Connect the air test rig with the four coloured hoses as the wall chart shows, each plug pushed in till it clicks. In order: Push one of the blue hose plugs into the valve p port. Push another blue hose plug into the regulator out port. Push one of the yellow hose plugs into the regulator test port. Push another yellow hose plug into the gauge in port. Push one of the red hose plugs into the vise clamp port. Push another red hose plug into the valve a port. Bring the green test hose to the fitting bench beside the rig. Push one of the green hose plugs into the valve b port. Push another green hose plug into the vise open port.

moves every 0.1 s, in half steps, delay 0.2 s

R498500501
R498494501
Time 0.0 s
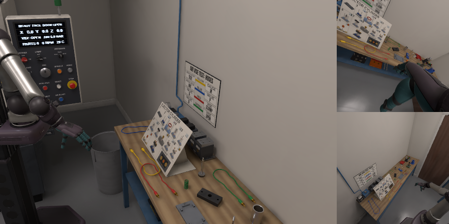C527 R398667501500600500600500508096t515488623i521606624m504606625r487607622l472604602e318560537

R498482501e500482500
R499462498e500464500
R499444498e500448503
R499432498e499442508
R498434501e498442507
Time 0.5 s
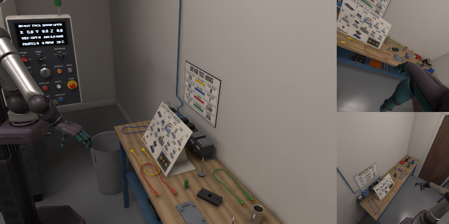C527 R398664501500600500600500508096t515488623i521606624m504606625r487607622l472604602e318555538

R498440501e500444503
R498444501e500444500
R498450501e502446496
R498460501e501450489
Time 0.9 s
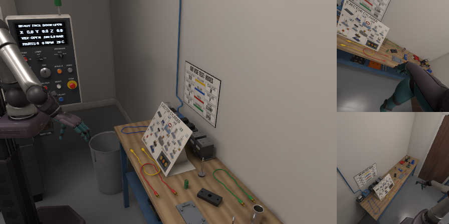C527 R398653501500600500600500508096t515488623i521606624m504606625r487607622l472604602e318546539

hold
hold
hold
hold
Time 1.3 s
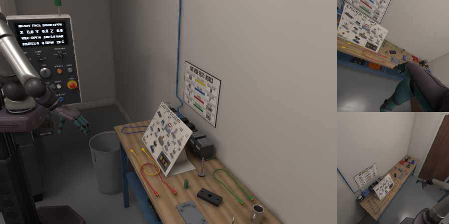C527 R398647501500600500600500508096t515488623i521606624m504606625r487607622l472604602e318540537

hold
Rm500497500
Ri498500500m500480498r500487501l500497502
Ri496500500m501453483r500460494l502476507
Ri495500500m502444459r502439468l506444494
Rm502460454r503449451l507439465
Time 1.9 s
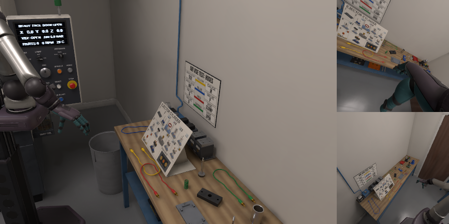C527 R398647501500600500600500508096t515488623i520606624m504594624r487599622l472602603e318540537

Ri498500500m501484467r502475452l504461454
Rm501497486r501495474l502490464
Rl500501488
Rt500502501i499498501r500500498l501501495
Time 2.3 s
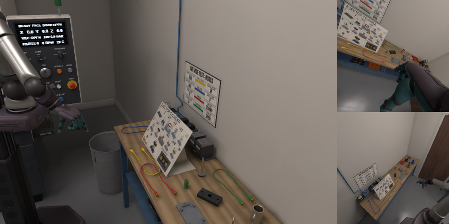C527 R398647501500600500600500508071t515488623i516604624m506544577r490540571l478537569e318540537

R506502508502504499500t500512501i500489501r500500499
R516508523503512497500i500488501
R536520546507524496500t500513501i500488499
R553530570510536497500i500488489l500500499
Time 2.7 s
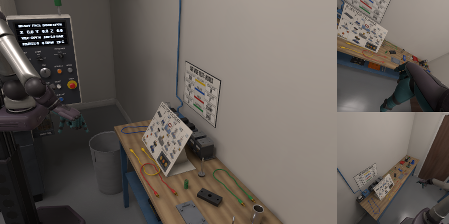C527 R399647501500600501600500507063t515493624i515597626m506544575r490540566l479539561e318540537

R571540592513548494500t500503498i501486483
R581548607515556493500t500506493i501489485
R586552613516560492500t500510486i501491492
R588552614519560492500t501511484i501491498
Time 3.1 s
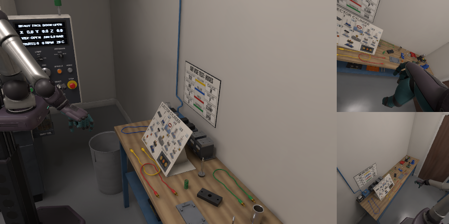C527 R408653512503600506599498486042t515504624i516579612m506544575r490540566l479539560e323540537

R589550616519562492500t501510487i501494499
R589552619519562492500t501510494i500496500e613528517
R588552622516564492500t501509498i500498500e620540512
R588554622516564492500t500503499i501493498m500500498r500500499l500500499e626552507
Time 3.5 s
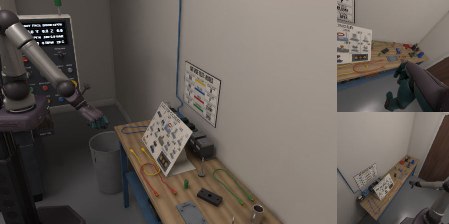C527 R423661531511598515589497454024t517518607i517570608m506544575r490540566l479539560e339543539

R583556624516564492500i500499500m500500499r500501500l501500500
R576556629516562492500t500501500r500501500
R563558635515560490500t500505499i500497499r500500499l501500500
R548558642512560490500t501512497i502490495m500500497r500500497l500500498
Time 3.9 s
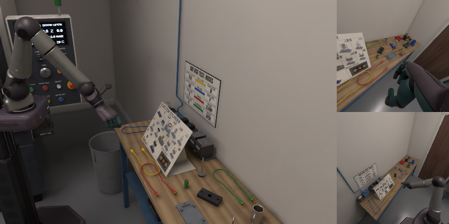C527 R438670551521596519566500425017t517523606i517566607m506544573r490540566l479539559e360552541

R529558647511556488500t500501500i500502500m500500501r500499500l499500500
R510556653508554488500r500500501l500500501
R489556652505548488500
R471554652503544487500t500497501
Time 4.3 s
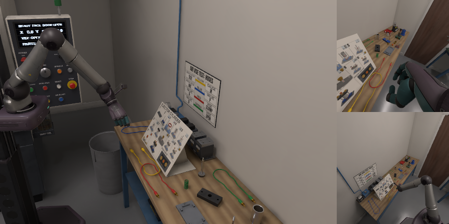C527 R447679574533593517539503408009t517529605i518564606m507543573r490540565l478539559e377565554

R457552651500540487500
R445550650497536487500
R442546642497534487500
R444544633497530487500
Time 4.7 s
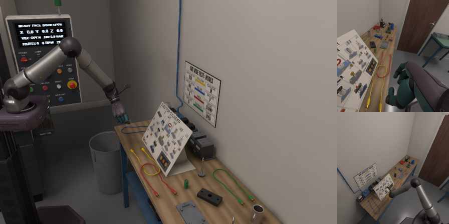C527 R443688598542590509515502401016t517525606i517569607m506544574r490540566l479539560e386578574

R452536611497526490500
R463528583499520493500
R474518553499512496500
R486508527500506497500
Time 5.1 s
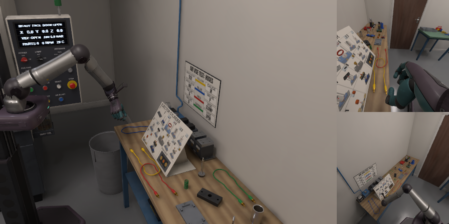C527 R435695619549587499498500400016t517525606i517569607m506544574r490540566l479539560e387589591

hold
hold
hold
hold
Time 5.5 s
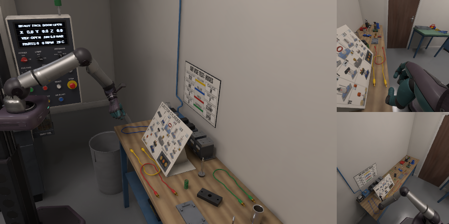C527 R433697624550587497494500400016t517525606i517569607m506544574r490540566l479539560e387592595

hold
hold
R498496494
hold
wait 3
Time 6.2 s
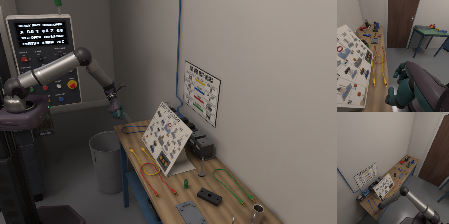C527 R433696624550587497494500400016t517525606i517569607m506544574r490540566l479539560e387592594

B503500502
B510500506
B520501512
B530501518
B539502523
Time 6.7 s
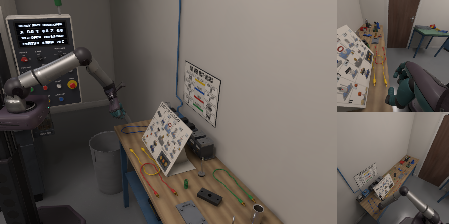C527 R434696626550586498496500400016t517525606i517569607m506544574r490540566l479539560e390592596

B547502528
B553503532
B558504535
B561504536
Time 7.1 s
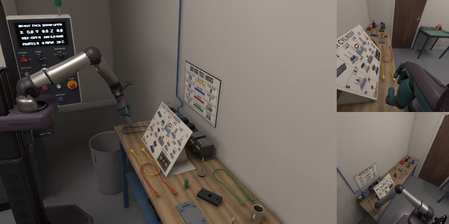C527 R447696638550587501503500400016t517525606i517569607m506544574r490540566l479539560e406592606

B563504537
B562504537
B560504536
B556503534
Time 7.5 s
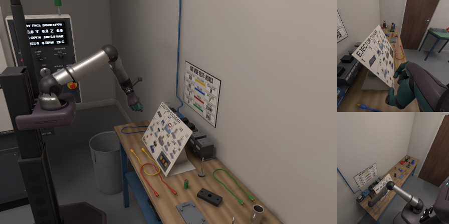C527 R463697658550587507514500401016t517525606i517569607m506544574r490540566l479539560e426592622

B551502531
R497498497 B544502527
B537502522
B528501517
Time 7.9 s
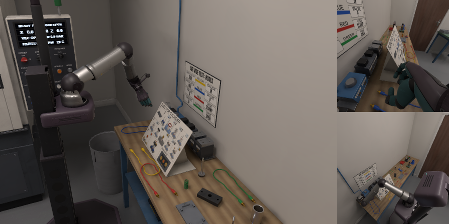C527 R476697677549587511523500403016t517525606i517569607m506544574r490540566l479539560e441591637

B518501511
hold
hold
hold
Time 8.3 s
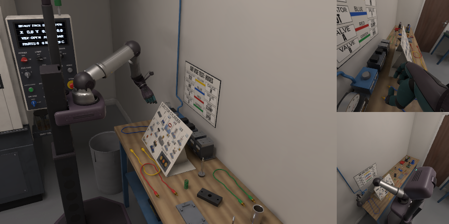C527 R481697687548587513528500404016t517525606i517569607m506544574r490540566l479539560e447591643

hold
hold
hold
hold
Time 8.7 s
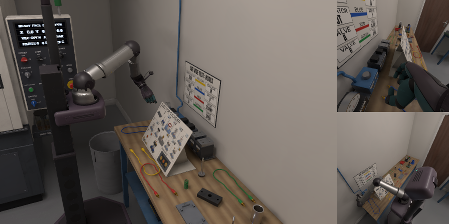C527 R480696686548587514528500404016t517525606i517569607m506544574r490540566l479539560e447592643

hold
R501510486498502507500
R507524474496504517500
R514544452493508532500
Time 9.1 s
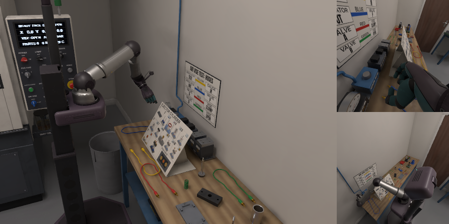C527 R481697686548587513527500404016t517525606i517569607m506544574r490540566l479539560e447592643

R520564436492512543500
R522588427490514550500
R520606431490514547500
R513616447493510535500
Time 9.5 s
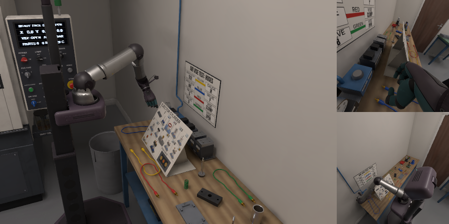C527 R483707677530595507522500402016t517525606i517569607m506544574r490540566l479539560e454597637

R507616468497506521500
R502598483
R499574493
R499544496
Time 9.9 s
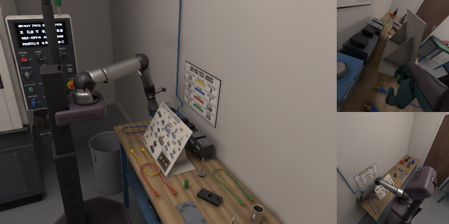C527 R484725671514599502517500402016t517525606i517569607m506544574r490540566l479539560e460612636

hold
hold
hold
hold
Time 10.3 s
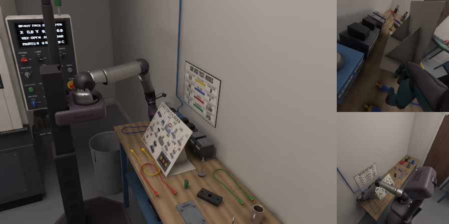C527 R484731671514599502517500402016t517525606i517569607m506544574r490540566l479539560e460616637

R499514498500502500500
R500530500500504500500
R500550500500506500500
R500558500501506502500
R499556498
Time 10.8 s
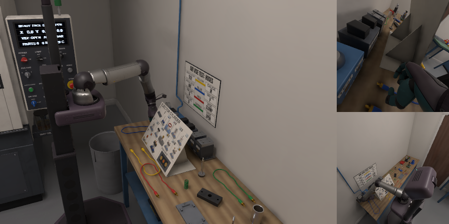C527 R484735671514599502516500401016t517525606i517569607m506544574r490540566l479539560e459620638

R499548498500504500500
R499540498
R499534498
R500522497
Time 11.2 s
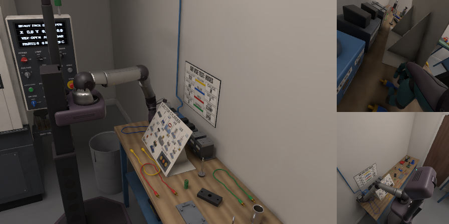C527 R484744671514599502513500401016t517525606i517569607m506544574r490540566l479539560e458628639

hold
hold
hold
hold
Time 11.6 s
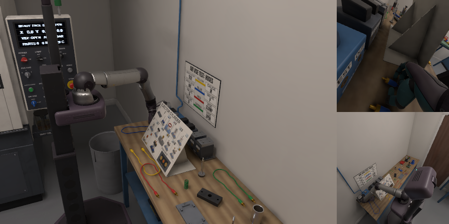C527 R484747671514599502513500401016t517525606i517569607m506544574r490540566l479539560e458631640

R497500497
R497504497
R499508498
R499510498
R499510498
R499510498
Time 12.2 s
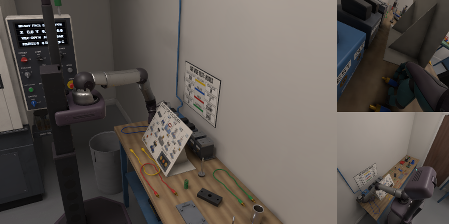C527 R484748671514599502513500401016t517525606i517569607m506544574r490540566l479539560e457632640

R499498496
hold
hold
hold
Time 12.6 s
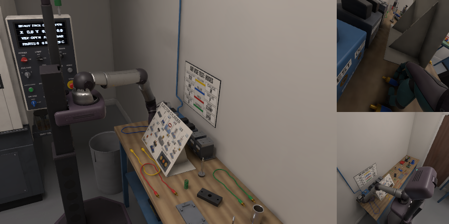C527 R484748671514599502513500401016t517525606i517569607m506544574r490540566l479539560e457632640

R499498498t500500501
hold
R499498498t500505500i500496500
hold
Ri500495501
Ri500495500
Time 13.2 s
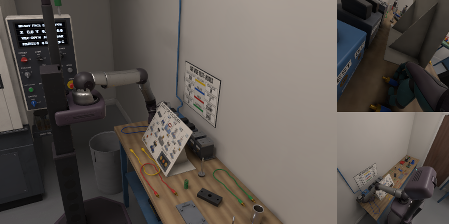C527 R484748671514599502513500401012t517528606i517566607m506544574r490540566l479539560e458632640

Rt500501500i500495500
Rt500497500i501495500
Rt500496500i501495500
Ri501495500
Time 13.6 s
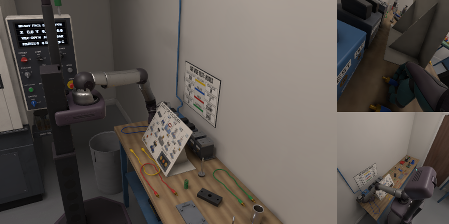C527 R484748671514599502513500401007t517530606i518561608m507544574r490540566l479539560e457632640

Ri500495500
R499500498i500495500
Ri500495500
Rt500502500i500498499
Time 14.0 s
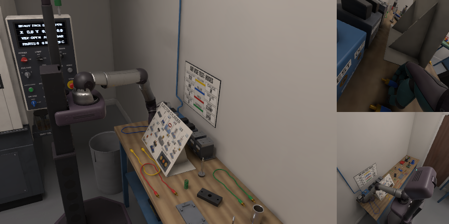C527 R484748671514599502513500401008t517526606i519555608m507544574r490540566l479539560e457632640

Rt501506498i501497497m500500498r500500498l500501498
Rt501509497i501495496m500500497r500500497l501500497
R499500496i501494496m500500497l501500497
Rt500506498i502491496m500500497r500500497l501500497
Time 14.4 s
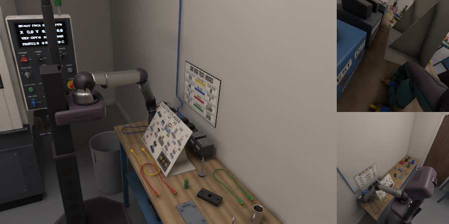C527 R484748671514599502513500401004t518530606i519554607m507544573r490540564l479539558e457632640

Ri502491496m500500497r500500497
Rm500500497l500500498
Rm500500497r500500497l500500498
hold
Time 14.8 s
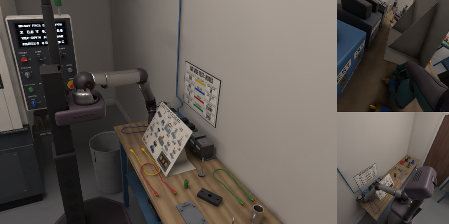C527 R484748671514599502513500401002t518532607i521556609m507544569r490540561l479539555e457632640

R499496498t500505496i501488493m500500497r500501497l500501498
R500484497t501511493i502483489m500500497
R500468497t501513492i503482488m500500497l500501498
R500448497i504482488m500501498r500501499
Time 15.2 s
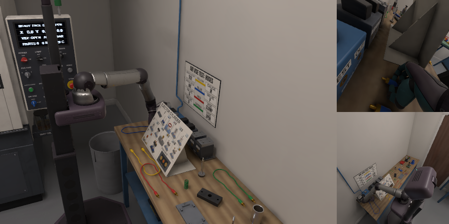C527 R484747671514599502513500401002t518533607i519555608m507544566r490541558l479540553e458632640

R505438496501498502500m500501498l500501499
R523438494500490503500r499501499
R544444487497482503500
R562456474485478497500
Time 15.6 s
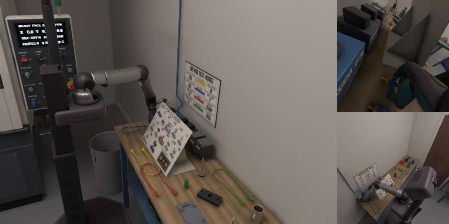C527 R485739671513599502514500401002t518533607i519555608m507545563r490542557l478541551e460624638

R573468460471478490500i504483489r500501499
R572482445463482484500
R564494433463488481500
R555508425474492485500
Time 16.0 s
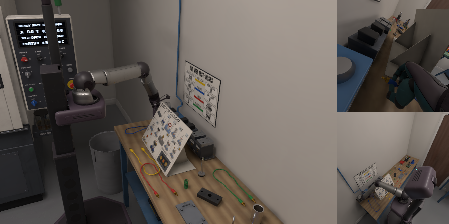C527 R496733665517598492526488404002t518533607i519555608m507545563r490542556l478541551e460622638

R545516423485496492500
R536520428
R527518439
R517512457499500498500
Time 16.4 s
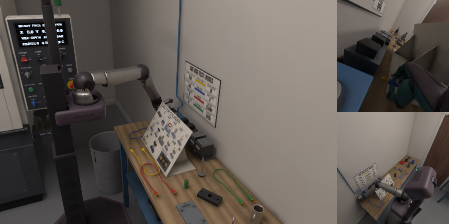C527 R505735653523596481528475407002t518533607i519555608m507545563r490543556l478541551e461625636

R508506478
hold
hold
hold
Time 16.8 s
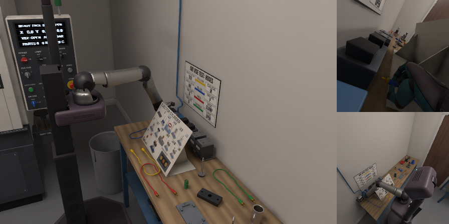C527 R507737648523595481528474407002t518533607i519555608m507545563r490543556l478541551e462626634

R503498500500494500500
R508496501500486503500
R514496504498482504500
R517496504500484503500
R517498504t500513491i504482488
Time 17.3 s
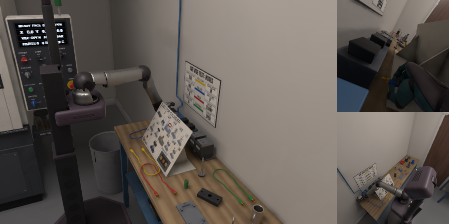C527 R508737649524595482533474409002t518533607i519555608m507545563r490543556l478541551e462625634

R517496504500494500500
R517498504
R515498506
R515498506
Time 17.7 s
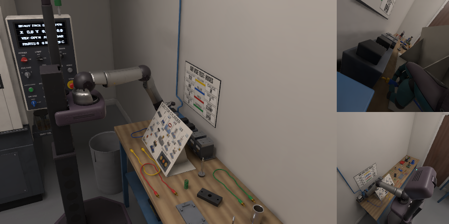C527 R511736650524596482537474411002t518533607i519555608m507545563r490543556l478541551e462625634

R515498506
hold
hold
hold
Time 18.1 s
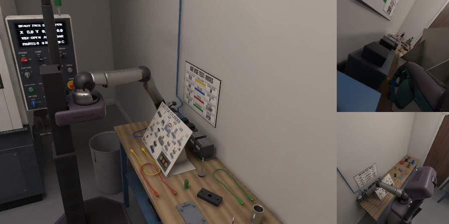C527 R513737651523596482538474411002t518533607i519555608m507545563r490543556l478541551e462627634

hold
Rt501516489i505478484
R507496502t501517488i505478483
R509496505
R512496508t501517489i505478484
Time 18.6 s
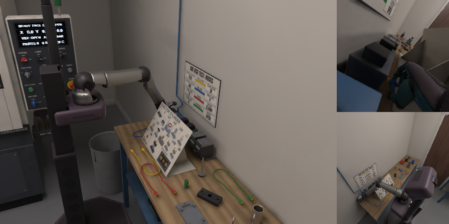C527 R513737651524596482538474411001t517533606i519555608m507545563r490543556l478541551e462627634

R513498510
R515498511
R517496512
R519496513
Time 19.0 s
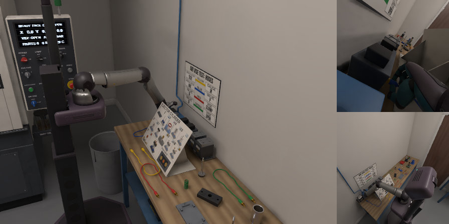C527 R514737652523596482537474411001t517534606i519556609m507545563r490543556l478541551e462628634

R521496516t503517488i505478484
R523496518
hold
hold
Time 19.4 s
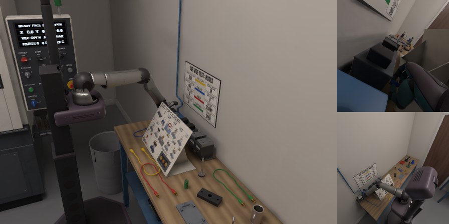C527 R516737653523596482537474411001t516535606i518556609m507545563r490543556l478541551e461630635

R515494511
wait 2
R508494506
R504494502
R499494498
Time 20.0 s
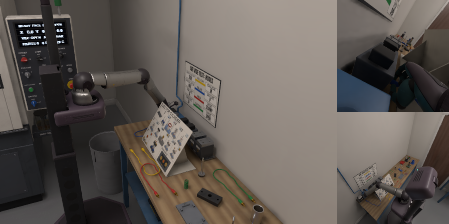C527 R516737653524595482537474411001t515535605i518557609m507545563r490543556l478541551e461631635

R495494494t504513494i504482488
Rt500505498i501493497
R496494495t499499500i500501500
Rt499497501i500503500
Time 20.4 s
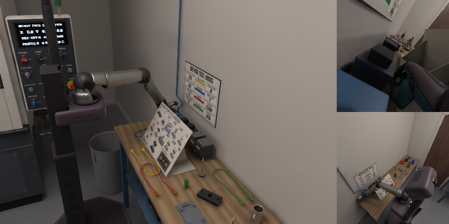C527 R516737653524595483538474411001t516534606i518557609m507545563r490543556l478541551e462629634

Rt499495500i499504499
Rt500491499i499510498m500499505r500500503l500499502
Rt501493499i499508498m500499506r500499504l501498505
Rt502499500i500504499m500500506r500498507l500499504
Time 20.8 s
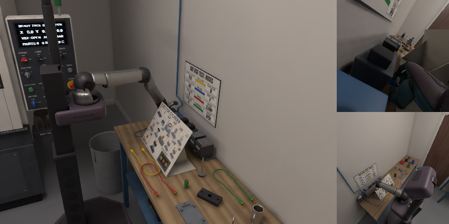C527 R515736653524596482538474411010t515529607i518562609m507544564r490543557l478541552e462628634

R497496497m500500506r500499504
R492486499m500500505r500501503l500500502
R486472502m500500504r500500502
R473458512r500500502
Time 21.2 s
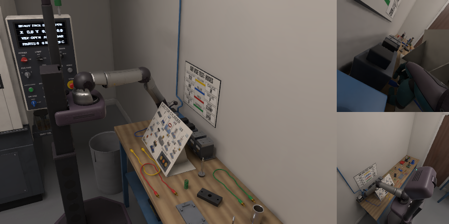C527 R515736652524596482538474411013t517527607i518567608m507544572r490541563l478540556e462628634

R461448525t500498500i499502500l500500502
R444446549r500500502
R436444567r500499501
R435426569r500499501l501500501e470452536
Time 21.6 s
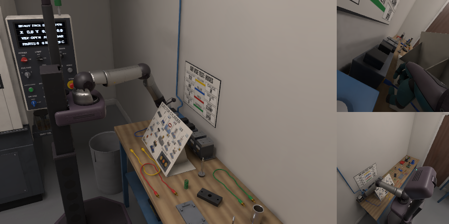C527 R510729656524596483538474411015t517526607i517568608m507544574r490541565l478540558e461621635

R442406561e472438529
R454392548e474424516
R464394535
R474412525
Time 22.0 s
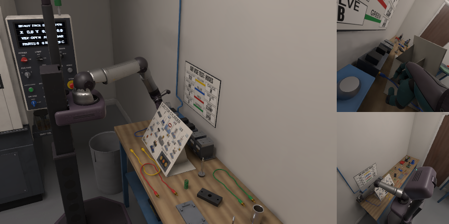C527 R500715667524595482538474411016t517526607i517568608m507544574r490540566l479540559e457611640

R480434514
R488460507
hold
hold
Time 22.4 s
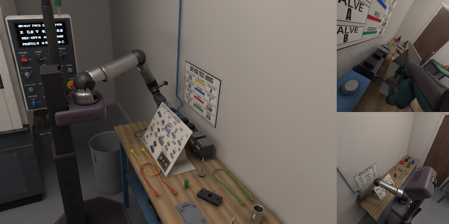C527 R497703670524596483538474411016t517526607i517568608m507544574r490540566l479540559e454603640

hold
hold
R495506512505498503500
R489514530509492505500
R481526558517486512500
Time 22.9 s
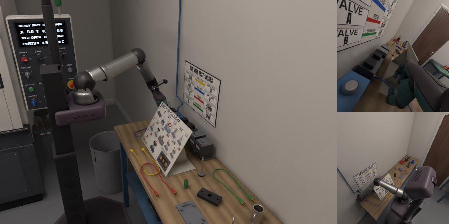C527 R496703671524596483538475411016t517526607i517568608m507544574r490540566l479540559e454602640

R473540583524478514500
R468558599530476517500
R468578602530474517500
R476596577524480514500
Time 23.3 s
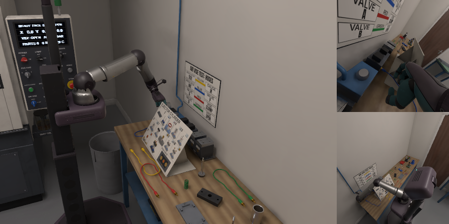C527 R492709684518598496548488413016t517526607i517569608m507544574r490540566l479540559e454606642

R484608547
R493598519508494504500
R497578503
R497546497
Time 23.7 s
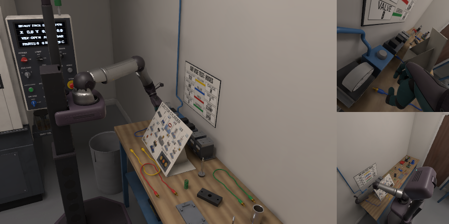C527 R489725694511599507555499417016t517526607i517568608m507544574r490540566l479540559e452618646

R497522497
hold
hold
hold
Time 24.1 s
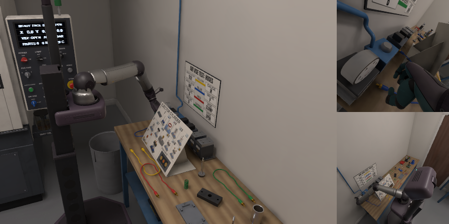C527 R489731695511599508556500417016t517526607i517568608m507544574r490540566l479540559e452622647

R500514497
R500532497
R499552498
R497562497500498500500
R497560497
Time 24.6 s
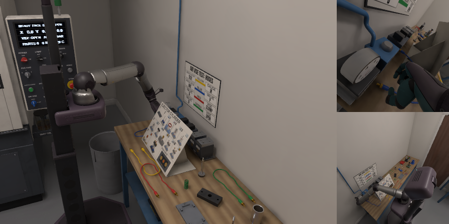C527 R489734695511599508556500417016t517526607i517568608m507544574r490540566l479540559e451626647

R497552497
R499542498
R499534498
R499522496
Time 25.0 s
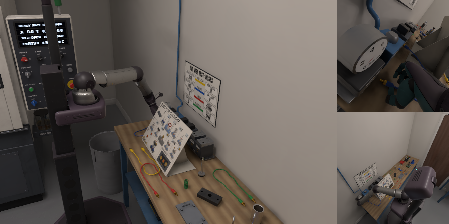C527 R489744695511599508557500418016t517526607i517568608m507544574r490540566l479540559e449634648

R500510497
hold
hold
hold
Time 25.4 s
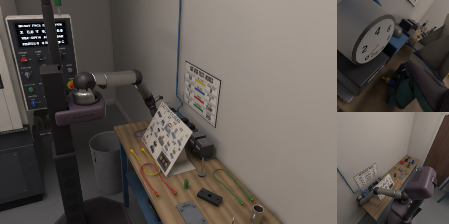C527 R489748695511599508557500418016t517526607i517568608m507544574r490540566l479540559e449637649

Rt501505500i501495500
R499500498
Ri501495500
Ri500495500
R499500496i500495500
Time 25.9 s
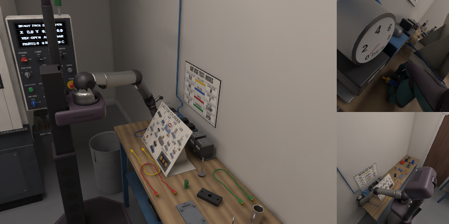C527 R489748695511599508557500418009t518530607i518564608m507544574r490540566l479540559e448637649

Rt500502500i501495500
Rt500503500i501495500
Rt500504500i501495500
Rt500500499i500499499
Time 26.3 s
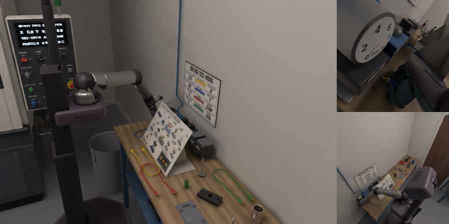C527 R489748695511599508557500418004t518532607i519558608m507544574r490540566l479540559e449637649

R499502498t500503498i500497498m500500499r500500499l500500499
Rt501506497i501494496m500500497r500500497l500500497
R499500498t501507497
Rt500507497i501492496m500500497r500500497
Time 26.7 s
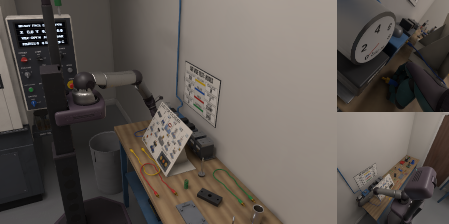C527 R489748695511599508557500418003t518533606i519557607m507544573r490540565l479540558e448638649

Rm500500497r500500497l501501498
Rm500500497l501501498
Ri501492497m500500497r500500497l501501498
Rm500500497r500500497l500500498
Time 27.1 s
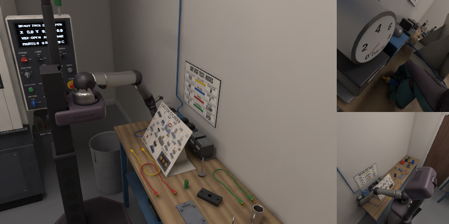C527 R489748695511599508557500418002t518534606i518557607m507544569r490540561l479540555e448638649

hold
R499496498t501508496i502490495m500500497r500501498l500500498
R499482498t501513493i503486492l500501498
R497466497t502515492i504484491m500501498r500501499
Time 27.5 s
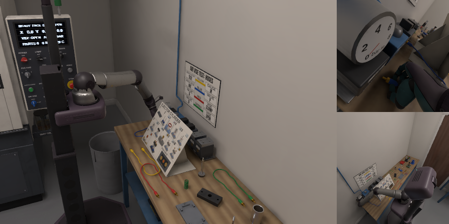C527 R489748695511599508557500418002t518534606i518557608m507544565r490540558l479541553e448638649

R499446496t502516491i504484490r499501499
R499436490502502499500m500501499
R503430479500504500500r500501499
R506428464500508500500
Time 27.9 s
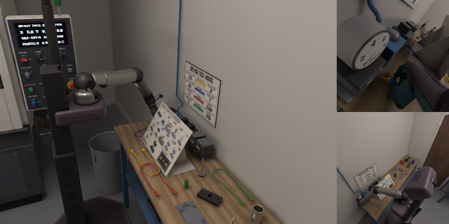C527 R489741694512599508556500417002t518534606i519557608m507545563r490542557l478542551e451631648

R514428436499516498500
R521432410496524498500
R528446390493530495500r499501499
R531466388489530493500
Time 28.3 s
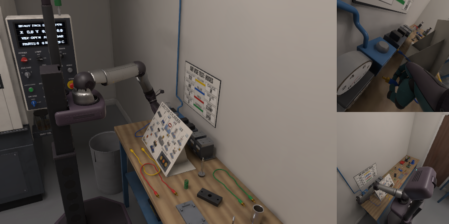C527 R491730686513599507550499414002t518534606i519557608m507545563r490542557l478542551e456619642

R529506413491524495500
R524540444493516495500
R517560473496508498500
R511558491
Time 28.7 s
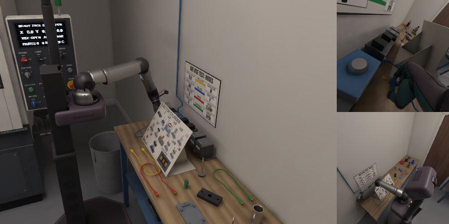C527 R496729671516599500537494407002t518534606i519557608m507545563r490543556l478542551e460617636

R506540498
hold
hold
hold
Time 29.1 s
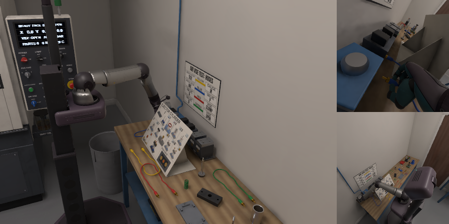C527 R498737670517599499536493407002t518534606i519557608m507545563r490543556l478542551e460624638

hold
R508498501500500503500
R518498506498500504500
R522498508498500504500
R521500506498500504500
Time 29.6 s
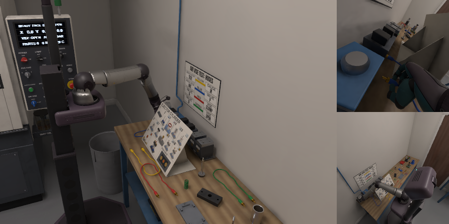C527 R498737671516599499536493407002t518534606i519557608m507545563r490543556l478542551e460625638

R518500506
R517498504
R515498506
R514498504
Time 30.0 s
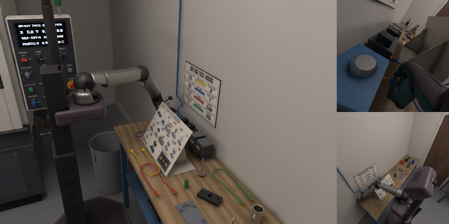C527 R502737672514599498536493407002t518534606i519557608m507545563r490543556l478542551e459628638

hold
hold
hold
hold
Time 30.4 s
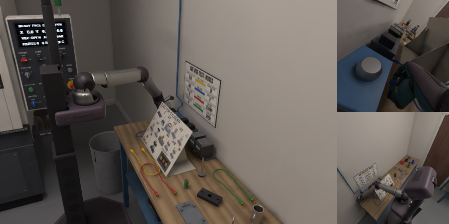C527 R503737673514599498536493407001t518534606i518557608m507545563r490543556l478542551e459629638

R506496501t502519489i504480486
R507496502t503520489i505480486
R508496504
R512496508
R515496508i505479485
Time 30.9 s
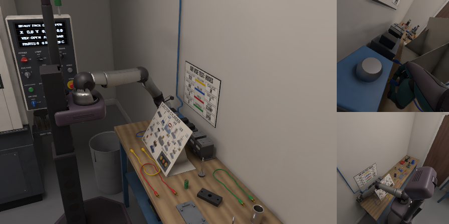C527 R504737673514599498536493407001t517535606i519557607m507545563r490543556l478542551e459629638

R515496508
R519494510
R520494512
R523494515t503520488i504479486
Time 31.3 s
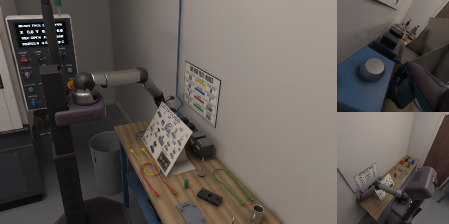C527 R505737674513599497536493407001t517535606i519557608m507545563r490543556l478542551e458631639

R524494516
R523494515
hold
hold
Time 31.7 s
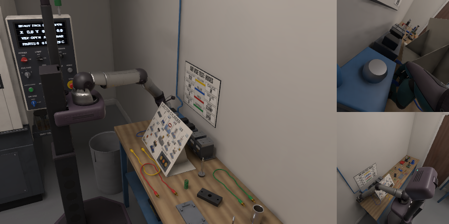C527 R506737675513599497536493407000t515536605i519558609m507545563r490543556l478542551e457633640

hold
R509494505
R503494500
R499494496
R496494493t504514492i503483489
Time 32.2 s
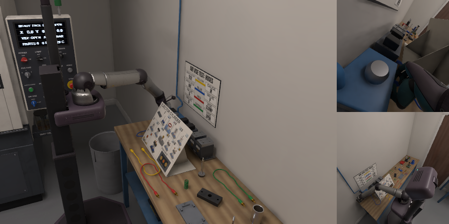C527 R506737675514599498536493407000t515536605i519558609m507545563r490543556l478542551e458633640

R496494493t501505498i501493497
Rt499499500i500501500
Rt499497501i500503500
Rt499495500i500505499
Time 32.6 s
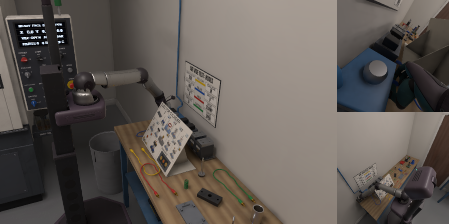C527 R506737674514599498536493407002t515535606i519559610m507545563r490543556l478542551e458631639

Rt500491501i499508498m500499505r500498504l500499502
Rt501492502m500498507r500499503l501498505
Rt502498500i499503499m500498507r500498507l500499504
R497496497m499500506
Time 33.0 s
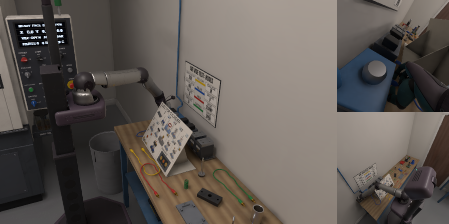C527 R506737674514599498536493407014t515526607i518566608m507544567r490541559l478540553e459630639

R492484496m499500504r500500504l500500502
R486468496t501501500i500499500r500500502
R479446494m500500502r500500502
R475430492t500498500i499502500l500500502
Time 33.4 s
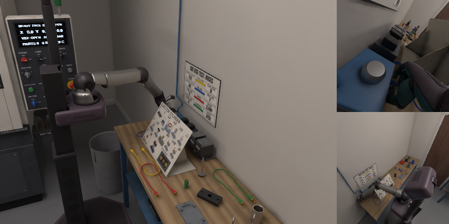C527 R505735674514599498536493407012t517528606i518567608m506543573r490541564l478540557e459628638

R477410491r500500502e506414485
R478396490e503406482
R481384490l501500501e499400477
R482384491
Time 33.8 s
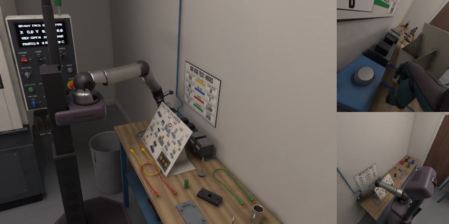C527 R501722673514599498536493407015t517526606i517568608m506544574r490540566l478540558e460615636

R486400493
R489424493l500499501
R493454495
R497476497
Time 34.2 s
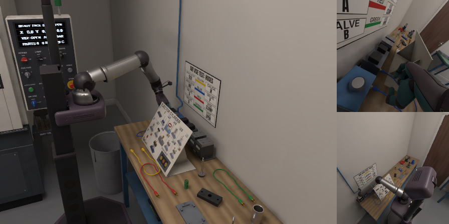C527 R499706672514599498536493407015t517526606i517569608m506544574r490540566l479540559e460601632

hold
hold
hold
hold
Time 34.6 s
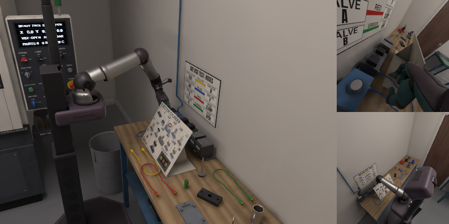C527 R499703672514599498536493407015t517526606i517569608m506544574r490540566l478539560e459599631

R488492507502492499500
R475484520503482500500
R455472543503466500500
R436464561504454499500
R422456575504444499500
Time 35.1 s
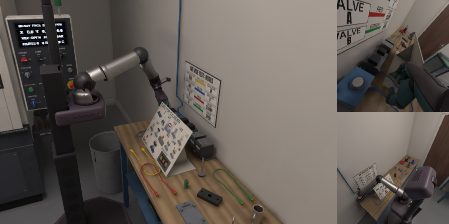C527 R496701675514599500544494410015t517526606i517569608m506544574r490540566l478539560e458597632

R416452583504436499500
R414450585504436499500
R419452581506438498500
R433460564504450499500
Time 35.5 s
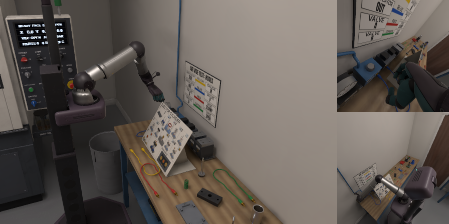C527 R483694688513599507571495429015t517526606i517569608m506544574r490540566l478539560e452588635

R449470548503462497500
R469482526502476499500
R485490513
hold
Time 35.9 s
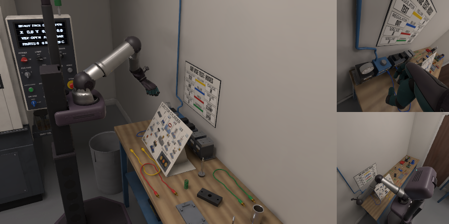C527 R474689698512599511585495448015t517526606i517569608m506544574r490540566l478539560e448583636

hold
hold
hold
B497498500
B489493500
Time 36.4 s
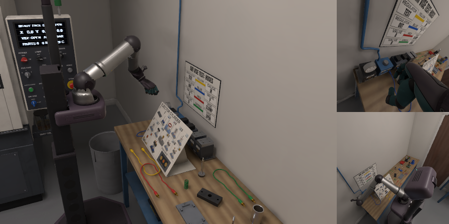C527 R473688699512599512587495450015t517526606i517569608m506544574r490540566l478539560e448583636

B478485499
B466478499
B457472499
B451468499
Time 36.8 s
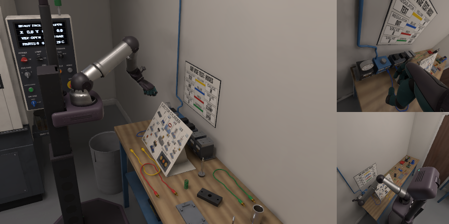C527 R468689690512599512586495450015t517526606i517569608m506544574r490540566l478539560e442582627

B448467499
B449467499
B453469499
B459473499
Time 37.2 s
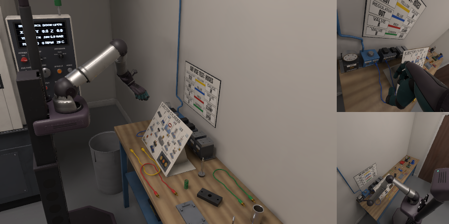C527 R454688668512599512586495450015t517526606i517569608m506544574r490540566l478539560e428583606

B468480500
B479487500
B491494500
hold
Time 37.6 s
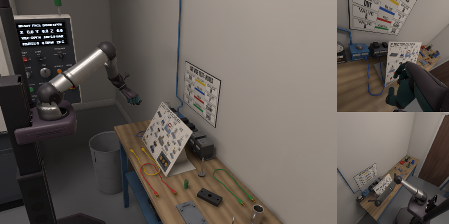C527 R445688653512599512586495450015t517526606i517569608m506544574r490540566l478539560e419583592

hold
hold
hold
hold
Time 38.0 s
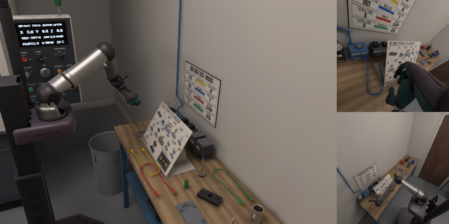C527 R445689654512599512586495450015t517526606i517569608m506544574r490540566l478539560e419583591

hold
hold
R500506484500492500500
R500516466500482503500
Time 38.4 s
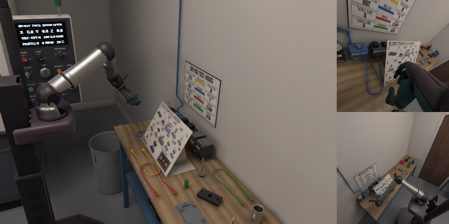C527 R445688654512599512586495450015t517526606i517569608m506544574r490540566l478539560e419583591

R504532439500468503500
R507544418499454506500
R508556400498444507500
R508564391498438507500
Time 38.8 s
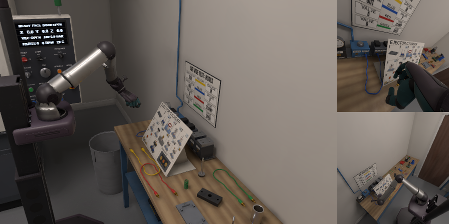C527 R446693646509599513593496463015t517526606i517569608m506544574r490540566l478539560e421580585

R513570388498434507500
R520574390497432505500e547512419
R529580395497432505500e556528411
R539584403497432503500e564550405
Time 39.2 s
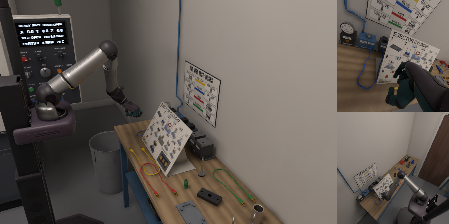C527 R448704629501599513600499498015t517526606i517569608m506544574r490540566l478539560e427579574

R551588411497432500500e566566398
R559590417496434498500e564578389
R562588425497436497500e557586387
R561582433497442497500e547588388
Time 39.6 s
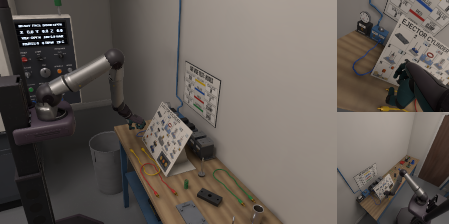C527 R455718615495599510594501535015t517526606i517569608m506544574r490540566l478539560e437588558

R552566444499452496500e533576402
R541550458499464496500e521560422
R525528474
hold
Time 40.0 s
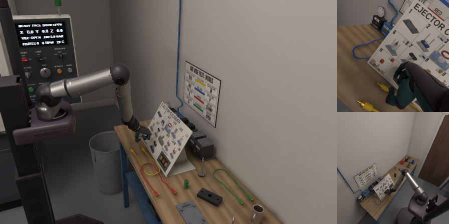C527 R464730605494600507580500561015t517526606i517569608m506544574r490540566l478539560e444600542

hold
hold
hold
R500500500500500500500
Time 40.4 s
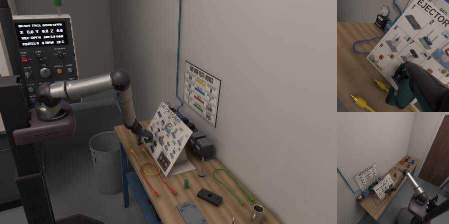C527 R466731604495600507577500564015t517526606i517569608m506544574r490540566l478539560e444602539

hold
R497506500
R494516502
R490532503
R485548507
R485556507
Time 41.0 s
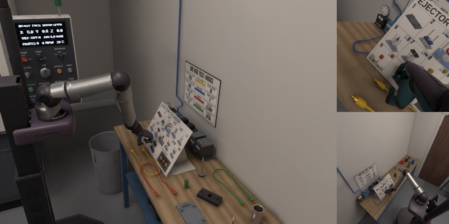C527 R465733604494600507577500564015t517526606i517569608m506544574r490540566l478539560e445604540

R487552506
R493544504
R494536502
R492528496500498500500
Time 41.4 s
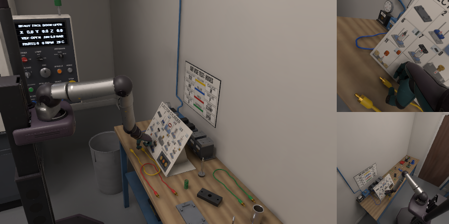C527 R463742605494600507577500564015t517526606i517569608m506544574r490540566l478539560e446613541

R485516489500496500500
R486508486500494500500
R492504491
R499506498
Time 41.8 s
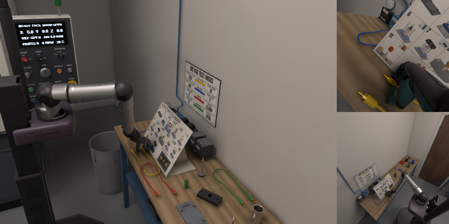C527 R462746605494600506576500565015t517526606i517569608m506544574r490540566l478539560e447616540

R501510502
R500510500
R499508498
hold
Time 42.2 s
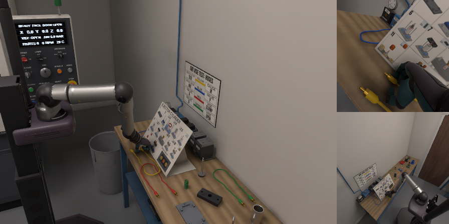C527 R462747604494600506575500566015t517526606i517569608m506544574r490540566l478539560e447618540

hold
hold
hold
Rt501504500i501495500
hold
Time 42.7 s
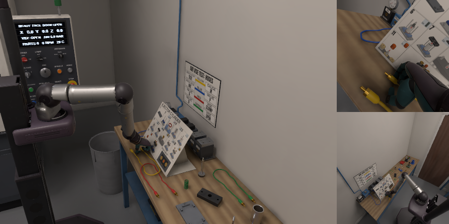C527 R462748604494600507575500566015t517526606i517569607m506544574r490540566l478539560e447619540

hold
Rt500502501i500496501
Ri500496501
Rt500502500i500495500
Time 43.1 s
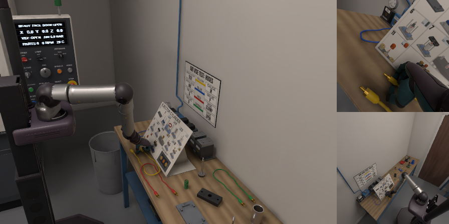C527 R462748604494600506575500566009t518529606i518564607m506544574r490540566l478539560e447618540

Rt500503500i500495500
Rt500504500i500495500
Ri500495500
Rt500501499i500499499r500500499l501500499
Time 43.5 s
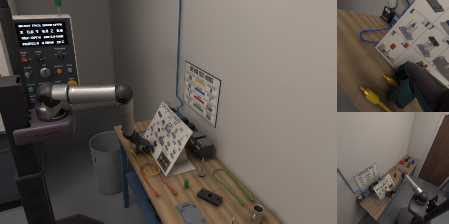C527 R462748604494600506575500566005t517532606i518559608m506543574r490540566l478539560e447618540

Rt501503497i501496497m500500497r500500497l501501498
Rt501506496i501494496l501500497
Rm500500497r500500497l501500497
Rt500506497i501492497m500500497r500500497l501500497
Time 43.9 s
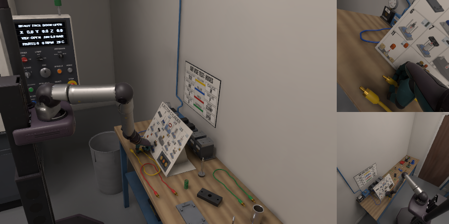C527 R462748604494600506575500566003t518533606i518558607m506544573r490540565l479539558e447619540

Rt500506498m500500497r500500497
Rm500500497r500500497l500500498
Rm500500497r500500497l500500498
hold
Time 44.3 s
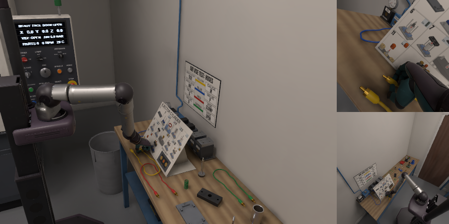C527 R462748604494600506575500566002t518534606i518558607m506544569r490540561l479539555e447619540

Rt501507497m500500497r500501497l500501498
R497488500500502500500t501512494i502488493m500500497
R496470498t502515492i503485491
R497452497501504502500m500501498r500501499l500501499
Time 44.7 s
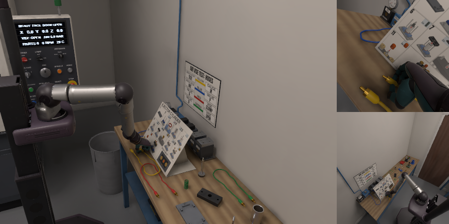C527 R462748604494600506575500566002t518534606i518558607m506544566r490540558l479540553e447618540

R496438493501506502500t502517491i503484491
R503426482504514502500r500501499l500501499e489434478
R509416467507524502500r500501499e485428463
R519402445509538505500e477416444
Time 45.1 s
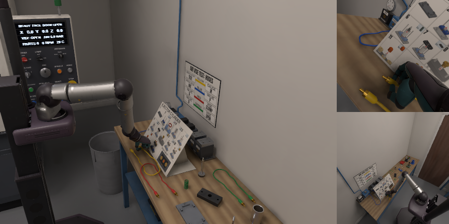C527 R461741604494600507577500564001t517534606i519557607m506545563r490542557l478541551e446610539

R528388427514552507500
R534376412515560508500
R536370405516566507500
R537368404518566506500
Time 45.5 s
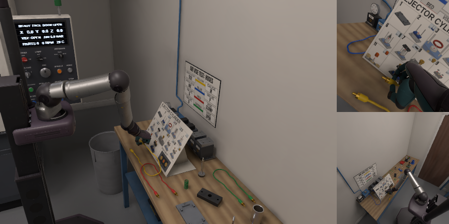C527 R465725595494599514589499545001t516534606i519556608m506545563r490542556l478541551e441595529

R539370403521566503500
R539370403526566499500
R540372401529566494500e411416428
R541372403529564488500e409428428
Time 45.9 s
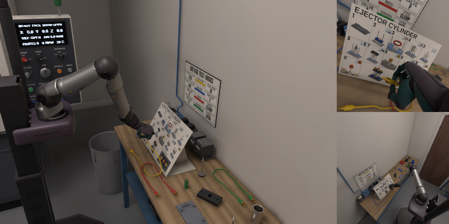C527 R472703581498596526600499510001t516534606i519556608m506545563r490542556l478541551e429576518

R544374403531564484500
R544372409531562482500
R539368415529562478500
R532362429525560477500t504517491r499501499
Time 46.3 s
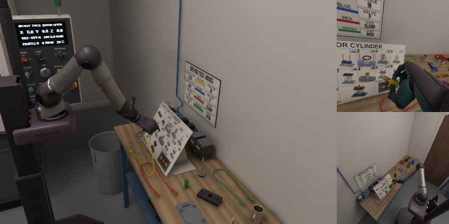C527 R479683565516590540596495473001t516534606i519556608m506545563r490542556l478541551e414565507

R525358443518560475500
R518356459511558475500e412420566
R513354471505556475500e413422583
R506350482501554476500e411430590
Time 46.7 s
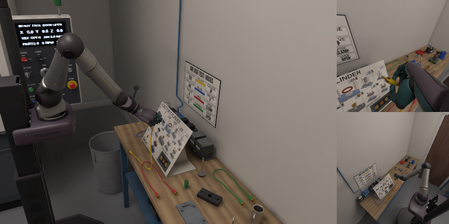C527 R486660554542581542580489441001t517534606i519556608m506545563r490543556l478542551e400552511

R504348489501554476500e414440587
R500354497501550479500e422456575
R497366503500546482500
R495380507497542484500
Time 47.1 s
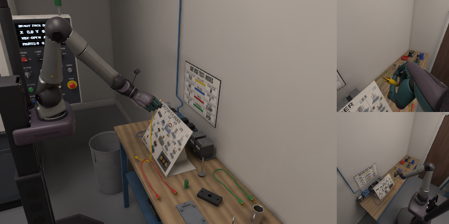C527 R489636550563573527557480420001t517534606i519556608m506545563r489543556l478542551e386542525

R495390509497538487500
R493398514497534490500
R490400516497532490500
R488402520498532491500
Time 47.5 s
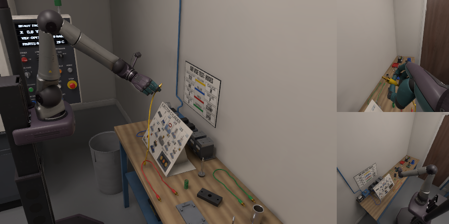C527 R489616551574567510534475409001t517534606i519556608m506545563r489543556l478542551e378539532

R487402522498532491500t504517490
R488402520498532491500
R488402520498530491500
R488412517498528491500
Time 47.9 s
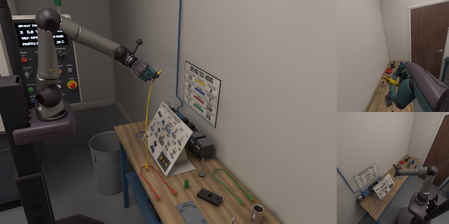C527 R487600553577563495516473405001t517534606i519556608m506545563r489543556l478542551e377539535

R489424515496524493500
R492448509498518494500
R495470504
hold
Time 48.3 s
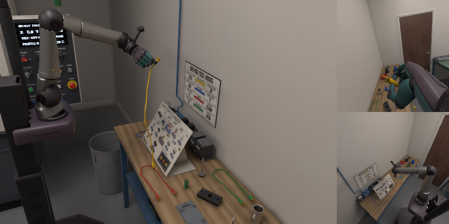C527 R486586556578560483501471404001t518534606i519556608m506545563r489543556l478542551e380539536

hold
hold
hold
hold
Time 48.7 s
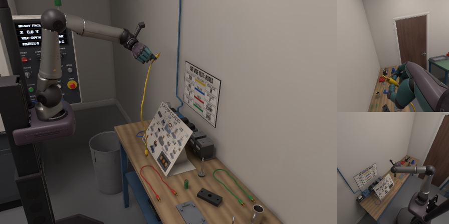C527 R486584556578559480498471404001t518534606i519556608m506545563r489543556l478542551e381539537

hold
hold
hold
hold
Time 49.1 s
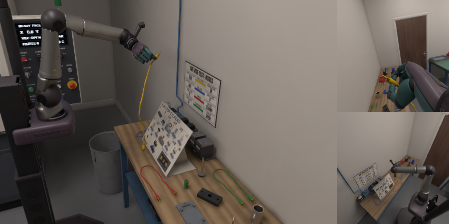C527 R486584556579559480498471404001t518534606i519556608m506545563r489543556l478542551e381539537

hold
hold
hold
hold
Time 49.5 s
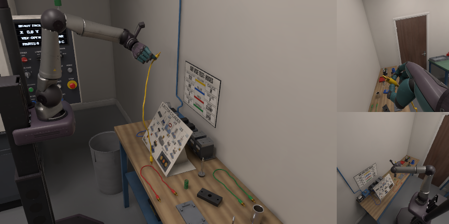C527 R486584556579559480498471404001t518534606i519556608m506545563r489543556l478542551e381539537

hold
hold
hold
hold
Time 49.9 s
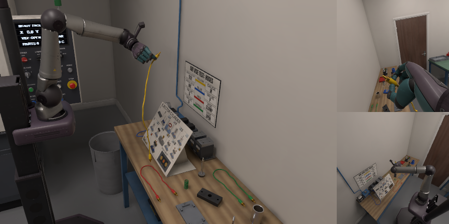C527 R486584556579559480498471404001t518534606i519556608m506545563r489543556l478542551e381539537

hold
hold
hold
hold
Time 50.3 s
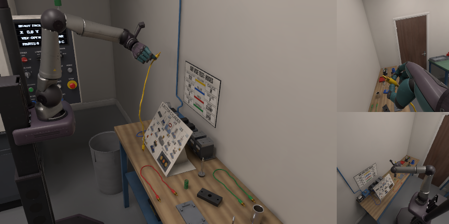C527 R486584556579559480498471404001t518534606i519556608m506545563r489543556l478542551e381539537

hold
hold
hold
hold
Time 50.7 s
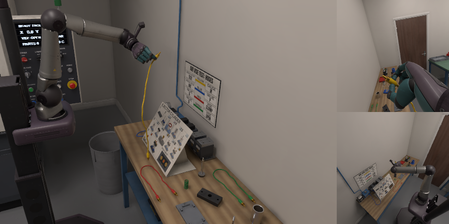C527 R486584556579559480498471404001t518534606i519556608m506545563r489543556l478542551e381539537

hold
hold
hold
hold
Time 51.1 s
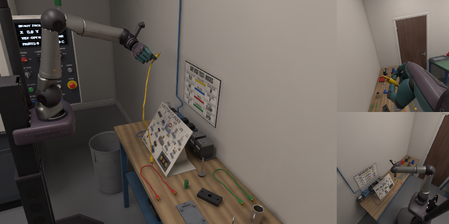C527 R486584556579559480498471404001t518534606i519556608m506545563r489543556l478542551e381539537

hold
hold
hold
Rt504517491
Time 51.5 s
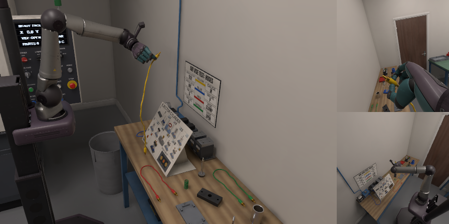C527 R486584556579559480498471404001t518534606i519556608m506545563r489543556l478542551e381539537

hold
hold
hold
hold
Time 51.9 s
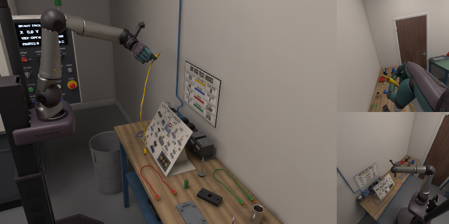C527 R486584556579559480498471404001t520534606i519556608m506545563r489543556l478542551e381539537

hold
hold
hold
hold
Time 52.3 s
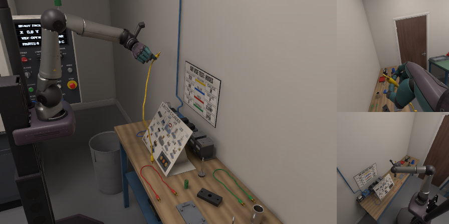C527 R486584556579559480498471404001t520534606i519556608m506545563r489543556l478542551e381539537

hold
hold
hold
hold
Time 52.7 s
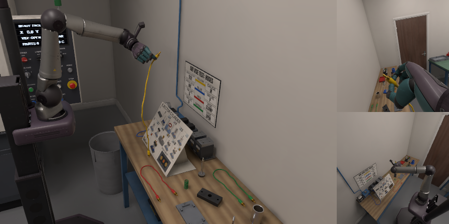C527 R486584556579559480498471404001t520534606i519556608m506545563r489543556l478542551e381539537

hold
hold
hold
hold
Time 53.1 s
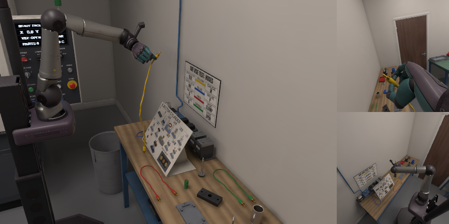C527 R486584556579559480498471404001t520534606i519556608m506545563r489543556l478542551e381539537

hold
hold
hold
hold
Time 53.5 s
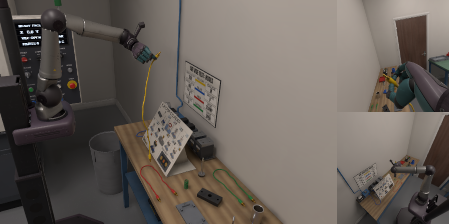C527 R486584556579559480498471404001t520534606i519556608m506545563r489543556l478542551e381539537

hold
hold
hold
Rt501517491
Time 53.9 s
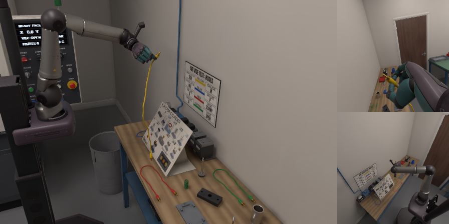C527 R486584556579559480498471404001t520534606i519556608m506545563r489543556l478542551e381539537

hold
hold
hold
hold
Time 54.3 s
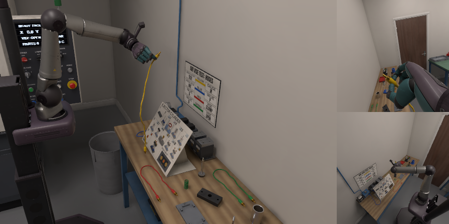C527 R486584556579559480498471404001t519534606i519556608m506545563r489543556l478542551e381539537

hold
hold
hold
hold
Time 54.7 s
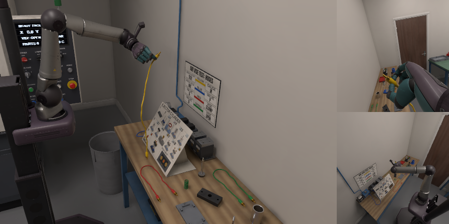C527 R486584556579559480498471404001t519534606i519556608m506545563r489543556l478542551e381539537

hold
hold
R493498516501496502500
R484496537503492500500e504502499
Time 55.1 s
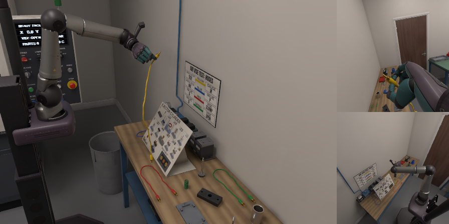C527 R486584556579559480498471404001t519534606i519556608m506545563r489543556l478542551e381539537

R468494571506488501500e501500504
R451494598506482501500
R432494622508478501500
R418492633508474501500
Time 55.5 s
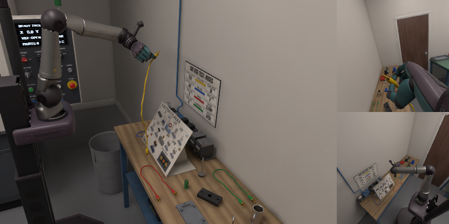C527 R483583564579559484502472404001t519534606i519556608m506545563r489543556l478542551e381539537

R407492632508474501500
R402492629508472501500
R404492625511472501500
R408492624511470501500
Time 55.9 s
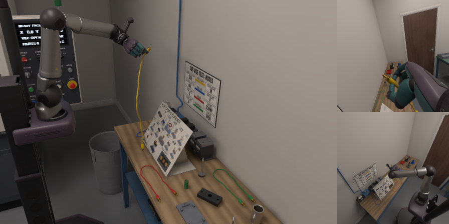C527 R471582586580560498515477404001t519534606i519556608m506545563r489543556l478542551e378539540

R414494621513472500500e518504516
R418496620513470500500e529506520
R420498616514470498500e532508523
R419498612516470497500
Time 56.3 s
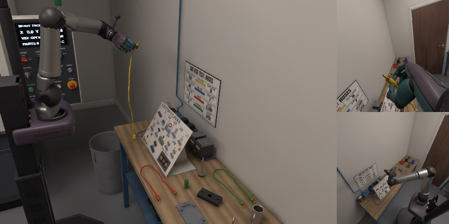C527 R456582607579559515530482406001t519534606i519556608m506545563r489543556l478542551e379539543

R415498605516472497500
R413498596516472497500
R423498577514476498500
R438498554512482498500
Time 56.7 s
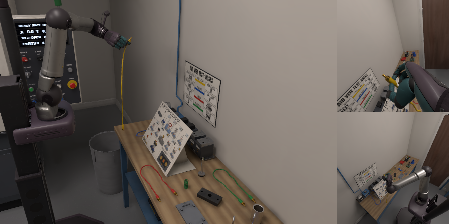C527 R443581626576556532545489411001t519534606i519556608m506545563r489543556l478542551e384540548

R460498530
hold
hold
hold
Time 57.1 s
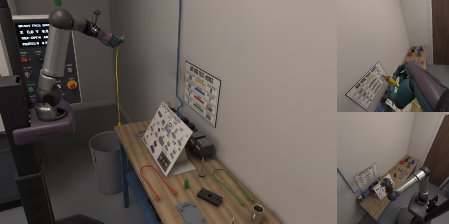C527 R433581636574553542553494415001t519534606i519556608m506545563r489543556l478542551e384541551

hold
hold
hold
B504501500
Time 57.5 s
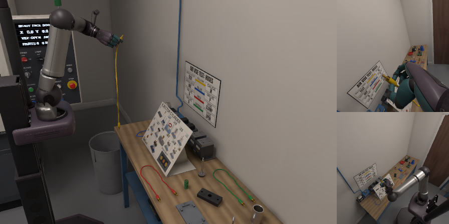C527 R433581636573553542553494416001t519534606i519556608m506545563r489543556l478542551e384541551

B513504500
R502500499 B525508500
B537512500
B547516500
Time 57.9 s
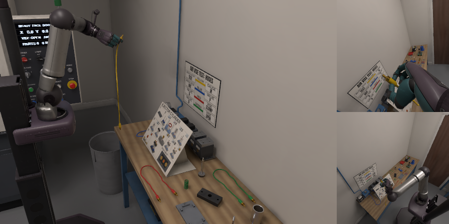C527 R434581638573553543553494416001t519534606i519556608m506545563r489543556l478542551e388541555

B554518501
B558519501
B561520501
B562521500
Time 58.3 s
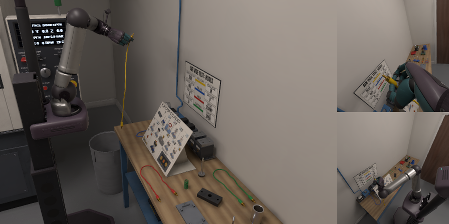C527 R451581653573553543553494416001t519534606i519556608m506545563r489543556l478542551e406541570

B560520500
B556518500
B549516500
B540513500
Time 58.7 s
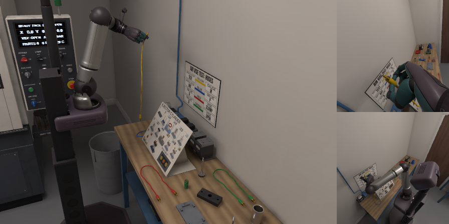C527 R472581672573553543553494416001t519534606i519556608m506545563r489543556l478542551e426541588

B530510501
B519506501
hold
hold
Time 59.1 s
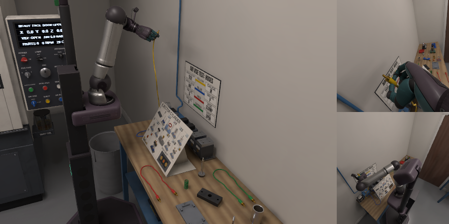C527 R484581683573553543554494416001t519534606i519556608m506545563r489543556l478542551e436540597

hold
hold
Rt501516491i503484489
hold
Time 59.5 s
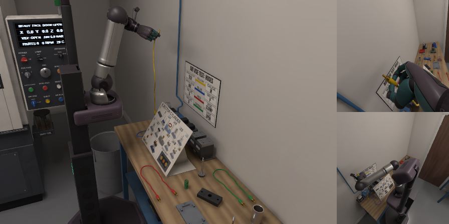C527 R484581683573553543554494416001t519534606i519556608m506545563r489543556l478542551e437541598

hold
hold
hold
hold
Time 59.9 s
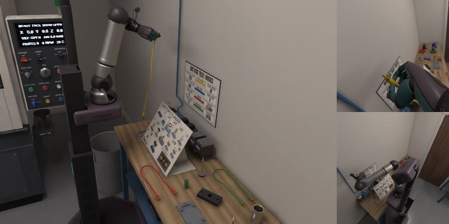C527 R485581683573553543554494416001t519534606i519556607m506545563r489543556l478542551e437541598

hold
hold
hold
hold
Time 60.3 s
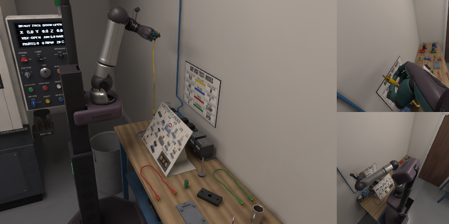C527 R485581683573553543554494416001t519534606i519556607m506545563r489543556l478542551e437541598

hold
hold
hold
hold
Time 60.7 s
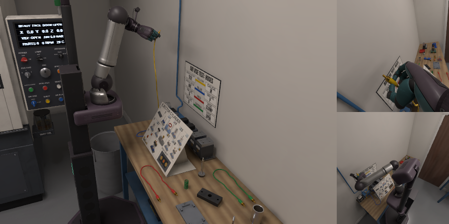C527 R485581683573553543554494416001t519534606i519556607m506545563r489543556l478542551e437541598

hold
hold
hold
hold
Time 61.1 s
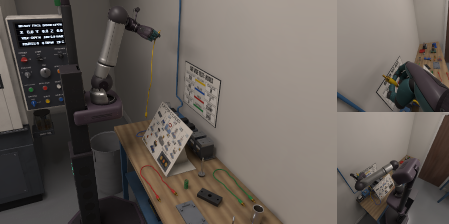C527 R485581683573553543554494416001t519534606i519556607m506545563r489543556l478542551e437541598

hold
hold
hold
hold
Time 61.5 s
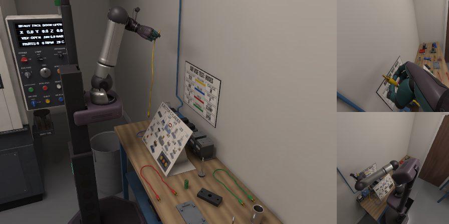C527 R485581683573553543554494416001t519534606i519556607m506545563r489543556l478542551e437541598

hold
hold
hold
hold
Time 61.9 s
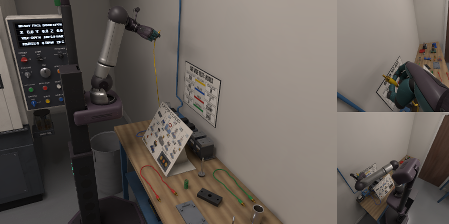C527 R485581683573553543554494416001t519534606i519556607m506545563r489543556l478542551e437541598

hold
hold
hold
hold
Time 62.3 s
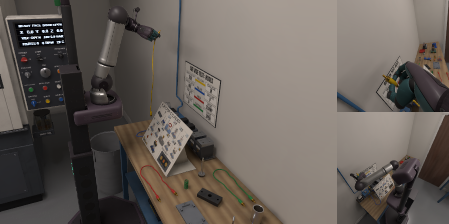C527 R485581683573553543554494416001t519534606i519556607m506545563r489543556l478542551e437541598

hold
hold
hold
hold
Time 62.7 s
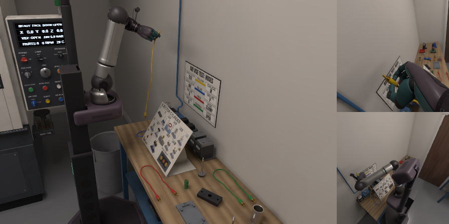C527 R485581683573553543554494416001t519534606i519556607m506545563r489543556l478542551e437541598

hold
hold
hold
hold
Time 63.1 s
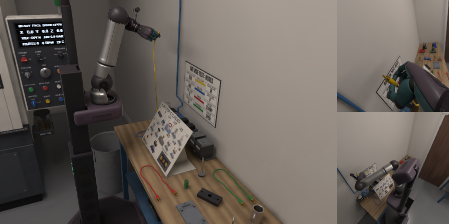C527 R485581683573553543554494416001t519534606i519556607m506545563r489543556l478542551e437541598

hold
hold
hold
hold
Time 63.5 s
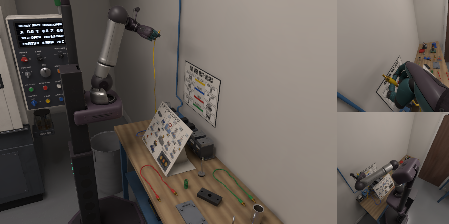C527 R485581683573553543554494416001t519534606i519556607m506545563r489543556l478542551e437541598

hold
hold
hold
hold
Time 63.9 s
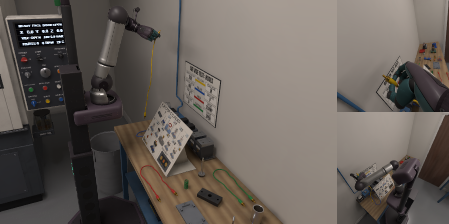C527 R485581683573553543554494416001t519534606i519556607m506545563r489543556l478542551e437541598

hold
hold
Rt500516491i503485490
hold
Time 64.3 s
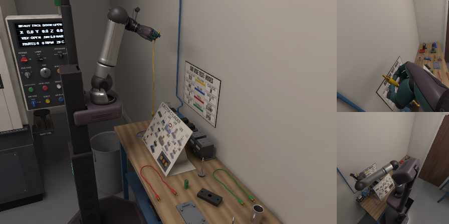C527 R485581683573553543554494416001t519534606i519556607m506545563r489543556l478542551e437541598

hold
hold
hold
hold
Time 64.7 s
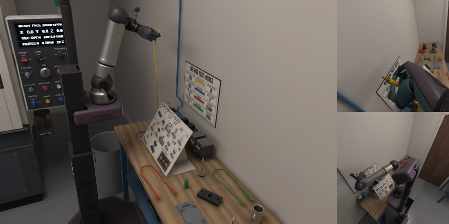C527 R485581683573553543554494416001t516534606i519556607m506545563r489543556l478542551e437541598

hold
hold
hold
hold
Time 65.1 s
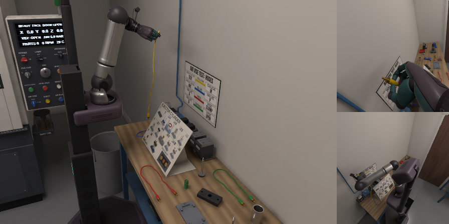C527 R485581683573553543554494416001t516535606i519556607m506545563r489543556l478542551e437541598

Rt504516491
hold
hold
hold
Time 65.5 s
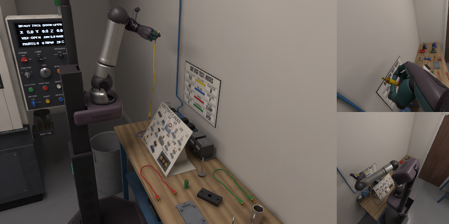C527 R485581683573553543554494416001t516534606i519556607m506545563r489543556l478542551e437541598

hold
hold
hold
hold
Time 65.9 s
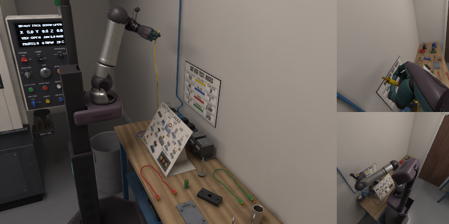C527 R485581683573553543554494416001t516534606i519556607m506545563r489543556l478542551e437541598

hold
hold
hold
hold
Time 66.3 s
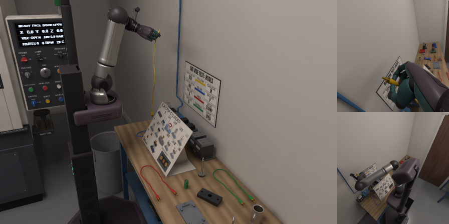C527 R485581683573553543554494416001t516534606i519556607m506545563r489543556l478542551e437541598

hold
hold
Rt504516491
hold
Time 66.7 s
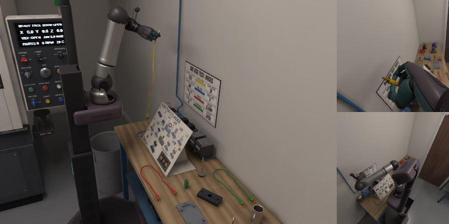C527 R485581683573553543554494416001t516534606i519556607m506545563r489543556l478542551e437541598

hold
hold
hold
hold
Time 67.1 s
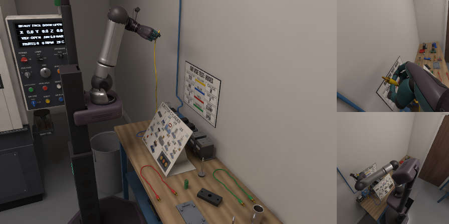C527 R485581683573553543554494416001t517534606i519556607m506545563r489543556l478542551e437541598

hold
hold
hold
hold
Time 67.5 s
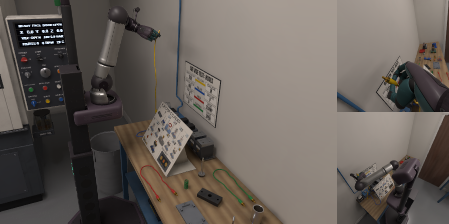C527 R485581683573553543554494416001t517534606i519556607m506545563r489543556l478542551e437541598

R504502492500502500500
R505506488500504500500
R510510487t504517491i502485491
R514512488500506500500
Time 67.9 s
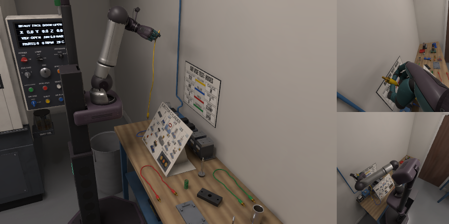C527 R485581683573553542553494416001t517534606i519556607m506545563r489543556l478542551e437541598

R525514502500506500500
R537520519499508498500
R552530537500508500500
R559542549500508500500
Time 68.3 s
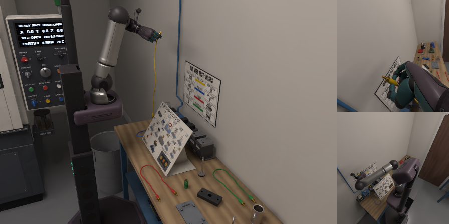C527 R488584682575553540550494414001t518534606i519556607m506545563r489543556l478542551e440542600

R556552545501506502500
R543560532501506502500e541534552
R522562510501506502500e517518536
R501562494500506503500e505510525
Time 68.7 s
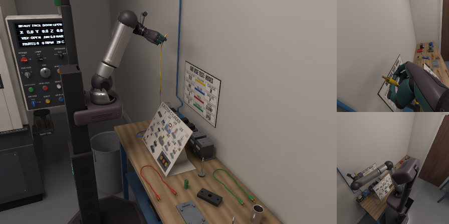C527 R497591690576554537547494412001t518534606i519556607m506545563r489543556l478542551e450548610

R480562483501504504500
R461566475501502507500
R439568468501502510500
R421572462500502513500
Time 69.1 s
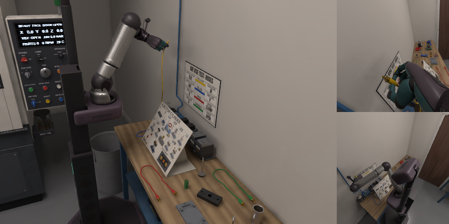C527 R498601690576555535544495410001t518534606i519556607m506545563r489543556l478542551e451550613

R410576458500500516500e476488502
R407580458498500517500e474490506
R410588458497500518500
R413598458494502518500
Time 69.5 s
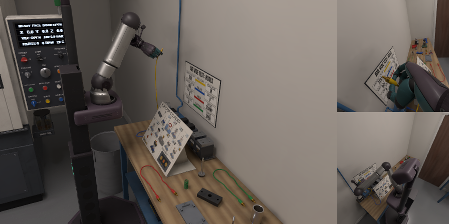C527 R485613684573559534544498410001t518534606i519556607m506545563r489543556l478542551e448548613

R419610459494502518500
R423616460491500518500
R432622465491500518500
R442628471491500518500
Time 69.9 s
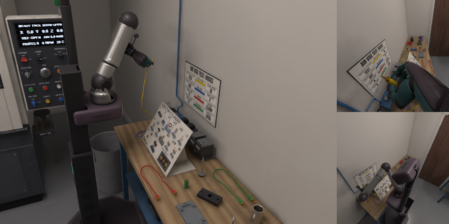C527 R471630678567567532544500410001t518534606i519556607m506545563r489543556l478542551e449551618

R462636480491502518500
R481642487493502516500e548578577
R502644496494502515500t504517491e551588574
R517644502494502515500e552594569
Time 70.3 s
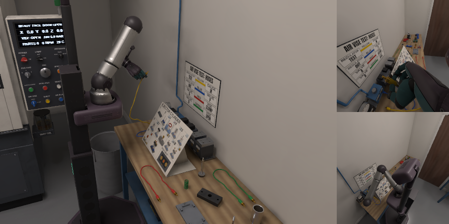C527 R463651674561574529543499410001t518534606i519556607m506545563r489543556l478542551e455560630

R525644505494504515500e550598563
R529642507493504514500e545600557
R533640509495502512500e539602550
R539636512493502511500
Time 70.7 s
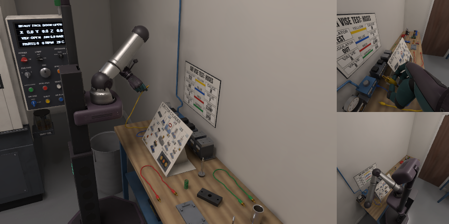C527 R465675675555580525542500409001t519534606i519556607m506545563r489543556l478542551e463576641

R547624513494502508500
R554612515492502506500
R560602515491500505500
R562592516491500502500
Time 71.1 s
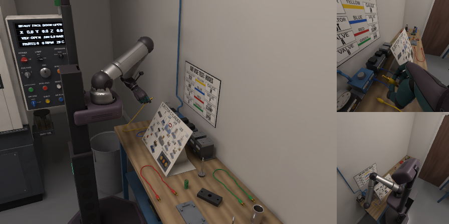C527 R472697677551584521540498408001t519534606i519556607m506545563r489543556l478542551e468591648

R556576514493498501500
R546558511494498499500
R528536505
R514516501497500500500
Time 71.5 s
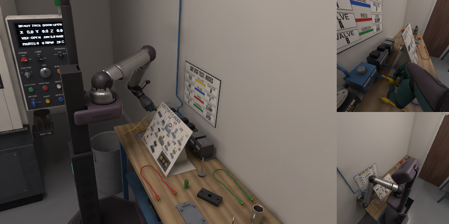C527 R481712680550585517540494409001t519534606i519556607m506545563r489543556l478542551e470603651

hold
hold
R499498498
hold
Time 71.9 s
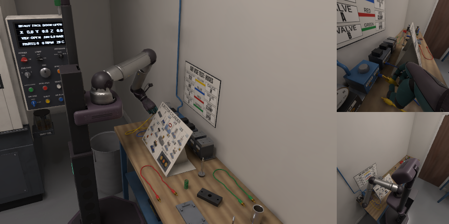C527 R484716681550586515541493409001t519534606i519556607m506545563r489543556l478542551e470605651

R502502499498500504500
R506506498495500512500
R514512498488502526500
R524520501481504539500
R531530503474504550500
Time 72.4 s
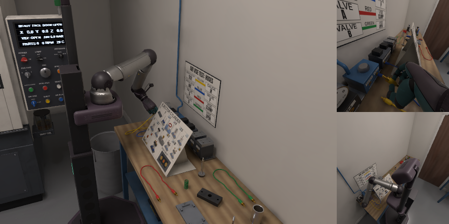C527 R485717681545589513541492409001t519534606i519556607m506545563r489543556l478542551e471606650

R534542503471504556500
R534554503474502550500
R528570503481502537500
R520576502
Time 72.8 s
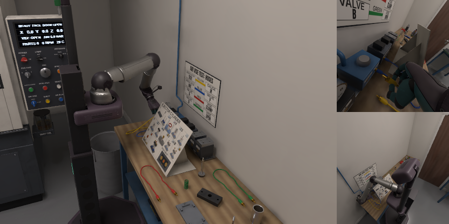C527 R489723681518598497541490409001t519534606i519556607m506545563r489543556l478542551e477613646

R511574501496500508500
R507556499
R504532499
hold
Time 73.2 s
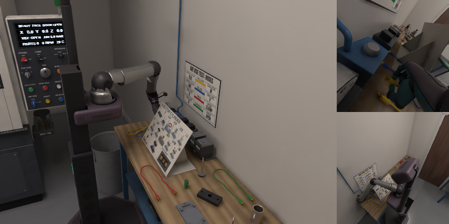C527 R491735681509599493542490410001t519534606i519556607m506545563r489543556l478542551e477624647

hold
hold
hold
hold
R508498501500500503500
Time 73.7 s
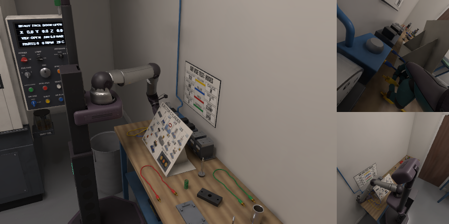C527 R492737682509599493542490410001t519534606i519556607m506545563r489543556l478542551e476626648

R518496506498502504500
R522496508
R522498508
R518498506498500501500
R517498504
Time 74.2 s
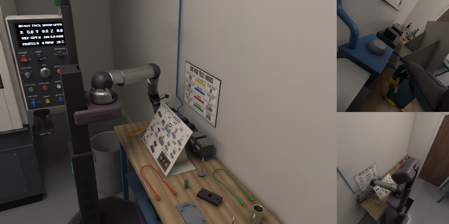C527 R494737683508599492541490409001t519534606i519556607m506545563r489543556l478542551e476627648

R515498506
R514498504
R510498502
hold
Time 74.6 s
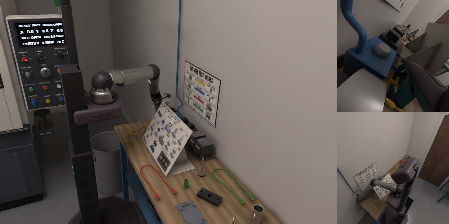C527 R497737684507599491541489410001t519534606i519556607m506545563r489543556l478542551e476629648

hold
hold
Rt504521487i503482488
R506498501i503481487
R508496504i504481487
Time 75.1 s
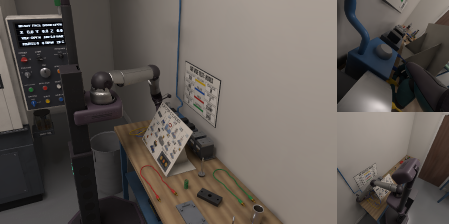C527 R498737684507599491541489410001t518534606i519556607m506545563r489543556l478542551e476629648

R514496507t505522486
R516496510
R516496510
R517496512
R520494512
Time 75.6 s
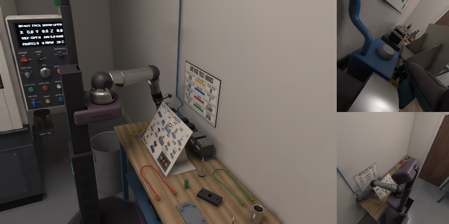C527 R499737685507599491541489410001t518535606i519557607m506545563r489543556l478542551e475630649

R524494514t504521487
R526494515t503520488i505480486
hold
R523494512
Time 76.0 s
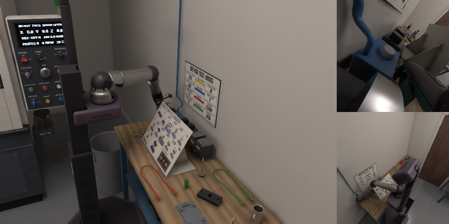C527 R499737686507599491541489409000t517536605i518558608m506545563r489543556l478542551e475631649

hold
hold
hold
R519490510
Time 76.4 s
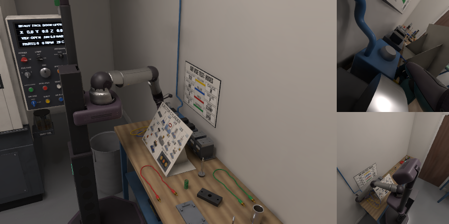C527 R500737686507599491541489409000t515536605i518558609m506545563r489543556l478542551e474631649

R515488508
R516488507
R517492504
R518494503
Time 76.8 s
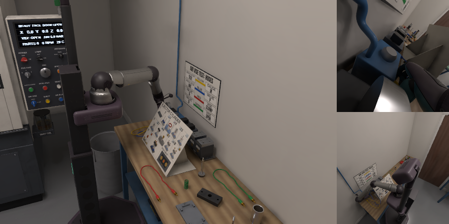C527 R500737686507599491541489409000t515536605i518558609m506545563r489543556l478542551e475631649

R517498504
R516500507
R516500510
R513498513
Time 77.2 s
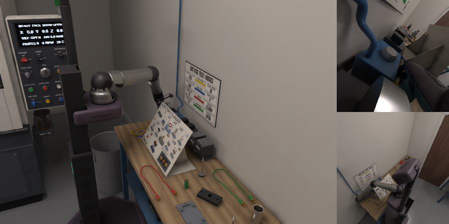C527 R501737686507599491541489409000t515537604i518558609m506545563r489543556l478542551e475632649

R514496514
R514492514
R514490514
R515490511
R518492509
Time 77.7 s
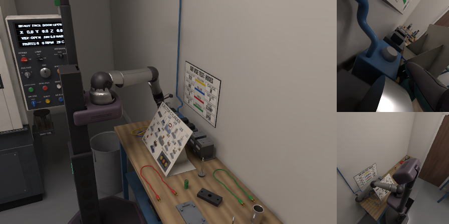C527 R500737686507599491541489409000t515537604i518559609m506545563r489543556l478542551e474632649

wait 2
R511494504
R507494499
R501494494
R498494491t504514492i504482488
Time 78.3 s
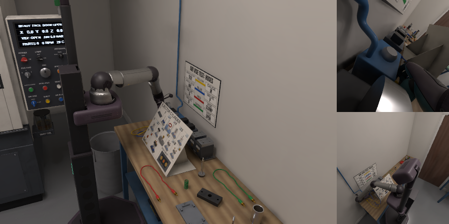C527 R500737686507599491541489409000t515537604i518559609m506545563r489543556l478542551e475631649

R498494491t501505498i501493497
Rt499499500i500501500
Rt499498500i499503500
Rt499496500i499505500
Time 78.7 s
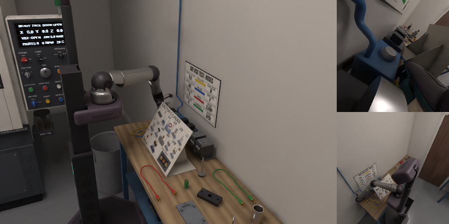C527 R500737686507599492541489410001t515536605i518559609m506545563r489543556l478542551e476630648

Rt501492500i499508498m500499505r500498504l500499504
Rt502491501i500506499m500500506r500499504l500499503
Rt502496501i500502499m500500506r500498507l501498506
R497496500m500500506l501499503
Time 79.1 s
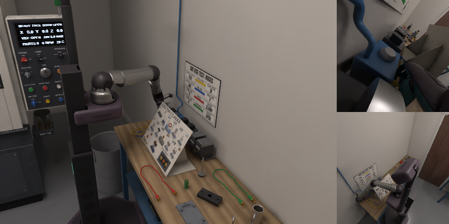C527 R500737685507599491541489410010t515529605i517566608m506544566r490542558l478541553e476630648

R493484498t501502500m500499505r500500504l500500503
R487468497r500500502l500500502
R483446496r500500502
R479430494t500498500i500502499m500500501
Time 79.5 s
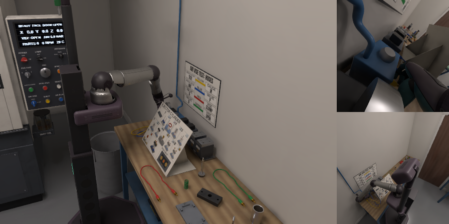C527 R500736685507599492541489410012t517527606i517566608m506543573r490541564l478540557e476628648

R479410494r500500502l501500501
R481394493i500502500
R482384491
R484382490
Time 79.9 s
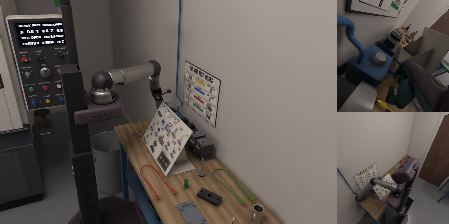C527 R497724685507599492541490410014t517526606i517568607m506543574r490541566l478539559e478617646

R488400492
R489424493
R493456495
hold
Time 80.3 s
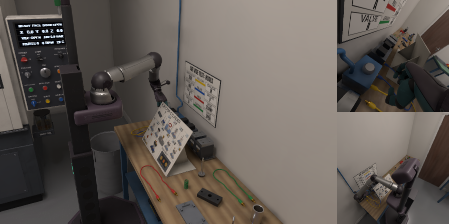C527 R494707684507599492541490410015t517526606i517568608m506543574r490541566l479539559e478604642

hold
R499496498
hold
hold
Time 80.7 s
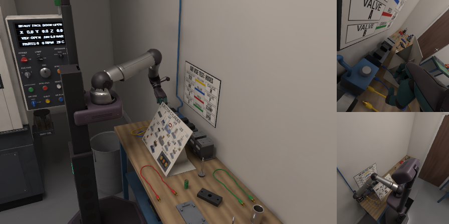C527 R494703684507599492541489410015t517526606i517568608m506543574r490541566l479539559e478603641

R492512506507506496500
R483528517514512491500
R470560530521520485500
R463586536526526481500
R469610531523522484500
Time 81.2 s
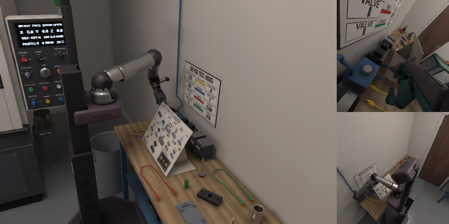C527 R492707687511599497536493407015t517526606i517568608m506543574r490541566l479539559e478605643

R478618518515514490500
R492606506
R497582500503502497500
R499548498
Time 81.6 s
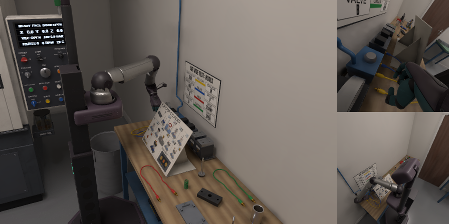C527 R488725691518598505526500404015t517526606i517568608m506543574r490541566l479539559e475617648

hold
hold
hold
hold
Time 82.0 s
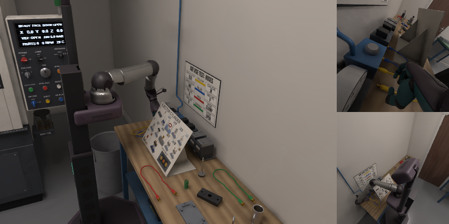C527 R489731691518598505526500404015t517526606i517568608m506543574r490541566l479539559e474622650

R495506509
R491516523
R487536529
R489552525
R495560509
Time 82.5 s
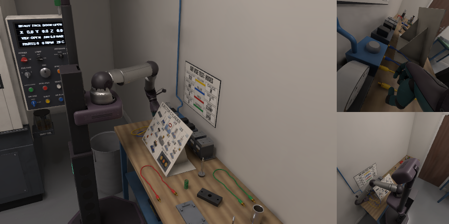C527 R488734694518598505526500404015t517526606i517568608m506543574r490541566l479539559e472626652

R501556494
R506544476
R507532465
R506528469
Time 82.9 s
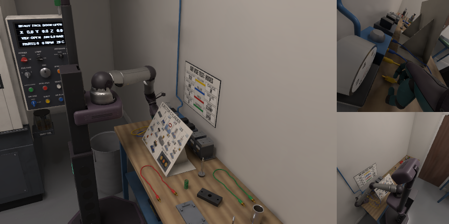C527 R487743695518598505526500403015t517526606i517568608m506543574r490541566l479539559e470633654

R503528479
R501522489i499501500
hold
hold
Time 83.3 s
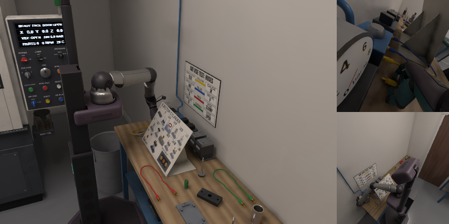C527 R488747692519598505527499404015t517526606i518568608m506543574r490541566l479539559e470636653

hold
hold
Rt500505500i500495500
hold
R499500496i500495500
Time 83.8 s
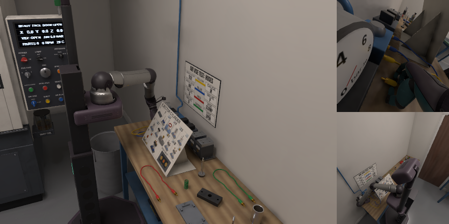C527 R488748692519598504526499404014t517526606i517568608m506543574r490541566l479539559e470636653

Ri500495500
Rt500501500i501495500
Rt500501500i501495500
R500500497t500503500i501495500
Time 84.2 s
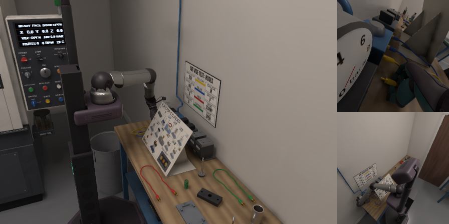C527 R488748691519598504526499404006t517531606i518561608m506543574r490541566l479539559e470636653

Rt500504500i500495500
Rt500499500i500499499
Rt501503499i501496498m500500499r500500499
Rt501506497i501493496m500500497r500500497l500500498
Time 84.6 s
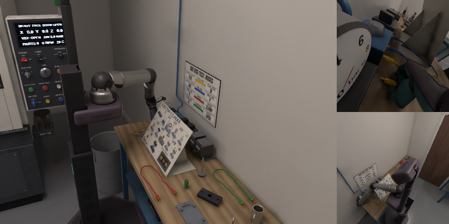C527 R488747691519598505526500403004t517532607i518558609m506543574r490541566l479539559e470636652

R500498497t501509496i502491496
Rm500500497r500500497l501500497
Rm500500497r500500497
Rm500500497l501501498
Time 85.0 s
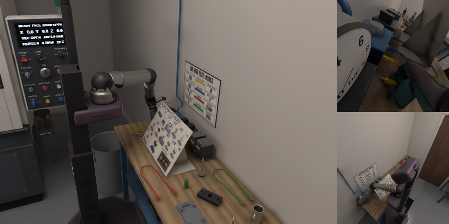C527 R488747691519598505526500403002t518533606i519557608m506543571r490541563l479539557e471636652

Rt501508497m500500497r500500497l500500498
hold
Rt501508496i501491496m500500497r500501497l500500498
hold
R500490497t501513494i502487493m500500497r500501498l500501498
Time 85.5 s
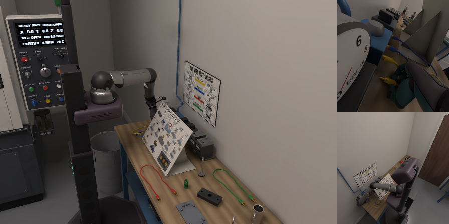C527 R488748691519598505526500403002t518534607i519557608m506543567r490541560l479540554e471636652

R500476497t502517490i503483489m500501498r500501498
R502458499m500501498
R501444502t502518490r500501498l500501499
R495434507501496502500m500501499
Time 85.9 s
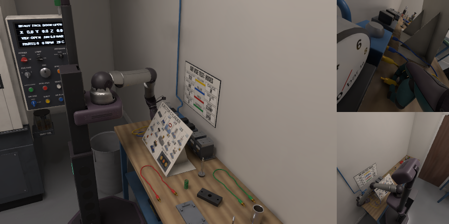C527 R488746691519598505526500403001t517534606i519556608m506544564r490542557l478541552e472633652

R483432511500494503500
R470434523507490505500
R460434536522490508500
R464440541537492510500
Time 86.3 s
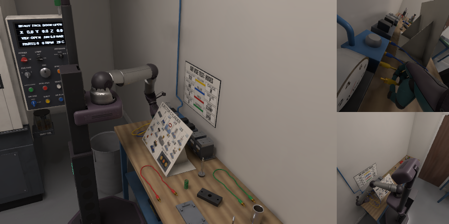C527 R487736692518598506528501404001t517534606i519556608m506545563r490543556l478542551e473625651

R475450539550498516500
R490480529548500514500
R501520523536502512500
R506550513522500508500
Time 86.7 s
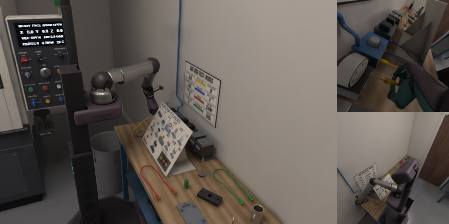C527 R481727700511596526531521407001t517534606i519556608m506545563r490543556l478542551e478615645

R505562509511500504500
R507548502
R504528499
hold
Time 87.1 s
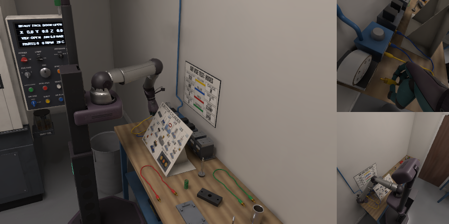C527 R482734703508592538529534411001t517534606i519556608m506545563r490543556l478542551e480620643

hold
hold
hold
R507498502498506504500
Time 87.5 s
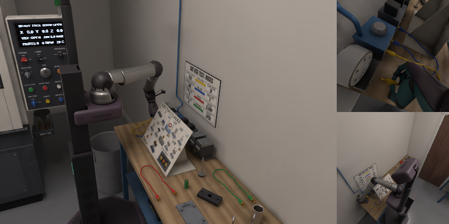C527 R483737703508592538529535411001t517534606i519556608m506545563r490543556l478542551e480621643

R514498504498510507500
R519498507496512508500
R521498506497510505500
R518498506498506504500
R515496506
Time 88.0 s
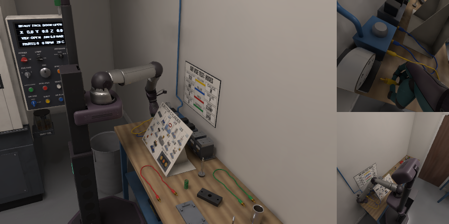C527 R485737704506593536524534409001t517534606i519556608m506545563r490543556l478542551e480624643

R515496506
R514498504
R510498502
R508498501
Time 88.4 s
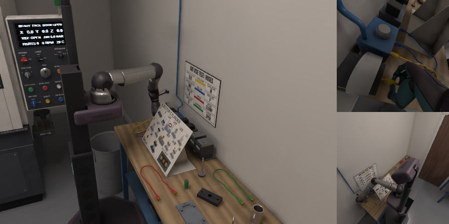C527 R488737705506593536521534408001t516534606i519556608m506545563r490543556l478542551e480625643

hold
hold
hold
Rt505520488i504480486
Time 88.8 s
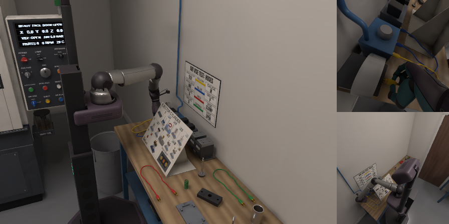C527 R488737706506593536521534408001t516535606i519557608m506545563r490543556l478542551e480625643

R506498501t505521487i504479485
R508496504
R512496505
R516494507
R518496509
R519494510
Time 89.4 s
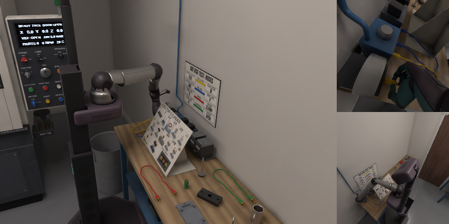C527 R489737706506593536521534408001t516535606i519557608m506545563r490543556l478542551e480626644

R520494512
R524492514
R526492515
hold
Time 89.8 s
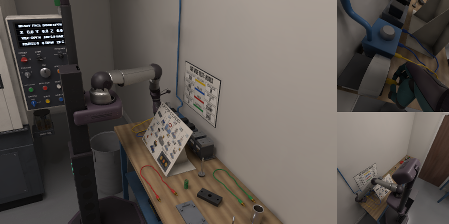C527 R490737707505593535521534408001t515536605i518557608m506545563r490543556l478542551e479626644

R523492512
hold
hold
R511492504
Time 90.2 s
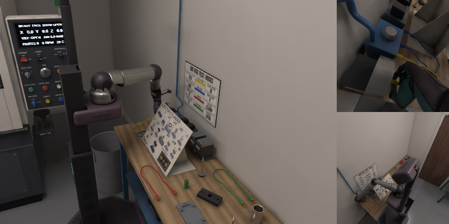C527 R491737708506593535521534408000t514537604i518558609m506545563r490543556l478542551e479627644

R506494501
R503494497
R499496496t505515492i504482489
R499496496t501505498i501493497
R499496496t500499500i500501500
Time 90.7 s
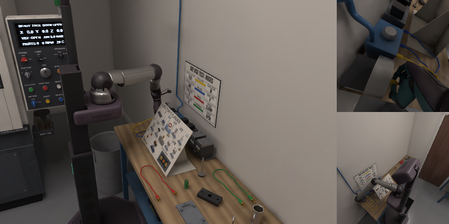C527 R491737708506593536521534408000t515536605i518557609m506545563r490543556l478542551e480626644

Rt500497500i500503500
Rt500495500i500504499
Rt501491500i499508498m500499505r500500503l501498502
Rt502493501m500499506r500499504l501498503
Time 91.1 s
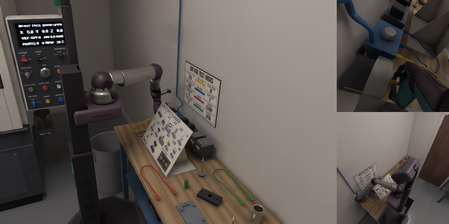C527 R491737707506593536521534408004t514534605i518560609m506545563r490543556l478542551e480626644

Rt503498501i500504499m500500506r500498507l501498505
R497496497m500500506r500499504
R495486491i500499500m500499505r500500504
R490472485m500499504r500500502l500500502
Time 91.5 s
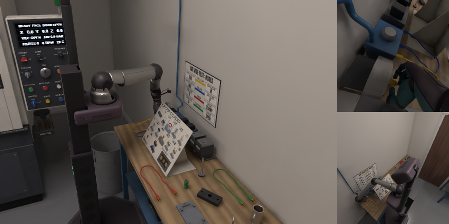C527 R491736707506593536522534408014t516527606i517567608m506544569r490541561l479539555e480626644

R486454477r500500502
R481440474t500497500i500502500r500500502l500500502
R481424474l500500502
R482408478r500499501
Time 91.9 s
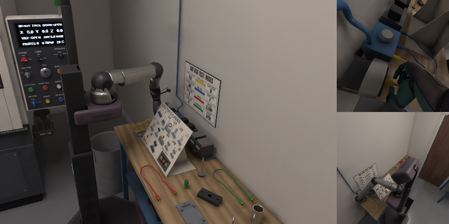C527 R489732705506593536522534408012t517528606i517566608m506543574r490541564l479539558e482620641

R484388484r500499501
R485374489
R488374492
R488384492
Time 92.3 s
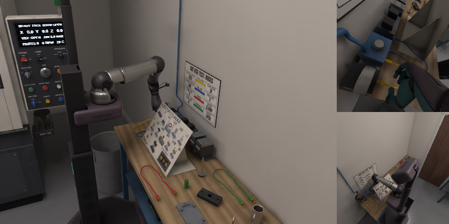C527 R487717702506593536522534409016t517525606i517568608m506543574r490540566l478539559e483607636

R491408495
R493430495
R495458497
hold
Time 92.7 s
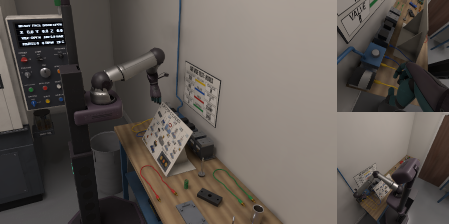C527 R485699701506593536522534408016t517525606i517569608m506543574r490540566l478539559e482597632

hold
hold
hold
Rt500499501i499501502
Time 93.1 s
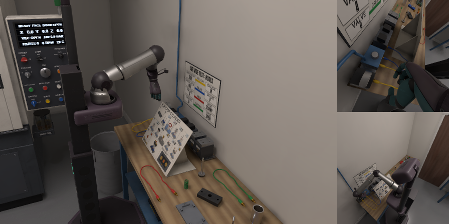C527 R485696701506593536522534408016t517525606i517569608m506543574r490540566l478539559e482595632

Rt501494509i498508511
Rt500481517i497522517
Rt501471516i499530513
Rt498470508i500524505
Rt499481501
Rt498491498i501506499
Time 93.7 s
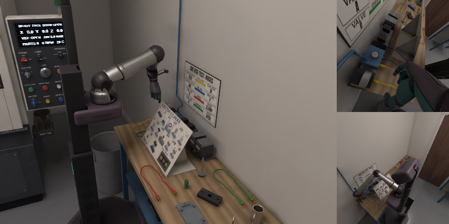C527 R485696701506593536522534408053t518502624i514596625m506543574r490540566l478539559e482595632

hold
hold
Rt499499500i500501500
R499496496t499508502i499493502
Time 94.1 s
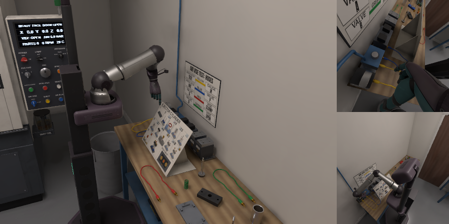C527 R485696701506593536522534408071t516488623i516605624m506543574r490540566l478539559e482595632

R501486492500492500500t499518502i499483502
R500472484498482501500t500516501i500488501
R501448473497464503500t500511500i500490500
R499426462493448504500t500509499i500491499
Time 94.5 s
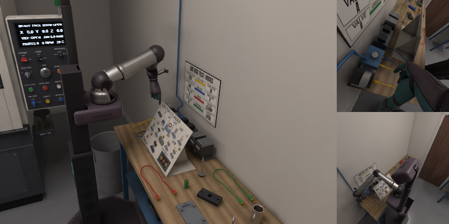C527 R485694701505593536525534409049t515503625i515591626m506543574r490540566l478539559e482594631

R501410455491436505500t500512500i500489500
R500402450491428505500t500512500i500489500
R502400446491426505500t500502500i500496500
R504400442491424505500t501508499i501490499m500500499r500500499l501500499
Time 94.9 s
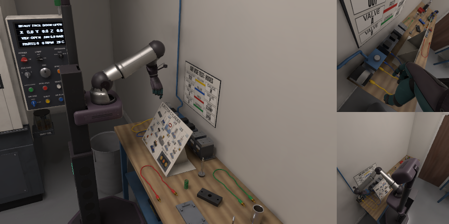C527 R484681694491594532551531420032t515515625i515580625m506543574r490540566l478539559e483584621

R510408431491426508500t500500499i500496500m500500501r499500500l501500500
R519420419492424509500t500503500i500496500
R532438401495426512500t500502500i500497500m500500501
R543454383496424514500t501519497i502481496m500500498r500501498l500500498
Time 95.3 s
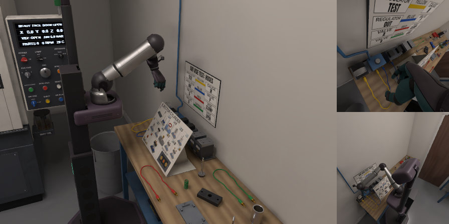C527 R485666684477595520579531447025t515518624i515574625m506543574r490540566l479539559e481573605

R553472367497426515500t500503500i500496500m500500499r501500500l500500501
R560488356498428517500t499498501i499504501l500500501
R563504354498432517500t499492502m500500501r500500501l500500501e496532336
R563518357500438516500
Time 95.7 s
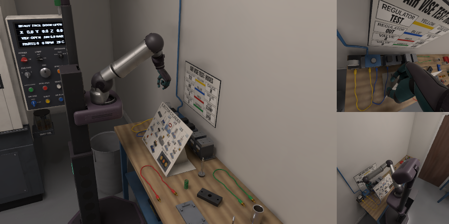C527 R493661664463593506591537482015t515525624i516567625m507543573r490540566l479539560e481571580

R561530361500444513500i500502500
R559540365501448510500
R556544370501452510500
R552546378501454510500
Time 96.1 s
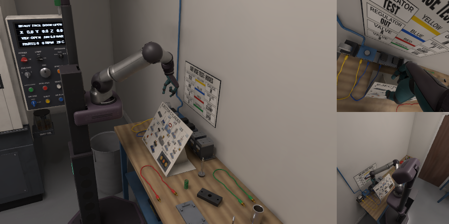C527 R503665641456589493589545511021t515521625i515572626m507543574r490540566l478539560e479578557

R543538399499462508500
R534530422499472506500
R520518452500482503500
hold
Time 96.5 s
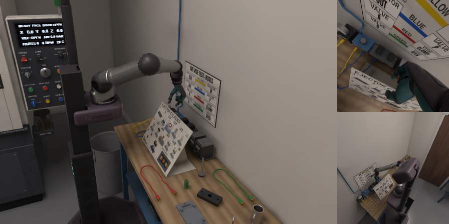C527 R511671623454587483582549531021t515521625i515572626m507543574r490540566l478539560e477587544

hold
hold
hold
hold
hold
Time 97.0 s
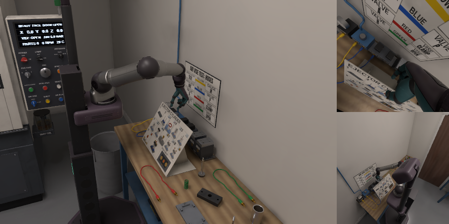C527 R512672620454587481580549534021t515521625i515572626m507543574r490540566l478539560e476588542

R496500501
R494500502
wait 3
R492508499
R486518499
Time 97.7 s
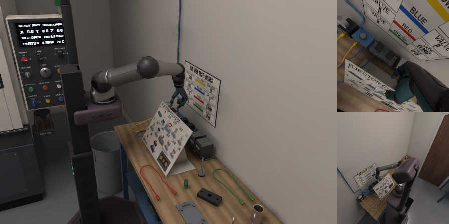C527 R512673620454587481580549534021t515521625i515572626m507543574r490540566l478539560e477588542

R479530497
R478536495
R475540495
R475540495500502500500
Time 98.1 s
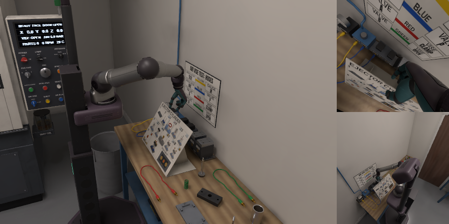C527 R510676620454587481580549534021t515521625i515572626m507543574r490540566l478539560e477589541

R476538496
R478534495
R485522497
hold
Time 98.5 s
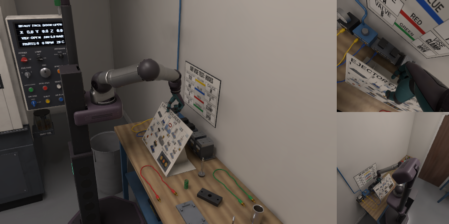C527 R506683619454587481580550533021t515521625i515572626m507543574r490540566l478539560e477591541

hold
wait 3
Rt501507500i500495500
hold
Rt500506500i500495500
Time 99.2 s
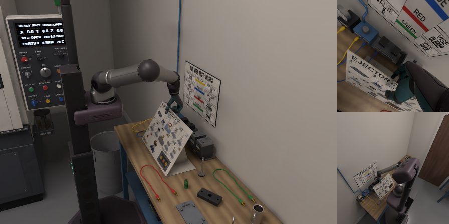C527 R505684619454587481580550533021t515521625i515572626m507543574r490540566l478539560e477591541

Rt500506500i500494500
Ri500495500
Rt500505500i500494500
Rt500505500i501494500
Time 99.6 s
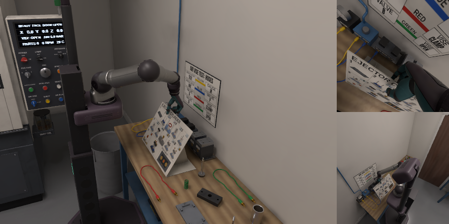C527 R505684619454587481580550533010t515530625i515565626m507543574r490540566l478539560e477591541

Rt500505500i501494500
Rt500506500i501494500
Rt499506500i500494500
Rt499506500i500494500
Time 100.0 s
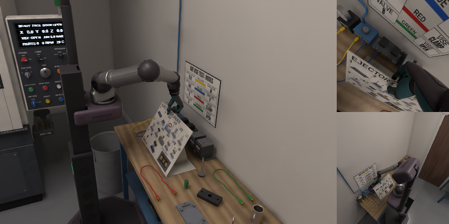C527 R505684619454587481580550533000t515536625i516558626m507543574r490540566l478539560e477591541

Rt500502499i500497499
Rt501512495i502487495m500500499r500500499l501500499
Rt503526487i505474486m500500497r500500497l501500497
Rt505537478i508463476
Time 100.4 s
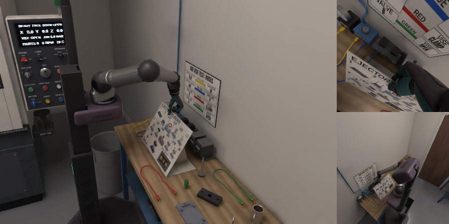C527 R505684619454587481580550533000t515540625i516555626m507543574r490540566l478539560e477591541

Rm500500497r500500497
Rm500500497r500500497l501500497
Rm500500497
Rm500500497r500500497
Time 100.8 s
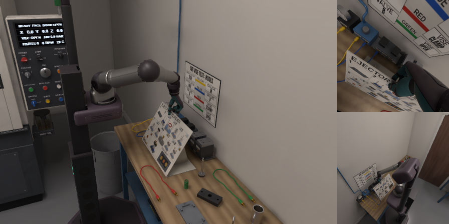C527 R505685619454587481580550533000t515542624i517553625m507543571r490540563l479539557e477591541

R491496502500498500500m500500497r500501497l500500498
R480496504499496498500
R468494508499492498500t506535479m500500497r500501498l500501498
R458496512500488500500
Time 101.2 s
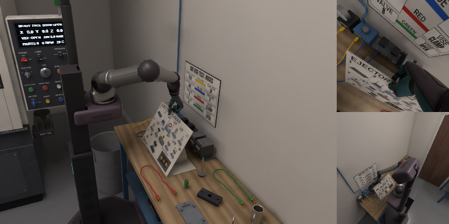C527 R505684619454587481580549534000t515542623i517553625m507544567r490540559l479539554e477591541

R450496515500486500500m500501497r500501498
R448498515500486500500
R446498514500486500500l500501499
R446498514500486500500m500501499r499501499
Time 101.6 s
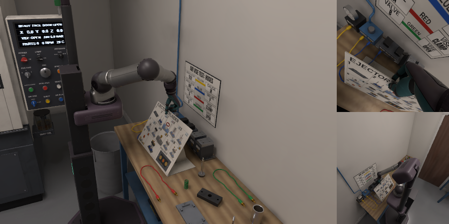C527 R498684621456587478578549538000t515542623i517553625m507544564r490541557l479540552e477589541

R445498515500486500500
R446498516500486500500e505500506
R446498516500486500500
R446498516501486502500
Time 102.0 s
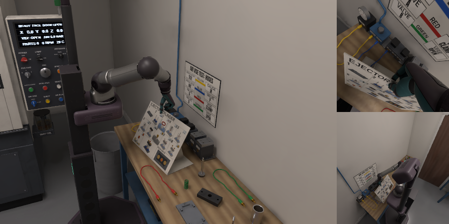C527 R490684623459587475575549544000t515542623i517553625m507545563r490542556l478541551e477588542

R449498514501486502500
R455500512500488500500
R465502508498490501500
hold
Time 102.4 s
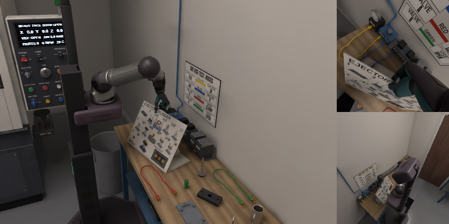C527 R482684625460587472571549550000t515542623i517553625m507545562r490542556l478541551e478588544

hold
hold
hold
Rt505528486i506471484r500501500
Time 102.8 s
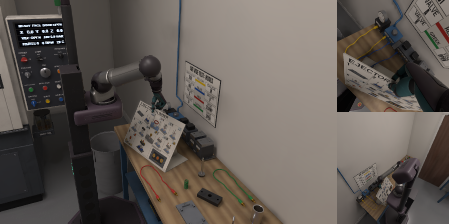C527 R479685626461587470569549553000t515542623i517553625m507545562r490542556l478541551e478588545

Rt501510496i501489496
Rt500499500i500501500r500499500
Rt500497500i500503500r500499500
Rt500495500i500505500
Rt500486500i499513499m500499505r500500503l500500503
Rm500498507r500499504l500499503
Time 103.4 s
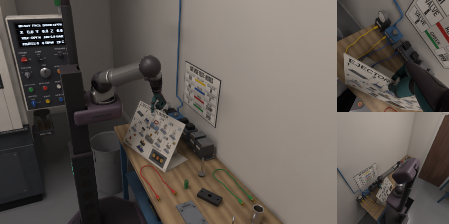C527 R479684626461587470569549553000t515539624i516557626m507545562r490542556l478541551e478588545

Rt500491501i499508500m500499504r500499507l501498506
Rm500500505
Ri500499500m499500505r500500504l501499504
R500496500t501495500i500504500r500500502l500500502
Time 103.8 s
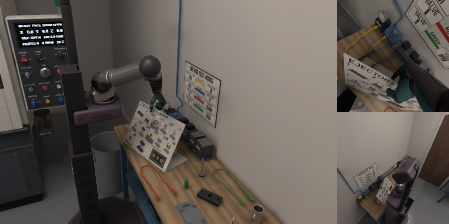C527 R479684626461587470569549552014t514526625i515568625m507544568r490540563l479539557e478588545

R503486503m500500503r500500502
R509474508m500500502l500500501
R517456514502502499500t500498500
R523444518
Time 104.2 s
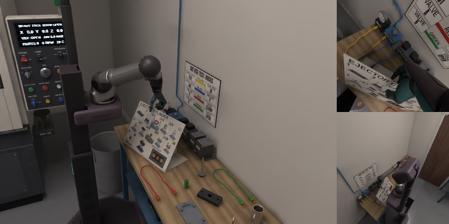C527 R479683627461587470569549552020t515522625i515572625m506544574r490541565l479539559e478587545

R523442518
R518452516
R511468509
hold
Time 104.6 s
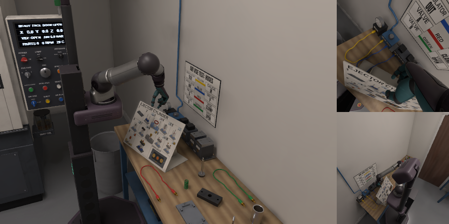C527 R483674629461587471570549552021t515521625i515572625m506543574r490541566l479539559e477584545

hold
hold
hold
hold
R498490501e503498497
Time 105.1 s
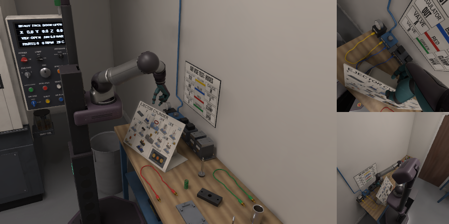C527 R484672630461587471570549552021t515521625i515572625m506543574r490541566l479539559e476583546

R498476501e503482497
R497456500e502464499
R499440498e499446498
R497430500e496438498
R497434500e497440500
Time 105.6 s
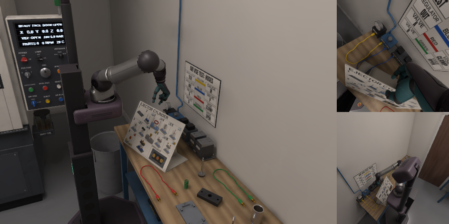C527 R484668630461587471570549552021t515521625i515572625m506543574r490541566l479539559e477579545

R497440500e498444501
R499448498e500448500
R499448498e500448500
R499448498e500448500
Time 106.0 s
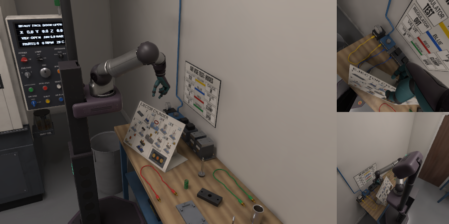C527 R484658630461587471570549552021t515521625i515572625m506543574r490541566l479539559e476569545

R497454500e504452502
R497468500e507462502
Re507478502
hold
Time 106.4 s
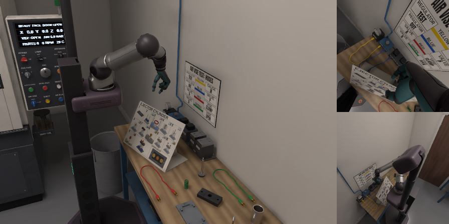C527 R484650630461587471570549552021t515521625i515572625m506543574r490541566l479539559e476561545

hold
hold
R499498498
hold
Ri500501500
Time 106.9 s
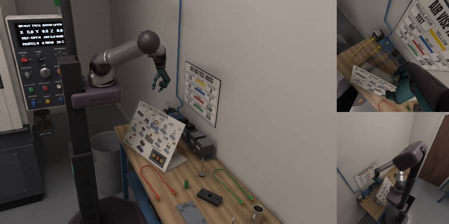C527 R484649630461587471570549552021t515521625i515572625m506543574r490541566l479539559e477560546

Rt499495501i499507501
Rt500484502i499519502
Rt500473500i500527500
Rt501473497i501525497
Rt500482496
hold
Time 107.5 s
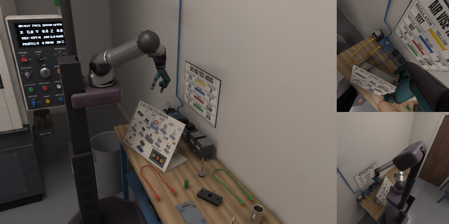C527 R484649630461587471570549552053t515501626i515596627m506543574r490541566l479539559e477560546

Rt500496499
hold
hold
hold
R498498488500508500500t500516501i500490501
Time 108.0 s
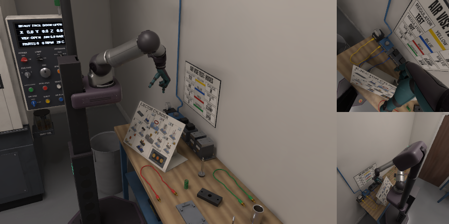C527 R484649630461587471570549552072t515487623i516605624m506543574r490541566l479539559e477560546

R501498476499520498500t500517500i500489502
R504500455495536497500t500515497i500487500
R507500440492550494500t500510492i500488491
R510500424491562492500t500512484i499489488
R512498417491568492500t501511486i501489484
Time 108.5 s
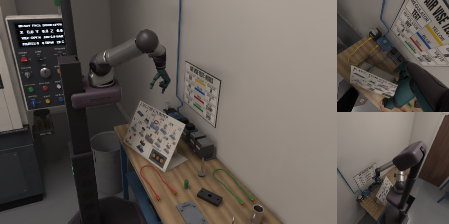C527 R485649626458587474576549543047t515505622i516591625m506543574r490541566l479539559e473557543

R511498413491572492500t501511490i501490489
R511498413491572492500t501510496i501489494
R509500411489572491500t500503499i499500500
R508500413489572491500t500507498i500497498m500500499r500500499l500500499
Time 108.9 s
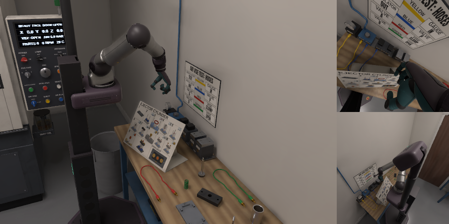C527 R487649614455588487588546508025t517519607i516576608m506543574r490541566l479539559e463550538

R508500413489572491500t500499500i501496500m501500500r500500501l501500500
R509500414488572492500t500501500m501500500
R508502413488572492500t500500501m500500501r500500501l500500501
R508504413488572492500t501508498i501493497m499500499r500500499l500500499
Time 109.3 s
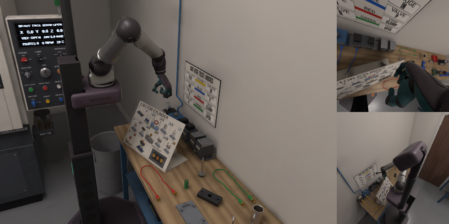C527 R489649600457590500586541470018t517524606i517571607m507543574r490540566l479539559e454544536

R505514410488572492500t501501500i500499500m499500500r500499500l499500500
R504522405488572492500t501504499i501494498m500500498r500500499l500500499e478494492
R501536405487572490500t500497501i499503501m500500501r500500501l500500501e489504491
R499548402487572490500i499503501e501514486
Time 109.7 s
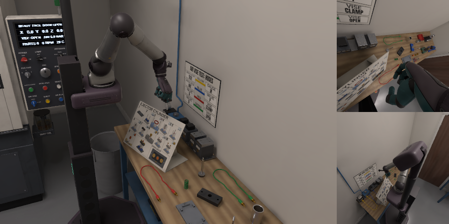C527 R490650586463592511568535436012t517527605i518566607m506543574r490540566l478539559e449541536

R496564399487572490500m500500501e513524484
R497576396485572492500e525536480
R494588393482570491500e532550473
R493596391482570491500
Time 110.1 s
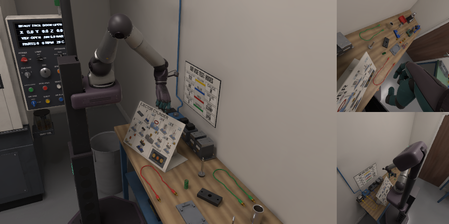C527 R491659570473595518538527412015t517526606i517569608m506543574r490540567l478539560e450544533

R492602390482570491500
R490606388482572491500
R489608390482572491500
R489608390482572491500e525592461
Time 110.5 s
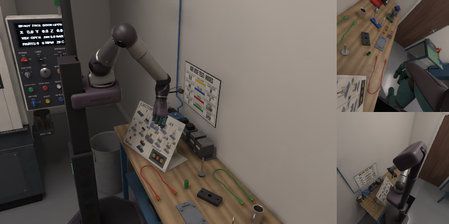C527 R491674553485597518501518402016t517525606i517569608m506543574r490540567l478539560e456555528

R489606390482570491500e519596461
R489606390481570493500e515600462
R488610392481570493500e513604466
R490614394482570494500
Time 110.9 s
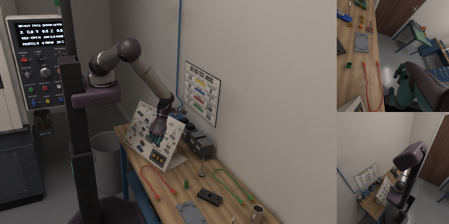C527 R490692535495599512463510408016t517525606i517569608m506543574r490540567l478539560e459570521

R490616401485566494500
R493616410485562494500
R493614420486558496500
R492608428487552497500
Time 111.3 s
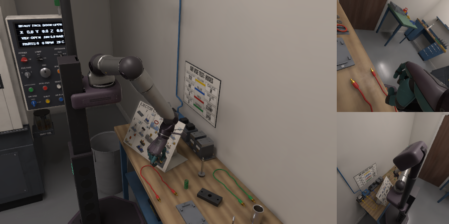C527 R489711517502600504431504428016t517525606i517569608m506543574r490540567l478539560e461588517

R494590443490542498500
R494568458493530498500
R495540475494518499500
R497520490497508500500
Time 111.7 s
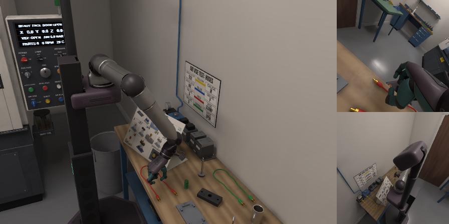C527 R489728506503600497413501450016t517525606i517569608m506543574r490540567l478539560e462604517

hold
hold
hold
hold
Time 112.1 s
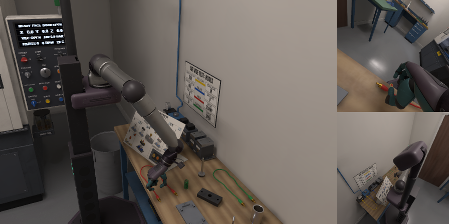C527 R488732503503600495411500455016t517525606i517569608m506543574r490540567l478539560e462607517

hold
hold
R500498500
R501498502
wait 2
R498498501
hold
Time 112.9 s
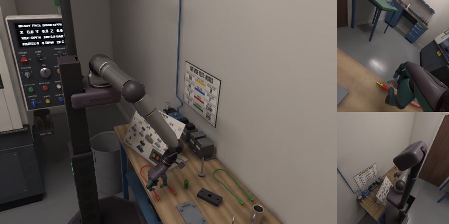C527 R489732503503600495411500455016t517525606i517569608m506543574r490540567l478539560e462607517

hold
R497514503500502500500
R498532504500506500500
R497552505500508500500
R498562507500510500500
R498558507
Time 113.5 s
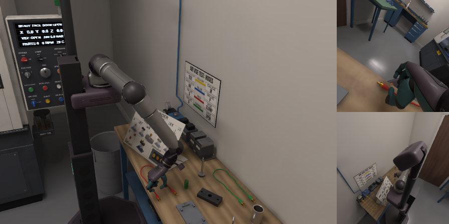C527 R489736504502600495410500457016t517525606i517569608m506543574r490540567l478539560e463611518

R497550505500506500500
R497540503
R497534503
R498522501
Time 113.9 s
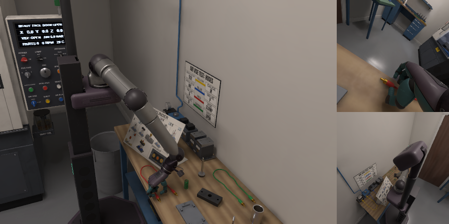C527 R488745504502600495408500460016t517525606i517569608m506543574r490540567l478539560e464620521

R498512501
hold
hold
hold
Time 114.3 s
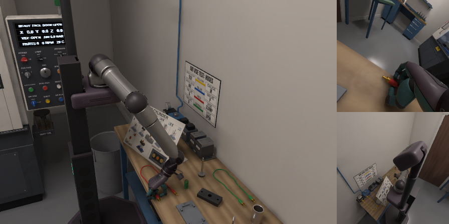C527 R489748504502600495408500460016t517525606i517569608m506543574r490540567l478539560e464623522

Rt500505500i500495500
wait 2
Ri500495500
Rt500501500i501495500
Rt500501500i501495500
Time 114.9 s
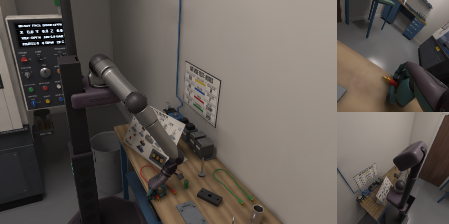C527 R488748504502600495408500460009t517530606i518564608m506543574r490540567l478539560e464623522

Rt500503500i500495500
Rt500504500i500495500
Rt500500499i500499499r500500499
R498500501t501503498i501497498m500500499r500500498l501500498
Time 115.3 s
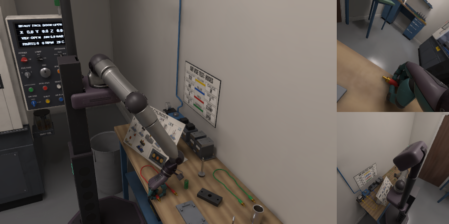C527 R488748504502600495408500460004t517532606i518559608m506543574r490540567l478539560e464623522

Rt501506497i501494496m500500497r500500497
R498500501t501507497r500500497l501500497
Rt500507497i501492497m500500497r500500497l501500497
R498500501m500500497r500500497
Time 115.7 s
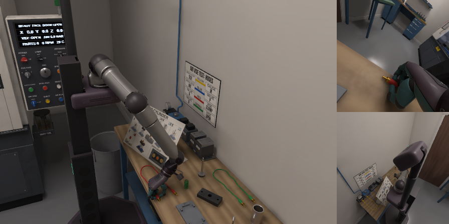C527 R489748504502600495408500460003t518533606i518558607m506543572r490540564l479539558e464623522

R498502501m500500497r500500497l501500497
Rt501507497m500500497r500500497
R498502501
R498500501m500500497r500501497l500501498
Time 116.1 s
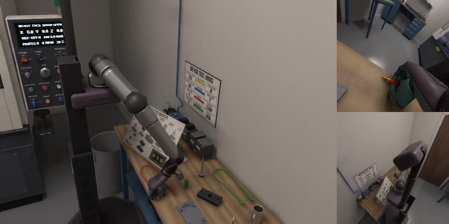C527 R489748504502600495408500460002t517533606i518557607m506543569r490540561l480539555e464623522

hold
Rm500500497
Rm500501498r499501498l500501499
hold
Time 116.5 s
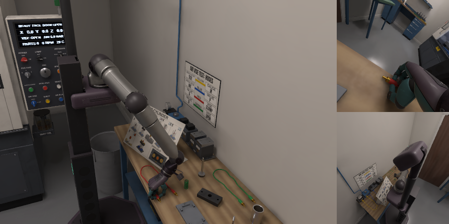C527 R489748504502600495408500460002t518534606i518557607m506543565r490541558l479540552e464623522

hold
R498484501t501511494i502489494r500502500l500501500
R497466503t502516491i503485491
R495448504499498498500m500501499r500501499
R495436509496498498500t502517491i504484491l500500499
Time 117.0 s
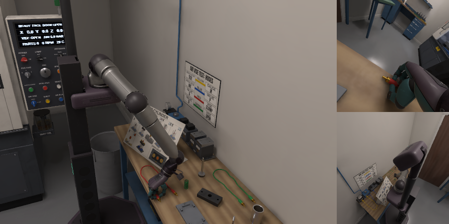C527 R489746504502600495408500460002t518534606i519557607m506544564r490543557l478542552e464621521

R490426522492492494500i503484491
R485416538488488492500
R478402558481480487500
R471388574479474484500
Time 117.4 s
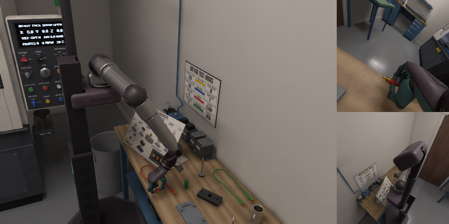C527 R488735507505599491410501457002t517534606i519556608m506545563r490543556l478542551e464609519

R467380582476472481500e517372520
R467374585475472482500e516380528
R471370584475476482500
R476366580474480485500
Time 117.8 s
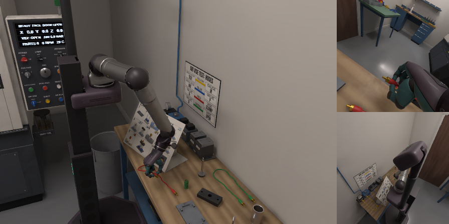C527 R484716518517597480417503444002t517534606i519556608m506545563r490543556l478542551e467589521

R482360575476488486500
R486356571477494491500e507396549
R491352565477500491500
R494348562478504492500
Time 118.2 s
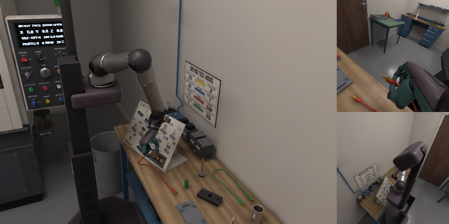C527 R481694530526591469423501437002t517534606i519556608m506545563r490543556l478542551e469571529

R500346552478506492500
R500344544479508494500e465388558
R506344532479508494500e450392555
R508346519479508494500e437394553
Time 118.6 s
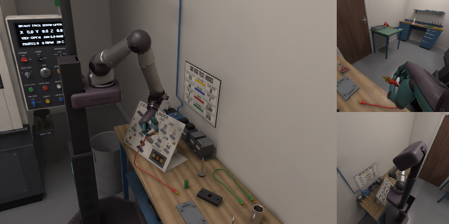C527 R481669539530586458421497438002t517534606i519556608m506545563r490543556l478542551e466553539

R512348505481508495500e427398553
R515350496481508495500e418404555
R518350490482508494500e414410556
R520352486482508494500e414420559
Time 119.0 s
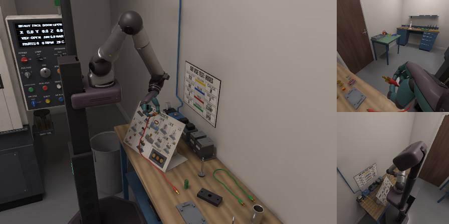C527 R483644540531579447419493442002t517534606i519556608m506545563r490543556l478542551e455536547

R521352485481510493500e416430562
R524354482481510493500e423440561
R527358483480510491500e432452559
R528362484478510487500e441462554
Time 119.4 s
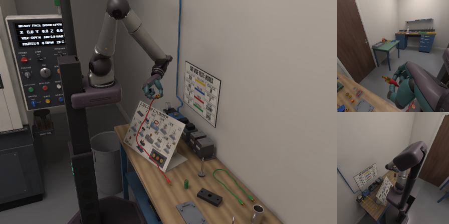C527 R487620537531572438416491447002t517534606i519556608m506545563r490543556l478542551e441524557

R525366487477512485500e449470551
R522368489477512482500e454474548
R518372490477512482500e461478543
R515380493479512484500
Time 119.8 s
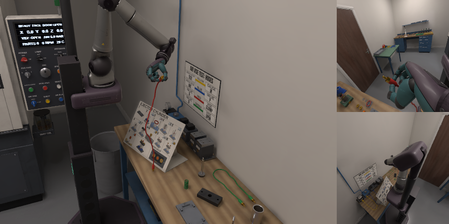C527 R491598535532562428412491454002t517534606i519556608m506545563r490543556l478542551e432518566

R512400493483510486500
R510424494485506489500
R510454494491504492500
R510476494
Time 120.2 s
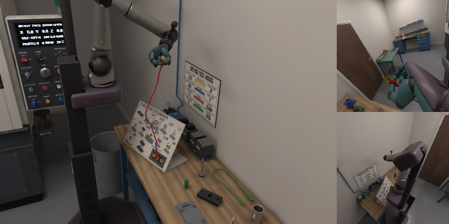C527 R494580533532552421409494460002t517534606i519556608m506545563r490543556l478542551e427516571

R512492493
R515498490
R515500490
R514500491
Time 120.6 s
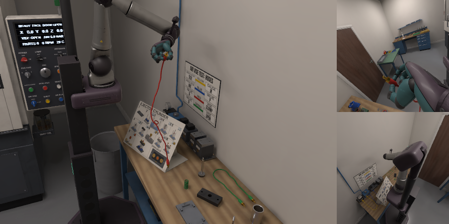C527 R496577532532549419408495460002t517534606i519556608m506545563r490543556l478542551e428516570

hold
hold
hold
hold
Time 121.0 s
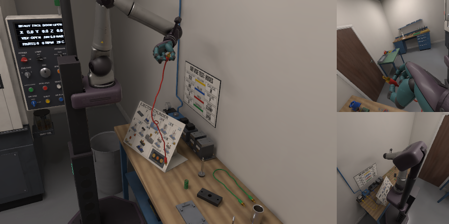C527 R498577531532549419408495460002t517534606i519556608m506545563r490543556l478542551e430517569

hold
Rt502517489r500501500
hold
R497500497
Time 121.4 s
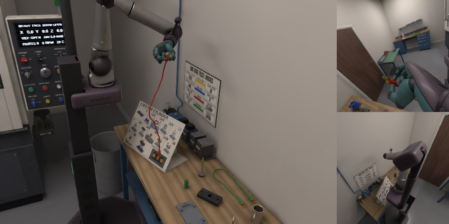C527 R498577531532549419408495460002t517534606i519556608m506545563r490543556l478542551e430517569

hold
hold
hold
hold
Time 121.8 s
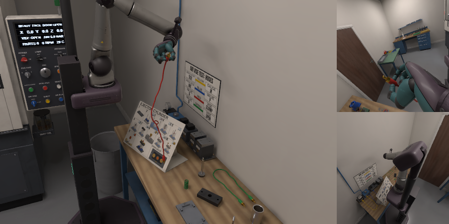C527 R498578531532549419408495460001t517534606i519557608m506545563r490543556l478542551e430517569

hold
hold
hold
hold
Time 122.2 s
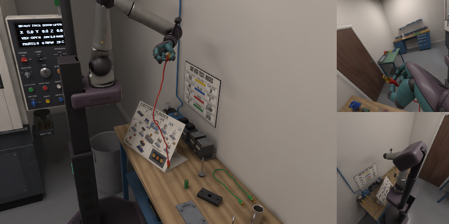C527 R498578531532549419408495460001t517534606i519557608m506545563r490543556l478542551e430517569

hold
hold
hold
hold
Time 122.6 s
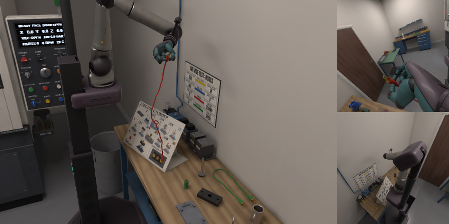C527 R498578531532549419408495460001t517534606i519557608m506545563r490543556l478542551e430517569

hold
hold
hold
hold
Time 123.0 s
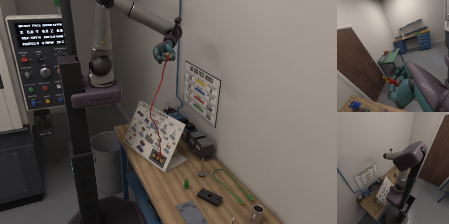C527 R498578531532549419408495460001t517534606i519557608m506545563r490543556l478542551e430517569

hold
hold
hold
hold
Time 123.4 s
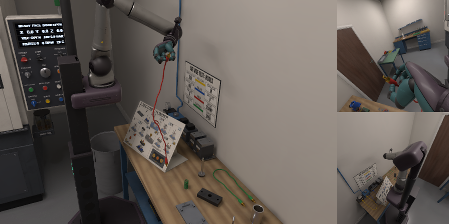C527 R498578531532549419408495460001t517534606i519557608m506545563r490543556l478542551e430517569

hold
hold
hold
hold
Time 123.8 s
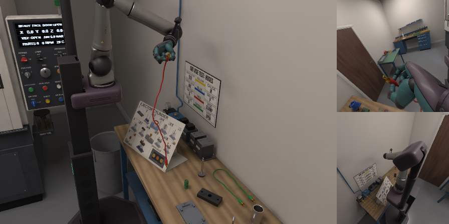C527 R498578531532549419408495460001t517534606i519557608m506545563r490543556l478542551e430517569

hold
hold
hold
hold
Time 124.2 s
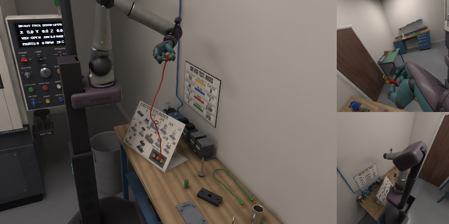C527 R498578531532549419408495460001t517534606i519557608m506545563r490543556l478542551e430517569

hold
hold
hold
hold
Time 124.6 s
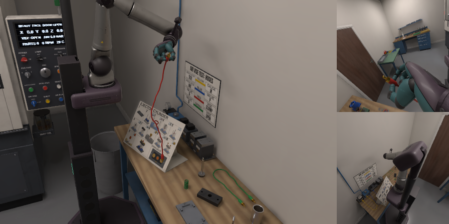C527 R498578531532549419408495460001t517534606i519557608m506545563r490543556l478542551e430517569

hold
hold
hold
hold
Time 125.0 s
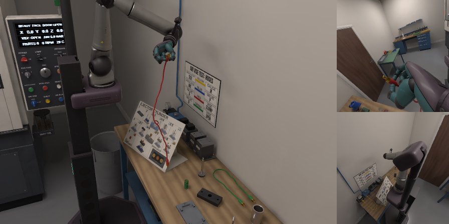C527 R498578531532549419408495460001t517534606i519557608m506545563r490543556l478542551e430517569

hold
hold
hold
hold
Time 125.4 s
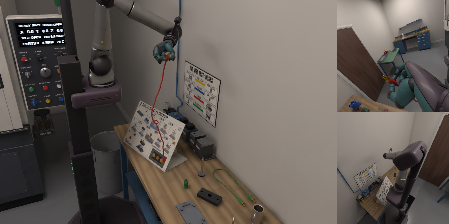C527 R498578531532549419408495460001t517534606i519557608m506545563r490543556l478542551e430517569

hold
hold
hold
hold
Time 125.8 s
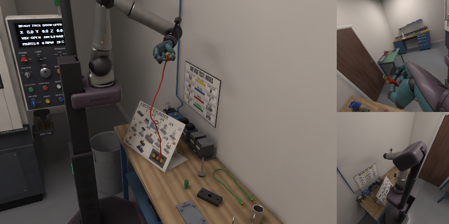C527 R498578531532549419408495460001t517534606i519557608m506545563r490543556l478542551e430517569

hold
hold
hold
hold
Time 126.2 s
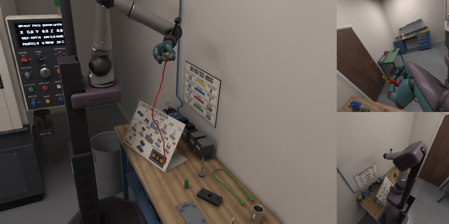C527 R498578531532549419408495460001t517534606i519557608m506545563r490543556l478542551e430517569

hold
hold
hold
hold
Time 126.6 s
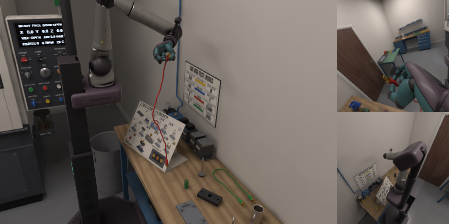C527 R498578531532549419408495460001t517534606i519557608m506545563r490543556l478542551e430517569

hold
hold
hold
hold
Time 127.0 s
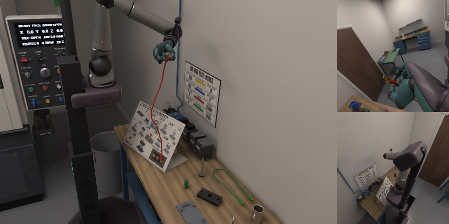C527 R498578531532549419408495460001t517534606i519557608m506545563r490543556l478542551e430517569

hold
R512488505501494502500
R530476511501488502500
R556458521501480502500
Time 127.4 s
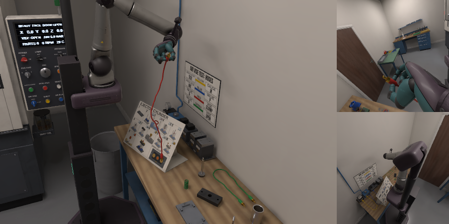C527 R498577531533549419409495460001t517534606i519557608m506545563r490543556l478542551e430517569

R576446525500474500500
R591436528500468500500e518506493
R598434530501462502500e516506492
R599438535501458502500
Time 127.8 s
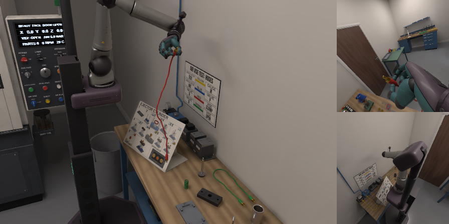C527 R510570535542550424414495449001t517534606i519557608m506545563r490543556l478542551e432517569

R597446541501456502500
R593458555503452500500
R589468569504450499500
R583480584506450501500
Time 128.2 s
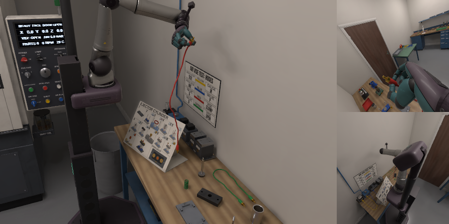C527 R527561542558552437429494430001t517534606i519557608m506545563r490543556l478542551e435518568

R578490599507448499500
R568496615507450499500e520506499
R555498629504452499500
R537498635503458500500
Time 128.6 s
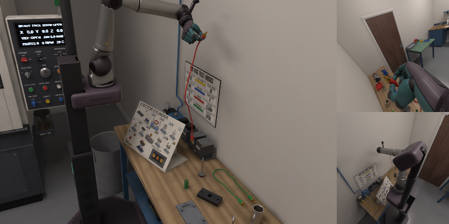C527 R541559558573554458451497413001t517534606i519557608m506545563r490543556l478542551e437519569

R519498635500462500500
R501498632500468500500
R483498623498474501500
R471498615497480500500
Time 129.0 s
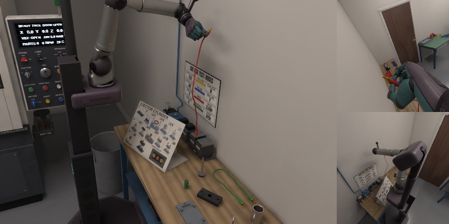C527 R546559580580554475471498404001t517534606i519557608m506545563r490543556l478542551e440519571

R463498606496482501500e508500522
R460500601494484499500
R458500603496484501500
R458498603494486499500
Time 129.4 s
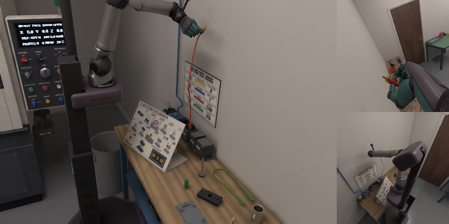C527 R542559599582554482482496402001t517534606i519557608m506545563r490543556l478542551e441519575

R461498603496486501500
R466498591496488501500
R473500574496490501500
R483500545
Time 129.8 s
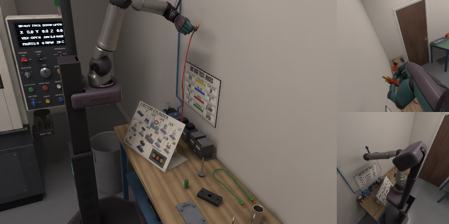C527 R536559616583554487490493401001t517534606i519557608m506545563r490543556l478542551e444519579

R490498522
hold
hold
hold
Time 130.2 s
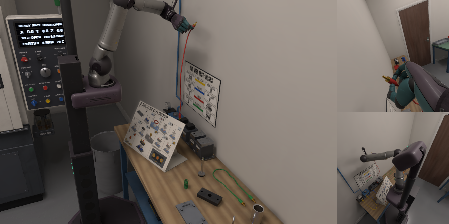C527 R534559622584554489492491401001t517534606i519557608m506545563r490543556l478542551e446520582

hold
hold
R499498496
hold
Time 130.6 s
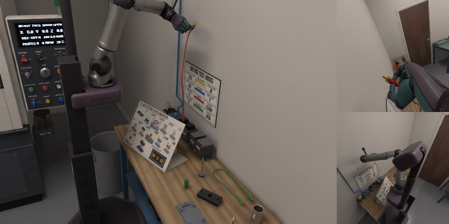C527 R534559622584554489492491401001t517534606i519557608m506545563r490543556l478542551e446520582

hold
hold
hold
hold
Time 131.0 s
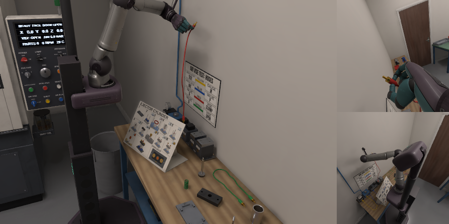C527 R534559622584554489492491401001t517534606i519557608m506545563r490543556l478542551e446520582

hold
hold
Rt502516491
hold
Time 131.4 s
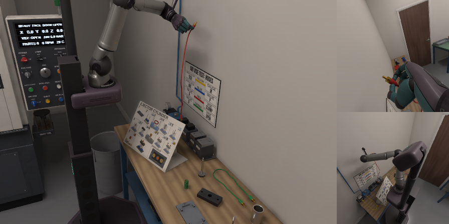C527 R534559622584554489492491401001t517534606i519557608m506545563r490543556l478542551e446520582

hold
hold
hold
hold
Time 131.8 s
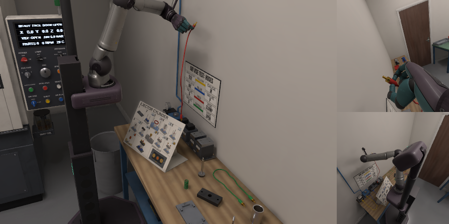C527 R534559622584554489492491401002t517534606i519557608m506545563r490543556l478542551e446520582

hold
hold
hold
hold
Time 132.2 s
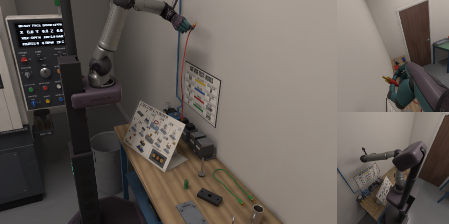C527 R534559622584554489492491401002t517534606i519557608m506545563r490543556l478542551e446520582

hold
R497518497
R497540497
R499570498e534516497
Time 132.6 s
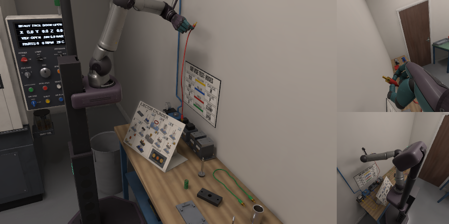C527 R534559622584554489492491401002t517534606i519557608m506545563r490543556l478542551e446520582

R500592500e548522499
R498608501e554526505
R498616501e544522521
R497618500499500498500e545524525
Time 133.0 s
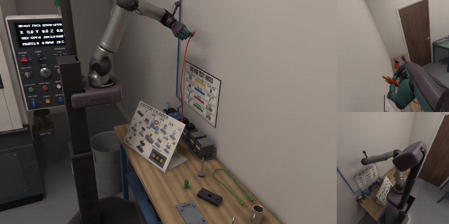C527 R534572622584553489492491401002t517534606i519557608m506545563r490543556l478542551e453523582

R496618501
R492614499500498500500
R486610499503498500500
R479604497506498501500
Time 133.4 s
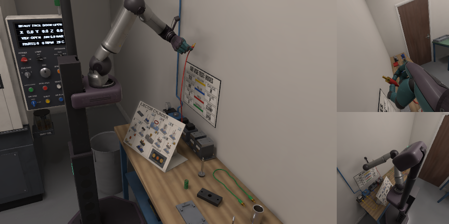C527 R534592623584553488492491401002t517534606i519557608m506545563r490543556l478542551e461528586

R471596496507500499500
R465590495508500501500e542534507
R461588496510500499500
R460586499511498501500
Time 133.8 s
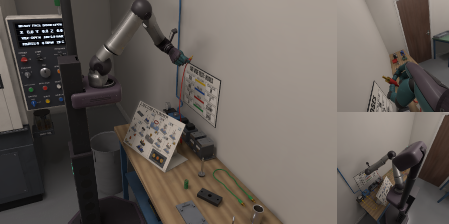C527 R530608623585553491493494400002t517534606i519557608m506545563r490543556l478542551e468533588

R460586508510498502500
R455590522509500505500
R451594538509500508500e543550555
R450598555507502512500e539554575
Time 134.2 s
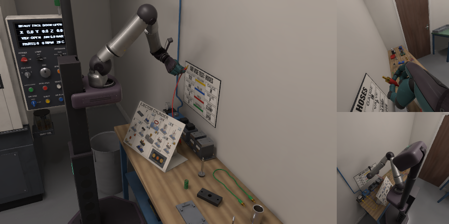C527 R524622624584554494494499400002t517534606i519557608m506545563r490543556l478542551e475539591

R448600569506502513500e539562584
R448602578506502516500
R447602580506502516500
R449602582507502518500
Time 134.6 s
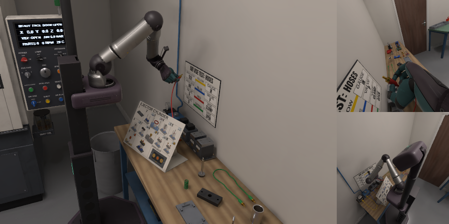C527 R516639634581559495493502400002t517534606i519557608m506545563r490543556l478542551e481549603

R449600582506502516500
R449602579507502518500
R452604577505502519500
R459610566504502523500e514596561
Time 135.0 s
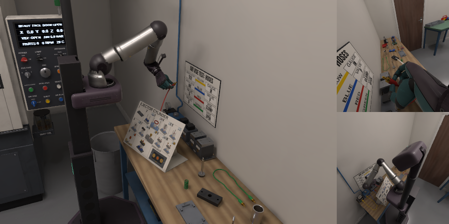C527 R508656648575566496491505401002t517534606i519557608m506545563r490543556l478542551e486563617

R467616554502500527500e512600552
R478620536500500531500e514598535
R488622523495498535500e514596523
R495624509494498539500
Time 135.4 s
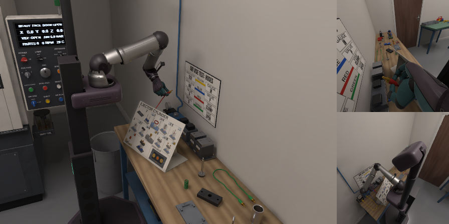C527 R502675658565576496489504401002t517534606i519557608m506545563r490543556l478542551e488578626

R502626499492498540500
R510624487492496540500
R518618469492494540500
R531598443491488536500
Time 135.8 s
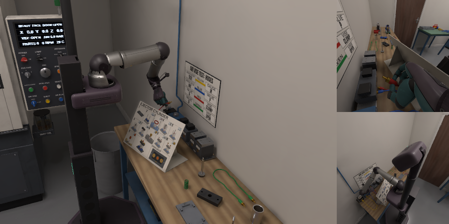C527 R501696659547588493490497401002t517534606i519557608m506545563r490543556l478542551e490594628

R541576419490484532500
R550550398491480526500
R554534387492480522500
R555524381493478519500
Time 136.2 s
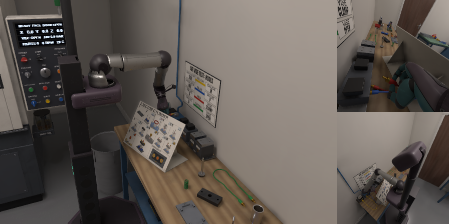C527 R507710649530595490498490400002t517534606i519557608m506545563r490543556l478542551e493601621

R558520382494478518500
R556518383493478516500e520488415
R554516387494480515500e517492421
R544514403495482512500
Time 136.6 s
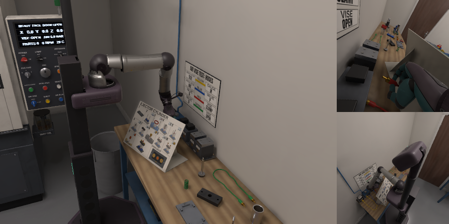C527 R516714630521597490512487402002t517534606i519557608m506545563r490543556l478542551e497599608

R534510425495486509500
R521506454
hold
hold
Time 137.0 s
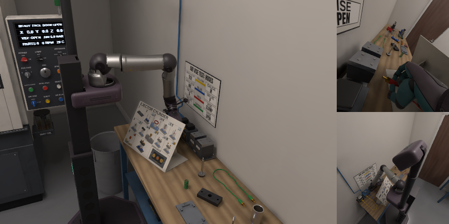C527 R522717617516598489521485403002t517534606i519557608m506545563r490543556l478542551e499598599

hold
hold
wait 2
Re489464559
Re482452585
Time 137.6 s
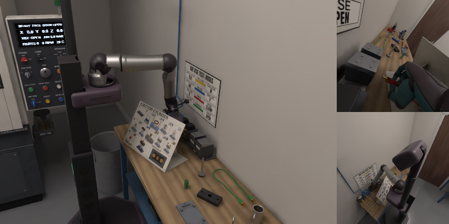C527 R523717616516598488521485403002t517534606i519557608m506545563r490543556l478542551e499598599

R498498501e473444606
Re470456598
Re464462598
Re467474582
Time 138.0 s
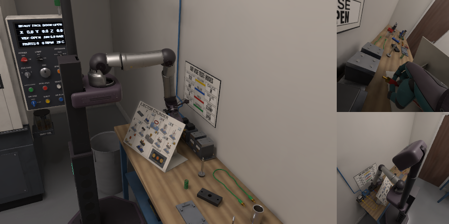C527 R522717616516598488522485403002t517534606i519557608m506545563r490543556l478542551e495591613

hold
hold
hold
hold
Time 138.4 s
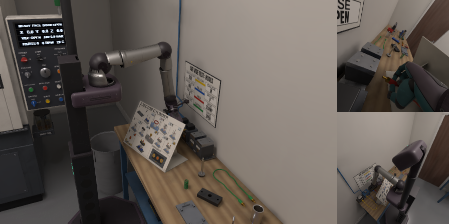C527 R522717616516598488521485403002t517534606i519557608m506545563r490543556l478542551e491587623

hold
R504502483500498503500
R513506466498494504500
R527512436497490505500
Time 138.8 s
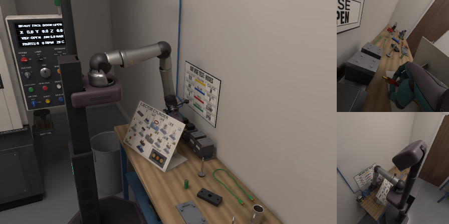C527 R523717616516598488521485403002t517534606i519557608m506545563r490543556l478542551e491587623

R538516414497488505500
R545520398495486507500
R547524393495486507500
R543532399495488507500e517530455
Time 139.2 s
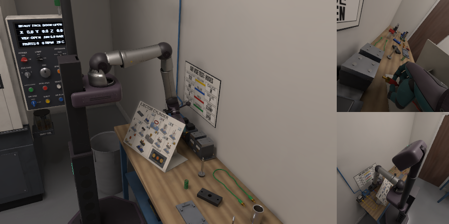C527 R527719606513598487527484405002t517534606i519557608m506545563r490543556l478542551e494589617

R538542411497490505500e513540466
R527556433e509554474
R519566451
R510568471
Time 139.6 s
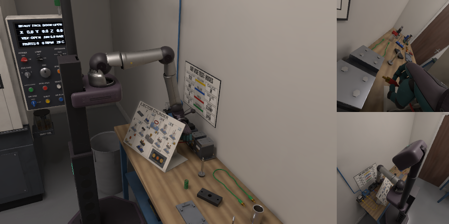C527 R534725590510598486533483407002t518534606i519557608m506545563r490543556l478542551e496595611

R504558486
R501540494
hold
hold
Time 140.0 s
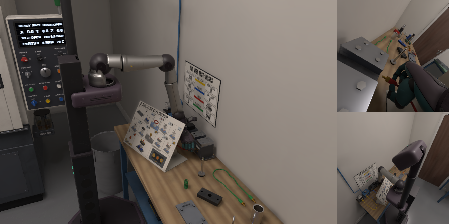C527 R536735586510598486534483408002t518534606i519557608m506545563r490543556l478542551e497605609

hold
hold
R499500498502494493500
R500500500504490489500
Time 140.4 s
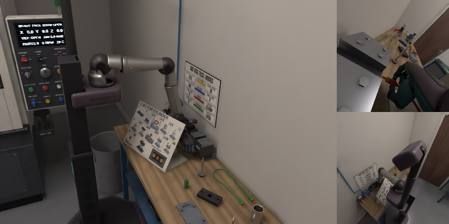C527 R536737586510598486534483408002t518534606i519557608m506545563r490543556l478542551e497606609

R501500502505488488500
R504498505505488488500
R509498505
R512498505
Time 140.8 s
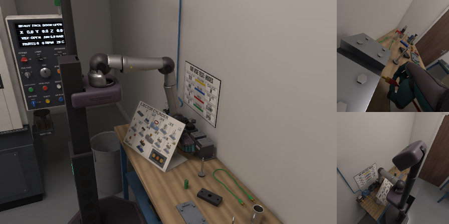C527 R536737586516598488538483409002t518534606i519557608m506545563r490543556l478542551e496606612

R515498506
R515500506
R515500506
R515498506
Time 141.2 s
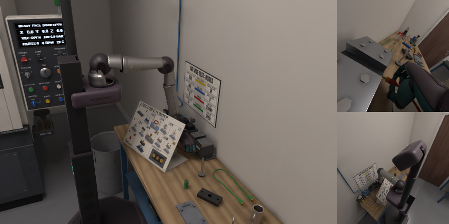C527 R539737587519598490540483410002t518534606i519557608m506545563r490543556l478542551e496606612

hold
hold
hold
hold
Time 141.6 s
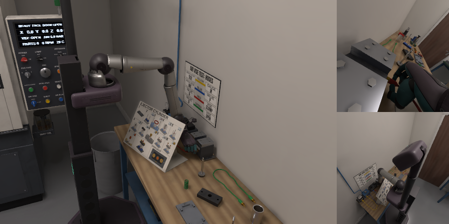C527 R541737588519598489539483410002t518534606i518557608m506545563r490543556l478542551e496607612

R504498502t502520487i504481487
R505498503t502521486i504480486
R509498505
R512498508
R515498511i504480486
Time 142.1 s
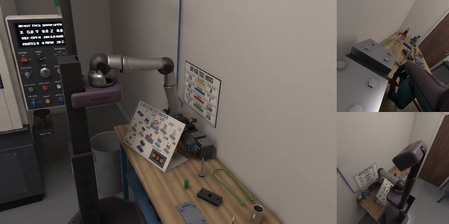C527 R541737588519598489539483410001t517535606i519557608m506545563r490543556l478542551e496607612

R516498513
R517498514
R518496516
R521496519
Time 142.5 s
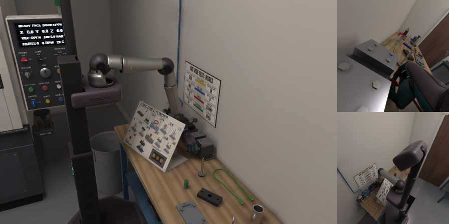C527 R542737589518598489539483410001t517535606i518557608m506545563r490543556l478542551e496608611

R522496520
R522496520
hold
R514496514
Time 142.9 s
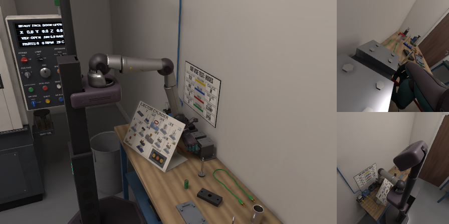C527 R543737589519598489539483409001t515536605i518558608m506545563r490543556l478542551e496608611

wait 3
R511494509
R505496506
R501496502
R497496500t504515492i504483490
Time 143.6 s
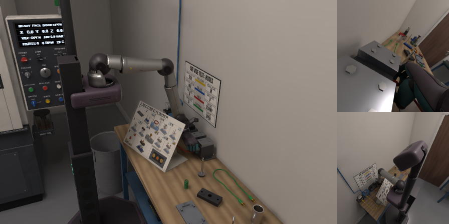C527 R543737589519598489539483409001t515536605i518558608m506545563r490543556l478542551e496608611

Rt501505497i501494497
Rt499499500i500501500
Rt499497500i500503500
Rt499495500i499504500
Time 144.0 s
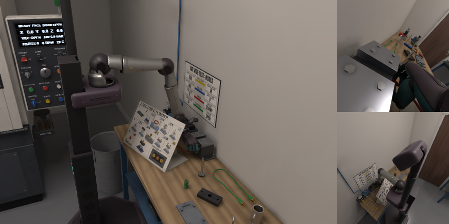C527 R543737589519598490539483410002t516535606i518559608m506545563r490543556l478542551e496607612

Rt500492500i499507499m500499505r500498503l500499504
Rt501495501i499507499m500498507r500499503l500499503
Rt502498501i500503499m500498507r500498506l501498506
R497496497m500500506r500499503l500500503
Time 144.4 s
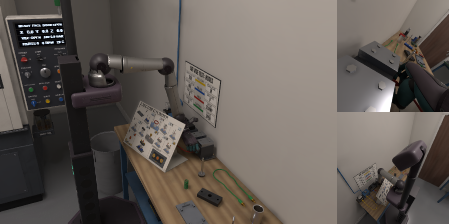C527 R543737590519598490540483410011t515528606i517565608m506545565r490542557l478541553e496607612

R492484494m500500505l500500503
R485470492500498500500i500499500r500500502l500500502
R477452498501496502500
R468442511503494503500t500497500i500502500r500500502
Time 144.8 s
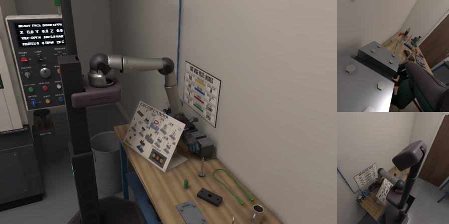C527 R543736589519598490540483410012t517528607i517567607m506543573r490541561l478540557e496605612

R460438539507492505500r500500502l501500501
R453442568509488505500r500500502e484424540
R449452595512482505500r500500502e479430546
R446464610515480506500l500499501
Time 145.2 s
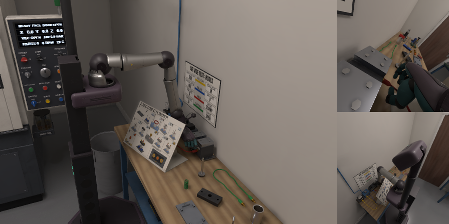C527 R538727592518598492543485411015t517526606i517568608m506543574r490541564l478540558e495593615

R447480617515476506500r500499501
R448496619517474504500
R452512618514472504500
R457524611513472503500
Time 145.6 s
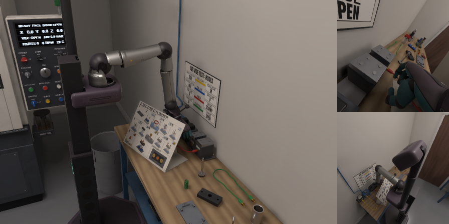C527 R530722610515599502553493416016t517525606i517568608m506543574r490540566l478539560e491586623

R462536602508472501500
R469542591507474499500
R476540575504480499500
R482532554504484499500
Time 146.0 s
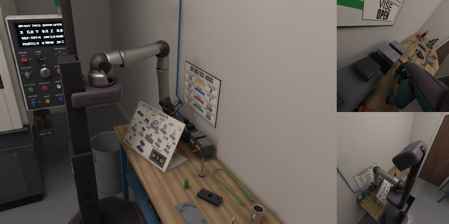C527 R523726629513599510566499425016t517525607i517568608m506543574r490540566l478539560e488590630

R488520533
hold
hold
hold
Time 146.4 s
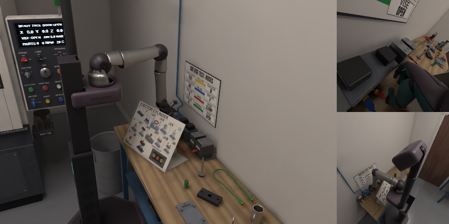C527 R520731638512598513572500431016t517525607i517568608m506543574r490540566l478539560e487594634

hold
R495516494
R492532491500502500500
R489552491
R491558495497502500500
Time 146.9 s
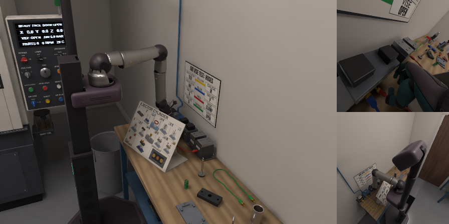C527 R520732638512598513572500431016t517525606i517568608m506543574r490540566l478539560e487596634

R490556503
R489544512500502500500
R488532520
R490524522
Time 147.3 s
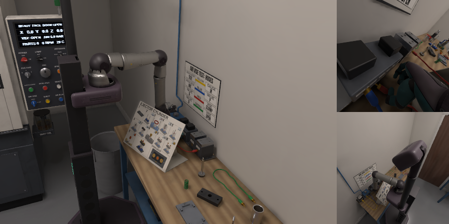C527 R518741638512599512572500430016t517525607i517568608m506543574r490540566l478539560e486605635

R491524518500500500500
R496524511
R498518504
hold
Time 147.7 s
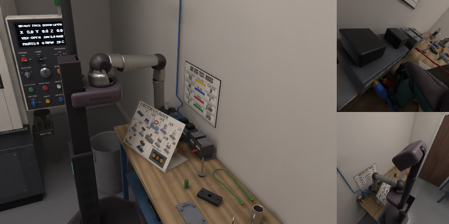C527 R517746641512598512571500430016t517525606i517568608m506543574r490540566l478539560e484610636

R499504498
hold
hold
hold
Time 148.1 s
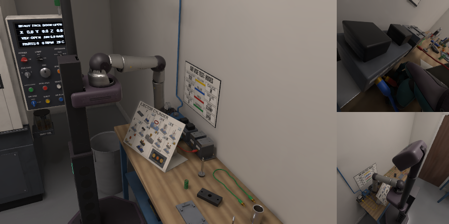C527 R517748642512598513571500430016t517525606i517568608m506543574r490540566l478539560e484611636

Rt500505500i500495500
hold
Ri500495500
Ri501495500
Rt500502500i500495500
Rt500498500i500495500
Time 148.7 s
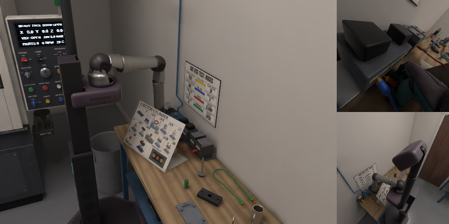C527 R517748642512598513571500430009t517529606i518563608m506543574r490540566l478539560e484611636

Rt500496500i500495500
R499498498i501495500
Ri501495500
R499500498i500495500
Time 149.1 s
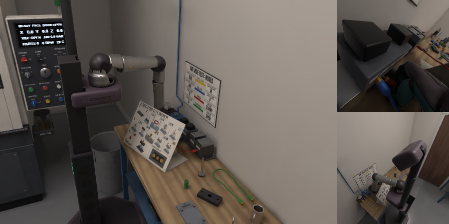C527 R517748642512598512571500430007t517528606i518558608m506543574r490540566l478539560e484611636

Ri500495499
Rt500501500i500499500
Rt501504499i501497498m500500499r500500499l501501499
Rt501508498i501495497m500500497r500500497l501500497
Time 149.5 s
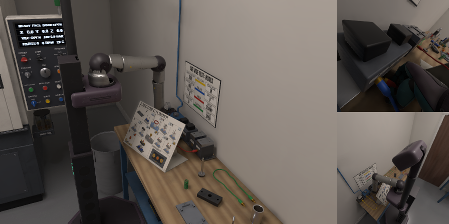C527 R517748642512598512571500430007t517526606i519553608m506543574r490540566l478539560e484611636

Rt501509497i502492495
R499500498m500500497r500500497l501500497
Rt501507497i501490495m500500497r500500497l501500497
Rm500500497r500500497
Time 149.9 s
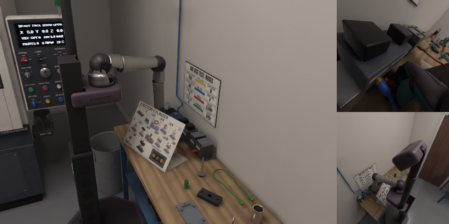C527 R517748642512598512571500430002t518531606i522554608m506543571r490540563l479539557e484611636

Rm500500497r500500497l500500498
Rt501506496m500500497r500500497l500500498
hold
Ri495489494m500500497r500501498l500501498
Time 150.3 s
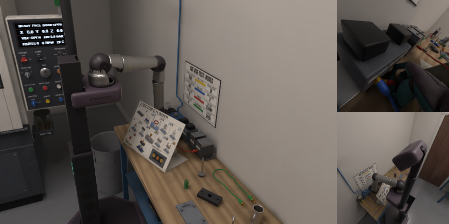C527 R517748641512598513571500429001t518533607i526554609m507543568r491540560l479539554e484611636

R502500499
R497500487498504501500
R495498475497510503500i502487493m500501498r499501499l500501499
R499498464495526504500
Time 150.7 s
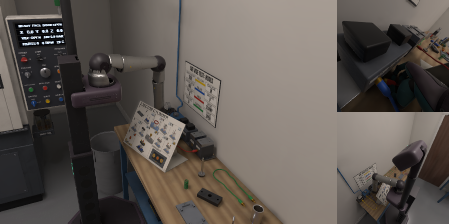C527 R517747642512598512571500430001t517533607i518555609m507543564r491540558l479540552e484611636

R507500458497540505500
R513500456498556504500t500507496r500502499l500501499
R516500453498566504500
R515500456498570504500
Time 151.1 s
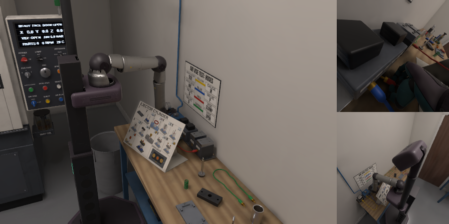C527 R517747637512599509560500420002t518533607i518555610m507544563r490541557l478541551e487612632

R513500463498568504500
R511502470500558503500
R508502478500544503500t501505497i502490495
R504502486500526503500t500502499i500496499
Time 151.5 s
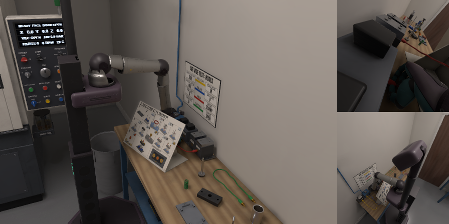C527 R520747630513599503526500403002t517533607i518555610m507544563r490543556l478542550e490616624

R501502492t500499500i500501500
R499502496500504500500t500497500i500503500
R499502496t500495500i499505500
Rt499490498i498515498m500499505r500500503l500499503
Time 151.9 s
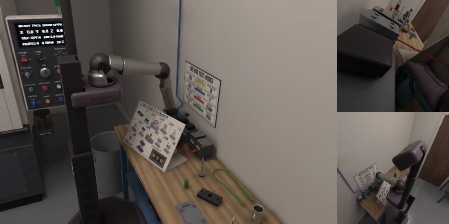C527 R521747628512599501511500401004t517531608i518556610m507544563r490543556l478542550e491617622

Rt499489499i498516498m500499506r500499504
Rt499491499i498515498m500500506r500498507l501498506
R500496500t500501500i499505499m500500506r500499504l500499503
R501488504500492500500t501504499i500497500m500500505r500501503
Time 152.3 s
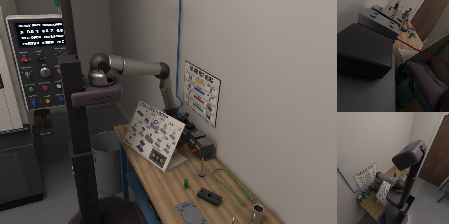C527 R521748628512599501511500401021t517521606i517571607m507543568r490542559l478541553e491617622

R504478507500484500500t501506500m500500504r500500502l500500502
R503468510500478503500i500495501
R505464509500478503500
R504470507500484503500i500499500r500500502l500500502
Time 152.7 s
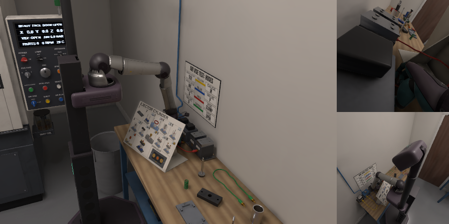C527 R521746629512599502516500401017t517524606i517570607m507543573r490541564l478540557e491614622

Rr500500502
Rr500499501
R499498498500498500500r500499501l501499501
hold
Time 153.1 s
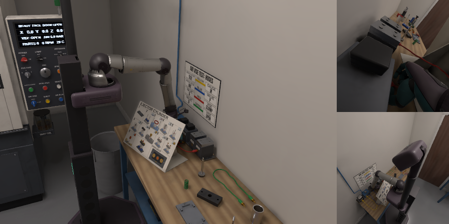C527 R522742630510599502524500403015t517526606i517569607m507544574r490541566l478540559e492610623

hold
R501504494500496500500
R502510490500494500500
R502520490
R502524493
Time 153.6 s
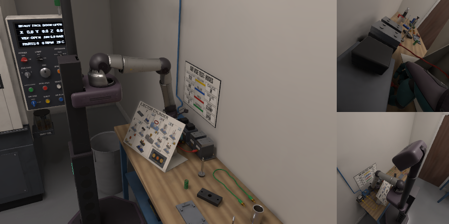C527 R522742630510599502526500403015t517526606i517569607m507544574r490540566l479539560e491611623

R499526496
R499524498
R499518498
hold
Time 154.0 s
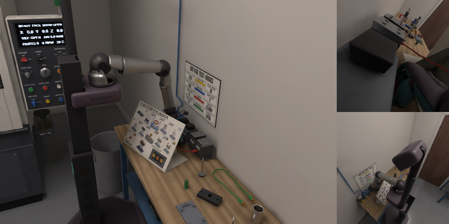C527 R522746629510599502527500404015t517526606i517569607m507544574r490540566l479539560e491615623

hold
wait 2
Rt500505500i500495500
hold
hold
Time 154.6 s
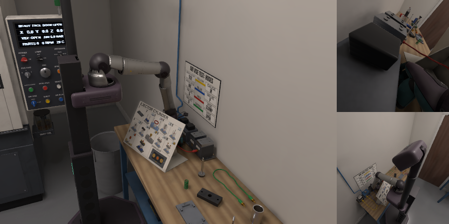C527 R522748629510599502527500404015t517526606i517569607m507544574r490540566l479539560e491616623

Ri500495500
Ri501495500
Rt500497500
R499500498t500496500i501495500
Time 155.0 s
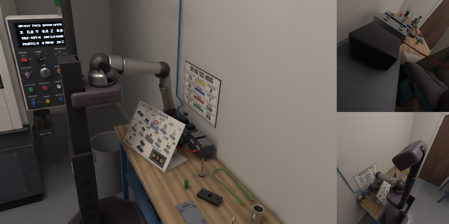C527 R522748629510599502527500404007t517531606i518562608m507544574r490540566l479539560e491616623

Ri500495500
Ri500495500
Ri500495500
Ri501495500
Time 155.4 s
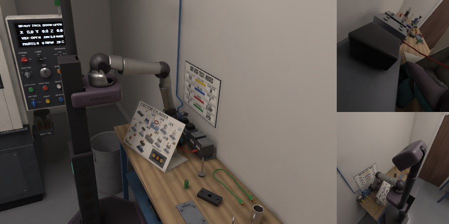C527 R522748629510599502527500404008t517527606i519557608m507544574r490540566l479539560e491616623

Rt500501500i500499500
Rt500505499i500498498m500500499r500500498l500501498
Rt501508497i501496496m500500497r500500497l501500497
Ri501494496
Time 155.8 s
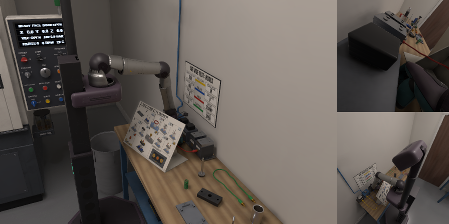C527 R522748629510599502527500404006t517527606i519554608m507544574r490540566l479539560e491616623

Rt501507497i502491496m500500497r500500497l501500497
Rt500505498i502491497m500500497r500500497
Rm500500497l500500497
Ri500491495m500500497r500500497l500500498
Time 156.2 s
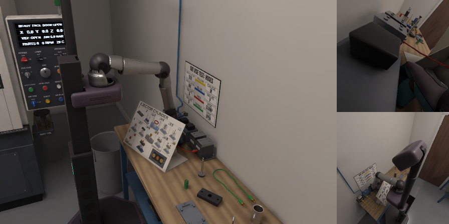C527 R522748629510599502527500404002t518532606i520555608m507544570r490540563l479539556e491616623

hold
R499500498t500506496i500488493m500500497r500500497l500501498
R488496495503498500500t501511493i503483489m500500497r499501498
R479488494506496501500t501513492i502482488
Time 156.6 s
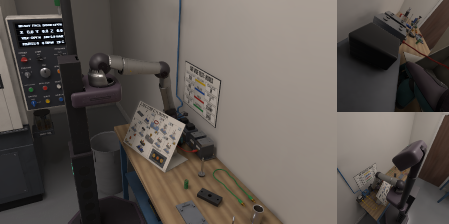C527 R522748629510599502527500404002t518533607i519556608m507544567r491540560l479539554e491616623

R473476496515492506500t502513492i501482487m500501498r500501499l500501499
R471462503526490509500i503482488r500501499
R471454512538488515500i503483489l500501499
R470452523548488517500
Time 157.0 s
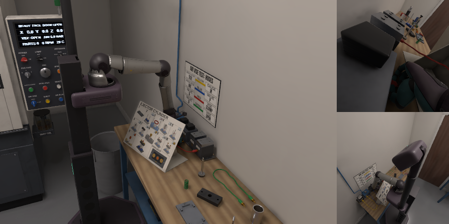C527 R519746629509599507530504405001t517533606i519555608m507544564r490541558l479541552e492610621

R471460534549488519500m500500499r500501499l500501499
R474472540549490519500
R478484536540492516500
R485490528532496513500r499501499
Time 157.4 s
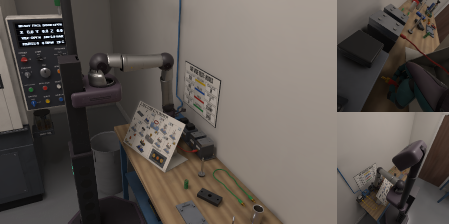C527 R514739634499595532534530411002t518533606i519555608m507545563r490542557l478542551e497598611

R491494518
hold
R497498503
hold
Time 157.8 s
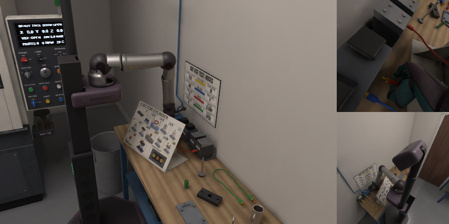C527 R512737639491588546534546418002t518533606i519555608m507545562r490543556l478542551e498597605

hold
hold
R510498502497498505500
R516496507495498509500
R522496510496498511500
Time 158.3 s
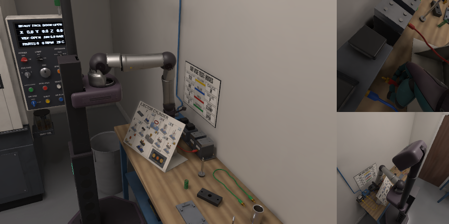C527 R512737640491588547533547418002t518533606i519555608m507545562r489543556l478542551e498598604

R520496509
R519498507
R516498507
R511498504
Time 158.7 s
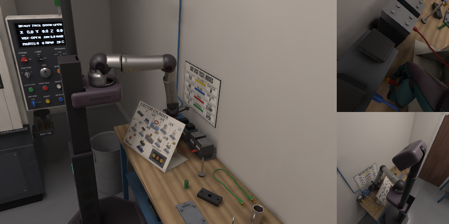C527 R515737641486588545532547418002t518533606i519555608m507545562r489543556l478542551e498600601

hold
hold
hold
R504498502t502515491i504480485
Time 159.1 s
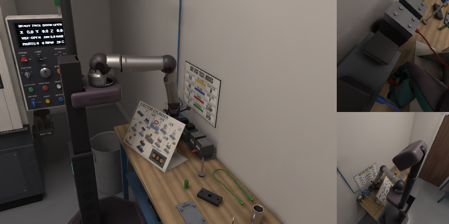C527 R516737642486588545532547418002t517533606i519555608m507545562r489543556l478542551e498601601

R505498503t503517489i505478483
R509498505
R512496508
R515496508
R516494510
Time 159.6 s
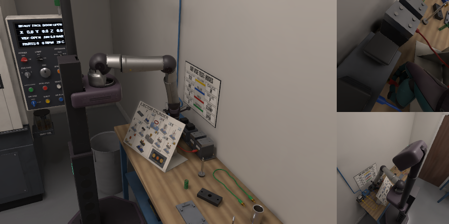C527 R517737642486588545532547418001t517534606i519555608m507545562r489543556l478542551e498601601

R517494512
R520492512
R523492515
R524492516
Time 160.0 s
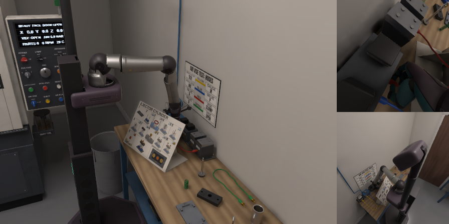C527 R518737643486588545531547417001t516534606i519556608m507545562r489543556l478542551e498602601

R524492516t504517488i505478484
hold
hold
hold
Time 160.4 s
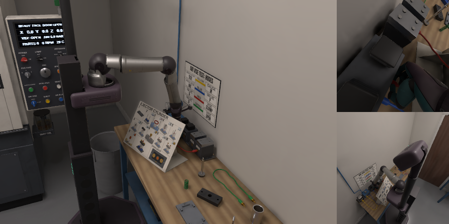C527 R519737643485588545531547417001t516535606i518556609m507545562r489543556l478542551e498603601

hold
R517492512
hold
R513492510
R507494505
R501494502e499490506
R497494500t503514494i504482489
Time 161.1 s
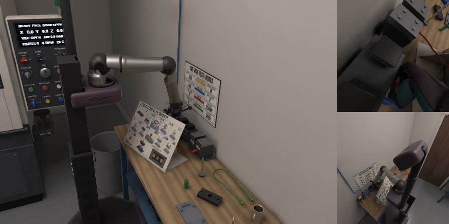C527 R519737643486588545531547417001t516535605i518557609m507545562r489543556l478542551e498602601

R497494500t500505498i501493497
R497496500500500500500t499499500i500501500
Rt500497499i500503499
Rt500495500i500504499
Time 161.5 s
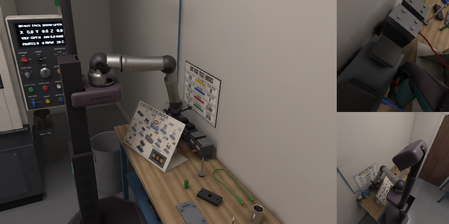C527 R519736643486588545532547418002t516534607i518557610m507545562r489543556l478542551e498601601

Rt500491501i499509498m500499505r500500503l500498504
Rt501495500i499509498m500499506r500499504l500499503
Rt501499500i499505499m500501507r501498507l501498506
R497494497i500500499m500500506r500499504l501500503
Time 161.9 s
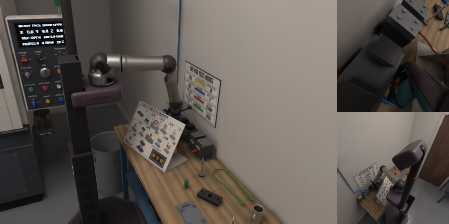C527 R519736644486588545531547418012t516527607i518565608m507544565r489542557l478541552e498601602

R495480494i500498500m499500505r500500504l500500503
R489462491500500497500m499499504r500500502l500500502
R484440487499496496500r500500502
R482420484496488493500t500498500i500502500m500500501r500500502
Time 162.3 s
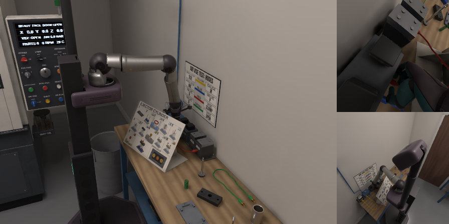C527 R518735643486588545531547418013t517528607i517567607m506544573r490541563l478540557e498598601

R482396476489472491500r500500502l501500501
R483376470484456487500
R485360463479444484500t500499500r500499501
R487354459476436484500l500499501
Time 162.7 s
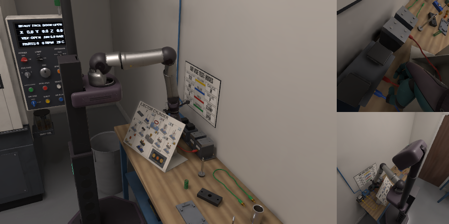C527 R516722640486590541540543419015t517526606i517568607m506544574r490541566l479540559e497582602

R488358455479430484500
R490368451483428488500
R494384443491426495500
R498398439497426500500
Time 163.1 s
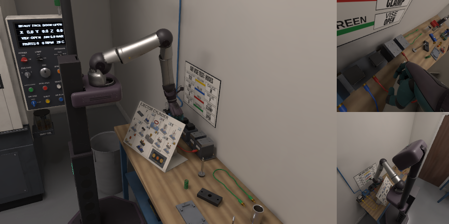C527 R514699633483596524570529435015t517526606i517569607m506544574r490540566l479539560e489559601

R500412435502426506500
R503424435506426510500
R504434436506428513500e456454391
R505442441507432515500e466486346
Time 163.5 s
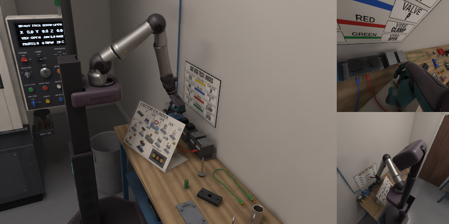C527 R514683623475596514591528468015t517526606i517569607m506544574r490540566l478539560e480544590

R501450445504432515500e473520317
R496458446502428514500e476538322
R487472451497426513500
R481486459493424514500
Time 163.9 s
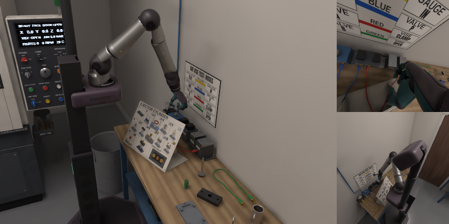C527 R514674614464593505593536505015t517526606i517569607m506544574r490540566l478539560e475543564

R475498466489426512500
R473504471486428512500
R474506475488440510500
R478504480491452508500
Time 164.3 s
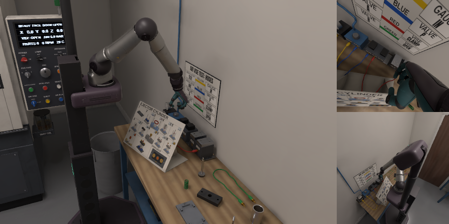C527 R511671606459590485581543539015t517526606i517569607m506544574r490540566l478539560e474550550

R484502487494468505500
hold
hold
hold
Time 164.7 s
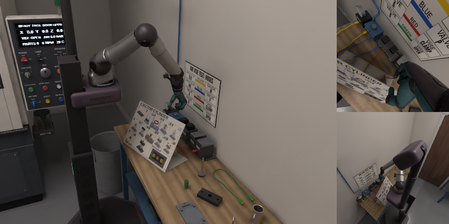C527 R508672603461587470567549556015t517526606i517569607m506544574r490540566l478539560e474553547

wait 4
R498500501
hold
hold
hold
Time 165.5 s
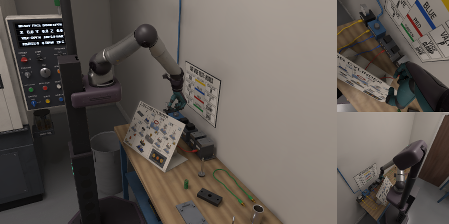C527 R508672603462587469565550557015t517526606i517569607m506544574r490540566l478539560e474554547

Ri499500501
Rt501496506i499505508
Rt501485515i497518516
Rt500473517i498530515
Rt500469510i499529507
Rt499478503
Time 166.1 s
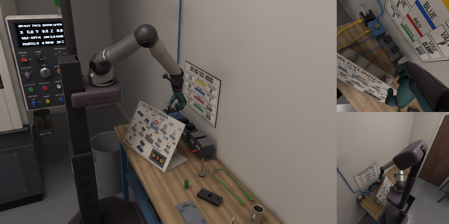C527 R508672603462587469565550557031t518517617i515581621m506544574r490540566l478539560e474554547

Rt498489499i501507499
Rt498495499
hold
hold
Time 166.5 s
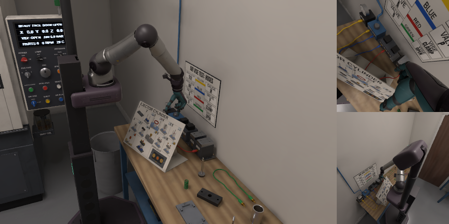C527 R508672603462587469565550557071t516489623i515606624m506544574r490540566l478539560e474554547

R493508498t500511501i500493502
R489516493i500489502
R487526490499500498500t500513501i500489501
R485528489t500512500i500488500
R485530489t500512500i500490500
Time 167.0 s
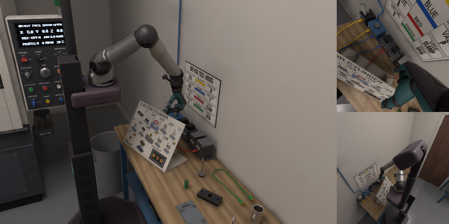C527 R507674602462587469566549557055t516499624i515595626m506544574r490540566l478539560e475554547

R485530489t500512500i500488500
R485530489t500512500i500489500
R485530489t500511500i500489500
R485530489500500497500t500509500i500488500
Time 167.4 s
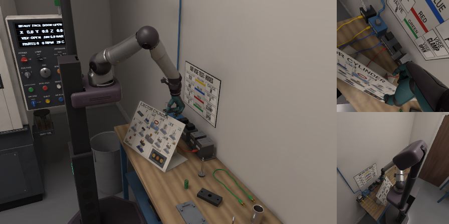C527 R505679600462587468566550557033t515514625i515581626m506544574r490540566l478539560e476556547

R485528489t500508500i500488500
R489520493t500509500i500488500
Rt500509500i500494500
Rt500504500i500495500
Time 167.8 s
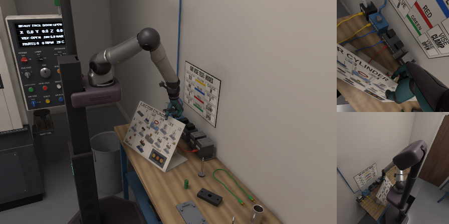C527 R503684598463587468566549557016t515525625i515567626m506544574r490540566l478539560e477558547

hold
Rt500506498i501491498m500500499r500500499l500500499
Rt500502500i500499500m500500501r500500499l501500500
Rt499504500i500495500m500500501r500501500
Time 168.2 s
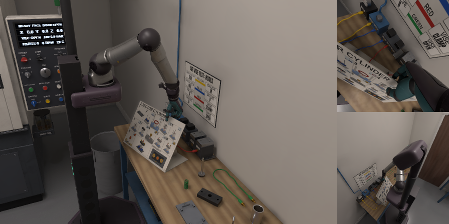C527 R503684598463587468566549557007t515530624i516561626m506544574r490540566l478539559e477558547

Rm500500501r500500501
Rt500504500i501495500
Rt500505500i500499500
Rt500505500
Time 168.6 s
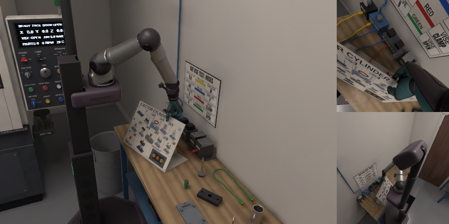C527 R503684598463587468566549557001t515534624i516557626m506544575r490540567l479539560e477558547

Rt500505500
Rt500505500
Rt500505500
Rt501510496i502487496m500500499r500500499l500500499
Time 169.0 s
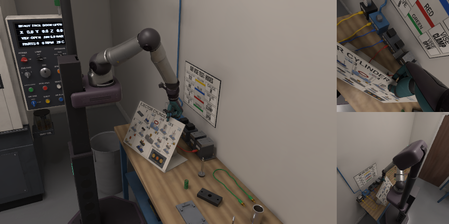C527 R503684598463587468566549557000t515540624i516557626m506544575r490540567l479539560e477558547

Rt503524489i505473488m500500497r500500497l500500498
Rt505535479i508463478l500500497
Rt505536478i508463477m500500497r500500497
Rt505536478m500500497r500500497l501501497
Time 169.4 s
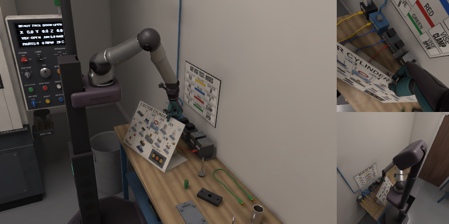C527 R503685598463587468566549557000t515542624i516554625m506544572r490540564l479539558e477558547

Rm500500497r500500497
R496498498m500500497r500500497l501501498
R491496489498502501500m500500497r500500497l500500498e494490502
R484494477498506501500
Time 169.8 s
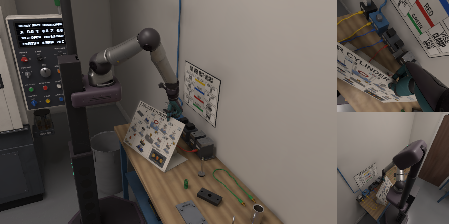C527 R503685598463587468566549557000t515543623i516554625m506544569r490540561l479540555e477558547

R476494465498510501500t505535479i508463476m500500497r500501497l500500498
R471494456498514501500
R467496452500518500500m500500497l500501498
R466498450500518500500
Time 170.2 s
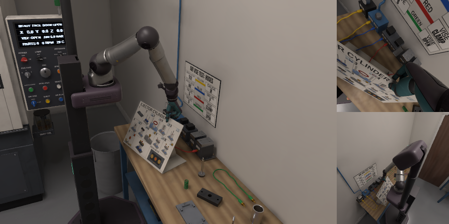C527 R500684594461587469569549554000t515543623i516554625m506544565r490541558l479540552e475555546

R465498449500518500500m500501498r499501499l500501499
R466498450498518501500
R470500455498516501500
R474502462498514501500r500502499l500501500
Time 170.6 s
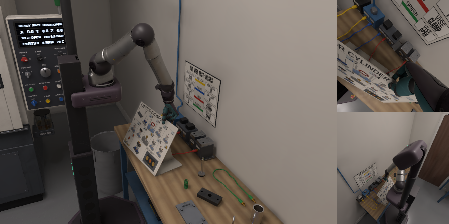C527 R495684586458587474574549546000t515543623i516554625m506545563r490541557l478541551e470552543

R481502474
hold
hold
R497498500
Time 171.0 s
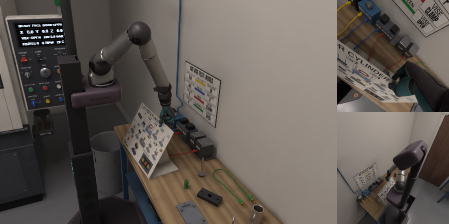C527 R492684581456587476576550541000t515543623i516554625m506545563r490543556l478542551e467550541

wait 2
Rt502519492i504479491
Rt500501500i500499500
Rt500498500i500502500
Rt500496500i500504500
Rt500489500i499510499m500500502r500499502l500499501
R497500500502500499500t500485500i499513499m500501504r500500504l500500503
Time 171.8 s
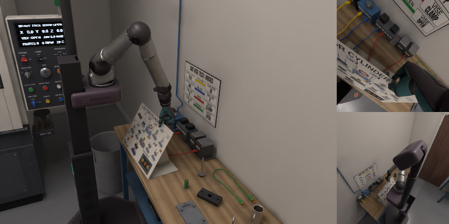C527 R492684581456587476576550541000t515541624i516556626m506545563r490543556l478542551e467550541

Rt500489500i499509499m500500505r500499504l500499503
Ri500503500m500499508r500498506l501498506
Rr500498505
Rm500499504r500499504l500500503
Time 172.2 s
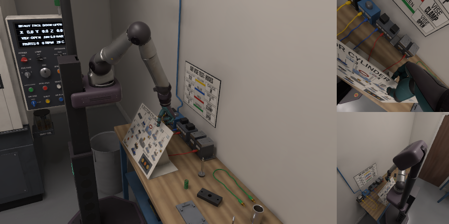C527 R492684581457587476576549541014t515527624i515568625m506545567r490542560l478541554e467551541

R500492503t500494500i500505500m500500502r500500502l500500502
R507480505m500500502r500500502
R515464508
R524448514500502500500
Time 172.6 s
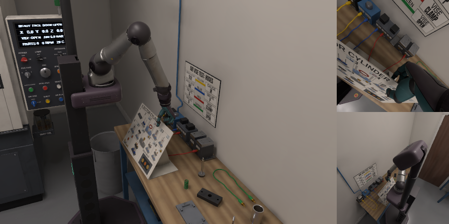C527 R492684581457587476576549541017t515524624i516570625m506544573r490541565l478540558e467550541

R527442517
R524446516
R517460512
R508476506
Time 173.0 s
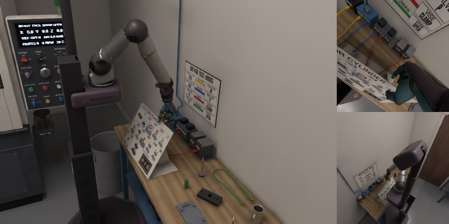C527 R496676583457587477577549541022t515521624i516573625m506544574r490540566l478539559e463547541

hold
R500496500502500499500
hold
hold
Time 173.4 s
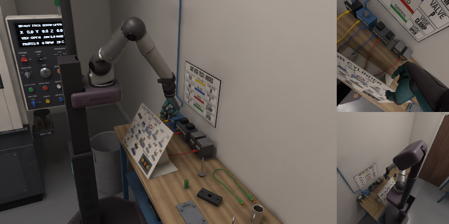C527 R498672584456587477577549541022t515521624i516573625m506544574r490540566l478539559e462546540

hold
B500494500
B500484500
B500473500
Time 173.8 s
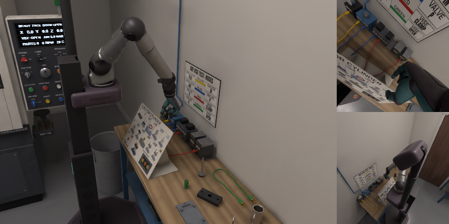C527 R498672584457587477577549541022t515521624i516573625m506544574r490540566l478539559e462546539

B500462500
B500453500
B500445500
B500440500
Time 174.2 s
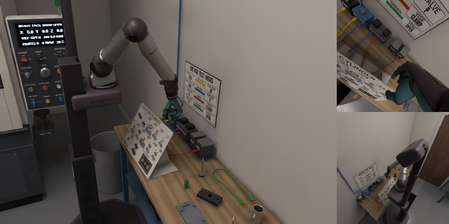C527 R503672572457587477577549541022t515521624i516573625m506544574r490540566l478539559e468546526

B500437500
B500435500
B500436501
B500439501
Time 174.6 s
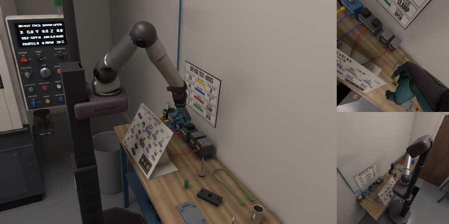C527 R513673548457587477577549541022t515521624i516573625m506544574r490540566l478539559e479546501

B500444500
B500450500
B500458500
B500468500
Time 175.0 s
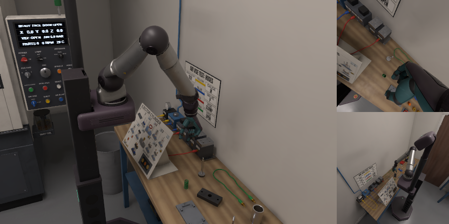C527 R524673525457587477577549541022t515521624i516573625m506544574r490540566l478539559e489546479

B500479500
B500490500
hold
hold
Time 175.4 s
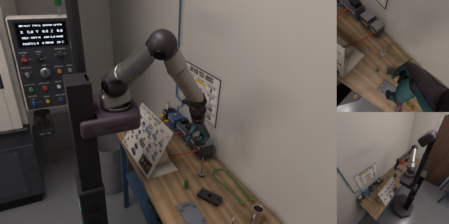C527 R529673513457587477577549541022t515521624i516573625m506544574r490540566l478539559e493546470

hold
hold
hold
hold
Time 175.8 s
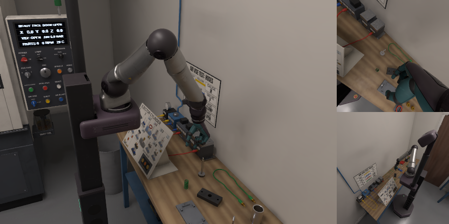C527 R529673514457587477577549541022t515521624i516573625m506544574r490540566l478539559e492546470

hold
hold
Rt500498501i499503501
Rt500489502i499513502
Rt500477501i499523501
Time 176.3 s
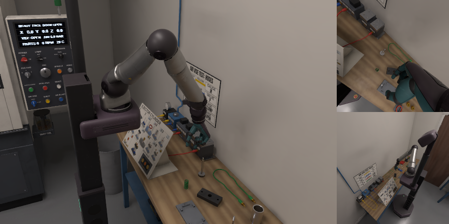C527 R529673514457587477577549541023t515521624i515573625m506544574r490540566l478539559e493546470

Rt500472499i500524499
Rt500477497i501520496
Ri501511497
hold
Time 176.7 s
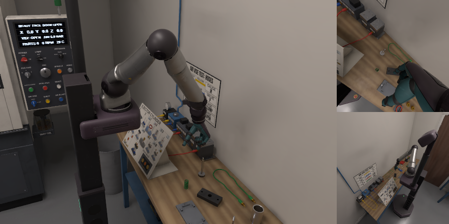C527 R529673514457587477577549541065t515492624i515601625m506544574r490540566l478539559e493546470

hold
hold
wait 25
R512508495499502496500t500510501i500495501
R529522491499504490500t501516500i500488501
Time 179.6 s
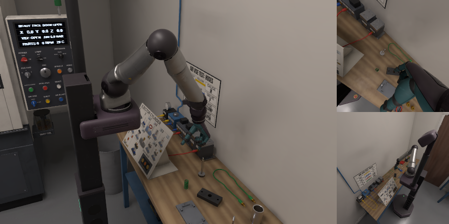C527 R529673514457587477577549541071t515488623i515604624m506544574r490540566l478539559e493546470

R557542484499508483500t500515499i500488501
R581558479498510476500t500512493i500492499
R603572474497512471500t500512486i500492490
R616582471496514467500t501511485i500490484e571560532
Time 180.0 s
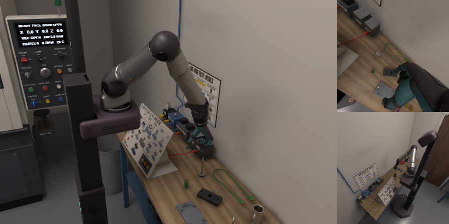C527 R537678511463590478582543538047t515505622i515590626m506544574r490540566l478539559e497549472

R624588467496514464500t501511489i501490484e565586506
R625590466496514461500t501512495i501490490e551614473
R625592466498514463500t500508498i501489496e536638449
R621594467502510465500
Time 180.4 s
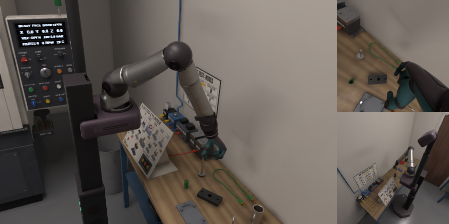C527 R557692506477595478591529531025t516520607i516577609m506544574r490540566l478539559e508561474

R611594470506506469500t500500499
R596592472509500477500t500499500
R582592476514492483500
R572592477519486489500i500498500
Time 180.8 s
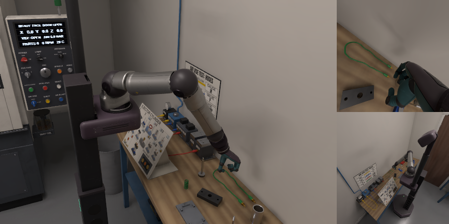C527 R576708502492598481595513527017t516524606i517569607m506544574r490540566l478539559e512583467

R566594479522480492500t501505498i501494498m500500498r500500498l501500499
R561592480523478494500t500502500i500498500m500499500r500499500l501500500
R554580484522480495500i500502501r500500501
R541562487517484496500t500499501m500500501r500500501
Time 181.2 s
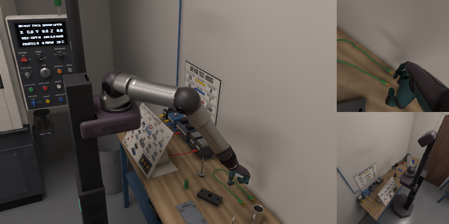C527 R587723499498600492593505537013t517526605i518565606m506544573r490540565l479539559e516598471

R525536492
R510516497506496498500
hold
hold
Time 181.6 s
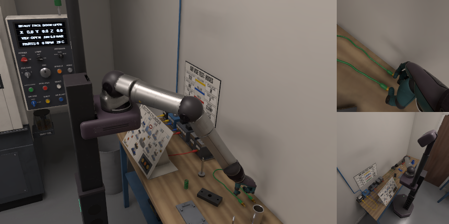C527 R593731497499600499590501543016t517525606i517569608m506544574r490540566l479539559e519608476

hold
hold
R498498501
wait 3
R497512503
R497530503500502500500
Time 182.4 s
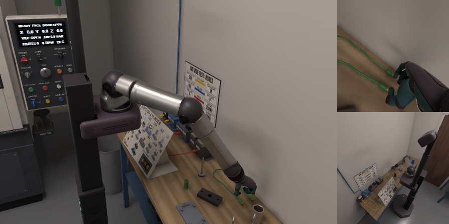C527 R593732497500600500590500543016t517525606i517569608m506544574r490540566l479539559e519608476

R497550505500504500500
R495562504e498562520
R495558504502504499500e498562520
R497550503
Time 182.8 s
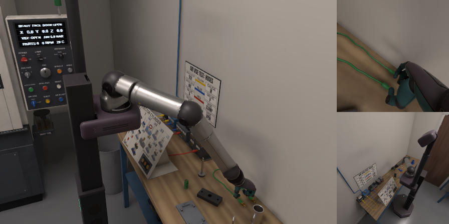C527 R593738498500600500591500542016t517525606i517569608m506544574r490540566l479539559e519615478

R496540501
R496534501
R496522501
R498512501
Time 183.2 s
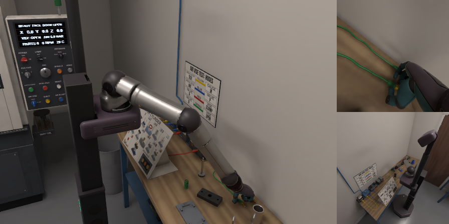C527 R593746498500600501591500541016t517525606i517569608m506544574r490540566l479539559e518622480

hold
hold
hold
Rt500505500i500495500
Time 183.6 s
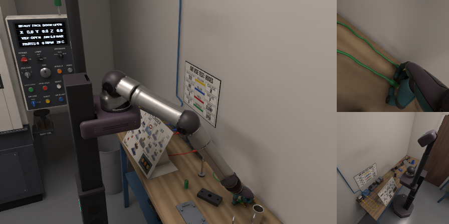C527 R593748498500600501591500541016t517525606i517569608m506544574r490540566l479539559e518624481

Rt501505500
Ri501495500
Ri501495500
Rt500501500i501495500
Rt500502500i500495500
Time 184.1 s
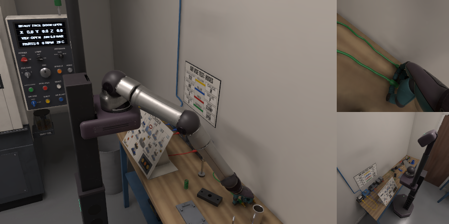C527 R593748498500600501591500541008t518530606i518563608m506544574r490540566l479539559e518624481

Rt500503500i500495500
Rt500504500i500497500
Rt500501499i500498499
R497500500t500504497i501495497m500500497r500500497l500500498
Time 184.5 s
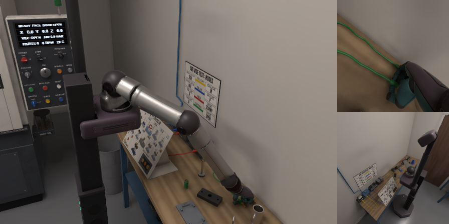C527 R593748498500600501591500541004t517532607i518558608m506544574r490540566l479539559e518624481

Rt501507496i502493495
Rm500500497r500500497l500500497
Rt501507497i501492497m500500497r500500497
R498500501m500500497r500500497l501501498
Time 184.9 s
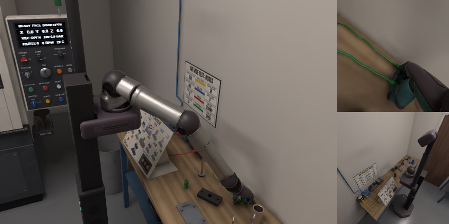C527 R593748498500600501591500541002t518533606i519557607m506544571r490540563l479540557e518624481

Rm500500497r500500497l501501498
R498502501m500500497r500500497l500501498
hold
Rm500500497r500501497l500500498
R496500501
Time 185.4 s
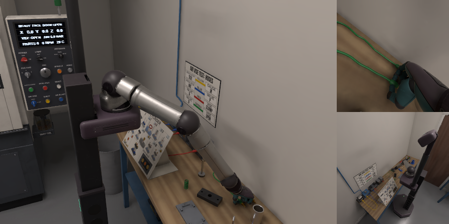C527 R593748498500600501591499541002t518533606i519557607m507544567r490540559l479541554e518625482

Rm500500497l500501498
hold
Rm500501498r499501499
hold
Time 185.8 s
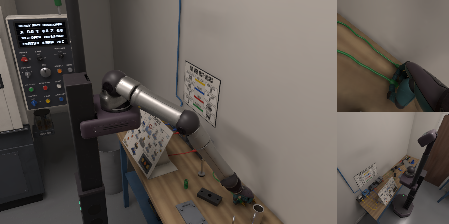C527 R593748498500600501591499541002t518533606i518557607m507544563r490541557l478542552e518624481

hold
R498480501498502501500t501512493i502489494m500500501r500501500
R498460501497504500500t501516490i503485491
R501434502496508498500
R501414502493510498500t502517491i504484491m500501500
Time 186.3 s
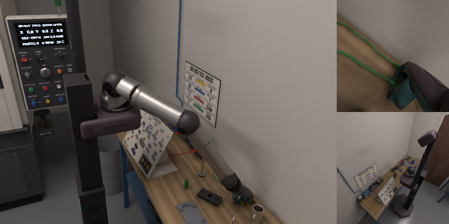C527 R593746498500600500592500540002t518534606i519557607m507545563r490542556l478542551e518622480

R502392509483512496500i503484491r500501499
R504372515474512493500
R504354520465514490500e478412448
R505344522461514488500
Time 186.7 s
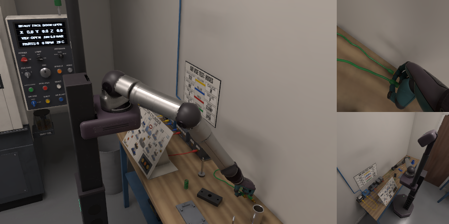C527 R594731499502600493594501534002t517534606i519557608m507545563r490543556l478542551e516609472

R504340523460514486500e496394495
R504338523459512488500e507384520
R501336526460510489500e509374539
R498332525461508491500e508368553
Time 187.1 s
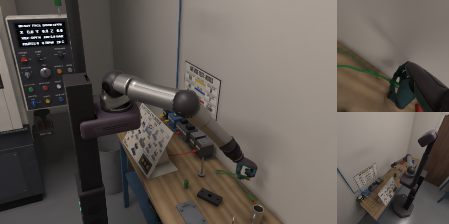C527 R595705501507595471596500527002t517534606i519557608m507545563r490543556l478542551e514593468

R496330527462506492500e500366560
R493330526462504495500e493372563
R493330526463504497500e486378564
R493330526466504497500e477386563
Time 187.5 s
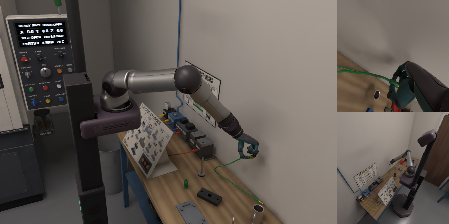C527 R595678504511587451597501523002t517534606i519557608m507545563r490543556l478542551e515572476

R493330526469504497500e469392557
R492330525473502496500e460400549
R491332523479500497500e452406540
R490336522486500496500e446412532
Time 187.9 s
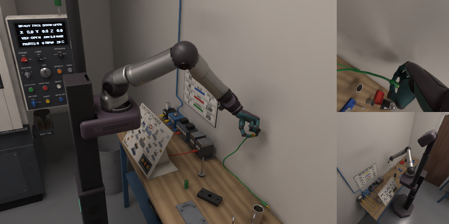C527 R595650508512576437598502521002t517534606i519557608m507545563r490543556l478542551e510554485

R491338520491500495500e440418524
R490340519e436426520
R488340517496500495500e433432517
R488340517499498496500e432438515
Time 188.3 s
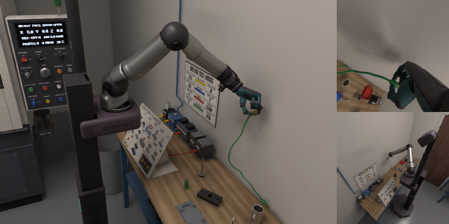C527 R594624511514572432598501521002t517534606i519557608m507545563r490543556l478542551e500540490

R488338520501498494500e433442514
R485340520501498494500e438448516
R482340525501498494500e440454519
R477342532
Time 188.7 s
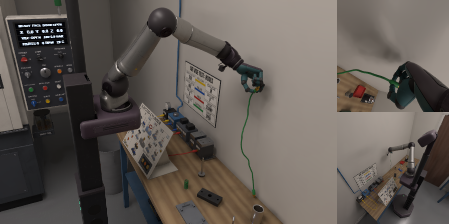C527 R592598514517571432598498522002t517534606i519557608m507545563r490543556l478542551e489530492

R466348549500496497500
R453360568
R437384587501496502500
R429408599501496504500
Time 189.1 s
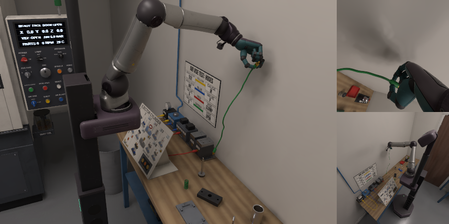C527 R588574521519571432597496524002t517534606i519557608m507545563r490543556l478542551e480523496

R424436602501496507500
R426456598499496508500
R426470593501494510500
R428474589501494510500
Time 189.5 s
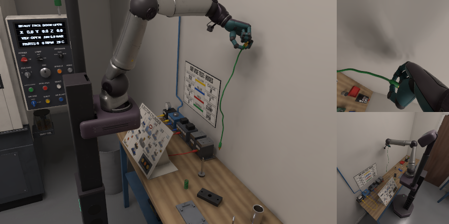C527 R577562537519571433597499526002t517534606i519557608m507545563r490543556l478542551e475519503

R425478588499494508500
R420482595499492508500
R410490604501490507500
R402496613501488504500
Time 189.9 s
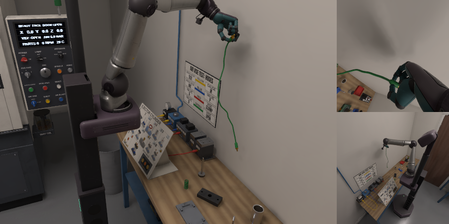C527 R565558552518572433595504530002t517534606i519557608m507545563r490543556l478542551e474518508

R394502620500488503500
R388508625501486502500
R388514625501484502500
R391518619503482500500e520506546
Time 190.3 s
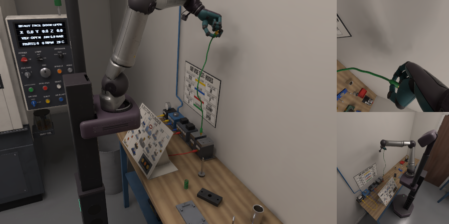C527 R549558571521572434593506536002t517534606i519557608m507545563r490543556l478542551e473517514

R399518610502480499500
R406518599502480499500
R412518589502480499500
R420520579502482499500t503517489m500500499
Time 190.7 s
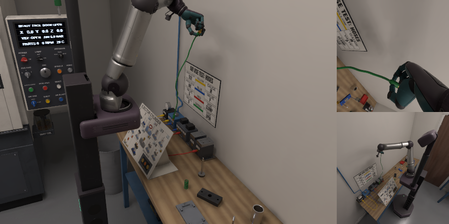C527 R533561591529572437589505546002t517534606i519557608m507545563r490543556l478542551e476518521

R435516562502484499500
R451512544502488499500
R470508523
hold
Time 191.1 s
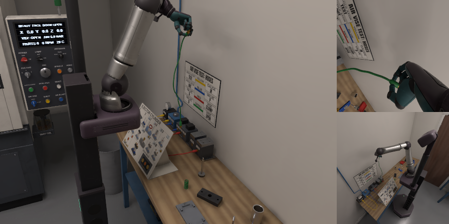C527 R522564603535572440584504554002t518534606i519557608m507545562r490543556l478542551e478519528

hold
hold
hold
hold
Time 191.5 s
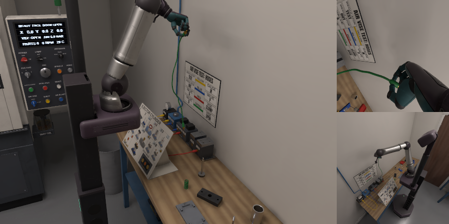C527 R520565604536573441583504555002t518534606i519557608m507545562r490543556l478542551e478520529

R498498494
R499498493
hold
R499498493
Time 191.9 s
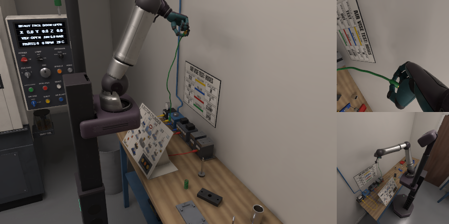C527 R520565604536573441583504555002t518534606i519557608m507545562r490543556l478542551e478519528

hold
hold
hold
hold
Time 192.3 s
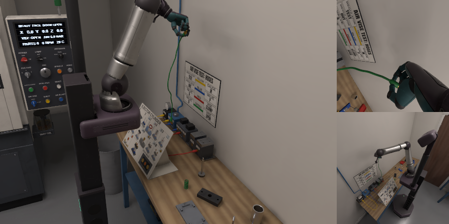C527 R520565604536573441583504555002t518534606i519557608m507545562r490543556l478542551e478519528

hold
hold
hold
hold
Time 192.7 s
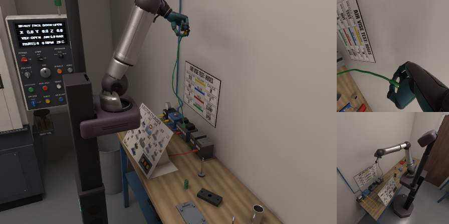C527 R520565604536573441583504555002t518534606i519557608m507545562r490543556l478542551e478519528

hold
hold
hold
hold
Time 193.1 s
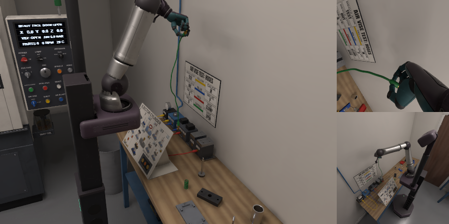C527 R520565604536573441583504555002t518534606i519557608m507545562r490543556l478542551e478519528

hold
hold
hold
hold
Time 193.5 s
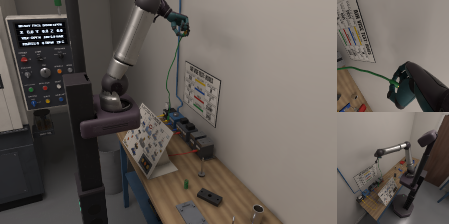C527 R520565604536573441583504555002t518534606i519557608m507545562r490543556l478542551e478519528

hold
hold
hold
hold
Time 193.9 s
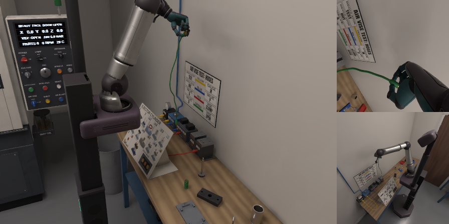C527 R520565604536573441583504555002t518534606i519557608m507545562r490543556l478542551e478519528

hold
hold
hold
hold
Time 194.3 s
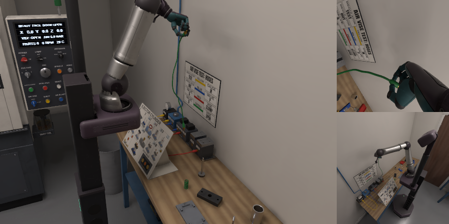C527 R520565604536573441583504555002t518534606i519557608m507545562r490543556l478542551e478519528

hold
hold
hold
hold
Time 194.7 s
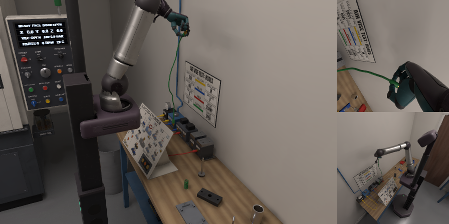C527 R520565604536573441583504555002t518534606i519557608m507545562r490543556l478542551e478519528

hold
hold
hold
hold
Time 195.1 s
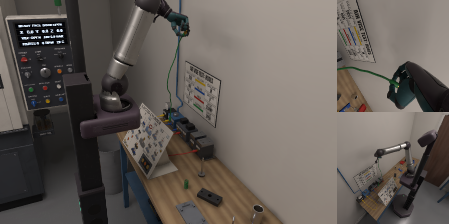C527 R520565604536573441583504555002t518534606i519557608m507545562r490543556l478542551e478519528

hold
hold
hold
hold
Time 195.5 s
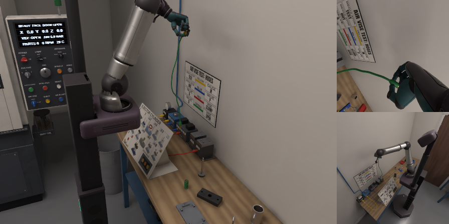C527 R520565604536573441583504555002t518534606i519557608m507545562r490543556l478542551e478519528

hold
hold
hold
hold
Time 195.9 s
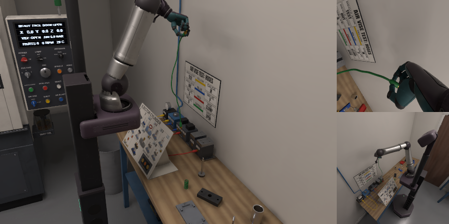C527 R520565604536573441583504555002t518534606i519557608m507545562r490543556l478542551e478519528

hold
hold
hold
hold
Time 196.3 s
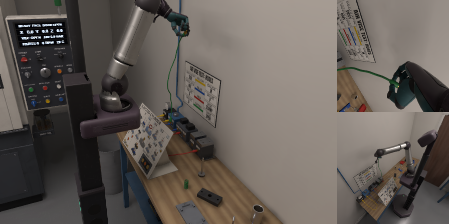C527 R520565604536573441583504555002t518534606i519557608m507545562r490543556l478542551e478519528

hold
hold
hold
hold
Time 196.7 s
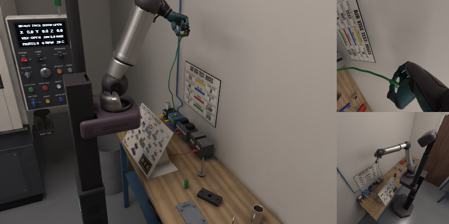C527 R520565604536573441583504555002t518534606i519557608m507545562r490543556l478542551e478519528

hold
hold
hold
hold
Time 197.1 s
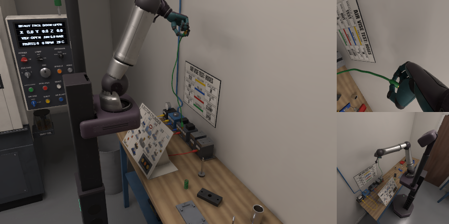C527 R520565604536573441583504555002t518534606i519557608m507545562r490543556l478542551e478519528

hold
hold
hold
hold
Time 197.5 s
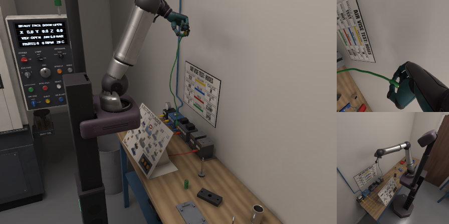C527 R520565604536573441583504555002t518534606i519557608m507545562r490543556l478542551e478519528

hold
hold
hold
hold
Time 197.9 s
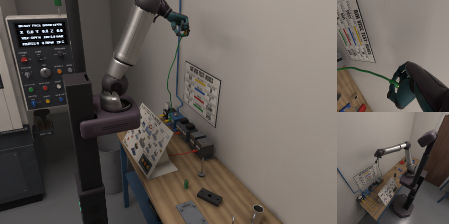C527 R520565604536573441583504555002t518534606i519557608m507545562r490543556l478542551e478519528

hold
hold
hold
hold
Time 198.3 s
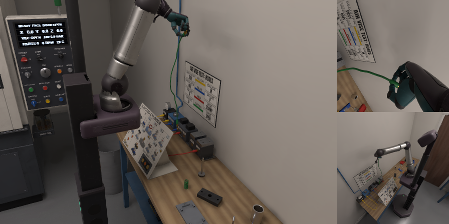C527 R520565604536573441583504555002t518534606i519557608m507545562r490543556l478542551e478519528

hold
hold
hold
hold
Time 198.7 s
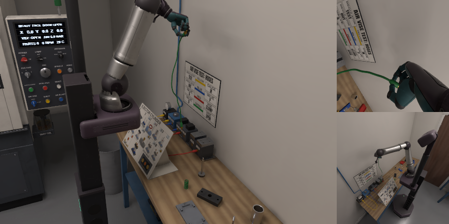C527 R520565604536573441583504555002t518534606i519557608m507545562r490543556l478542551e478519528

hold
hold
hold
hold
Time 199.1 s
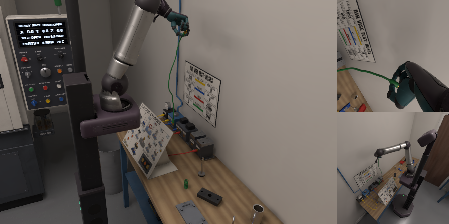C527 R520565604536573441583504555002t518534606i519557608m507545562r490543556l478542551e478519528

hold
hold
hold
hold
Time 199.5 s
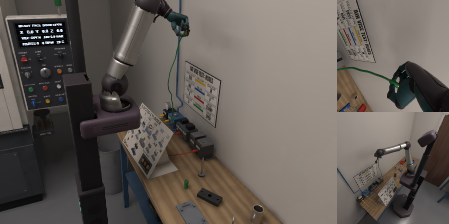C527 R520565604536573441583504555002t518534606i519557608m507545562r490543556l478542551e478519528

hold
hold
hold
hold
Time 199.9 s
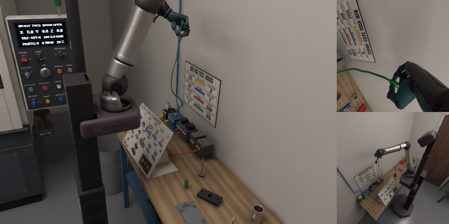C527 R520565604536573441583504555002t518534606i519557608m507545562r490543556l478542551e478519528

hold
hold
hold
hold
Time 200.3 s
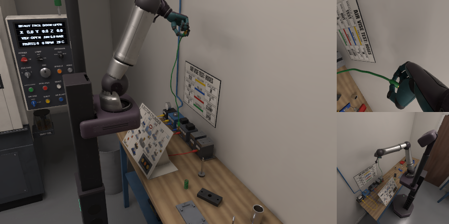C527 R520565604536573441583504555002t518534606i519557608m507545562r490543556l478542551e478519528

hold
hold
hold
hold
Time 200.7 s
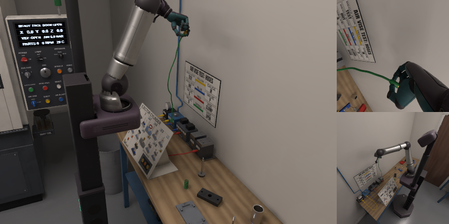C527 R520565604536573441583504555002t518534606i519557608m507545562r490543556l478542551e478519528

hold
Rt501517490
hold
hold
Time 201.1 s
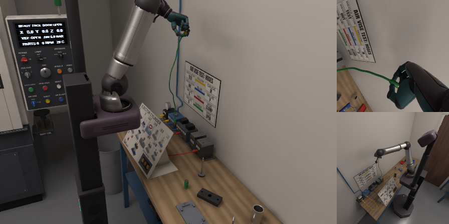C527 R520565604536573441583504555002t518534606i519557608m507545562r490543556l478542551e478519528

hold
hold
hold
hold
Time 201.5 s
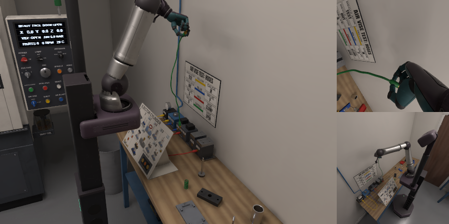C527 R520565604536573441583504555002t517534606i519557608m507545562r490543556l478542551e478519528

hold
hold
hold
hold
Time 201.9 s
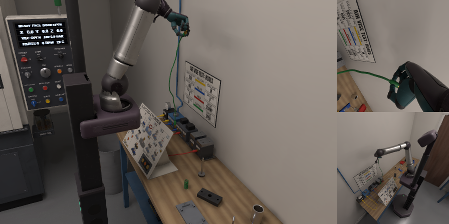C527 R520565604536573441583504555002t517534606i519557608m507545562r490543556l478542551e478519528

hold
hold
hold
hold
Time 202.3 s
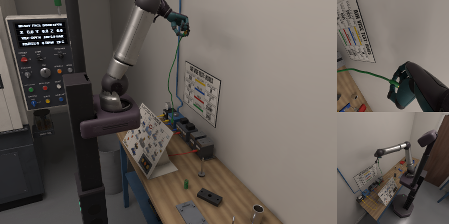C527 R520565604536573441583504555002t517534606i519557608m507545562r490543556l478542551e478519528

hold
hold
hold
hold
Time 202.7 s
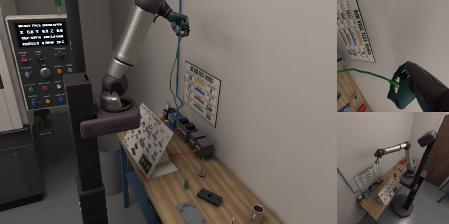C527 R520565604536573441583504555002t517534606i519557608m507545562r490543556l478542551e478519528

hold
hold
hold
hold
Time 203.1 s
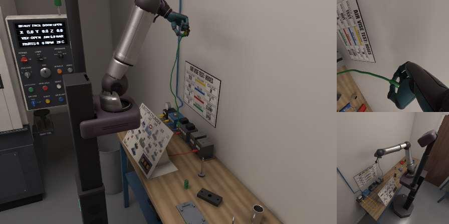C527 R520565604536573441583504555002t517534606i519557608m507545562r490543556l478542551e478519528

hold
hold
hold
hold
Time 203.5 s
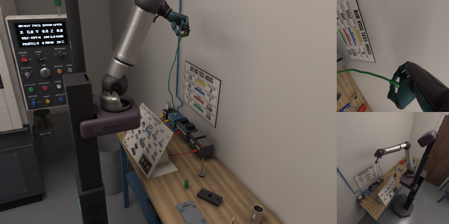C527 R520565604536573441583504555002t517534606i519557608m507545562r490543556l478542551e478519528

hold
hold
hold
hold
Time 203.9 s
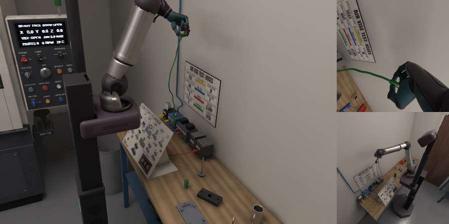C527 R520565604536573441583504555002t517534606i519557608m507545562r490543556l478542551e478519528

hold
hold
hold
hold
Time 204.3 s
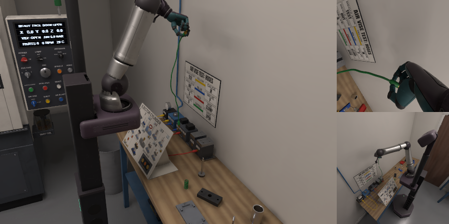C527 R520565604536573441583504555002t517534606i519557608m507545562r490543556l478542551e478519528

hold
hold
hold
hold
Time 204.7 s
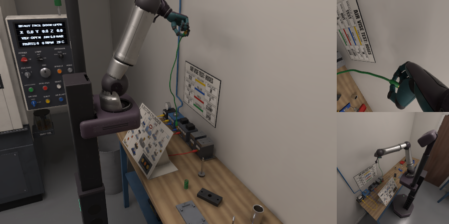C527 R520565604536573441583504555002t517534606i519557608m507545562r490543556l478542551e478519528

hold
hold
hold
hold
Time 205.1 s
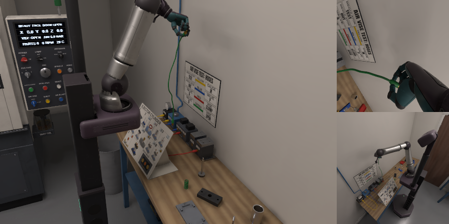C527 R520565604536573441583504555002t517534606i519557608m507545562r490543556l478542551e478519528

hold
hold
hold
Rt503517490
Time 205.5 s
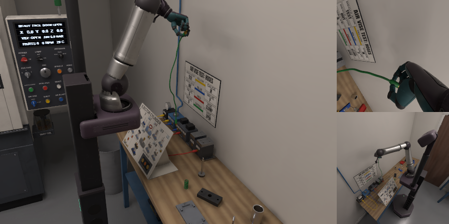C527 R520565604536573441583504555002t517534606i519557608m507545562r490543556l478542551e478519528

hold
hold
hold
hold
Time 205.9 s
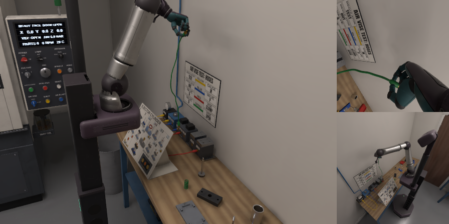C527 R520565604536573441583504555002t517534606i519557608m507545562r490543556l478542551e478519528

hold
hold
hold
hold
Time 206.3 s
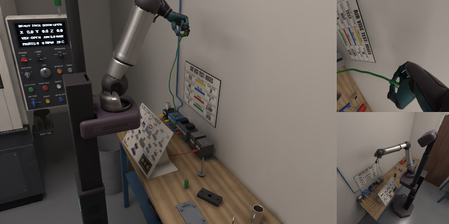C527 R520565604536573441583504555002t517534606i519557608m507545562r490543556l478542551e478519528

hold
hold
hold
hold
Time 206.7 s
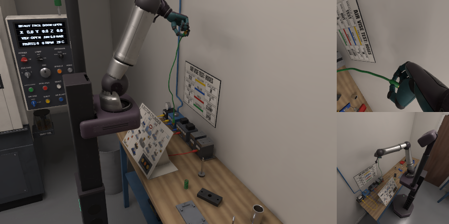C527 R520565604536573441583504555002t517534606i519557608m507545562r490543556l478542551e478519528

hold
hold
hold
hold
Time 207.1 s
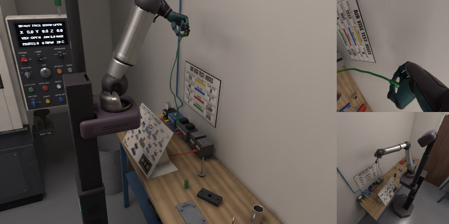C527 R520565604536573441583504555002t517534606i519557608m507545562r490543556l478542551e478519528

hold
hold
hold
hold
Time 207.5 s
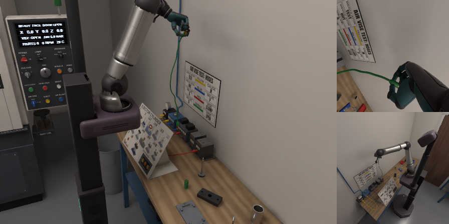C527 R520565604536573441583504555002t517534606i519557608m507545562r490543556l478542551e478519528

hold
hold
hold
hold
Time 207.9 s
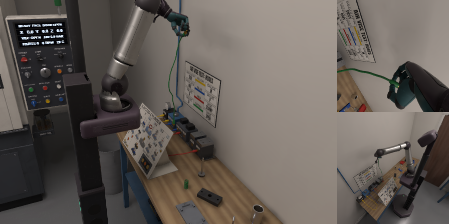C527 R520565604536573441583504555002t517534606i519557608m507545562r490543556l478542551e478519528

hold
hold
hold
hold
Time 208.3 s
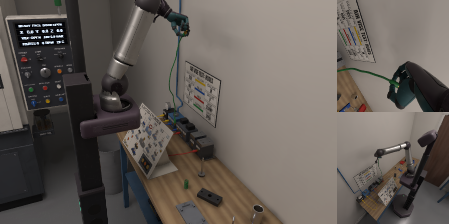C527 R520565604536573441583504555002t517534606i519557608m507545562r490543556l478542551e478519528

hold
hold
hold
hold
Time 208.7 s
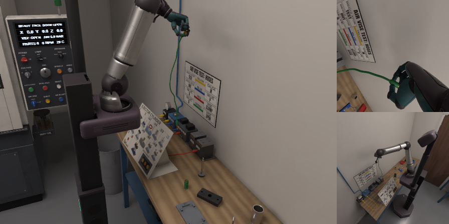C527 R520565604536573441583504555002t517534606i519557608m507545562r490543556l478542551e478519528

hold
hold
hold
R501514502503498500500
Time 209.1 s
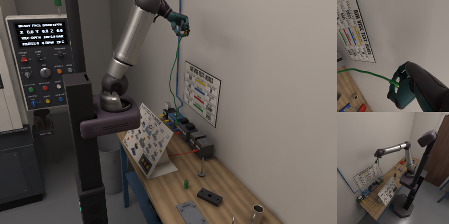C527 R520565604536573441583504555002t517534606i519557608m507545562r490543556l478542551e478519528

R505532506503496500500
R509554511503492500500
R512564514503490500500
R513572513503490500500
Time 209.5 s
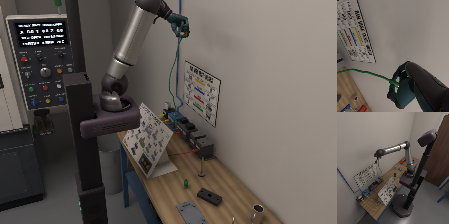C527 R521569605537573443582503557002t517534606i519557608m507545562r490543556l478542551e479520529

R513574513503490500500
R514574507503490500500
R514574504503490500500
R514574501503490500500
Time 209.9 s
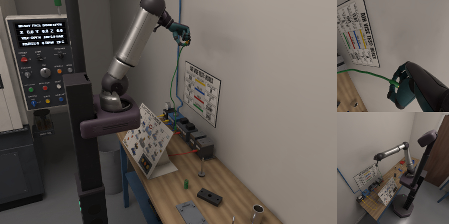C527 R524581608540574445579503561002t517534606i519557608m507545562r490543556l478542551e483522530

R514574501503490500500
R514572504504490502500e535524507
R515574506506492501500
R518580506507492502500
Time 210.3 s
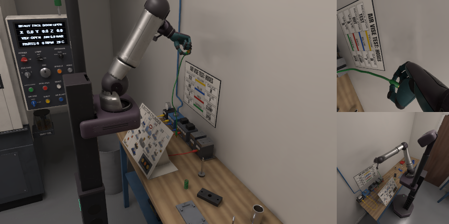C527 R526593609543574448576502566002t517534606i519557608m507545562r490543556l478542551e488525531

R522588505510494499500
R527596504511494501500
R528602503513494500500
R530606501516494500500
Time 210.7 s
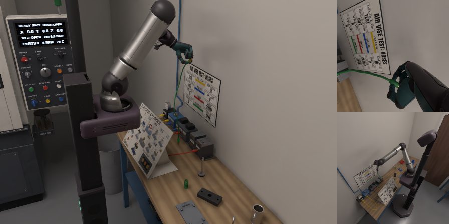C527 R530607610544577453573500568002t517534606i519557608m507545562r490543556l478542551e494530533

R528608500516494500500e551548515
R524610498514492501500e553550510
R522612495513488503500t503517490i503485492e553554508
R515614490510480502500e551554502
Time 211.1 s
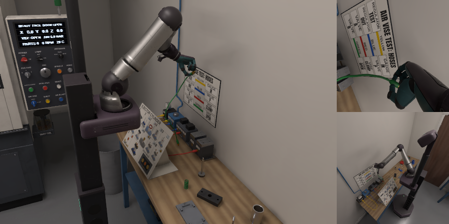C527 R535625611545580461571495570002t517534606i519557608m507545562r490543556l478542551e502537535

R508618485508474504500e551556496
R500620482505466503500e551560489
R495622478504462505500e551564483
R489624475502456506500e553570476
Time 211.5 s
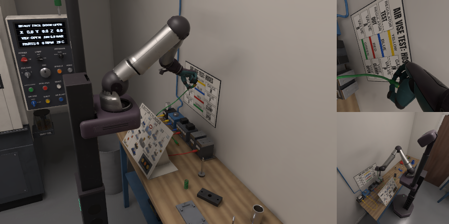C527 R538644610548582470562492578002t518534606i519557608m507545562r490543556l478542551e510546535

R487624475502454509500e554574468
R484622474500454513500e553578461
R482622476500454518500e551584455
R481616480499456524500e546586449
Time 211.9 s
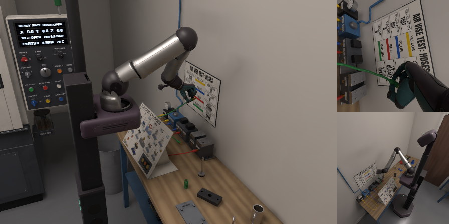C527 R536665608551585483541494591002t518534606i519557608m507545562r490543556l478542551e518557531

R479612481502458530500e539580450
R477608485502460537500e531576453
R476608486500462544500e526570463
R475606489500462547500e520568481
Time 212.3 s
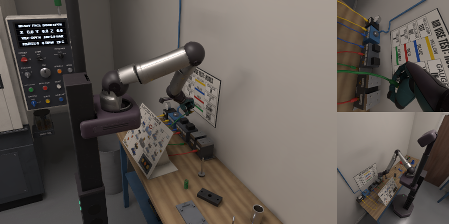C527 R533684605540591493519499598002t518534606i519557608m507545562r490543556l478542551e525570524

R475606492500462550500e517566502
R475606492501462551500
R474606493501462551500
R472604492499466545500
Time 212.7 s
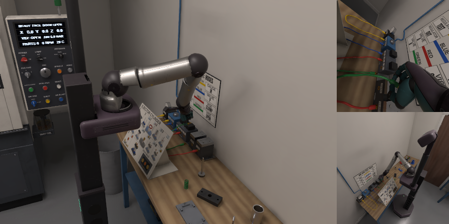C527 R528702605515599499497502600002t518534606i519557608m507545562r490543556l478542551e528581523

R474600493498470538500
R476590494496476527500
R479582494498482517500
R483574496498488507500
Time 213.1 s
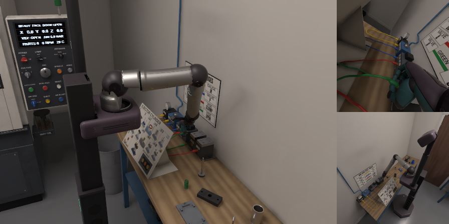C527 R523719604492600498479500598002t518534606i519557608m507545562r490543556l478542551e529594529

R485572494497492500500
R486570496498494494500
R485570497498494491500
R485570497498494491500e490554522
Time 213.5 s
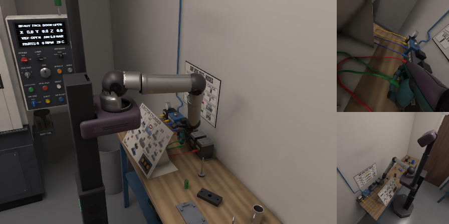C527 R520731603490599496473501596002t518534606i519557608m507545562r490543556l478542551e529605532

R485568497498494491500e488554523
R487564497498496491500e488552520
R487556497498496491500e489550515
R492538496
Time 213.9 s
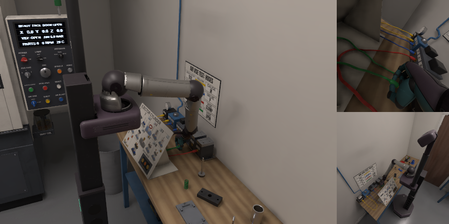C527 R518742603495600495470503595002t518534606i519557608m507545562r490543556l478542551e527614536

hold
hold
hold
hold
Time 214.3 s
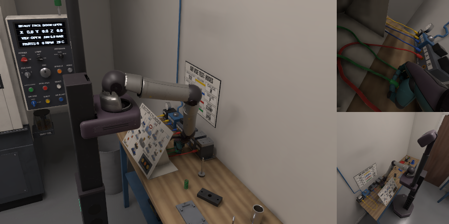C527 R518747603497600494469505595002t518534606i519557608m507545562r490543556l478542551e526618536

hold
hold
R500498500
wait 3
Rt502513493i502488494
Rt501505498i501495498
Rt500499500i500501500
Rt500497500i500503500
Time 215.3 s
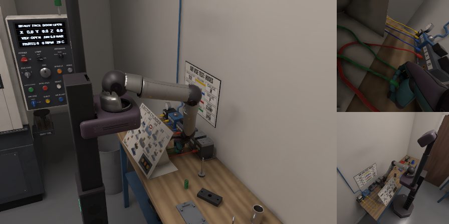C527 R518747603498600494469505595002t518534606i518557608m507545562r490543556l478542551e526618536

Rt500495499i500504499
Rt499491499i499511499m500499505r500498504l501498502
Rt499491500m500499506l500499503
Rt499497500i499506500m500500506r500498507l501498506
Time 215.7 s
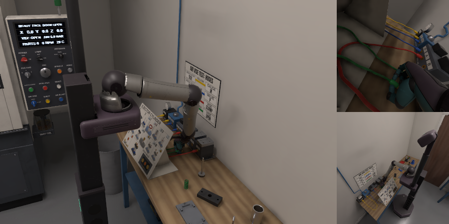C527 R518747603498600494469505595008t518530606i518561608m507545562r490543556l478542551e526618536

Rm500500506r500500504
Rt500502500m500500505r500500504l500500503
Rm500499505r500500502l500500502
Rr500500502l500500502
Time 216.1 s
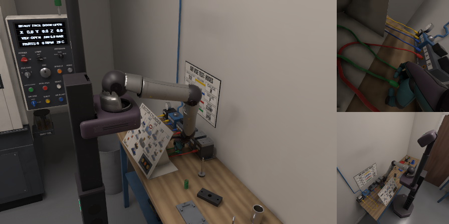C527 R518747603498600494469505595017t517525606i517569608m507544571r490541563l479539557e526618536

Rr500500502
hold
Rr500499501
R499490498498500501500
R500472500497500503500
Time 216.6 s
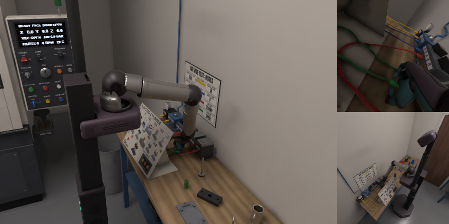C527 R518747603498600494469505595016t517525606i517569608m507544574r490541566l479539559e526618536

R503452500494502505500
R501438502492506506500
R503424503489518509500
R504414505486534512500
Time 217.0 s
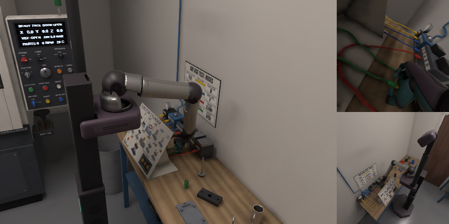C527 R518743603496600492470506595016t517525606i517569608m507544574r490540566l479539559e527612539

R506402508482550513500
R506394510479560515500
R508390509479566515500
R507392512479570515500
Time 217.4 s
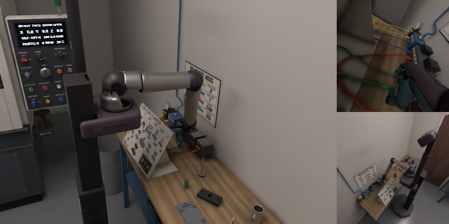C527 R519729604488598486488513598016t517525606i517569608m507544574r490540566l479539559e526595544

R506404510479572512500
R505422512482574507500
R503446513486576502500
R500470513489576496500
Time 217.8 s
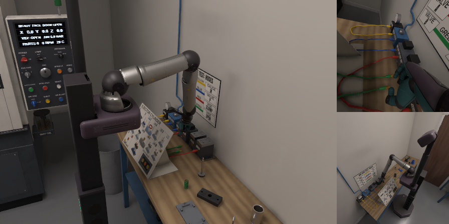C527 R519712606473595482525525594016t517525606i517569608m507544574r490540566l479539559e519575553

R499490511491576492500
R497500513493574488500e480494532
R496504511493574488500e483502530
R495504512493574488500
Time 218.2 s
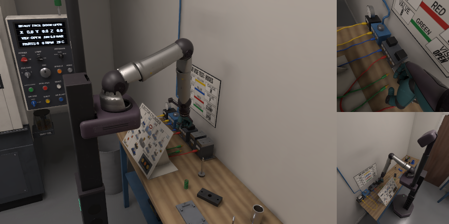C527 R520707609469594489562529573016t517525606i517569608m507544574r490540566l479539559e514569559

R495506512493574488500
R495506512493576488500
R495508512493576485500
R495512512493576485500
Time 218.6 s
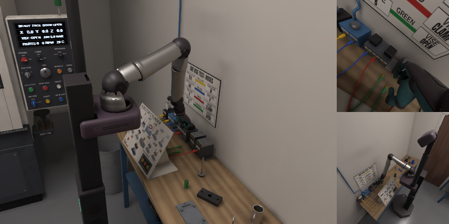C527 R519708612472596498588527540016t517525606i517569608m507544574r490540566l479539559e511571565

R495518509493574485500
R495524509491574486500
R494530508491574486500
R495534509491574486500
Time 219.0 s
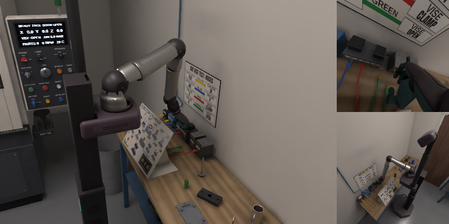C527 R519711614480598504598520499016t517525606i517569608m507544574r490540566l479539559e506575574

R494536508493574485500
R495536509493574485500
R495536509493576485500
R496538508493576485500
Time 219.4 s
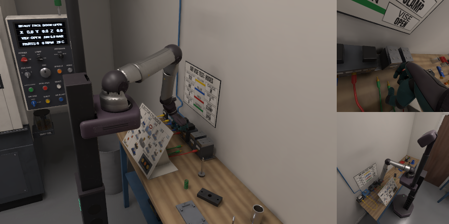C527 R519716616490599506590512458016t517525606i517569608m507544574r490540566l479539559e503586581

R498544504494574487500
R500552500497572487500
R503556497500562487500
R503550495501550489500
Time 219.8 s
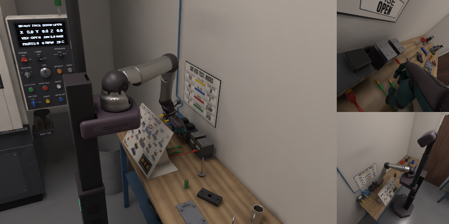C527 R519723618500600504565503424016t517525606i517569608m507544574r490540566l479539559e499600585

R503536495502534493500
R502520496502520496500
R500508497
hold
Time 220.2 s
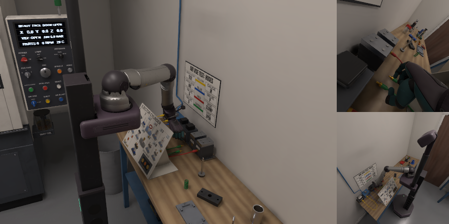C527 R520731618507600503543500409016t517525606i517569608m507544574r490540566l479539559e497611586

hold
hold
R499512496
R498530494500502500500
R498550494500504500500
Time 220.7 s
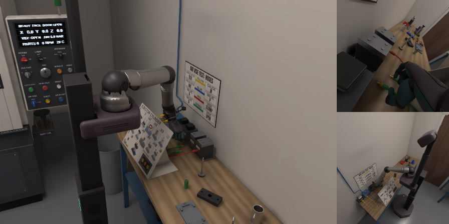C527 R520732618508600504540500408016t517525606i517569608m507544574r490540566l479539559e497611586

R498562494500506500500
R498560494
R498550494
R499540496
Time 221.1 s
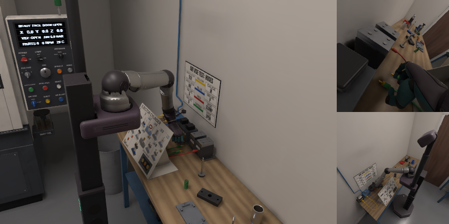C527 R520740617507600503538500408016t517525606i517569608m507544574r490540566l479539559e495621585

R499534496
hold
R499510498
hold
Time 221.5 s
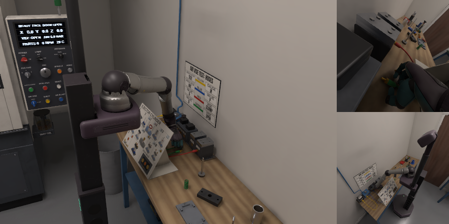C527 R520747617508600503538500407016t517525606i517569608m507544574r490540566l479539559e492628585

R499500498
hold
hold
Rt500505500i500495500
hold
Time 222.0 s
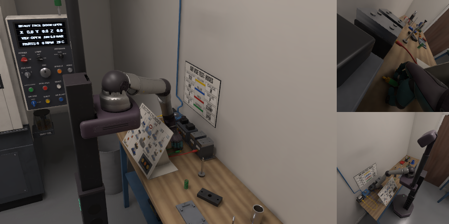C527 R520748617508600503538500407016t517525606i517569608m507544574r490540566l479539559e492629585

Ri500495500
Ri501495500
Ri501495500
Rt500497500i500495500
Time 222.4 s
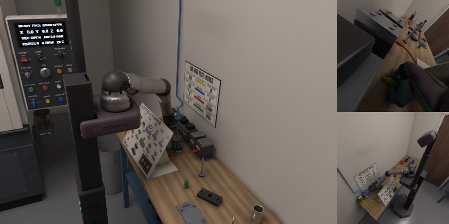C527 R520748617508600503538500407008t517530606i518563608m507544574r490540566l479539559e492629585

Rt500496500i500495500
Ri500495500
Ri500495500
Ri500495500
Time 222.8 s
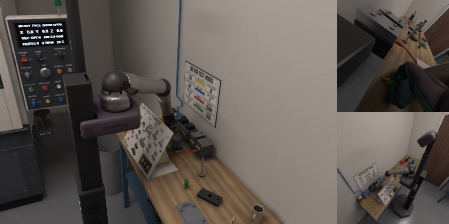C527 R520748617508600503538500407008t517527606i518557608m507544574r490540566l479539559e492629585

Ri500499500
Rt501504499i501498498m500500499r500500499
Rt501507498i501496497m500500497r500500497l500500497
R499500496t500509497i501494496l501500497
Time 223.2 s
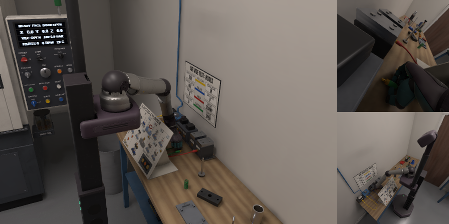C527 R520748617508600503538500407007t517527606i519554608m507544574r490540566l479539559e492629585

Rt500506497m500500497r500500497
R500500497t500506497i502491496m500500497r500500497l501501498
R499502498m500500497l500500498
Rm500500497r500500497l500500498
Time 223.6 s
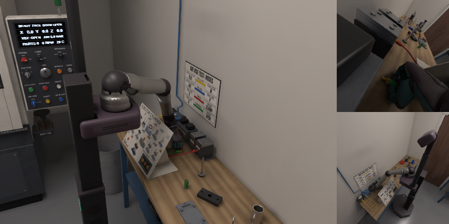C527 R520748617508600503538500407002t518532606i519555608m507544570r490540562l479540556e492629585

R499502498t500504497m500500497r500500497l500500498
R499500498
Rm500500497r500501498l500501498
hold
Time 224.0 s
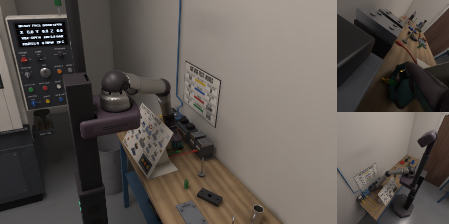C527 R520748617508600503538500407002t518533607i522555608m507544567r490540559l479540553e491629585

hold
R497486500507500502500t501508495i500485491m500501498r499501499l500501499
R497474503514500504500t502512492i501482488
R495456509522500508500t502513492r500501499
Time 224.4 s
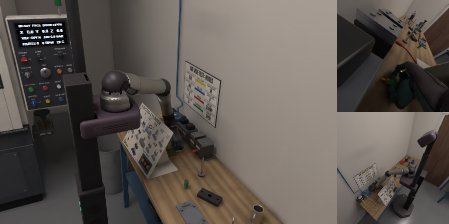C527 R520748617508600504538501407002t518533607i521555609m507544564r490541558l478541552e492628585

R493448516527500511500r500501499
R490450532534502513500i504483489
R486462543537504516500
R487474544534504516500
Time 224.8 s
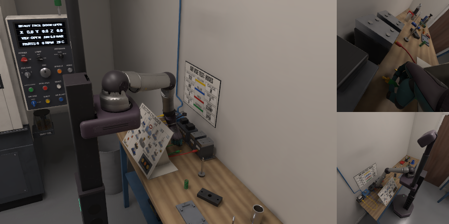C527 R519741620503598518537515408002t519533607i519555608m507545563r490542556l478542551e500616582

R490484537526504512500
R494490524518502509500
hold
R497496503
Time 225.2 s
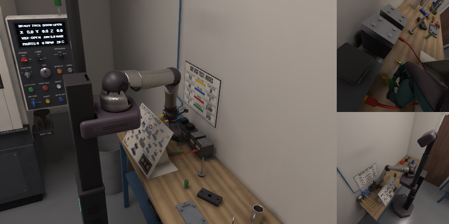C527 R517737628496594533533532411002t519533607i519555608m507545563r490542556l478542551e505611579

hold
hold
hold
R503496497502494496500
R507494499502490493500t500513491r500501499
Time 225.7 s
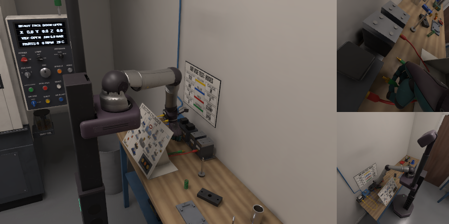C527 R517737628495594535533534412002t519533607i519555608m507545563r490542556l478542551e505611579

R511494501504488492500
R513496503503488495500
R514496504502492496500
R515498503
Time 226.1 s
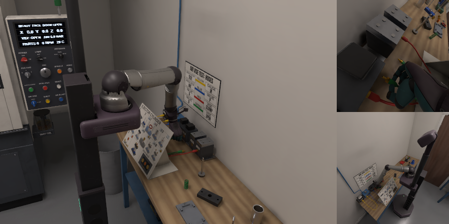C527 R518737629496593536539534415002t519533607i519555608m507545563r490543556l478542551e505609579

R515498503
R515498503
R515498506
R515498506
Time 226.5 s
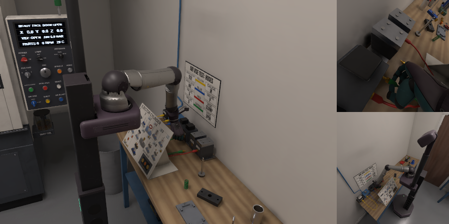C527 R521737630497593536541534415002t519533607i519555608m507545563r490543556l478542551e505610579

hold
hold
hold
hold
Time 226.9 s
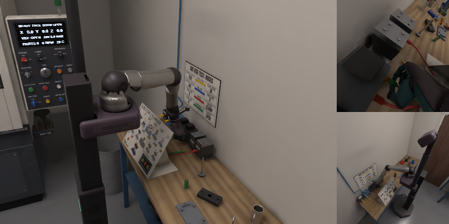C527 R521737630497593535541534415002t517533606i519555608m507545563r490543556l478542551e505611579

R502494499
R495494497
R486494493
R481496490
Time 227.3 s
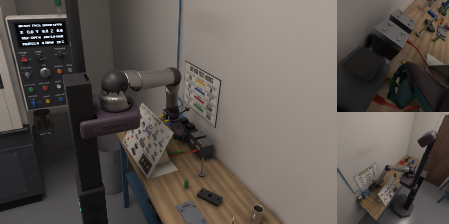C527 R521737630497593536541534415002t518533606i519555608m507545563r490543556l478542551e505611579

R474498488
R473498486t500512492i504482488
R480498488
hold
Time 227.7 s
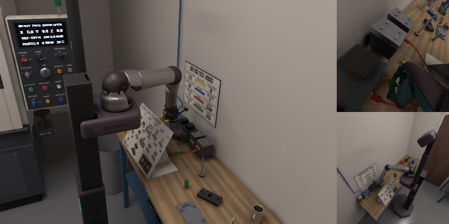C527 R518737629497593536541534415002t518533606i519555608m507545563r490543556l478542551e505609579

hold
hold
R507498502500504503500
R514498507499506506500
R520498509499508506500
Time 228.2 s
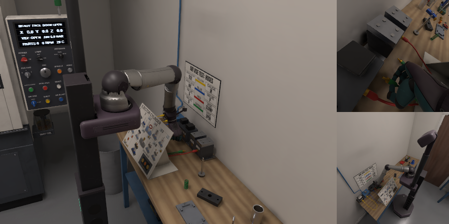C527 R517737628497593536541534415002t518533606i519555608m507545563r490543556l478542551e505609579

R519500507
R516498507
R514498504
R514498504
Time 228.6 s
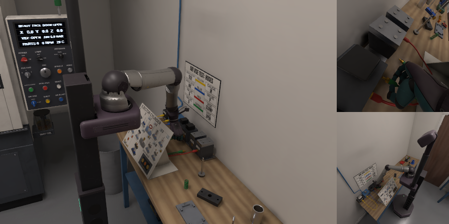C527 R520737630496593536537535414002t518533606i519555608m507545563r490543556l478542551e505611578

R513498503
R513498503
hold
hold
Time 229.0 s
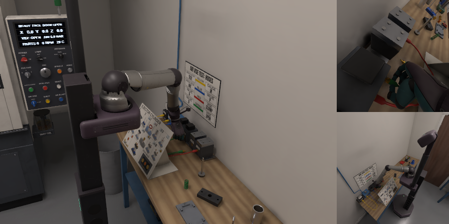C527 R521737630495593535537534414002t517533606i519555608m507545563r490543556l478542551e505612578

R508494504
hold
hold
R500494500
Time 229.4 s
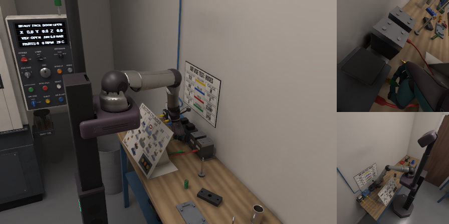C527 R521737630495593535537534414001t516534606i519556609m507545563r490543556l478542551e505613578

R493494495
R486494493e495486509
R478496490500500500500e493486511
R473498486e495486507
R473496486
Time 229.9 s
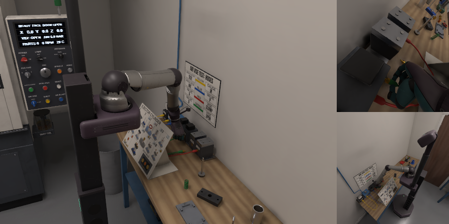C527 R521737630496593536537535414002t517533606i519555609m507545563r490543556l478542551e505611579

hold
R489498493
hold
hold
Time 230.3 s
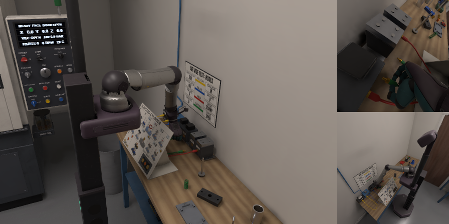C527 R517736628496593536537535414002t517533606i519555609m507545563r490543556l478542551e505609579

hold
hold
R508496501498506501500
R517496504497510503500
R522494508498512504500
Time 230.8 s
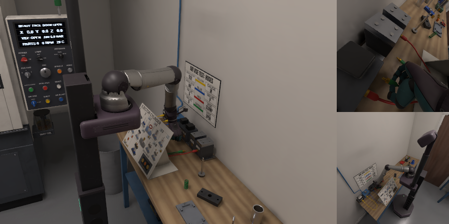C527 R517737628496593535537534414002t517533606i519555609m507545563r490543556l478542551e505609579

R519496507
R518496506
R515498503500502500500
R514498504
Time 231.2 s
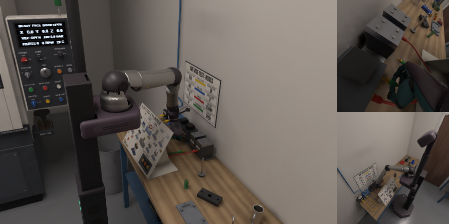C527 R520736630496594535531534411002t517533606i519555609m507545563r490543556l478542551e505612578

R514498504
hold
R511496504
hold
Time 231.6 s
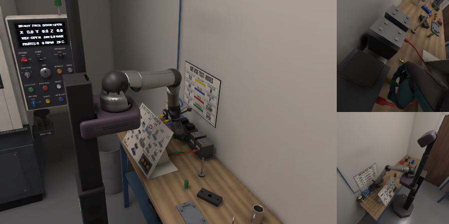C527 R521737630496594534531534411001t516534606i519555609m507545563r490543556l478542551e505613578

hold
hold
R502494499
R493494495
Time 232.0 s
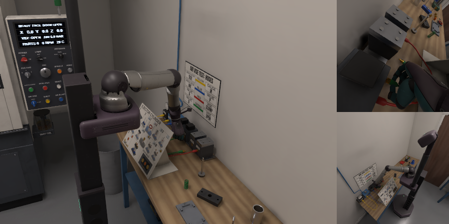C527 R521737630496594534530534411001t516534606i519556609m507545563r490543556l478542551e505613578

R487494490
R480496488
R473498486
R473498486
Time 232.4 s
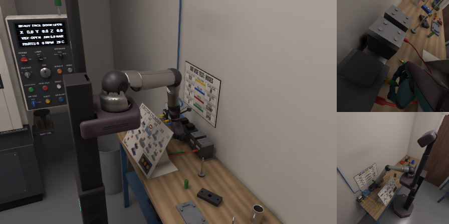C527 R520736630496594535531534411002t517533606i519555609m507545563r490543556l478542551e505612578

hold
R489496493
hold
hold
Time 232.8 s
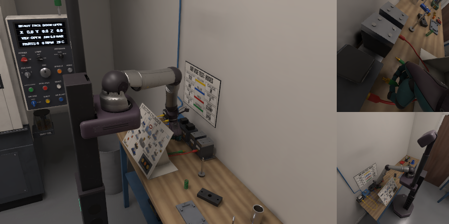C527 R517736628496594534531534411002t517533606i519555609m507545563r490543556l478542551e505610579

hold
R507500502
R516502507
R520504509
R520502509
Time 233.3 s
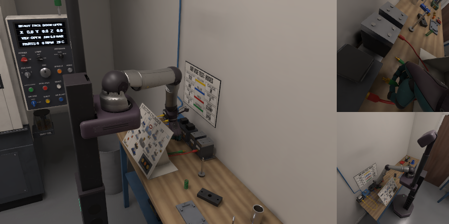C527 R517736628496594534531534411002t517533606i519555609m507545563r490543556l478542551e505611579

R516500507502502499500
R515498506
R514498504
R513498503
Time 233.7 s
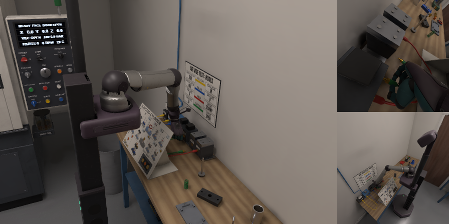C527 R520737630497594535530534411002t517533606i519555609m507545563r490543556l478542551e505613578

R510498502
R507496502
hold
hold
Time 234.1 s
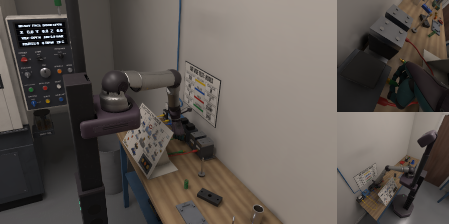C527 R522737631497594535530534411002t516533606i519555609m507545563r490543556l478542551e505614578

Rt502515491i505478483
R507496502t502516490i505477481
R509496505
R514494507i505477482
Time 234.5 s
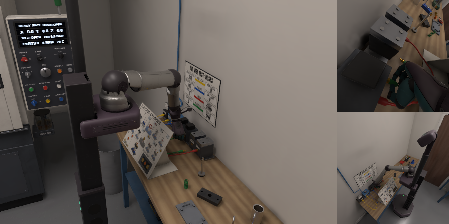C527 R522737631497594535530534411001t516534606i519555608m507545563r490543556l478542551e505614578

R516494510i505478483
R516494510
R517492512
R522492513
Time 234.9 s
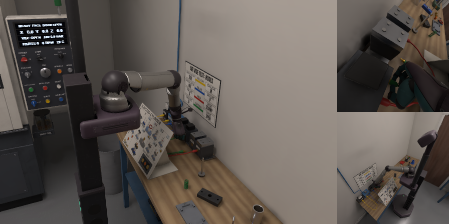C527 R523737632497594535530534411001t516534606i519555608m507545563r490543556l478542551e504615578

R524490516
R525490518t504518488i505478484
R524490516502498499500
R523490515
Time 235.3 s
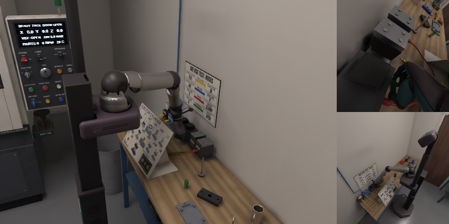C527 R524737632496594534529534411001t515535605i518556608m507545563r490543556l478542551e504616579

hold
Rt505515491
hold
hold
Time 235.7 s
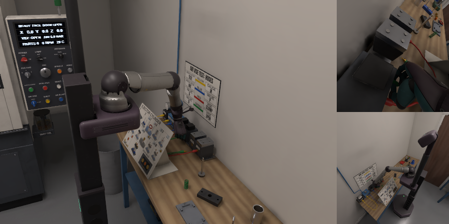C527 R525737633496594534530534411000t515536604i518557609m507545563r490543556l478542551e504617579

R512492505
R508492501
R503492497
R501492494t503512493i504481488
R501494494t501505498i501493497
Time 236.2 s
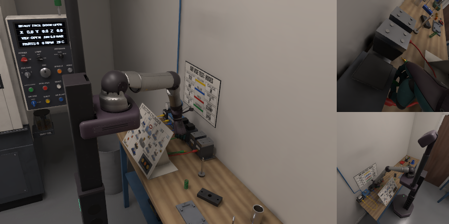C527 R524737633497594535530534411000t515536605i518557609m507545563r490543556l478542551e504616578

R501494494t500499500i500501500
Rt500497500i500503500
Rt500495499i500504499
Rt500491501i499509498m500499505r500500503l500499501
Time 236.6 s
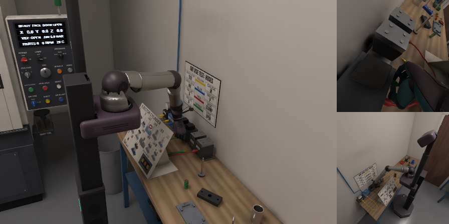C527 R525736632497594535530534411003t515534606i518559610m507545563r490543556l478542551e505615578

Rt501493501i499508497m500498507r500499504l501498505
Rt502498501i500504499m500498508r500498507l500499504
R497496497m499500506r500499504l500499503
R493484495497498500500t501502500m499501504r500501503l500500502
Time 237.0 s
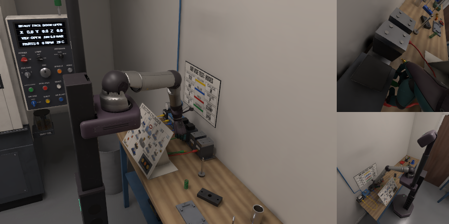C527 R525736632497594535530534411014t516526606i517568608m507543570r490542560l479540555e505615578

R488470492494498499500i500499500r500500502
R485460482490498498500l500500502
R483454467485500494500t500498500i499502500m500500501r500500502
R487460443480506491500r500500502l500500502e498456510
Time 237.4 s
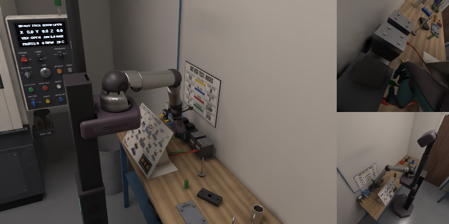C527 R523733631497594533531532410012t517528606i518566608m506544573r490541564l478540557e505611578

R490468425475512489500e495460509
R495480410471516490500r500499501l501500501e500478503
R498490408471518490500e502492499
R505502412472520492500l501499501e502508496
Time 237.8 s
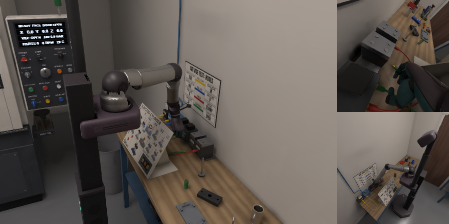C527 R522728621503598520528519406015t517526606i517569608m506544574r490541566l478540559e505604579

R506512420476520494500e502518496
R508518431481518495500
R508518444485514497500
R505510465
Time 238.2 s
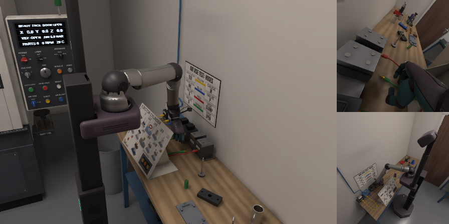C527 R523729607508599506518505402015t517526606i517569608m506544574r490540566l479539560e506606579

R502506480
hold
hold
hold
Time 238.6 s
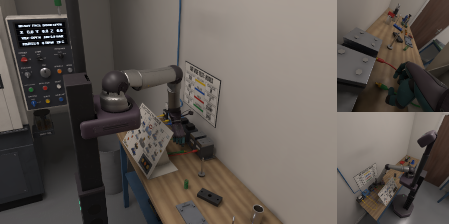C527 R524731602509600502515500401015t517526606i517569608m506544574r490540566l479539560e506608578

R499514498
R500532497
R500554497500502500500
R500566497
R499562498
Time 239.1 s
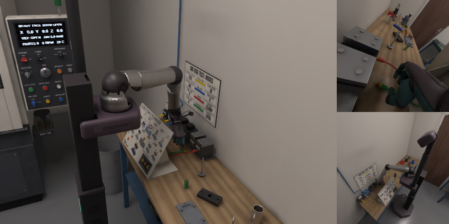C527 R524734602509600502515500401015t517526606i517569608m506544574r490540566l479539560e505612578

R499552498
R499542498
R500536497
R500524497
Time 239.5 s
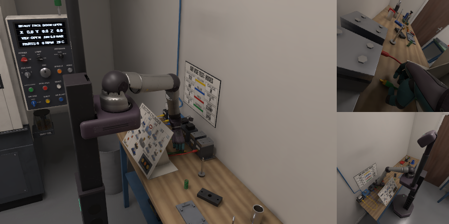C527 R524744603509600501514500401015t517526606i517569608m506544574r490540566l479539560e502622578

R500512497500500500500
hold
hold
hold
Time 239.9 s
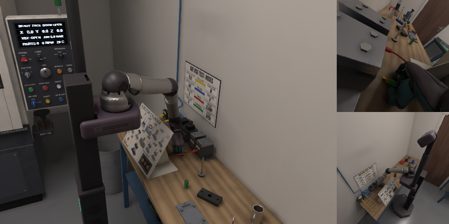C527 R524748603509600501514500401015t517526606i517569608m506544574r490540566l479539560e501626578

Rt501505500i501495500
hold
Ri500495500
Rt500502500i500495500
Ri501495500
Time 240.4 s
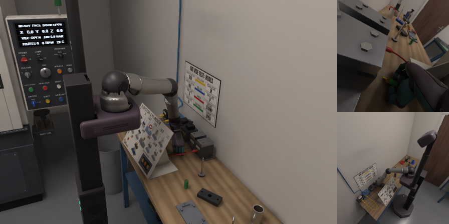C527 R524748603509600501514500401009t518530606i518565608m506544574r490540566l479539560e501626578

Rt500501500i501495500
Rt500503500i501495500
Rt500504500i500495500
Rt500500499i500499499
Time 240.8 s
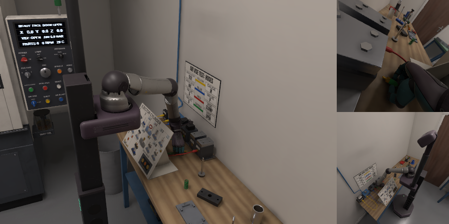C527 R524748603509600501514500401005t518531607i519560608m506543574r490540566l479539560e501626578

Rt500502498i500497498m500500499r500500499l500500499
Rt501505496i501495496m500500497r500500497l500500497
Rt501508496i501493496l501500497
R497500497m500500497r500500497
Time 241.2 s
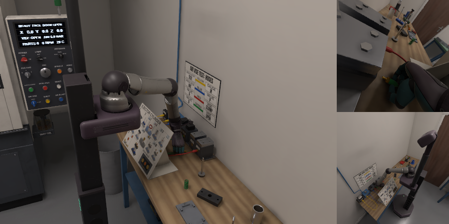C527 R524748603509600501514500401003t518532606i518558608m506543574r490540565l479539559e501626578

Rt500506498i501492497m500500497r500500497l501501497
Rm500500497
Rm500500497r500500497
Rm500500497r500500497l500500498
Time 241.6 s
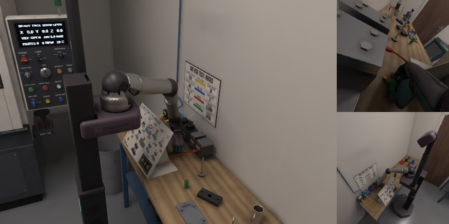C527 R524748602509600501514500401002t518534606i518557607m506544569r490540562l479539556e501626578

hold
Rm500500497r500501497l500500498
hold
hold
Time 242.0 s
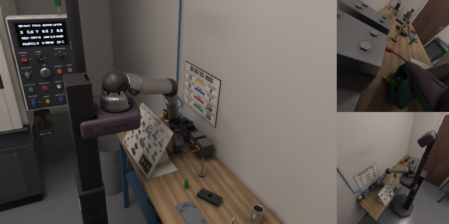C527 R524748602509600501514500401002t518534606i518557607m506544565r491541558l479540553e501626578

R500484497506492501500t500511494i502489494m500501499r499501499l500501499
R502468496510484502500t501515492i503485491
R512450495518474503500t501516491m500501499r499501499
R519444495522466505500t502516491i503484490r500502499l500501499
R523450496524466506500
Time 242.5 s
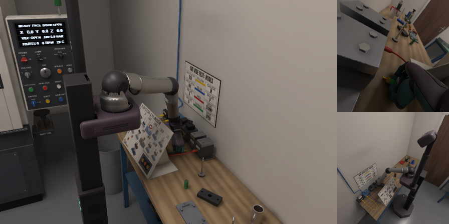C527 R524745603508600505519503402001t517534606i519557607m506544564r490542557l479541552e504619577

R522462498521472506500
R514478498514482504500
hold
hold
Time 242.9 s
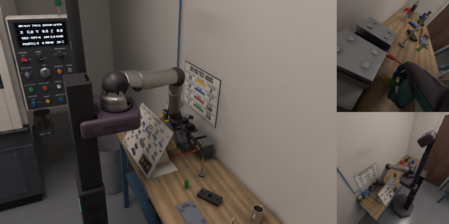C527 R528738603503598518535516408001t517534606i520557607m506545563r490543556l478542551e510607573

hold
hold
R502498499498506501500
R503498500498512504500
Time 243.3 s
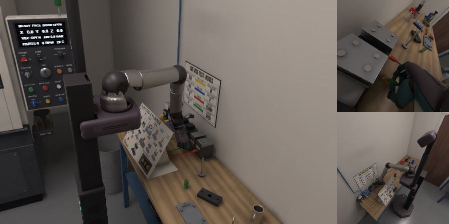C527 R528737603502598520537518409001t517534606i520557607m506545563r490543556l478542551e511606573

R507498502498514504500
R511496504498512504500
R514496504500508503500
R515496506
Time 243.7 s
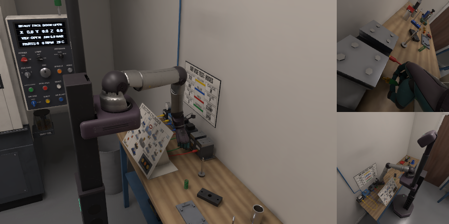C527 R529737604501598519531517406001t517534606i520557607m506545563r490543556l478542551e511608572

R515498506
R515498503
R515500503
R514498504
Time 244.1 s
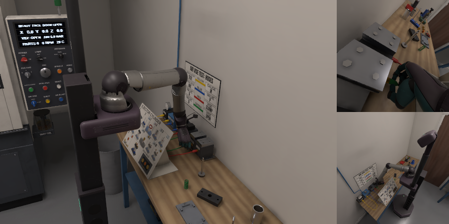C527 R532737605501598519529517406001t517534606i520557607m506545563r490543556l478542551e512609571

R510498502
hold
Rt504516491m500500499
hold
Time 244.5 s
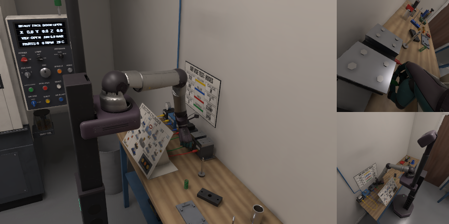C527 R533737605501598518529517406001t517535606i520557607m506545563r490543556l478542551e512610571

hold
Rt504520489i503481488
R507496502t504521488i503480487
R509496505500500500500
R514496507t505521487
R516496510i504480486
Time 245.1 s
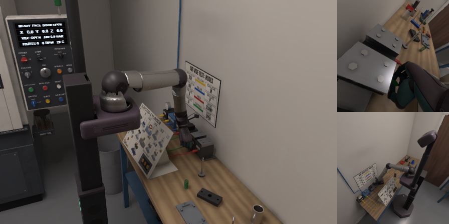C527 R533737605501598518529517406001t517535606i519557608m506545562r490543556l478542551e512610571

R516496510
R517494512
R522492513
R524492516
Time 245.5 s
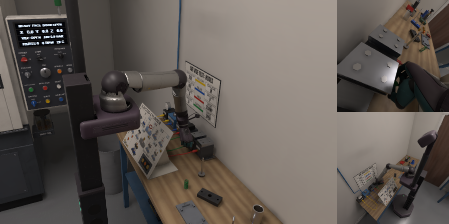C527 R534737606500598518529517406001t517535605i519557608m506545562r490543556l478542551e511612571

R527492517t504520488
hold
hold
R522492513
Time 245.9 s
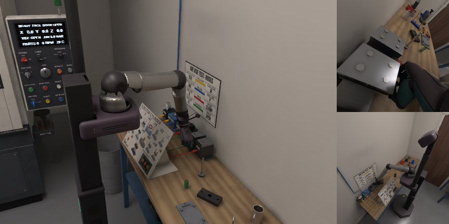C527 R535737607500598518528517406000t514536605i518558608m506545562r490543556l478542551e511613571

hold
hold
hold
hold
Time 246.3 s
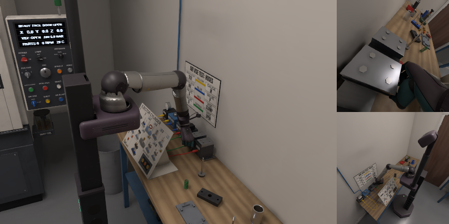C527 R536737607500598518528517406000t514537604i518558608m506545562r490543556l478542551e511613571

R511492507
R507492502
R503494500
R500494497t504515492i503483489
R500494497t501505498i501493497
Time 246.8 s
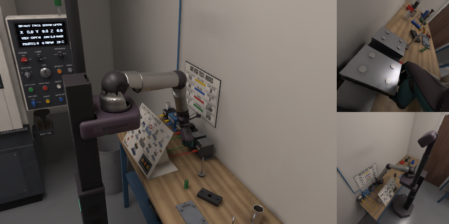C527 R536737607501598518528517406000t515536605i518558608m506545562r490543556l478542551e511612571

Rt499499500i499501500
Rt499497501i499503500
Rt500495501i500504499
Rt502491501i500507498m500499505r500498504l500499504
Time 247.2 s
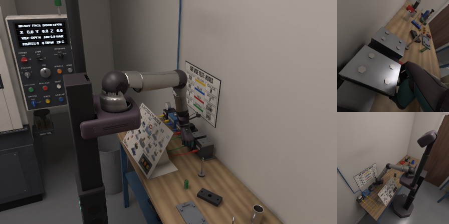C527 R536737607501598518529517406003t514535605i518560609m506545562r490543556l478542551e512611571

Rt503494500i499507498m500499506r500499503l500499503
R497498497t502498500i499504500m500501507r500498507l501498506
R497496497t502501500i499500500m500500506r500499504l500500503
R491484495500498500500m500500505r500500504l500500503
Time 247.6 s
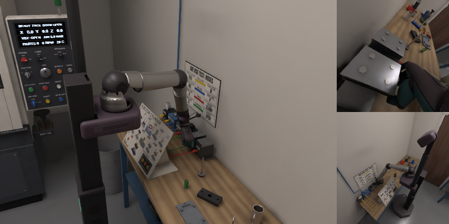C527 R536737607501598518529517406014t516527606i517568607m506544568r490542560l478540554e512611571

R485468492499494498500t501500500i500499500m500499504r500500502l500500502
R477448488498488501500m500500502r500500502
R476434486498480501500t500497500i500502500e507424499
R473412486499468506500m500500501r500500502l500500501e506398492
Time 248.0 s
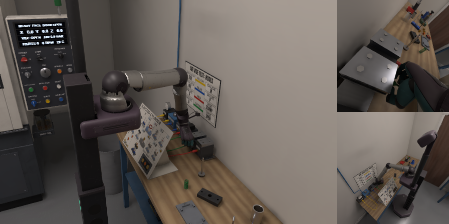C527 R534733606500598518532517407012t517528606i517567608m506544573r490541564l478540558e512606571

R470392489501454507500r500499501e507380481
R467372488502442512500r500499501e506362466
R461362488503434513500
R457362486503430516500l501499501
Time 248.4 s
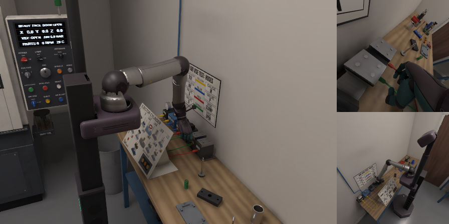C527 R529717605493598517551519416016t517525606i517569608m506544574r490540566l478540559e514588568

R453366487503426516500
R450372487504426515500
R446376488506426516500
R443380488506428516500
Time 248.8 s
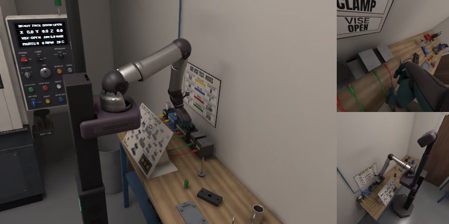C527 R522695603479597513578525443016t517525606i517569608m506544574r490540566l479539560e513566559

R441384489506426516500
R438396492504426517500
R434414495504426517500
R426442499503428519500
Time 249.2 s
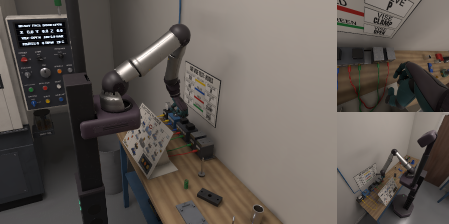C527 R512676601466594505592534479016t517525606i517569608m506544574r490540566l479539560e509550546

R419470503503428519500
R413494508501430517500
R414510509501434517500
R425516510502444514500
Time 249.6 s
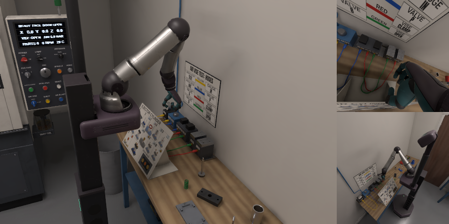C527 R499669601458590490589543516016t517525606i517569608m506544574r490540566l479539560e509546540

R443516506499458511500
R463508502501474507500
R482504500
hold
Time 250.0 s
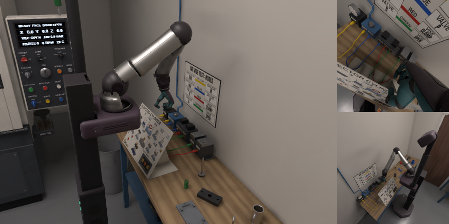C527 R489672603456587478578549539016t517525606i517569608m506544574r490540566l479539560e511550541

hold
hold
Rt500499501i499501502
Rt501494509i498508511
Rt500481517i497522517
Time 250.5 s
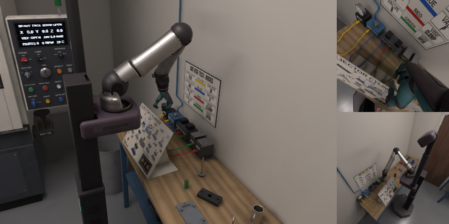C527 R488672603456587478577550540016t517525606i517569608m506544574r490540566l479539560e512550541

Rt501471516i499530513
Rt498470508i500524505
Ri501512500
Rt498491498i501506499
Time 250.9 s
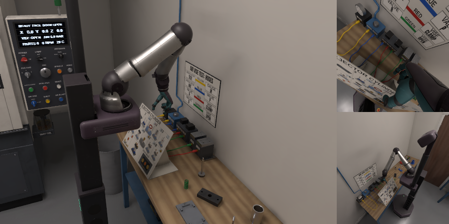C527 R488672603456587478577550540060t518497625i515600625m506544574r490540566l479539560e512550541

Rt499497499
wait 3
R493506495t500513501i500493501
R489514493t500516501i500489501
R485522492t500515501i500487501
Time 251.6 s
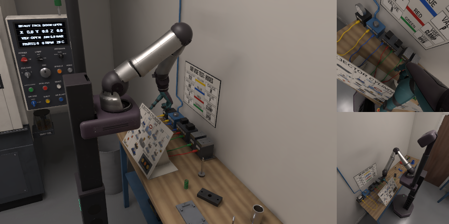C527 R488672603456587478577550540071t515488623i516605624m506544574r490540566l479539560e512550541

R484524493499500498500t499512500i499487500
R484524493t499514500i499487500
R482524491t500513500i500487500
R482526491t500512500i500488500
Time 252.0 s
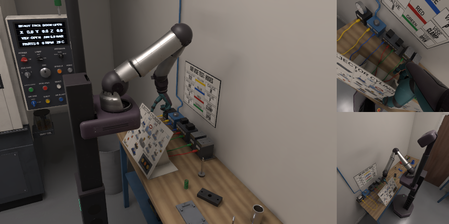C527 R486675602456587478577549540044t515507624i515588625m506544574r490540566l479539560e512552544

R482526491t500509500i500488500
R484526493t500508500i500488500
R484524493t500508500i500488500
R485524492t500509500i500495500
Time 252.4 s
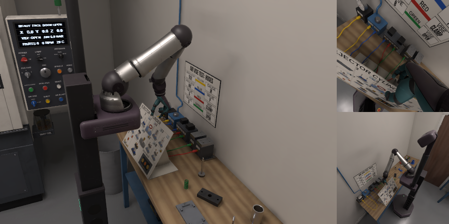C527 R484680601456587477577549540022t515521624i515573625m506544574r490540566l479539560e512554547

R485522492t500504500i500495500
R489516493t500504500i500497500
Rt501508498i501490498m500500499r500500499l500500499
Rt500502500i500498500m499500500r499500500l500501500
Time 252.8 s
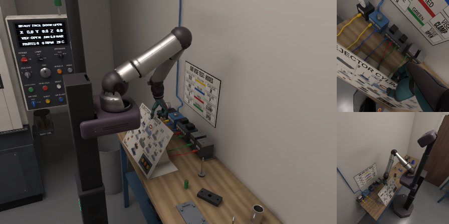C527 R481684600456587477577549540010t515529625i515564626m506544574r490540566l479539560e512557550

Ri500501500m500500501l500501500
Rm500500501r500500501l500500501
hold
Rt500505500i500496500m500500499
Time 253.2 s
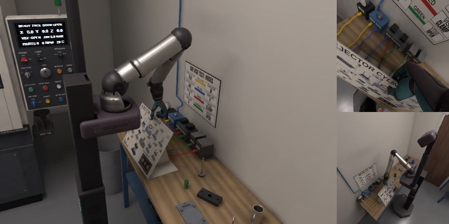C527 R481684600456587477577549540005t515532624i516561625m506544575r490540566l479540560e512557550

Rt500506500
Rt500506500
Rt500505500i500496500
Rt500505500i500496500
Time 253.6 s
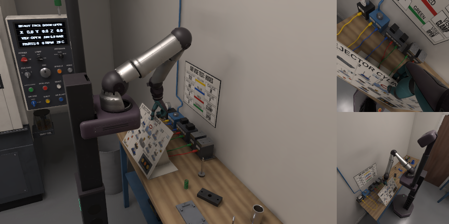C527 R481684600456587477577549540000t515537625i516558625m506544574r490540566l479539560e512557550

Rt500505500i500499500
Rt501504498i501495498r500500499l500500499
Rt502518492i503481492m500500498r500500497l500500498
Rt504530483i506469482m500500497l501500497
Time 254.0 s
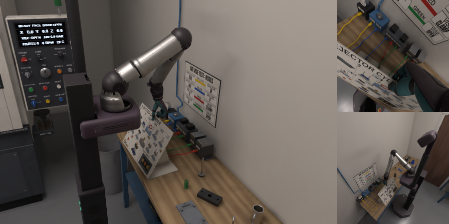C527 R481684600456587477577549540000t515541625i516557626m506544574r490540566l479539560e512557550

Rt505535479i508465478m500500497r500500497
Rm500500497r500500497l501501497
Ri508465478m500500497r500500497
Rm500500497r500500497l501500498
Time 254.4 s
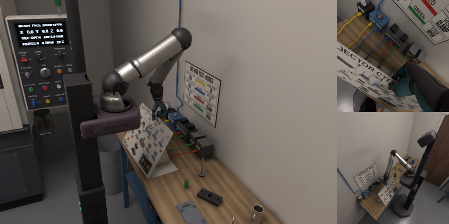C527 R481685600456587477577549540000t516543623i516554625m506544571r490540563l479539557e512557551

Rm500500497r500500497l500500498
hold
Rm500500497r500501497l500500498
hold
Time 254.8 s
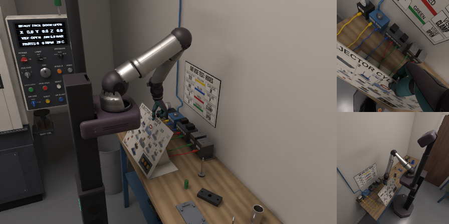C527 R481685600456587477577549540000t516543623i516554625m506544567r490540559l479540554e512557551

R504492499499502498500m500500497l500501498
R514488501
R528488503500504500500m500501498r499501499
R542492504500504500500
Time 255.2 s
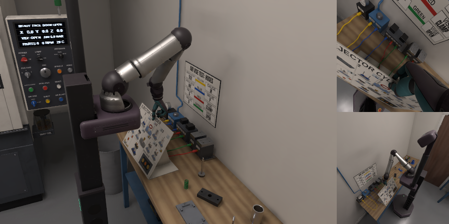C527 R482684601457587477578549539000t515543623i516554625m506544564r490541557l478541552e512556550

R552494503
R554496505500504500500m500500499r500502499l500501499
R555496506
R555496506500504500500
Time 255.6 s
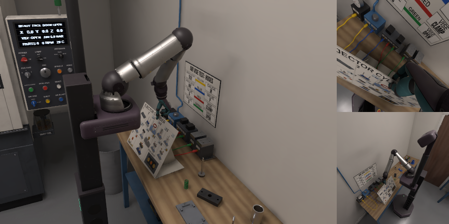C527 R489683602456587478579549538000t515543623i516554625m506545563r490542556l478541551e514557547

R555496506
R556498505500504500500
R554498505
R552498503500504500500
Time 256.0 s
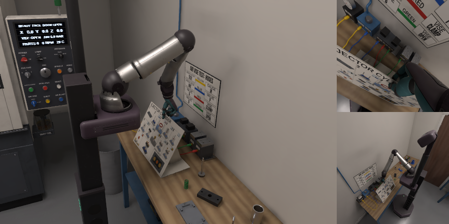C527 R498683603456587479579549536000t515543623i516554625m506545563r490543556l478542551e516559544

R542502504
R530506501
hold
hold
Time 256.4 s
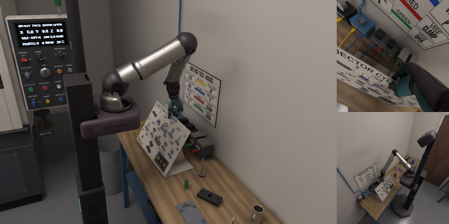C527 R505684604455587480580549535000t515543623i516554625m506545563r490543556l478542551e518561542

hold
R500498497
hold
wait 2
R499500498t504526486i506472485
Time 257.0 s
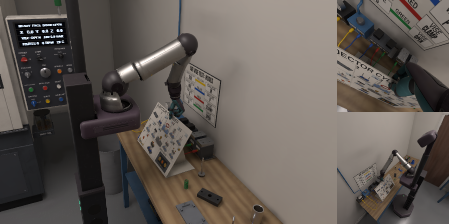C527 R506685604455587480580549535000t515543623i516554625m506545563r490543556l478542551e518562542

Rt501509496i502490496
Rt500499500i500501500
R500500497t500498500i499504500
Rt500496500i499505500
Rt500487500i499513500m500499505r500498504l500498504
Rt500485500i499510501m500499504r500499504l500499503
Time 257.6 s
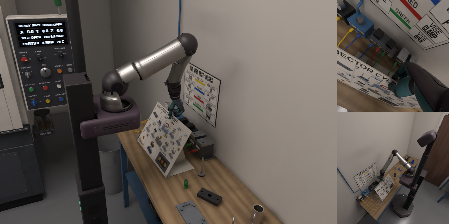C527 R506685604455587480580549535000t515539624i516556625m506545563r490543556l478542551e518562542

Rt500488500m500499508r500498507l501498506
Rt500496500m500500504r500500504
Rm500501504r500500504l500500503
R499496498t500496501i500505500m500500502r500500502l500500502
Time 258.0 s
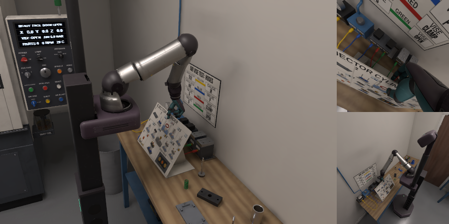C527 R506685604455587480580549535015t515525624i515567626m506544569r490541561l478540556e518562542

R506486501t500488501i500513500m500500502r500500502
R514470504m500500502
R525446508t500492500m500500502r500499501l501500501
R529424510m500500502r500499501
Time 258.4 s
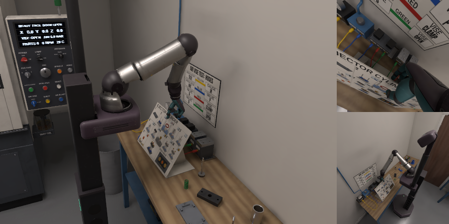C527 R507684605455587480580549535026t515518625i515576626m506544572r490541564l478539558e518561541

R525406511503500497500
R518394506503500495500r500500501
R504386499505500491500
R493382495505500488500
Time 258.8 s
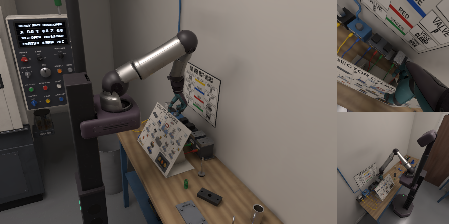C527 R511672607456588480580548535034t515513625i515581626m506544574r490540566l479539559e516554536

R485384492505500488500
R484390490507500489500
R487408490505500491500e449440467
R491430492
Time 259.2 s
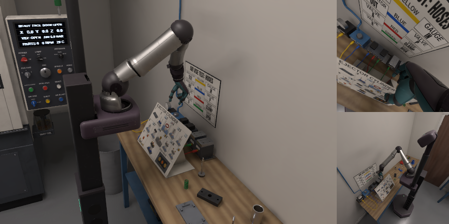C527 R511654607462591483583542536034t515513625i515581626m506544574r490540566l479539559e508542529

R493456495502498496500
hold
hold
hold
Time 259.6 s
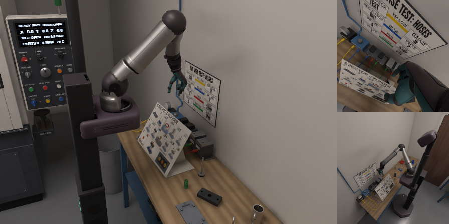C527 R510643606465593485585538537034t515513625i515581626m506544574r490540566l479539559e503536526

hold
hold
hold
hold
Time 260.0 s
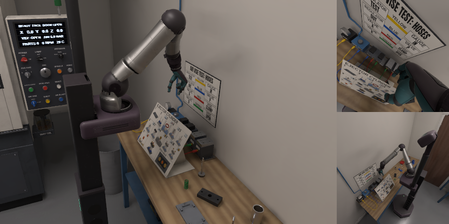C527 R510642606466593485585538538034t515513625i515581626m506544574r490540566l479539559e503536526

hold
hold
hold
hold
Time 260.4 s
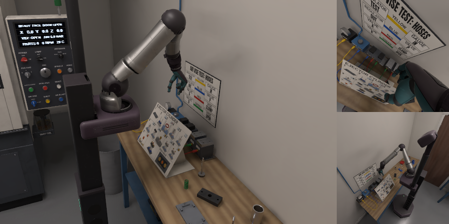C527 R510642606466593485585538538034t515513625i515581626m506544574r490540566l479539559e503536526

done
